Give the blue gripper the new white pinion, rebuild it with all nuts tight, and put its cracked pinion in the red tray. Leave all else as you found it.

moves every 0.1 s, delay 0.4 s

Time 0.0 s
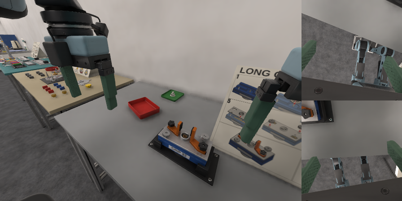C529 R551537275500600499589499454110e606517235 L465533308499600500589501454110e394488283

hold
B500501497
B501503490
B502507479
B503511468
B504514457
B505516449
B506519441
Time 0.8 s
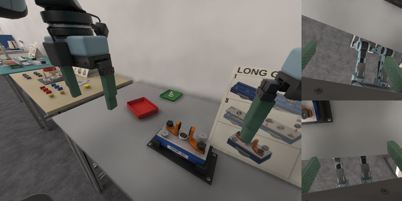C529 R551537275500600499589499454110e606517235 L465533308499600500589501454110e394488283

B506521435
B507522429
B507524424
B508525421
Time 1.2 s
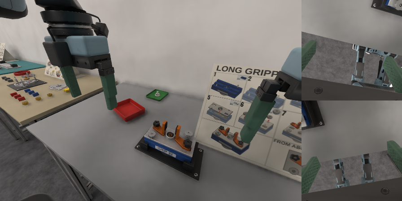C529 R551537275500600499589499454110e606517237 L465533308499600500589501454110e393488280

B508525420
B508525421
B508525423
B508524424
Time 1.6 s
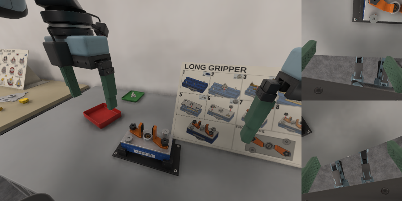C529 R551537275500600499589499454110e606517238 L465533308499600500589501454110e392488279

B507522430
B506521435
B506519442
B505516450
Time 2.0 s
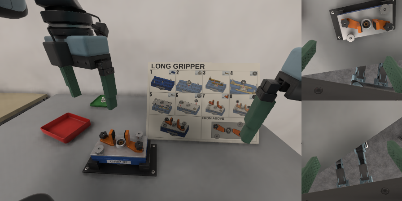C529 R551537275501600499589499454110e606517235 L465533308499600500589501454110e394488283

B504513458
B503510468
B502506479
B501503490
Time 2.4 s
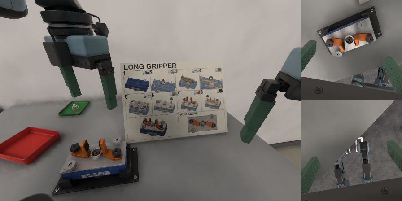C529 R551537275501600499589499454110e606517235 L465533308499600500589501454110e394488283

hold
hold
hold
B494499500
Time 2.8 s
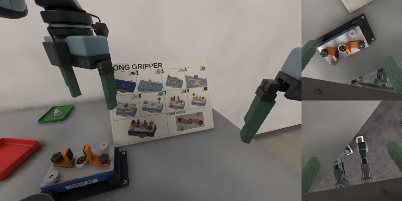C529 R551537275500600499589499454110e606517235 L465533308499600500589501454110e394488283

B480496500
B466494500
B459492500
B463493500
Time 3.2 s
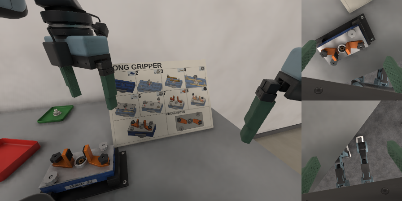C529 R551537275500600499589499454110e606517235 L465533308499600500589501454110e394488283

B476495500
hold
hold
hold
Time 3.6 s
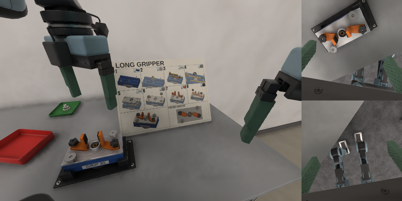C529 R551536275501600499589499454110e607517238 L465533308499600500589501454110e395489286

hold
hold
hold
hold
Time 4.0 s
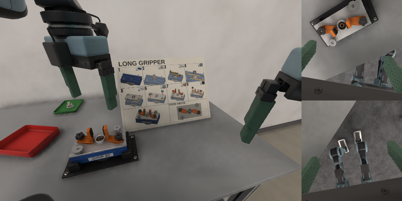C529 R551537275500600499589499454110e606517234 L465534308499600500589501454110e393488282

L503507502500517500460
L507514503500535500460
L509518504500546500460
L509519504500549500460
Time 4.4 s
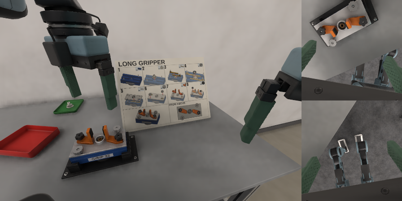C529 R551537275501600499589499454110e606517235 L465533308499600500589501454110e394488283

L509520504500550499460
L509520504500551499466
L510520504501551499500
L510520504501550500500
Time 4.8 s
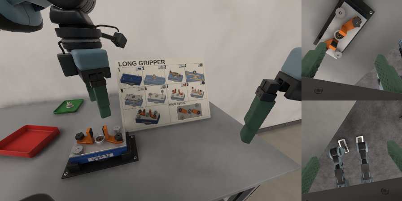C529 R551537275501600499589499454110e606517235 L469540310499600500546501411066e395493290

L509519503500547500500
L507516503500541500500
L504509502500525500500
L501503501500509500500e501505505
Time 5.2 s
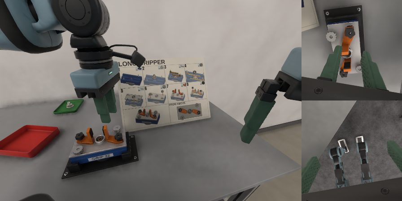C529 R551537275501600499589499454110e606517235 L472548311500600500481500402032e396498296

hold
L500500500
L500501500500502500500
L499507500500511500500
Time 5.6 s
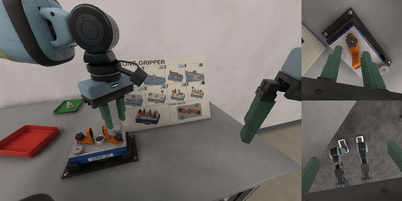C529 R551537275501600499589499454110e606517235 L475554312500600500437500422032e399502301

L498514500500520500500
L498520501501522499500
L498523501500519499500
L499523500500512500500
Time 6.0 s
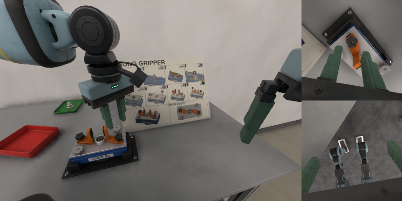C529 R551537275501600499589499454110e606517235 L475554312500600500435500424032e399503302

L500521500
L500516500
L499511500500500500468
L500505500
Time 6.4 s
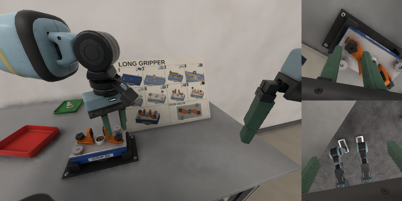C529 R551537275501600499589499454110e606517235 L474564313500600500415500448032e397508305

hold
hold
L500502500500496500500
L500502500500478500500
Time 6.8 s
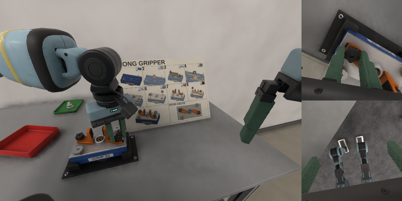C529 R551537275501600499589499454110e606517235 L474569313500600500414500448022e397510306

L500502500499458500500e501496497
L500502500499447500500
L500502500499445500500
L501502500499446500500
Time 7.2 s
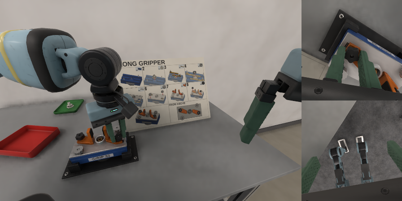C529 R551537275501600499589499454110e606517235 L474569313500600500422500438022e397509305

L501502501499446500500e502491496
L501502501499446500500
L500502501500446500500
L500502500500446500500
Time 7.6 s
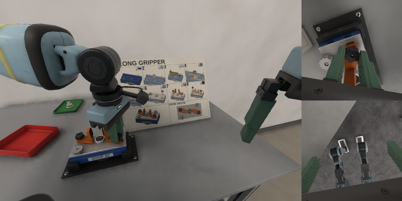C529 R551536275501600499589499454110e606517235 L474569312500600500488500401022e398505303

L500502500499446500500
L500502501499446500500e504488492
L500502501499446500500
L500502501500445500500
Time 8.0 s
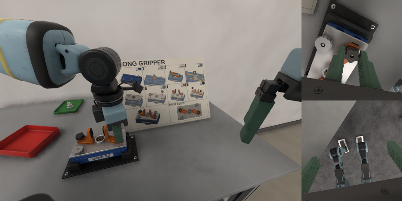C529 R551537275500600499589499454110e606517235 L474569313500600500562500422022e399500300

L500502501500447500500
L499502501500447500500
L499502501500447500500e503493495
L499502501500448500500e501497498
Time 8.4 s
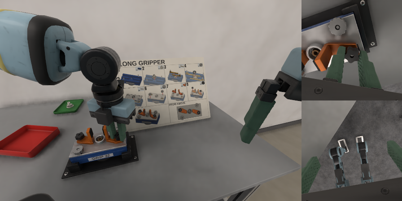C529 R551537275501600499589499454110e606517235 L474569313500600500599500490022e402494296

L499502501499448500500e500499499
L499502500499447500500e503495495
L499502500500448500500
L499502500500464500500
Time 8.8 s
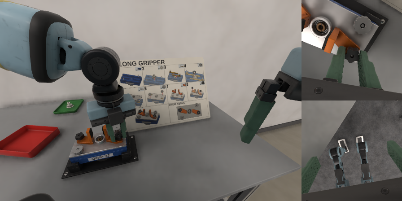C529 R551537275500600499589499454110e606517235 L474569313500600500579500561022e404490293

L498502500500484500500
hold
L499502500
hold
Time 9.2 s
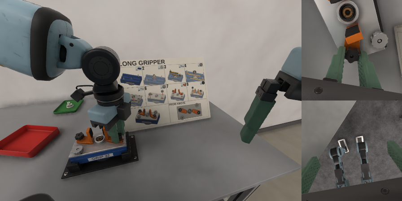C529 R551536275501600499589499454110e606517235 L474568313500600500526500597022e405487290

L499502500500499500515
L499502500500499500510
hold
hold
L500500500500502500500
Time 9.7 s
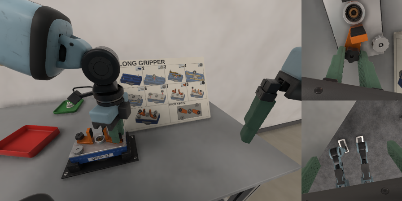C529 R551536275501600499589499454110e606517235 L474568313500600500520500598022e406485289

L500500500500519500500e490516514
L500500500500539500500
L500500501500550500500
L500499500501554500500
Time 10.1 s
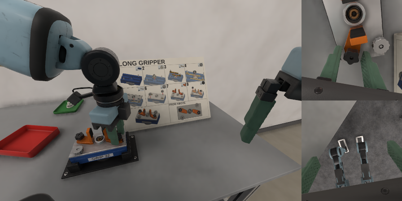C529 R551536275501600499589499454110e606517235 L474569313500600500519500598032e406485289

L500499499501555500500e491519512
L500500500500553500500
L500501501500554500500
L500500500500555500500
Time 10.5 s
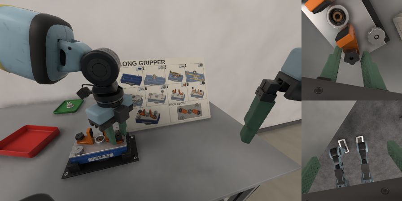C529 R551537275501600499589499454110e606517235 L474569313500600500571500571032e402494296

L500500501501555499500
L501501502500554500500
L500501500501553500500
L500500500501552500500
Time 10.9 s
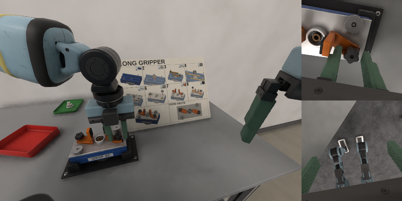C529 R551536275501600499589499454110e606517235 L474569312499600500600500498033e399501300

L500501501500553500500
L500501501500553500500
L500500500501554500500
L500499500501554500500
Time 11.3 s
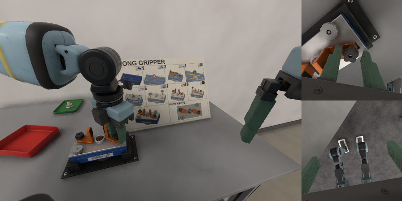C529 R551536275501600499589499454110e606517235 L474569312500600501569500427032e398505303

L500500500500555500500
L500500500500554500500
L500500500501554500500e499511506
L500500500501553500500
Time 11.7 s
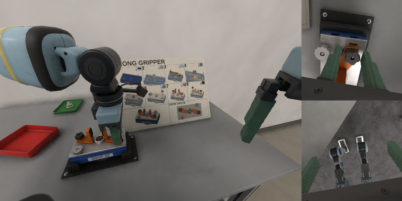C529 R551536275501600499589499454110e606517235 L474569313500600500496500400032e397509305

L500501500501554500500
L500500500501555500500
L500500500500555500500
L500500500500554500500e500510505
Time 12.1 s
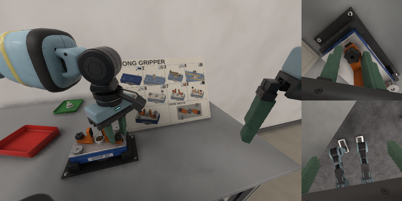C529 R551536275501600499589499454110e606517235 L474569313500600500425500434032e397513307

L501500503501554499500
L500501502500555500500
L500500500501555500500
L500500500501553499500e500508503
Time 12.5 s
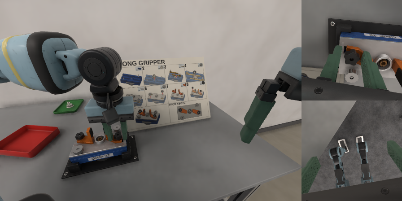C529 R551537275501600499589499454110e606517235 L474569312500600500400500508032e397516309

L500500500500538500500
L500500500500517500500
L500500500
L500500500500500500468
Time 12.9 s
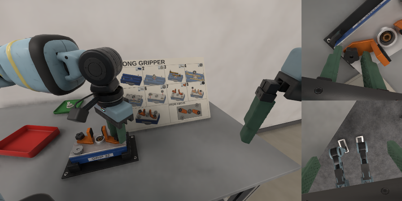C529 R551537275501600499589499454110e606517235 L474569313500600500437500578032e397519310

hold
hold
hold
L500500500500499500500
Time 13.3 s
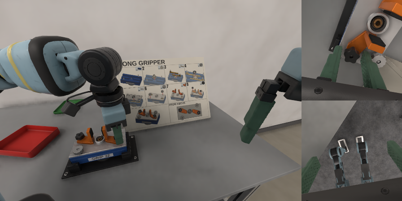C529 R551537275501600499589499454110e606517235 L474569313500600500458500591031e397520310

L500500500500484500500
L500500500500462500500
L500500500499449500500e500496498
L500500500499446500500
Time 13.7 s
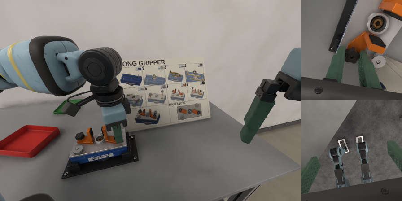C529 R551537275501600499589499454110e606517235 L474569313500600500458500591022e397520310

L500500500499446500500
L500500500500446500500
L500500500500446500500e500494497
L500500500500446500500
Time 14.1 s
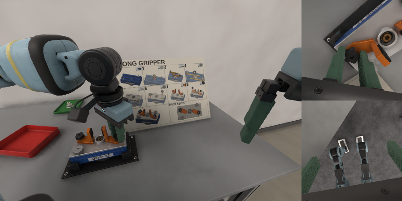C529 R551537275501600499589499454110e606517235 L474569313500600500411500545022e397517309

L500501500499446500500
L500500500499446499500e499494496
L500500499500446499500
L500500499500446500500
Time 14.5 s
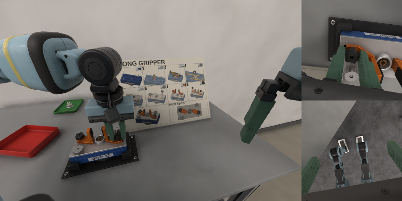C529 R551537275501600499589499454110e606517235 L474569313500600500403500476022e397515308

L500500500499446500500e501493496
L501500500499446500500
L500500500500446500500
L500500500500446500500
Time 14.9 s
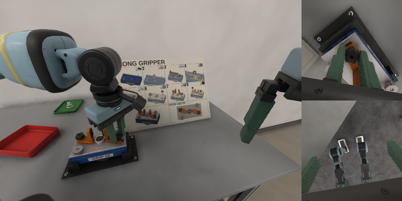C529 R551537275501600499589499454110e606517235 L474569312500600500458500409022e397510306

L500500500499446500500e501491495
L500500500499445500500
L500500500500446500500
L501500500500446500500e503490494
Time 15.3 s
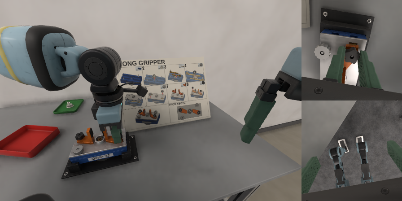C529 R551537275501600499589499454110e606517235 L474569313500600500537500407022e398506303

L501500500499446500500
L501500500499446499500
L500500500500445500500
L500501500500446500500
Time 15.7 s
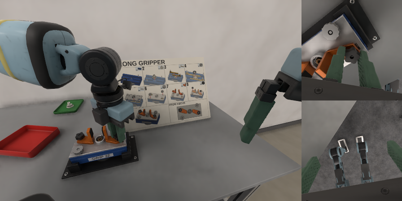C529 R551537275501600499589499454110e606517235 L474569313499600500593501462022e399501301

L500501500500446500500
L500501500500446500500e506486489
L500501500500446499500
L500501500499447499500
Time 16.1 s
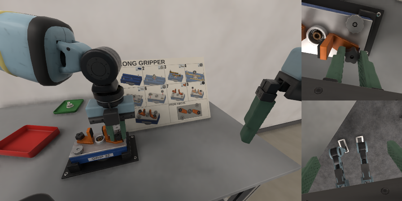C529 R551537275501600499589499454110e606517235 L474569313499600500591501541022e401495297

L500501500499462500500
L500501500500483500500
hold
hold
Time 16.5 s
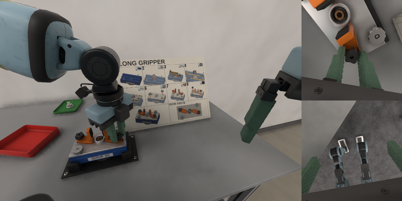C529 R551536275501600499589499454110e606517235 L474568313500600500534500594022e405488291

L500501500500501500514
L500501500500501500510
hold
hold
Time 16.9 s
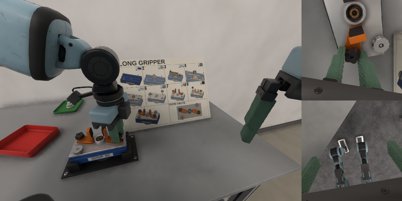C529 R551536275501600499589499454110e606517235 L474568313500600500519500598022e406486290

hold
L500499500500516500500e492514512
L500499500500538500500
L499501501500550500500
L500501500501554500500e492519514
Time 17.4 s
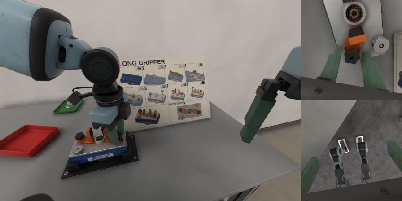C529 R551536275501600499589499454110e606517235 L474569312500600500520500598032e406486290

L500500499501554500500
L500500500500554500500
L500500500500554500500
L500500500501554500500
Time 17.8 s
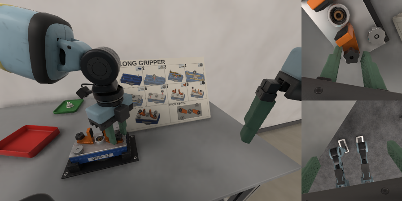C529 R551537275501600499589499454110e606517235 L474569313500600500561500579032e402493295

L500500500501554500500
L500500501500554500500e497515509
L500500501500553500500
L499500500500552500500e498507504
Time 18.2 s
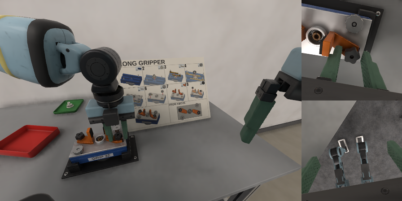C529 R551537275501600499589499454110e606517235 L474569312500600500600500500032e399501300

L500500500501552500500
L500500500501553500500
L500501500500554500500
L500500500500554500500
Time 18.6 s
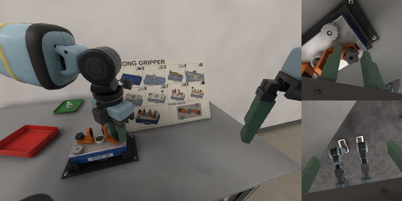C529 R551537275501600499589499454110e606517235 L474569312500600500576500435032e398505303

L500500500501554500500
L500500500501554500500e499511506
L500500500501554500500
L500500501500553500500
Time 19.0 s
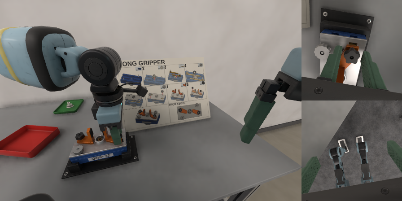C529 R551537275501600499589499454110e606517235 L474569313500600500497500400032e397509305

L500500500500553500500
L500500500501554500500e499509504
L500500500501554500500
L500500500500554500500
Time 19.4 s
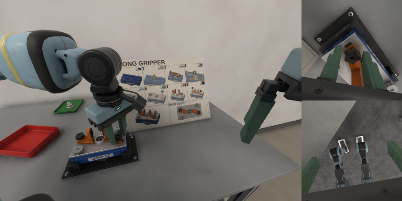C529 R551537275501600499589499454110e606517235 L474569313500600500426500433032e397513307

L500500500500555500500
L500501500501554500500e499509504
L500500500501553499500
L500500500500553500500
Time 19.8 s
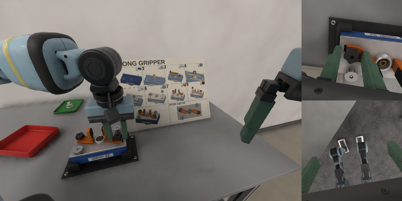C529 R551537275501600499589499454110e606517235 L474569313500600500400500506032e397516309

L500500500500540500500
L500500500500519500500
L500500500
L500500500500500500468
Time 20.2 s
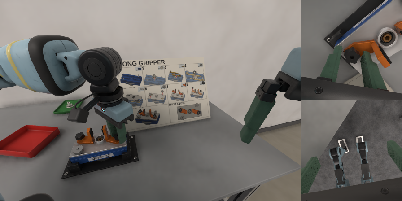C529 R551537275501600499589499454110e606517235 L474569313500600500436500576032e397519310

hold
hold
hold
hold
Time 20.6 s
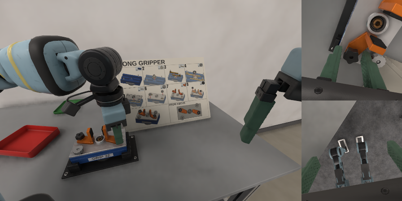C529 R551537275501600499589499454110e606517235 L474569313500600500458500591031e397519310

L500500500500486500500e501502501
L500500500500464500500
L500500500500450500500
L500500500499447500500
L500500500499446500500e500494497
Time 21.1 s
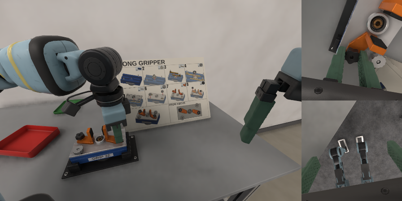C529 R551537275501600499589499454110e606517235 L474569313500600500456500590022e397520310

L500500500500446500500
L500500500500446500500
L500500500499446500500e499495497
L500500500499446499500
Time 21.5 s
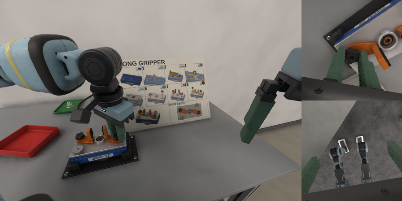C529 R551537275501600499589499454110e606517235 L474569313500600500408500538022e397517309

L500500500500445500500
L500500500500446500500
L500500500500446500500e500494497
L500500500499446500500
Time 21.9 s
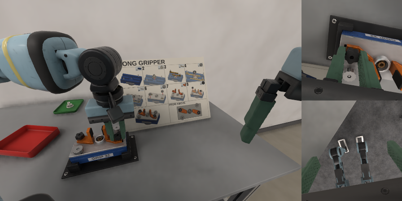C529 R551536275501600499589499454110e606517235 L474569313500600500409499459022e397514307

L500500500499446499500
L501500500500447500500
L501500499500446500500e502490495
L501500500500445500500
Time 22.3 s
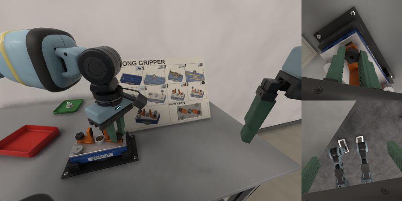C529 R551536275501600499589499454110e606517235 L474569313500600500457500410022e397511306

L500500500499446500500
L500500500499446499500e501491494
L500500500500446500500
L500500500500446500500
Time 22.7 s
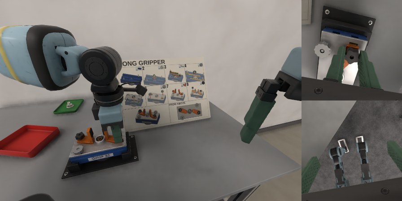C529 R551537275501600499589499454110e606517235 L474569312500600500544500410022e398505303

L500500500499446500500e502490493
L500500500499446499500
L500501500500446499500
L501501500500445500500
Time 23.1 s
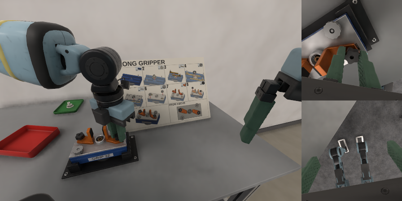C529 R551537275501600499589499454110e606517235 L474569313499600500595501470022e400500300

L500500500500445500500
L500500500500446500500
L500501500500447500500e508485489
L500501500500460500500
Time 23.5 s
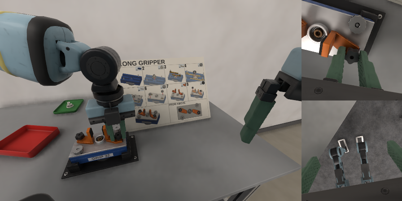C529 R551537275501600499589499454110e606517235 L474569313500600500588500548022e402494296

L500500500500482499500
hold
hold
L500501500500500500514
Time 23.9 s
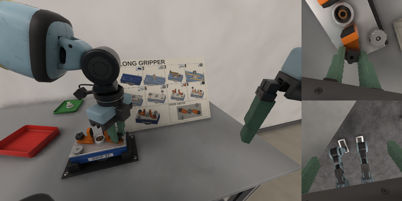C529 R551537275501600499589499454110e606517235 L474569313499600500528500596022e405488291

L500501500500500500510
hold
hold
L500499500500505500500e497506504
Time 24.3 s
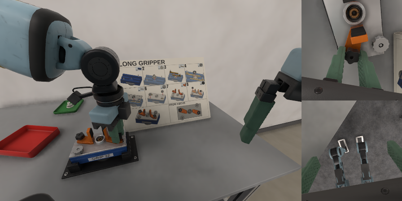C529 R551537275501600499589499454110e606517235 L474569313500600500520500598022e405488291

L500499500500524500500e490518514
L500500500500544500500
L500501501500553500500
L500500500501554500500
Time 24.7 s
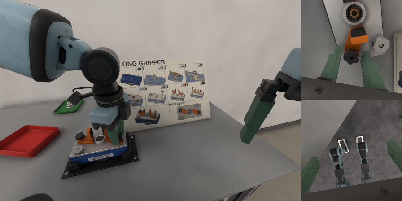C529 R551537275501600499589499454110e606517235 L474569313500600500520500598032e405488291

L500500500501554500500
L500500499500554500500e495516510
L500500500500554500500
L500500500500554500500
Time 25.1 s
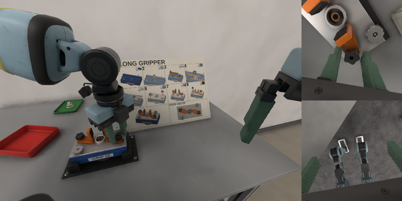C529 R551537275501600499589499454110e606517235 L474569313500600500575500566032e401497298

L500500501501554500500
L500500501501554500500
L500500500500553500500
L499500499500553500500
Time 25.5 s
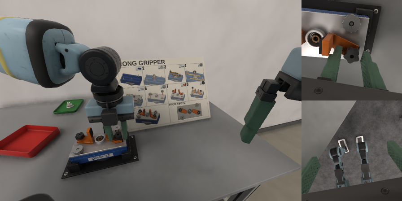C529 R551536275501600499589499454110e606517235 L474569312500600500600500492032e399502301

L500500500501553500500
L500500500501554500500
L500500500500554500500
L500500500500554500500
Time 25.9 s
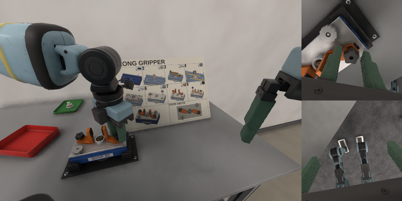C529 R551536275501600499589499454110e606517235 L474569312500600500565500424032e398506304

L500500501501554500500e499511506
L500500501501554500500
L500501500501554500500
L500500500500554500500
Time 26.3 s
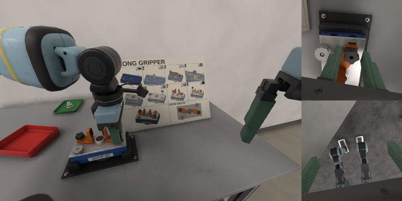C529 R551536275501600499589499454110e606517235 L474568312500600500500500400032e397509305

L500500500500554500500e499508504
L500500500501553500500
L500500500501555500500
L500500500501554500500e500509504
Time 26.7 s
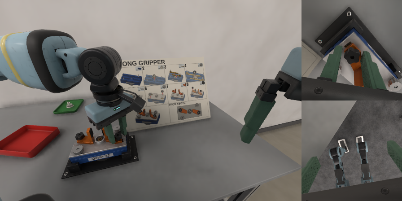C529 R551537275501600499589499454110e606517235 L474569313500600500421500439032e397514307

L500500500500553500500
L500500500500554500500
L500500500500555499500
L500500500501550499500e500508503
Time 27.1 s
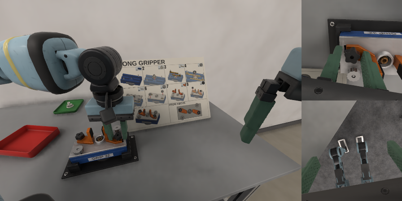C529 R551537275501600499589499454110e606517235 L474569313500600500400500505032e397516308

L500500500501531500500
L500500500500512500500
hold
L500500500500500500468
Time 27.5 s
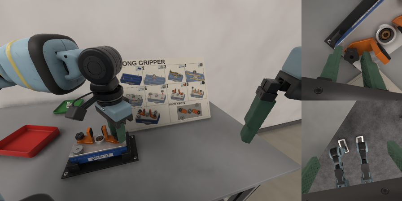C529 R551536275501600499589499454110e606517235 L474568313500600500442500581032e397520310

hold
hold
hold
L500500500500496500500
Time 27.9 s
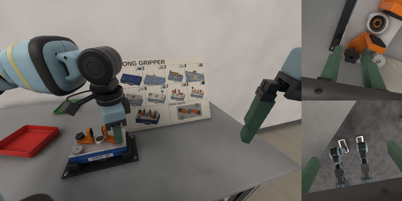C529 R551537275501600499589499454110e606517235 L474569313500600500459500591032e397520311

L500500500500477500500
L500500500499457500500
L500500500499448500500e500495498
L500500500500446500500
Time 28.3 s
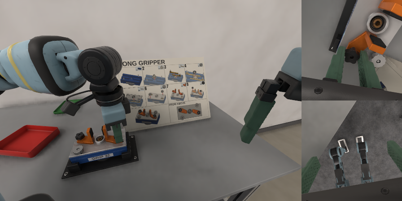C529 R551537275501600499589499454110e606517235 L474569313500600500459500591022e397520311

L500500500500446500500
L500500500499446500500e500494497
L500501500499446500500
L500501500499446500500
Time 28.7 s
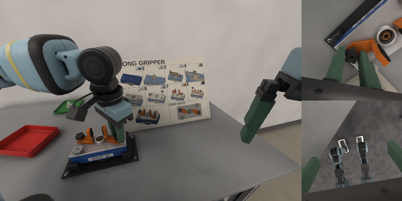C529 R551537275501600499589499454110e606517235 L474569313500600500413500549022e397518309

L500500500500445499500e499494496
L500500500500446499500
L500501500500446500500
L500501500499446500500e500493496
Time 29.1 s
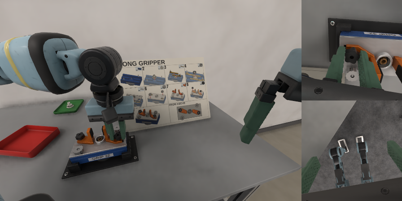C529 R551537275501600499589499454110e606517235 L474569313499600500404499471022e397514308

L500500500499446500500
L500500500499446500500
L501500499500446500500e500492496
L501501499500445500500
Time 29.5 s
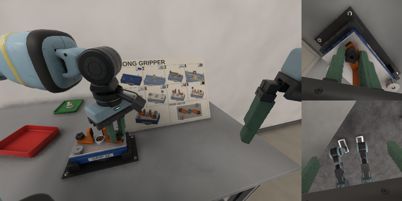C529 R551537275501600499589499454110e606517235 L474569313500600500446500416022e397512306

L501501500500447500500
L500500500499446499500
L500501500499445499500e501492494
L500501500500445500500
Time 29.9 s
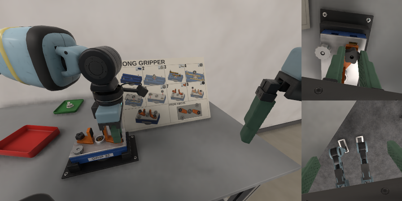C529 R551537275501600499589499454110e606517235 L474569313499600500533500406022e398507304

L501501500500446500500
L501501500500446499500
L501501500499446499500e502490493
L500501501499446499500
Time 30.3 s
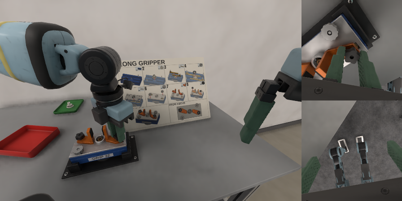C529 R551537275501600499589499454110e606517235 L474568312500600500591500459022e399502301

L500501501500446500500
L500501500500446500500
L501501500500446500500
L500501500499449499500
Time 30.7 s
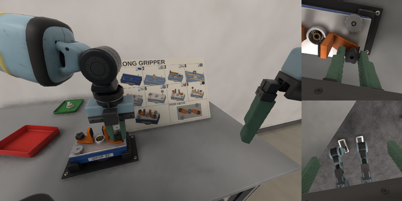C529 R551537275501600499589499454110e606517235 L474568312500600500593501538022e401497298

L500501500500469499500
L500501500500489500500
hold
hold
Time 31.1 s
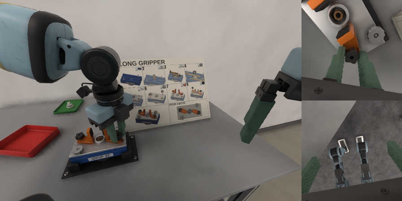C529 R551537275501600499589499454110e606517235 L474568313500600500537500593022e404489292

L500501500500501500514
L500501500500501500510
hold
hold
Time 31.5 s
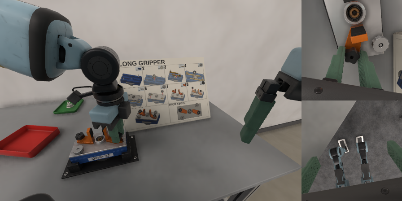C529 R551537275501600499589499454110e606517235 L474568313500600500519500598022e405488291

L500500500500512500500
L500500500500533500500
L500500500500549500500e491518514
L500499500501554500500
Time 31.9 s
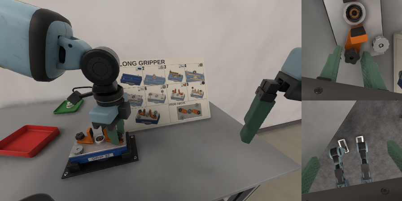C529 R551537275501600499589499454110e606517235 L474569313500600500519500598032e404488291

L500500500501553500500
L500500500500554500500
L500500500500554500500
L500500500500553500500
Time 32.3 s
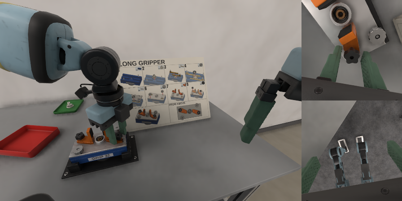C529 R551537275501600499589499454110e606517235 L474569312500600500566500575032e401494296

L499500500501554500500e495516510
L500500501501554500500
L500501500500554500500
L500500500500554500500
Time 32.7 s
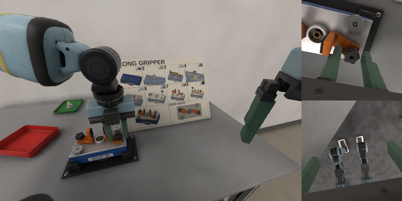C529 R551537275501600499589499454110e606517235 L474568313500600500599500515032e400499299

L499500500501555500500
L500500500501555500500e498512506
L500500500500554500500
L500500500500554500500
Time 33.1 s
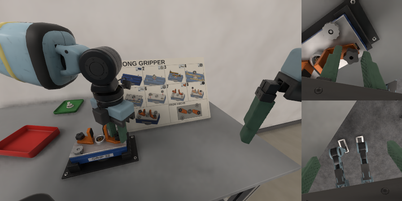C529 R551537275501600499589499454110e606517235 L474569312500600500572500431032e398506303

L500500500501554500500
L500500500501554500500
L500500501500554500500e499511506
L500500501500554500500
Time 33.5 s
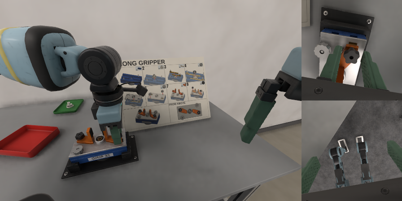C529 R551536275501600499589499454110e606517235 L474568312500600500499500400032e397510305

L500501500501554500500
L500500500501554500500
L500500500501554500500e500508504
L500500500500554500500
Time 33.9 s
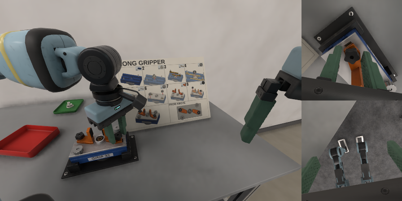C529 R551536275501600499589499454110e606517235 L474568313500600500428500431032e397514308

L500500500500554500500
L500501501500554499500e501510504
L500501500501554499500
L500500500501554500500
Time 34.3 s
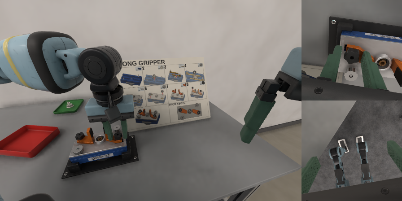C529 R551537275501600499589499454110e606517235 L474569312500600500400500505033e397517309

L500499500501542500500
L501500500500520500500
hold
hold
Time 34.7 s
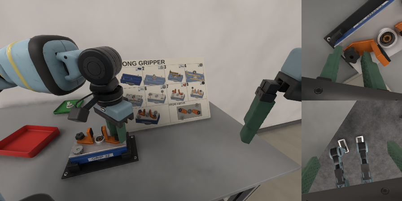C529 R551537275501600499589499454110e606517235 L474569313500600500435500576032e397520310

L500500500500500500468
hold
hold
hold
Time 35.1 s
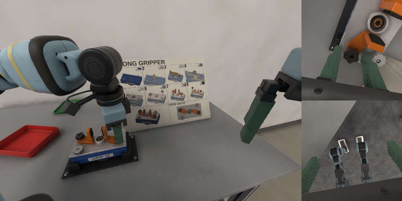C529 R551537275501600499589499454110e606517235 L474569313500600500458500591032e397520311

L500500500500488500500
L499500500500466500500e499499499
L499500500499451500500
L500500500499446500500
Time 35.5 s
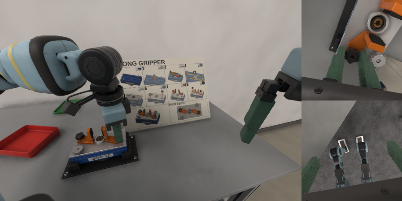C529 R551537275501600499589499454110e606517235 L474569313500600500458500591022e397520311

L500500500500447500500
L500500500500446500500e500496498
L500500499499446500500
L500500500499446500500
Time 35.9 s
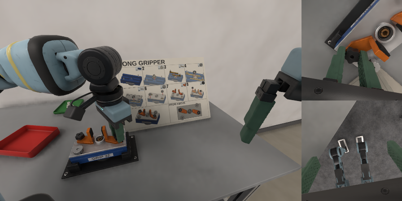C529 R551537275501600499589499454110e606517235 L474569313500600500418500557022e397518310

L500500500500446499500
L501500500500446499500
L501500500499445499500e500495497
L500500500499446500500
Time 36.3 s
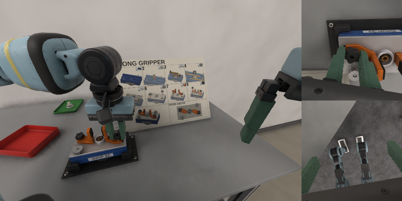C529 R551537275501600499589499454110e606517235 L474568313499600500402499481022e397515308

L500500500499445500500
L500500499500446500500
L500500499500445500500e500493496
L500500500500446500500
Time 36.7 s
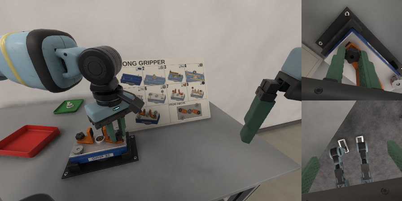C529 R551537275501600499589499454110e606517235 L474568313500600500446500416022e397512307

L500500500499446500500
L501500500499446499500
L501500500500446499500e501491494
L500500500500445500500
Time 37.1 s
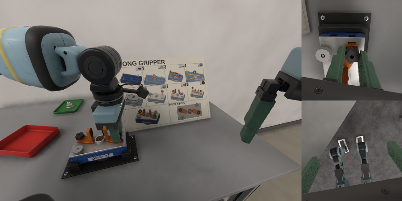C529 R551537275501600499589499454110e606517235 L474568312500600500524500403022e398508305

L500500500499446500500
L500500500499445500500
L500500500500445500500e503489493
L500499500500446500500
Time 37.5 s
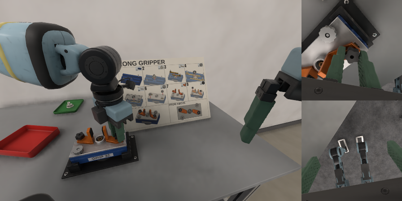C529 R551537275501600499589499454110e606517235 L474568313500600500581500441022e398504302

L500499500500447500500
L501498500500447500500
L500498500500446500500
L500498501500446500500e506485488
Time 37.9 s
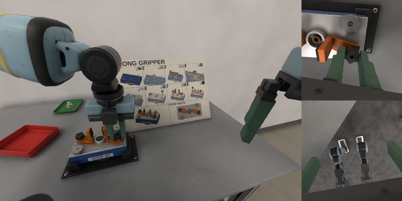C529 R551536275501600499589499454110e606517235 L474568312499600500598501519022e400499299

L500499501500458500500
L500499500500480500500
hold
L500500500
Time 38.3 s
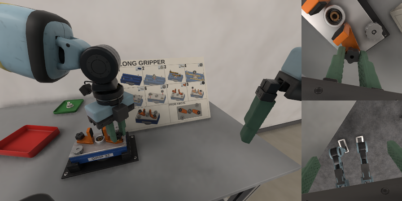C529 R551537275501600499589499454110e606517235 L474567312500600500546500589022e403490293

L500500500500500500500
hold
L500500500
L500496500
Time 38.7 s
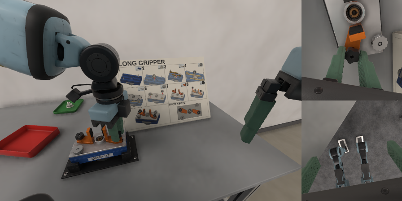C529 R551536275501600499589499454110e606517235 L474567313500600500519500598022e404489292

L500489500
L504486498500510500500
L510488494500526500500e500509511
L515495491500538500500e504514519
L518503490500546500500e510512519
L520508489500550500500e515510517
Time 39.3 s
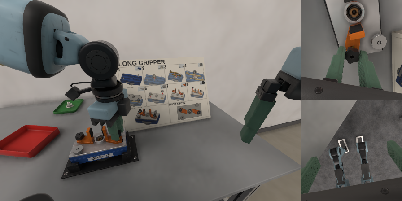C529 R551536275501600499589499454110e606517235 L474564312500600500521500598022e403488291

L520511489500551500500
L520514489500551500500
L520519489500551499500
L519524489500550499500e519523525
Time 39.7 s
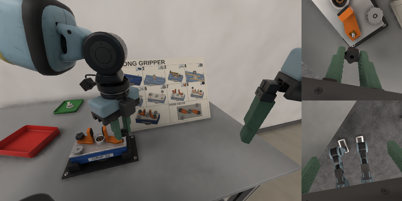C529 R551537275501600499589499454110e606517235 L481563309500600500572500569023e407494299

L519529489500550499500e521528527
L517532491500544500500e522523521
L513533493500532500500e518524518
L507528495500518499500e510525515
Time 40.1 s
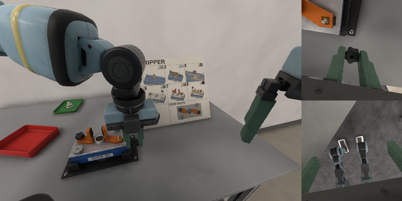C529 R551536275501600499589499454110e606516235 L490570304500600500600500499022e416499307

L502519499500507499500e504516509
L500510500e502508504
Le501502501
hold
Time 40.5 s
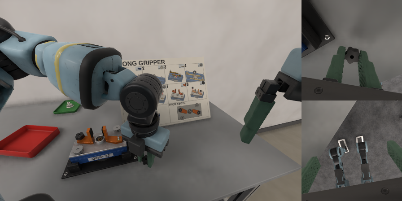C529 R551537275500600499589499454110e606517235 L496584300499600500584500445022e423510315

hold
hold
L500502500500500500514
L500502500500500500513
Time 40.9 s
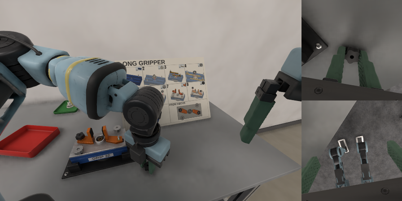C529 R551537275501600499589499454110e606517235 L497587300500600500582500442022e424512316

hold
hold
L500494500500500500497
L500486500
L496475501500503500500
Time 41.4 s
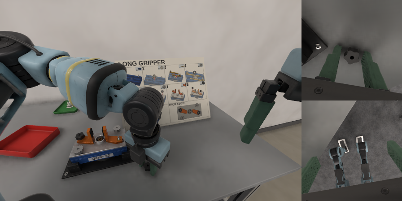C529 R551537275501600499589499454110e606517235 L497588300500600500582500442035e424512316

L489466503500509500500
L481461505500516500500
L473460507500523500500e467500490
L466460508501529500500e462506490
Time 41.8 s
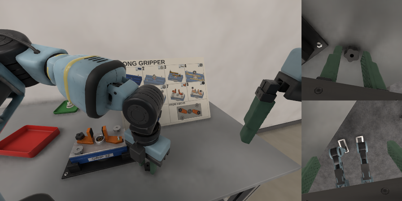C529 R551537275500600499589499454110e606517235 L496584300500600500581500442032e422510315

L461463510501533500500e461510489
L457469511501537501500
L452477512500541501500
L450486512500543501500
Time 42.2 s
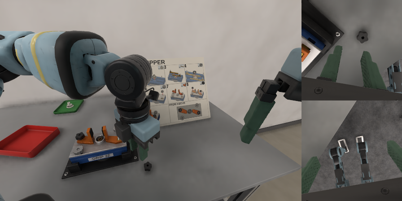C529 R551537275500600499589499454110e606517235 L487567303501600500562500422032e408509310

L448494513501545501500
L450500513501544501500
L453502512501540501500
L463505510501532501500
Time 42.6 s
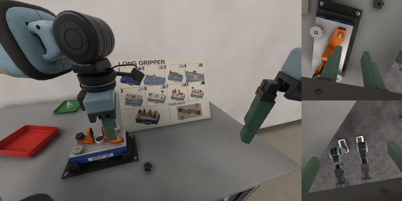C529 R551537275500600499589499454110e606517235 L468555307501600500511500401032e390517304

L477510506501520501500
L490511503500509501500
L497507501
hold
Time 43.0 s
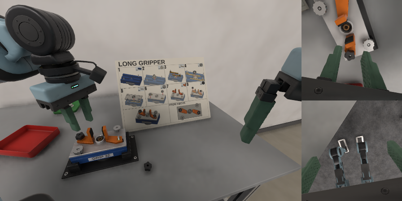C529 R551537275500600499589499454110e606517235 L448554312501600500451500413032e376528297

hold
hold
L501508500500491500500
L502516500500482500500e498509501
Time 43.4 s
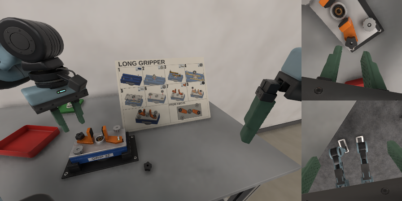C529 R551537275500600499589499454110e606517235 L444558313500600500440500420032e374531295

L502522500500482500500
L501523500500486500500
L501518500500492500500
L500512499500497500468
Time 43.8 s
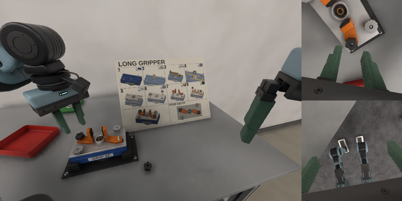C529 R551537275501600499589499454110e606517235 L444561313500600500451500413032e374533296

L500506500
L500502500
hold
L500501500500497500500
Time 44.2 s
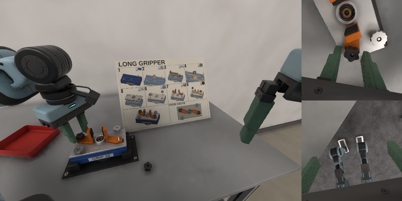C529 R551537275501600499589499454110e606517235 L444569313500600500464500407029e373536295

L500501500500480500500
L500501500500460500500
L500501500500451500500
L500501500500449500500
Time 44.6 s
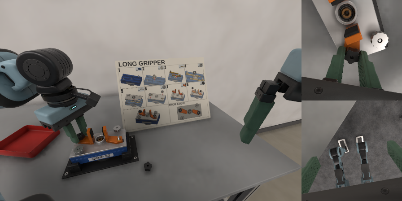C529 R551537275501600499589499454110e606517235 L444570313500600500465500406022e373536295

L500501500499449499500
L500501500499449499500
L500501500499449500500e500503501
L500501500500449500500
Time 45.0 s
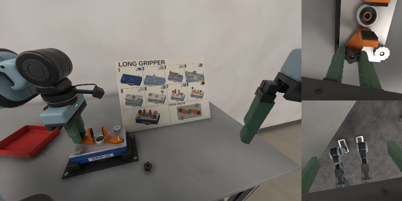C529 R551537275501600499589499454110e606517235 L444570313500600500530500405022e372535295

L500501500500449500500
L500501500499449500500
L500501501499449500500
L500501501499449500500
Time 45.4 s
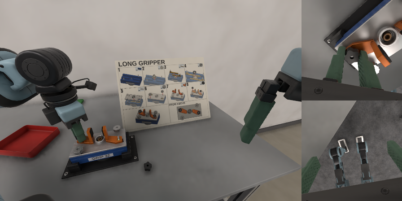C529 R551537275500600499589499454110e606517235 L444569313500600500583500444022e372535295

L500501500500449499500
L500501500500449499500
L500501501500449500500e500502501
L500501501499448500500
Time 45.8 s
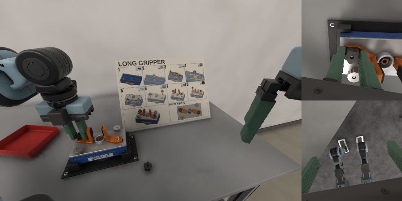C529 R551536275501600499589499454110e606517235 L444569313499600499597501525022e372534295

L500501501500449499500
L500501500500453499500
L500501500500470500500
hold
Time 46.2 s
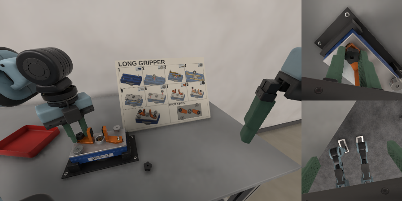C529 R551537275501600499589499454110e606517235 L444569313499600500561501579022e372534295

hold
hold
L500501500500500499515
L500501500500500499510
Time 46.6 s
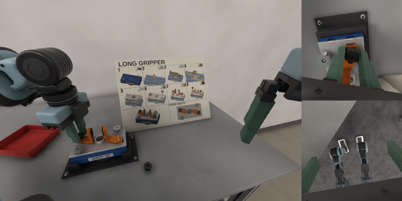C529 R551537275500600499589499454110e606517235 L445569313500600500510500599022e372533294

hold
hold
L500499500500513500500
L500499500500534501500
L500500500501548501500
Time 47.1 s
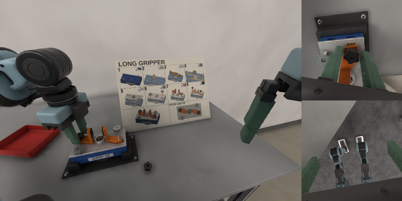C529 R551537275501600499589499454110e606517235 L445570313500600500510500600032e372534294

L500500500501553500500e499505501
L499500500500554500500
L499500500500554500500
L500500500501555500500
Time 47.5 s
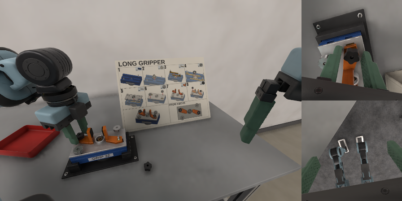C529 R551537275501600499589499454110e606517235 L445569313500600500541500591032e372533294

L500500500501554500500
L500500500500554500500
L500500500500554500500
L500500500501555500500
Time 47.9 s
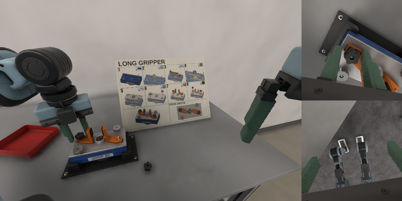C529 R551536275501600499589499454110e606517235 L444569313500600500594500533032e372534294

L500500500501554500500
L500500500501554500500e501504502
L500500500501554500500
L500501500501554501500
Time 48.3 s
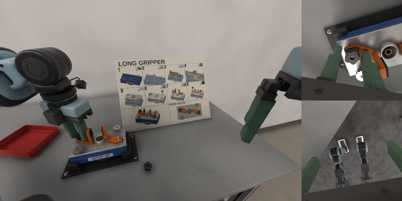C529 R551536275501600499589499454110e606517235 L444569313500600500593500464032e372534294

L500500500501554501500
L500500500500555501500
L500500500500555500500
L500500500501555500500
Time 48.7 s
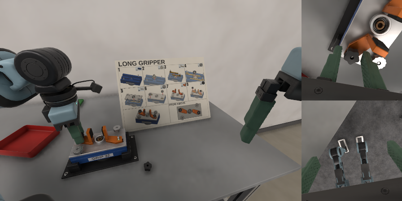C529 R551537275501600499589499454110e606517235 L444569313500600500529500404032e372535294

L500500500501554500500
L500500500501554500500e501502501
L500500501500554500500
L500500501500554500500
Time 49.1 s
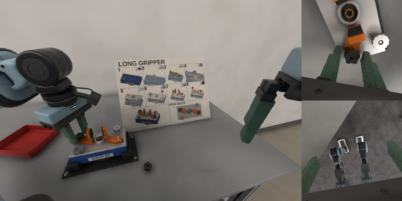C529 R551537275501600499589499454110e606517235 L444569313500600500451500413032e372535294

L500500500501554500500
L500500499501554500500
L500500500501554500500e502503502
L500500500501554500500
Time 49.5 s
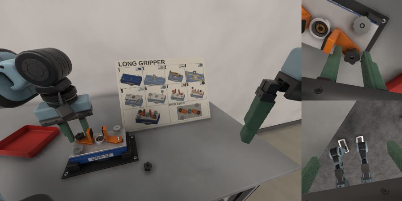C529 R551537275501600499589499454110e606517235 L444569313500600500403500476032e372536295

L500500500500554500500
L500500500500542500500
L501500500500521500500
hold
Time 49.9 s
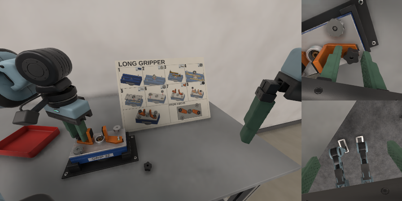C529 R551537275501600499589499454110e606517235 L444569313500600500410500544032e373536295

L500500500
L499500500500500500468
hold
L500500500
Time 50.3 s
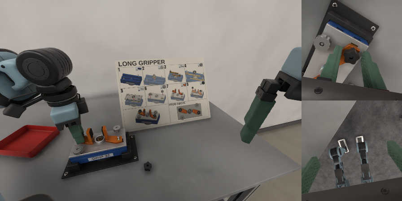C529 R551537275501600499589499454110e606517235 L445569313500600500450500587032e373536295

hold
L501500500500488500500
L500500500500466500500
L500500500500451500500
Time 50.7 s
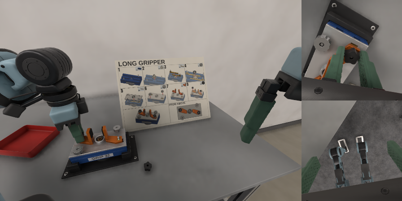C529 R551537275501600499589499454110e606517235 L444569313500600500450500587022e373536295

L500500500500447500500
L500500500499446500500e500502501
L500500500499445499500
L500500500500445499500
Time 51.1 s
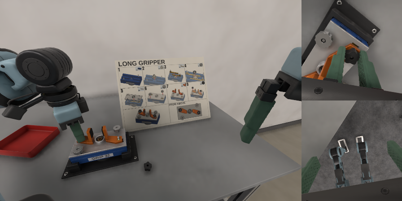C529 R551537275501600499589499454110e606517235 L444569313500600500425500566022e372536295

L500500500500446500500
L500500500500446500500
L499500500500446499500
L499500500500447499500
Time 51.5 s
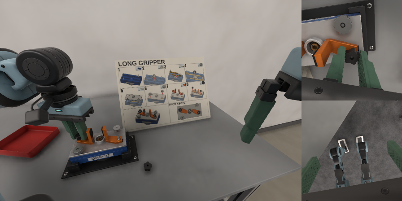C529 R551536275500600499589499454110e606517235 L444569313500600500400500501022e373536295

L500500500499446499500e499502500
L500500500499445499500
L500500500499446499500
L500500500500446500500
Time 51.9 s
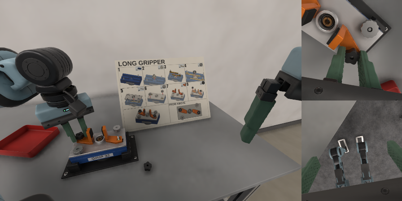C529 R551536275500600499589499454110e606517235 L444569313500600500437500422022e372535294

L500500500500446500500
L500500500499446500500e499501500
L500500500499446499500
L500500500500446500500
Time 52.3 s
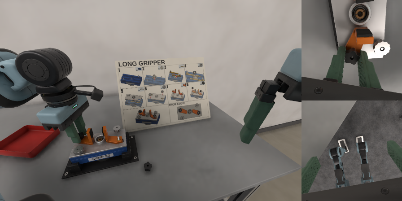C529 R551537275501600499589499454110e606517235 L444569313500600500513500401022e372535295

L501500500500446500500
L501500500500446499500
L500500500499446499500e499503500
L500500500499446499500
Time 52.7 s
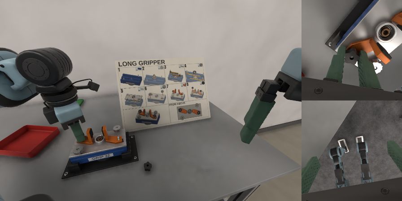C529 R551537275501600499589499454110e606517235 L444569313500600500574500433022e372535295

L500500500500445499500
L500500500500445500500
L500500501500446499500
L500500501500446499500
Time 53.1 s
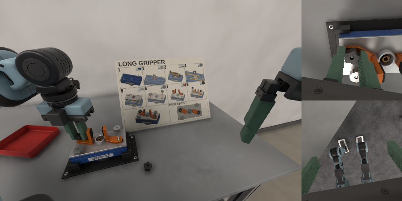C529 R551537275501600499589499454110e606517235 L444569313499600500599501517022e373535295

L500500500500446500500
L500500500500458500500e500503501
L500500500500479499500
hold
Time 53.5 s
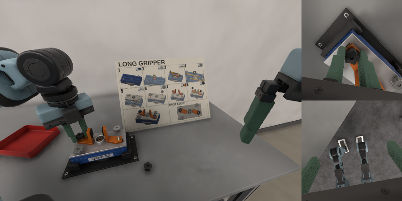C529 R551537275501600499589499454110e606517235 L444569313500600500556500583022e372534294

hold
hold
L500500500500500500515
L500500500500500500510
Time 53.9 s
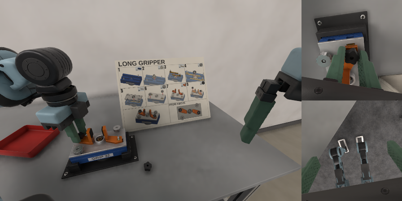C529 R551537275500600499589499454110e606517235 L444569313500600500510500599022e372534294

hold
hold
L500500500500512500500
L500500500500534500500
L500500500501549500500
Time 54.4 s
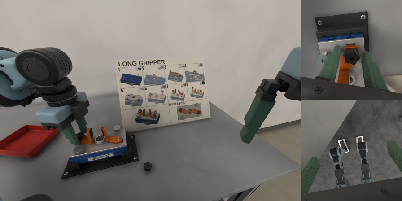C529 R551537275501600499589499454110e606517235 L444569313500600500510500599032e372534294

L500500500501553500500
L500500500500554500500
L500500500500555500500
L500500500501554500500
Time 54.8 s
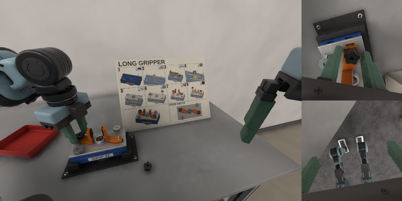C529 R551537275501600499589499454110e606517235 L444569313500600500542500591032e372534294

L500500500501554500500
L500500500501554501500e501502502
L500500500501554501500
L500500500500555500500
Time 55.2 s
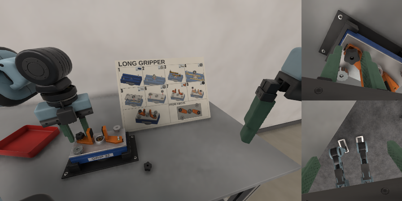C529 R551537275501600499589499454110e606517235 L444569313500600500594500533032e372534294

L499500500500554500500
L499500500501554500500
L500500500501554500500
L500500500500554500500e501503502
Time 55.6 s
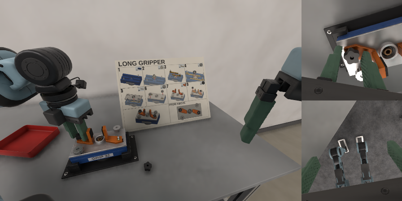C529 R551537275501600499589499454110e606517235 L444569313500600500589500455032e372534294

L500500500500554501500
L500501500501554501500
L500500500501554500500
L500500500501553500500
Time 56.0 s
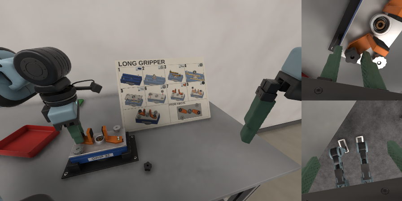C529 R551537275501600499589499454110e606517235 L444569313500600500528500404032e372535294

L500500501501554500500
L500500500500554500500e500503501
L500500500500554500500
L500500500501554500500
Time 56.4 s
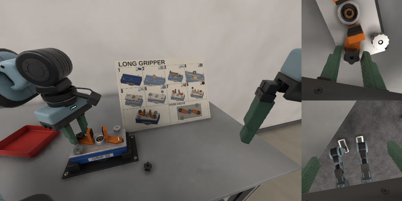C529 R551537275501600499589499454110e606517235 L444569313500600500460500409032e372535295

L500499500501554500500
L500500500501554500500
L501500500501554500500
L501500500500554500500e502503503
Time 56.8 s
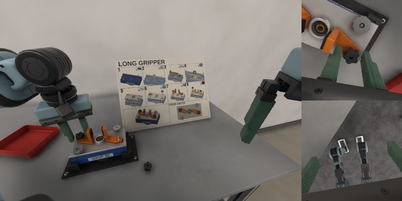C529 R551537275501600499589499454110e606517235 L444569313500600500403500475032e372536295

L500500500500555500500
L500501500500542500500
L500500500501521500500
hold
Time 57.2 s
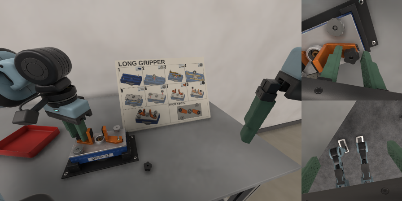C529 R551536275501600499589499454110e606517235 L444569313500600500415500553032e373536295

hold
L500500500500500500468
hold
hold
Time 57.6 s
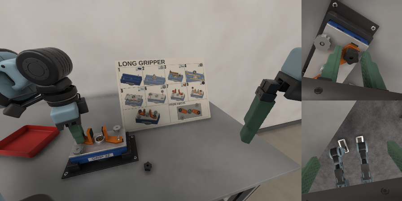C529 R551537275501600499589499454110e606517235 L444569313500600500450500587032e373536295

hold
L500500500500487500500
L500500500499466500500
L500500500499451500500
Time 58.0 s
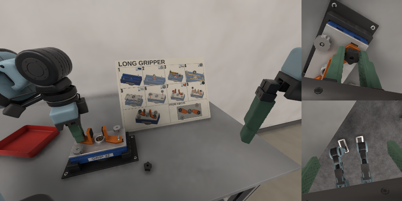C529 R551537275501600499589499454110e606517235 L444569313500600500450500587023e373536295

L500500500500447500500
L500500500500446500500
L500500500499446500500
L499500500499445499500e500503500
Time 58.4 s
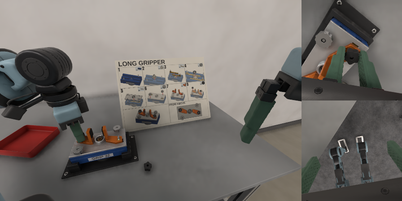C529 R551537275501600499589499454110e606517235 L444569313500600500432500573022e373536295

L499500500500446500500
L499500500500445500500
L500500500500445499500
L500500500499446499500
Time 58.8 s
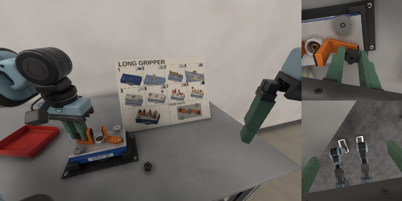C529 R551537275501600499589499454110e606517235 L444569313500600500400500492022e373536295

L500500500499446500500
L500500500499446500500
L500500500500446500500e499501500
L500500500500446500500
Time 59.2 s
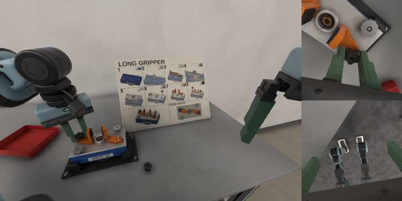C529 R551537275501600499589499454110e606517235 L444569313500600500438500422022e372535295

L500500500499446500500
L500500500499445499500
L500500500500446499500
L500500500500446500500e500503501
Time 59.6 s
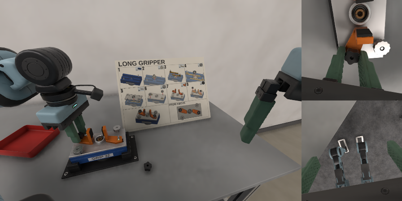C529 R551537275501600499589499454110e606517235 L444569313500600500512500401022e373535295

L500500500499446500500
L501500500499445499500
L501500500500446499500
L501500500500446500500
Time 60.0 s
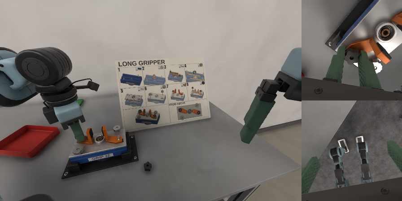C529 R551537275501600499589499454110e606517235 L444569313500600500580500440022e372535295

L501500500500446499500
L500500500500445499500
L500500500500446499500
L500500501499446499500e500501500
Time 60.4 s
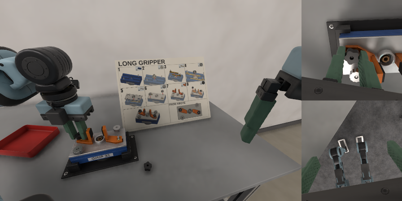C529 R551536275501600499589499454110e606517235 L444569313499600500599501517022e373534295

L500500501499446499500
L500500501500458500500
L500500500501479500500
hold
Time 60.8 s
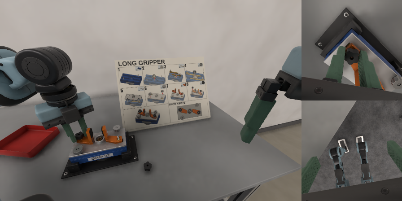C529 R551536275501600499589499454110e606517235 L444569313500600500556500583022e372533294

hold
L500500500500500500514
L500500500500500500510
hold
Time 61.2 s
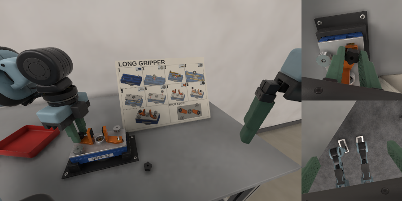C529 R551537275500600499589499454110e606517235 L444569313500600500511500599022e372533294

hold
L500500500500504500500
L500500500500523500500
L500500500500543500500
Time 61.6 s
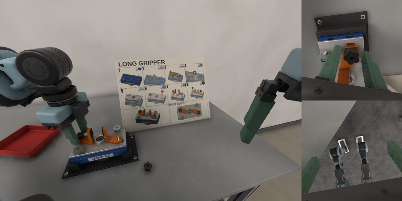C529 R551537275501600499589499454110e606517235 L444569313500600500510500599032e372533294

L500500500500552500500e499504501
L500500500500553500500
L500500500501554500500
L500500500501555500500
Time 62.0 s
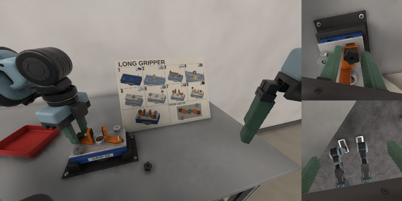C529 R551537275501600499589499454110e606517235 L444569313500600500524500597032e372533294

L500500500501554500500
L500500500500554500500
L500500500500554500500
L500500500501554500500e502503502
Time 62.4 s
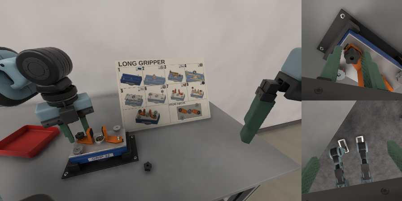C529 R551537275501600499589499454110e606517235 L444569313500600500591500542032e372534294

L499500500501555500500
L499500500501554501500
L500500500501554501500
L500500500500554500500
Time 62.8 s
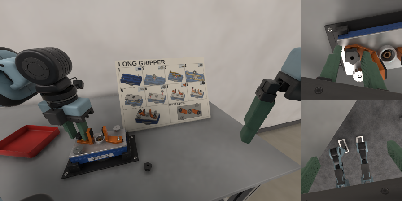C529 R551537275501600499589499454110e606517235 L444569313500600500593500464032e372535294

L500500500500554500500
L500500500501554500500
L500500500501554500500e502503502
L500500500501554500500
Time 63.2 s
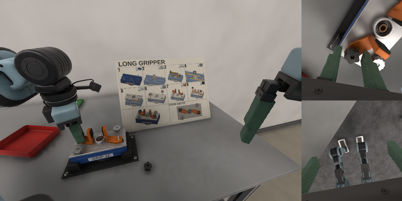C529 R551537275501600499589499454110e606517235 L444569313500600500548501412032e372535295

L500500500501554500500
L500500500501554500500
L500500500500554501500
L500500501500554501500
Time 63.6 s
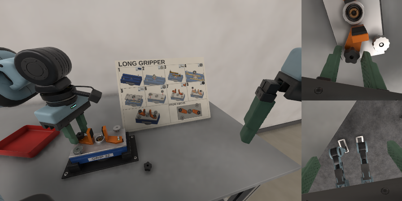C529 R551537275501600499589499454110e606517235 L444569313500600500460500408032e372536295

L500500500501555500500
L500500500501555499500e499504500
L500500500501554500500
L500500500500554500500
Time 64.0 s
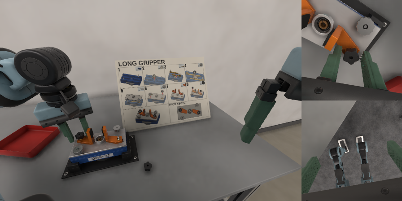C529 R551536275501600499589499454110e606517235 L444569313500600500406500466032e373535295

L501500500500554500500
L501500500501550500500
L500500500501532500500
hold
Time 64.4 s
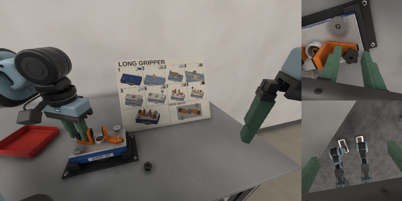C529 R551537275501600499589499454110e606517235 L444569313500600500410500544032e373536295

hold
L500500500500500500468
hold
hold
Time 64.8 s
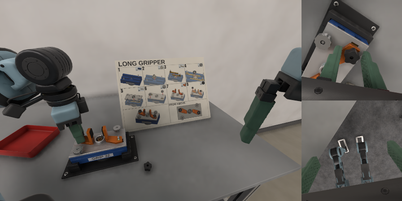C529 R551537275501600499589499454110e606517235 L444569313500600500450500587032e373536295

hold
L500500500500496500500
L500500500500477500500
L500500500499457500500e500502501
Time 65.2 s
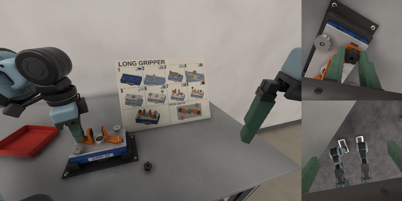C529 R551537275501600499589499454110e606517235 L444569313500600500450500587022e373536295

L500500500499449500500
L500500500500447500500
L500500500500446500500
L500500500500445500500
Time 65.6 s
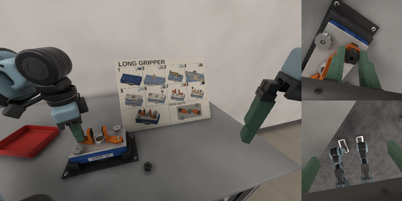C529 R551537275501600499589499454110e606517235 L444569313500600500431500573022e373536295

L499500501499445499500
L499500500500446499500e499502499
L499500500500446500500
L499500500500446500500
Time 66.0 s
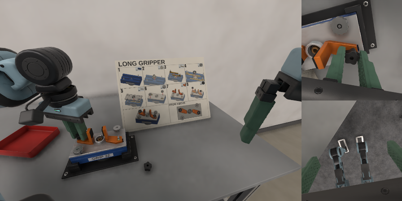C529 R551537275501600499589499454110e606517235 L444569313500600500400500502022e373535295

L500500500500446499500
L500500500500446499500
L500500500499446499500e499503500
L500500500499446499500
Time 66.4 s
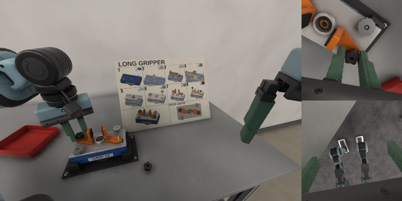C529 R551537275500600499589499454110e606517235 L444569313499600500430500429022e373535295

L500500500499446500500
L500500500499446500500
L500500500500446500500
L500500500500446500500
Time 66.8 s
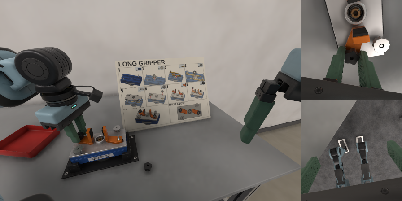C529 R551537275500600499589499454110e606517235 L444569313500600500503500400022e373535295

L500500500500446499500
L500500500499446499500e499503500
L500500500499446499500
L501500500499446499500
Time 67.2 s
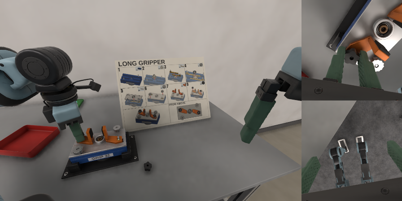C529 R551536275501600499589499454110e606517235 L444569313499600500574501433022e373534295

L501500500500445500500
L501500500500446500500
L500500500500445499500
L500500500500445499500
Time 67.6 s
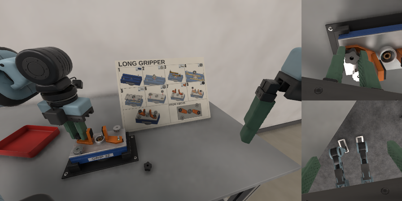C529 R551537275501600499589499454110e606517235 L444569313500600500600500507022e373534295

L500500500500445499500e501501500
L500500501500449500500
L500500501500468500500
L500500500500488499500
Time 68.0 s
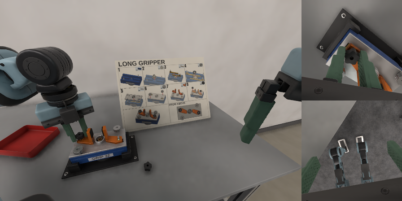C529 R551537275501600499589499454110e606517235 L444569313500600500571500570022e372533294

L500500500
hold
L500500500500500500514
L500500500500500500510
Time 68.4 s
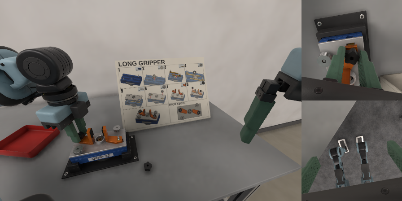C529 R551537275501600499589499454110e606517235 L444569313500600500511500599022e372533294

hold
hold
L500500500500504500500
L500500500500523500500
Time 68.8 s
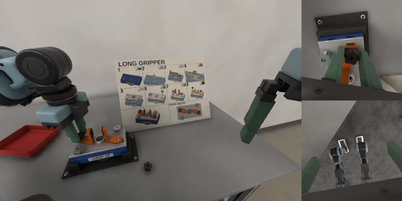C529 R551537275501600499589499454110e606517235 L444569313500600500510500600036e372533294

L500500500501543500500
L500500500501552500500
L500500500501554500500e502503502
L500500500500554500500
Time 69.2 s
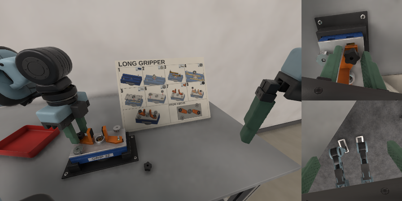C529 R551537275501600499589499454110e606517235 L444569313500600500516500599032e372533294

L500500499500554500500
L500500500501554500500
L500500500501554500500
L499500500501555500500
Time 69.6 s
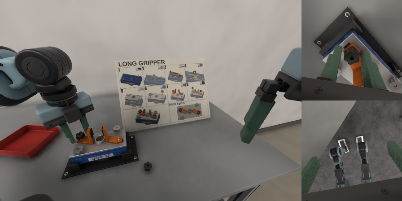C529 R551537275501600499589499454110e606517235 L444569313500600500580500560032e372534294

L499500500501555501500
L500500500501554501500e501502502
L501500500500554500500
L500500500500553500500
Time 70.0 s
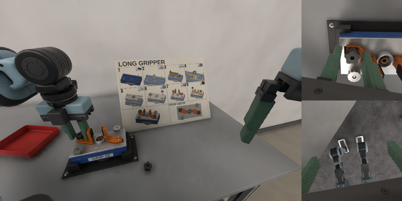C529 R551537275501600499589499454110e606517235 L444569313500600500600500494032e372534294

L499500500501554500500
L499500500501555500500
L500500500501554501500
L501500500501554501500e502502503
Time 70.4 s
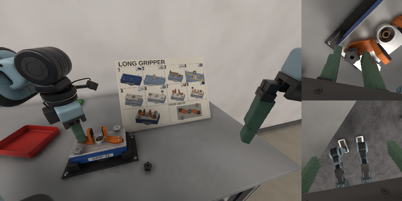C529 R551537275501600499589499454110e606517235 L444569313500600500556500417032e372535294

L500500500500554500500
L499500501500554500500
L500500501501554500500
L501500500501554500500
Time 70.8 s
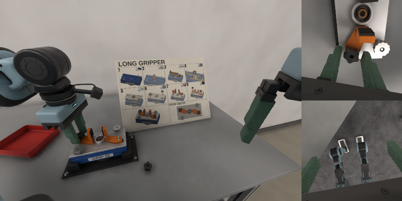C529 R551537275501600499589499454110e606517235 L444569313500600501479500402032e373535295

L501500500501554500500
L500500500501554500500
L500500500501555500500e502503502
L500500500500555500500
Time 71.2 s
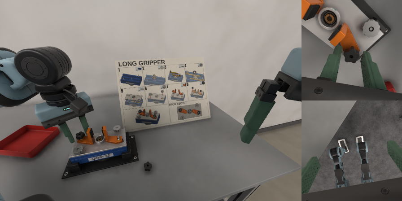C529 R551537275501600499589499454110e606517235 L444569313500600500415500448032e372535295

L500500500500554500500
L500500500501554500500
L500500500501550500500
L500500500500531500500
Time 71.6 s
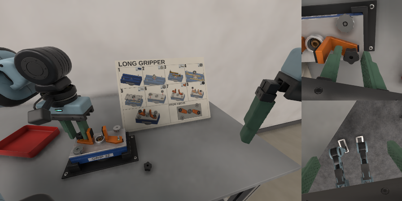C529 R551537275501600499589499454110e606517235 L444569313500600500403500526032e373536295

L500500500500512500500
hold
L500500500500500500468
hold
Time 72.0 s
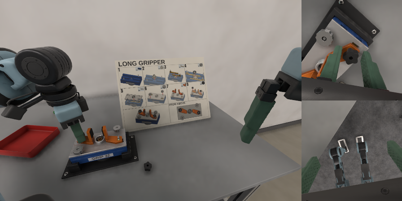C529 R551537275501600499589499454110e606517235 L444569313500600500446500584032e373536295

hold
hold
L500500500500496500500
L500500500500477500500
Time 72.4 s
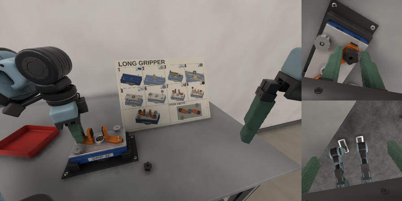C529 R551537275501600499589499454110e606517235 L444569313500600500450500587022e373536295

L500500500500457500500
L500500500500448500500e500502501
L500500500500446500500
L500500500499446499500
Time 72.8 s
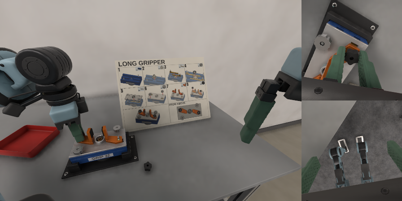C529 R551537275501600499589499454110e606517235 L444569313500600500445500584022e373536295

L500500500499446499500
L499500500500446500500
L499500500500446500500
L499500500500445499500
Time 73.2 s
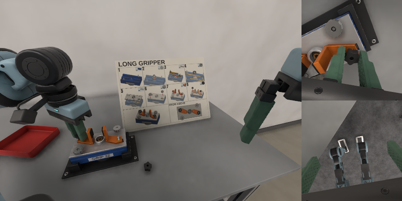C529 R551537275500600499589499454110e606517235 L444569313500600500402500522022e373536295

L499500500499446499500e498503499
L499500500499445499500
L499500500500445500500
L500500500500445500500
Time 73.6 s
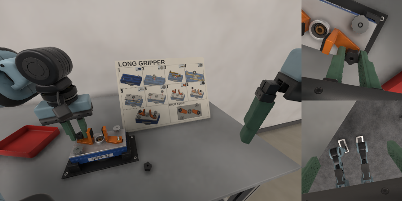C529 R551537275500600499589499454110e606517235 L444569313499600500412500453022e373535295

L500500500500446500500
L500500500499446499500
L500500500499446499500e499503500
L500500500499446499500
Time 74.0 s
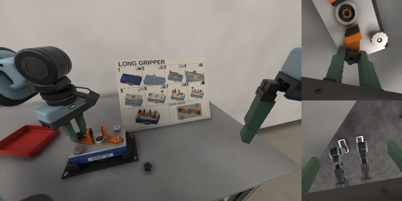C529 R551537275500600499589499454110e606517235 L444569313500600500483500402022e372535295

L500500500499445500500
L500500499500446500500
L501500499500446500500
L501500500499446499500
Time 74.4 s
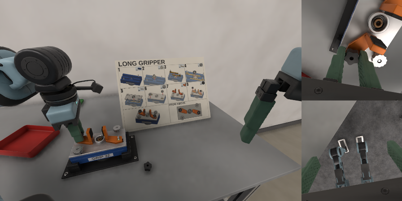C529 R551537275501600499589499454110e606517235 L444569313500600500550500414022e372535295

L501500500499447499500
L501499500500445499500e499502500
L501499500500446499500
L500498500499446499500
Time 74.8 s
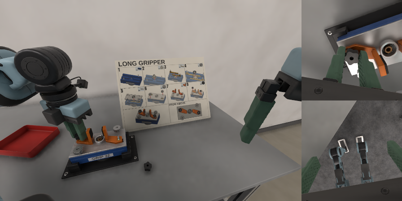C529 R551537275501600499589499454110e606517235 L444569313499600501597501478022e373534295

L500497500499446499500
L500498500500446500500
L500498500500449500500
L500499500500468500500e501501501
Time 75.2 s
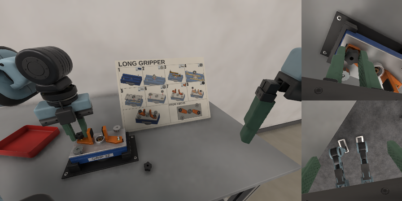C529 R551537275501600499589499454110e606517235 L444569313499600500578501563022e373534294

hold
hold
hold
L500493500
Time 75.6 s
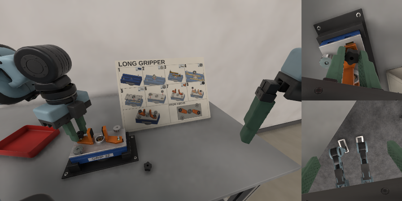C529 R551537275501600499589499454110e606517235 L444567313500600500514500599022e372533294

L499486501500501500500
L494485505500507500500
L487490512500515500500
L478499521500526500500
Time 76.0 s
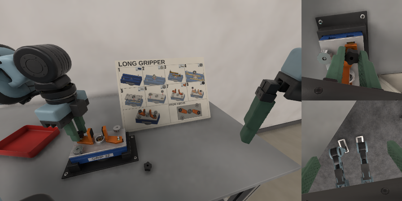C529 R551537275501600499589499454110e606517235 L444568313500600500510500599022e373533294

L471508527501534500500
L467513529501538501500
L466514531501539501500
L467514531501539501500
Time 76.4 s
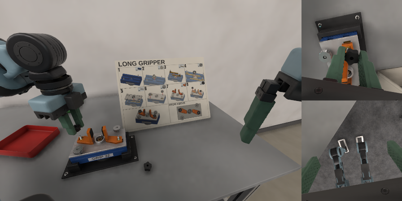C529 R551537275500600499589499454110e606517235 L441562317500600500526500596022e371534293

L466515531501540501500
L466515530501540501500
L467514531501539500500
L467514531501539500500
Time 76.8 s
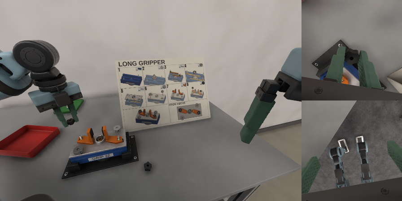C529 R551537275500600499589499454110e606517235 L427567329500600500574500568022e367541288

L466514531501539501500
L466515531502540501500
L467516531502540501500
L469517529501537501500
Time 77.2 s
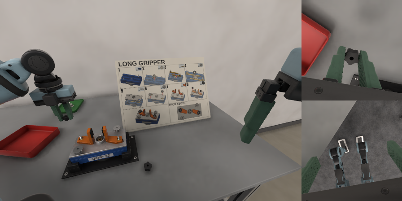C529 R551537275500600499589499454110e606517235 L414573341501600499597500523022e366544287

L479520521501525501500
L489521511501513501500
L496516504501505500500
L499511501
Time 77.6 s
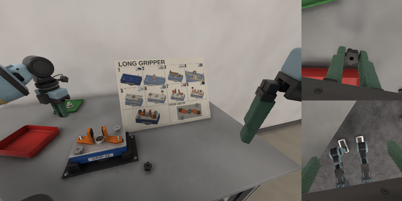C529 R551537275501600499589499454110e606517235 L398580355500600499591499459022e366544288

hold
hold
hold
L501504500500500500515
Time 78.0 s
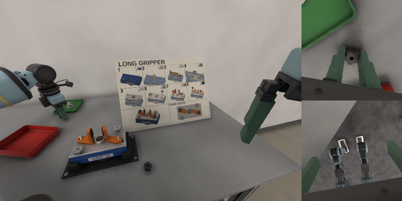C529 R551537275501600499589499454110e606517235 L393587359500600500582500443022e366545288

L501504500500500500513
hold
hold
L500499500500500500491
L500491500
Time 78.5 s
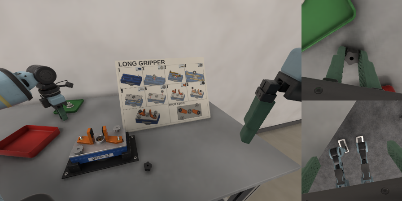C529 R551537275501600499589499454110e606517235 L393589359500600500582500443033e366545288

L502482500
L507477496500497500500
L515477490500494500500
L528479482500490500500
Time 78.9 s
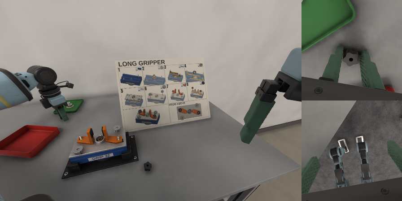C529 R551537275501600499589499454110e606517235 L393588359500600500582500443026e366545288

L538482476499486500500
L542483473499484500500
L543484472499484499500
L543485472499484499500e505494507
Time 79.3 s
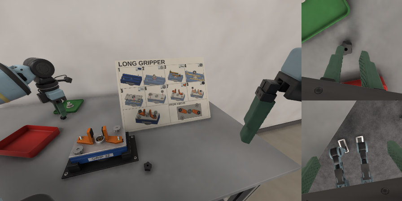C529 R551537275501600499589499454110e606517235 L398579356500600501585501448026e367543288

L543485471499484499500e508491510
L543485472499484500500e509489511
L544484472499484499500e512483512
L544485472499484499500e515482514
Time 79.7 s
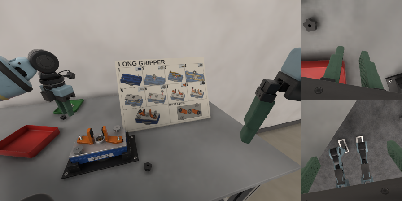C529 R551537275501600499589499454110e606517235 L416571345500600500595500469026e368540290

L543485472499484499500e517477513
L543485472499484500500e519476514
L544484472499483499500
L543485472499484499500
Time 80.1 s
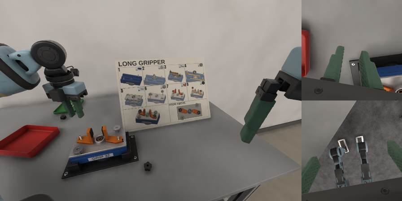C529 R551537275501600499589499454110e606517235 L434565333500600500600500492026e373534295

L540486474499485499500
L532489479499488500500
L521493486499492500500
L510496494e508496504
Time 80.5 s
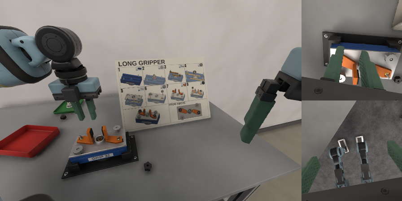C529 R551537275501600499589499454110e606517235 L452558321500600500599500517026e383522301

L503499498500499499500
hold
hold
L500507501
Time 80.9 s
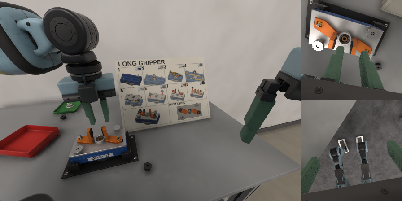C529 R551537275501600499589499454110e606517235 L464554314499600500595501531026e389515303

L499515501500501500500
L499521500
L499522500
L500517500
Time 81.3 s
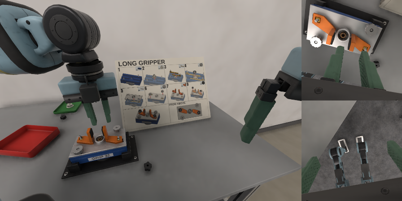C529 R551536275501600499589499454110e606517235 L464554313500600500595500532026e390516304

L500511500
L500506500
hold
hold
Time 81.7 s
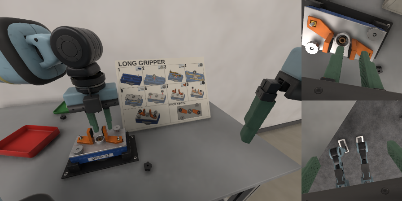C529 R551536275501600499589499454110e606517235 L464562313500600500595500531026e388519304

L500500500500500500474
hold
hold
hold
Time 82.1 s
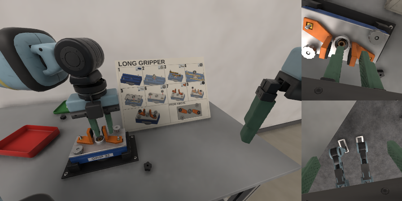C529 R551536275501600499589499454110e606517235 L464565313500600500595500531026e388519304

L500499500
L500496500
L500492500
L500488500
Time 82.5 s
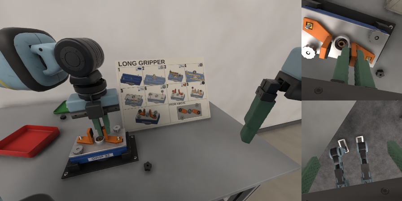C529 R551537275501600499589499454110e606517235 L464565313500600500595500531010e388519304

L500485500
L500483500
L500485500
L500491500e502499501
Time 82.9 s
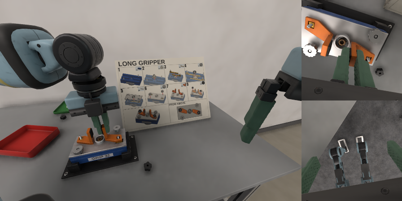C529 R551536275501600499589499454110e606517235 L464561313500600500595500531010e388518304

L500497500
hold
hold
L497499508
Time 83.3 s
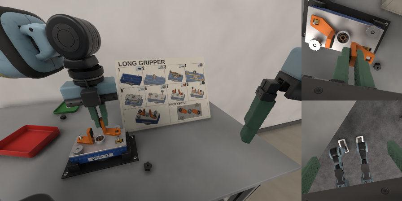C529 R551537275501600499589499454110e606517235 L464556314500600500595500531010e389516304

L493498518
L487500530
L482503540
L480507545
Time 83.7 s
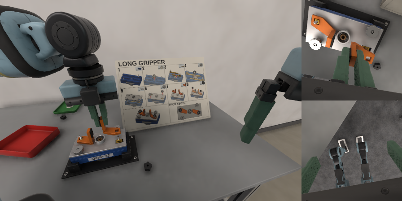C529 R551537275501600499589499454110e606517235 L464555315500600500595500531010e389517304

L480511546
L481514545501500500500e499514505
L481516544e499512504
L481518544e502507504
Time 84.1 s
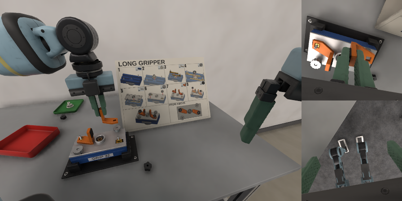C529 R551537275501600499589499454110e606517235 L458556328500600499595500531010e387519303

L482518544e505506506
L482518544
L482518544
L482519543
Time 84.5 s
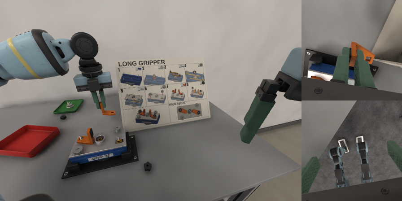C529 R551537275501600499589499454110e606517235 L448563349500600499595500531010e387524305

L484520539
L489521526
L495521514
L499517506
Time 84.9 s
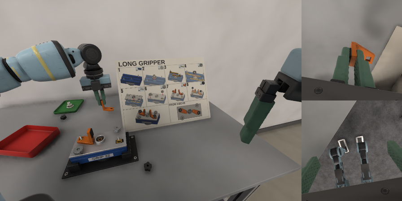C529 R551537275501600499589499454110e606517235 L440572368500600499595500531010e392527309

L500511502
L500505500
hold
hold
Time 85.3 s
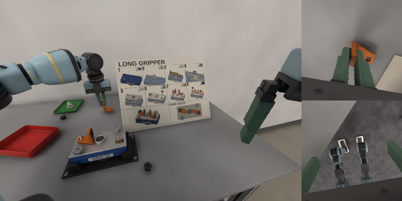C529 R551537275501600499589499454110e606517235 L437580375500600500595500531010e394529312

L500502500500500500515
L500502500500500500513
hold
hold
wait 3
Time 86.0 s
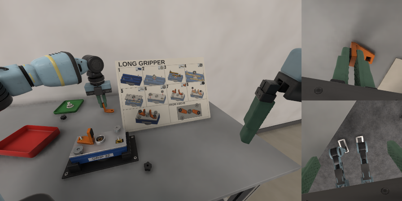C529 R551537275501600499589499454110e606517235 L437581376500600500595500531010e394529312

hold
L501498499
L500492500
L500484500500500500503
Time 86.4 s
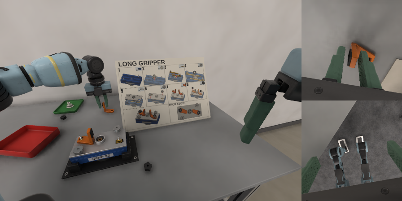C529 R551537275501600499589499454110e606517235 L437582376500600500595500531023e394529312

L501478498
L502476494
L505478481500501500500e492496494
L508482467e484500490
L511485457500502500500
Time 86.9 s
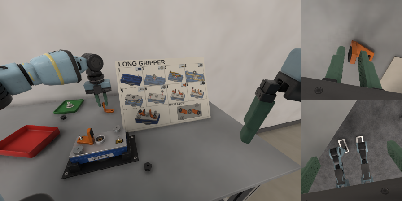C529 R551537275501600499589499454110e606517235 L437577375500600500595500531026e394527311

L512486453
L512487453499502500500
L513488452499502500500
L513488452499502500500
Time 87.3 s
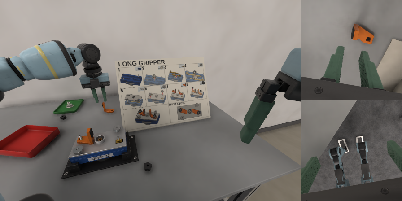C529 R551537275500600499589499454110e606517235 L440568365500600501595500530026e389526307

L513487452499502500500
L512487452499502500500
L512488452499502500500e497498496
L512488453
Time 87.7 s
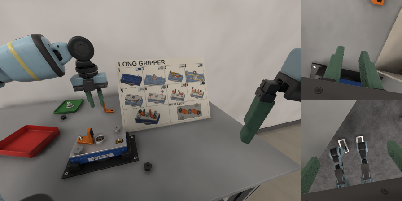C529 R551537275500600499589499454110e606517235 L445563345500600501596500527026e383526302

L512489455499502500500
L510490464
L507494475
L504497488
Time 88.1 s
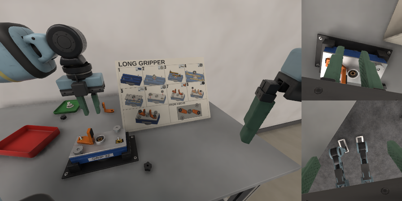C529 R551537275500600499589499454110e606517235 L450557325500600501597500524026e381524300

L501499496
hold
hold
L501508500
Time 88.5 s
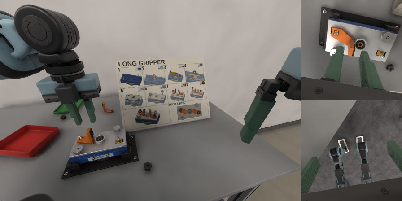C529 R551536275501600499589499454110e606517235 L454553312500600501597500523026e381521299

L501516499
L500521499
L500522499
L500517500
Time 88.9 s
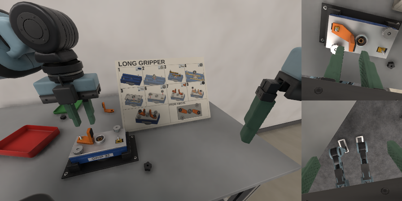C529 R551537275501600499589499454110e606517235 L454554311500600500597500523026e381521299

L500512500
hold
hold
L500500500
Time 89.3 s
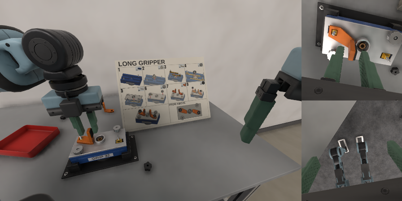C529 R551537275501600499589499454110e606517235 L454562311500600500597500523026e380524299

L500500500499500500474
hold
hold
hold
L500498500
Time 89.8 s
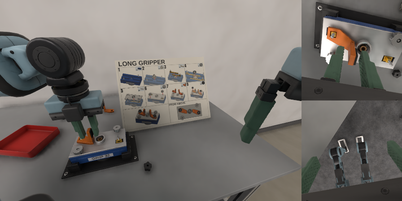C529 R551537275501600499589499454110e606517235 L454564311500600500597500523026e380525299

L500495500
L500490500
L500485500e502497501
L500483500
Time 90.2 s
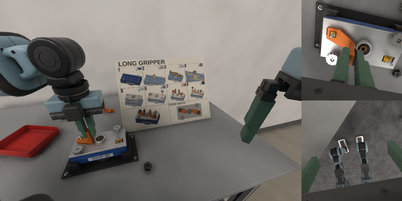C529 R551537275501600499589499454110e606517235 L454564311500600499597500523010e380525299

L500484500500500500500
L500488500
hold
L500499500
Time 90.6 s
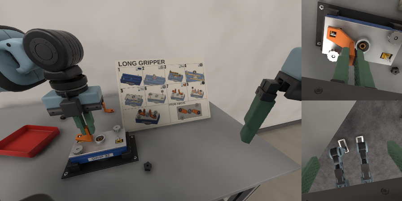C529 R551537275501600499589499454110e606517235 L454559311500600499597500523010e381523299

hold
hold
L494498506
L487497513
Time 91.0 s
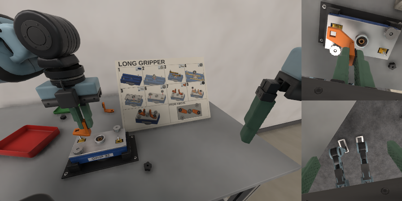C529 R551537275501600499589499454110e606517235 L454555311500600500597500523010e381522299

L476500521
L468505528
L465512531501500500500
L466517531
L466520531
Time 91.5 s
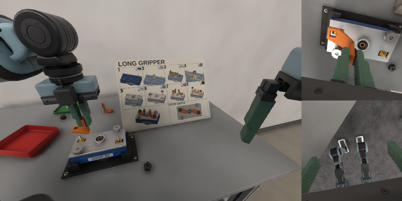C529 R551537275500600499589499454110e606517235 L452555314500600499597500523010e380523298

L466521530
L465522530
L466522530
L468522530
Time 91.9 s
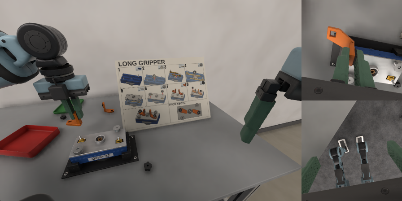C529 R551537275500600499589499454110e606517235 L437559326501600500597500523010e373532294

L471523527
L480523518
L490522510
L497517504
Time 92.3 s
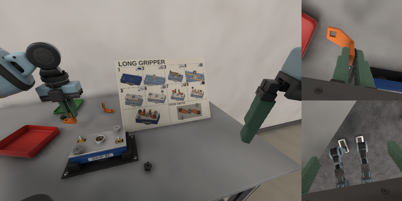C529 R551537275500600499589499454110e606517235 L421570340500600499597500523010e368540290

L499511501
L500505500
hold
L500503500
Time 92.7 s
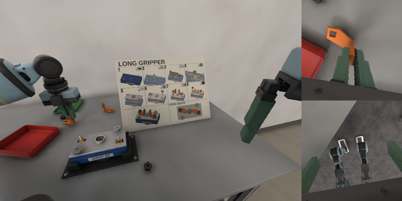C529 R551537275501600499589499454110e606517235 L414579347500600499597500523010e367543289

hold
L500503500500500500515
L500503500500500500513
hold
hold
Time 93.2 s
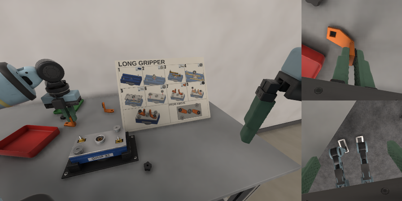C529 R551537275500600499589499454110e606517235 L413581347500600500597500523010e367543289

L500498499
L500491500
L501483500500500499512
L503477499500502500500
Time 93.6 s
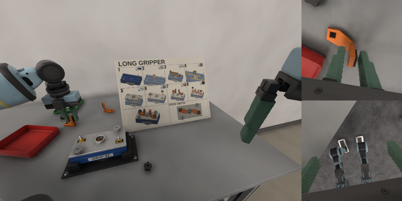C529 R551537275501600499589499454110e606517235 L413582347500600500597500523023e367543288

L507476497500507500500
L521479491500521500500
L535484485500536500500e510488512
L544489481500546501500e513486514
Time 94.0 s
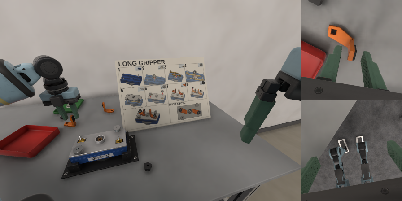C529 R551537275501600499589499454110e606517235 L414575347500600500598500522035e367542289

L548492480500550500500e515484515
L548491480500549500500e518484517
L548492479500550500500e521481517
L548492479500550500500e523480517
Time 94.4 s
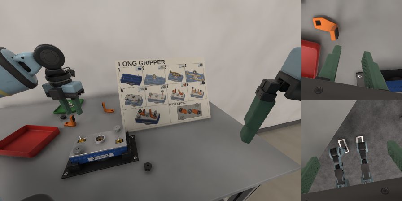C529 R551537275501600499589499454110e606517235 L425568342500600500599500484035e370538292

L548491479500550500500e525480517
L548492480500549499500e529482518
L546492481500547499500
L536494484500538500500
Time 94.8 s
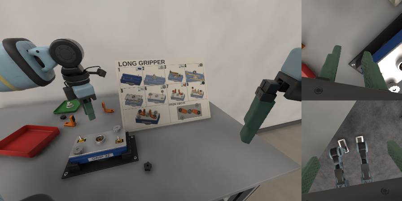C529 R551537275501600499589499454110e606517235 L445565334499600500561500420035e378530299

L525495489500527500500
L513497495500514499500
hold
hold
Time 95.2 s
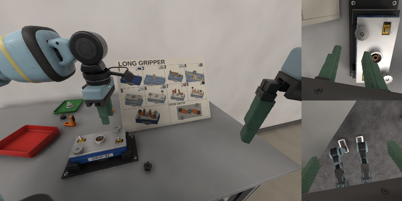C529 R551537275501600499589499454110e606517235 L467561325499600500489500401035e393520308

hold
L499508500
L499516500
L499522500
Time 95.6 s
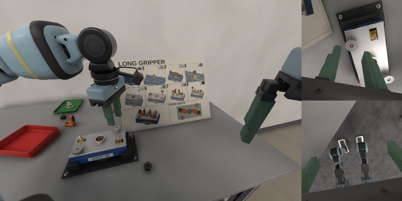C529 R551537275501600499589499454110e606517235 L470560323500600500476500403035e396519309

L500523501
L500518501
L500511500e498508502
L500505500
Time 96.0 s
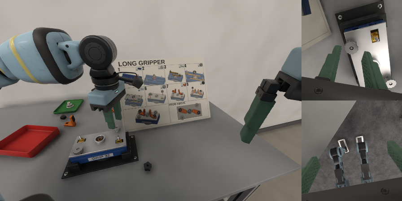C529 R551537275501600499589499454110e606517235 L470565323500600500477500403035e395520309

hold
L500500500
L500500500500500500465
hold
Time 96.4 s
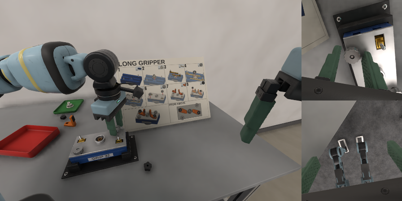C529 R551537275501600499589499454110e606517235 L470572323500600500477500403035e394523310

hold
L500500500
L500500500500497500500
L500500500500478500500
L500500500500457500500
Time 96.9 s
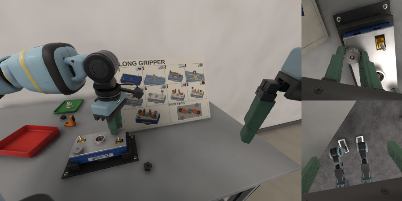C529 R551537275501600499589499454110e606517235 L470572323500600500477500403023e394524310

L500500500499448500500e500495498
L500500500499447500500
L500500500499446500500e501497499
L500500501499446500500
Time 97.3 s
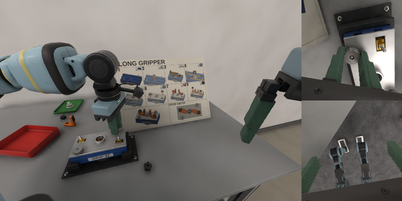C529 R551537275501600499589499454110e606517235 L470572323500600500499500400023e394522309

L500500501499446500500
L500500501499446500500e499495498
L500500501499446500500
L500500501499445499500
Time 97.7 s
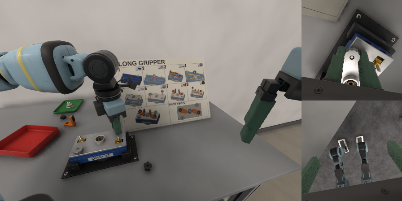C529 R551536275501600499589499454110e606517235 L470571323500600500571500429023e394520309

L500500501499446499500e500496498
L500500501500447500500
L500500501500445500500
L500500501499445500500e500494497
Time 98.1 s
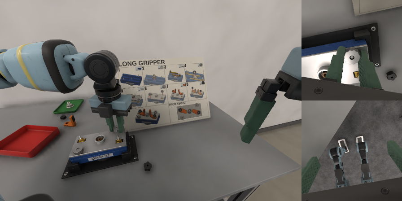C529 R551536275501600499589499454110e606517235 L470572323500600500600500492023e394518308

L499500501499446500500
L499500501499450500500e499495497
L499500501500469500500
L499500501500489500500
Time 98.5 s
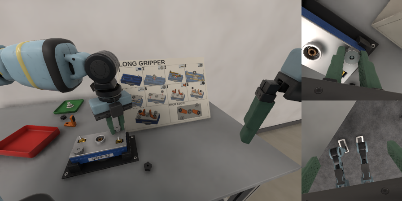C529 R551537275500600499589499454110e606517235 L470572323500600500568500574023e395515307

hold
hold
L499500501500500501515
L499500501500500501512
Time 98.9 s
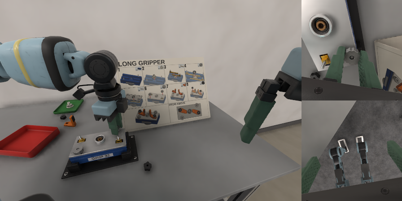C529 R551537275500600499589499454110e606517235 L470572323501600500516500599023e395514306

hold
hold
L500500499500513500500
L500500499500534500500
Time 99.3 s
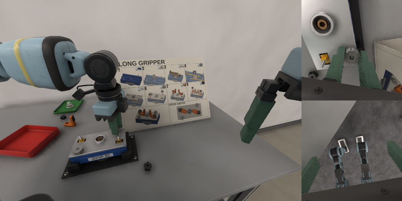C529 R551537275501600499589499454110e606517235 L470572324500600500515500599035e395513306

L500500500501549500500e499509504
L500500500501555500500
L500500500500556500500
L500500500500556500500
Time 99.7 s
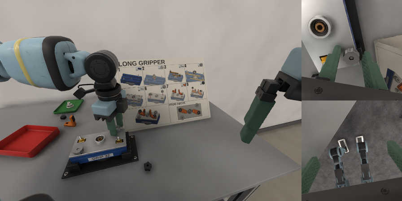C529 R551537275501600499589499454110e606517235 L470572323500600500537500593035e395514306

L500500500500555500500e499508503
L500500500501555500500
L500500500501556500500
L499500500501555500500e499506502
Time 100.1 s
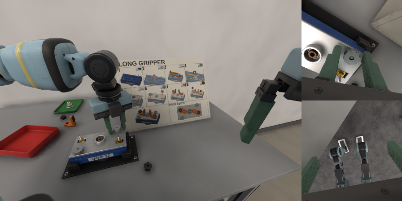C529 R551537275501600499589499454110e606517235 L470572323500600500593500535035e395517307

L499500500500555500500
L500500500500555500500
L500500500501556500500e501507503
L500500500501555500500
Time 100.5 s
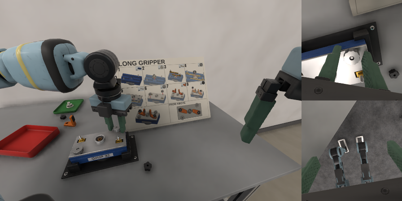C529 R551536275501600499589499454110e606517235 L470571323500600500590500456035e394520308

L500501500501555500500
L500500500501554500500e500505502
L500500500501555500500
L500500501500556500500
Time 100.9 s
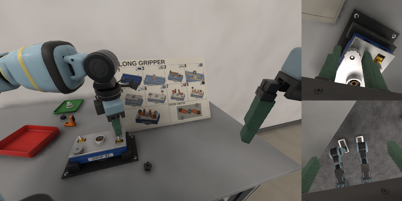C529 R551537275501600499589499454110e606517235 L470571323500600500528500404035e394522309

L500500500500556500500e501505502
L500500500501555500500
L500500500501554500500
L500500500501555500500e501505502
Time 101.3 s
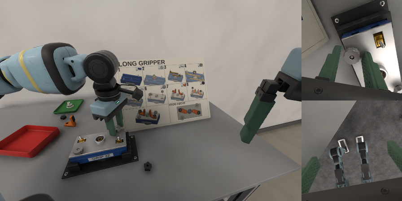C529 R551537275501600499589499454110e606517235 L470572324500600500449500414035e394524310

L500500500501555500500
L500500501501555500500
L501500500501556500500e500505502
L501500500501555500500
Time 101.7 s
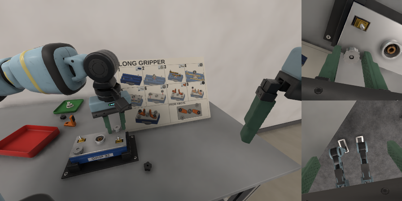C529 R551536275501600499589499454110e606517235 L470571324500600500402500479035e394526311

L500500500500555500500
L500500500500556500500e501506502
L500500500501543500500
L500500500500520500500
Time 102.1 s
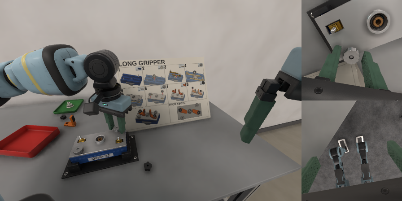C529 R551537275501600499589499454110e606517235 L470572324500600501418500557035e395528312

L500500500500505500500
hold
L500500500500500500465
hold
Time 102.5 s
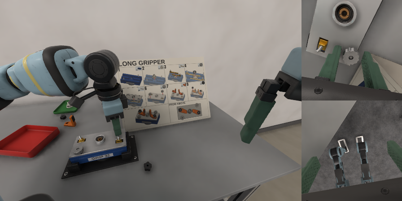C529 R551537275501600499589499454110e606517235 L470571324500600500463500593035e395529312

hold
hold
L500500501500487500500
L499500501500466500500
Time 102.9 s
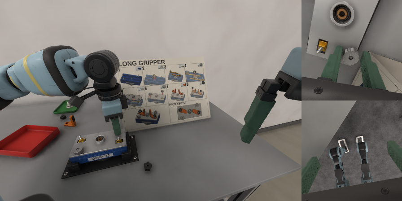C529 R551536275501600499589499454110e606517235 L470571323500600500465500594023e395529312

L499500501500450500500e499498499
L499500501499445500500
L499500501499444500500
L499500501499444500500e499495498
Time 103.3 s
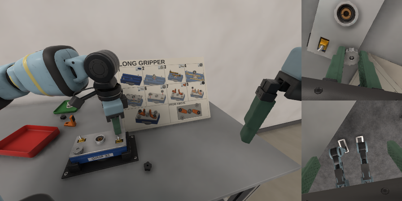C529 R551537275501600499589499454110e606517235 L470571323500600500444500583022e395528312

L499500501500443500500
L499500501500444500500e499498499
L499500501499444500500
L499500501499444500500
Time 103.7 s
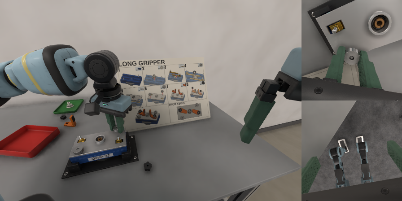C529 R551537275500600499589499454110e606517235 L470572323500600500401500516022e394527311

L499500501499444500500e499496498
L499500500499444501500
L499500500499443501500
L499500500499444500500e501497499
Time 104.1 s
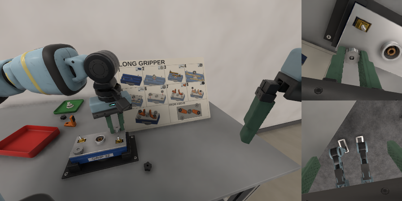C529 R551537275500600499589499454110e606517235 L470572323500600500415500447022e394526311

L499500500499445500500
L499500500499445500500
L499500500499445500500e501495498
L500500500499444500500
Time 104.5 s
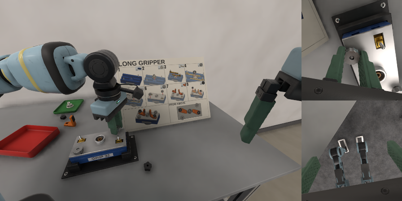C529 R551537275500600499589499454110e606517235 L470571323500600500492500400022e394523310

L500500500498444500500
L500500500498445500500e500496499
L500500500499445500500
L500500500499445500500
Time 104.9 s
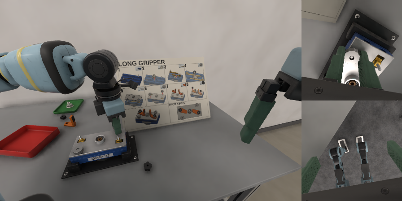C529 R551536275500600499589499454110e606517235 L470571323500600501567501426022e394521309

L500500500499445500500e500496498
L500500500499445500500
L500500501500445500500
L500500501500445500500
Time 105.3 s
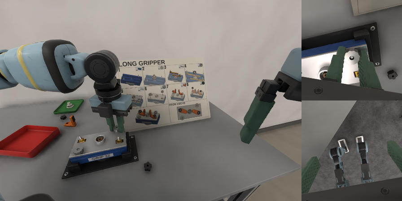C529 R551537275501600499589499454110e606517235 L470572323500600500600500499022e395518308

L500500501500445500500e500495498
L500500501499444500500
L500500501499457500500
L500500501500479500500
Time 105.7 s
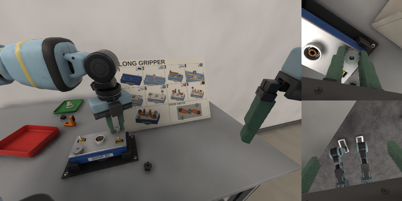C529 R551537275501600499589499454110e606517235 L470571323500600500569500572022e395515307

hold
hold
L500500501500501500514
L500500501500501500512
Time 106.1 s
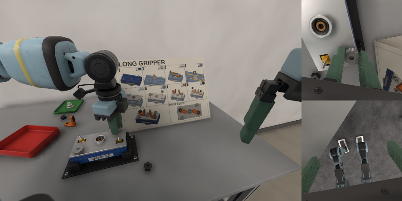C529 R551537275501600499589499454110e606517235 L470571324500600500516500599022e395514306

hold
hold
L500500499500504500500
L500500499500523500500
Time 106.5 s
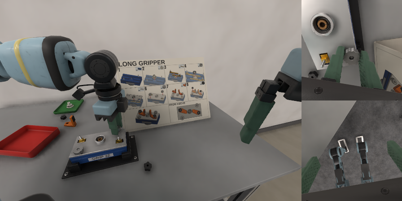C529 R551537275501600499589499454110e606517235 L470571324500600500516500599036e395513306

L500500500501543500500e499508503
L500500500501553500500
L500500500501555500500
L500500500500555500500e499507503
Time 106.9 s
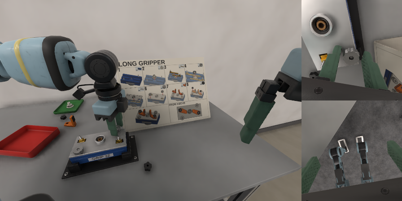C529 R551537275501600499589499454110e606517235 L470571323500600500522500598034e395514306

L499500500500555500500
L499500500501555500500
L500500500501555500500e499507503
L500500499501555500500
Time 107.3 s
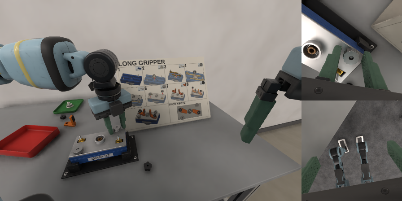C529 R551536275501600499589499454110e606517235 L470571323500600500589500545034e394517307

L500501500501555500500
L500501500501555500500e501507503
L500500500500556501500
L499500500500555501500
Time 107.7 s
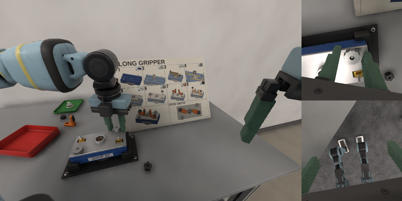C529 R551537275501600499589499454110e606517235 L470571323500600500594500465034e394520308

L500500501501555500500
L500500500501555499500e499507502
L500500500501555500500
L500500500501556500500
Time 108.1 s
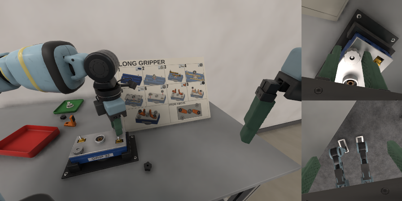C529 R551537275501600499589499454110e606517235 L470571323499600500538500408034e394522309

L500500500501555500500e501506502
L500500500500554500500
L500500501500555500500
L500499501501555500500e501504502
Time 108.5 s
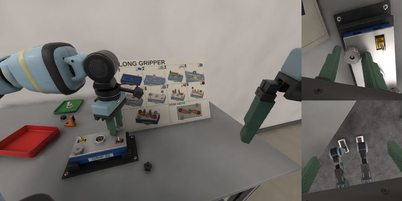C529 R551537275501600499589499454110e606517235 L470572323500600500458500409034e394524310

L500500500501555500500
L500501500501555500500
L500500500501555500500e501506502
L500500500501555500500
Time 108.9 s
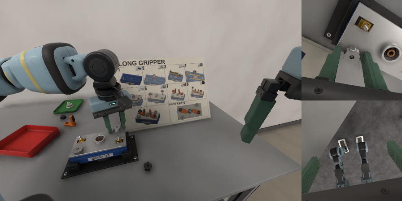C529 R551537275501600499589499454110e606517235 L470571324500600500405500469034e394526311

L500500500501555500500
L501500500500555500500
L501500499500551500500e501505502
L500500500500532500500
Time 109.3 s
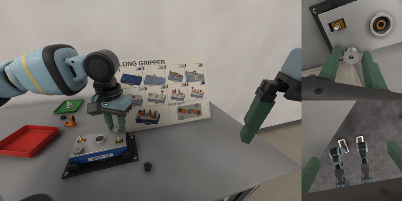C529 R551537275501600499589499454110e606517235 L470571324500600500408500539034e395527311

L499500500500512500500
L500500500
L500500500500500500466
hold
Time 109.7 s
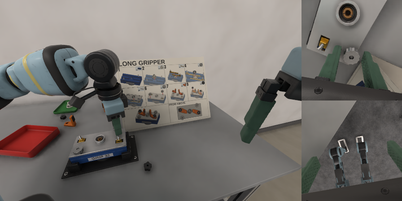C529 R551536275501600499589499454110e606517235 L470571323500600500463500593034e395529312

L500500500
hold
L500500501500496500500
L500500501500477500500
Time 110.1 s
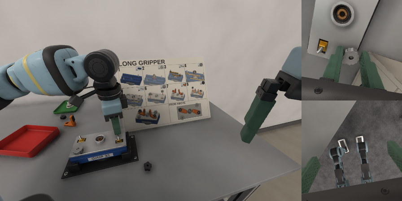C529 R551536275501600499589499454110e606517235 L470571323500600500465500594023e395529312

L500500501500456500500e498498499
L499500501500446500500
L499500501499444500500
L499500501499444500500e500498499
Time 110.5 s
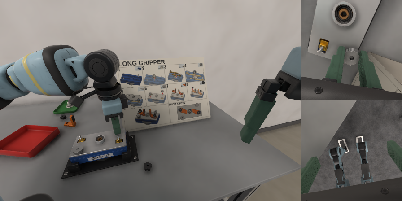C529 R551536275501600499589499454110e606517235 L470571323500600500453500588023e395529312

L499500501499444500500
L499500501500445500500
L499500501500444500500
L499500501500444500500e500497499
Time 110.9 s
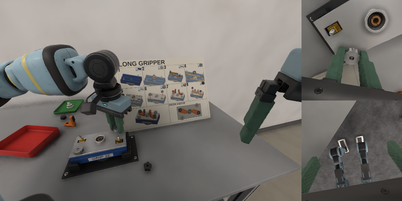C529 R551537275500600499589499454110e606517235 L470571323500600500403500526023e395527312

L499500501499445500500
L499500501499444500500
L499500500499444501500e500494498
L499500500499444501500
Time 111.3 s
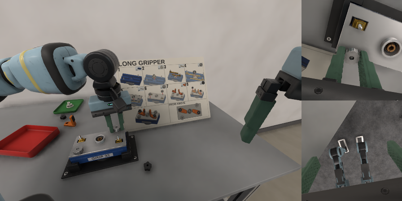C529 R551536275500600499589499454110e606517235 L470571323500600500415500447023e394525311

L499500500499444500500e501497499
L499500500499445500500
L499500500499445500500
L499500500499446500500e500495498
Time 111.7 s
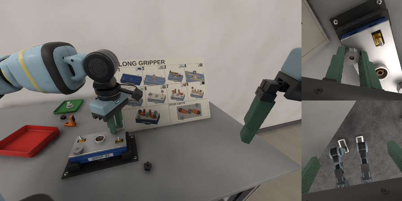C529 R551537275500600499589499454110e606517235 L470571323500600500482500402023e394523310

L500500500499445500500
L500500500498445500500
L500500500498444500500e500495498
L500500500499444500500
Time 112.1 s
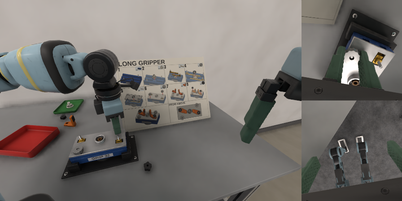C529 R551537275500600499589499454110e606517235 L470571323500600501559501419023e394521309

L500500500500445500500e499496498
L500500500500445500500
L500500500499445500500
L500500500499445500500e501495498
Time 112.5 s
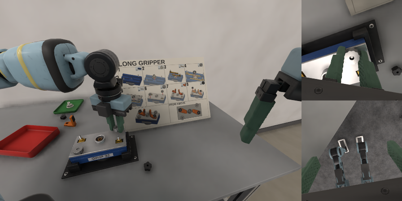C529 R551537275501600499589499454110e606517235 L470571323500600500599500489023e395518308

L500500500499445500500
L500500501500445500500
L500500501500448500500e500494497
L500500501500468500500
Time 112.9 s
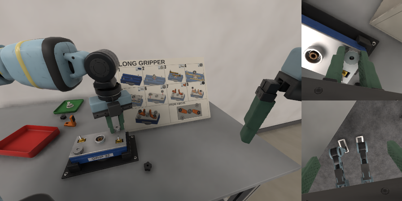C529 R551537275501600499589499454110e606517235 L470571323500600500576500565023e395516307

hold
L500500500500498500500
hold
hold
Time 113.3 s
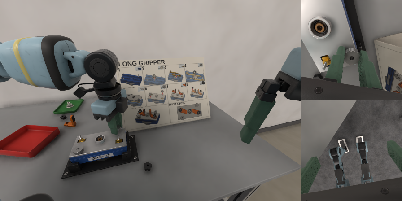C529 R551537275501600499589499454110e606517235 L470571323500600500517500598023e395514306

L500500501500500500514
L500500501500500500512
hold
hold
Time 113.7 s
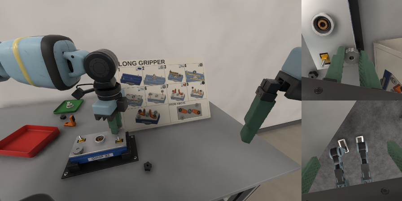C529 R551536275501600499589499454110e606517235 L470571323500600500515500599023e395513306

L500500499500504500500
L500500499500523500500
L500500500500544500500
L500500500500553500500e499509504
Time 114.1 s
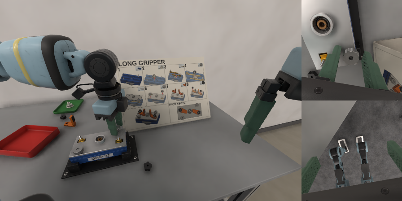C529 R551536275501600499589499454110e606517235 L470571324500600500515500599035e395513306

L500501500501554500500
L500501500501555500500
L500500500500556500500
L500500500500555500500e499507503
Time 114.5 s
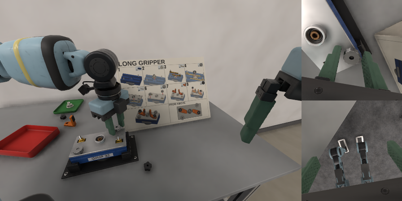C529 R551536275501600499589499454110e606517235 L470571323500600500564500577035e395515307

L500500500501555500500
L499500500501555500500e499508503
L499500500501555500500
L500500500500555500500
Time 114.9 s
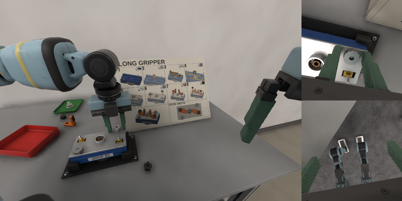C529 R551536275501600499589499454110e606517235 L470571323500600500599500515035e395517308

L500500500500555500500e502506503
L500500500501556500500
L500500500501555500500
L500500500501555500500e500505502
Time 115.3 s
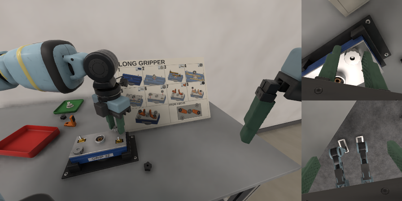C529 R551537275501600499589499454110e606517235 L470571323500600500579500439035e394520309

L500500500501555500500
L499500501501555500500
L500500500501555500500e501505502
L500500500501555500500
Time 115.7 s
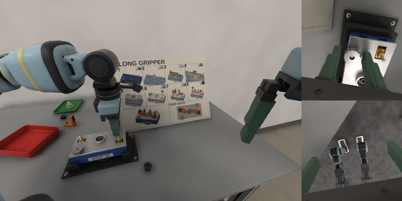C529 R551537275501600499589499454110e606517235 L470571323500600500498500400035e394523310

L500500500501555500500
L500500500501555500500e500506502
L500500500501555500500
L500501501500555500500
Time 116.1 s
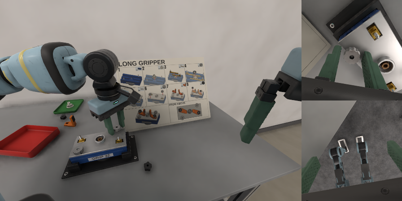C529 R551537275501600499589499454110e606517235 L470571323500600500425500434035e394525310

L501500501501555500500e502504502
L501500500501555500500
L500500499501555500500e502505502
L500500499501555500500
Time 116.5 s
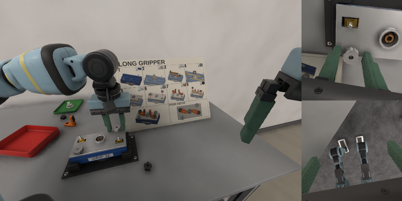C529 R551537275501600499589499454110e606517235 L470571324500600500400500510035e394527311

L500500500501551500500
L500500500500532500500
L500500500500511500500
L500500500500502500500
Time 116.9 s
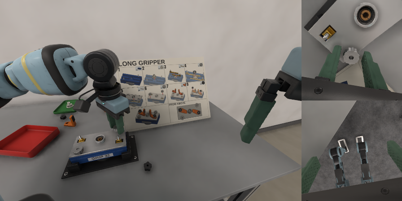C529 R551536275501600499589499454110e606517235 L470571323500600500439500579035e395529312

L500500500500500500465
hold
hold
hold
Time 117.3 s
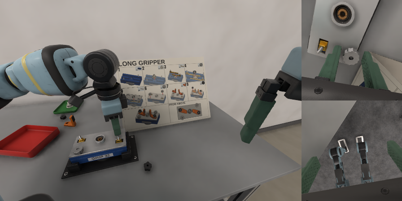C529 R551536275501600499589499454110e606517235 L470571323500600500465500593035e395529312

L500500501500496500500
L500500501500477500500e500503501
L500500501500457500500
L500500501499447500500
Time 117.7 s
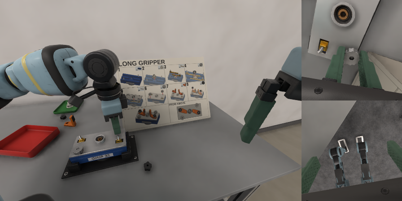C529 R551536275501600499589499454110e606517235 L470571323500600500464500593023e395529312

L500500501499444500500
L499500501499444500500e499498499
L499500501499444500500
L499500501499444500500
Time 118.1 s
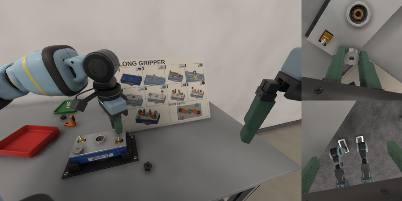C529 R551537275501600499589499454110e606517235 L470571323500600500422500563023e395528312

L499500501500444500500e500495498
L499500501500443500500
L499500501499444500500
L499500501499444500500e500497499
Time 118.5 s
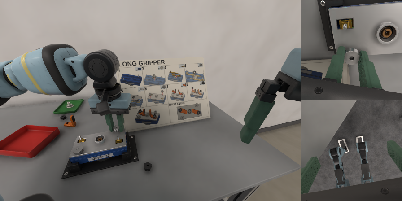C529 R551537275500600499589499454110e606517235 L470571323500600500401500486023e394526311

L499500501499444500500
L499500501499444501500
L499500500499444501500e501496499
L499500500499444501500
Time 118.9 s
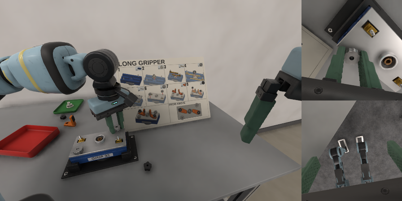C529 R551536275500600499589499454110e606517235 L470571323500600500443500418023e394524310

L499500500499444500500
L499500500499445500500e500495498
L499500500499444500500
L500500500499444500500
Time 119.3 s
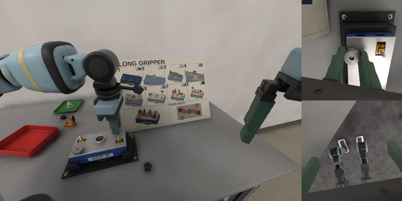C529 R551537275500600499589499454110e606517235 L470571323500600500512500401023e394523310

L500500500499445500500e500495498
L500500500499445500500
L500500500499445500500e500495498
L500500500499445499500
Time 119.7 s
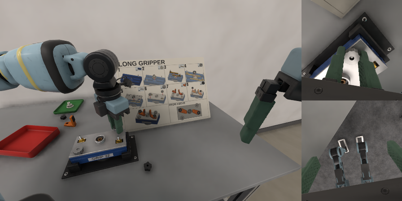C529 R551537275501600499589499454110e606517235 L470571323500600500587500450023e394520309

L500500500499445499500e499495497
L500500500499445500500
L500500500499445500500e500495498
L500500500499445500500
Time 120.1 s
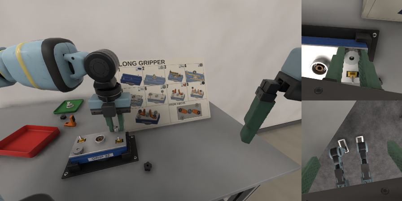C529 R551537275501600499589499454110e606517235 L470571323500600500598500519023e395518308

L500500501499449500500
L500500501500468500500
L500500501500488500500
hold
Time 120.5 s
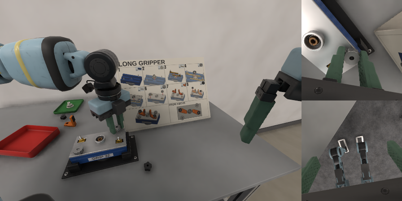C529 R551537275501600499589499454110e606517235 L470571323500600500552500585023e395515307

hold
L500500501500500500515
L500500501500500500512
hold
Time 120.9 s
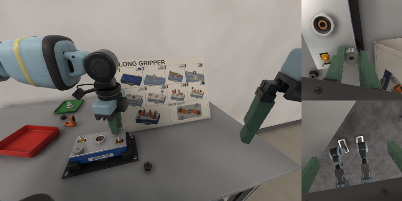C529 R551537275501600499589499454110e606517235 L470571323500600500516500599023e395513306

hold
L500500499500513500500e500505502
L500500499501535500500
L500500500501549500500
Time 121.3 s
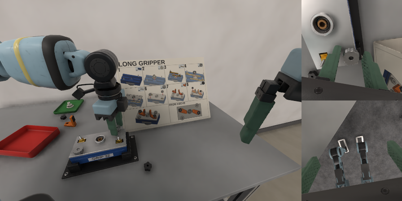C529 R551537275501600499589499454110e606517235 L470571324500600500515500599035e395513306

L500500500501554500500e499509504
L500500500500556500500
L499500500500556500500
L500500500501555500500
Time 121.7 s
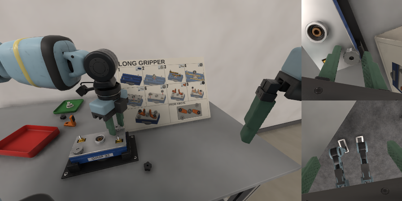C529 R551536275501600499589499454110e606517235 L470571323500600500555500583035e395515306

L500500499501555500500e500507503
L500500500501554500500
L500500500500555500500
L500500500500555500500e500507503
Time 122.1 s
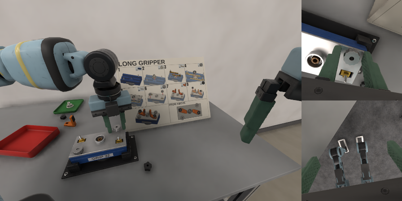C529 R551537275501600499589499454110e606517235 L470571323500600500599500515035e394518308

L500500500501555500500
L499500501501556500500
L499500500501555500500
L500500500501555500500e499506502
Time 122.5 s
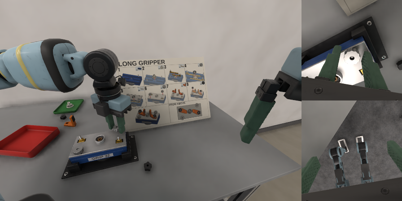C529 R551537275501600499589499454110e606517235 L470571323500600500579500439035e394521309

L500500500501555500500
L500500501501555500500
L500500500501555500500e502507503
L500500500501555500500
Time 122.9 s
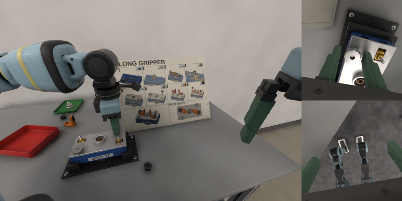C529 R551537275501600499589499454110e606517235 L470571323500600500508500400035e394523310

L500501500500554500500
L500500500501555500500
L500500500501556500500e501505502
L500500500501556500500
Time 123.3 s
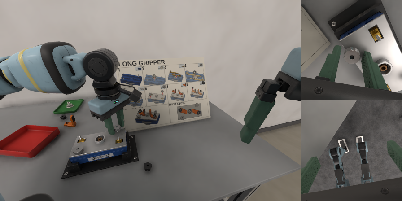C529 R551537275501600499589499454110e606517235 L470571323500600500433500426035e394525310

L501500501501555500500
L501500500501555500500e501505502
L500500500501555500500
L500500500501555500500
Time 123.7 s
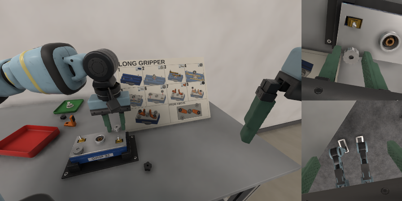C529 R551537275501600499589499454110e606517235 L470571324500600500401500489035e394526311

L500500500501555500500e501505502
L500500499500543500500
L500500500500521500500
hold
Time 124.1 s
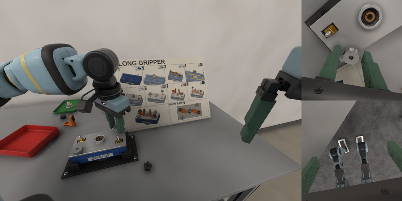C529 R551536275501600499589499454110e606517235 L470571324500600500431500573035e395528311

L500500500
L500500500500500500465
hold
L500500500
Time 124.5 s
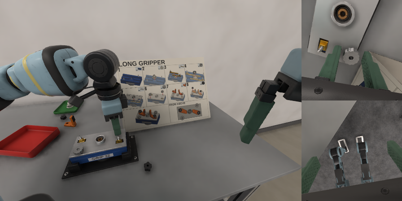C529 R551537275501600499589499454110e606517235 L470571324500600500464500593035e395530312

hold
L500500501500487500500
L499500501500466500500
L499500501499450500500e500498499
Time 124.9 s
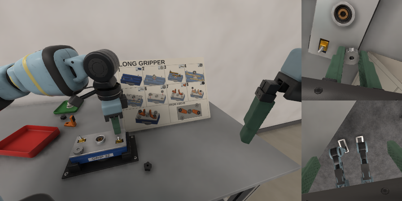C529 R551537275501600499589499454110e606517235 L470571323500600500465500594023e395530312

L499500501499445500500
L499500501499444500500
L499500501499444500500e501496499
L499500501499443500500
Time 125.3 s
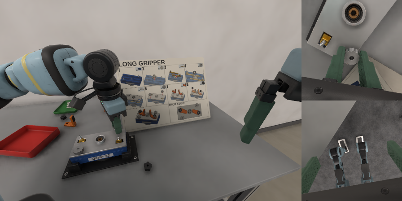C529 R551537275500600499589499454110e606517235 L470571324500600500429500571022e395528312

L499500501499444500500
L499500501499444500500e500497499
L499500501499444500500
L499500501499444500500
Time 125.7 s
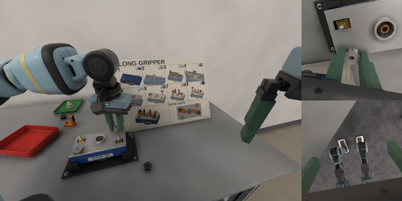C529 R551536275500600499589499454110e606517235 L470571323500600500400500496022e394526311

L499500500500444501500e500497499
L499500500499444501500
L499500500499444500500
L499500500499444500500
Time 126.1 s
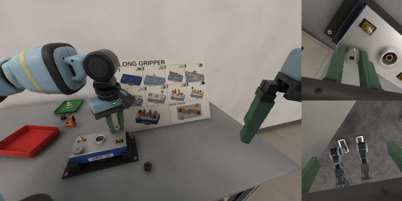C529 R551537275500600499589499454110e606517235 L470571324500600500428500431022e394526311

L499500500499444500500e502496499
L499500500499444500500
L500500500499444500500
L500500500498444500500e501494498
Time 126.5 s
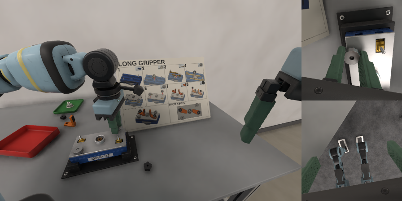C529 R551537275500600499589499454110e606517235 L470571323500600500511500401022e394522309

L500500500498445500500
L500500500499445500500e500495498
L500500500499445500500
L500500500499444500500e499496498
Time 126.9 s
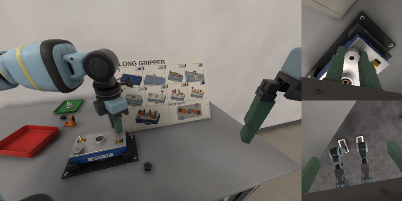C529 R551537275501600499589499454110e606517235 L470571323500600500581500441022e394520309

L500499500500444500500
L500498500500445500500
L500498500499446500500e500494497
L500498501499445499500
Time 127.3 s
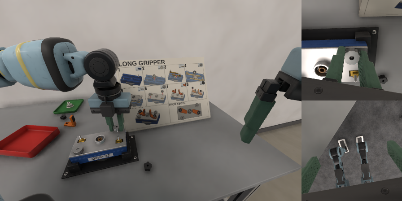C529 R551537275501600499589499454110e606517235 L470571323500600500598500520022e395518308

L500498501500445500500
L500498500500457500500e501494498
L500499500500479500500
L500500500
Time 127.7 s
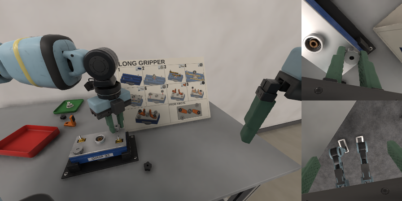C529 R551536275501600499589499454110e606517235 L470570323500600500552500585022e395515306

hold
L500500500500500500500
L500496500
L500489500
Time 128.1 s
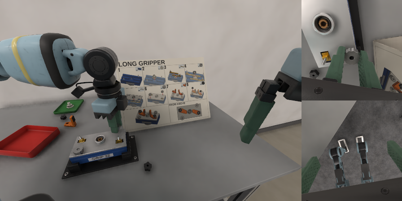C529 R551537275501600499589499454110e606517235 L470570323500600500516500599022e395513306

L505485500500510500500
L512487500500528500500
L517492500500542500500e516498508
L520499500501548500500e519502511
L521504500501550500500e520504512
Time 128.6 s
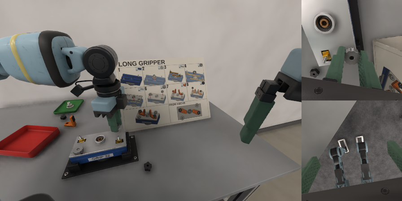C529 R551537275501600499589499454110e606517235 L470567324500600500517500599022e396512305

L522507500501551500500
L521512500500551499500
L521518501500552499500
L521524501501552500500e520515514
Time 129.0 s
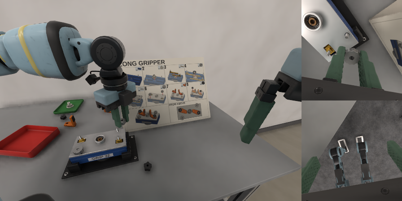C529 R551537275501600499589499454110e606517235 L478564323500600500572500570022e403512310

L522528500501551500500
L519532500500544500500
L513533500500532499500
L507529500500519499500
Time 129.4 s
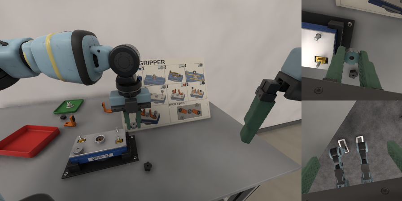C529 R551537275501600499589499454110e606517235 L487571324500600500600500500022e412515315

L503519500500508499500
L501510500
hold
hold
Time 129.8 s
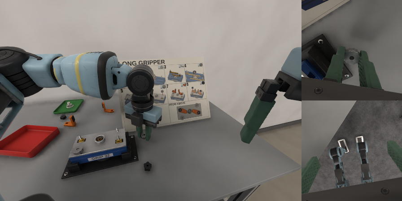C529 R551537275501600499589499454110e606517235 L493582324500600499586500449022e417520318

hold
L499501500500500501514
L499501500500500501513
hold
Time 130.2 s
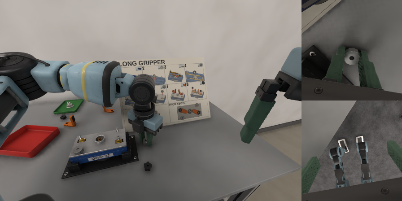C529 R551537275501600499589499454110e606517235 L494588324500600500582499442022e418522319

L500500500
L500495500
L500487500e498498499
L497476498500503500500
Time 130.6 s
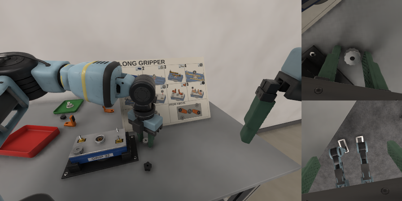C529 R551537275501600499589499454110e606517235 L494588324500600500582500442035e418522319

L490467495500508500500
L481462491501515499500
L472461487501522500500
L465465484500528500500e467498487
L460473482500533500500e463505486
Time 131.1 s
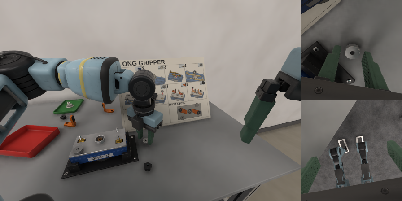C529 R551537275500600499589499454110e606517235 L493581323500600500580500440035e416519317

L455483480500536501500e459510484
L452491478500538501500e458516482
L451496477500539501500e459520480
L451497478500539501500e459522477
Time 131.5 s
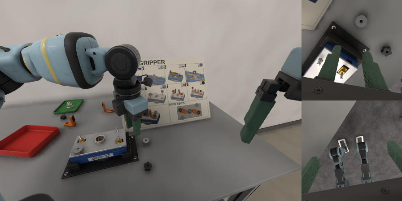C529 R551537275500600499589499454110e606517235 L483566318501600500559500419035e406517313

L457497480500535501500e464520477
L468498485500526501500e475516482
L481499491500516501500
L492500496500507501500
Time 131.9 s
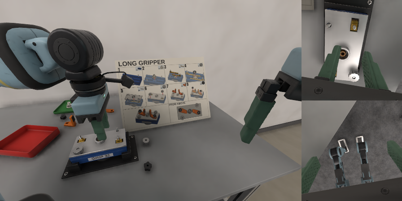C529 R551537275500600499589499454110e606517235 L463561309500600500508500400035e388523305

L498501499500502500500
hold
hold
L501507500
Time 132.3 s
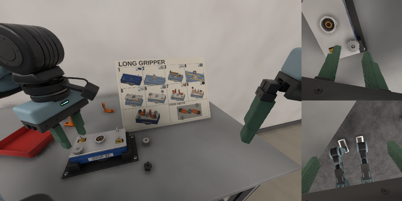C529 R551537275500600499589499454110e606517235 L449560303500600500468500405035e376530298

L501515500
L500521500
L500522500
L500518500
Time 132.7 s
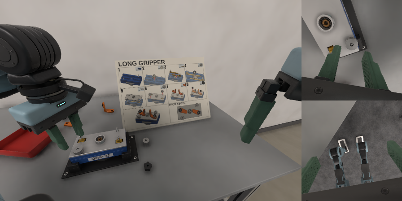C529 R551537275501600499589499454110e606517235 L448560302500600500466500406035e375531297

L501512500
L500506500
hold
hold
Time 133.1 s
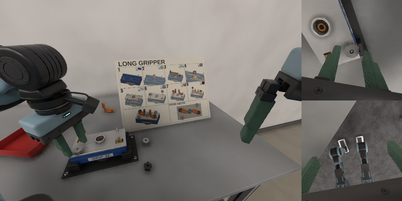C529 R551537275501600499589499454110e606517235 L448569302500600500466500406035e374534296

L500499500500500500465
hold
hold
hold
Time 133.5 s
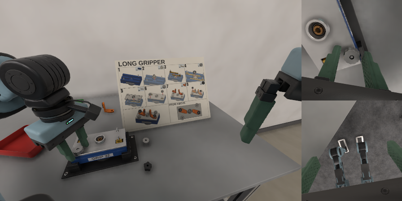C529 R551537275501600499589499454110e606517235 L448571302500600500466500406035e374535296

L500500500500496500500
L500500500499478500500
L500500500499458500500
L501500500499448500500
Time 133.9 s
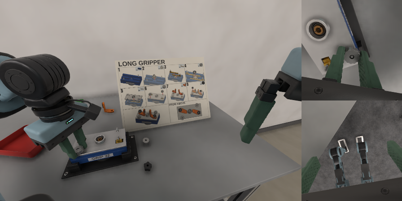C529 R551537275501600499589499454110e606517235 L448571302500600500466500406023e374535296

L501500500499446500500e500501501
L501500500499446500500
L501500500499447500500
L501500500499446500500
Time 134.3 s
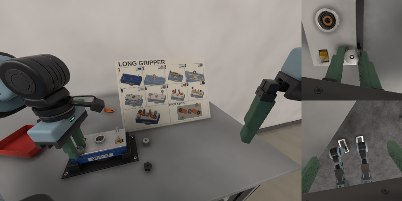C529 R551537275501600499589499454110e606517235 L448571302500600500518500402023e374534296

L501500501500447500500
L500500501500446500500e499501500
L500500501500446499500
L500500501500446499500
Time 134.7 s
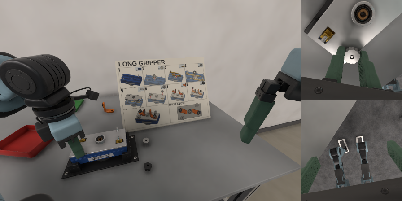C529 R551537275501600499589499454110e606517235 L449571302500600500583500444023e374534296

L500500501499446499500
L500500501499446500500
L500500501500446500500e500502501
L500500501500446500500
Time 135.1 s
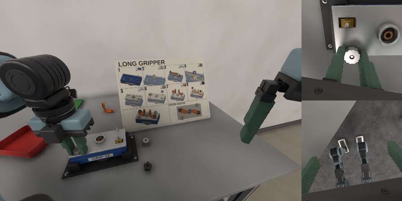C529 R551537275500600499589499454110e606517235 L449571302500600500599500511023e374534296

L500500501500450500500
L500500501500469500500
L499500501500488500500
hold
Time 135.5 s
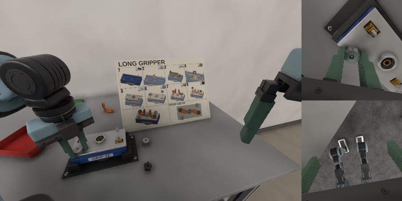C529 R551537275500600499589499454110e606517235 L449571302500600500553500585023e374533296

hold
L499500501500501500515
L500500501500501500512
hold
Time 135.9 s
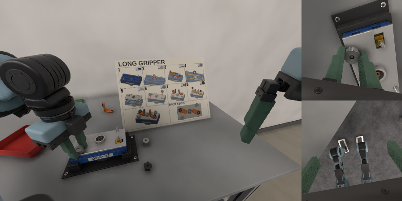C529 R551537275500600499589499454110e606517235 L449571302500600500527500596023e374533296

hold
L500500499500504500500
L500500499500523500500
L500500500500543500500
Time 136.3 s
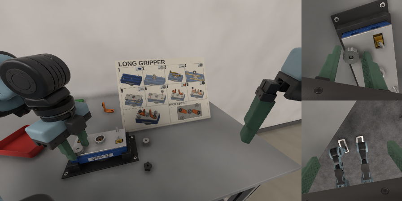C529 R551537275501600499589499454110e606517235 L449571302500600500527500596035e374533295

L500500500501553500500
L500500500501555500500
L499500500501555500500e501504501
L499500500500555500500
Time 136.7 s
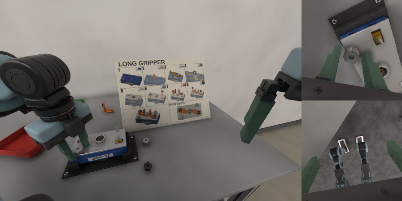C529 R551537275501600499589499454110e606517235 L449571302500600500557500582035e374533296

L499501500500556500500
L500500500501555500500
L500500500501555500500
L500500500501555501500
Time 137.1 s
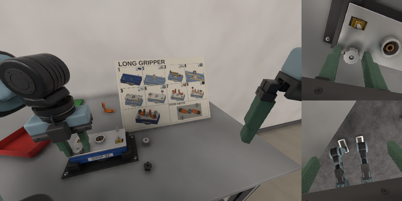C529 R551536275501600499589499454110e606517235 L449571302500600500599500514035e374533296

L500500500501555501500e501503503
L500500500500555500500
L500500500500556500500
L500500500501555500500
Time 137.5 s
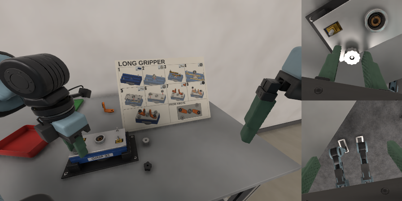C529 R551536275501600499589499454110e606517235 L449571302500600500584500445035e373533295

L500500500501555500500
L500500500500555500500
L500500500500555500500e502503502
L500500500501555500500
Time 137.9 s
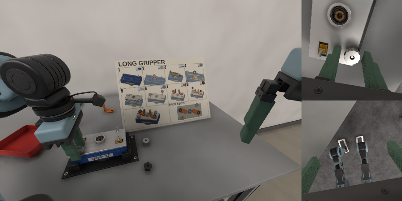C529 R551537275501600499589499454110e606517235 L449571302500600500506500400035e374534296

L500500501501556500500
L500500501501555500500
L500500500501555500500
L500500500501555500500
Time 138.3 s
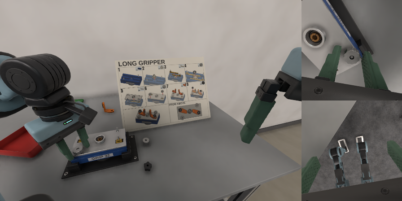C529 R551536275501600499589499454110e606517235 L449571302500600500431500427035e374535296

L500500500500555500500e502503502
L500500500500555500500
L500500500501555500500
L500500500501555500500
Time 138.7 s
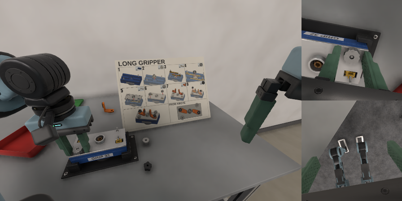C529 R551536275501600499589499454110e606517235 L449571302500600500400500501035e374535296

L500500500501555500500
L500500500500551500500
L500500500500533500500e502503502
hold
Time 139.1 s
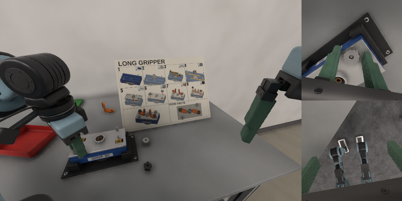C529 R551536275501600499589499454110e606517235 L449571302500600500433500574035e374535297

hold
L500500500500500500465
hold
hold
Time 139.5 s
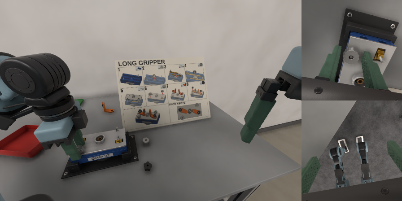C529 R551536275501600499589499454110e606517235 L449571302500600500476500597035e374536297

hold
L500500500500496500500
L500500501500477500500
L500500501500456500500
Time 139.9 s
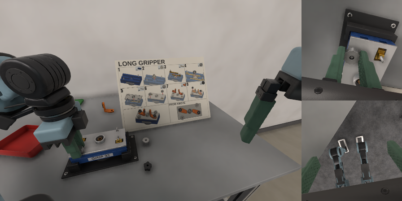C529 R551536275501600499589499454110e606517235 L449571302500600500476500597023e374536297

L500500501500447500500
L500500501500445500500
L500500501499444500500
L500500501499444500500e499502501
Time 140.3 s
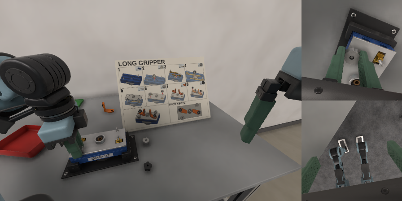C529 R551536275501600499589499454110e606517235 L449571302500600500455500589022e374536297

L499500501500445500500
L499500501500445500500
L499500500500445500500
L499500500499444500500
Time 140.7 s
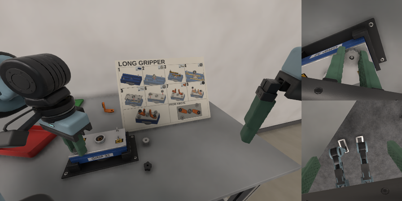C529 R551537275501600499589499454110e606517235 L449571302500600500402500517022e374535297

L500500500499444500500
L500500500500445500500e500502501
L500500500500445500500
L499500500499445500500
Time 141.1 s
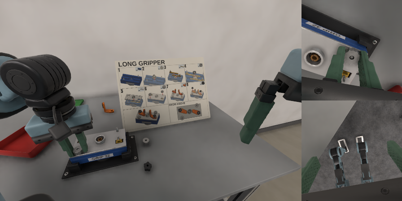C529 R551537275500600499589499454110e606517235 L449571302500600500420500440022e374535297

L500500500499445500500
L500500500499444500500
L500500500499444500500
L500500500499445500500e499501500
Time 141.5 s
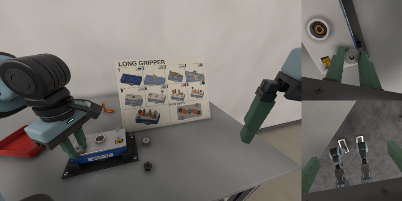C529 R551537275501600499589499454110e606517235 L449571302500600500480500402022e374535297

L500500500499445499500
L500500500499445499500
L500500500499444500500
L500500500499444500500
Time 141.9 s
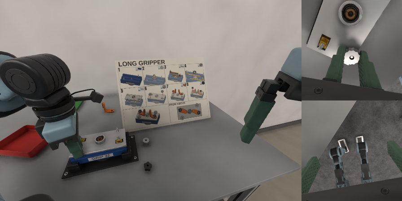C529 R551537275501600499589499454110e606517235 L449571302500600500566500425022e374534296

L500500500499445499500e501502500
L500500500500445499500
L500500500499445499500
L500500500499445500500
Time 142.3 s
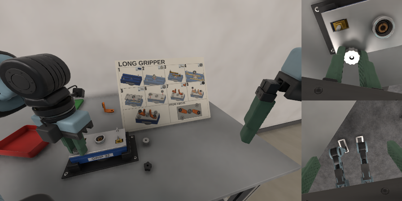C529 R551537275501600499589499454110e606517235 L449571302500600500600500498022e374533296

L500500500500445500500
L500500501500448500500
L500500500500467500500
L500500500500488500500
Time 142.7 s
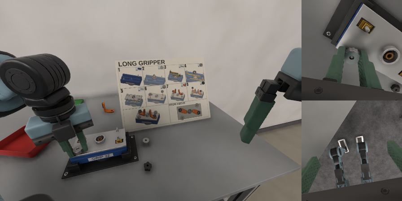C529 R551537275501600499589499454110e606517235 L449571302500600500570500572022e374533296

hold
L500500500500500500500
L500500500500500500514
L500500500500500500513
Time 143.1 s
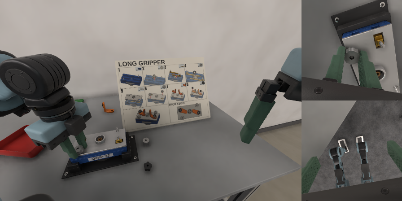C529 R551537275501600499589499454110e606517235 L449571302500600500527500596022e374532295

hold
hold
L500500500500504500500
L500500500500523500500e501504502
L500500500500543500500
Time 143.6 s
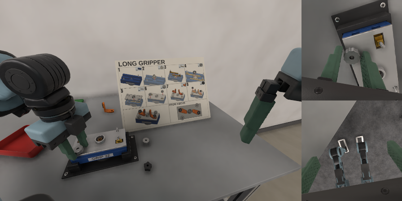C529 R551537275501600499589499454110e606517235 L449571302500600500527500596035e374532295

L500500500500553500500
L500500500501555500500
L500500500501556500500
L500500500501555500500
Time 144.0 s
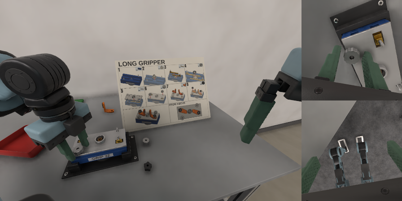C529 R551537275501600499589499454110e606517235 L449571302500600500548500587035e374533296

L500500500500555500500e502503502
L499500500500555500500
L499500500501555500500
L500500500501555500500
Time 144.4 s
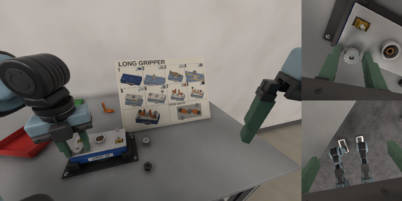C529 R551537275501600499589499454110e606517235 L449571302500600500597500524035e374533295

L500500500501555500500
L500500500501555500500e501504502
L500500500501555501500
L500500500500555501500
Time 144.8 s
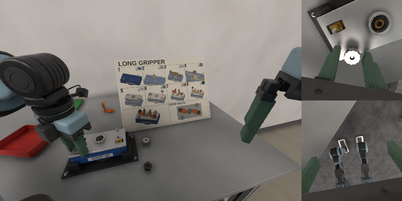C529 R551536275501600499589499454110e606517235 L449571302500600500584500445035e374534296

L500500501500555500500
L500500500500555500500
L500500500501556500500
L500500500501556500500
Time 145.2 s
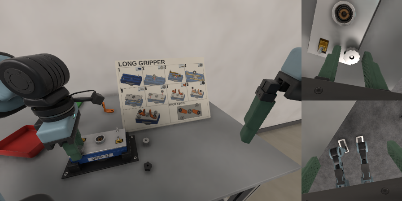C529 R551537275501600499589499454110e606517235 L449571302500600500517500401035e374534296

L500500500501555500500e500503501
L500500500501555500500
L500500500500555500500
L500500501500555500500
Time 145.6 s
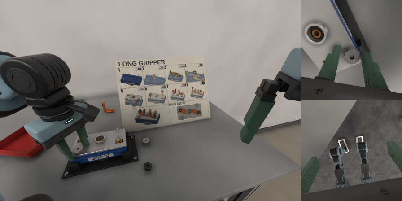C529 R551537275501600499589499454110e606517235 L449571302500600500448500415035e374534296

L500500500501555500500
L500500500501555500500e501504502
L500500500501555500500
L500501500500555500500
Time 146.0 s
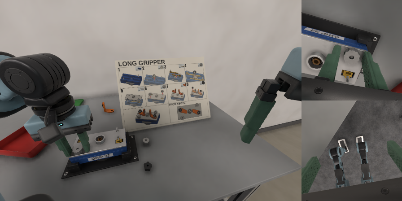C529 R551537275501600499589499454110e606517235 L449571302500600500400500490035e374535297

L501500500500555500500
L501500500501551500500
L500500500501532500500
L499500500500512500500
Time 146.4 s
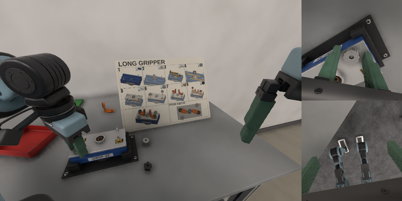C529 R551537275501600499589499454110e606517235 L449571302500600500425500566035e374536297

hold
L500500500500500500465
hold
hold
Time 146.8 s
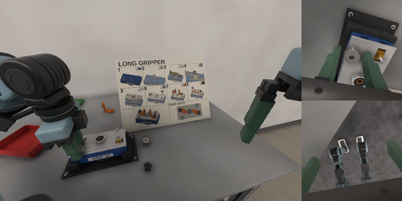C529 R551537275501600499589499454110e606517235 L449571302500600501474499597035e374536297

hold
L500500501500496500500
L500500501500477500500
L500500501500456500500e501501501
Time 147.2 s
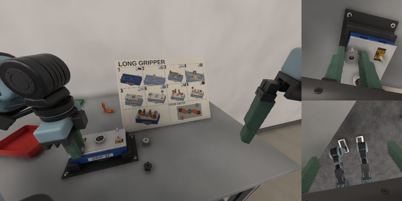C529 R551537275501600499589499454110e606517235 L449571302500600500476500597023e374536297

L500500501499446500500
L500500501499445500500
L500500501500444500500
L500500501500444500500
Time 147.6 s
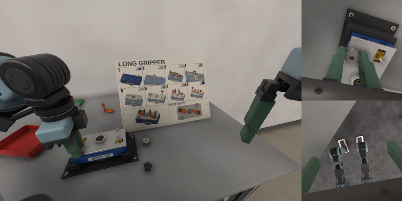C529 R551537275501600499589499454110e606517235 L449571302500600500463500593023e374535297

L500500501500444500500e499500500
L499500501500444500500
L499500501499443499500
L499500501499444499500
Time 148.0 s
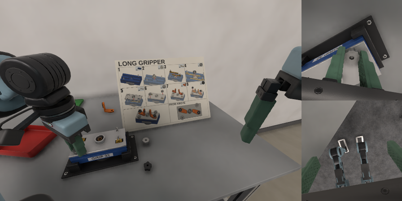C529 R551536275501600499589499454110e606517235 L449571302499600500404499528023e374535297

L499500500500444500500e499501500
L499500500500444500500
L499500500499443500500
L499500500499444500500
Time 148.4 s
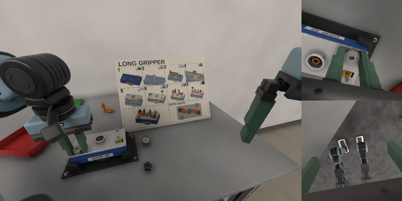C529 R551537275500600499589499454110e606517235 L449571302500600500414500449023e374534296

L499500500499444500500
L500500500499445500500e502500501
L500500500499445500500
L500500500498444500500
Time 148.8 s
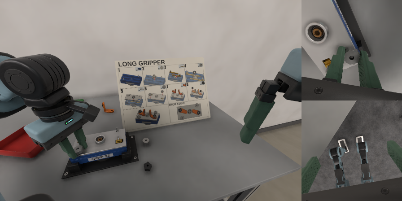C529 R551537275500600499589499454110e606517235 L449571302500600500470500405023e374535296

L500500500499445500500
L500500500499445500500
L500500500499445499500e499501499
L500500500499445499500
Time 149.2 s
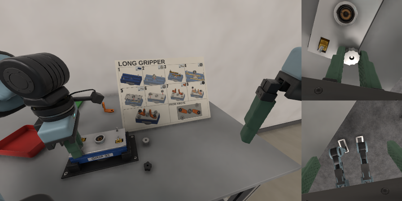C529 R551536275501600499589499454110e606517235 L449571302500600501550501413023e374534296

L500500500499445499500
L500500500500445500500
L500500500500444500500e500500500
L500500500499445500500
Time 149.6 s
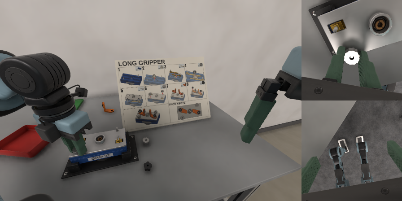C529 R551537275501600499589499454110e606517235 L449571302500600500599500488023e374533296

L500500500499445500500
L500500500500449500500
L500500500500468500500
L500500500500488500500
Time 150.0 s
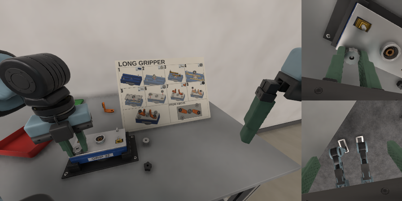C529 R551537275501600499589499454110e606517235 L449571302500600500583500556023e374533296

hold
hold
L500500500500500500515
L500500500500500500512
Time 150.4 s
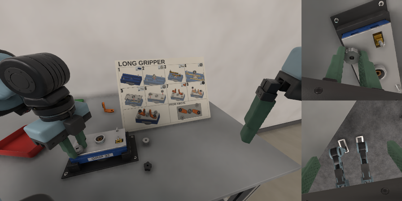C529 R551536275501600499589499454110e606517235 L449571302500600500528500596023e374532295

hold
hold
L500500500500504500500
L500500500500523500500e501504502
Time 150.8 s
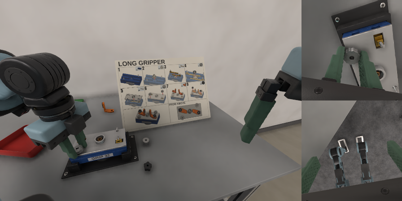C529 R551536275501600499589499454110e606517235 L449571302500600500527500596036e374532295

L500500500500543500500
L500500500500553500500
L500500500501555500500
L500500500501555500500
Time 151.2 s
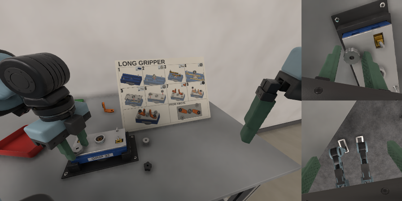C529 R551536275501600499589499454110e606517235 L449571302500600500534500594035e374532295

L500500500500555500500
L500500500500555500500e500504502
L500500500501556500500
L499500500501555500500
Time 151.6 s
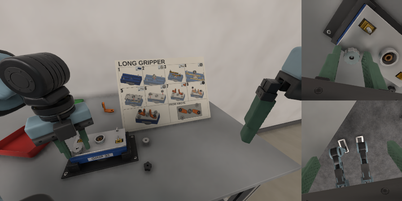C529 R551536275501600499589499454110e606517235 L449571302500600500590500543035e374532295

L500500500500554500500
L500500500500555500500
L500500500501556500500
L500500500501555500500e502503502
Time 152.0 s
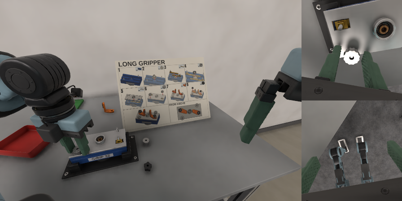C529 R551537275501600499589499454110e606517235 L449571302500600500593500463035e374534296

L500500500501555500500
L500500500501555500500
L500500500501555500500
L500500500501555501500
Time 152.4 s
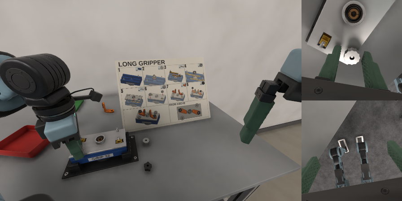C529 R551537275501600499589499454110e606517235 L449571302500600500537500407035e374534296

L500500501501555501500
L500500501500555500500e501504502
L500500500500555500500
L500500500500555500500
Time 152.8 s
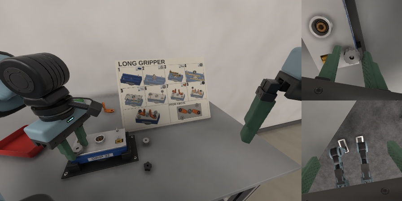C529 R551536275501600499589499454110e606517235 L449571302500600500457500410035e374534296

L500500500501555500500
L500500500501555500500
L500500500501555500500
L500500500500555500500e501504502
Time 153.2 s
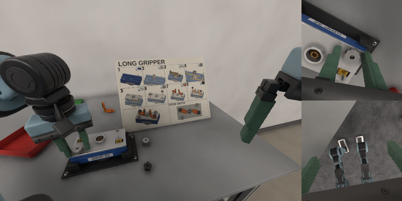C529 R551537275501600499589499454110e606517235 L449571302500600500408500460035e374535297

L500500500500555500500
L500500500500555500500
L500500500501552500500
L500500500501532500500
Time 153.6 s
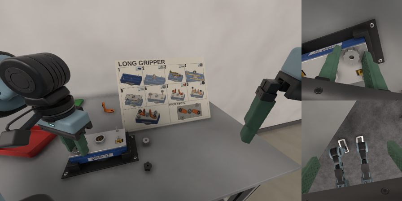C529 R551536275501600499589499454110e606517235 L449571302500600500413500550035e374535297

L500500500500512500500
hold
L500500500500500500465
hold
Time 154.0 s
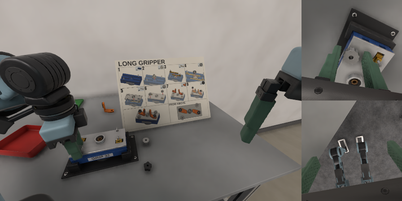C529 R551536275501600499589499454110e606517235 L449571302500600500472500596035e374536297

hold
hold
L500500501500496500500
L500500501500477500500
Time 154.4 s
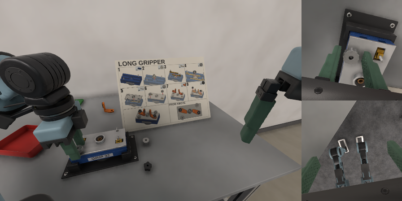C529 R551536275501600499589499454110e606517235 L449571302500600500476500597032e374536297

L500500501500456500500
L500500501500446500500e499500500
L500500501500444500500
L500500501499445500500
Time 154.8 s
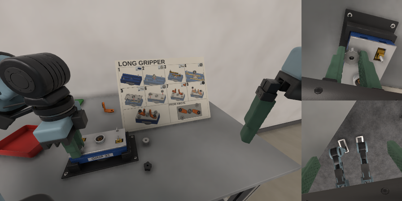C529 R551536275501600499589499454110e606517235 L449571302500600500470500595023e374535297

L500500501499444499500
L500500501500443500500e498501500
L499500501500444500500
L499500501500444500500
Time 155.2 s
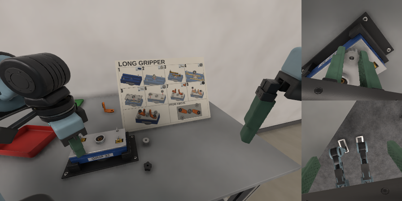C529 R551537275501600499589499454110e606517235 L449571302499600500417499556023e374535297

L499500501500444500500
L499500501499444500500
L499500500499443500500e500501500
L499500500500444500500
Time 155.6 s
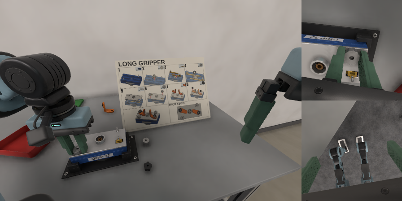C529 R551537275500600499589499454110e606517235 L449571302500600500405500467023e374535297

L499500500499444500500
L499500500499444500500
L499500500499444500500
L500500500499444500500e501501501
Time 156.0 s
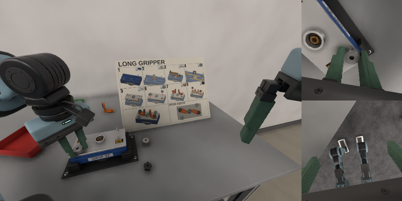C529 R551537275500600499589499454110e606517235 L449571302500600500451500413023e374534296

L500500500499445500500
L500500500499444500500
L500500500499444500500
L500500500499444500500
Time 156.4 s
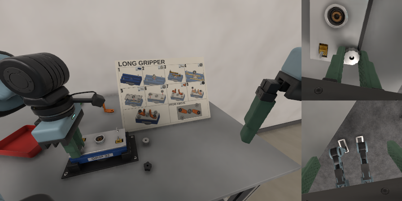C529 R551537275500600499589499454110e606517235 L449571302500600500531500405023e374534296

L500500500499445499500
L500500500499445499500e499503500
L500500500499444499500
L500500500499445499500
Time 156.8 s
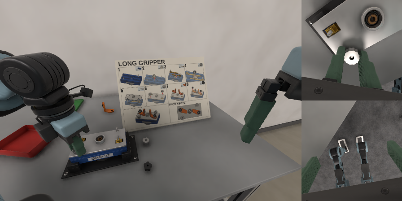C529 R551536275501600499589499454110e606517235 L449570302500600500595500467023e374533296

L500500500499445500500
L500500500499445500500
L500500500500449500500
L500500500500467500500
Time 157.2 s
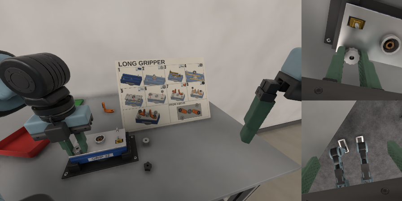C529 R551537275501600499589499454110e606517235 L449571302500600500592500538023e374533296

L500500500500488500500
hold
hold
L500500500500500500515
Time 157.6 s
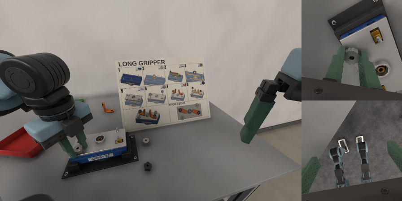C529 R551537275501600499589499454110e606517235 L449571302500600500531500595023e374532295

L500500500500500500512
hold
hold
L500500500500504500500
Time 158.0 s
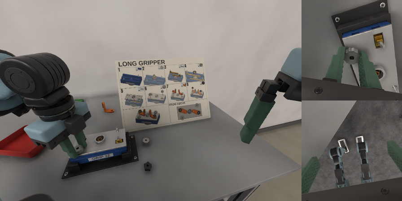C529 R551537275501600499589499454110e606517235 L449571302500600500527500596028e374532295

L500500500500523500500e501504502
L500500500500543500500
L500500500501553500500
L500500500501555500500
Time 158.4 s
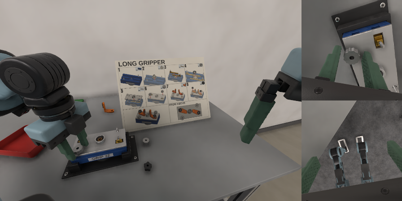C529 R551537275501600499589499454110e606517235 L449571302500600500529500596035e374532295

L500500500500555500500
L500500500500555500500
L500500500501555500500e501504502
L499500500501556500500
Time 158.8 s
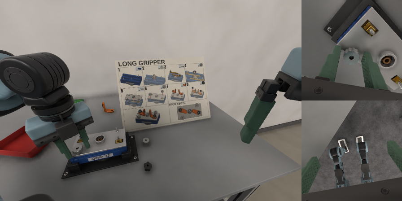C529 R551537275501600499589499454110e606517235 L449571302500600500585500553035e374533295

L499500500500555500500
L500500500501556500500
L500500500501555500500
L500500500501555500500
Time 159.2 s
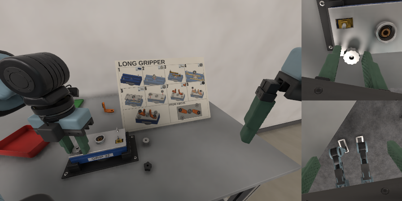C529 R551537275501600499589499454110e606517235 L449571302500600500597500474035e374534296

L500500500501555501500e501501502
L500500500501555501500
L500500500500555500500
L500500501500555500500
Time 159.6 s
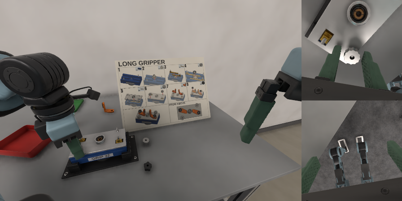C529 R551537275501600499589499454110e606517235 L449571302500600500546500411035e374534296

L500500501501555500500e502503502
L500500500501556500500
L500500500500555500500
L500500500501555500500
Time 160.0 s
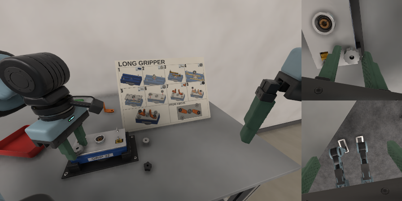C529 R551537275501600499589499454110e606517235 L448571302500600500467500406035e374534296

L500500500501555500500
L500500500501556500500e501502501
L500500500500555500500
L500500500500555500500
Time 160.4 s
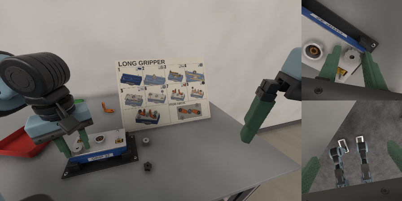C529 R551537275501600499589499454110e606517235 L449570302500600500413500451035e374535297

L500500500501555500500
L501500500501555500500e500503502
L500500500501555500500
L500500500500551500500
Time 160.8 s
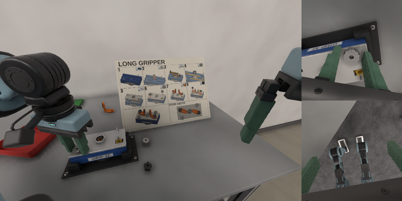C529 R551537275501600499589499454110e606517235 L449571302500600500409500541035e374535297

L500500500500532500500
hold
hold
L500500500500500500465
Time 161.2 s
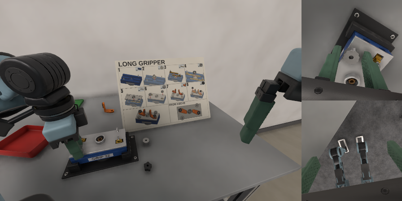C529 R551537275501600499589499454110e606517235 L449571302500600500466500594035e374536297

hold
hold
hold
L500500500500496500500
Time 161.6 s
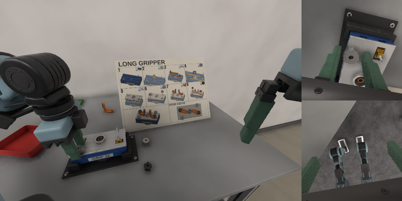C529 R551537275501600499589499454110e606517235 L449571302500600500476500597029e374536297

L500500501500477500500
L500500501500456500500
L500500501500447500500e500500500
L500500501500445500500
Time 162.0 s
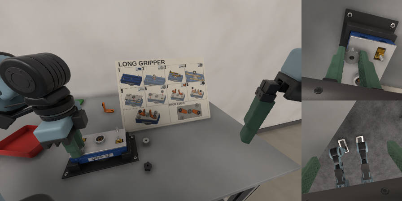C529 R551537275501600499589499454110e606517235 L449571302500600500475500597022e374536297

L500500501499445500500
L500500501499444500500
L499500501500445500500e500501500
L499500501500445500500
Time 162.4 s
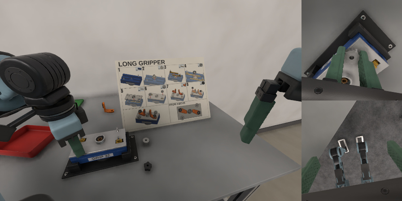C529 R551537275501600499589499454110e606517235 L449570302500600500417500556022e374535297

L499500500499445500500
L500500500500445500500
L500500500500445500500
L500500500499444500500e501501501
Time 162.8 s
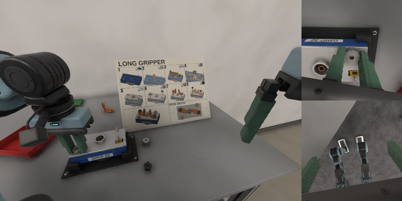C529 R551536275500600499589499454110e606517235 L449570302500600500403500477022e374535297

L499500500499445500500
L499500500499444500500
L500500500499445500500
L500500500499445500500
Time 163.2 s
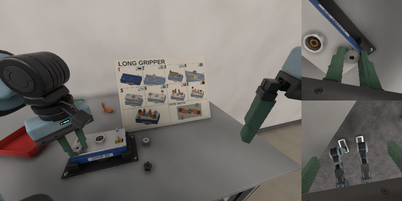C529 R551536275501600499589499454110e606517235 L449570302500600500442500418022e374534296

L500500500499445500500
L500500500499444500500e499501500
L500500500499445499500
L500500500499445499500
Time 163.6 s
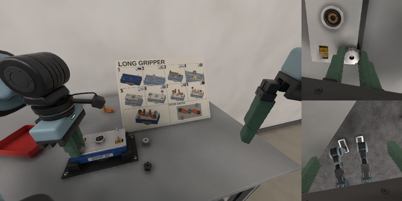C529 R551537275501600499589499454110e606517235 L449570302500600500530500405022e374533296

L500500500499444500500
L500500500499444500500
L500499500499444499500e499501499
L500498500500445499500
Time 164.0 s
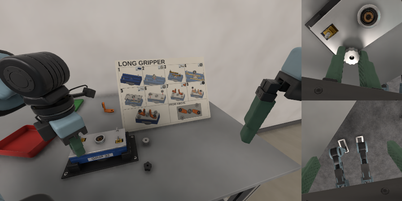C529 R551537275500600499589499454110e606517235 L449570302500600500590500457022e374533296

L500498500500445500500
L500498500499445500500
L500498500499445500500e499500500
L500498500500448500500
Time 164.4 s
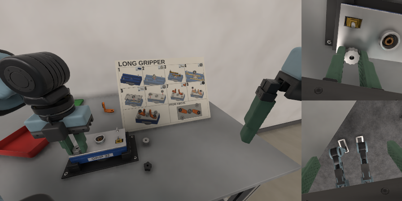C529 R551537275501600499589499454110e606517235 L449570302500600500596500528022e374533296

L500499500500468500500
hold
L500500500500498500500
hold
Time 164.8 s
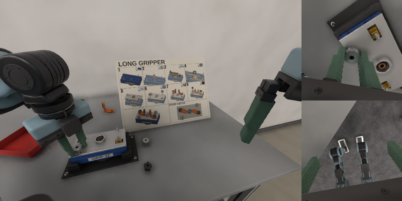C529 R551537275501600499589499454110e606517235 L449569302500600500545500589022e374532295

hold
L500492500
L502485500500502500500
L508485498500511500500
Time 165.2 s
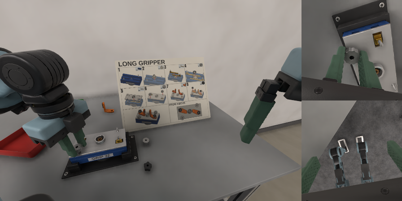C529 R551537275501600499589499454110e606517235 L449569302500600500527500596022e374532295

L516490496500523500500
L527499494500536500500e522485517
L534507492500546500500e529486522
L537513492500552500500e533487523
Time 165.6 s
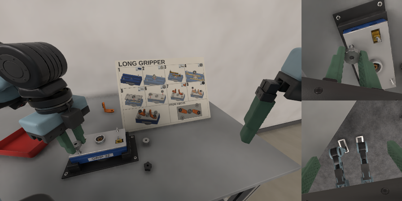C529 R551537275501600499589499454110e606517235 L450565302500600500533500594022e376529296

L538516491500553499500e535489522
L538519491500552499500e537493522
L537521492500552499500e540498522
L537523492500552499500e542502521
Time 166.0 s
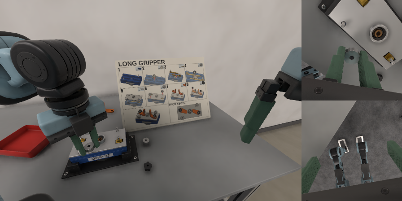C529 R551537275501600499589499454110e606517235 L463567299499600500583501555022e387522305

L536525492500550499500e543508520
L528527493500539499500
L518526496500524499500
L508520498501511499500
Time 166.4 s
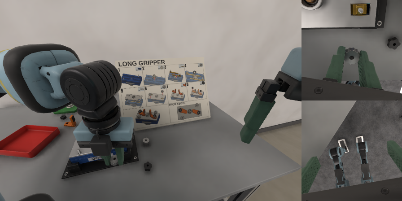C529 R551537275501600499589499454110e606517235 L478574296500600500600500490022e400520312

L502514499501504500500
hold
L499502500
hold
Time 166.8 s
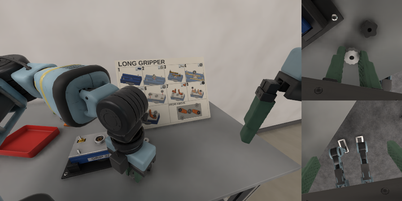C529 R551537275501600499589499454110e606517235 L488586293500600500582500443022e416524319

hold
L499502500499500500514
L499502500499500500513
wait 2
L500495500500499500509
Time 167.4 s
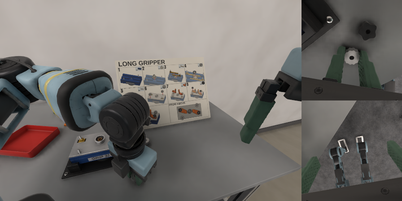C529 R551537275501600499589499454110e606517235 L488587293500600500581500442023e416525320

L500486500
L497476502500497500500e493492496
L492468506500494500500e488491493
L486465510500489500500e482488489
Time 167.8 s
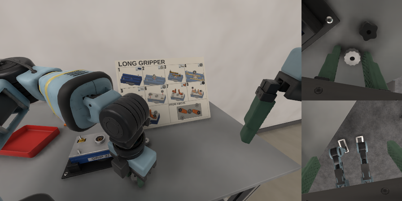C529 R551537275501600499589499454110e606517235 L488587293500600499582500442039e416525319

L482465512500485500500e477490488
L476471516500479500500
L468479522500473501500
L461484526500468501500
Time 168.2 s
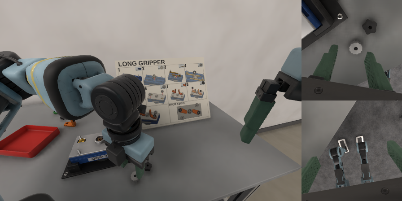C529 R551537275500600499589499454110e606517235 L485575295500600500587499450044e410520316

L459486528500465500500e461512481
L463488525500468500500e469514484
L472491519500476501500
L483495512500486501500
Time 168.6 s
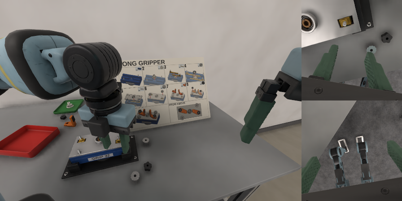C529 R551537275500600499589499454110e606517235 L472565304500600500599500486044e395520309

L493498505500494501500
hold
L501500500
hold
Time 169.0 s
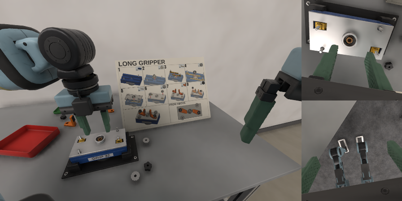C529 R551537275500600499589499454110e606517235 L460560312501600500597500523044e385524304

L500504500
L500511500
L500518500
L500523500
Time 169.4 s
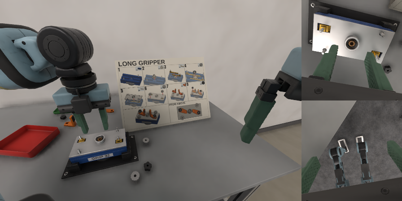C529 R551537275501600499589499454110e606517235 L459560313500600500597500524044e385524304

L500521500
L500515500
L501508500
hold
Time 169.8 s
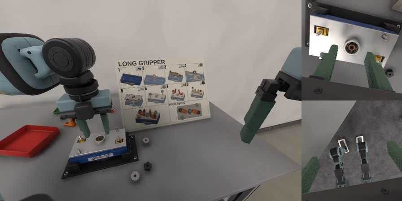C529 R551537275501600499589499454110e606517235 L459567313500600500597500524044e384527304

hold
L500500500500500500460
L500500500500500500460
L500500500500500500460
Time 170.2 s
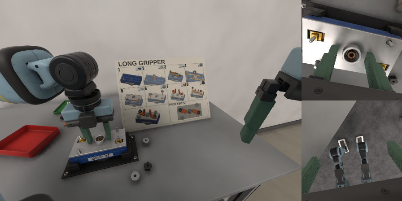C529 R551537275501600499589499454110e606517235 L459572313500600500597500524044e384528304

L500500500500500500471
hold
L500496500
L500492500
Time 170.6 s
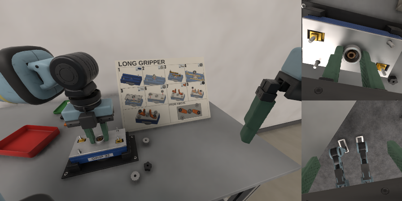C529 R551537275501600499589499454110e606517235 L459572313500600500597500524029e384528304

L500487500
L500483500
L500482500e502497501
L500484500
L500491500
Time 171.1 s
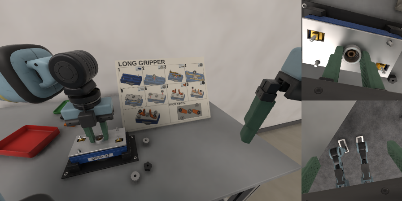C529 R551537275501600499589499454110e606517235 L459569313500600500597500524029e384527304

hold
L500499500
hold
L499499501
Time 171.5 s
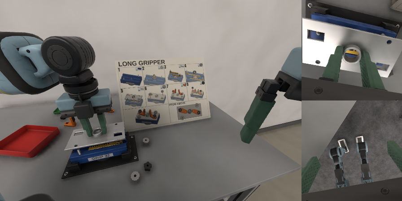C529 R551537275501600499589499454110e606517235 L459563313500600500597500524029e385526304

L496496506
L492493513
L485494524
L478497532501500500500
L477502534
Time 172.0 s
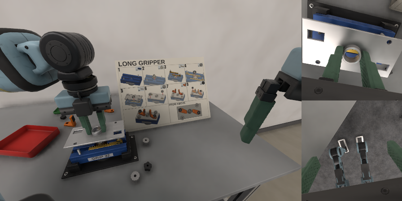C529 R551537275501600499589499454110e606517235 L459562313500600500597500524029e385525304

L480508530
L484520525
L488532521
L493539518
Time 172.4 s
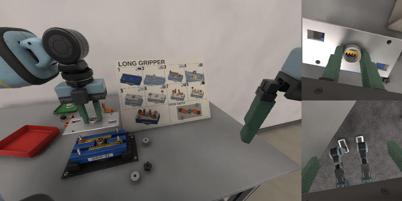C529 R551537275500600499589499454110e606517235 L452560324500600500597500524029e382527302

L498539516e498515502
L500535511
L501530505
L501520501
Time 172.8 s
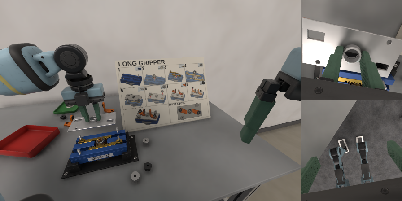C529 R551537275501600499589499454110e606517235 L445571334500600500597500524029e379532300

L500510500
L500504500
hold
hold
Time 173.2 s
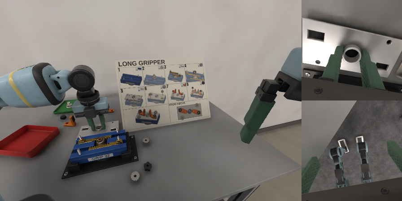C529 R551537275501600499589499454110e606517235 L445586338500600500597500524029e378537301

L500502500500500499515
L500502500500500499513
hold
hold
L500498499500500500492
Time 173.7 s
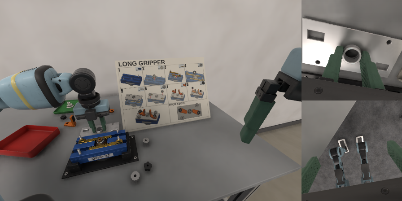C529 R551537275501600499589499454110e606517235 L445587338500600500597500524029e378538301

L500491499
L501483498
L505474491
L510469482
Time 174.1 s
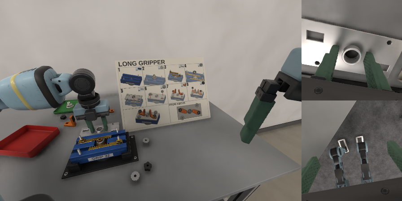C529 R551537275501600499589499454110e606517235 L445587338501600500597499524035e378538301

L516467472
L519469465
L520474462
L521478463e512485506
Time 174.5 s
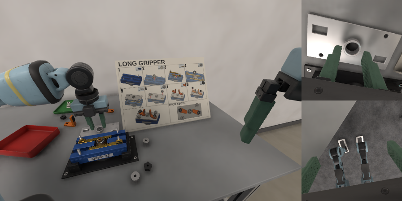C529 R551537275501600499589499454110e606517235 L446580337501600500597499524034e378536301

L517484469e511489506
L511490479
L506495489499500500500
hold
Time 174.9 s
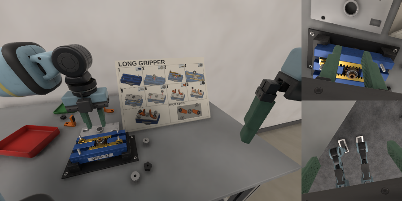C529 R551537275501600499589499454110e606517235 L455566321501600501597499524034e382528303

hold
hold
L500500500
L500501500
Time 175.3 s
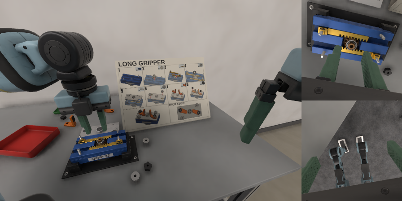C529 R551537275501600499589499454110e606517235 L459562313500600501597500524034e385525304

L500507500
L500515499
L500520499
L500522500
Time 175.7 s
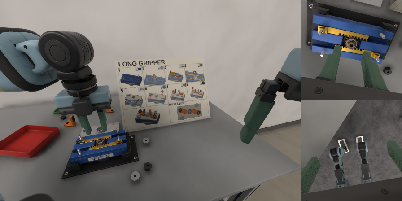C529 R551537275501600499589499454110e606517235 L459562313500600500597500524034e385525304

L500518500
L500512500
L500505500
hold
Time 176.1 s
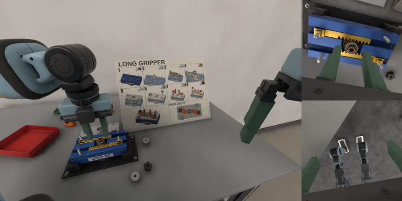C529 R551537275501600499589499454110e606517235 L459570313500600500597500524034e384528304

L500500500
L500500500500500500466
hold
hold
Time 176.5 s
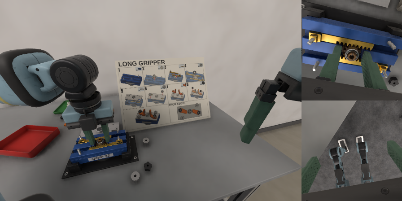C529 R551537275501600499589499454110e606517235 L459573313500600500597500524034e383529304

hold
L500498500
L500496500
L500493500
L500491500
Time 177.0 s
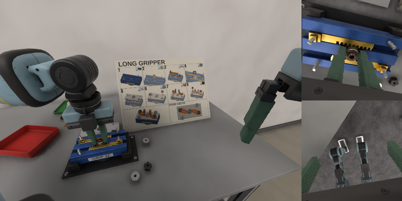C529 R551537275501600499589499454110e606517235 L459573313500600500597500524021e383529304

L500490500
L500489500
L500491500
hold
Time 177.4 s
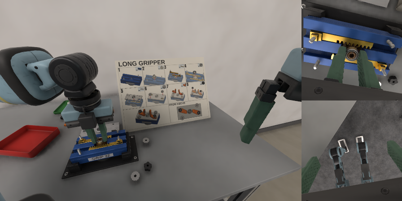C529 R551537275501600499589499454110e606517235 L459571313500600500597500524020e384528304

hold
hold
hold
L496496506e499504500
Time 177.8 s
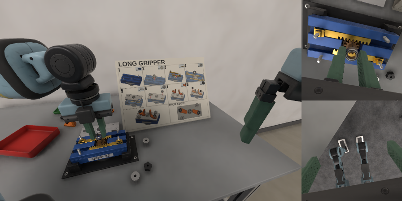C529 R551537275501600499589499454110e606517235 L459567313500600500597500524020e384526304

L492493513
L484498526
L477504537
L474510543
L473513544
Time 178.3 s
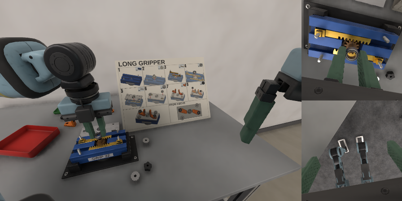C529 R551537275500600499589499454110e606517235 L458566314500600500597500524020e383527303

L473514544
L473513544
L473513544e500508502
L473513545e502508504
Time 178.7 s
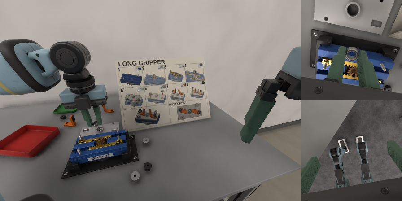C529 R551536275501600499589499454110e606517235 L449568330501600499597500524020e379532301

L473514545
L473514544
L474514544
L476515541
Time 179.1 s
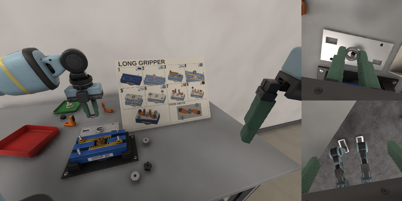C529 R551537275501600499589499454110e606517235 L437574349500600499597500524020e379535301

L483518528
L491520516
L497517507
L500512502501500500500
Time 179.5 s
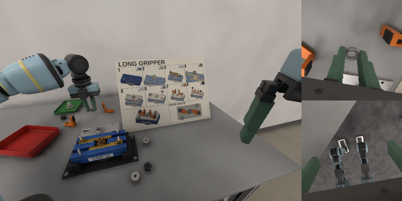C529 R551537275501600499589499454110e606517235 L425580367501600499597500524020e383536305

hold
hold
L500503500
hold
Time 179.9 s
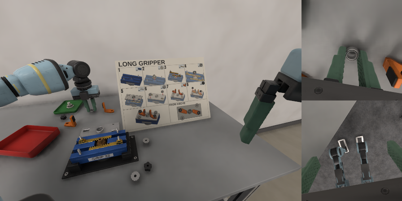C529 R551537275501600499589499454110e606517235 L421588374500600499597500524020e384537306

L500503500500500500515
L500503500500500500513
hold
hold
L501498500500500500490
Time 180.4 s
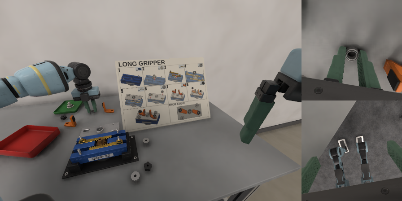C529 R551537275501600499589499454110e606517235 L421588374500600500597500524020e384537306

L501491500
L501484498500501500500
L505480487500509500500
L509479475500518500500
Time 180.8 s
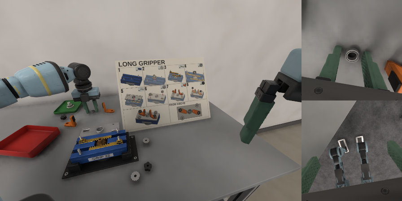C529 R551537275501600499589499454110e606517235 L421589374500600500597500524026e384537306

L513481464500527500500
L516483456500532500500
L517485453500534500500e486507488
L517485453500535500500
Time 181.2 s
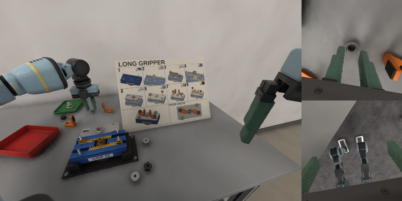C529 R551537275501600499589499454110e606517235 L422583371500600500598500519024e383536305

L517486454500535501500
L518485454499534500500
L518485452499535500500
L517485453499534500500
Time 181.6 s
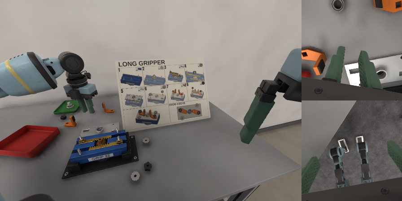C529 R551537275500600499589499454110e606517235 L430574351500600501595500468024e375537298

L517485453499534501500
L517486457500532500500
L514489466500526500500
L509493476499518500500
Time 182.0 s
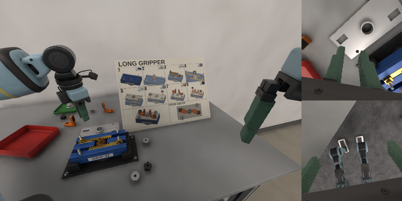C529 R551537275500600499589499454110e606517235 L437568331500600501567500425024e373536295

L504496488499510500500
L502499496
L501500499499500500500
hold
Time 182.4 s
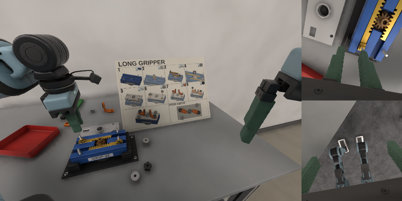C529 R551537275501600499589499454110e606517235 L443562315500600501530501405024e374533296

L500501500
L500508500
L500515499
L500520499
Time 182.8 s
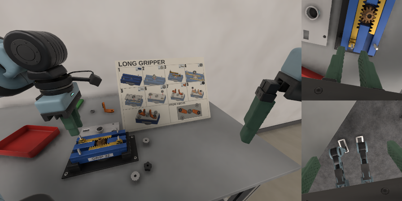C529 R551537275501600499589499454110e606517235 L444562313500600500525500403024e374533296

L500522500
L500517500
L500512500
L500506500
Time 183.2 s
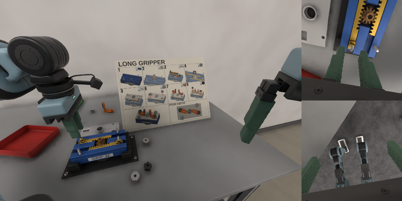C529 R551537275501600499589499454110e606517235 L444566313500600500525500403024e373535295

hold
hold
L500500500500500500476
hold
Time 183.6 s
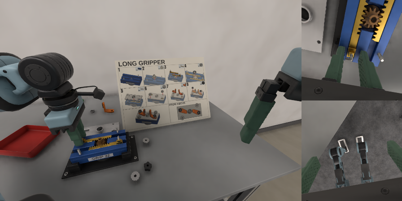C529 R551537275501600499589499454110e606517235 L444572313500600500525500403024e372537294

hold
hold
hold
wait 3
L500498500
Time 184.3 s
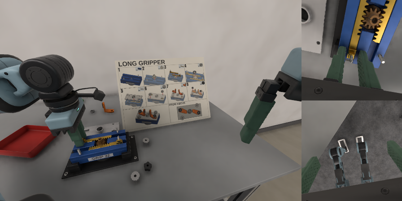C529 R551537275501600499589499454110e606517235 L444573313500600500525500403011e372537294

L500494500
L500489500
L500486500
L500487500
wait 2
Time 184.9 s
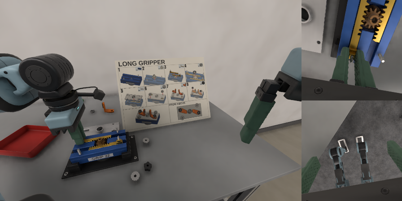C529 R551537275501600499589499454110e606517235 L444571313500600500525500403011e372536295

hold
hold
L500493501e502502503
L498488504e501500502
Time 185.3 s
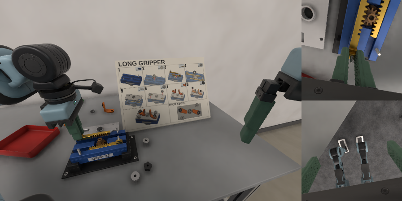C529 R551537275501600499589499454110e606517235 L444567313500600500525500403011e373535295

L490491515e498501498
L483496527e496504496
L477502536e494508495
L475506541e495508496
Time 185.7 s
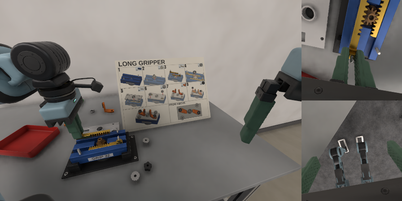C529 R551537275501600499589499454110e606517235 L444565314500600500525500403011e373535296

L473508542501500500500
L473508542
L474508543
L474508543
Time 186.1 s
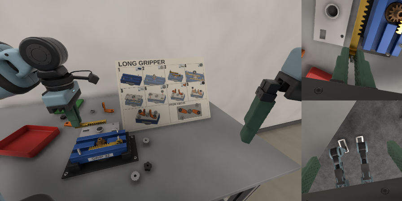C529 R551537275501600499589499454110e606517235 L435565328500600499525499403011e371537294

L475509541
L476511539
L481517530
L487523521
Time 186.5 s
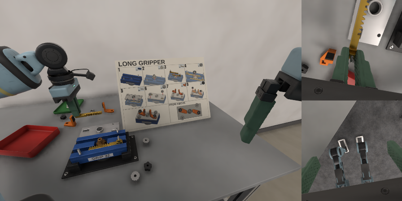C529 R551537275501600499589499454110e606517235 L423569346500600499525499403011e372538294

L493528513
L497529507
L499522503
L500512501
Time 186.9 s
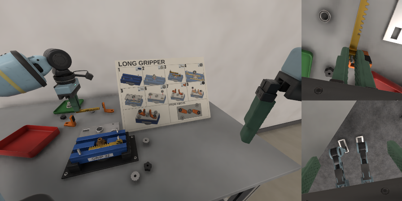C529 R551537275501600499589499454110e606517235 L416575358500600499525499403011e373538296

hold
hold
hold
L500503500500500500514
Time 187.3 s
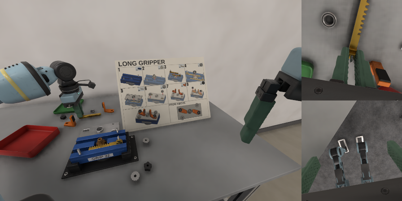C529 R551537275501600499589499454110e606517235 L414585360500600500525500403011e373540296

L500503500500500500513
hold
hold
L500498499
L500491499
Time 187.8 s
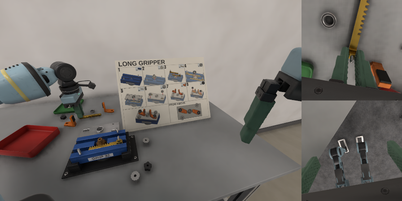C529 R551537275501600499589499454110e606517235 L414586361500600500525500403024e373540296

L500483500
L501478500
L504476497e502499503
L513479489e502499502
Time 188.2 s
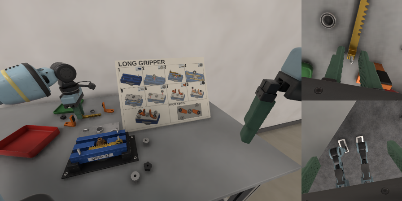C529 R551537275501600499589499454110e606517235 L414584360500600500525500403024e373540296

L523485481
L532488474
L537491470
L538492469
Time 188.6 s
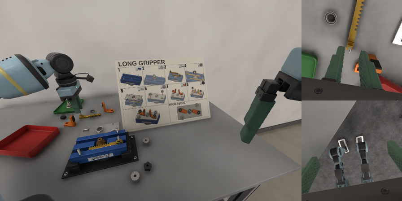C529 R551537275501600499589499454110e606517235 L416575358500600500525500403024e374539297

L539492469
L539492468499500499500
L539493469
L539493468e516489512
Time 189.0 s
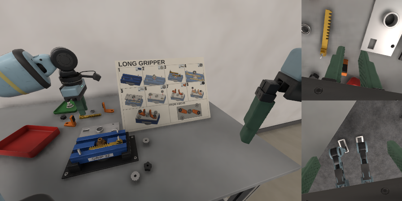C529 R551537275501600499589499454110e606517235 L431571346499600500525501403024e375537298

L539492468e518488513
L539492468e521487514
L539492469
L538493469499500500500
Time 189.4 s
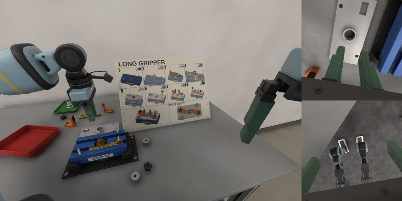C529 R551537275501600499589499454110e606517235 L448567333500600500525500403024e380532302

L536492471
L528494477
L519496484e516493507
L510498492
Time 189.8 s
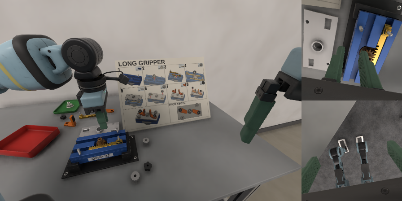C529 R551537275501600499589499454110e606517235 L465564319500600500525500403024e390525308

hold
hold
hold
hold
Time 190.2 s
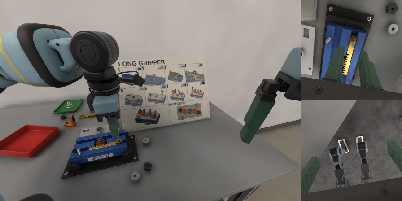C529 R551537275501600499589499454110e606517235 L474562312500600500525500403024e397520311

L500508501
L500516502
L500521501
L500522500
L500518500
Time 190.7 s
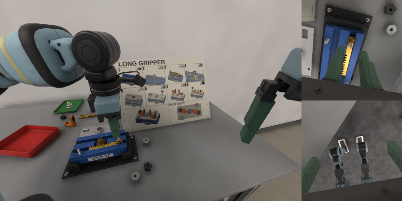C529 R551537275501600499589499454110e606517235 L474563312500600500525500403024e398521311

L500511500
L500505500
hold
hold
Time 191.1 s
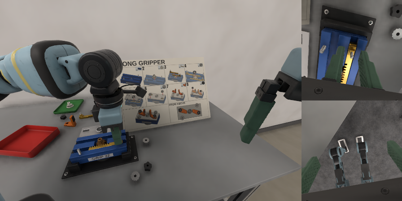C529 R551537275501600499589499454110e606517235 L474572313500600500525500403024e397524312

L500500500500500500476
hold
hold
hold
L500498500
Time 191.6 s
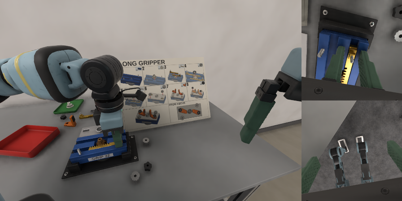C529 R551537275501600499589499454110e606517235 L474573313500600500525500403024e397524312

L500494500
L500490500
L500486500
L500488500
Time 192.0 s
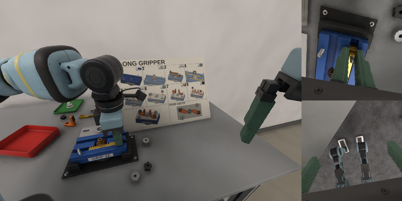C529 R551537275501600499589499454110e606517235 L474573313500600500525500403011e397524312

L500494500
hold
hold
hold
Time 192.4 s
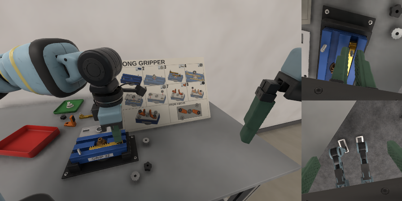C529 R551537275501600499589499454110e606517235 L474568313500600500525500403012e397522311

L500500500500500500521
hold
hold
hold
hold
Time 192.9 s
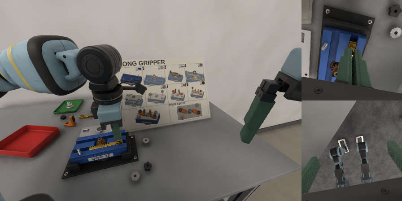C529 R551537275501600499589499454110e606517235 L474568313500600500525500403003e397522311

hold
L501507500e500505502
L501513500e500508503
L500514500
L500510501
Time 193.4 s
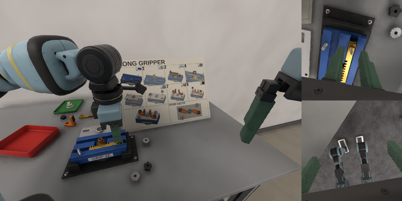C529 R551537275501600499589499454110e606517235 L474568313500600500525500403024e397522311

L500506500
hold
hold
L500500500500500500476
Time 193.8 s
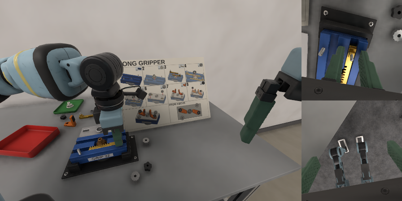C529 R551537275501600499589499454110e606517235 L474573313500600500525500403024e397524312

hold
hold
hold
L500499500
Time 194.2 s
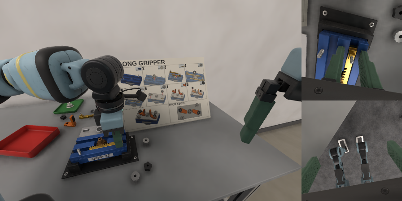C529 R551537275501600499589499454110e606517235 L474573313500600500525500403022e397525312

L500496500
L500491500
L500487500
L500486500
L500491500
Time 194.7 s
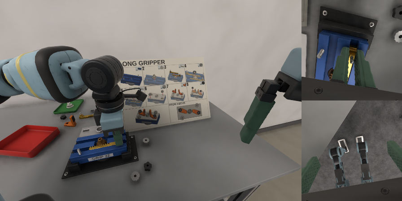C529 R551537275501600499589499454110e606517235 L474573313500600500525500403011e397524312

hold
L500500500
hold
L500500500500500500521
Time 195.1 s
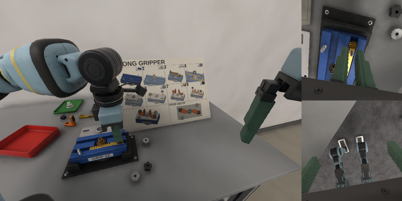C529 R551537275501600499589499454110e606517235 L474568313500600500525500403012e398522311

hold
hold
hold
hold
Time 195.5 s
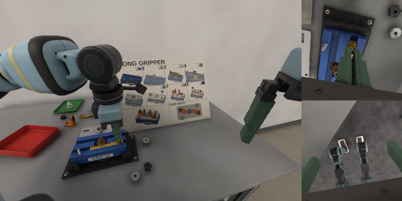C529 R551537275501600499589499454110e606517235 L474568313500600500525500403003e398522311

hold
L501507501
L502513501
L501514500
L500510500
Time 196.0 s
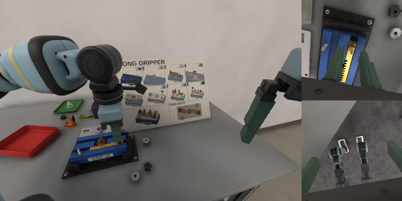C529 R551537275501600499589499454110e606517235 L474568313500600500525500403024e398522311

L500506500
hold
hold
L500500500500500500476
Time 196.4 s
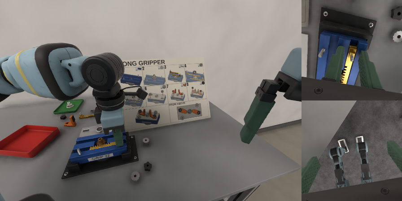C529 R551537275501600499589499454110e606517235 L475572313500600500525500403024e398523312

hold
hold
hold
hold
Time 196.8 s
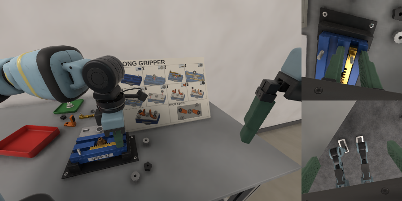C529 R551537275501600499589499454110e606517235 L475573313500600500525500403024e398524312

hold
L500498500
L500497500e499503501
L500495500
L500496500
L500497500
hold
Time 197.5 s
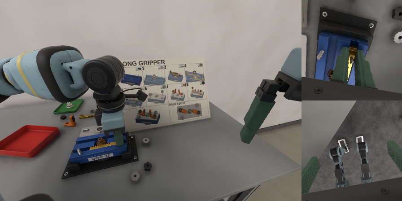C529 R551537275501600499589499454110e606517235 L475573313500600500525500403011e398524312

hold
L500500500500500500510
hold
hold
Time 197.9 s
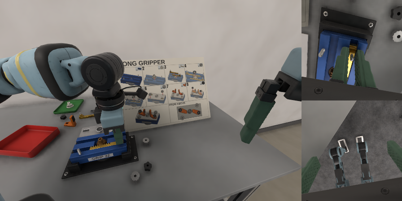C529 R551537275501600499589499454110e606517235 L475572313500600500525500403008e398524312

hold
hold
L500502500
L500504500
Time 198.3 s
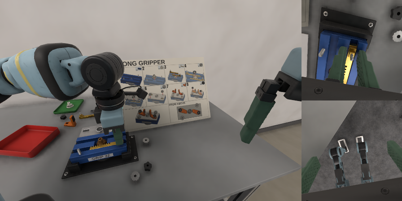C529 R551537275501600499589499454110e606517235 L475572313500600500525500403018e398524312

L500505500
hold
L500501501
L500501500500500500482
L500501500
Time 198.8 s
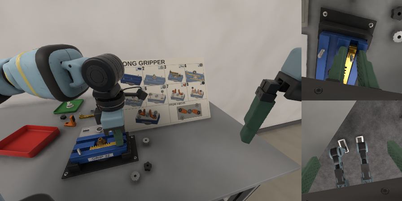C529 R551537275501600499589499454110e606517235 L475573313500600500525500403018e398524312

hold
hold
L500499500
L500496500
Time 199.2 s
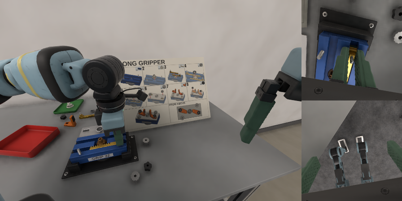C529 R551537275501600499589499454110e606517235 L475573313500600500525500403011e398525312

L500491500
L500487500
L500485500
L500490500
hold
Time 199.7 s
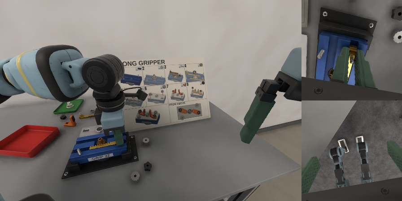C529 R551537275501600499589499454110e606517235 L475572313500600500525500403011e398524312

hold
L499493501
L497486505
L488484517
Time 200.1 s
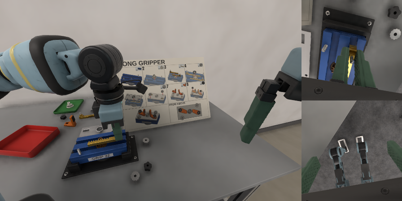C529 R551537275501600499589499454110e606517235 L475568313500600500525500403011e398522312

L479488530e486508495
L473497539e483514495
L471506542e484515495
L471514542
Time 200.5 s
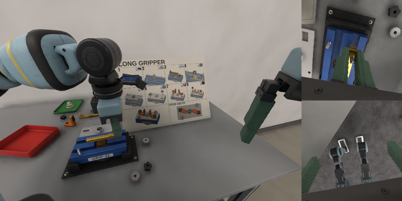C529 R551537275500600499589499454110e606517235 L472563316500600500525500403011e396521310

L472520541
L472522541501500500500
L473523541
L475524542
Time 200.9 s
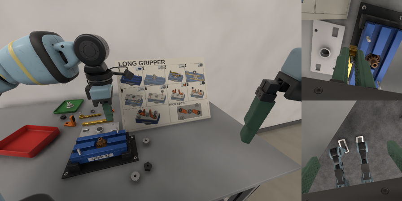C529 R551537275500600499589499454110e606517235 L460565333500600499525499403011e390527308

L479524539
L485525528
L491525517e500510502
L497519507e499509501
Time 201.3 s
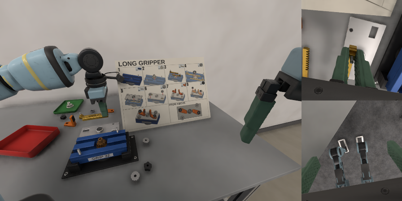C529 R551537275501600499589499454110e606517235 L449575351500600499525499403011e387532307

L500512502
L501505500
hold
hold
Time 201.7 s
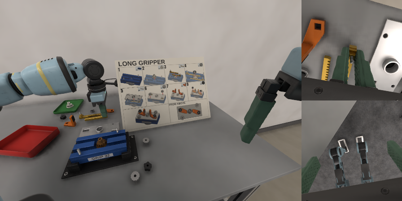C529 R551536275501600499589499454110e606517235 L444584359500600499525499403011e387535308

L500502500500500500515
L500502500500500500513
hold
hold
L500498500
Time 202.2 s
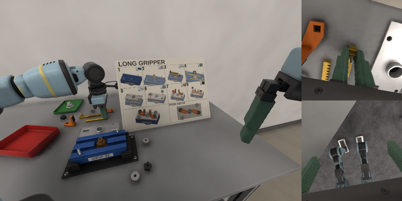C529 R551537275501600499589499454110e606517235 L444586359500600500525500403012e387536308

L500491500
L500482499500500500504
L501476498500499500500
L502475494500494500500
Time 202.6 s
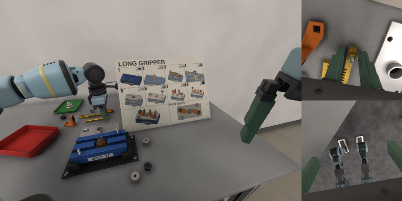C529 R551537275501600499589499454110e606517235 L444586359500600500525500403024e387536308

L507477480500481500500
L511481466499467500500
L514484458499459500500e492489491
L514486455499457500500e493479488
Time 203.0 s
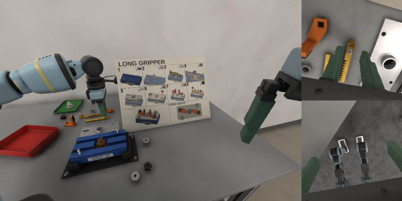C529 R551537275501600499589499454110e606517235 L445577358500600500529500404028e387533308

L515487454499456500500e495472486
L515487452499454500500e497467484
L516488452498454500500e500460481
L515488454498455499500e503460480
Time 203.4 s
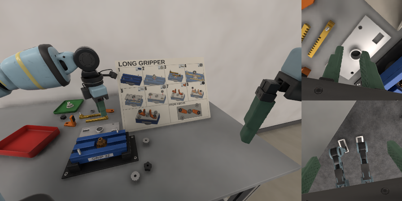C529 R551537275501600499589499454110e606517235 L450569342500600501574500433028e384527304

L513489460499461499500e503470483
L509492470499471500500
L505496482499482500500
L502498493
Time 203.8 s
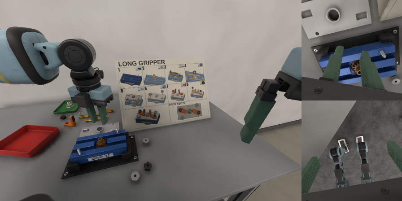C529 R551537275500600499589499454110e606517235 L457564322500600501600500495028e384511296

hold
hold
hold
L501501500
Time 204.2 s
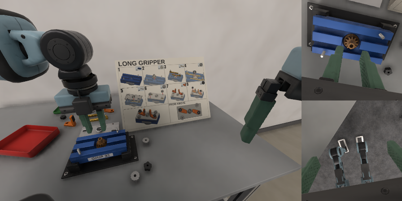C529 R551536275501600499589499454110e606517235 L459561313500600501597500524028e385506293

L501508500
L500515500
L499521500
L500522500500499500500
L500518499
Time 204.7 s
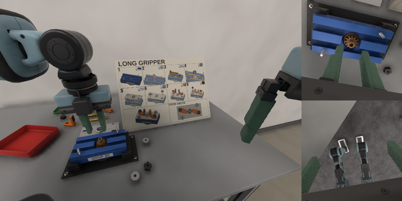C529 R551536275501600499589499454110e606517235 L459563313500600500597500524028e385506293

L500512500
hold
L500501500
L500500500
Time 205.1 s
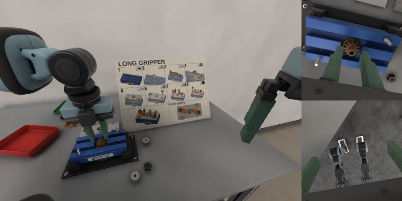C529 R551536275501600499589499454110e606517235 L459570313500600500597500524028e385508295

L500500500500500500472
hold
hold
hold
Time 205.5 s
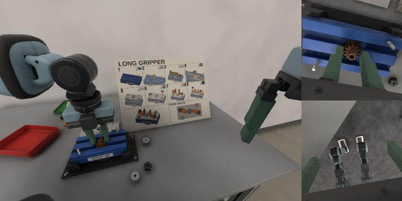C529 R551536275501600499589499454110e606517235 L459573313500600500597500524028e385509295

L500498500
L500495500
L500492500
L500490500
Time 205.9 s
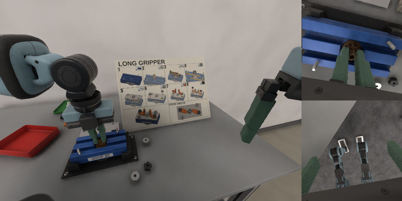C529 R551536275501600499589499454110e606517235 L459573313500600500597500524011e385509295

L500488500
L500487500
L500490500
hold
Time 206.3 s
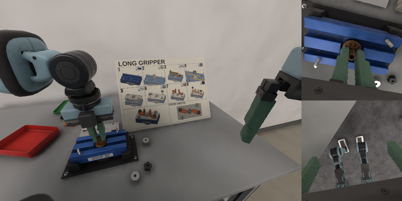C529 R551536275501600499589499454110e606517235 L459570313500600500597500524011e385509295

hold
hold
hold
hold
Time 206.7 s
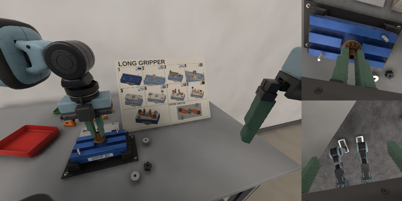C529 R551536275501600499589499454110e606517235 L459566313500600500597500524011e385507294

Le501495497
Le503486492
Le505480488
Le507479487
Le508479486
L501500500e509478486
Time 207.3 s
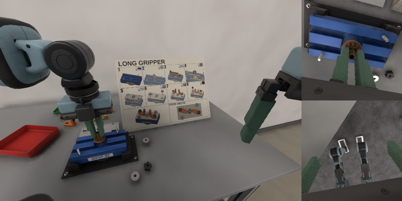C529 R551536275501600499589499454110e606517235 L459566313500600500597500524011e385504292

L498499501e507482486
L490495502e496494488
L479493504e482508489
L464496507e468522488
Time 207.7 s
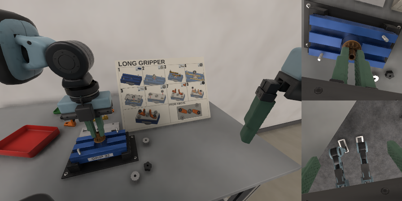C529 R551537275501600499589499454110e606517235 L459566313500600500597500524011e389495286

L452499509e459534486
L447501510e458542484
L448503510e464543484
L450504509e471540483
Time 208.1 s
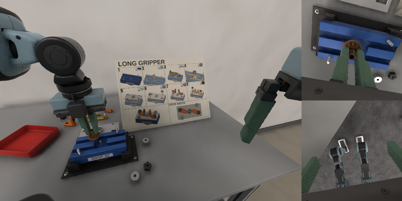C529 R551537275500600499589499454110e606517235 L450564314500600500597500524011e381498281

L452505509e478527479
L451506509e484510472
L448507509
L446507510501500501500
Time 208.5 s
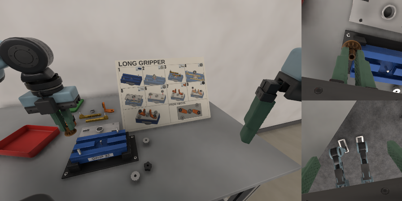C529 R551536275500600499589499454110e606517235 L429565318501600500597499524011e365516274

L446507510
L447507510
L449507510
L458506508
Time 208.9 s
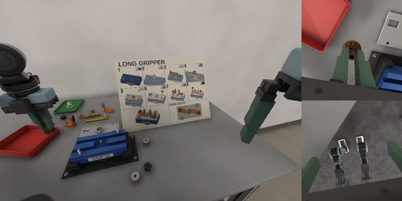C529 R551537275500600499589499454110e606517235 L410568322501600499597499524011e361519265

L470505505
L484503503
hold
hold
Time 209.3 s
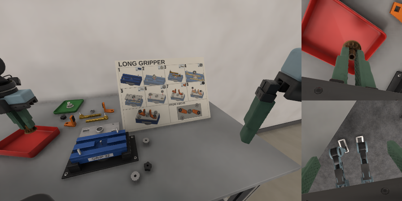C529 R551537275500600499589499454110e606517235 L388571326501600500597499524011e359517255

hold
hold
L500508500
L500516500
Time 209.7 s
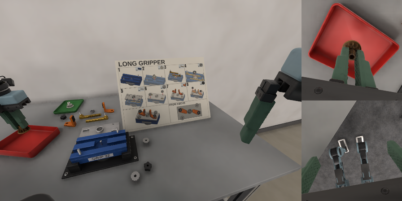C529 R551537275500600499589499454110e606517235 L383572327501600500597500524011e359517253

L500523500
L500524500
L500519500
L500511500
L500505500
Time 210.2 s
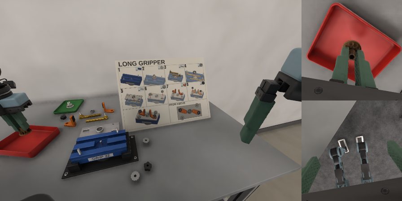C529 R551537275501600499589499454110e606517235 L383576327500600500597500524011e358518254

hold
hold
L501502500500500500515
L501502500500500500513
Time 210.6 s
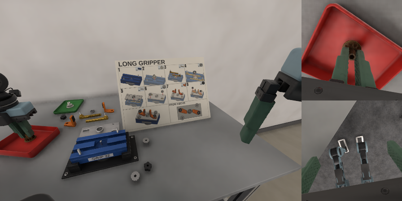C529 R551537275501600499589499454110e606517235 L382583327500600500597500524011e358519254

L500500500
hold
L500495500500500500504
L500488500
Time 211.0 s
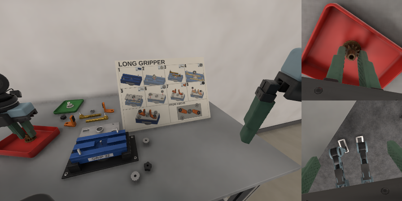C529 R551537275501600499589499454110e606517235 L383584327500600500597500524024e358519254

L500483503
L500482509
L501486522e501510521
L501491536e502519536
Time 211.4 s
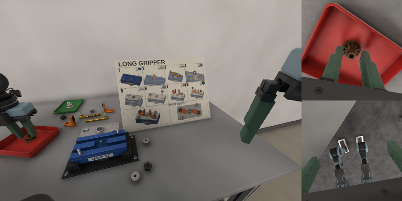C529 R551537275501600499589499454110e606517235 L383581327500600500597500524028e358518254

L502496545
L502497549
L502499541
L501500526
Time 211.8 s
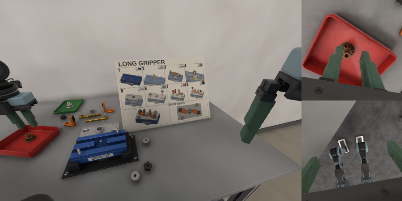C529 R551536275501600499589499454110e606517235 L383575333500600500597500524028e359519258

L500500515
L500499511
L499500511
L498500511e509530518
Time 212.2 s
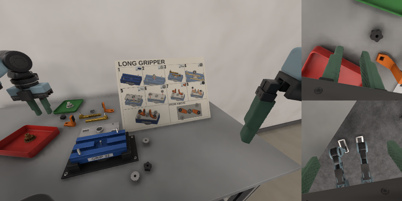C529 R551537275501600499589499454110e606517235 L384574352501600499597500524028e363536280

L500500511e511524517
L502500512e510511515
L502500513e508501512
L500499517e510498513
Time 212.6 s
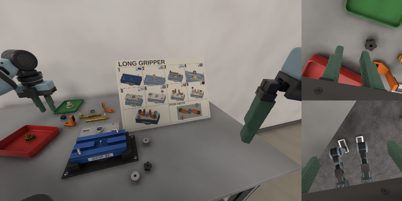C529 R551537275501600499589499454110e606517235 L383574357501600500597500524028e366547287

L500499522e514498517
L501499524e517498519
L501499526e521499522
L501499532e528496526
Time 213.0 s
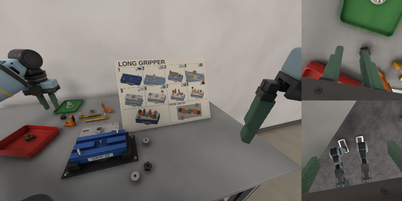C529 R551537275501600499589499454110e606517235 L384574362500600500597500524028e369550292

L502499538
L502498535
L502499526
L500500515
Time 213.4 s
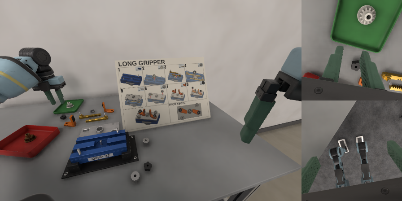C529 R551537275501600499589499454110e606517235 L384573375500600499597500524028e380548304

hold
L499501502
L500500501
hold
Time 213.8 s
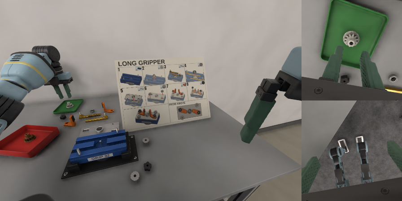C529 R551536275501600499589499454110e606517235 L385572386500600499597500524028e394543314

hold
hold
L499508499
L498515498
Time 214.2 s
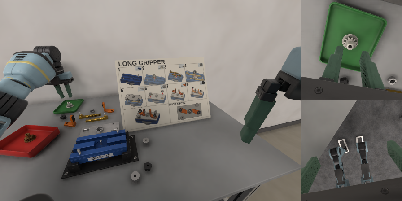C529 R551536275501600499589499454110e606517235 L385573386500600500597500524028e395543314

L498519498
L499520499
L500517500
L500511500
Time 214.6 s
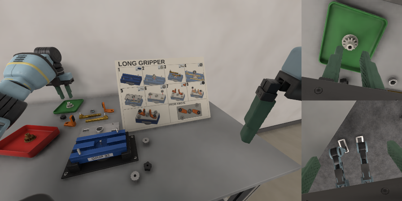C529 R551536275500600499589499454110e606517235 L385575386500600500597500524028e394544314

L500505500
hold
L500500500
L500500500500500500472
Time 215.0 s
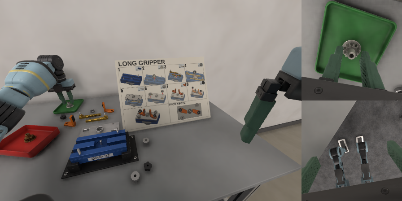C529 R551536275500600499589499454110e606517235 L384582386500600500597500524028e391549312

hold
hold
hold
hold
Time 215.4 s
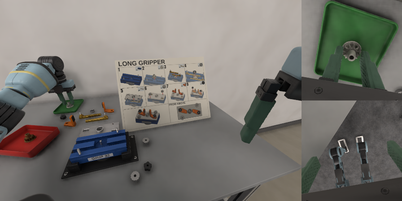C529 R551536275501600499589499454110e606517235 L384583386500600500597500524026e390549312

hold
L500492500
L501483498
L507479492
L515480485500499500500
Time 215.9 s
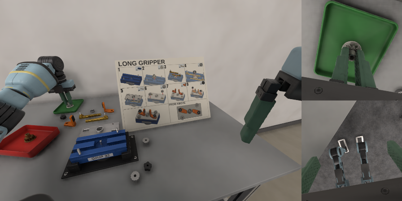C529 R551536275501600499589499454110e606517235 L384583386500600500597500524011e390549312

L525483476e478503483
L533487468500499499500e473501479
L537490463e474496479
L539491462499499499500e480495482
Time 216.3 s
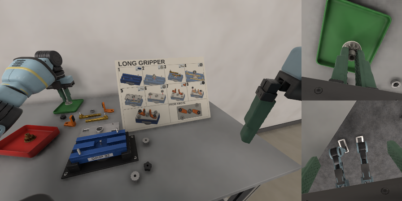C529 R551536275501600499589499454110e606517235 L387575382500600500597500525012e388548310

L540491461498498499500e486495487
L540490460e489494489
L539491460499499499500e492492493
L540492460499499499500e495494495
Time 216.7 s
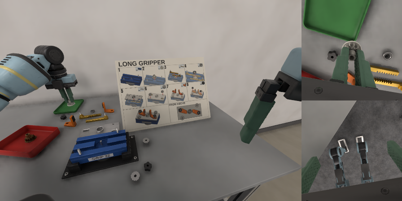C529 R551537275501600499589499454110e606517235 L402571368499600501597500526011e378547302

L540494461499498499500e499497499
L541495461e503498503
L541497461499499499500e505498506
L541497461499499499500
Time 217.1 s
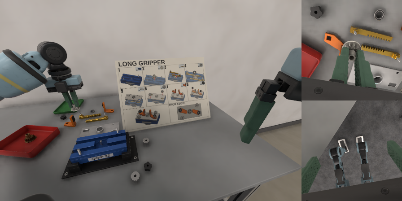C529 R551537275501600499589499454110e606517235 L419567351499600501596500528011e374545298

L540497461499498500500
L540497461
L540498461499499499500
L539498462499499499500e520489517
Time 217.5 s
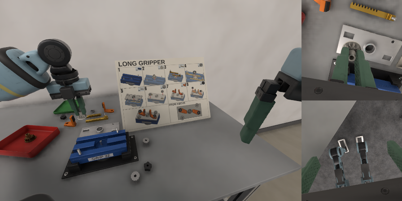C529 R551537275501600499589499454110e606517235 L434565337500600501596500530011e375544299

L531502470e517488513
L521507480499499499500
L511507489
hold
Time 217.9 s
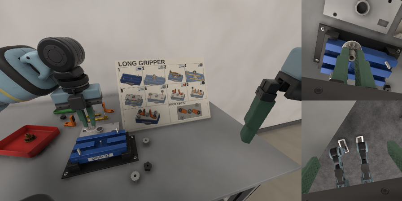C529 R551537275501600499589499454110e606517235 L453564318500600501595500532011e384542307

hold
L501500500
hold
L501502500
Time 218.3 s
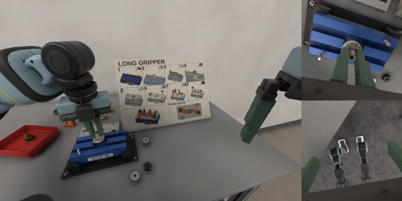C529 R551536275501600499589499454110e606517235 L459566313500600500595500533011e387540309

L502504500
L502505500
L501506500
L500507500
L499507500
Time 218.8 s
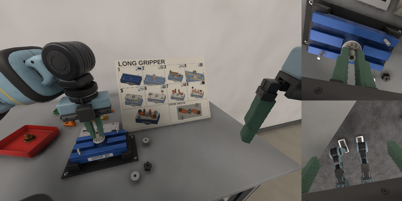C529 R551536275501600499589499454110e606517235 L459567313500600500595500533011e387541309

L500508500
L500507500
L500507500
L500507500
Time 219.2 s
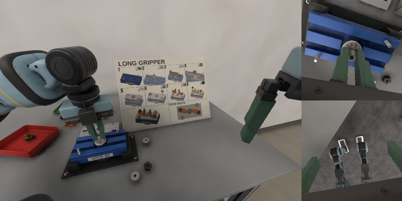C529 R551536275501600499589499454110e606517235 L459569313500600500595500533011e387542309

hold
hold
L500502500500500500514
L500502500500500500513
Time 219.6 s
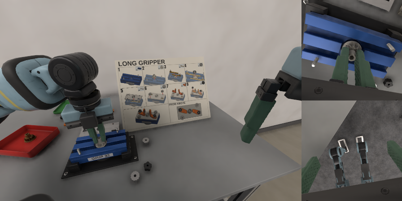C529 R551536275501600499589499454110e606517235 L459573313500600500595500533011e386543309

hold
hold
L500499500
L500493500
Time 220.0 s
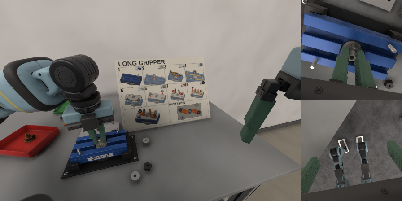C529 R551536275501600499589499454110e606517235 L459573313500600500595500533024e386543309

L500486501
L498482505500504500500
L496482511500511500500
L493490522500523500500
L490499533501534500500
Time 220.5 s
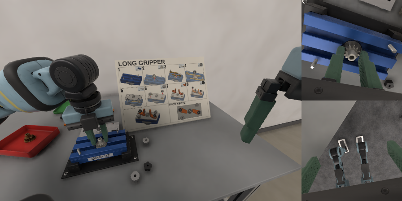C529 R551536275501600499589499454110e606517235 L459571313500600500595500533024e387542309

L487506539501539500500e496504497
L487508541501541500500
L487509541501542500500
L487510541502542500500
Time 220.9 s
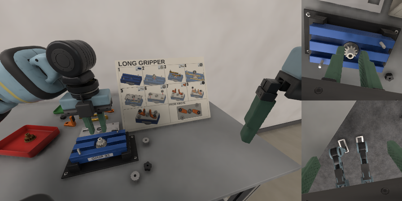C529 R551536275501600499589499454110e606517235 L457566320500600500600500508024e387542309

L487510541502542500500
L488509541502541501500
L488509540502541501500e507500505
L489508534501535500500
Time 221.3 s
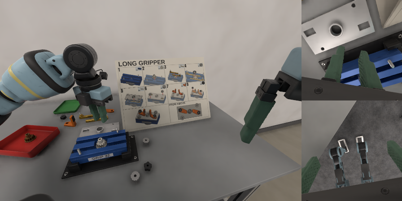C529 R551537275501600499589499454110e606517235 L452569337501600499586499450024e386545309

L492507525501526500500
L496505514501515500500
hold
L500500501
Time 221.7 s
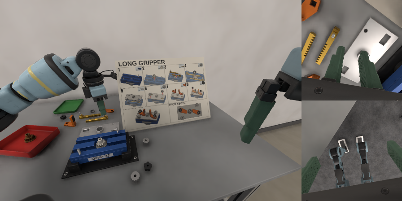C529 R551537275501600499589499454110e606517235 L446573354500600499542499409024e389546311

hold
hold
L500506500
L501513500500501500500
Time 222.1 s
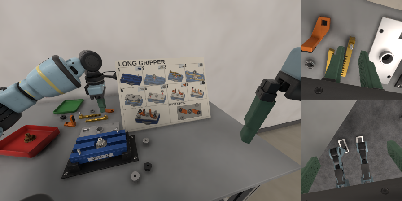C529 R551537275501600499589499454110e606517235 L444575359500600500525499403024e390546311

L500518500
L500520500
L500517500
L500513500
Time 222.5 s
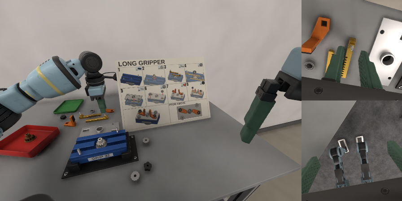C529 R551537275501600499589499454110e606517235 L445577359500600500525500403024e389547311

L500506500
hold
hold
L500500500500500500476
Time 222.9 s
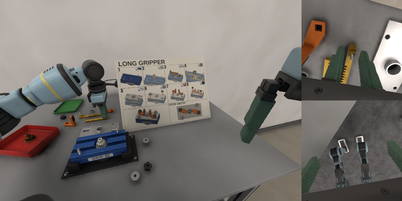C529 R551537275501600499589499454110e606517235 L444585359500600500524500403024e388550310

hold
hold
hold
hold
hold
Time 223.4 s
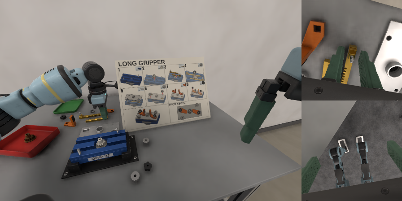C529 R551537275501600499589499454110e606517235 L444585359500600500524500403020e388550310

L501492500
L502484497
L507478485
L513475472
L519475464e500490500
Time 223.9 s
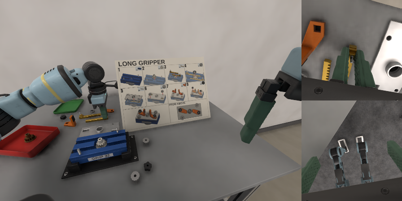C529 R551537275501600499589499454110e606517235 L445584359500600500524500403011e388549310

L522476462e503487502
L524477462e505484503
L525478462e508479504
Re501498498 L525478461e510477504
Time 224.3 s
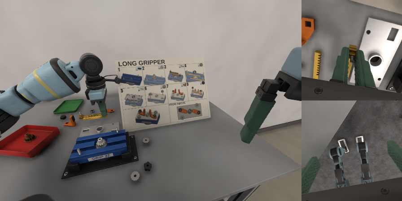C529 R551537275501600499589499454110e606517235 L450574349500600501524500403011e388546310

L526480461e514477505
L527487460
L527495460499500500500
L524504464
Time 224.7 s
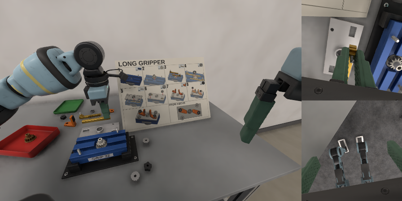C529 R551537275501600499589499454110e606517235 L460565333500600501524501403011e392538312

L519510473
L511515485
L504517494
L501511498
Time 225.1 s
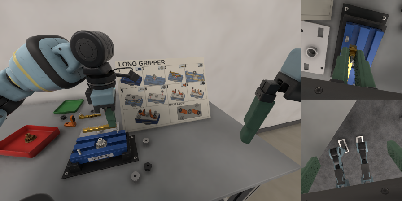C529 R551537275501600499589499454110e606516235 L471562317500600501524501403011e399534315

L500503500
hold
hold
L500502500
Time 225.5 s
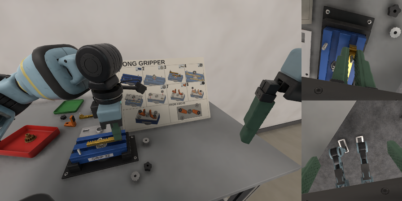C529 R551537275501600499589499454110e606516235 L474568312500600500524500403011e400536316

L501504501
L501506501
L500506500
L499506499e497499498
L500506500
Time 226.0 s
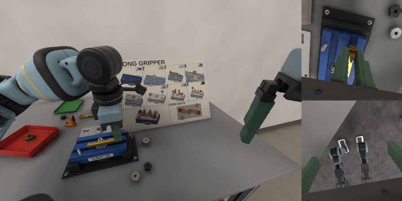C529 R551537275501600499589499454110e606516235 L474569313500600500524500403011e400536316

L500506500
L500506500
L500504500
hold
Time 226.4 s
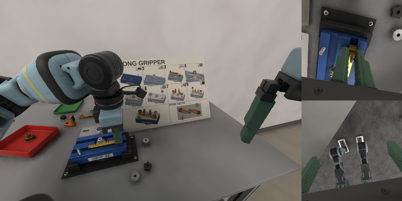C529 R551537275500600499589499454110e606516235 L474571312500600500524500403011e400536316

hold
L500502500500500500514
L500502500500500500513
hold
hold
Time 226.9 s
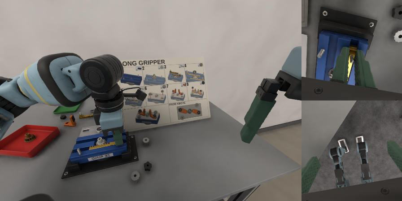C529 R551536275501600499589499454110e606516235 L474573313500600500524500403011e399537316

L500495500
L500487500
L500480500
L499476501
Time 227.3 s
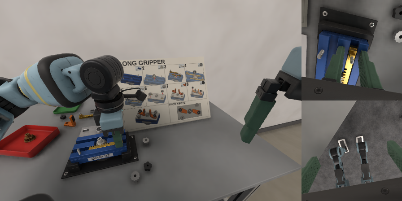C529 R551536275501600499589499454110e606516235 L474573313500600500524500403024e399537316

L492479506
L482487514
L472496523
L465503529
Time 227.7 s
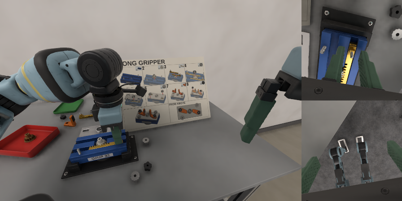C529 R551536275501600499589499454110e606516235 L474567313500600500524500403024e400534316

L462507531e472508483
L461509531e473507482
L461508531
L461509531
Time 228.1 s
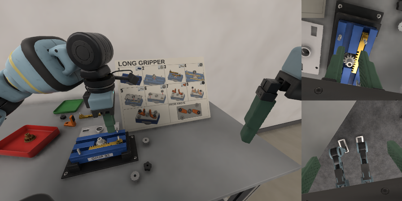C529 R551536275500600499589499454110e606516235 L465563320501600500524500403024e392536312

L462509532
L462509531501499501500
L461509531
L461509532
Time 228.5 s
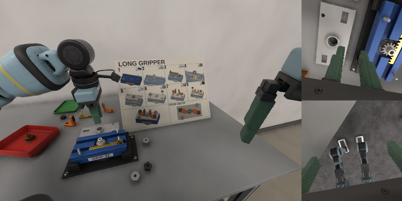C529 R551537275500600499589499454110e606516235 L451566332501600499524499403024e383539306

L461509532
L462509531
L468508526
L477506519501500500500
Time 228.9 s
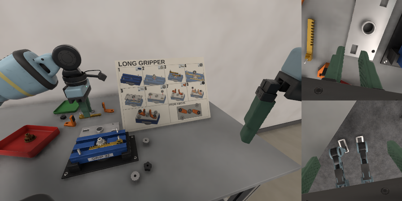C529 R551537275500600499589499454110e606516235 L434570345500600499525499403024e377542301

L486504512
hold
hold
hold
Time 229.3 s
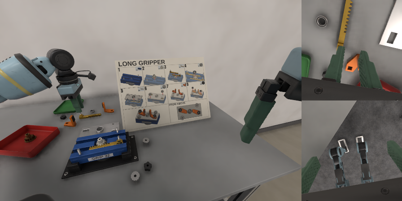C529 R551537275501600499589499454110e606516235 L417574358500600499525499403024e375544299

hold
L500507501
L500514501e497500497
L500519500e495500497
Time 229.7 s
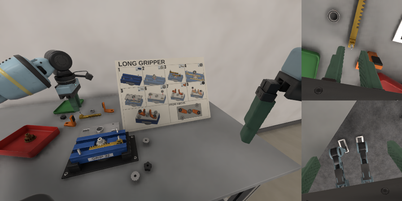C529 R551537275501600499589499454110e606516235 L414575360500600500525500403024e375544299

L501520500
L501517500
L500511500
L499506500
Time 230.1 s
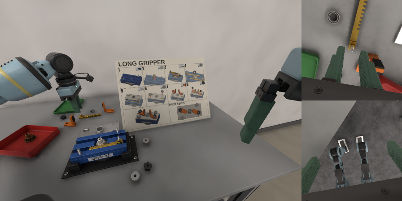C529 R551537275501600499589499454110e606516235 L414578361500600500525500403024e374545298

hold
L500500500
L500499500500500500476
hold
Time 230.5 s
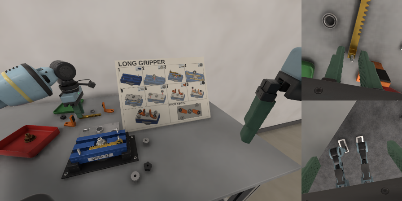C529 R551537275501600499589499454110e606516235 L414585361500600500525500403024e373545297

hold
hold
hold
hold
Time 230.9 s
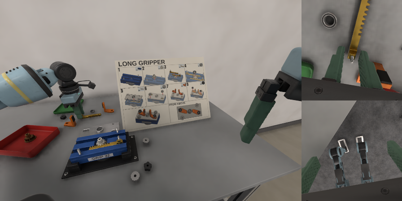C529 R551537275501600499589499454110e606516235 L414585361500600500525500403014e373545297

L501492499
L502482497
L507472490
L512467481
L518471470
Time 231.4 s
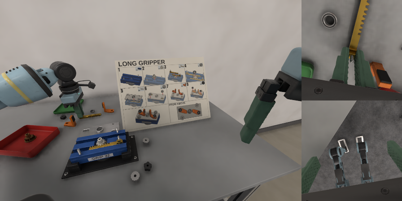C529 R551537275501600499589499454110e606516235 L414584361500600500525500403011e373545297

L523479462
L526486459
L527490458
L527492457
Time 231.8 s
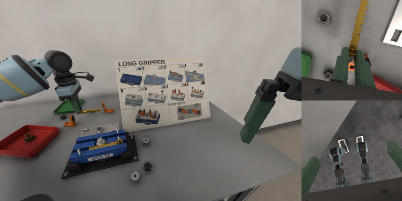C529 R551537275501600499589499454110e606516235 L419572353500600501525501403011e373543297

L526492458
L527491458
Re500500500 L526492458e506492506
L523497463e506492505
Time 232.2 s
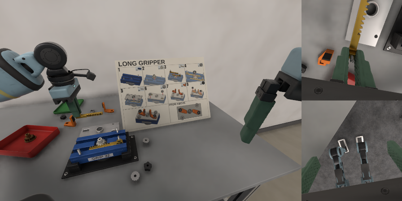C529 R551537275501600499589499454110e606516235 L430567335500600501525501403011e372543295

L519502470
L512508482
L505512492
L501510498499500500500
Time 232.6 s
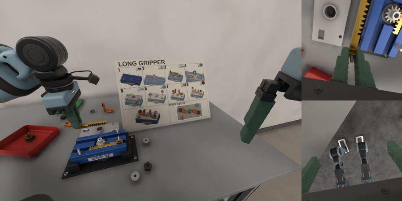C529 R551537275501600499589499454110e606516235 L440564320500600501525501403011e373541297

hold
hold
hold
L500502500
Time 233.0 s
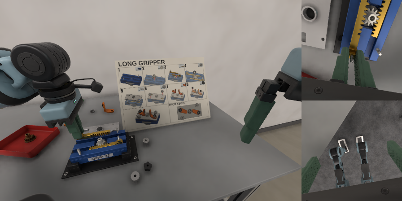C529 R551537275501600499589499454110e606516235 L444568313500600500525500403011e374541297

L500504499
L500505499
L500506500
L500507500
L500507500
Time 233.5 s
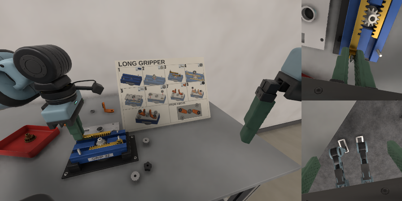C529 R551537275501600499589499454110e606516235 L444568313500600500525500403011e374541297

L500507500
L500506500
hold
hold
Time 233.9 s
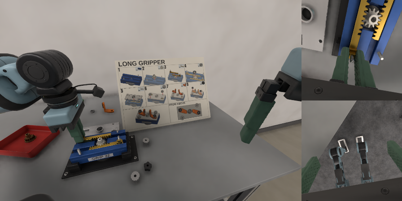C529 R551537275501600499589499454110e606516235 L444571313500600500525500403011e373542297

hold
L500502500500501500515
L500502500500501500513
hold
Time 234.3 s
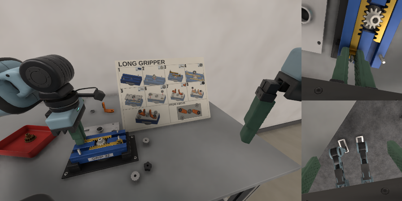C529 R551537275500600499589499454110e606516235 L444573313500600500525500403011e373542297

hold
L500495500
L500487500
L500480500500499499510
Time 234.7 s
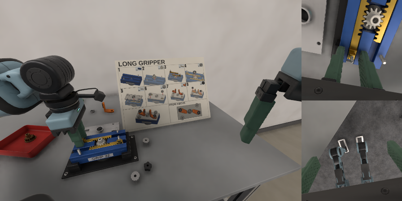C529 R551537275501600499589499454110e606516235 L444573313500600500524500403024e373542296

L499476501
L496479509500493500500
L492487522500484501500
L488496534500476500500
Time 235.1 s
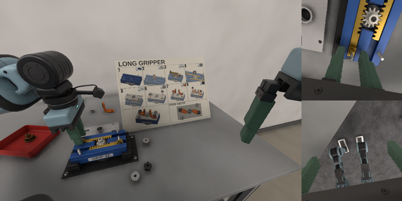C529 R551537275501600499589499454110e606516235 L444569313500600500525500403029e374541297

L485505541499470500500
L483510545500467500500
L482513546500466500500e501501500
L482514546500466500500
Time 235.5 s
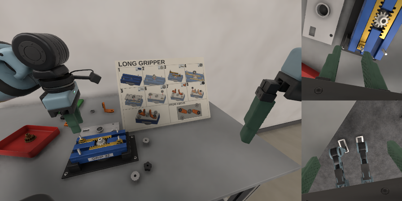C529 R551537275501600499589499454110e606516235 L441562321500600500545500411034e375540298

L483514546501466500500
L483514546501466500500
L483514547500466500500
L483514547500466500500
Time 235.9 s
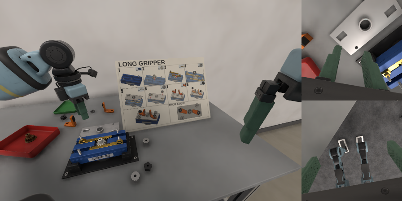C529 R551537275501600499589499454110e606517235 L434568341500600499582499443034e376542299

Re500500499 L484514546501466500500e515498513
L486512540501471501500
L489508530501479501500
L494505518501487500500
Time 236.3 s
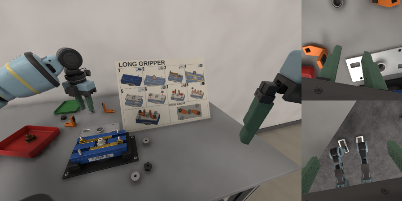C529 R551537275501600499589499454110e606517235 L426574360500600499599499490034e380543304

hold
hold
hold
L500507501
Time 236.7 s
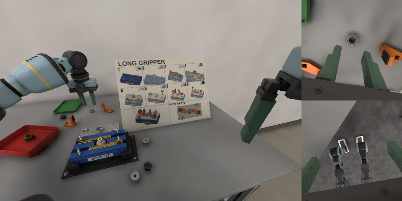C529 R551536275501600499589499454110e606516234 L421577373500600499597500523034e385542308

L500514501
L500520501
L500521501
L499517500
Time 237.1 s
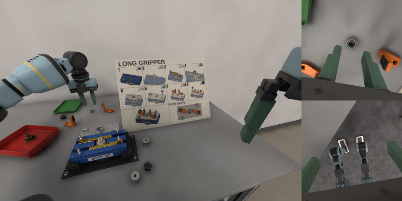C529 R551536275500600499589499454110e606516234 L421578374500600500597500524034e385542308

L500510500
L500505500
hold
hold
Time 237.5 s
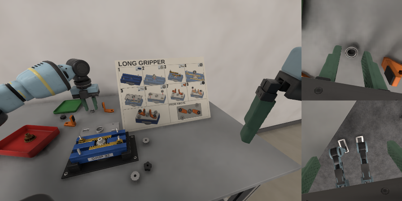C529 R551536275500600499589499454110e606516234 L421586374500600500597500524034e385544308

L500500500500500500466
hold
hold
hold
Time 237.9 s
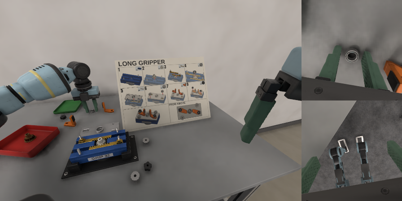C529 R551536275500600499589499454110e606516234 L421588374500600500597500524034e384545307

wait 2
L502492497
L505484492
L513481479
L521483466
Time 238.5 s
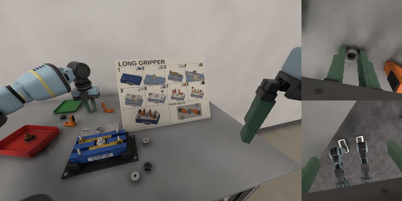C529 R551536275501600499589499454110e606516234 L421588374500600500597500524020e384545307

L525485458
L527486456e491494493
L528486455
L528487454
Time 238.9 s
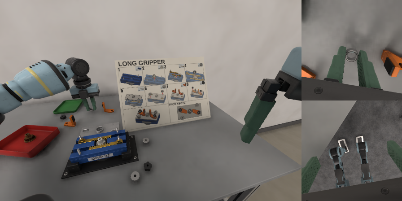C529 R551536275500600499589499454110e606516234 L425581368500600501597500524020e382544305

L528488454
L528487454
L528486454
L528487455
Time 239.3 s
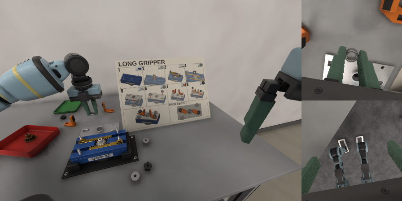C529 R551537275501600499589499454110e606516234 L437575349500600501597500524020e379542303

L528488455498500500500e513489509
L526490457
L520496467
L513503480
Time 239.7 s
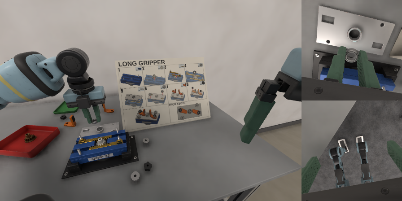C529 R551537275501600499589499454110e606516234 L449570330500600502597500524020e381540305

L506504490
hold
hold
hold
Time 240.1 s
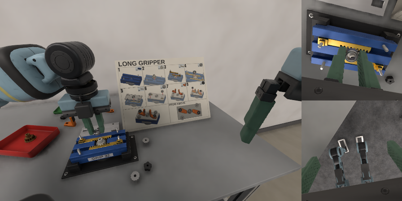C529 R551537275500600499589499454110e606516235 L458567315499600501597500524020e385537307

L501502501
L501504502
L500506501
L500507500
L500507500
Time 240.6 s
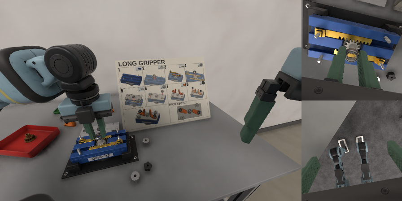C529 R551537275501600499589499454110e606516234 L459568313500600500597500524020e386537308

L500508500
L500508500
L500507500
hold
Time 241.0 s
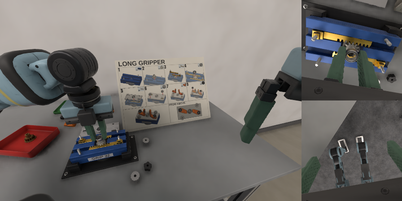C529 R551537275501600499589499454110e606516234 L459570313500600500597500524020e386538308

hold
L500502500500500500514
L500502500500500500513
hold
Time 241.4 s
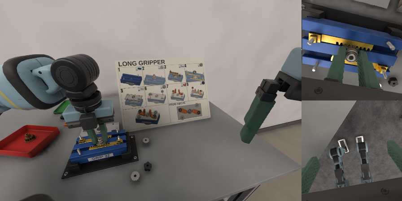C529 R551537275501600499589499454110e606516234 L459573313500600500597500524020e385539308

hold
L500499500500500500511
L500491500
L499483501
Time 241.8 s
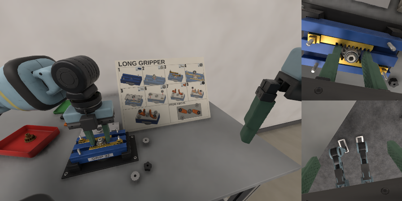C529 R551537275501600499589499454110e606516234 L459573313500600500597500524033e385539308

L497481507
L492485515
L485497527
L479510537
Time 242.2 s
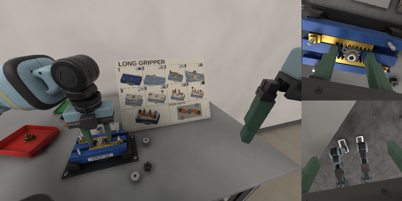C529 R551537275501600499589499454110e606516234 L459571313500600500597500524044e386538308

L477518541
L478521541e489508493
L483518532501500500500e493504495
L488512522e495502496
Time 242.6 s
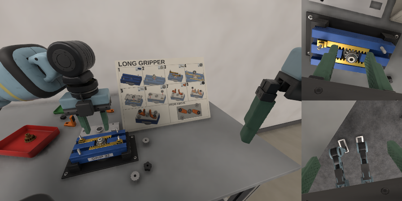C529 R551537275500600499589499454110e606516234 L456566320500600500597500524044e384538307

L494506511
L498502504
hold
hold
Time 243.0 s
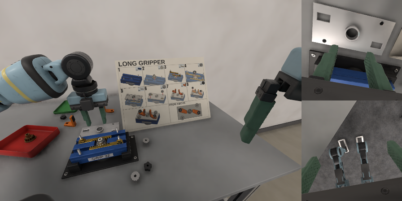C529 R551537275501600499589499454110e606516234 L447574336500600499597500524044e380542304

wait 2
L501507500
L501514499
L500520499
L500521500
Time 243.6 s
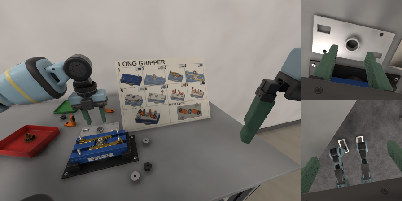C529 R551537275501600499589499454110e606516234 L445576339500600500597500524044e380542303

L500517500
L500511500
L500505500
hold
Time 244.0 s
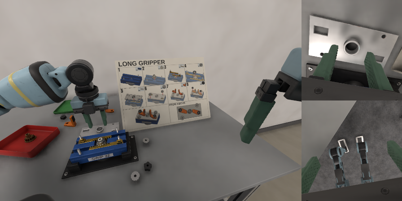C529 R551537275500600499589499454110e606516234 L446582338500600500597500524044e379544303

hold
L500500500500500500460
L500500500500500500460
L500500500500500500460
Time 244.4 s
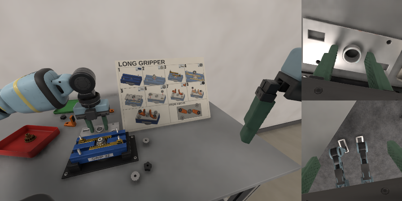C529 R551537275500600499589499454110e606516234 L446586338500600500597500524044e379545302

L500500500500500500471
hold
hold
hold
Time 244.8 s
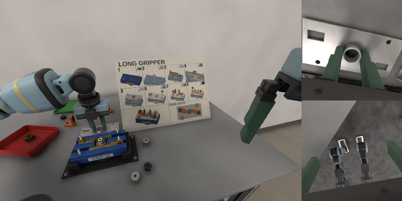C529 R551537275501600499589499454110e606516234 L446586338500600500597500524029e379545302

hold
L500491499
L500480498
L499467492
L499458486
L503455483
L509459482e510484506
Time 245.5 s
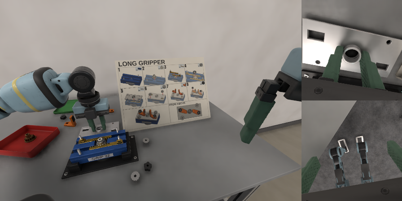C529 R551537275501600499589499454110e606516234 L446584338500600500597500524029e379545302

L514471478
L518483473
L522493466
L524499463
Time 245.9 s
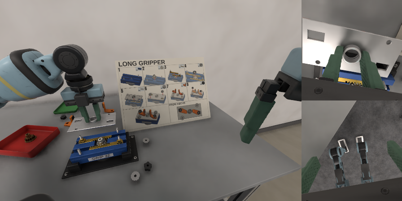C529 R551537275501600499589499454110e606516234 L447564331500600500597500524029e381539304

L519506471
L513509481
L506507491
L502502497
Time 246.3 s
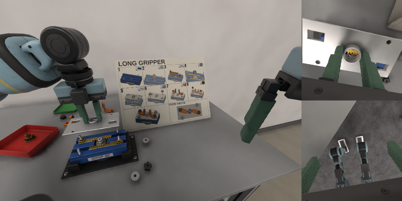C529 R551536275501600499589499454110e606516234 L456560318500600501597500524029e386535307

hold
hold
hold
L500502500500499500500
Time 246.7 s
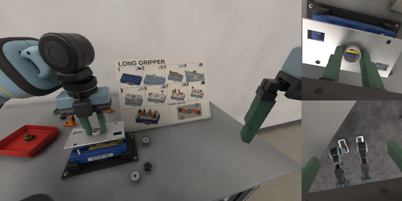C529 R551536275501600499589499454110e606516234 L459563313500600500597500524029e387535309

L500504501
L500506501
L500506500
L500507500
L500507500
L500507500
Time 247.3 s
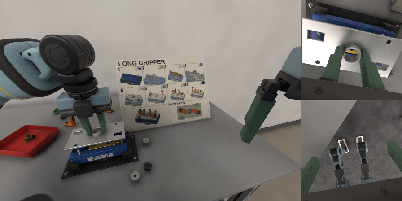C529 R551536275501600499589499454110e606516234 L459564313500600500597500525029e387536308

L500507500
L500507500
L500507500
L500507500
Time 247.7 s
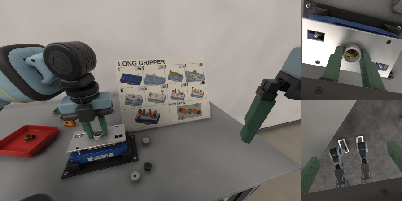C529 R551536275500600499589499454110e606516234 L460567313500600500597500525029e387537308

L500507500
hold
hold
hold
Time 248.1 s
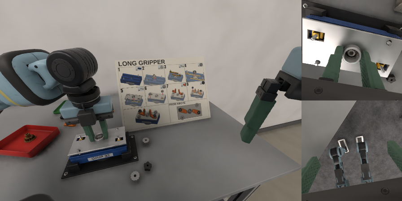C529 R551536275500600499589499454110e606516234 L460570313500600500597500525029e386538308

L500502500499500500514
L500502500499500500513
L500501500500500500500
hold
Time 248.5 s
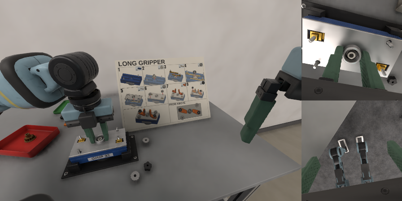C529 R551536275500600499589499454110e606516234 L460571313500600500597500525029e386539308

L500495500500500500493
L500487500
L504481501500503500500e508488503
L512478503500509500500e515486508
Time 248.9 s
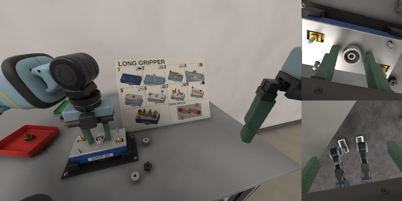C529 R551536275501600499589499454110e606516234 L459572313500600500597500525042e386539308

L524482508500517500500
L537491512500526500500
L545501514500531500500e541491520
L548510515501533500500e540492517
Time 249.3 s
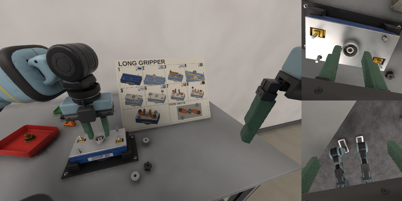C529 R551536275501600499589499454110e606516234 L462565313500600500598500519035e389535310

L544519514501531499500e538502515
L539528513501528499500e534510513
L532530511501522499500
L522524507500515499500
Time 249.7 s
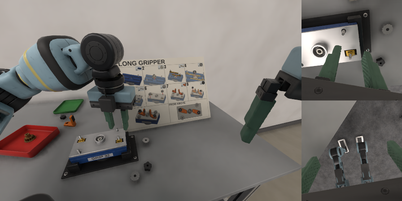C529 R551536275501600499589499454110e606516234 L480564319500600500597500476035e406531318

L512515504500509500500
L504507502
hold
hold
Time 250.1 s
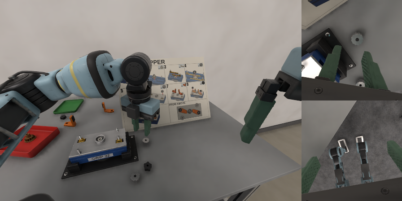C529 R551537275501600499589499454110e606516234 L493575323500600499584500445035e418536322

hold
L500507500
L500514499
L500520500
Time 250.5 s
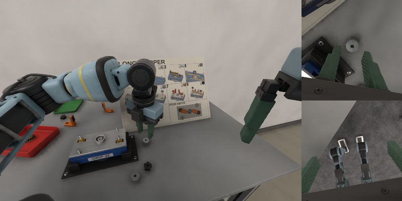C529 R551537275501600499589499454110e606516234 L494577324500600500582500443035e419537323

L500521500
L500517500
L500511500
L500505500
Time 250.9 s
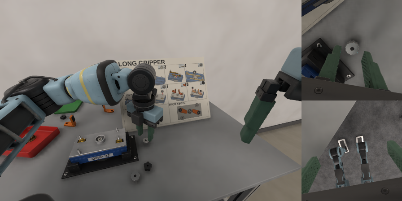C529 R551537275501600499589499454110e606516234 L494582324500600500582500443035e418540323

hold
hold
L500500500500500500465
hold
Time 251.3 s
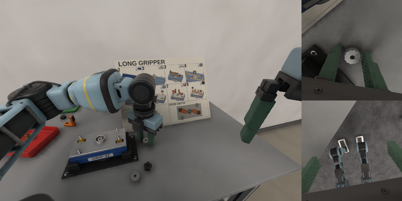C529 R551537275500600499589499454110e606516234 L494587324500600500582500443035e418542323

hold
hold
hold
hold
L499491500
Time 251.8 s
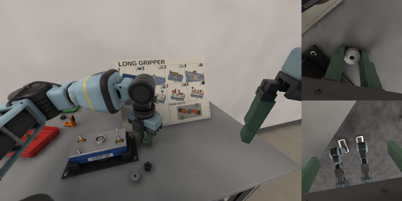C529 R551537275501600499589499454110e606516234 L494588324500600500582500443023e418542323

L497481500
L489469500e490483496
Re500503502 L480462499
L474460499
L470465499
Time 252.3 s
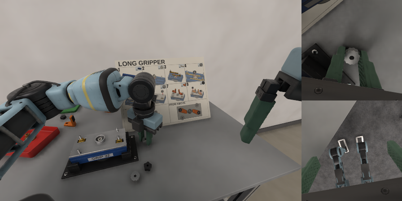C529 R551537275500600499589499454110e606516234 L494584324500600500582500443022e418541323

L464473500500500500500
L461485499
L469497499
L482506500e483502492
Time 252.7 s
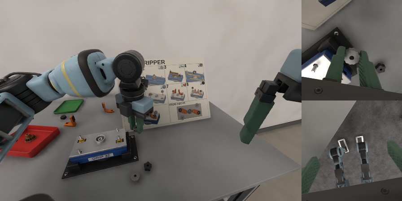C529 R551537275500600499589499454110e606517235 L484568324500600500582500443022e409534320

L492507500
hold
hold
hold
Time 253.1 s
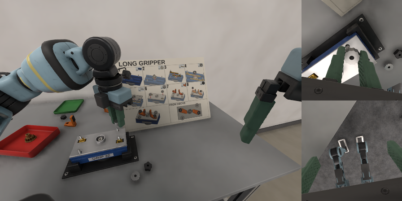C529 R551537275501600499589499454110e606517235 L471565323500600500582500443022e398535315

L500502500
L500504500
L499505500
L500505500
L500506500
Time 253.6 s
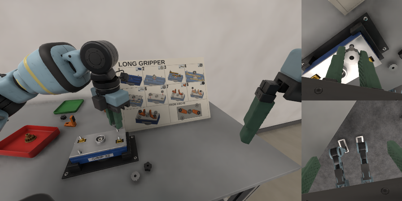C529 R551537275501600499589499454110e606517235 L470566323500600500582500443022e397535315

L500507500
L500507500
L500506500500503500500
L499504500501521500500
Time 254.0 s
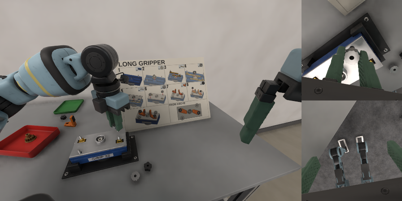C529 R551537275501600499589499454110e606517235 L470569323500600500582500443022e397536315

L499502500501540500500
L499502501500550500500e500502501
L499502501500552500500
L499502501501551500500
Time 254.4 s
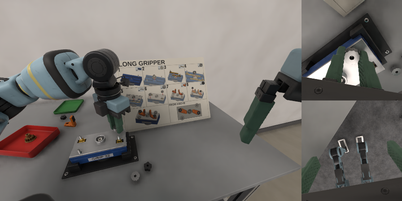C529 R551537275500600499589499454110e606517235 L470571323500600500574500433022e396538315

L498502501501551500500
L499502501501552500500e499502500
L499501501501552500500
L499501502501552500500
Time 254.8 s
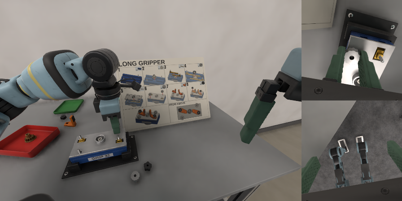C529 R551537275500600499589499454110e606517235 L470571323501600500509500400022e396539315

L499501502502552500500
L499501502502552500500e499501500
L499501502502552500500
L499501502501552500500
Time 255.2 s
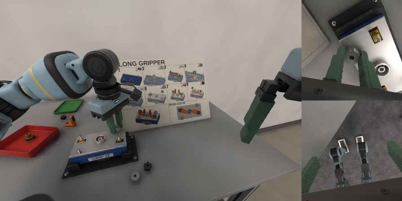C529 R551537275500600499589499454110e606517235 L470571323500600499437499422022e397540315

L499501502501552500500e499495499
L500501502502551500500
L500501502502551499500
L500501502501552499500e500502500
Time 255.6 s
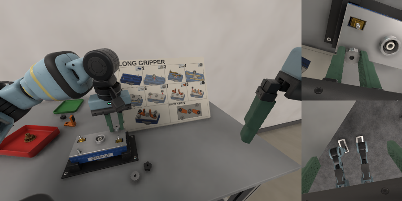C529 R551536275500600499589499454110e606517235 L470571323500600499401500488022e398541316

L500501502501552500500
L500501501501552500500
L500501501501548500500
L500501501501530500500
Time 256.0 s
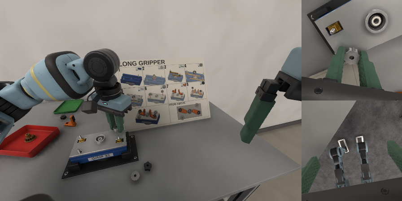C529 R551537275501600499589499454110e606517235 L470571323500600500420500559022e398541316

L500501502501511500500
hold
hold
L500501502500500500514
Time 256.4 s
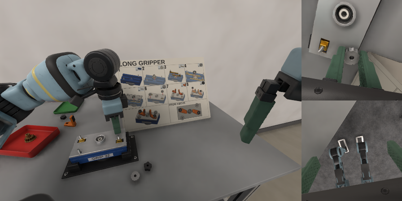C529 R551537275501600499589499454110e606517235 L470571323499600500470500595022e398542316

L500501501500500500512
hold
hold
L500499500501496500500
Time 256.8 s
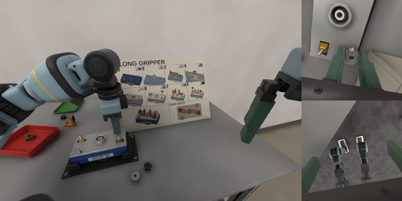C529 R551537275501600499589499454110e606517235 L470571323499600499472500596023e398542316

L500500501500477500500e496494498
L500500500500457500500
L500500500500447500500
L500500500499445500500
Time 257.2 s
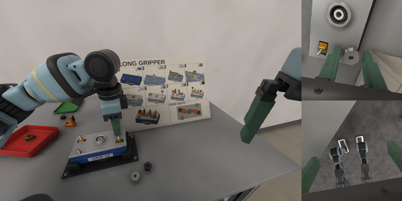C529 R551537275501600499589499454110e606517235 L470571324499600500470500595034e398542316

L499500500499445500500
L499500500499446500500e497495498
L500500500500445500500
L500499500500445500500
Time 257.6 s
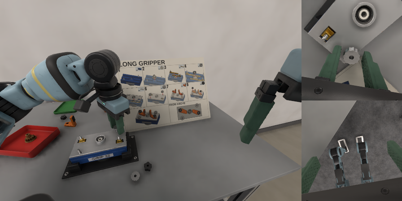C529 R551537275501600499589499454110e606517235 L470571324500600500414500552034e398541316

L500500500499445500500
L500500500499445500500e497495499
L500500499499445500500
L499500499499445500500
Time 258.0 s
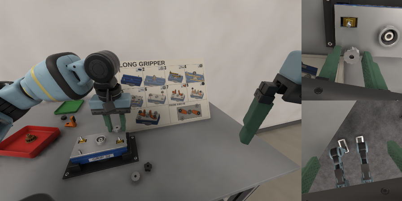C529 R551538275501600499589499454110e606517235 L470572324500600500404500473034e397540315

Re500501500 L500500500499445500500e499496499
L500500500499444500500
L500499500500445500500
L500500500499445500500e500496499
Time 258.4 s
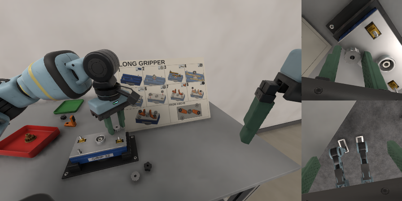C529 R551537275500600499589499454110e606517235 L470571324500600500445500416034e396538315

L500500500499445500500
L500500500499445500500
L500500500499445500500e498495498
L500500500499445500500
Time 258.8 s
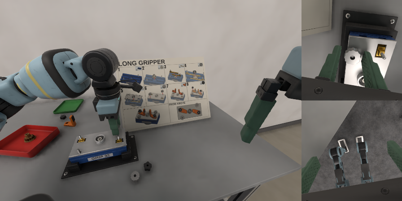C529 R551537275501600499589499454110e606517235 L470571323500600500534500406034e396536314

L500499500499445500500
L501500500499445500500e500495499
L501500500499445500500
L500500500499445500500
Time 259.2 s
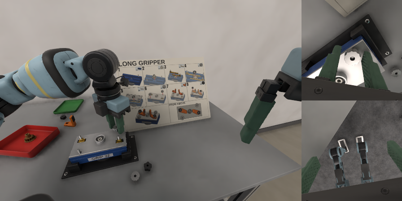C529 R551536275501600499589499454110e606517235 L470571323500600500588500452034e395535314

L500500500499445500500
L500500500500445500500e499494498
L500500500500445500500
L500500500499449500500
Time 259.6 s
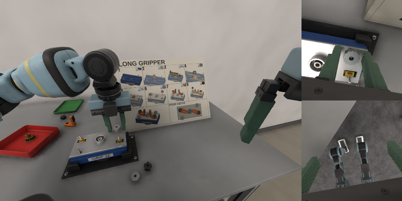C529 R551537275501600499589499454110e606517235 L470571324500600500595500532034e395533313

L500500500499467500500
hold
hold
L500500500500500500466
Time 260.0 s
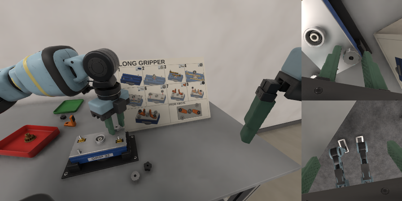C529 R551537275501600499589499454110e606517235 L470571323500600500542500591034e395531313

hold
hold
hold
L500500501500504500500
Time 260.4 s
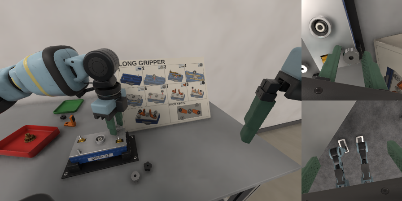C529 R551536275501600499589499454110e606517235 L470571323500600500524500597026e395531313

L500500501501523500500
L500500501501544500500e499501500
L500500501501554500500
L500500501501555500500
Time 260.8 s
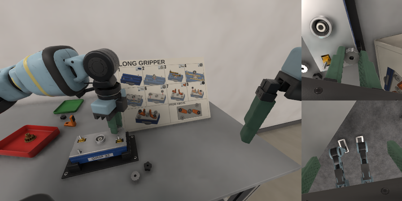C529 R551537275501600499589499454110e606517235 L470571323500600500526500597023e395531313

L500500501501555500500e500503501
L500500501501555499500
L500500500501555499500
L500500500501555500500e500504501
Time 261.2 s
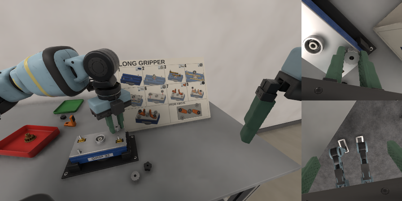C529 R551537275501600499589499454110e606517235 L470571323500600500583500556023e396533313

L500500500501555500500
L499500500501556499500
L499500501501555499500e500503500
L499500501501555500500
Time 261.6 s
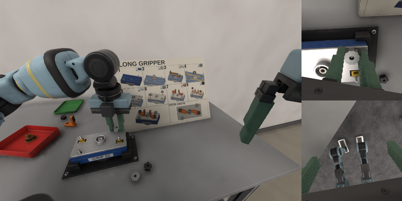C529 R551537275501600499589499454110e606517235 L470571323500600500597500477023e396534314

L499500501501556500500
L499500501501555500500e500502500
L499500501501555500500
L499500501502555500500
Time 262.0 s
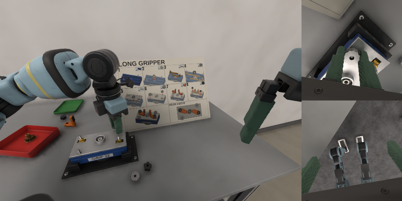C529 R551537275500600499589499454110e606517235 L470571323500600500549500413023e396536314

L499500501502555500500e500502500
L499500501501555500500
L499500501501555500500
L499500501502555500500
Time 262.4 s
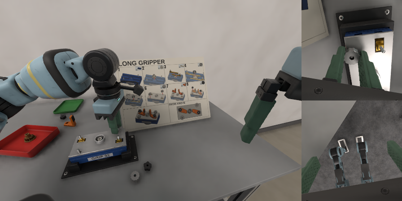C529 R551536275500600499589499454110e606517235 L470571323500600499480499402023e396537314

L499500501502556499500e501501500
L499500502501555499500
L499500501501555500500
L500501501501555500500e501503501
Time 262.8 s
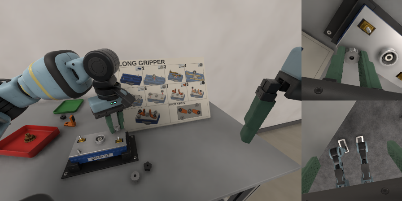C529 R551536275500600499589499454110e606517235 L470571323500600499410499457023e397539315

L500501501501555499500
L500500501501555499500
L500500501501556500500e501503501
L500500501501552500500
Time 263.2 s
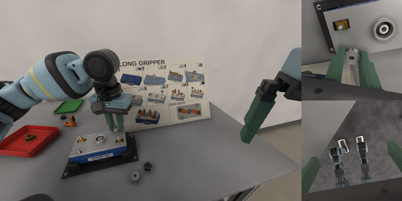C529 R551537275500600499589499454110e606517235 L470571323499600500404500527023e397540315

L500500501501532500500
L500500501501512500500
hold
hold
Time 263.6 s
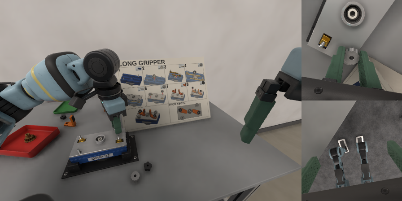C529 R551536275501600499589499454110e606517235 L470571323500600499462500593023e398541316

L500500501500499500515
L500500501500499500512
hold
L500500501501500500500
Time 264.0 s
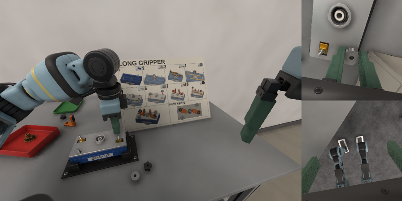C529 R551536275501600499589499454110e606517235 L470571323499600500473500596023e398542316

L500500500501496500500
L500500500500477500500
L500501500499457500500e496495498
L500501500499447500500
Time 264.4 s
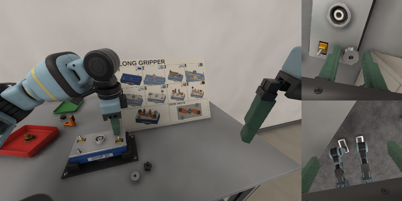C529 R551536275501600499589499454110e606517235 L470571324499600500472500596035e398542316

L500500500500445500500
L500500500500445500500
L499499500499445500500
Re500501500 L499500500499446500500e497495498
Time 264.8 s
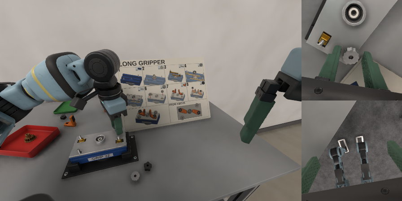C529 R551537275501600499589499454110e606517235 L470572324500600500427500568035e398541316

L500500500499445500500
L500500499500445500500
L500500499499445500500e499494500
L500500500499445500500
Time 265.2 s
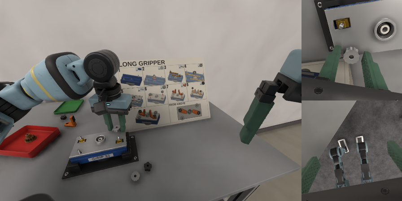C529 R551537275500600499589499454110e606517235 L470571324500600500400500493035e397540315

L500499500499444500500
L500500500499444500500
L500500500499445500500e499495498
L500500500500445500500
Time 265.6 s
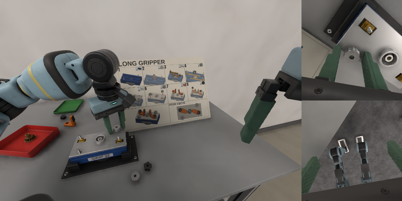C529 R551537275501600499589499454110e606517235 L470571323500600500429500430035e396538315

L500500500500445500500
L500500500499445500500
L500500500499445500500e500496499
L500500500499445500500
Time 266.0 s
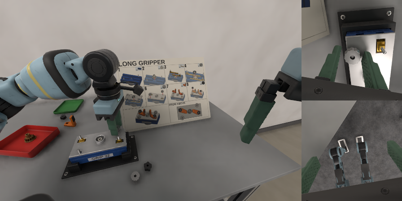C529 R551537275501600499589499454110e606517235 L470571323500600500514500401035e396536314

L501500500499445500500e500495499
L500500500499445500500
L500500500499444500500
L500500500499445500500e498494498
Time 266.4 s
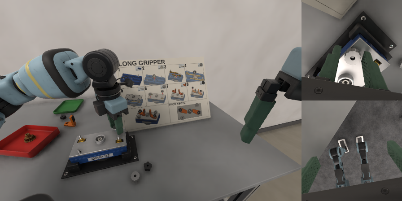C529 R551536275501600499589499454110e606517235 L470571323500600500582500443035e396535314

L500500500499446500500
L501500500500445500500
L500500500500445500500
L500500500499445500500e498495498
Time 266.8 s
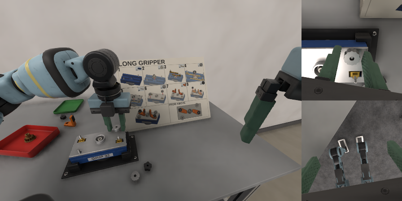C529 R551537275501600499589499454110e606517235 L470571323500600500598500522035e395533313

L500500500499449500500
L500500500500467500500
L500500500500488500500
hold
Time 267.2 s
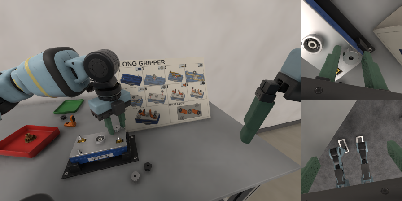C529 R551537275501600499589499454110e606517235 L470571324500600500560500580035e395532313

L500500500500500500465
hold
hold
hold
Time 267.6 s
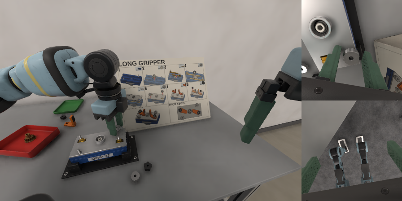C529 R551537275501600499589499454110e606517235 L470571324500600500523500597035e395531313

L501500501500504500500
L501500501501523500500
L500500501501544499500
L500500501501553500500e500501500
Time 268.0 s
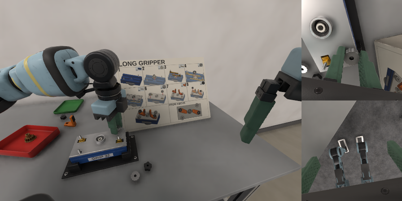C529 R551537275501600499589499454110e606517235 L470571323500600500524500597023e395531313

L500500500501556500500
L500500500501556500500
L500500500501556500500
L500500500501555499500e499503500
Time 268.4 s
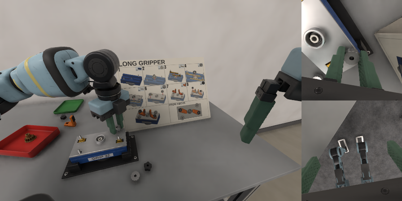C529 R551537275501600499589499454110e606517235 L470571323500600500569500572023e395532313

L500500500501555499500
L500500500501556500500
L499500500501555500500e501504501
L499500500500555500500
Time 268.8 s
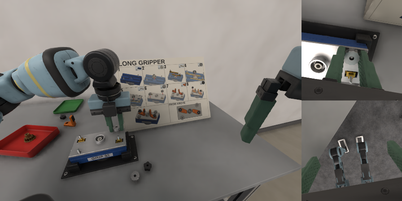C529 R551536275501600499589499454110e606517235 L470571323500600500600500508023e396533313

L499500500501555500500
L499500501501554500500e500502500
L499500501501555500500
L499500501501555500500
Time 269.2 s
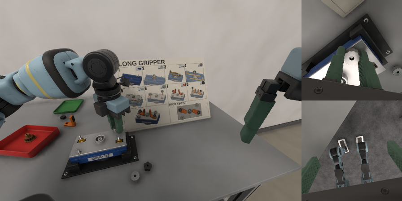C529 R551537275500600499589499454110e606517235 L470571323500600500565500424023e396536314

L499500501501555500500e501503501
L499500501501555500500
L499500501502556500500
L499500501502555500500e501501501
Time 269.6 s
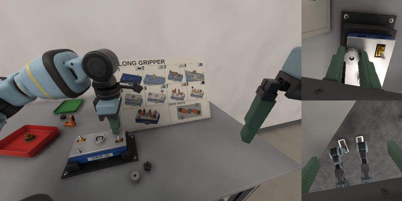C529 R551536275500600499589499454110e606517235 L470571323501600499489500401023e396537314

L499500502502555500500
L499500502502555500500
L499500502502556500500e502503501
L499500502501555500500
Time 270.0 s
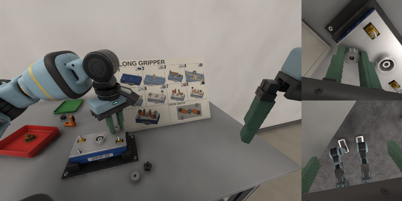C529 R551537275500600499589499454110e606517235 L470571323500600499420500440023e396539315

L500500502501555500500
L500500502501555499500e500501500
L500500502501555499500
L500500502501554499500
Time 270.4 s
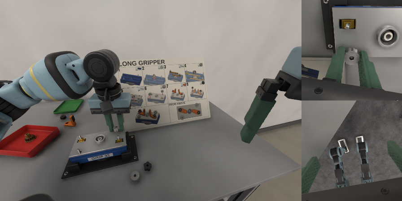C529 R551536275500600499589499454110e606517235 L470571323500600499400500508023e397540315

L500500501501552499500
L500500501501533499500
hold
hold
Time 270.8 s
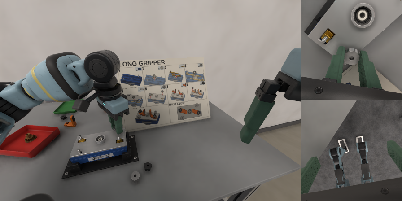C529 R551537275501600499589499454110e606517235 L470571323500600499438500578023e398541316

L500500501501500500500
hold
L500500501500499500515
L500500501500499500512
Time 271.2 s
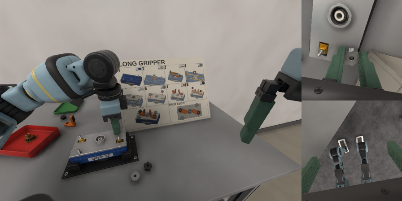C529 R551537275501600499589499454110e606517235 L470571323500600500473500596023e398543316

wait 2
L500500500500496500500
L500500500500477500500e499495499
L500500500500457500500
L500499500499447500500
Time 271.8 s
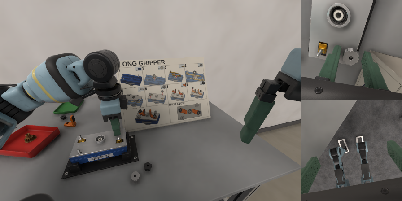C529 R551537275501600499589499454110e606517235 L470571324500600500472500596035e398543316

L500500500499446500500e498497499
L500500500499445500500
L500500500499445500500
L500500500499445500500e499495499
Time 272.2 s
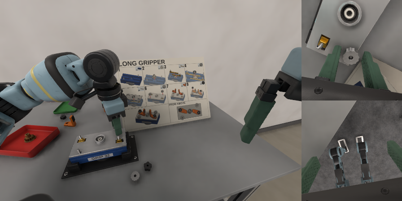C529 R551536275501600499589499454110e606517235 L470571323500600500434500576035e397541316

L500500500499445501500
L499500500499445501500
L499500500500445500500e498494499
L500500500500445500500
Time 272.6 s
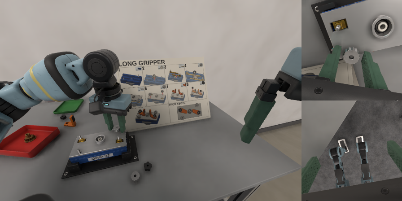C529 R551537275501600499589499454110e606517235 L470571324500600500400500504035e397540315

L500500500499445500500
L500500500499445500500
L500500500499445500500e499495498
L500500499499445500500
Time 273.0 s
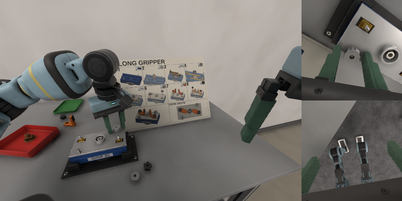C529 R551537275501600499589499454110e606517235 L470571324500600500429500429035e396538314

L500500499499445500500
L500500500500445500500
L500500500500445500500e499494498
L500500500499446500500
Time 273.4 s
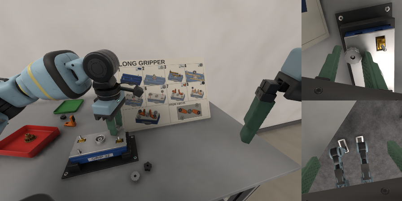C529 R551537275501600499589499454110e606517235 L470571324500600500494500400035e396537314

L501499500499445500500
L501499500499445500500
L500500500499445500500e498494498
L500500500499445500500
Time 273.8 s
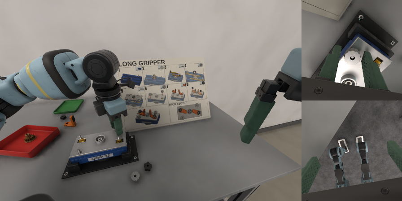C529 R551537275501600499589499454110e606517235 L470571323500600501569500428035e396535314

L500500500499445500500
L500501500500445500500
L500500501500444500500e499494498
L500500500499445500500
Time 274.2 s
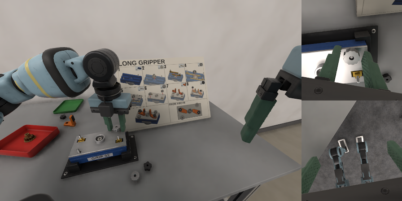C529 R551536275501600499589499454110e606517235 L470571323500600500599500511035e395533313

L500500500499449500500
L500500500500468500500
L500500500500488500500
L500500500
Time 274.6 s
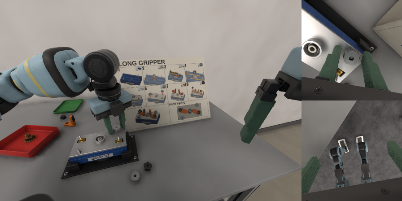C529 R551536275501600499589499454110e606517235 L470571323500600500559500581035e395531313

L500500500500500500465
hold
hold
hold
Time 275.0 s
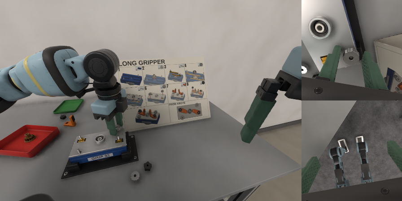C529 R551536275501600499589499454110e606517235 L470571323500600500524500597035e395531313

L501500501500504500500
L501500501501523500500
L500500501501543499500e500502500
L500500501501553499500
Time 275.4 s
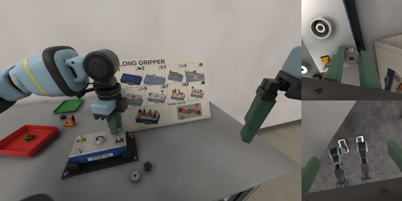C529 R551536275501600499589499454110e606517235 L470571323500600500524500597022e395531313

L500500500501555500500
L500500500501556500500e500503501
L500500500501555499500
L500500500501556499500
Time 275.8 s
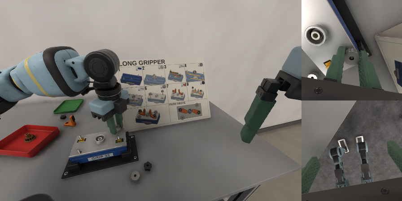C529 R551536275501600499589499454110e606517235 L470571323500600500562500579022e395532313

L500500500501556500500e501503501
L500500500501555500500
L499500500501555500500
L499500500501556500500e499503500
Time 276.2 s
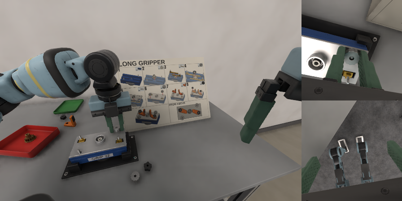C529 R551537275500600499589499454110e606517235 L470571323500600500600500508022e396534314

L499500500501555500500
L499500501501555500500
L499500501501556500500e501504501
L499500501501555500500
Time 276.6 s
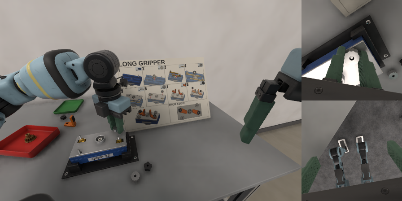C529 R551537275500600499589499454110e606517235 L470571323500600500574500432022e396536314

L499500501501554500500e501501500
L499500501501556500500
L499500501502556500500
L499500501502555500500
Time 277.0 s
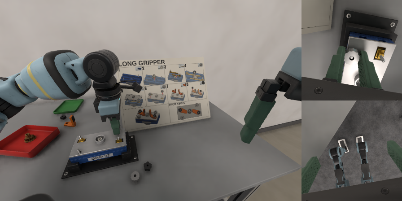C529 R551537275500600499589499454110e606517235 L470571323500600500500500400022e396537314

L499500502501555500500e499500500
L499500502501555500500
L499500502501554499500
L499500502501555499500
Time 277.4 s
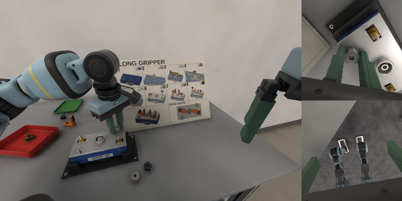C529 R551537275500600499589499454110e606517235 L470571323500600499434499425022e396538315

L500500502502555499500
L500500502502556499500e499502500
L500500502501556499500
L500500502501555500500
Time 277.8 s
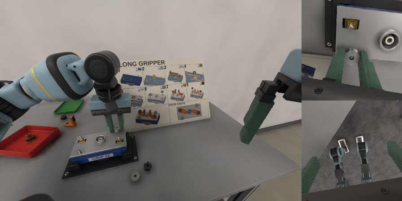C529 R551537275500600499589499454110e606517235 L470572323500600499400500507022e397541316

L500500502501550500500e502502501
L500500501501533500500
hold
hold
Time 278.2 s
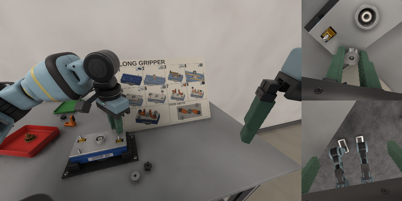C529 R551536275501600499589499454110e606517235 L470571323500600499438500578022e398542316

hold
L500500501501500500514
L500500501501500500512
L500500501
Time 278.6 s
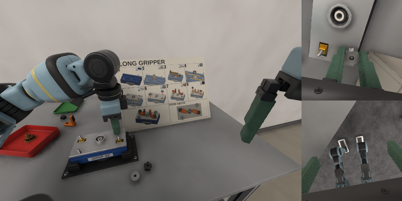C529 R551536275501600499589499454110e606517235 L470571323499600499473500596022e398542316

hold
L500500500500487500500
L500500500499466500500
L500500500499450499500e497496498
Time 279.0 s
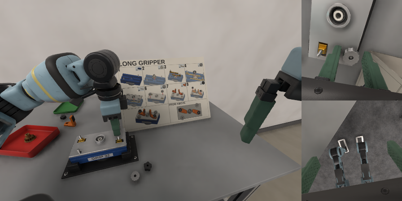C529 R551537275501600499589499454110e606517235 L470571323499600500473500596034e398542316

L500500500500445500500
L500500500500446500500
L500501500499445500500e498496499
L500500500499445500500
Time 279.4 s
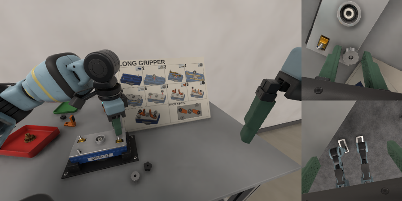C529 R551537275501600499589499454110e606517235 L470572324500600500434500575034e397542316

L500499500499445500500
L500499500499445500500
L500500500499444500500e498494499
L500500500499444500500
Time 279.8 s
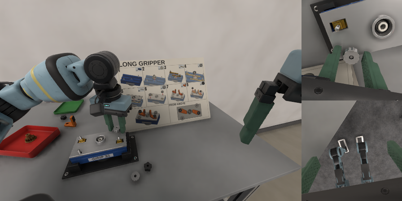C529 R551537275500600499589499454110e606517235 L470572324500600500400500504034e397540315

L499500500499445500500
L500500499499445500500
L500500499499444500500e500495498
L500500500499445500500
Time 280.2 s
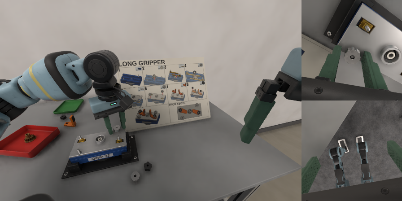C529 R551537275501600499589499454110e606517235 L470571324500600500429500429034e396538315

L500500500500445501500
L500500500499445501500
L500500500499445500500e498495498
L500500500499445500500
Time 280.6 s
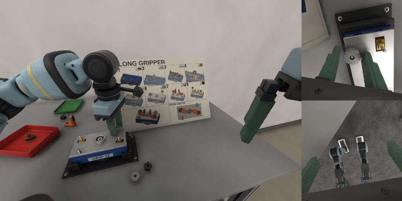C529 R551537275501600499589499454110e606517235 L470572323501600500504500400034e396537314

L500500500500445500500
L500500500500445500500e500496499
L500500500499444500500
L500500500499444500500
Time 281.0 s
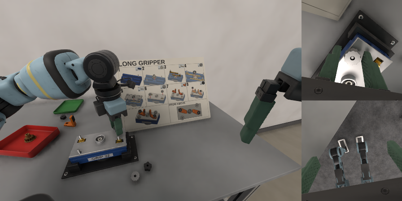C529 R551536275501600499589499454110e606517235 L470571323500600500576500435034e396535314

L501500500499445500500e499496499
L501500500500445500500
L500499500500444500500
L500500500499445500500e499494498
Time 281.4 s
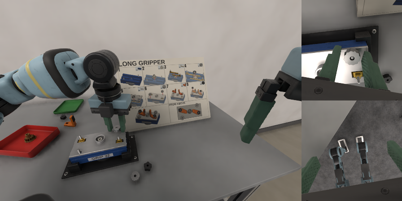C529 R551537275501600499589499454110e606517235 L470572323500600500599500512034e396534314

L500500500499445499500
L500500500500458500500
L500500500500479500500
hold
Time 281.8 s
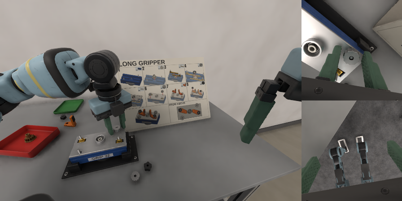C529 R551537275501600499589499454110e606517235 L470571323500600500559500581034e395532313

hold
L500500500500501500466
hold
hold
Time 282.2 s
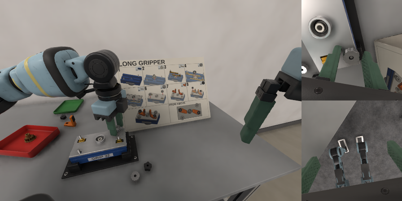C529 R551537275501600499589499454110e606517235 L470571323500600500523500597034e395531313

hold
L500500501500512500500
L500500501501533500500
L500500501501549500500e499501500
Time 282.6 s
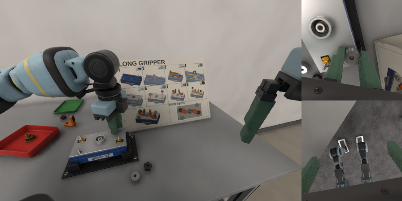C529 R551537275501600499589499454110e606517235 L470571323500600500524500597023e395531313

L500500501501554500500
L500500501501554500500
L500500501501554499500
L500500501501554499500e499503500
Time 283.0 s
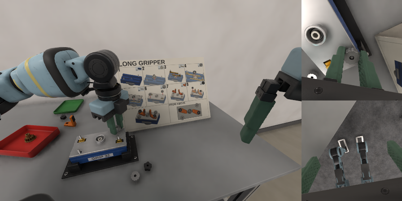C529 R551537275501600499589499454110e606517235 L470571323500600500553500585023e395532313

L500500501501554499500
L500500501501554499500
L500500501501554500500e498502500
L499500501501554500500
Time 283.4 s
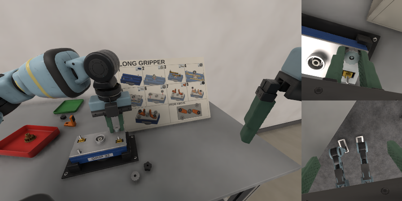C529 R551537275501600499589499454110e606517235 L470571323500600500599500510023e396534314

L499500501501555499500
L499500501501554500500
L499500501501553500500e499502500
L499500501501554500500
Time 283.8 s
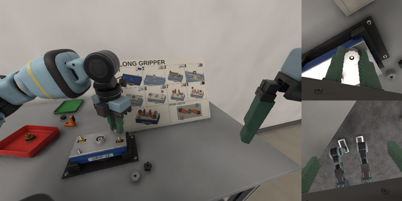C529 R551537275501600499589499454110e606517235 L470572323500600500576500435023e396535314

L499500501501555500500
L499500501502555500500
L499500501502554499500e500502501
L499500501501553500500
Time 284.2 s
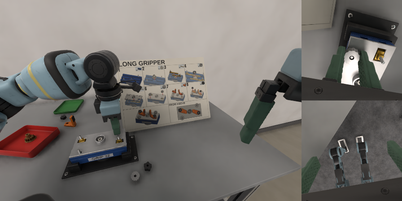C529 R551537275500600499589499454110e606517235 L470572323500600499507499400023e396537314

L499500501501554500500
L499500501501554500500e499501500
L499500501502554500500
L500500501502554499500
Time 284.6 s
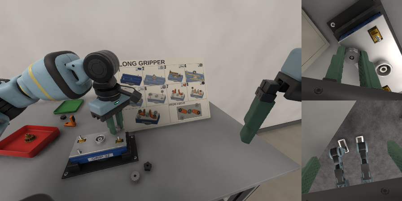C529 R551537275500600499589499454110e606517235 L470571323500600499440500420023e396538315

L500501501501555499500
L500500501501543500500
L499500501501522500500
L499500500500507500500
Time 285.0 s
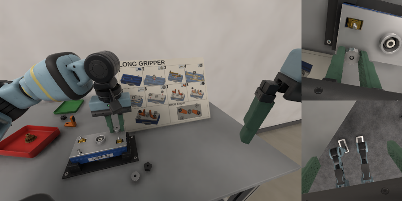C529 R551537275500600499589499454110e606517235 L470572324500600500400500497023e397540315

hold
hold
L499500499500518500500e498497499
L499500499500532500500
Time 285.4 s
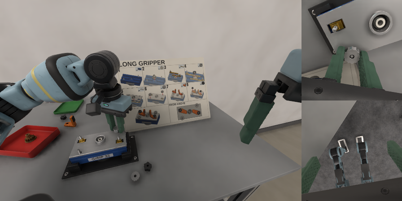C529 R551537275500600499589499454110e606517235 L470572324500600500406500535024e397542316

L499500500500525500500
hold
hold
hold
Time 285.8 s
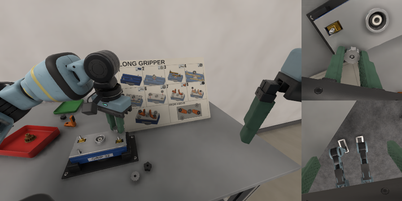C529 R551537275500600499589499454110e606517235 L470571323500600500417500556024e397541315

L499500500501518500500
L499500500501532500500
L499500500500525501500
hold
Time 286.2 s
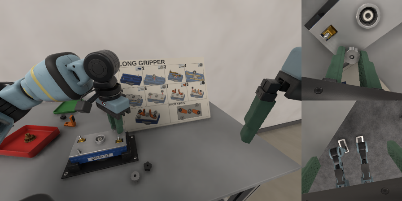C529 R551536275500600499589499454110e606517235 L470571324500600500422500563023e397541315

L499501501500502500500
hold
hold
L499501501500517500500
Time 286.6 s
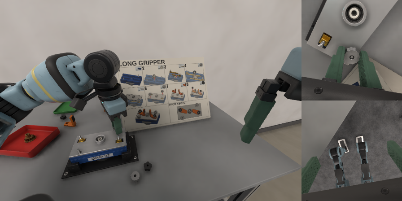C529 R551537275500600499589499454110e606517235 L470571323500600500445500584023e398542316

L499501501500532500500e500501500
L499500501501524500500
hold
hold
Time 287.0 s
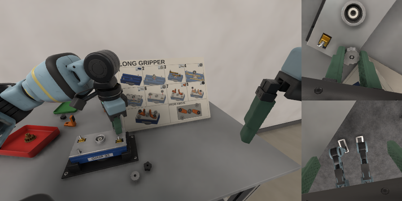C529 R551537275500600499589499454110e606517235 L470571323500600500454500589023e398542316

hold
L499500501500501501515
L499500501500501501513
L499500500500500500500
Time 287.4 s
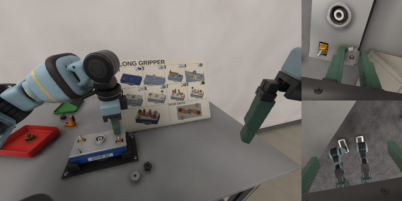C529 R551537275500600499589499454110e606517235 L470572323500600500473500596023e398542316

hold
L500495500
L501487500
L501481499500496500500
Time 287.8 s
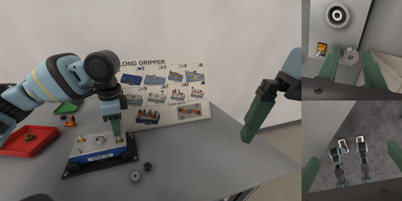C529 R551537275501600499589499454110e606517235 L470572324500600500474500597036e398542316

L501479497500489500500e504487501
Re500500500 L504484493500477500500e502480499
L507492489499462500500e501478497
L508497487499453500500e502480497
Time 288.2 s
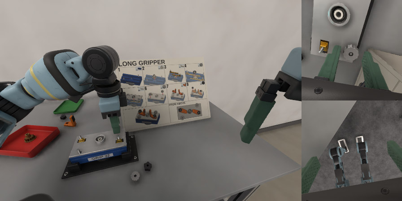C529 R551537275501600499589499454110e606517235 L470567323500600500472500596036e399540316

L508499486499450500500e503485498
L508500486499449500500e506490500
L509500486499448500500e507492501
L509501486499450500500e506490500
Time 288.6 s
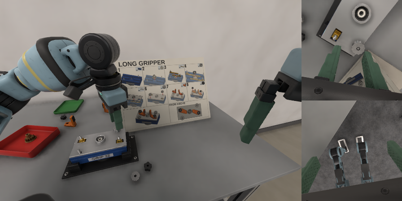C529 R551537275501600499589499454110e606517235 L473563319500600500429500570036e400532315

L508501486499450500500e506491500
L508501486499449500500e506491500
L508502486499450500500e508493501
L508503487500451500500
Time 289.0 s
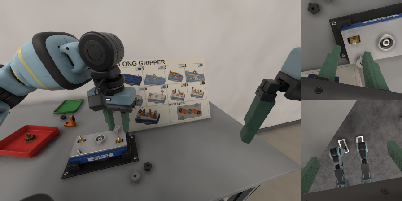C529 R551537275501600499589499454110e606517235 L476562313500600500400500502036e402527315

L508505487500450500500
L508506486499450500500
L509507486498449500500e508491500
L509509486499449500500e508489499
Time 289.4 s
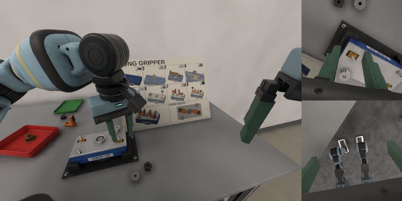C529 R551537275501600499589499454110e606517235 L480563307500600500425500433036e405525316

L508511486499449500500e508490499
L508513486499449500500e510492500
L508517486499449500500e512492500
L508519487499451500500e512499503
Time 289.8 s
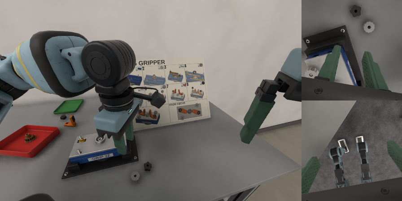C529 R551537275501600499589499454110e606517235 L483566302500600500482500402036e407522316

L507518488499456500500e512511508
L505514492499467500500e510512507
L502507496500483500500
hold
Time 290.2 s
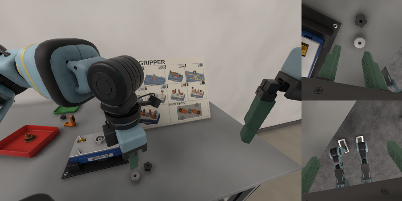C529 R551537275501600499589499454110e606517235 L487573296500600500561500421036e413518316

hold
L500500500
L500503500
L500510500
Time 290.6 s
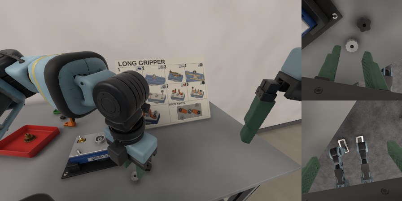C529 R551537275501600499589499454110e606517235 L488577293500600501582500443036e415521318

L500517500
L500521500
L500519500
L500514500
L500509500
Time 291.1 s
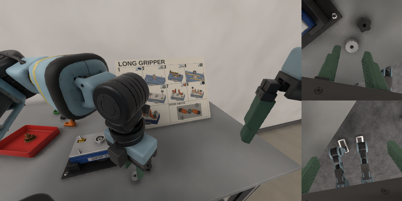C529 R551536275501600499589499454110e606517235 L488580293500600500582500442036e416523319

hold
hold
L500500500499500500464
hold
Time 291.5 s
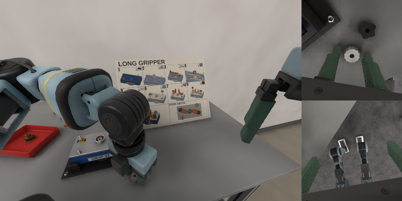C529 R551537275501600499589499454110e606517235 L488587293500600500582500442036e416526320

hold
hold
hold
hold
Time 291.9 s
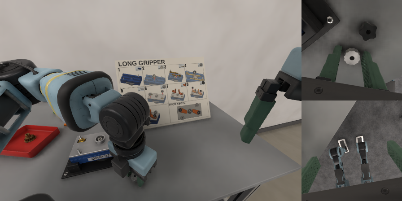C529 R551537275501600499589499454110e606517235 L488587293500600500582500442026e416526320

L498491500
L494481501
L484473504
L473468507
L466466508501500500500e462499485
L462468508e460506484
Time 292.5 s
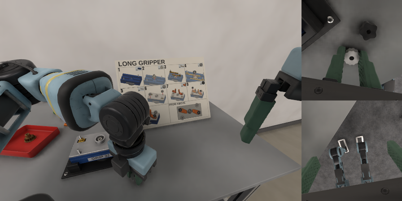C529 R551537275500600499589499454110e606517235 L488585293500600500582500442022e414525319

L457476510e457510480
L454484511e455513476
L453489511e457515473
L455493510
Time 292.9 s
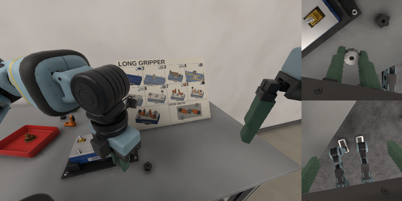C529 R551537275500600499589499454110e606517235 L476571296501600500582499442022e399525313

L467500508
L479505505
L490505503
L497502501
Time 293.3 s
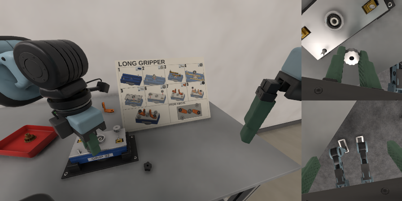C529 R551536275500600499589499454110e606517235 L456564300501600500582499442022e380532302

hold
hold
L501502500
L501504500
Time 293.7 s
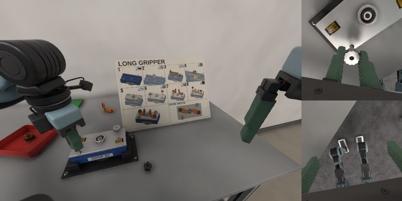C529 R551536275500600499589499454110e606517235 L448565302501600500582499442022e375535298

L501505500
L500506500
L500506500
L500507500
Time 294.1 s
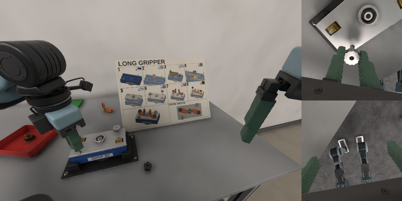C529 R551536275501600499589499454110e606517235 L449566302500600500582500442022e375535298

L500507500
L500506500500503500500
L500503500501521500500
L500501500501541500500
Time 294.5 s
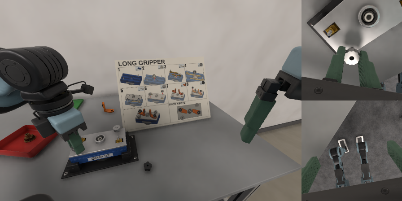C529 R551536275501600499589499454110e606517235 L449568302500600500582500442022e375536298

L500501500500551500500
L500501500501552500500
L500501500501551500500
L500501501501552500500e501500500
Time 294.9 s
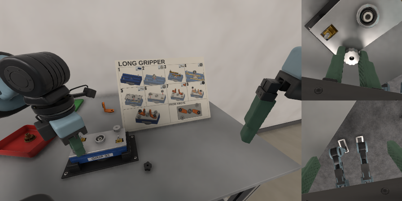C529 R551536275501600499589499454110e606517235 L449570302500600500574500433022e375537298

L500501501501552500500
L500501501501552500500
L500501501501552500500
L500501501501551500500e498499499
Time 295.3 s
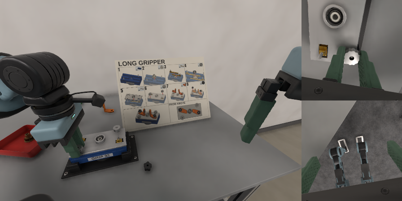C529 R551536275501600499589499454110e606517235 L449570302500600500497500400022e375538298

L500501501501552500500
L500501501502552499500
L500501501501552499500
L500501501501552500500
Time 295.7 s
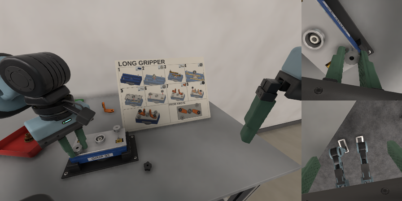C529 R551536275501600499589499454110e606517235 L449570302500600499429499430022e375538298

L500501501501552500500
L500501502501552499500e499500498
L500501502501552499500
L500501502501552499500
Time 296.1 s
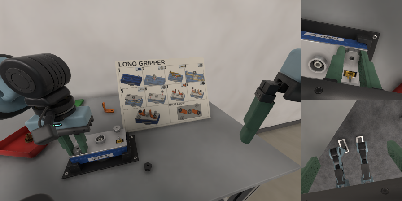C529 R551537275501600499589499454110e606517235 L449571302500600499400500500022e375539299

L500501501501552500500
L501501501501548500500
L501501501501531500500
hold
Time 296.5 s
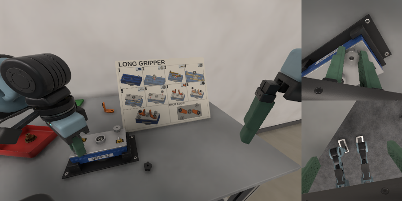C529 R551537275501600499589499454110e606517235 L449571302500600499428500570022e375540299

hold
hold
L501501501500500499515
L501501501500500499513
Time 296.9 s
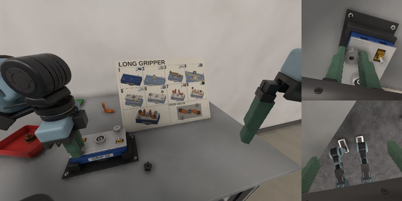C529 R551537275501600499589499454110e606517235 L449571302500600500475500597022e376540299

L500500501
hold
L500500500500487500500
L500500500500465500500e500496498
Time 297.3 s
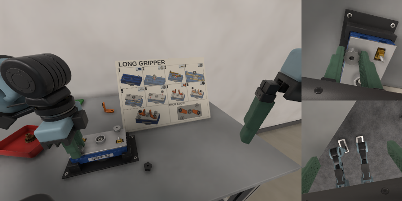C529 R551537275501600499589499454110e606517235 L449571302500600499477501597037e376541299

L500500500500451501500
L500499500500446500500
L500500500499445500500
L499500500499445500500
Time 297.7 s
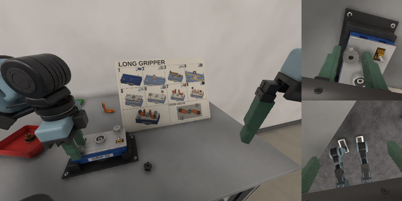C529 R551537275501600499589499454110e606517235 L449571302500600500463501593035e375540299

L500500500500445500500e499497498
L500500500500445500500
L500499500499445500500
L500500500499445500500
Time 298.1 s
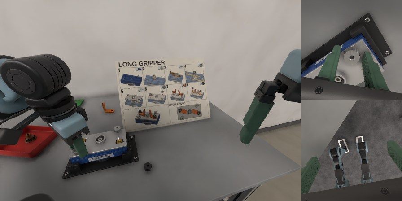C529 R551537275501600499589499454110e606517235 L449571303500600500407500538035e375540299

L500500500499444500500
L500500500500445500500e498497498
L500500500500445500500
L500500499499445500500
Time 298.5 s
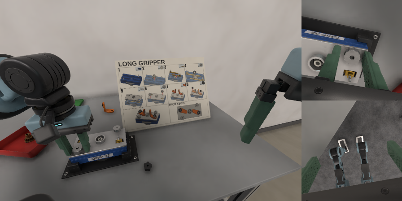C529 R551537275501600499589499454110e606517235 L449571302500600500409500458035e375539298

L500500499499445500500
L500500500499444500500
L500500500499444500500e499497498
L500500500499445500500
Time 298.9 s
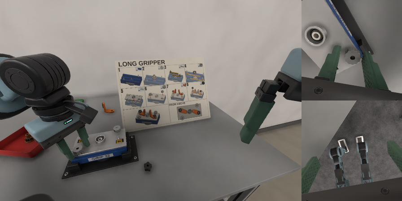C529 R551537275501600499589499454110e606517235 L449571302500600501469501405035e375538298

L500499500500445500500
L500500500500445500500
L500500500499445500500
L500500500499445500500
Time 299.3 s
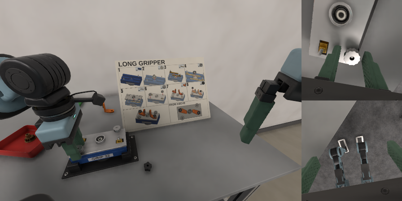C529 R551537275501600499589499454110e606517235 L449571302500600500549500413035e375537298

L500500500499444500500e499496498
L501500500500445500500
L501500500500444500500
L500500500499444500500
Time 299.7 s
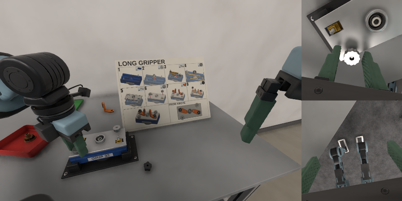C529 R551536275501600499589499454110e606517235 L449570302500600500594500466035e375537298

L500500500499445499500
L500500500500445500500
L500500500500458500500
L500500500500480500500
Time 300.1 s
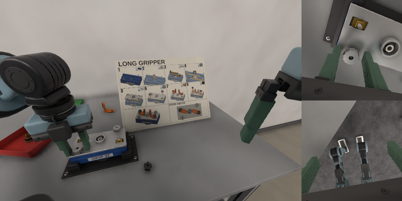C529 R551537275501600499589499454110e606517235 L449571302500600500589500546035e375536298

L500500500
L500500500500499500500
L500500500500500500465
hold
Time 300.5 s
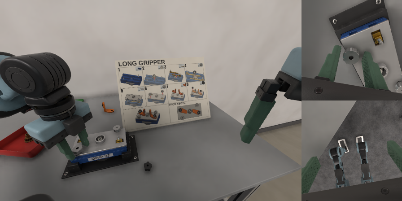C529 R551537275501600499589499454110e606517235 L449571302500600500530500595035e375537298

hold
hold
L500500501500512500500
L500500501501534500500
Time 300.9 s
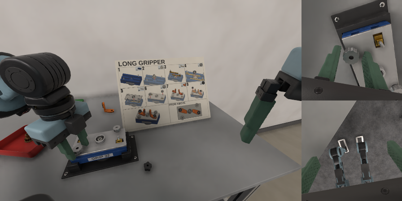C529 R551537275501600499589499454110e606517235 L449571302500600500528500596025e375537298

L500500501501550500500
L500500501501555500500
L500500501501555500500
L500500501501556500500
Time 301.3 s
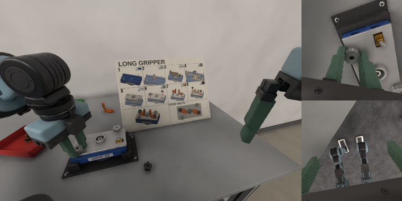C529 R551537275501600499589499454110e606517235 L449571302500600500541500591023e375537298

L500500501501556499500e500499498
L500500501501556499500
L500500501501556499500
L500500501501556500500
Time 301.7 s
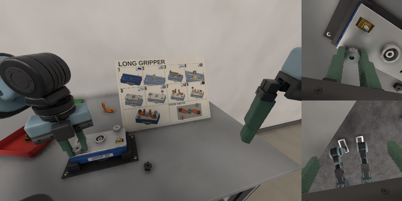C529 R551537275501600499589499454110e606517235 L449571302500600500590501543023e375538298

L500500501501555500500
L500500501501556500500e500498499
L500500501501555500500
L500500501501555500500
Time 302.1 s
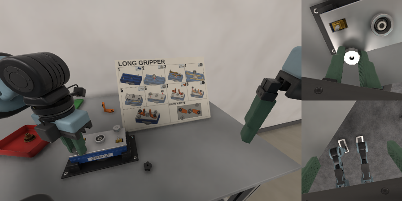C529 R551536275501600499589499454110e606517235 L449570302500600500589500454023e375538298

L500500501501555500500
L500500501501555500500
L500500501501555500500
L500500501501555499500
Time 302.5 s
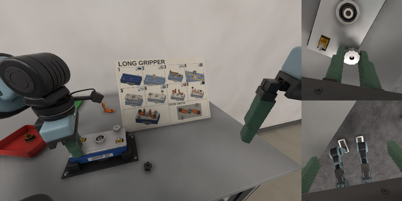C529 R551536275501600499589499454110e606517235 L449571302500600500536500407023e375538298

L500500501501555499500e499499498
L500500501501556499500
L500500501502555500500
L500500501502555500500
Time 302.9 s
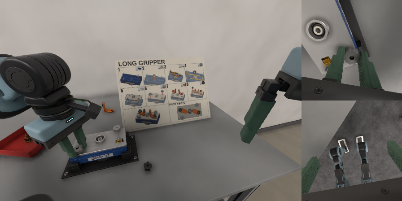C529 R551536275501600499589499454110e606517235 L449571302500600499447499415023e375540299

L500500501501556499500
L500500501501555500500
L500500501501555500500e501500500
L500500501501555500500
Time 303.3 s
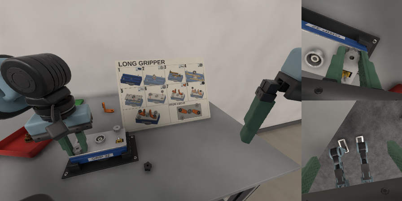C529 R551537275501600499589499454110e606517235 L449571302500600500404499471023e376540299

L500500501501555500500
L500500501501555500500e500499499
L500500501501542500500
L500500501500521500500
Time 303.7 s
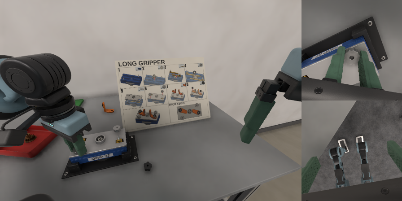C529 R551537275501600499589499454110e606517235 L449571302500600500420500560023e376541300

L500500501500506500500
hold
hold
L500500501500499500515
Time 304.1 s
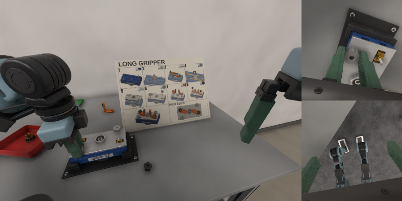C529 R551537275501600499589499454110e606517235 L449571302500600500475500597023e376541300

L500500501500499500512
hold
hold
L500500500500488500500
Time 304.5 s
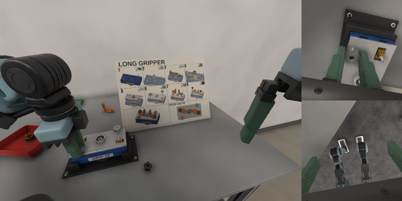C529 R551537275501600499589499454110e606517235 L449571302500600500477500597028e376541300

L500500500500466500500
L500500500500450500500
L500500500500445500500
L500500500500445500500
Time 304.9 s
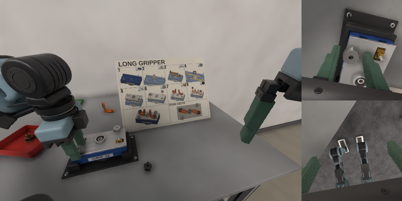C529 R551537275501600499589499454110e606517235 L449571302500600500470500595035e376541300

L500500500499445500500e499496497
L500500500499444500500
L499499500500445500500
L499500500500445500500
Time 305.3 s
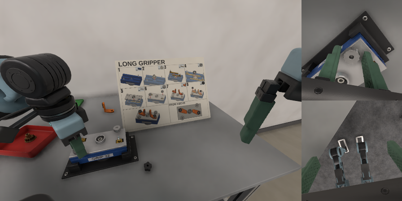C529 R551537275501600499589499454110e606517235 L449571303500600500412500548035e376541300

L500500500499445500500
L500500500499445500500
L500500500499445500500e500498499
L500500499500445500500
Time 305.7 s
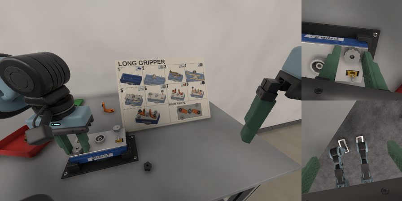C529 R551536275501600499589499454110e606517235 L449570302500600500403500478035e375539299

L500500499500444500500
L500500500499445500500
L500500500499445500500e499496498
L500500500499445500500
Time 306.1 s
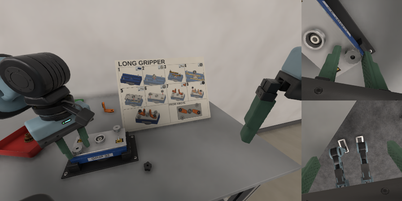C529 R551536275501600499589499454110e606517235 L449571302500600500459500409035e375539299

L500500500499445500500
L500500500499445500500
L500500500500445500500
L501500500500445500500
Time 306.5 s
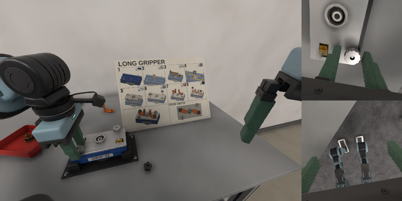C529 R551537275501600499589499454110e606517235 L449571302500600500540500408035e375538298

L501500500500445500500e499497499
L500500500499445500500
L500500500499445499500
L500500500499444500500
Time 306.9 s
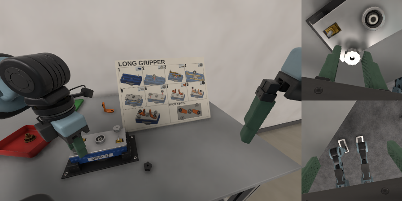C529 R551537275501600499589499454110e606517235 L449571302500600500590500457035e375538298

L500500500500444500500
L500500500500446500500e498497498
L500500500499446500500
L500500500499457500500
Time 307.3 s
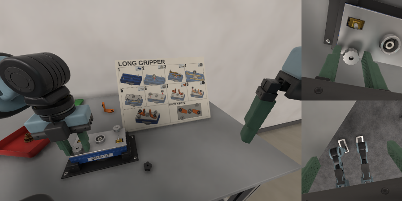C529 R551536275501600499589499454110e606517235 L449571302500600500588500547035e375538298

L500500500500479500500
L500500500
hold
L500500500500500500465
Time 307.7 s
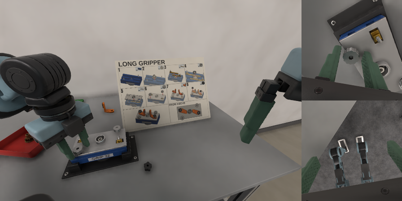C529 R551537275501600499589499454110e606517235 L449571302500600500533500594035e375537298

hold
hold
hold
L500500501500513500500
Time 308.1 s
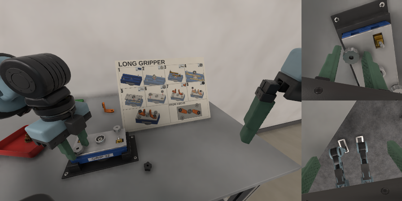C529 R551537275501600499589499454110e606517235 L449571302500600500528500596034e375537298

L500500501501534500500
L500500501501550500500
L500500501501555500500
L500500501501556500500e499499499
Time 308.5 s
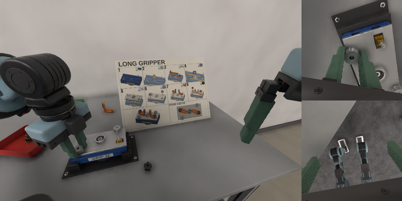C529 R551537275501600499589499454110e606517235 L449571302500600500535500594023e375537298

L500500501501556500500
L500500501501556500500
L500500501501556500500
L500500501501556499500
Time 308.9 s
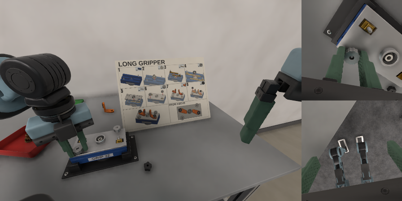C529 R551537275501600499589499454110e606517235 L449571302500600500590500543023e375538298

L500500501501556499500
L500500501501555500500e499499499
L500500501501555500500
L500500501501555500500
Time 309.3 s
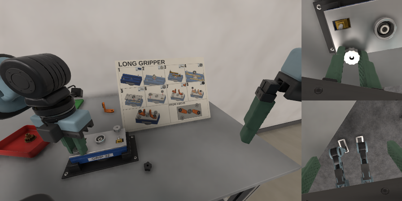C529 R551537275501600499589499454110e606517235 L449571302500600500593500462023e375539298

L500500501501555500500
L500500501501555500500
L500500501501555500500e499499499
L500500501501555500500
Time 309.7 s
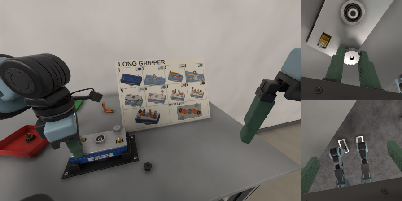C529 R551537275501600499589499454110e606517235 L449571302500600500536500407023e375539298

L500500501501556500500
L500500501501556500500
L500500501502555500500
L500500501502556499500
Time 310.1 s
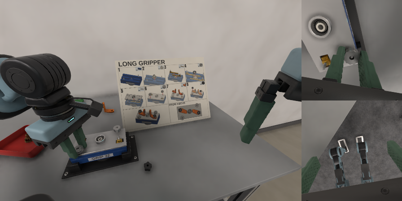C529 R551537275501600499589499454110e606517235 L449571302500600499457499410023e375539299

L500500501501555499500e500499498
L500500501501555500500
L500500501501555500500
L500500501501556499500
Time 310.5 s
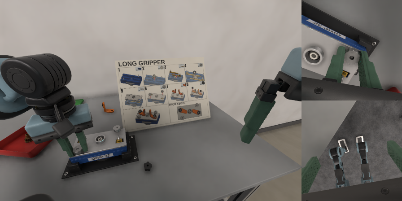C529 R551537275501600499589499454110e606517235 L449571302500600500404500471023e376540299

L500500501501556499500
L500500501501555500500e499499499
L500500501501555500500
L500500501501543500500
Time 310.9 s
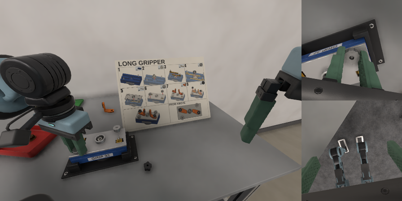C529 R551536275501600499589499454110e606517235 L449571302499600500409500542023e376540299

L500500501500521500500
hold
hold
L500500501500500500514
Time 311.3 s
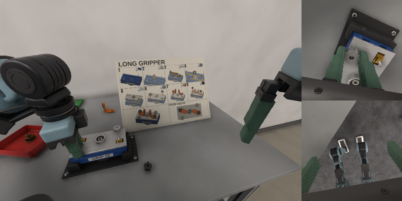C529 R551537275501600499589499454110e606517235 L449571302500600500467500594023e376541299

L500500501500500500512
hold
hold
L500500500500496500500
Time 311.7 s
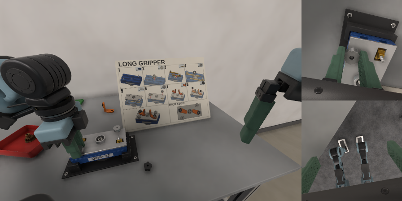C529 R551537275501600499589499454110e606517235 L449571302500600500477500597027e376541300

L500500500500477500500
L500500500500456500500
L500500500500447500500
L500500500500445500500
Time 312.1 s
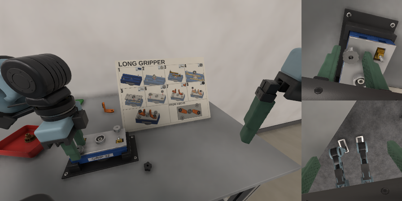C529 R551537275501600499589499454110e606517235 L449571302500600500475500597035e376541299

L500500500499445500500e499497498
L500500500499444500500
L500500500500445500500
L500500500500445500500
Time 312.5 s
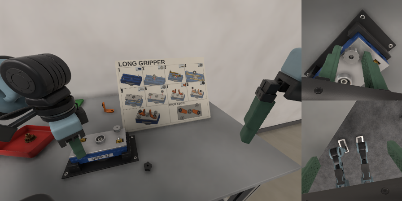C529 R551537275501600499589499454110e606517235 L449571303500600500417500556035e376541299

L500500500499445500500
L499500500499444500500e498497497
L499500500499445500500
L500500499500445500500
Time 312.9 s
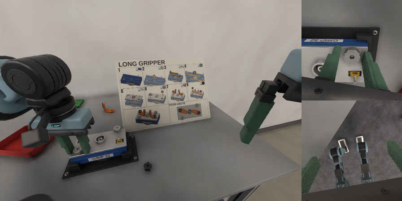C529 R551537275501600499589499454110e606517235 L449571303500600500402500478035e376541299

L500500499499445500500
L500500500499445500500
L500500500499445500500
L501500500500444500500e498496498
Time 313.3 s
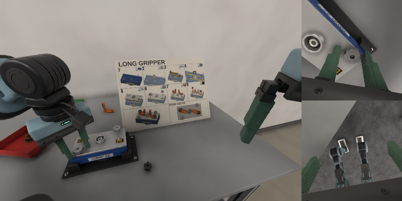C529 R551537275501600499589499454110e606517235 L449571302500600500450500413035e375540299

L500500500500445500500
L500500500499445500500
L500500500499445500500
L501500500499445500500
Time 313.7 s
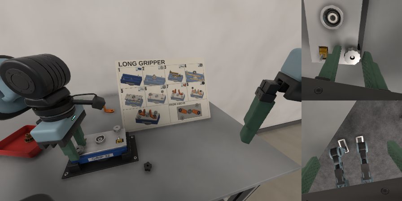C529 R551537275501600499589499454110e606517235 L449571302500600500530500405035e375539298

L501500500500445500500
L500500500500445500500e498497498
L500500500499445500500
L500500500499445499500
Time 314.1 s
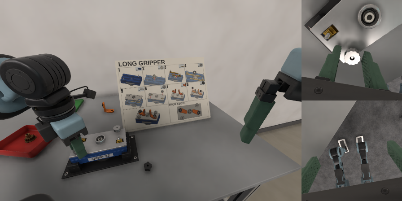C529 R551537275501600499589499454110e606517235 L449571302500600500585500448035e375539298

L500500500499444500500
L500500500500445500500
L500500500500446500500
L500500500500448500500e498497498
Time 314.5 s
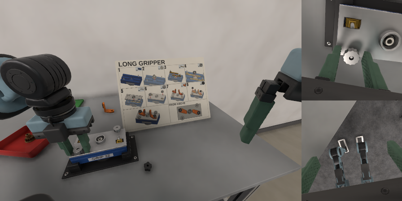C529 R551537275501600499589499454110e606517235 L449571302500600500593500537035e375538298

L500500500499468500500
L500499500500488500500
L500500500
L500500500500500500465
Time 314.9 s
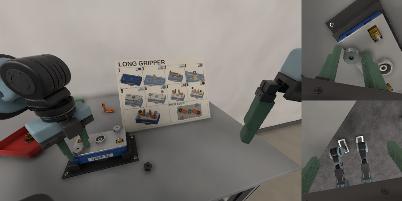C529 R551537275501600499589499454110e606517235 L449571302500600500547500588035e375538298

hold
hold
hold
L500500501500504500500
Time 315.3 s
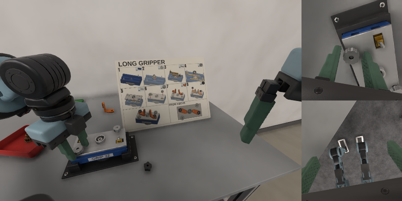C529 R551537275501600499589499454110e606517235 L449571302500600500528500596028e375537298

L500500501500523500500
L500500501501543500500
L500500501501554500500
L500500501501556500500
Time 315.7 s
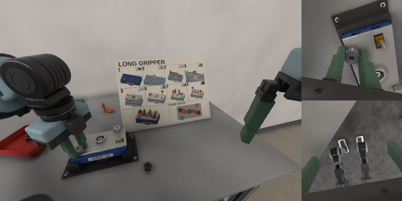C529 R551537275501600499589499454110e606517235 L449571302500600500529500596022e375537298

L500500501501556500500e499499499
L500500501501557499500
L500500501501556499500
L500500501501556500500
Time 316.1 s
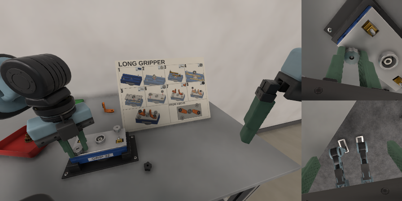C529 R551537275501600499589499454110e606517235 L449571302500600499585501553022e375538298

L500500501501555500500
L500500501501555499500
L500500501501556499500e499499498
L500500501501556500500
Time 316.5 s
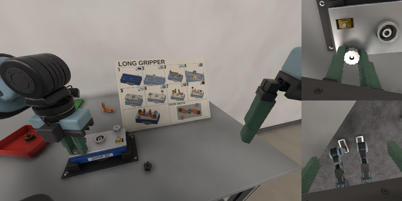C529 R551536275501600499589499454110e606517235 L449571302500600500596500473022e375538298

L500500501501555500500
L500500501501555500500
L500500501501556500500
L500500501501555500500
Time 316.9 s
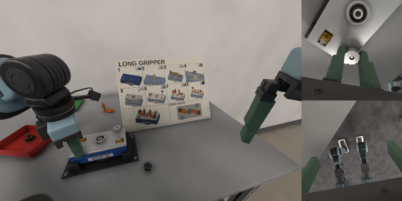C529 R551537275501600499589499454110e606517235 L449571302500600500545500411022e375539298

L500500501501555499500e499499498
L500500501501555499500
L500500501502555499500
L500500501502556500500
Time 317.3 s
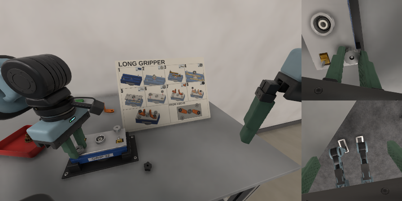C529 R551537275501600499589499454110e606517235 L449571302500600499466499406022e376540299

L500500501501555500500
L500500501501556500500
L500500501501555499500e499500498
L500500501501554499500
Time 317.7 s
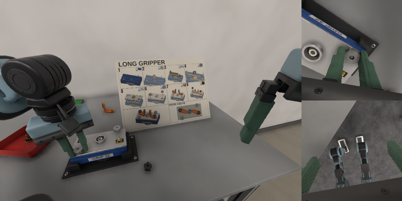C529 R551537275501600499589499454110e606517235 L449571302500600499408500461022e376540299

L500500501501555499500
L500500501501555500500
L500500501501556500500e500499499
L500500501501552500500
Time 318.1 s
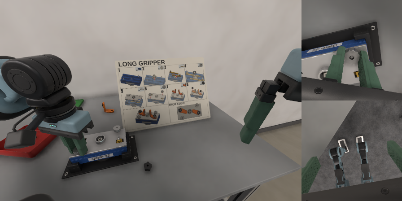C529 R551537275500600499589499454110e606517235 L449571302500600499409500541022e376541299

L500500501501532500500
L500500501501512500500
hold
hold
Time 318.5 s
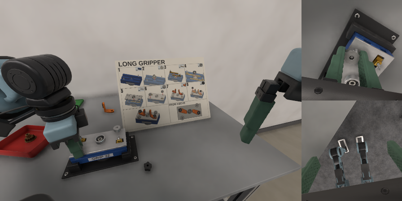C529 R551537275501600499589499454110e606517235 L449571302500600499459500591022e376541300

L500500501501499500514
L500500501501499500512
hold
hold
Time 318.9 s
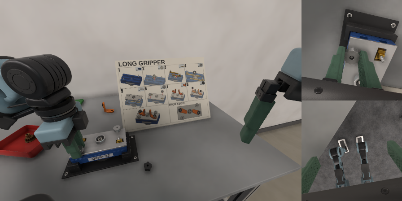C529 R551537275501600499589499454110e606517235 L449571302500600500477500597022e376541300

L500500500500496500500
L500500500499477500500
L500500500499457499500
L500500500500447500500
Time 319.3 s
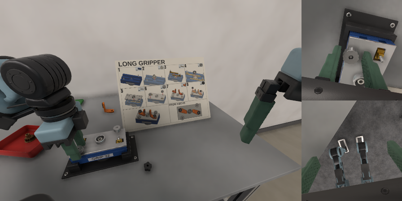C529 R551537275501600499589499454110e606517235 L449571302500600500477500597034e376541299

L500500500500445500500
L500500500499445500500e499497498
L500500500499445500500
L500500500500446500500
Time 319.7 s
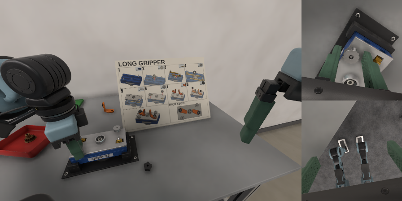C529 R551537275501600499589499454110e606517235 L449571302500600500430500572034e376541299

L500501500500446500500
L499500500499445500500
Re500501500 L499500500499445500500e499497498
L500500500499445500500
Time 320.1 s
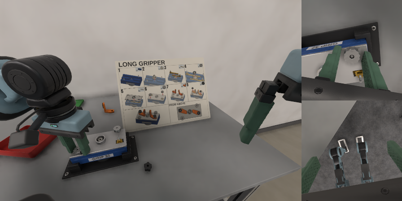C529 R551537275501600499589499454110e606517235 L449572303500600500400500498034e376541299

L500499500499444500500
L500500500499445500500
L500500499500445500500
L500500499500445500500e499497498
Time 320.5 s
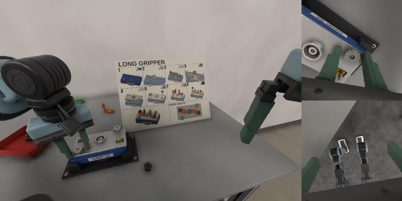C529 R551537275501600499589499454110e606517235 L449571302500600500433500425034e375539298

L500500500499445500500
L500500500499445500500
L500500500499445500500
L501500500499445500500
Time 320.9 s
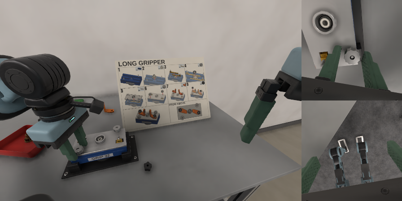C529 R551537275501600499589499454110e606517235 L449571302500600500510500400034e375539298

L501500500499445500500e499497499
L500500500500445500500
L500500500500445500500
L500500500499444500500
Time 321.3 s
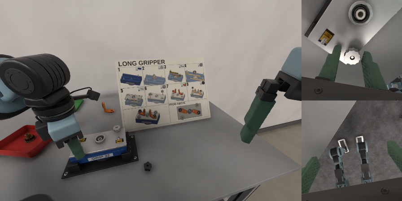C529 R551537275501600499589499454110e606517235 L449571302500600500580500439034e375539298

L500500500499445500500
L500500500500445500500e500498499
L500500500500445500500
L500500500499445500500
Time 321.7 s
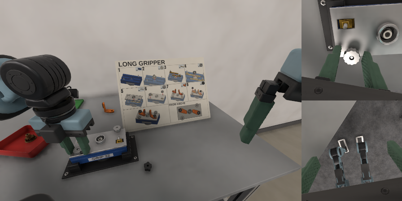C529 R551537275501600499589499454110e606517235 L449572302500600500600500507034e375538298

L500500501499449500500
L500500500500468500500
hold
L500500500500498500500
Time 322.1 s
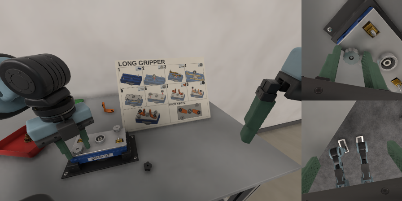C529 R551536275501600499589499454110e606517235 L449571302500600500562500578034e375538298

L500500500500500500466
hold
hold
hold
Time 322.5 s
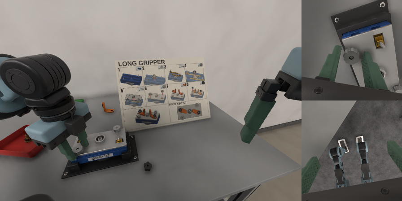C529 R551536275501600499589499454110e606517235 L449571302500600500528500596034e375538298

L501500501500504500500
L500500501500522500500e499496498
L500500501501542500500
L500500501501552500500
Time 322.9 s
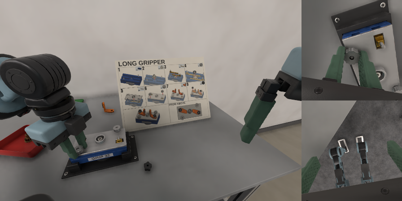C529 R551536275501600499589499454110e606517235 L449571302500600500528500596023e375538298

L500500501501553500500
L500500501501553499500
L500500501501554499500
L500500500501554500500
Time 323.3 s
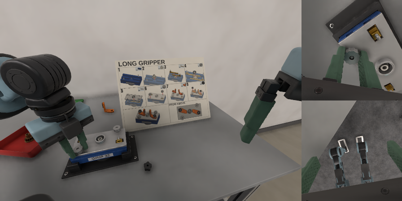C529 R551537275501600499589499454110e606517235 L449571302500600500572500569023e375537298

L500500500501553500500e500498499
L500500500501554500500
L500500501501554500500
L500500501500554500500
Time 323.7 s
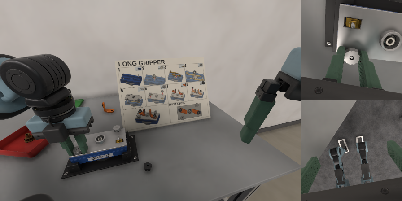C529 R551537275501600499589499454110e606517235 L449571302500600500600500507023e375538298

L500500501501553500500
L500500501501553500500
L500500501501554500500
L500500501501554500500e499499499
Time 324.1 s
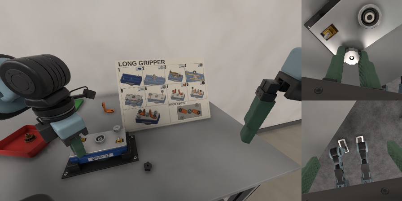C529 R551537275501600499589499454110e606517235 L449571302500600500567500426023e375539298

L500500501501554500500
L500500501501554500500
L500500501501554500500
L500500501501553499500
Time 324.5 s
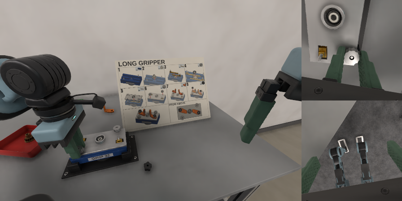C529 R551537275501600499589499454110e606517235 L449571302500600499494499400023e375539298

L500500501502553499500
L500500501502553499500e500499498
L500500501501554500500
L500500501501554500500
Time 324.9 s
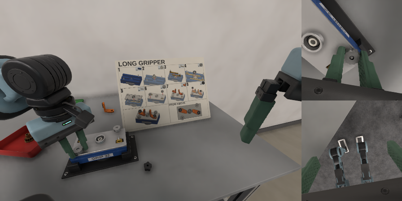C529 R551537275501600499589499454110e606517235 L449571302500600499424499435023e375540299

L500500501501551500500
L500500501501533500500
hold
hold
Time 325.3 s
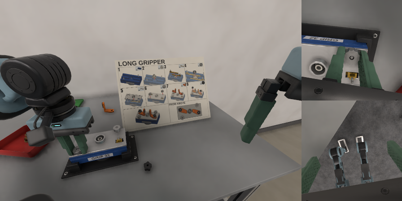C529 R551536275501600499589499454110e606517235 L449571302500600500400500508023e376540299

hold
L500500500500518500500
L500500500500533500500e498498498
L500500500500525500500
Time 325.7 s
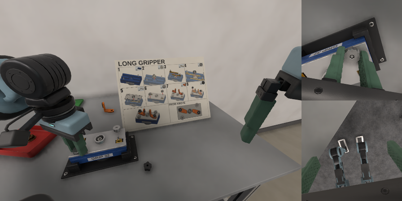C529 R551536275501600499589499454110e606517235 L449571302500600500406500535024e376540299

L499500500500509500500
hold
hold
L499500500500517500500
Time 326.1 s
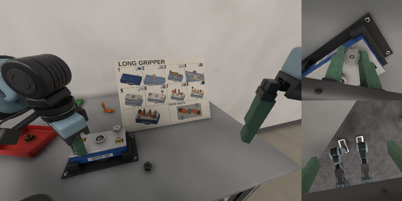C529 R551537275501600499589499454110e606517235 L449571303500600500421500562023e376540299

L499500500500532500500
L499500500500525500500
hold
hold
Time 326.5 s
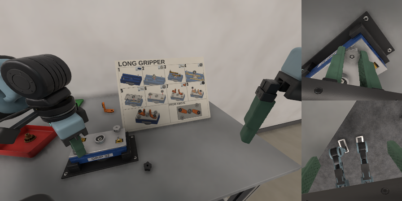C529 R551537275500600499589499454110e606517235 L449571302500600500424500565023e375540299

hold
L499500501500501500514
L499500501500501500513
L500500500
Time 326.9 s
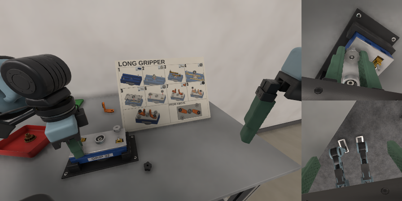C529 R551537275500600499589499454110e606517235 L449571302500600500445500584023e376541299

hold
L500496500500499500490
L500487500
L500480502501497500500
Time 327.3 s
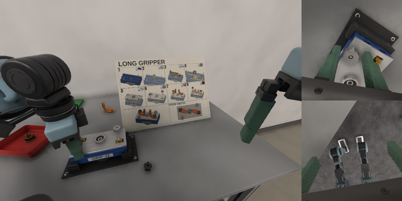C529 R551537275501600499589499454110e606517235 L449571302500600500446500584036e376541299

L499478505500493500500
L498484511499481500500
L497491520500465500500
L496497526500455500500e500498499
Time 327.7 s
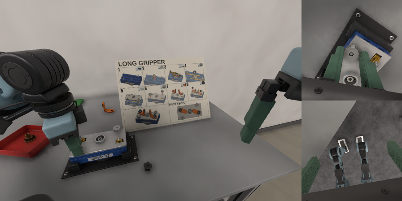C529 R551537275501600499589499454110e606517235 L449568302500600500445500584026e376540300

L496500528499451500500e500497499
L496501528500451500500
L495502528500451500500
L495503528500450500500
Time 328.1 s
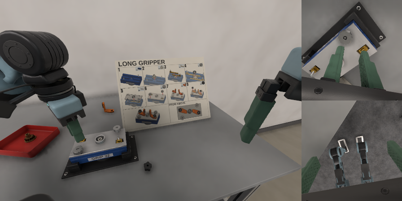C529 R551537275501600499589499454110e606517235 L448562310500600500413500550026e377538301

L495503529500450500500
L496504529500450500500
L496504528499451500500e504499503
L496504528499450500500e505497504
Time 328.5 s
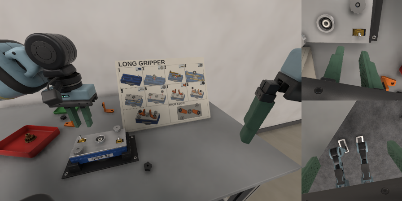C529 R551537275501600499589499454110e606517235 L445563323500600500402500478026e378539301

L495503528500450500500e505498504
L495504528500451500500e507499506
L495504529500451500500e507500506
L496504529500450500500e507499506
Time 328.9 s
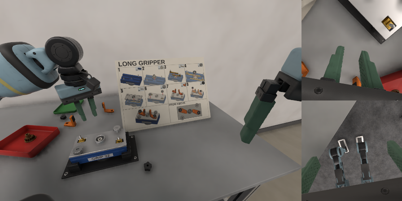C529 R551537275501600499589499454110e606517235 L444564335500600499444499417026e380538303

L496504528500451500500e509498507
L496504528500450500500e509498507
L495505528500450500500e509499507
L495504528500451500500e510497507
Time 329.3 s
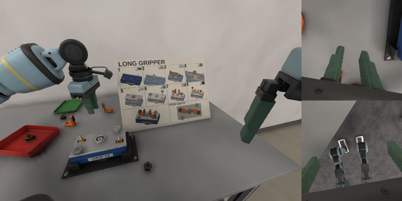C529 R551537275501600499589499454110e606517235 L441566347500600499514499401026e383538305

L496504528500451500500
L496504529500450500500
L496505528500451500500
L495504526500454500500
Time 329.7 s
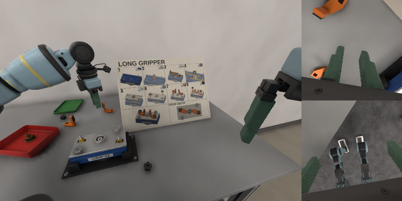C529 R551537275501600499589499454110e606517235 L440568358500600500572500430026e386538308

L496503523500459499500
L497502517500471500500e510497505
L499501508500486500500e505496502
hold
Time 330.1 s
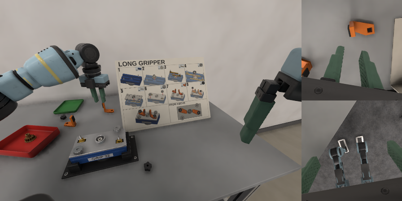C529 R551537275501600499589499454110e606517235 L438570370500600500600500497026e391537312

hold
hold
L500507499
L501515499
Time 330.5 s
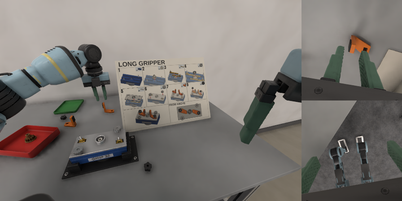C529 R551537275501600499589499454110e606517235 L437571376500600500595500532026e396536314

L501520500500501500500
L501520500
L500516500
L500511500
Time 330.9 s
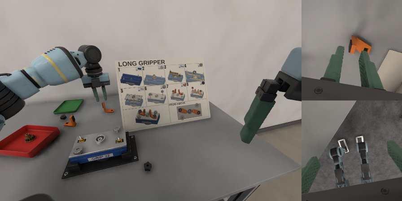C529 R551537275501600499589499454110e606517235 L437573375500600500595500531026e395538314

L500506500
hold
hold
L500499500500500500474
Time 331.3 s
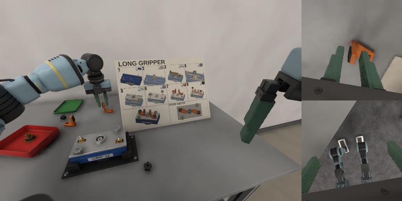C529 R551537275501600499589499454110e606517235 L437580375500600500595500530026e394540313

hold
hold
hold
hold
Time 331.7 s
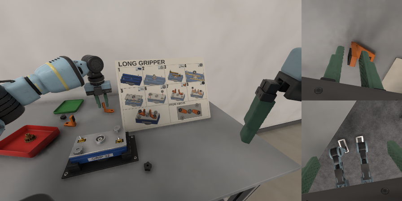C529 R551537275501600499589499454110e606517235 L437581375500600500595500530020e394540313

hold
L501492498
L503484493
L508478481
L513477468500501500500
L518477459e489491491
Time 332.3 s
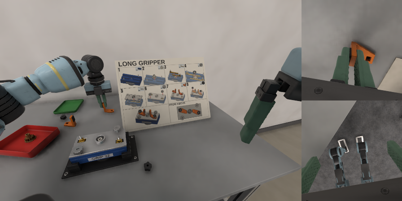C529 R551537275501600499589499454110e606517235 L437581375500600500595500530010e394540313

L519479456499501500500
L519480456499502500500
L519480456
L520480455499501500500
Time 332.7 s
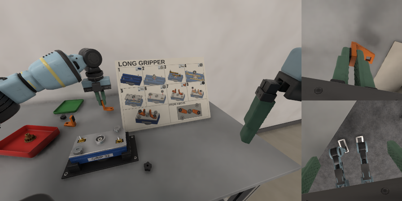C529 R551537275501600499589499454110e606517235 L441571366500600501596500530010e390537311

L520481456499501500500
L520483455499501500500
L520486454499501500500
L520491454499502500500e506490502
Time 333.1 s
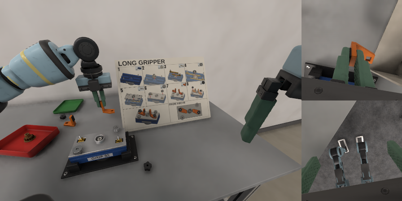C529 R551536275501600499589499454110e606517235 L450562347500600501596500528010e388534309

L520496456e506489502
L516500465499501500500
L511503476
L506503488
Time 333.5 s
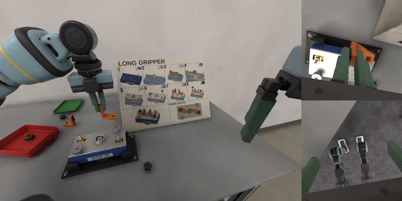C529 R551536275501600499589499454110e606517235 L458555327500600501596500526010e390531309

hold
hold
hold
hold
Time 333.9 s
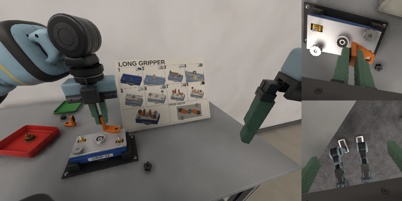C529 R551537275500600499589499454110e606517235 L464556314500600501597500525010e392529311

L500502500
L500504500
L500506500
L500507500
L500507500
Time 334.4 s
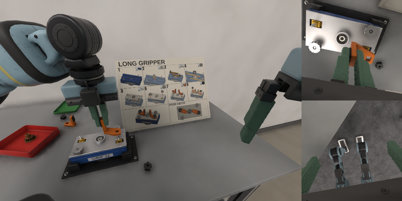C529 R551537275501600499589499454110e606517235 L464556314500600500597500525010e392529311

L500507500
L500507500
L500507500
L500507500
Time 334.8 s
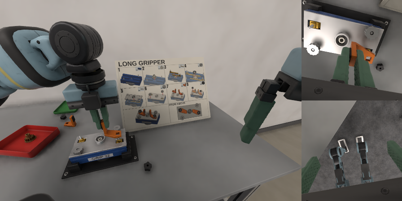C529 R551537275501600499589499454110e606517235 L464559314500600500597500525010e392530310

L500507499
L500507500
L500507500
hold
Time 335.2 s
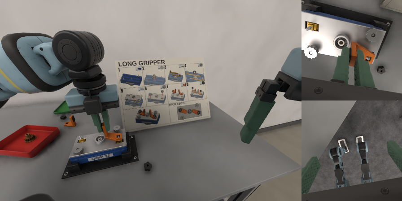C529 R551537275501600499589499454110e606517235 L464563314500600500597500525010e391532310

hold
L500502500500500500514
L500502500500500500513
hold
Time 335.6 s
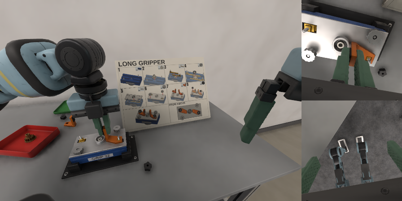C529 R551537275501600499589499454110e606517235 L464565314500600500597500525010e391533310

hold
L500498500
L500491500
L500482500500500500503
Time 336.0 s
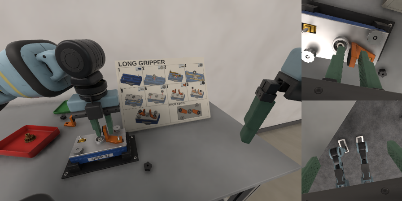C529 R551537275501600499589499454110e606517235 L464565314500600500597500525023e391533310

L498477502
L493477504
L480486513
L468496521500501500500
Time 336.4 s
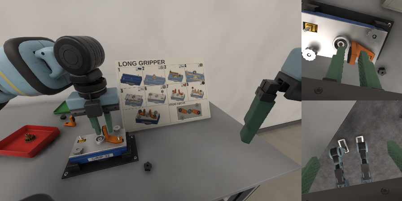C529 R551537275501600499589499454110e606517235 L464562314500600500597500525026e391532310

L460506526e472511481
L457512529
L457515529
L457516529
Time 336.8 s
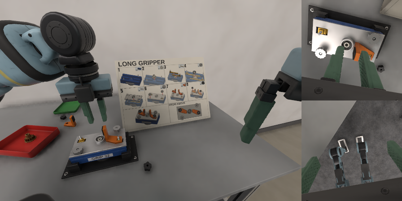C529 R551537275500600499589499454110e606517235 L458555318500600500597500525026e389531309

L456516529501501500500
L456516529
L457515528
L460514527
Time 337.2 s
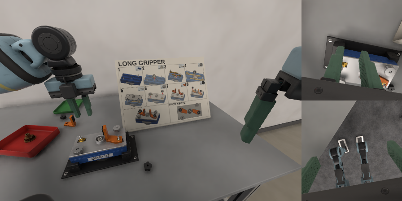C529 R551536275500600499589499454110e606517235 L438561331500600499597500524026e376538299

L468512522
L478509515
L489504508501501501500
L496501503
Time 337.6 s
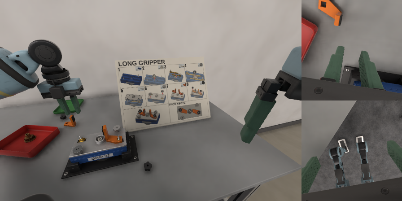C529 R551536275500600499589499454110e606517235 L419568343501600500597499523026e369542292

hold
hold
L501507500500499500500
L501515500
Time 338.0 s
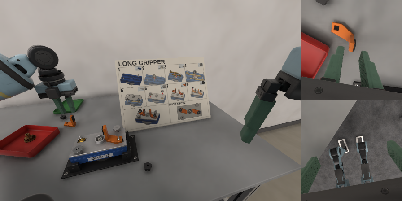C529 R551536275501600499589499454110e606517235 L413570347500600500598500522026e368543291

L500520500
L500520500
L501516500
L500511500
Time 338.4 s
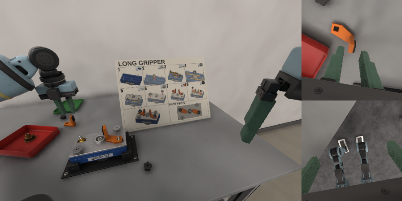C529 R551536275501600499589499454110e606517235 L413573347500600500597500523026e368544290

L500505500
hold
hold
L500500500500500500474
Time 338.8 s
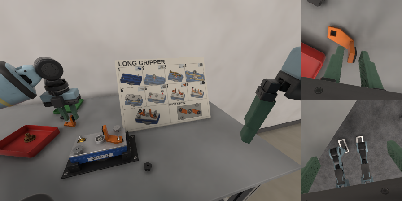C529 R551536275501600499589499454110e606517235 L414580347500600500597500523026e367545289

hold
hold
hold
hold
hold
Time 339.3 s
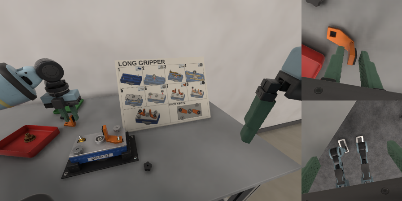C529 R551536275501600499589499454110e606517235 L413580347500600500597500523012e367545289

L502492499
L506484495
L516478486
L526475477
L531475472
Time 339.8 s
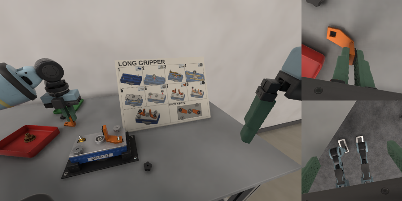C529 R551536275501600499589499454110e606517235 L414579347500600500597500523010e367545289

L533477470499499500500e508490509
L534478469e510488511
L535478469e514488514
L534479469e516488516
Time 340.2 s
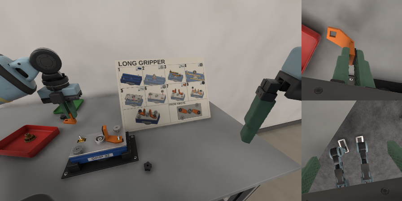C529 R551536275501600499589499454110e606517235 L423569339500600501597500523010e369543292

L534478469e518486517
L535483468e521483517
L534490469
L528498476
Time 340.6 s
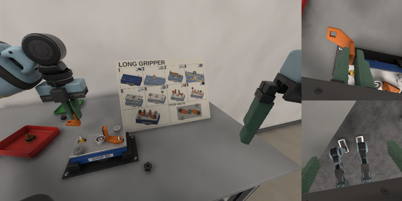C529 R551537275501600499589499454110e606517235 L438559325500600501597500524010e374538298

L519503484499499499500
L509504492
hold
hold
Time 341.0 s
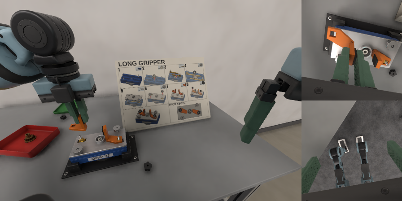C529 R551537275501600499589499454110e606517235 L452555313500600501597500524010e382532304

hold
hold
L500502500
L500505500
L500506500
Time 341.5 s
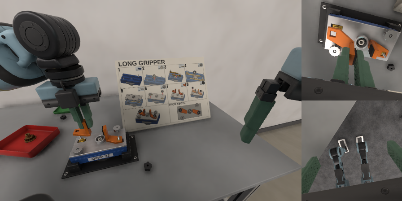C529 R551537275501600499589499454110e606517235 L454556311500600500597500525010e384532305

L500506500500501500500
L500507500
L500507500
L500507500
L500507500
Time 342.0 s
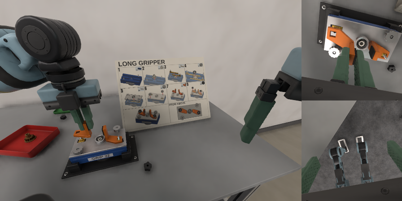C529 R551537275501600499589499454110e606517235 L454558311500600500597500525010e383533305

L500507500
L500507500
L500507500
L500507500
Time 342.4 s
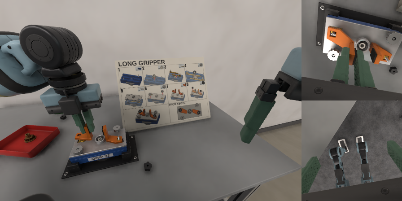C529 R551537275501600499589499454110e606517235 L454561311500600500597500524010e382534304

hold
hold
L500502500
hold
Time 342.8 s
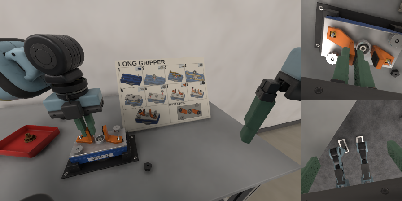C529 R551537275501600499589499454110e606517235 L454564311500600500597500524010e382535304

L500502500500500500515
L500502500500500500513
hold
hold
L500498500
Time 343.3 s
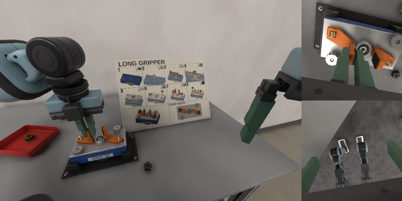C529 R551537275501600499589499454110e606517235 L454564311499600501597500524015e382535304

L500491500
L501483500500500500509
L504478499500502500500
L509478497500505500500e512486506
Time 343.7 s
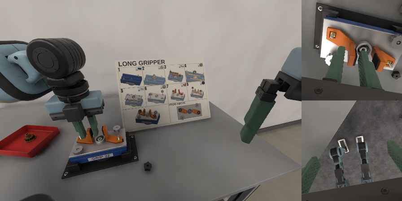C529 R551537275501600499589499454110e606517235 L454564311500600500597500524023e382535304

L524485493500514500500
L539494490500523500500
L547504488500527500500
L549513487500528500500
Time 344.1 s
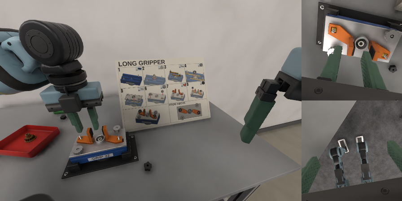C529 R551536275501600499589499454110e606517235 L456556311500600500598500521032e385531306

L546523488500527500500e541500519
L542531489500525499500e538504515
L538535490500522499500e536512514
L535535491500520499500e534514512
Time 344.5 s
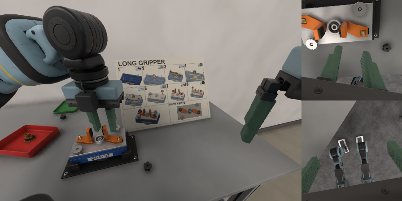C529 R551536275501600499589499454110e606517235 L474557306500600500599501484032e402527315

L528529493500516499500
L518520495500511500500
L509511497
L503504499500501499500
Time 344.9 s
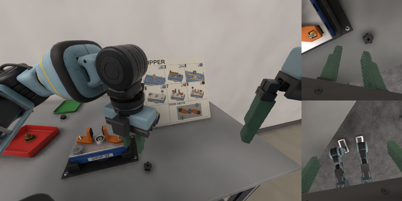C529 R551537275501600499589499454110e606517235 L490569302500600500589500454032e415529320

L500500500500500499500
hold
L500501501500501500500
L500507501500504500500
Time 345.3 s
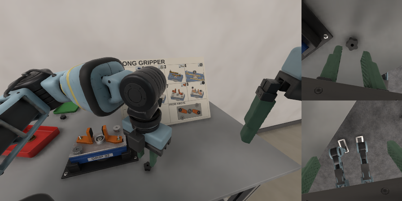C529 R551536275501600499589499454110e606517235 L497577300500600500582500442032e424533323

L500514500500506500500
L500519500500506500500
L500520500500504500500
L500517500500502500500
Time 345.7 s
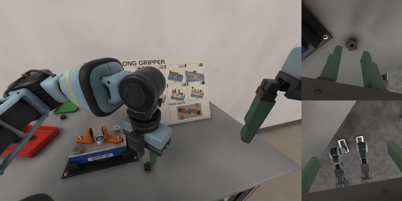C529 R551536275501600499589499454110e606517235 L497578300500600500580500440032e424534323

L500511500
L500505500
hold
hold
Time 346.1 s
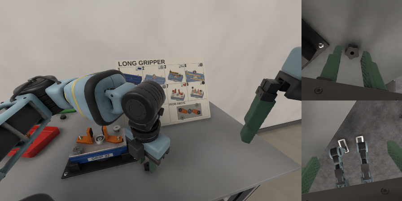C529 R551536275501600499589499454110e606517235 L497586300500600500576500435032e424539324

L500500500500500500468
hold
hold
hold
hold
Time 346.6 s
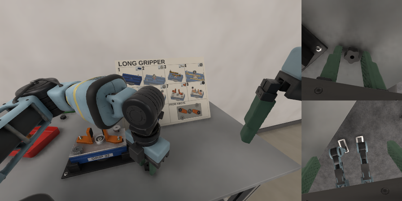C529 R551536275501600499589499454110e606517235 L497587300500600500576500435032e424540324

hold
L499491500
L497482502500499500500
L491471506500498500500
L483464509500496500500
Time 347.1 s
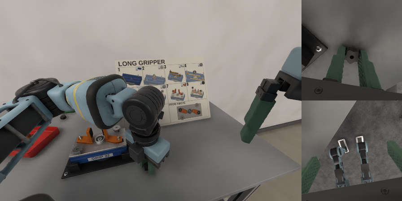C529 R551536275501600499589499454110e606517235 L497587300500600500576500435022e424540324

L479462511500495500500e479481492
L477465512500494501500e477484492
L473467514500493501500e476486490
L470469516500493500500
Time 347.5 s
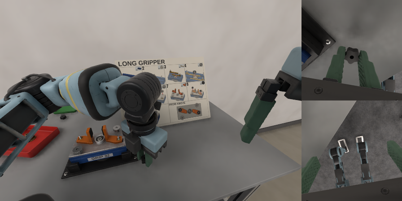C529 R551536275500600499589499454110e606517235 L493575302500600500578500438022e419535322

L471476516500493500500
L475484514500494500500
L485498508500496501500
L494511504
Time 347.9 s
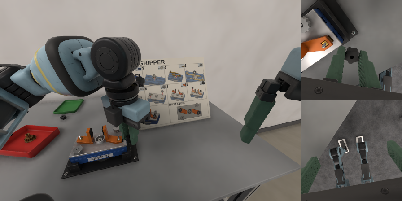C529 R551537275500600499589499454110e606517235 L483563307500600500583500445022e411530319

L498518502
L499518500
L500511499
L501504500
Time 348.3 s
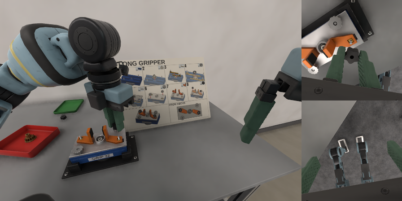C529 R551537275500600499589499454110e606517235 L474559312500600500587500451022e402530316

hold
L500500500
hold
L500502501
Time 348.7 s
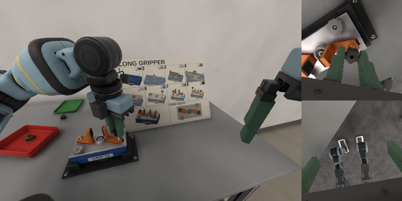C529 R551537275501600499589499454110e606517235 L474564312500600500587500451022e401533316

L500505502
L500508501
L500508500
L500508500
L500510501500503499500
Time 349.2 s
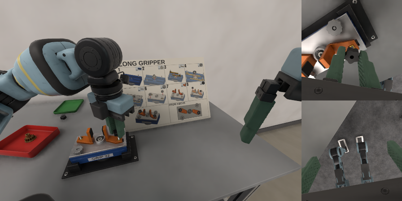C529 R551537275501600499589499454110e606517235 L474565313500600500587500451022e401533316

L500505501500522499500
L500503501501543500500e501504501
L500503501501553500500
L500503501501555500500
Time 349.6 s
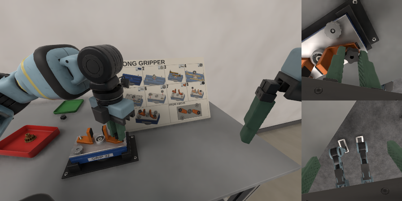C529 R551537275501600499589499454110e606517235 L474568313500600500586500449022e400535316

L500503501501556500500e501504502
L500503502501555500500
L500503502501555500500
L500503502501556500500
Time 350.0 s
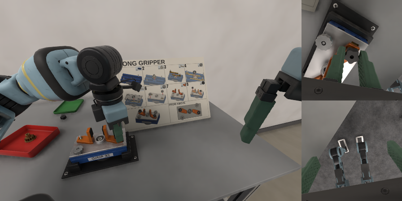C529 R551536275501600499589499454110e606517235 L474568313500600500532499405022e401537317

L500503502502555500500e499501500
L500503501502555500500e498495499
L500503501502555500500
L500503501501555500500e500505501
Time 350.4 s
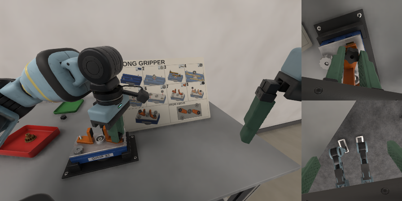C529 R551537275501600499589499454110e606517235 L474568313500600499453499412022e401539318

L500503501501556500500e498497499
L500503501501555499500e497495498
L500503501501555499500
L500503501501556500500
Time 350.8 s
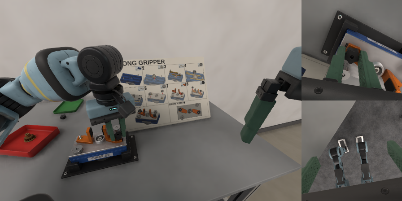C529 R551536275501600499589499454110e606517235 L474568313500600499404500473022e402538317

L500502501501555500500e501503501
L500502501501555500500e497494499
L500502501501555499500
L500502501501552499500
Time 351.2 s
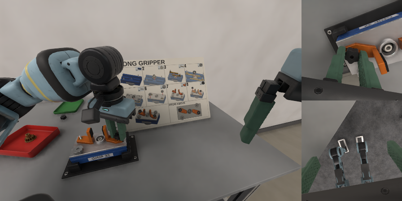C529 R551537275500600499589499454110e606517235 L474568313500600500415500552022e402539317

L499502501501533500500
hold
hold
hold
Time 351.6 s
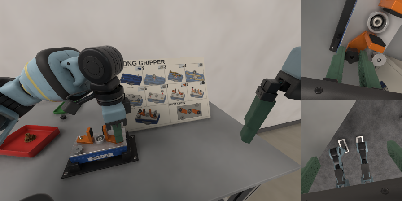C529 R551536275501600499589499454110e606517235 L475568313500600500478500597022e402538317

L500502501500500500515
L500502501500500500510
hold
hold
L500500500500488500500e499496499
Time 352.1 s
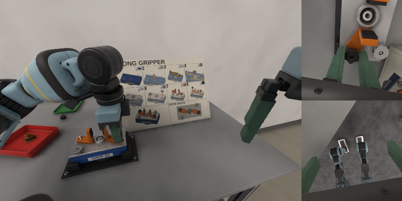C529 R551536275501600499589499454110e606517235 L474568313500600500488500599022e402539318

L500500500500467500500
L499500500500452500500
L500500500499447500500e498494499
L500499500499446500500
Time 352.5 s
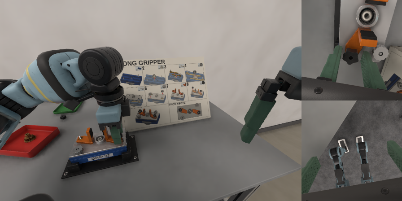C529 R551536275501600499589499454110e606517235 L475569313500600500488500599032e402539317

L500500500499446501500e498493498
L500500500499446501500
L500499501500446500500
L499500500500445500500e496493497
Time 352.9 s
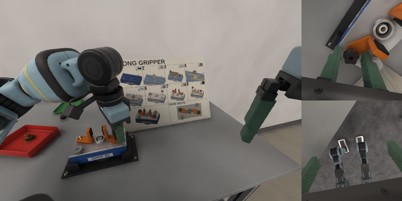C529 R551537275501600499589499454110e606517235 L475569313500600500425500566032e401537317

L499500500499446500500
L500500500499446500500
L500500500499446500500
L500500500499445500500e498492497
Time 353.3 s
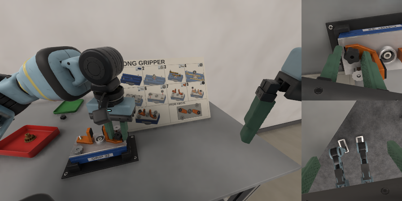C529 R551537275501600499589499454110e606517235 L474569313500600500400500492032e400534316

L500500499499446500500
L500500499500446501500
L500500500499446501500
L501500500499446500500e499494498
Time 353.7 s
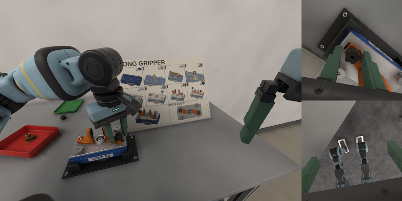C529 R551537275501600499589499454110e606517235 L474569313500600500430500429032e399533315

L500500500500446500500
L500500500500446500500
L500500500499445500500e500494498
L500500500499446500500
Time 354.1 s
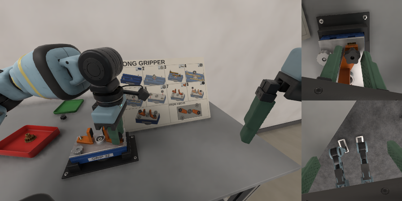C529 R551537275501600499589499454110e606517235 L474569313500600500503500400032e399530315

L500499500499446500500
L501500500499446500500e498492497
L501500500500446500500
L500499500500446500500
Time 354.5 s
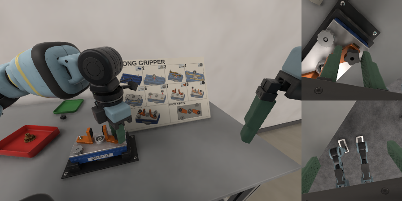C529 R551536275501600499589499454110e606517235 L474569313500600500581500441032e398527313

L500500500499446500500
L500500500499446500500
L500500500500445500500e500500500
L500500500500458500500
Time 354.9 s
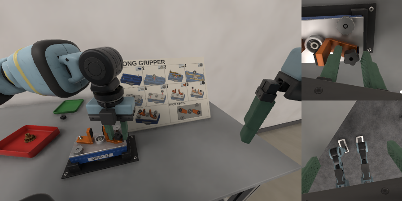C529 R551537275501600499589499454110e606517235 L474569313500600500598500518032e398524312

L500500500500480500500
L500500500500495500500
L500500500
L500500500500500500468
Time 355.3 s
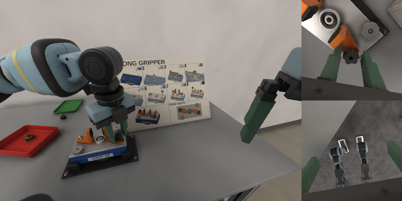C529 R551536275501600499589499454110e606517235 L474569313500600500557500582032e398524312

hold
hold
hold
L500500500500512500500
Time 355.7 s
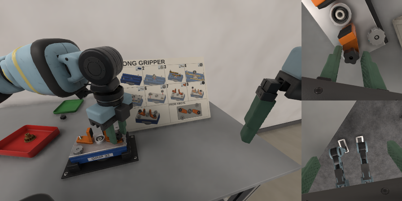C529 R551536275501600499589499454110e606517235 L474569313500600500548500587032e398524312

L500500500500534500500
L500500500500549500500
L500500500501554500500e500505502
L500500500501554500500
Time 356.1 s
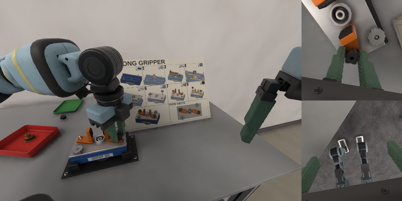C529 R551536275501600499589499454110e606517235 L474569313500600500550500586022e398524312

L500500500500553500500
L499500500500554500500e501504501
L499500500501554500500
L499500500501555500500
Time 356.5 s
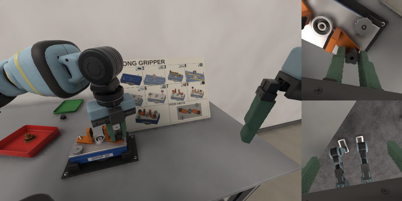C529 R551537275501600499589499454110e606517235 L474569313500600501594500533022e398527313

L500500501501554500500
L500500501501555500500e503505502
L500500501501554500500
L500500501501554500500e502502501
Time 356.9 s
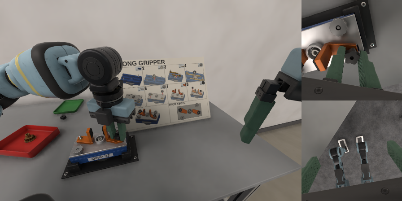C529 R551537275500600499589499454110e606517235 L474569313500600500593500464022e398529314

L500500501501554500500
L500500501501554500500
L500500501502554500500e502505502
L500500502502554500500
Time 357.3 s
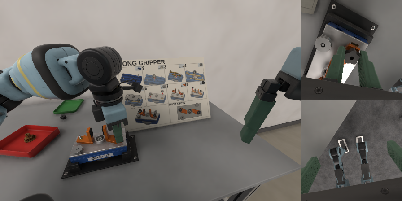C529 R551536275501600499589499454110e606517235 L474569313501600499529499404022e399532315

L500500502501554500500e501505502
L500500502501555500500
L500500502502555499500e500502500
L500500502502554499500
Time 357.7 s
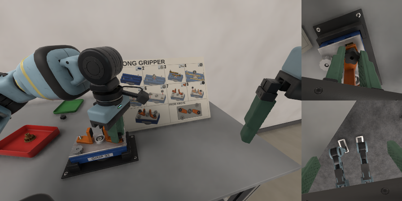C529 R551536275501600499589499454110e606517235 L474569313500600499451500413022e400534316

L500500502501554499500
L500500502501554499500
L500500501502554500500e500503501
L500500501502554500500e500498500
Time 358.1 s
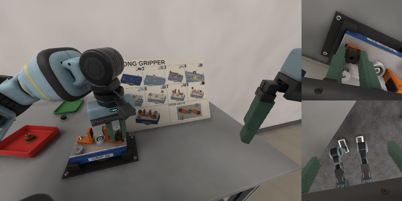C529 R551537275500600499589499454110e606517235 L474569313500600499403499476022e400536317

L500500501501554500500e499496500
L500500501501554500500
L500500501501554500500e502502501
L500500501501543501500
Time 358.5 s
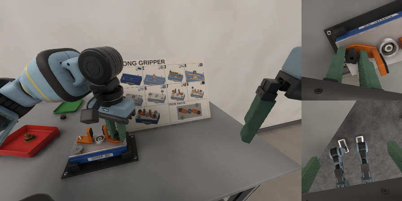C529 R551537275501600499589499454110e606517235 L474569313500600499410500544022e401538317

L500500501501521501500
L500500501501505500500
hold
hold
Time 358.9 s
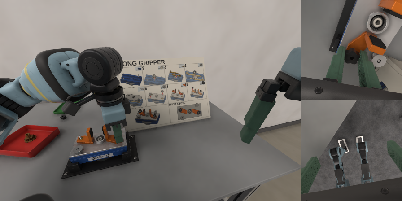C529 R551536275501600499589499454110e606517235 L474569313500600499478501597022e401538317

L500500501500500500515
L500500501500500500510
hold
hold
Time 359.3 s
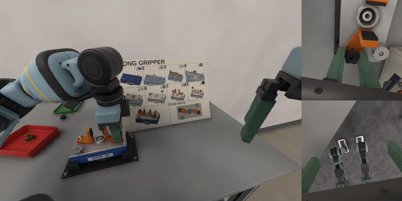C529 R551536275501600499589499454110e606517235 L474569313500600500488500599022e401538317

L500500500500487500500
L500500500500466500500
L500500500500451501500e498493499
L500500500499446501500
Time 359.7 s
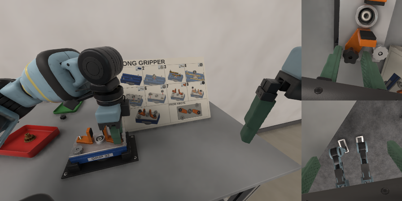C529 R551536275501600499589499454110e606517235 L474569313500600500488500599032e401538317

L500500500499446500500
Re500502500 L500501500499446500500e497495498
L500500500500446500500
L500499500500445500500
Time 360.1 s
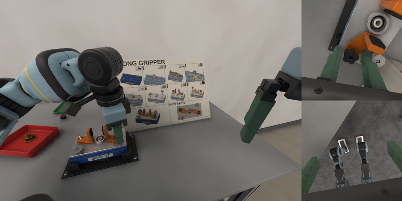C529 R551537275501600499589499454110e606517235 L475569313500600500440500580032e401537317

L499499500499446500500e498492497
L499500500499446500500
L500500500500446500500
L500500500499446500500
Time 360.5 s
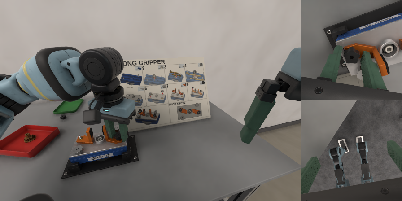C529 R551536275501600499589499454110e606516235 L474569313500600500401500512032e400534316

L500500500499446500500e500494498
L500500500499446500500
L500500499499447500500
L500500499499447500500e499494498
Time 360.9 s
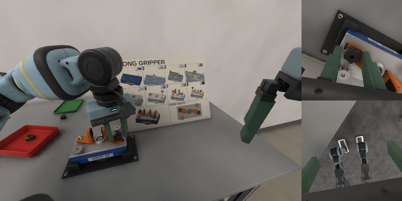C529 R551537275501600499589499454110e606517235 L474569313500600500423500436032e399533315

L500500500499445501500
L501500500499445500500
L501501500499446500500e500494498
L500500500500447500500
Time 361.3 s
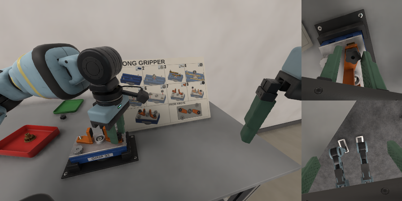C529 R551536275501600499589499454110e606517235 L474569313501600500482500402032e399531314

L500499500500446500500
L500500500499445500500e499492497
L500500500499446500500
L500499500499447500500
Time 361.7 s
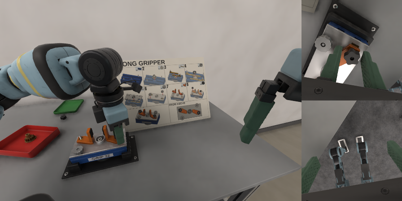C529 R551537275501600499589499454110e606517235 L474569313500600500567500426032e398528313

L500500500499446500500
L501500500499445500500
L501500500500446500500
L500500500500446500500
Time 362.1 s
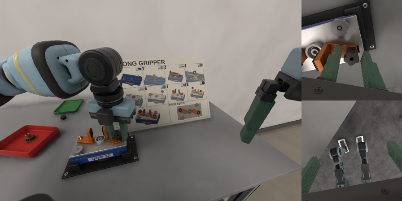C529 R551537275501600499589499454110e606517235 L474569313500600500600500497032e398525313

L500500500499458500500
L500500500499480500500
L500500500500494500500
hold
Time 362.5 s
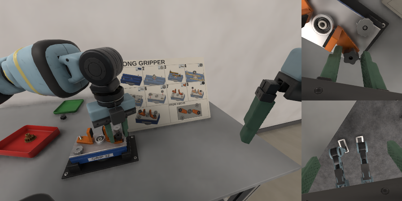C529 R551537275501600499589499454110e606517235 L475569313500600500571500570032e398524312

L499500500500500500468
hold
L500500500
hold
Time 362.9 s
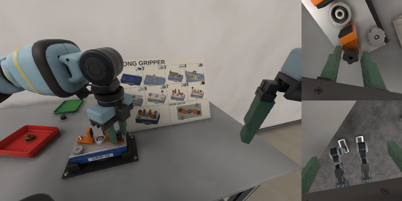C529 R551537275501600499589499454110e606517235 L475569313500600500548500588032e398524312

L500500500500513500500
L500500500501534500500
L500500500501549500500
L500500500501553500500
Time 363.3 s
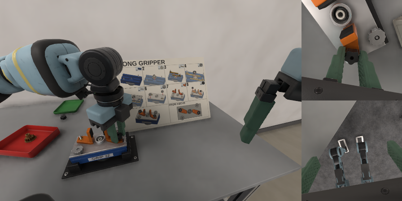C529 R551537275501600499589499454110e606517235 L474569313500600500548500588022e398524312

L500500500500554500500e502505502
L500500500500555500500
L500500500501554500500e501505502
L499500500501554500500
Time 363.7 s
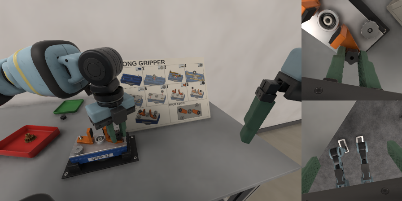C529 R551537275501600499589499454110e606517235 L474569313500600500580500560022e398526313

L499500501501555500500e501503501
L500500501501555500500
L500500501501554500500
L500500501501554500500
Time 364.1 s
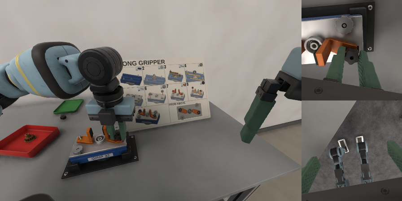C529 R551537275501600499589499454110e606517235 L474569313501600500597499474022e398529314

L500500501501554500500e501502501
L500500501502554500500
L500500501502555500500
L500500501501554500500
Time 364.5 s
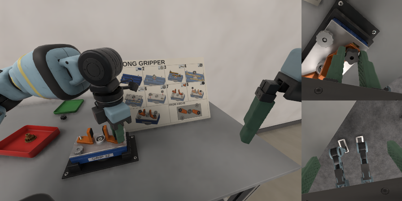C529 R551537275501600499589499454110e606517235 L474569313500600499548499412022e399532315

L500500502501555499500e501505501
L500500502501554499500
L500500501501554499500
L500501501502554499500e501505501
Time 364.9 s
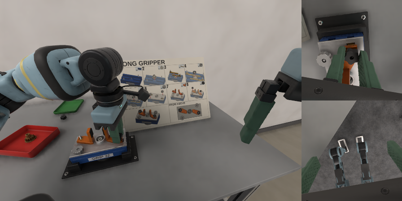C529 R551537275501600499589499454110e606517235 L474569313500600500469499405022e400534316

L500501501502554499500
L500501501501554500500e501503501
L500501501501554500500
L500500501501554499500
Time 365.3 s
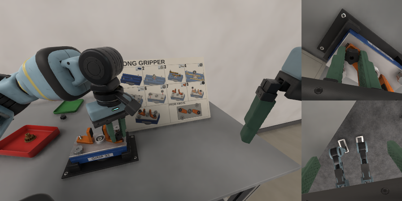C529 R551536275501600499589499454110e606517235 L474569313500600499415499448022e400535316

L500500501501554499500e500506501
L500500501501555500500
L500500501501555500500e500503501
L500500501501554500500
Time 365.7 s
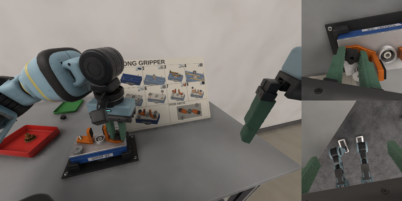C529 R551536275501600499589499454110e606517235 L474569313500600500406500535022e401538317

L500500501501542499500
L500500501501521500500
hold
hold
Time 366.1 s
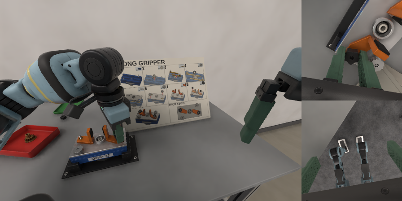C529 R551537275501600499589499454110e606517235 L474569313500600499461501592022e402540318

L500500501501499500515
L500500501500499500510
hold
L500500500500500500500
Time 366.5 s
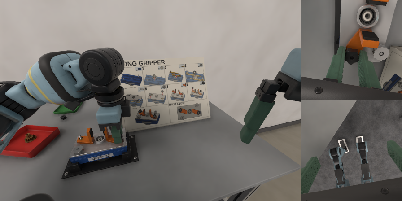C529 R551537275501600499589499454110e606517235 L475569313500600500489500599022e402541318

L500500500501496500500
L500500500500478500500
L500500500499458500500e496494498
L500500500499448500500
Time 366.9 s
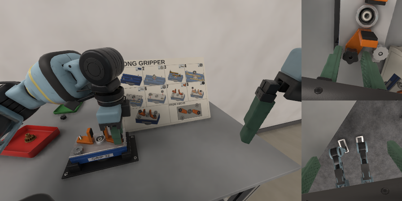C529 R551537275501600499589499454110e606517235 L475569313500600500488500599032e402541318

L500500500500446500500
L500501500500446500500
L500500500500446500500e497494499
L499500500499445500500
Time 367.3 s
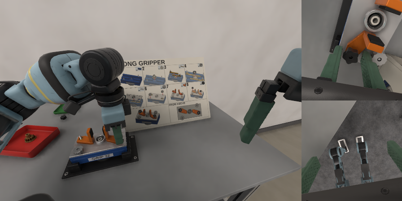C529 R551537275501600499589499454110e606517235 L475570313500600500457500590032e402540318

L499499500499446500500
Re500500500 L500499500499447500500e498493498
L500500500499446500500
L500500500499446500500
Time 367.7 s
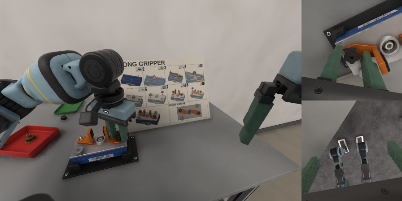C529 R551537275500600499589499454110e606517235 L475570313500600500405500532032e401538317

L500500500499446501500e499495499
L500500500499446501500
L500500500500446500500e499494498
L500500500500445500500
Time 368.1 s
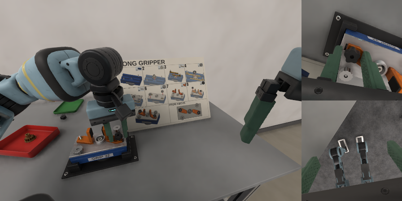C529 R551537275501600499589499454110e606517235 L474569313500600500417500445032e400535316

L500500499499445500500e499494498
L500500499499446500500
L500500500499446500500
L501500500499446500500e499494498
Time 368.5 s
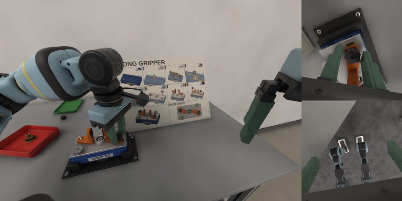C529 R551537275501600499589499454110e606517235 L474569313500600500472500404032e399533315

L501500500500446500500
L500500500500446500500
L500500500499446500500e498492497
L500500500499446500500
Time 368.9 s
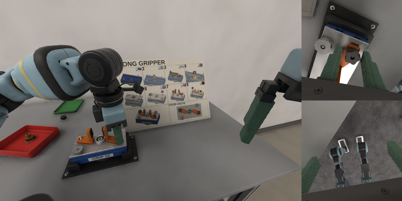C529 R551537275501600499589499454110e606517235 L474570313500600500551500414032e399532315

L500500500499446500500
L500500500499446500500
L500500500500446500500e500494498
L501500500500446500500
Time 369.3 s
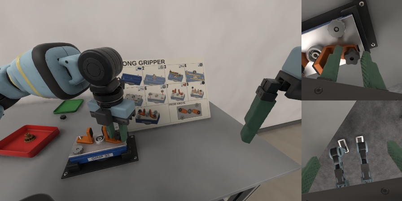C529 R551536275501600499589499454110e606517235 L474569313500600500599500487032e398527313

L500500500499450500500
L500500500499468500500e499495498
hold
hold
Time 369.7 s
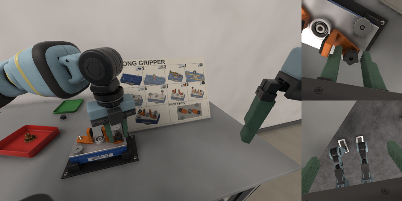C529 R551537275501600499589499454110e606517235 L474569313500600500578500563032e398525313

L500500500500500500468
hold
hold
hold
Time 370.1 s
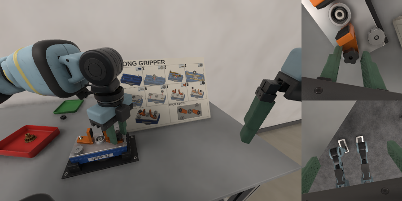C529 R551537275501600499589499454110e606517235 L475569313500600500548500587032e398524312

L500500500500504500500
L500500500501523500500
L500500500501543500500
L500500500501552500500e500506502
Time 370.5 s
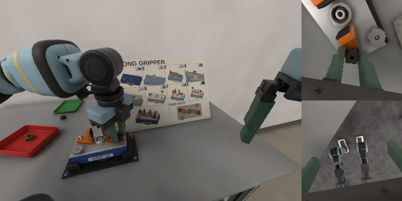C529 R551537275501600499589499454110e606517235 L475569313500600500548500588022e398524312

L499500500500554500500
L499500500500554500500e502503501
L500500501501555500500
L500500501501554500500
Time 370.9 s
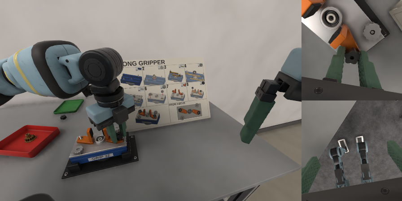C529 R551537275501600499589499454110e606517235 L475569313500600500580500559022e398526313

L500500501501554501500
L499500501501554500500e501503501
L499500501501554500500
L499500501502554500500
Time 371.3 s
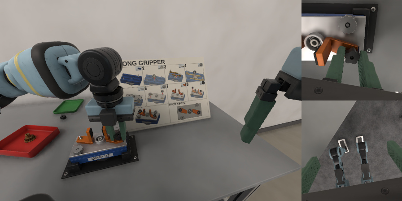C529 R551536275501600499589499454110e606517235 L474569313501600500599499483022e398529314

L500500501502555500500
L500500501501554500500e503504502
L500500501501554500500
L500500501502555500500
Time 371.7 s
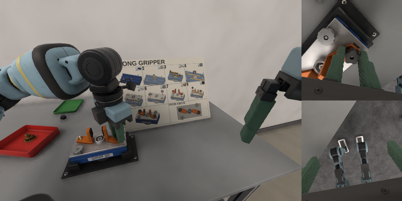C529 R551536275501600499589499454110e606517235 L474569313501600499557499418022e399531315

L500500501502555500500e501502501
L500500501501554500500
L500500502501554499500
L500500502501555499500
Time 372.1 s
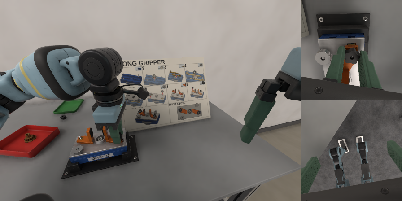C529 R551537275501600499589499454110e606517235 L474569313500600499479499402022e400534316

L500501501501555499500e501505501
L500501501502553499500
L500501501502554499500
L500501501501554500500e501503502
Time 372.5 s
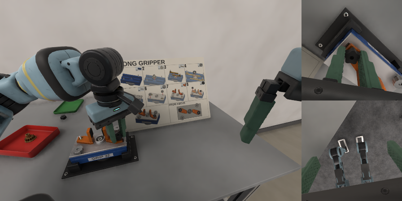C529 R551537275501600499589499454110e606517235 L474569313500600499415499448022e400536316

L500500501501554500500
L500500501501554499500
L500500501501554500500
L500500501501555500500e501503501
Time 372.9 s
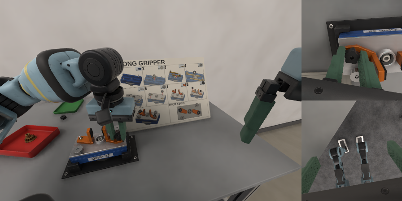C529 R551537275501600499589499454110e606517235 L474569313500600500403500526022e401538317

L500500501501551500500
L500500501501531500500
L500500501501511500500
hold
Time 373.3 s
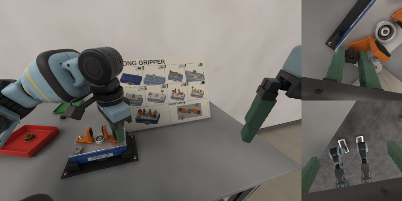C529 R551536275501600499589499454110e606516235 L474569313500600500452500588022e402540318

hold
L500500501500500500514
L500500501500500500510
hold
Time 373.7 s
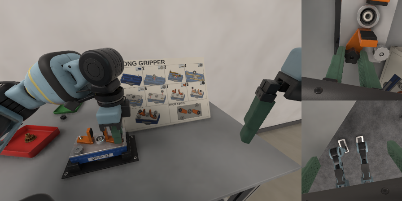C529 R551537275501600499589499454110e606517235 L475569313500600500488500599022e402541318

hold
L500500500500488500500
L500500500500466500500
L500500500500451500500e496493498
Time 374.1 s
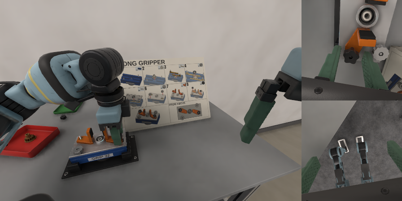C529 R551537275501600499589499454110e606517235 L475569313500600499488500599032e402541318

L500500500500447500500
L499500500499446500500
L500500500499446500500
L500500500499446500500e499494499
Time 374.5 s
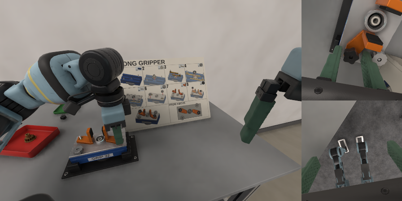C529 R551537275501600499589499454110e606517235 L475569313500600500448500586032e402539317

L500500500499446500500
L499500500499445500500
L499500500499445501500e499493498
L500500500499446501500
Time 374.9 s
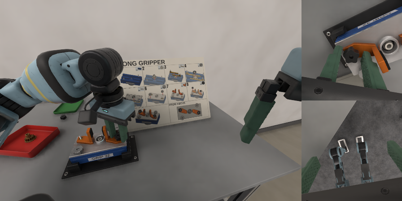C529 R551537275501600499589499454110e606517235 L474570313500600500402500522032e401538317

L501499500500446500500
L500500499500446500500e499494498
L500500500499445500500
L500500500499446500500
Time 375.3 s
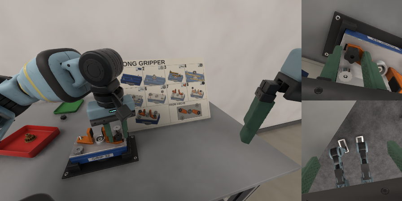C529 R551537275501600499589499454110e606517235 L474570313500600500412500453032e400536316

L500500500499446500500e499494498
L500500499499446500500
L500500500499447500500
L500500500499446500500e500494498
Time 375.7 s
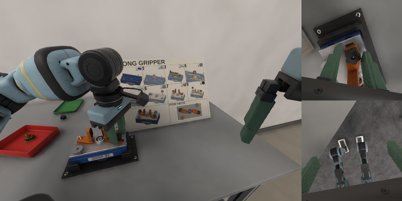C529 R551537275501600499589499454110e606517235 L474569313500600500483500402032e399533315

L500500500500446500500
L500500499500446500500
L500500500499446500500e500494498
L500500500499446500500
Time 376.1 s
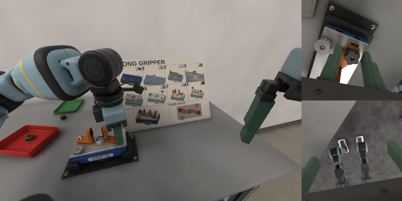C529 R551537275501600499589499454110e606517235 L474570313500600500551500414032e399532315

L501499500499446500500e500493498
L501500500499446500500
L500500500499446500500
L500500500499446500500e499493497
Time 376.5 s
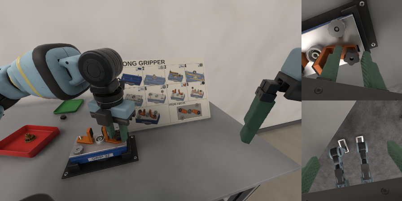C529 R551537275501600499589499454110e606517235 L474569313500600500597500477032e398529314

L500500500500445500500
L500500500500458500500
L500500500500480500500
hold
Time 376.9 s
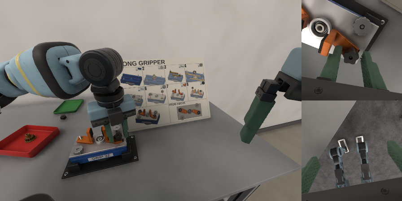C529 R551537275501600499589499454110e606517235 L474569313500600500578500563032e398526313

hold
L500500500500500500468
hold
hold
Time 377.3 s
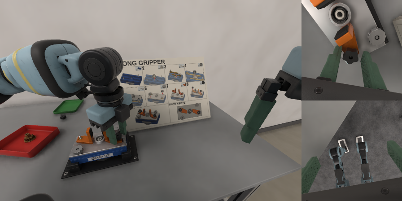C529 R551536275501600499589499454110e606517235 L474569313500600500548500588032e398524312

hold
L500500500500513500500
L500500500500535500500e500502501
L500500500500550500500
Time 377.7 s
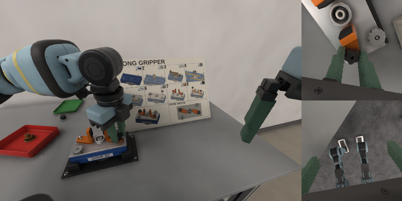C529 R551536275501600499589499454110e606517235 L474569313500600500548500588022e398524312

L500500500501555500500
L500500500501556500500e501505502
L500500500501556500500
L499500500501556500500
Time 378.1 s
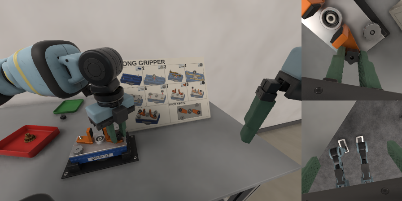C529 R551537275501600499589499454110e606517235 L475569313500600500581500559022e398526313

L499500501501556501500e501505502
L499500501501555501500
L500500501501555501500
L500500501501556501500e502503502
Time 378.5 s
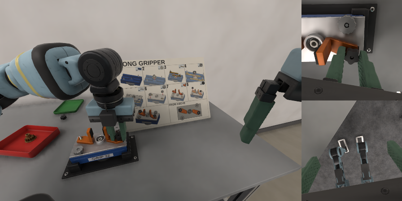C529 R551537275501600499589499454110e606517235 L474570313501600500598499480022e398529314

L500500501501555500500
L499500501501556500500
L499500501501556500500e501503501
L500500501501556500500
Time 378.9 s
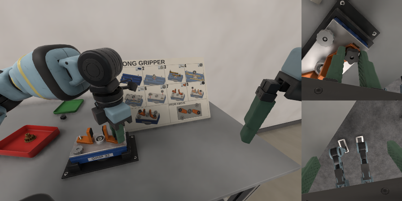C529 R551536275501600499589499454110e606517235 L474569313500600500552500414022e399531315

L500500501502556500500
L500500501502556500500
L500500502501555500500e500503501
L500500502501556499500
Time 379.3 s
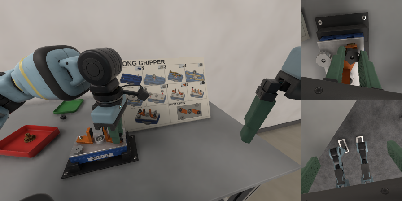C529 R551537275501600499589499454110e606517235 L474569313500600499471499404022e399533315

L500500501502555499500
L500501501502555499500
L500501501501556499500e501504501
L500501501501557500500
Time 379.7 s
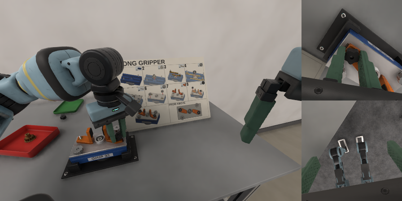C529 R551536275501600499589499454110e606517235 L474569313500600499415499447022e400534316

L500500501501557499500
L500500500501544500500
L500500500500522500500
L499500500
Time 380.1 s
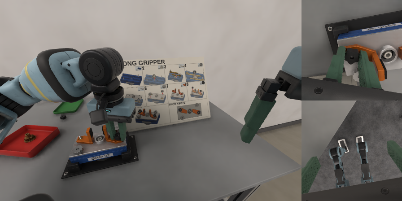C529 R551536275501600499589499454110e606517235 L474569313500600500407500537022e401538317

hold
hold
hold
L500500500501500500515
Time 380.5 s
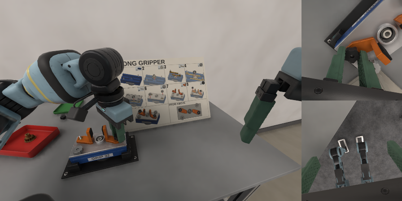C529 R551537275500600499589499454110e606517235 L475569313500600499428500570021e401540317

L500500500501500500513e498496499
hold
L500500500
L500496500
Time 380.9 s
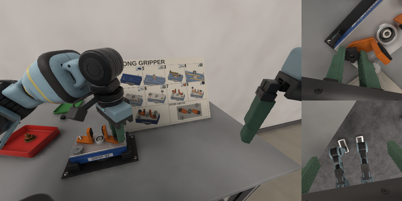C529 R551537275501600499589499454110e606517235 L474569313500600500428500570022e401539317

Re500500500 L500487500e501488498
L500479500e501480497
L500473500500500500503e500477496
L497474501499497500500e500479495
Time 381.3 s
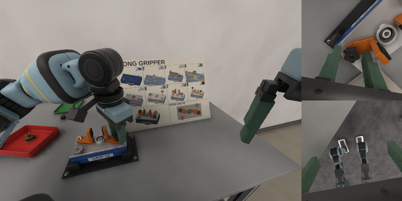C529 R551537275501600499589499454110e606517235 L474569313500600500428500570034e401538317

L491478505499490500494
L480484512500477500500
L467492519500462500500
L460500523499453500500e467506482
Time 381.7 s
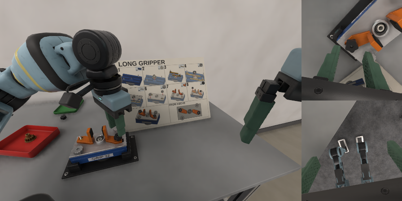C529 R551537275501600499589499454110e606517235 L474559313500600500427500569037e401529315

L458505524499450500500
L457509525500450501500
L457513525500450501500
L457515525500450500500
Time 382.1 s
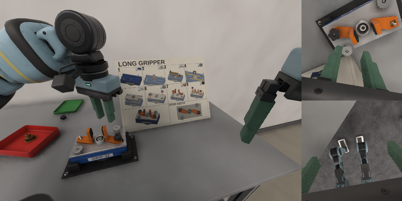C529 R551537275500600499589499454110e606517235 L462555320501600499403501525032e391530310

L457515524500450500500
L458515524499450500500
L458515525499450500500
L457515525500450501500
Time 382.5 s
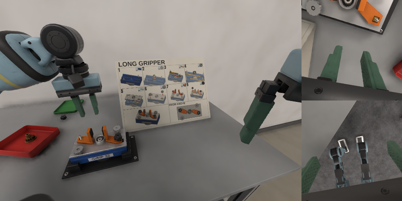C529 R551537275500600499589499454110e606517235 L443560331501600500413500452032e379536301

L457514525500451501500
L457514525500450500500
L458515525500450500500
L457515524500450500500
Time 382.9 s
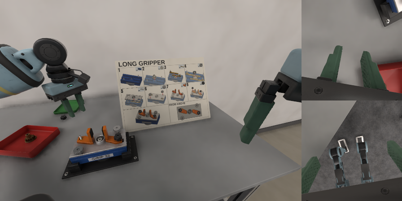C529 R551537275500600499589499454110e606517235 L424567342500600499469500405032e371542294

L458515524500451500500
L463513522500457500500
L473510516500468500500
L484506510501480501500
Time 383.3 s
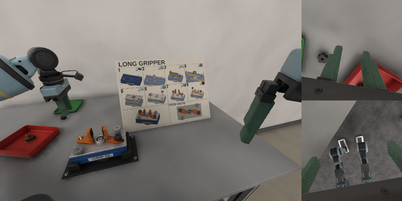C529 R551537275500600499589499454110e606517235 L406573352501600499542499409032e368544290

L493502504501491501500
hold
hold
hold
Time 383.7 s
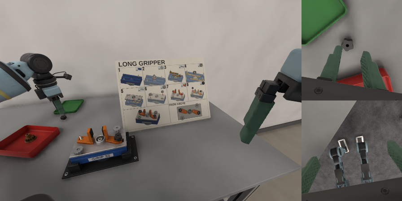C529 R551537275501600499589499454110e606517235 L393578359500600500581500441032e368545290

L501507500500502500500
L501514500
L500519500500502500500
L500521500
L500517500
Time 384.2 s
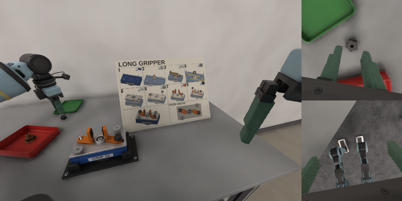C529 R551537275501600499589499454110e606517235 L393578359500600500582500443032e367545290

L500510500
L500505500
hold
hold
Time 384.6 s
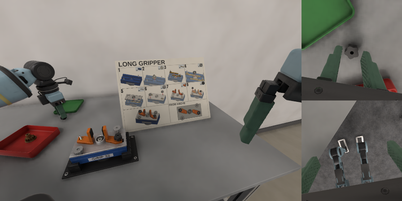C529 R551537275501600499589499454110e606517235 L393586359500600500580500441032e366546288

L500500500500500500468
hold
hold
hold
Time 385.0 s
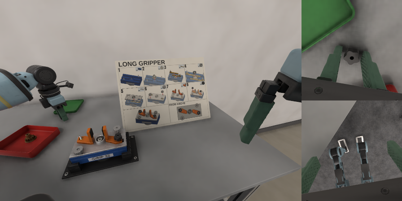C529 R551537275501600499589499454110e606517235 L393588359500600500580500441032e366546288

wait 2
L502491498
L507482494500499500500
L519476484500496500500
L530476473499494500500
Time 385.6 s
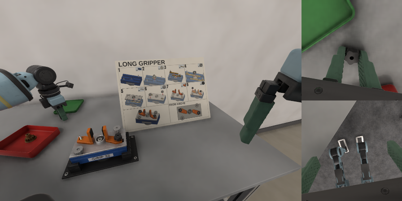C529 R551537275501600499589499454110e606517235 L393588359500600500580500441022e366546288

L536477467499492499500
L538478465499491499500
L538479466499491500500
L539479466499491500500
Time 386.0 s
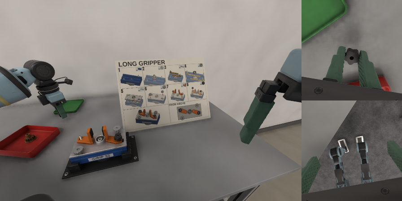C529 R551537275501600499589499454110e606517235 L399580355500600501583501444022e366545287

L539479465499492499500
L539479465499492499500
L539479465499491500500
Re500500500 L539479465499491500500e515487517
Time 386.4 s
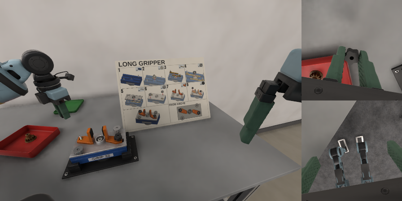C529 R551537275501600499589499454110e606517235 L415571340499600501589501455022e366544288

L538481466499492499500e516484517
L534484469499493499500e517486517
L524497478498494500500e512492512
L515510488
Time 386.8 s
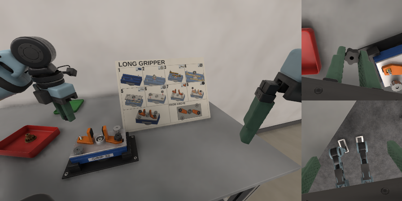C529 R551537275501600499589499454110e606517235 L431562325499600501594501467022e371541294

L507518495499499499500
L502520498
L500513500
hold
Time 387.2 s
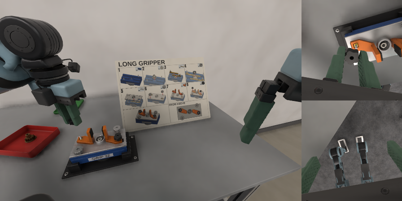C529 R551537275501600499589499454110e606517235 L443557315500600501597501475022e376537299

L500500500
hold
hold
L500501499
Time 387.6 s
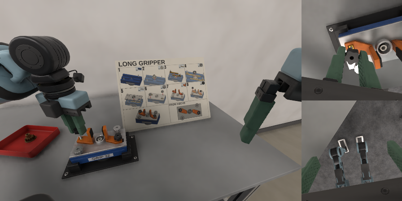C529 R551537275501600499589499454110e606517235 L445564314500600500597500476022e375539298

L500503498
L500505498
L500505499
L499506500
L499507500
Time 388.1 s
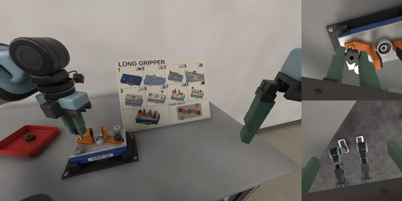C529 R551537275501600499589499454110e606517235 L444564313500600500597500476022e375539298

L500507500
L501506500500504500500
L500504500501523500500
L499501500501543500500
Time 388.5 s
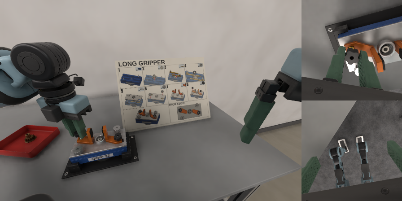C529 R551537275501600499589499454110e606517235 L444567313500600500597500476022e374540297

L499501500501553500500
L499501501500554501500
L499500501501555501500e501499500
L500500501501554500500
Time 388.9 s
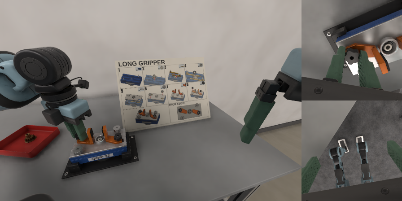C529 R551537275500600499589499454110e606517235 L444569313500600500584500446022e373541297

L500500501501555500500
L499500501501555500500
L500500501501555500500e501500500
L500500501501554500500
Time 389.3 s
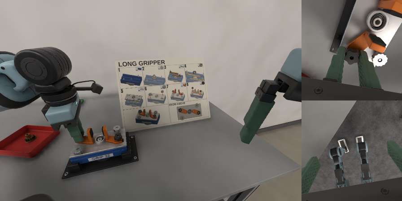C529 R551537275501600499589499454110e606517235 L444569313500600500529500404022e374541297

L500500502501555500500
L500500502501555500500
L500500502502554500500e500499499
L500500502502554500500
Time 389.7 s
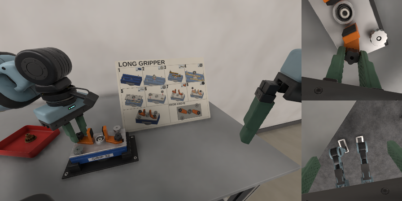C529 R551537275501600499589499454110e606517235 L444569313500600499450500414022e374542297

L501500502502555500500
L501500501501554500500
L501500501501555499500
Re500501500 L501500501501555499500e499498499
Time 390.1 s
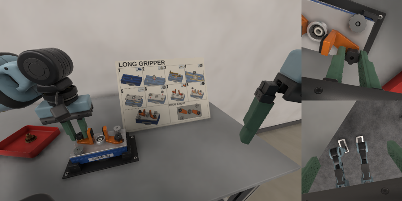C529 R551537275501600499589499454110e606517235 L444570313500600499403500478022e374542298

L501500501501555500500
L501500501501551500500
L500500501501533500500
hold
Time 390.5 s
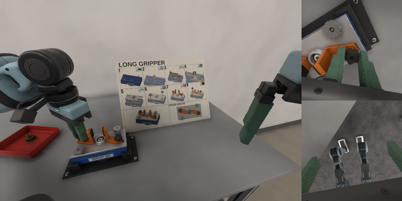C529 R551537275500600499589499454110e606517235 L445569313500600499423500564022e374542298

hold
hold
L500500501501500500514
L500500501501500500510
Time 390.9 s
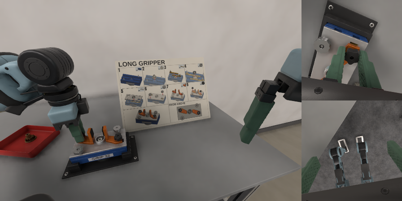C529 R551537275501600499589499454110e606517235 L445569313500600499462500593022e375542298

hold
L500500500500499500500
L500500500500487500500
L500500500499466500500
L499500500499452500500
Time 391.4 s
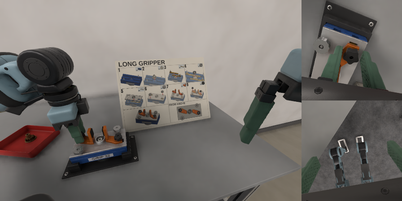C529 R551537275501600499589499454110e606517235 L445569314500600500463500593032e375542298

L499500500500447500500
L500500500500446500500e499497497
L500500499499446500500
L500499499499446500500
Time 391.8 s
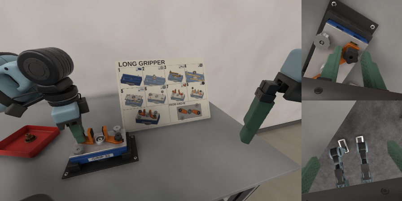C529 R551537275501600499589499454110e606517235 L445569314500600500434500575032e375542298

L500500500499446500500
L500500500500446500500
L499500500500446500500
L499500500500446500500
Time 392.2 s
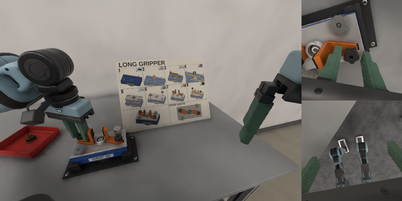C529 R551538275501600499589499454110e606517235 L445570314500600500400500505032e374542298

Re500501500 L500500500499446500500e499497498
L500500499499446500500
L500499500500446500500
L500500500500446500500
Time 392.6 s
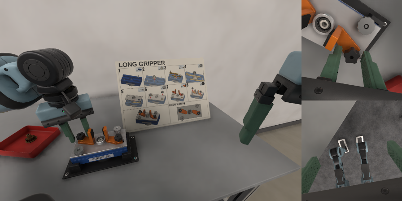C529 R551538275501600499589499454110e606517235 L444570314500600500421500439032e374542298

L500500500499446499500
L500500500499446499500
L500500500499446500500e500497499
L501500500499445500500
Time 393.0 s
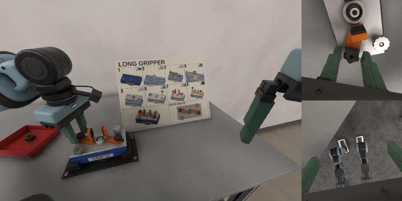C529 R551537275501600499589499454110e606517235 L444569313500600500499500400032e374541297

L501500500499445500500
L500500499499446500500
L500500500500446500500
L500500500500446500500
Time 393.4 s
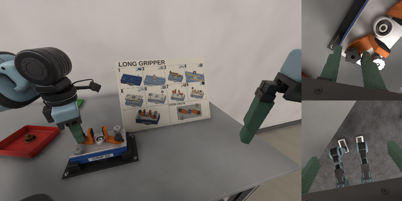C529 R551537275501600499589499454110e606517235 L444570313500600500571500430032e374541297

L500500500499445500500
L500500500499446500500e500497498
L501500500500446500500
L501499500500446500500
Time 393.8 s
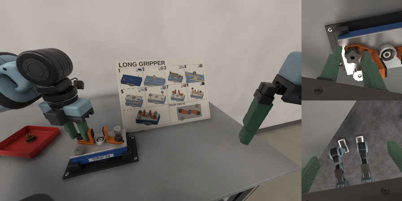C529 R551538275501600499589499454110e606517235 L445570313500600500600500504032e374541297

L500500500499446499500
L499500500499458499500
L499500500500479500500
hold
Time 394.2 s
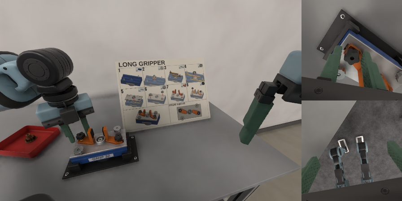C529 R551537275501600499589499454110e606517235 L445569313499600500567500575032e374540297

hold
L501500500500500500468
hold
hold
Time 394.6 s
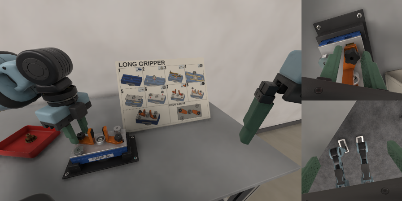C529 R551537275501600499589499454110e606517235 L444569313500600500524500597032e374540297

hold
L500500500500512500500
L500500500500534500500
L500500500501549500500e500498498
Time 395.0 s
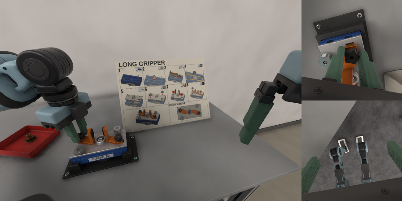C529 R551537275501600499589499454110e606517235 L445569313500600500523500597022e374540297

L500500500501554500500
L499500500501554500500
L499500500500554500500
L499500500500554500500
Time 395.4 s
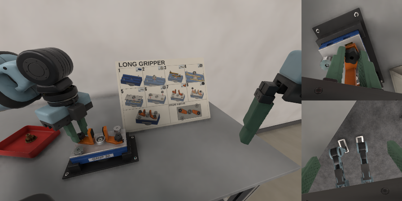C529 R551537275501600499589499454110e606517235 L445569313500600500553500585022e374540297

L500500500501554500500
L500500500501555500500
L500500500501555500500e500499499
L500500500501554500500
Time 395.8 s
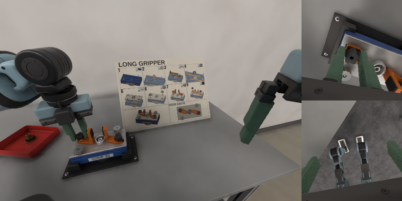C529 R551537275500600499589499454110e606517235 L444569313500600500598500521022e374541297

L500500500501554500500
L500500500501554500500
L500500501500554500500
L499500501500554500500e499499498
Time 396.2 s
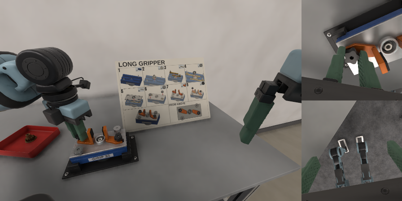C529 R551537275501600499589499454110e606517235 L444569313500600500582500443022e374541297

L499500501501554499500
L500500501501555499500
L500500501501555500500
L500500501502554500500
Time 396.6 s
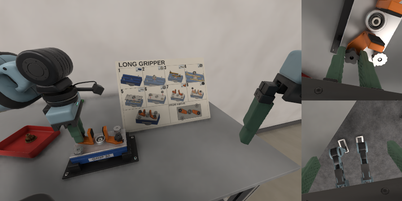C529 R551537275501600499589499454110e606517235 L445569313500600499516499401022e374541298

L500500501502553500500
Re500501500 L500500501501553500500e499499499
L500500501501554500500
L500500501501555499500
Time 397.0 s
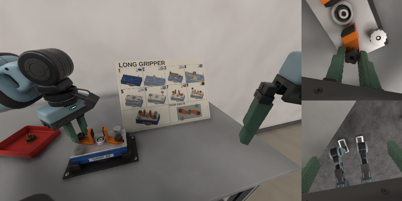C529 R551538275501600499589499454110e606517235 L444570313500600499439499421022e374542298

L500500501501554499500
L500500501501554499500
L501500501501554500500
Re500500500 L501500501501554500500e500498499
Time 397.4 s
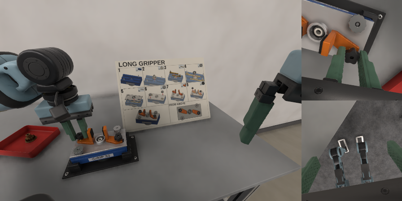C529 R551537275500600499589499454110e606517235 L444569313499600499402499479022e374542298

L500500501501554499500
L500500501501542499500
L500500501501521500500
hold
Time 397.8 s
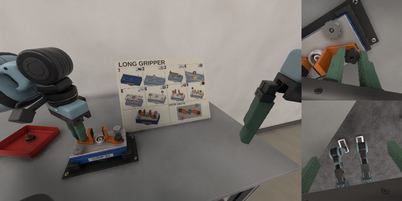C529 R551537275501600499589499454110e606517235 L445569313499600499423500564022e375542298

hold
L500500501500500500514
L500500501500500500510
hold
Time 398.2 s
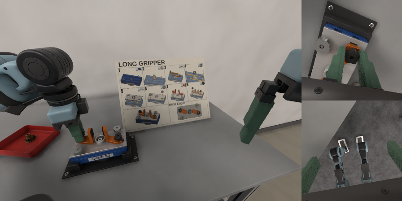C529 R551537275501600499589499454110e606517235 L445569313500600500462500593022e374542298

hold
L500500499500496500500
L500500499500477500500
L500500500500457500500
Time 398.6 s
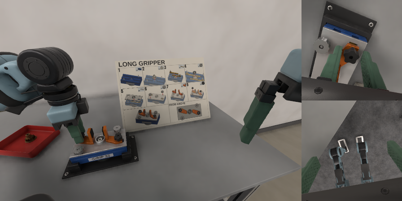C529 R551537275501600499589499454110e606517235 L445569314500600499462500593032e374542298

L499500500500448500500
L499500500499447500500
L500500500499447500500
L500500500500446500500e499497498
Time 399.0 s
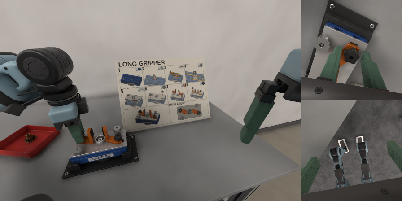C529 R551537275501600499589499454110e606517235 L445569313500600500442500581032e374542298

L500500500500446500500
L500500500499446500500
L500501500499445500500
L500500500499446500500
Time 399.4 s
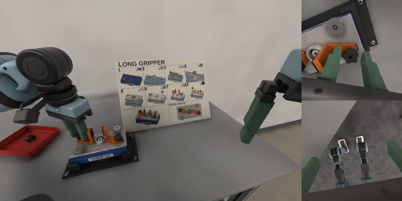C529 R551537275501600499589499454110e606517235 L444569313500600500401500515032e374542298

L500500500500447500500
Re500500499 L500500500500446500500e499497498
L500500499499446500500
L500499499499446500500
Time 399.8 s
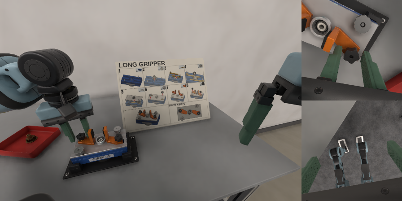C529 R551538275501600499589499454110e606517235 L444570314500600500421500439032e374543298

L500500500499446500500
L500500500500446500500
L500500500500446500500
L500500500499445500500e499498498
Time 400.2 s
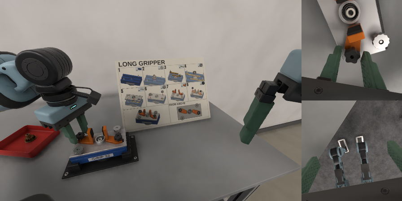C529 R551537275500600499589499454110e606516235 L444569313500600500489500401032e374541297

L501500500499446499500
L501500500500446499500
L500500500500446500500
L500500500499446500500
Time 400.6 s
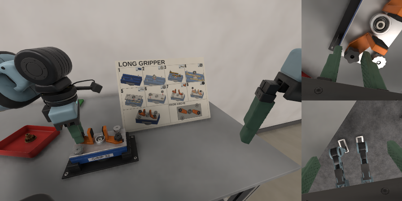C529 R551537275501600499589499454110e606516235 L444569313500600500556500417032e374541297

L500500500499446500500
L500500500499446500500e499497498
L500500500500446500500
L500500500500446500500
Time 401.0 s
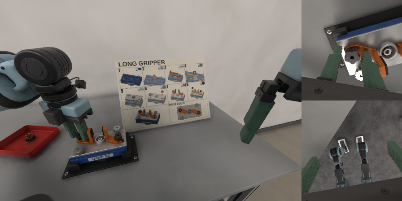C529 R551537275501600499589499454110e606516235 L444569313500600501600500494032e374541297

L500501500499446500500
L500500501499449499500
L500500501500468500500
L500500500500489500500
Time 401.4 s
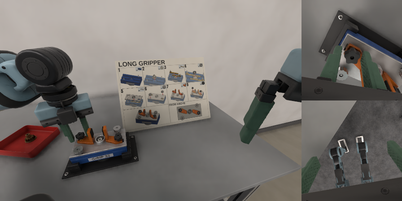C529 R551537275501600499589499454110e606516235 L444569313500600500580500560032e374540297

hold
L500500500500500500468
hold
hold
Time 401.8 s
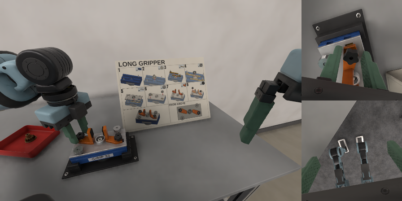C529 R551537275501600499589499454110e606516235 L444569313500600500524500597032e374540297

hold
L500500500500504500500
L500500500500523500500
L500500500501543500500e500499499
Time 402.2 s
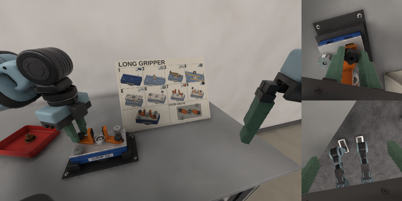C529 R551537275501600499589499454110e606516235 L444569313500600500524500597022e374540297

L500500500501551500500
L500500500501554500500
L500500500500554500500
L500500500500554500500
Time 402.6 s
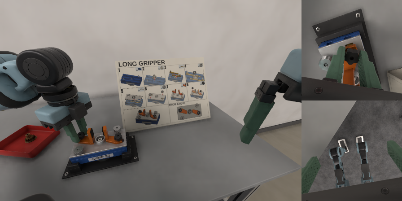C529 R551537275501600499589499454110e606516235 L444569313500600500545500589022e374540297

L500500500501555500500e500498498
L500500499501554500500
L499500500501554500500
L499500500500554500500
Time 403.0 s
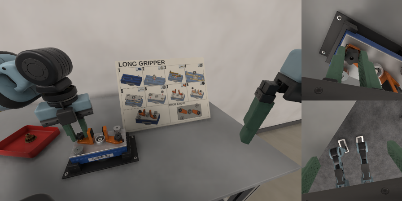C529 R551537275501600499589499454110e606516235 L444569313500600500595500530022e374541297

L500500500501555500500
L500500500501554500500
L500500500501554500500
L500500500501554500500e499499498
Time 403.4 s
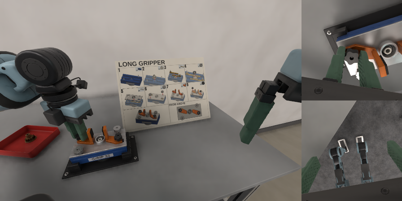C529 R551537275500600499589499454110e606516235 L444569313500600500588500452022e374541297

L500500501501554500500
L500500501501554500500
L500500501501554500500
L500500501501554500500
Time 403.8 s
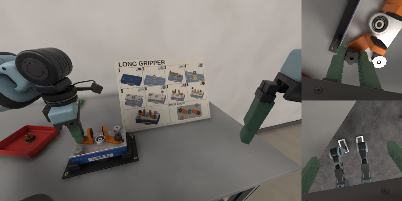C529 R551537275500600499589499454110e606516235 L444569313500600500526500403022e374541297

L500500501501554500500
L500500502501554500500e500499498
L500500502501554499500
L500500502502554499500
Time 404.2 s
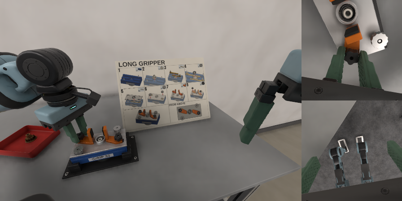C529 R551537275501600499589499454110e606517235 L444569313500600499456499410022e374542298

L500500502502553499500
L501500501501554500500
L501500501501554500500
L500500501501554500500e500499499
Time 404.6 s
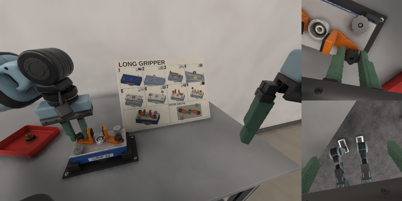C529 R551537275500600499589499454110e606516235 L444569313500600499402499479022e374542298

Re500502501 L500500501501554500500
L500500501501550500500
L500500501501531501500
L500500501500512501500
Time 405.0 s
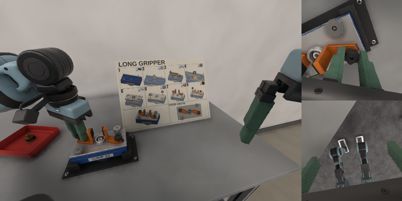C529 R551537275501600499589499454110e606516235 L445569313500600500418500557022e374542298

L500500501500502500500
hold
L500500501501499500515
L500500501501499500510e500497499
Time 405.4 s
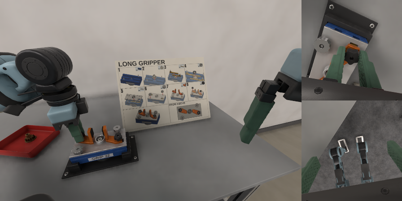C529 R551537275500600499589499454110e606517235 L444569313500600500462500592022e375543298

Le500497498
hold
L500500499500496500500
L500500500500478500500
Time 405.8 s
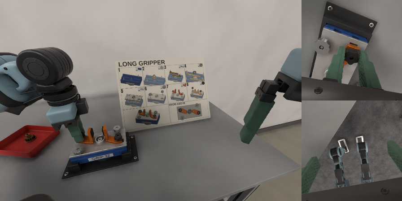C529 R551537275501600499589499454110e606517235 L444569313500600500462500593032e374542298

L500500500499458500500
L500500500499448500500
L500500500499446500500
Re500501500 L500500500499445500500e499497498
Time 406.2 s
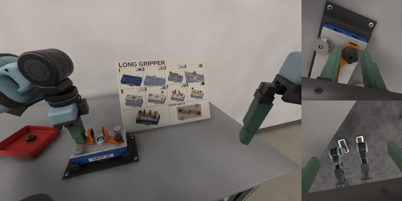C529 R551538275501600499589499454110e606517235 L445570314500600500457500590032e374543298

L499500500500446500500
L499500500500446500500
L500500500499445500500
L500500500499446500500
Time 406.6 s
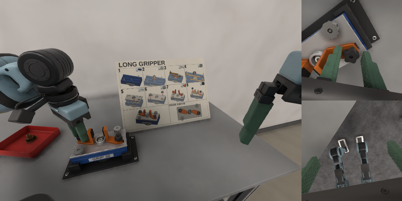C529 R551537275501600499589499454110e606517235 L445570314500600500406500535032e374542298

L500500500499446500500
L500500500500447500500
L500500500500446500500e499497498
L500500499499445500500
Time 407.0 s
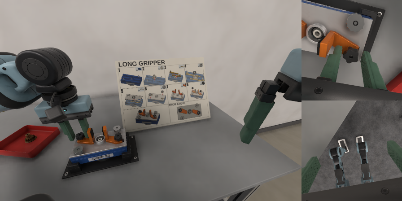C529 R551537275501600499589499454110e606517235 L444569313500600500410500456032e374542298

L500500499499446500500
L500501500499446500500
L500500500499446500500
L500500500499446500500
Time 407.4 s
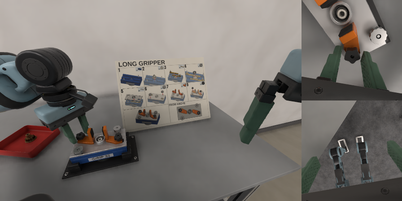C529 R551537275501600499589499454110e606517235 L444570314500600500469500405032e374542297

L501500500500445500500e500497498
L501500500500445500500
L500499500500446499500
L500500500499446499500
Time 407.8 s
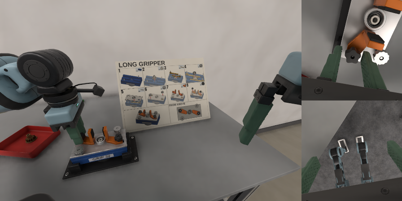C529 R551538275501600499589499454110e606517235 L444570313500600500547500412032e374542297

L500500500499446500500
L500500500499445500500
L500500500499446500500
L500500500499446500500e500497498
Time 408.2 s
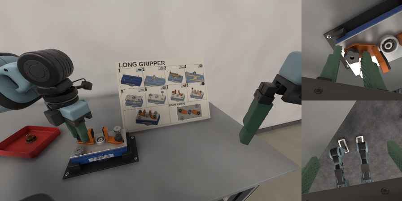C529 R551538275501600499589499454110e606517235 L445570313500600500593500464032e374541297

L500500500500446500500
L500500500500446500500
L500500500499450500500
L500500500500469500500
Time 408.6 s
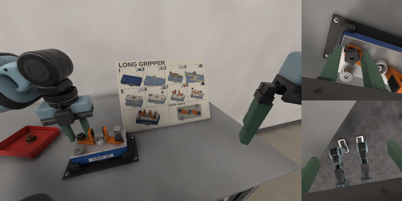C529 R551538275501600499589499454110e606517235 L444570313500600500586500551032e374541297

L500500500500488500500
hold
L500500500500500500468
hold
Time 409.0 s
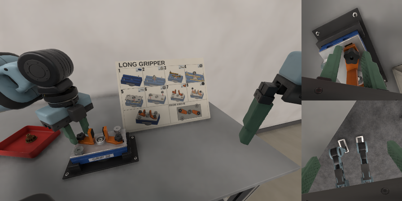C529 R551538275501600499589499454110e606517235 L445570313500600500534500594032e374541297

hold
hold
L500500500500504500500
L500500500500523500500
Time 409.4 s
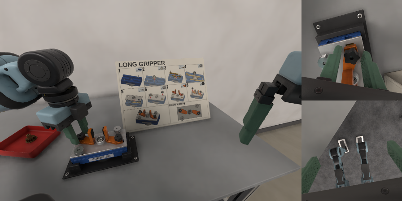C529 R551538275501600499589499454110e606517235 L445570313500600500523500597022e374541297

L500500500501543500500
Re500500499 L500500500501552500500e499498499
L500500500500554500500
L500500500500555500500
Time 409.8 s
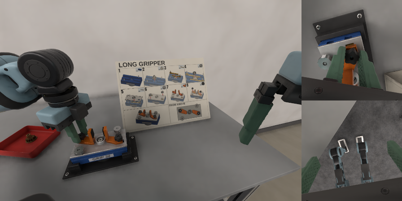C529 R551538275501600499589499454110e606517235 L445570313500600500530500596021e374541297

L500500500501554500500
L500500500501554500500
L500500500500554500500
L500500500500554500500
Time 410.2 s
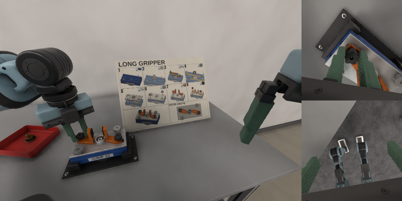C529 R551537275500600499589499454110e606516235 L444569313500600500582500557021e374540297

L499500500501554500500e499498497
L499500500501554500500
L500500500501554499500
L500500500501555499500
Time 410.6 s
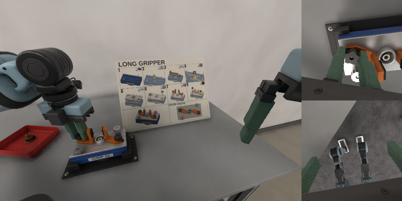C529 R551537275500600499589499454110e606516235 L444569313500600500595500470021e374541297

L500500500501555500500
L500500500501554500500
L500500501501554500500
L500500501501554500500e499499498
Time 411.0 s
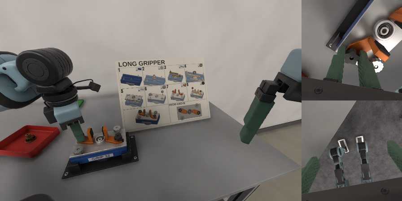C529 R551537275501600499589499454110e606516235 L444569313500600500544500410021e374541297

L500500501501554500500
L500500501501554500500
L500500502501555500500
L500500502501554499500
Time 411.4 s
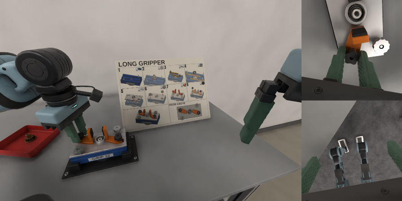C529 R551537275501600499589499454110e606516235 L444569313500600500466500406021e374541297

L500500502501554499500
L500500502502554500500e499500498
L501500502502554500500
L501500502502554499500
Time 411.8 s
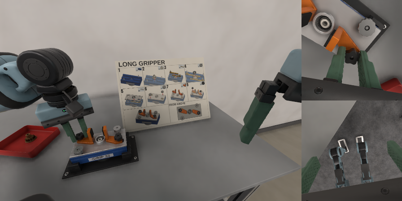C529 R551537275501600499589499454110e606516235 L444570313500600499408499460021e374542298

L501500502501555499500
L500500501501554500500
L500500501501551500500e500499499
Re500502501 L500500501501531500500
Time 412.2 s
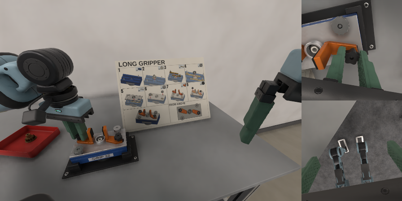C529 R551537275501600499589499454110e606516235 L444569313499600499408500538021e374542298

L500500501501511499500
hold
L500500501500500500500
hold
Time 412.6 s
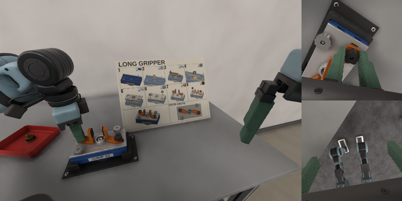C529 R551537275501600499589499454110e606517235 L444570313499600499458500591021e374543298

L500500501501500500514
L500500501501500500510
hold
hold
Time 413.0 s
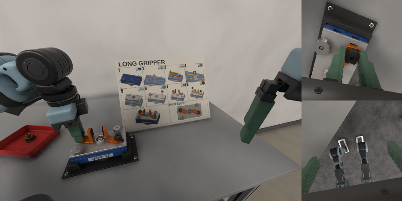C529 R551537275500600499589499454110e606517235 L444569313500600499462500593021e374543298

L500500499500496500500
L500500500500477500500e499498497
L500500500499457500500
L500500500499448500500
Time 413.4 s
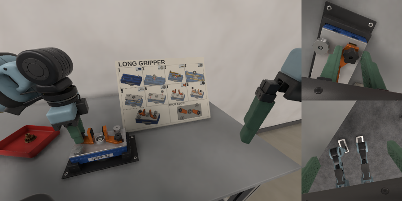C529 R551537275501600499589499454110e606517235 L444569313500600500463500593031e374543298

L500500500499446500500
L500500500500446500500
Re500500500 L500500500500445500500e498497498
L500500500500446500500
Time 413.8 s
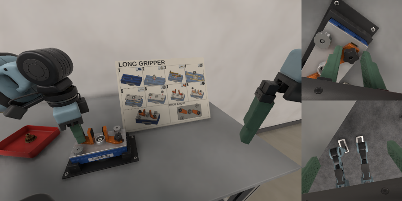C529 R551537275501600499589499454110e606517235 L444570313500600500427500569031e374542298

L500500500499447500500
L500500500499446500500
L500500500499445500500
L500500499500446500500
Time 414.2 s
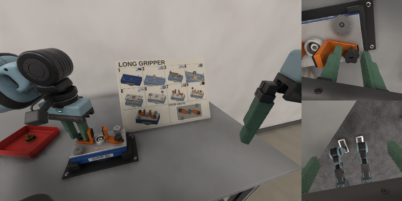C529 R551537275501600499589499454110e606517235 L444570313500600500400500505031e374542298

L500500500500446500500
L500500500499446500500e499497497
L500500500499446500500
L500500500500447500500
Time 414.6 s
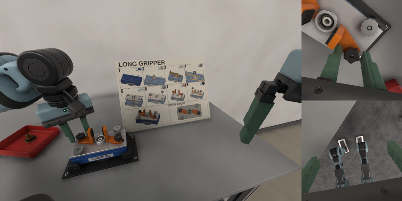C529 R551537275501600499589499454110e606517235 L444570313500600500435500424031e374542298

L500500500500446500500
L500500500499445499500
L500500499499445499500
L500500500499446500500
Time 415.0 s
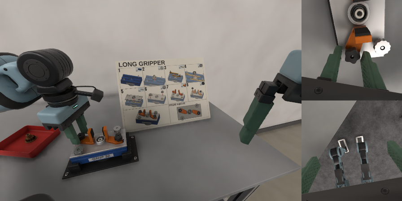C529 R551537275501600499589499454110e606517235 L444570313500600500509500400031e374541297

Re500501500 L500500500499446500500e500496499
L500500500499445500500
L500499500500445500500
L500500500500446500500
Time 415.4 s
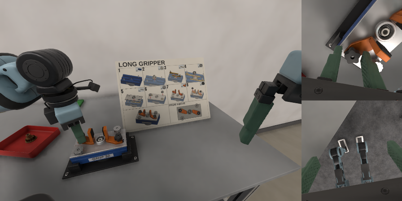C529 R551537275501600499589499454110e606517235 L444570313500600500572500430031e374542297

L500500500499446500500
L500500500499446500500
L501500500500446500500
L501500500500446500500e500497499
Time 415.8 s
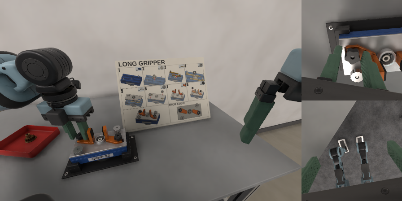C529 R551537275500600499589499454110e606517235 L444569313500600500600500504031e374540297

L500500500499449500500
L500500500500468500500
L500501500500489500500
L500500500
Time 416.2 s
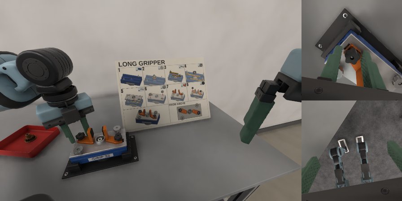C529 R551537275501600499589499454110e606517235 L444569313500600500567500575031e374540297

L500500500500500500468
hold
hold
hold
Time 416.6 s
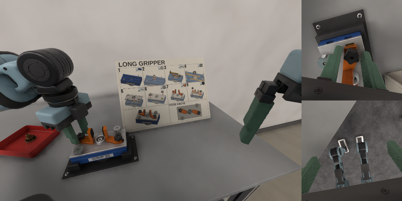C529 R551537275501600499589499454110e606517235 L445570313500600500524500597031e374540297

L500500500500504500500
L500500500500523500500
L500500500500544500500
L500500500500553500500
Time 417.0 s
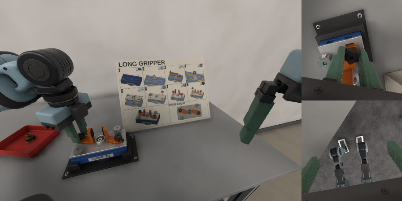C529 R551537275501600499589499454110e606517235 L445570313499600500524500597022e374540297

L500500500501555500500
L499500500501556500500e499500498
L499500500500556500500
L500500500500555500500
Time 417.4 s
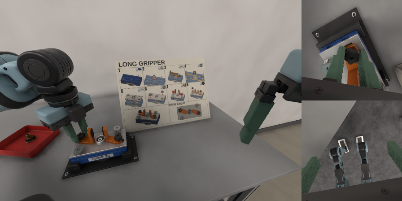C529 R551537275501600499589499454110e606517235 L445570313500600500554500584022e374540297

L500500500501556500500
L500500500501556500500e499499498
L500500500501556500500
L500500500501556500500
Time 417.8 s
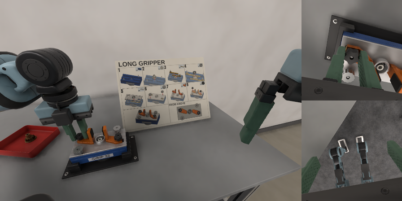C529 R551537275501600499589499454110e606517235 L444570313500600500600500507022e374541297

L499500500500556500500
L499500501500556500500
L500500501501555500500
L500500501501555500500e500499499
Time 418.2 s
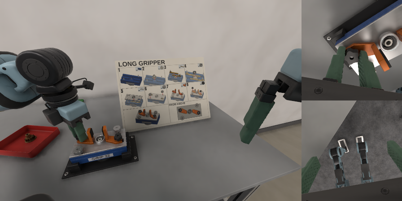C529 R551537275501600499589499454110e606517235 L444569313500600500573500431022e374541297

L500500501501555500500
L500500501501555499500
L500500501501556499500
L500500501501556500500
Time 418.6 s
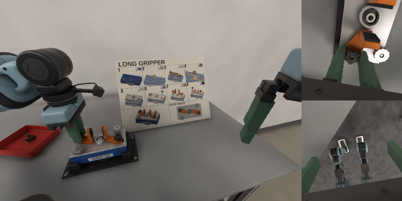C529 R551537275501600499589499454110e606517235 L444570313500600500498500400022e374541297

L500500501502555500500e500499498
L500500501501556499500
L500500501501556499500
L500500501501556500500
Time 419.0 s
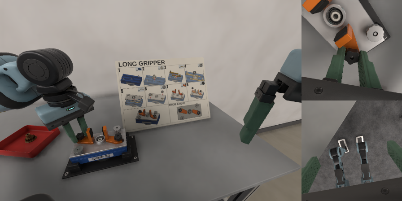C529 R551537275501600499589499454110e606517235 L444570313500600499425499434022e374542298

L501500501501552500500
L501500501501534499500
hold
L500500501
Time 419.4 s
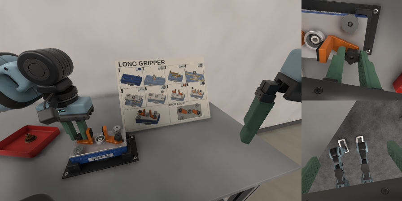C529 R551537275501600499589499454110e606517235 L444570313500600499401500510022e374542298

hold
L500500501500501500515
L500500501500501500513
hold
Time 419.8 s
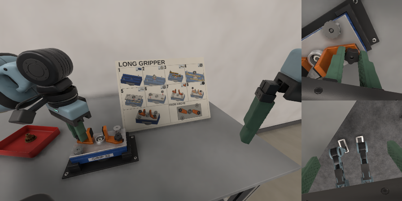C529 R551537275501600499589499454110e606517235 L444570313500600500412500548022e374542298

hold
L500498499
L500491499
L500482500500500500525
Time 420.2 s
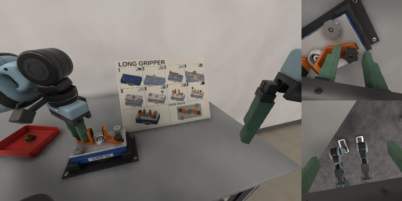C529 R551537275501600499589499454110e606517235 L444570313500600499412500548035e374542298

L500475500e507490505
L501472499e508488506
L509473495500504500500e512486510
L520475489500510500500e519480514
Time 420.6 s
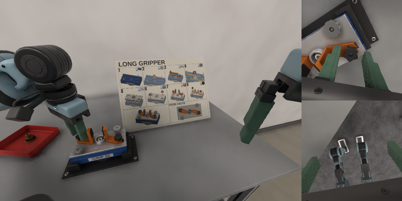C529 R551537275501600499589499454110e606517235 L444566313500600500413500548039e375541299

L532478481500517500500
L541482475500521500500
L544485473500523500500
L545485472500524500500e546477521
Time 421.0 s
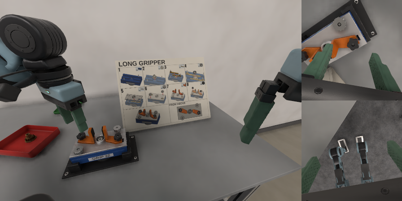C529 R551537275501600499589499454110e606517235 L448554311500600500416500554060e381535303

L545484472500524500500e549475517
L543485473500522500500e549477513
L534488479499518499500
L524492486499513499500
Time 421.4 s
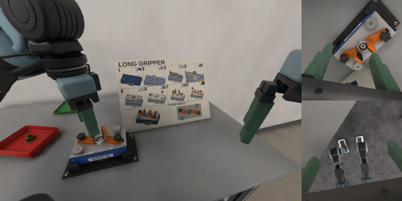C529 R551537275501600499589499454110e606517235 L467547300500600500439500579060e399525313

L512497493
L503499498500502500500
hold
L500500500
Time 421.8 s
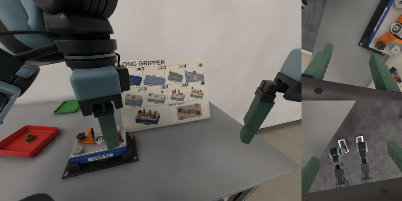C529 R551537275501600499589499454110e606517235 L482541291500600500463500593060e416518317

hold
hold
hold
hold
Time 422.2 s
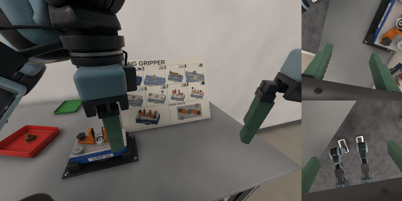C529 R551537275501600499589499454110e606517235 L483541290500600500464500593060e418517317

hold
hold
hold
hold
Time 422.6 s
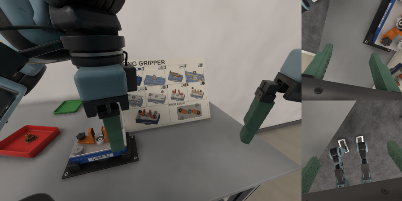C529 R551537275501600499589499454110e606517235 L483541290500600500464500593060e418518317

hold
hold
hold
hold
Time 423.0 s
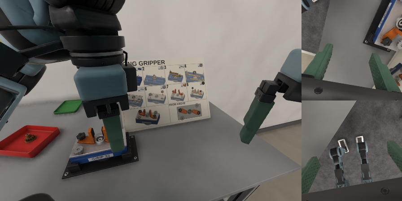C529 R551537275501600499589499454110e606517235 L483541290500600500464500593060e418518317

done
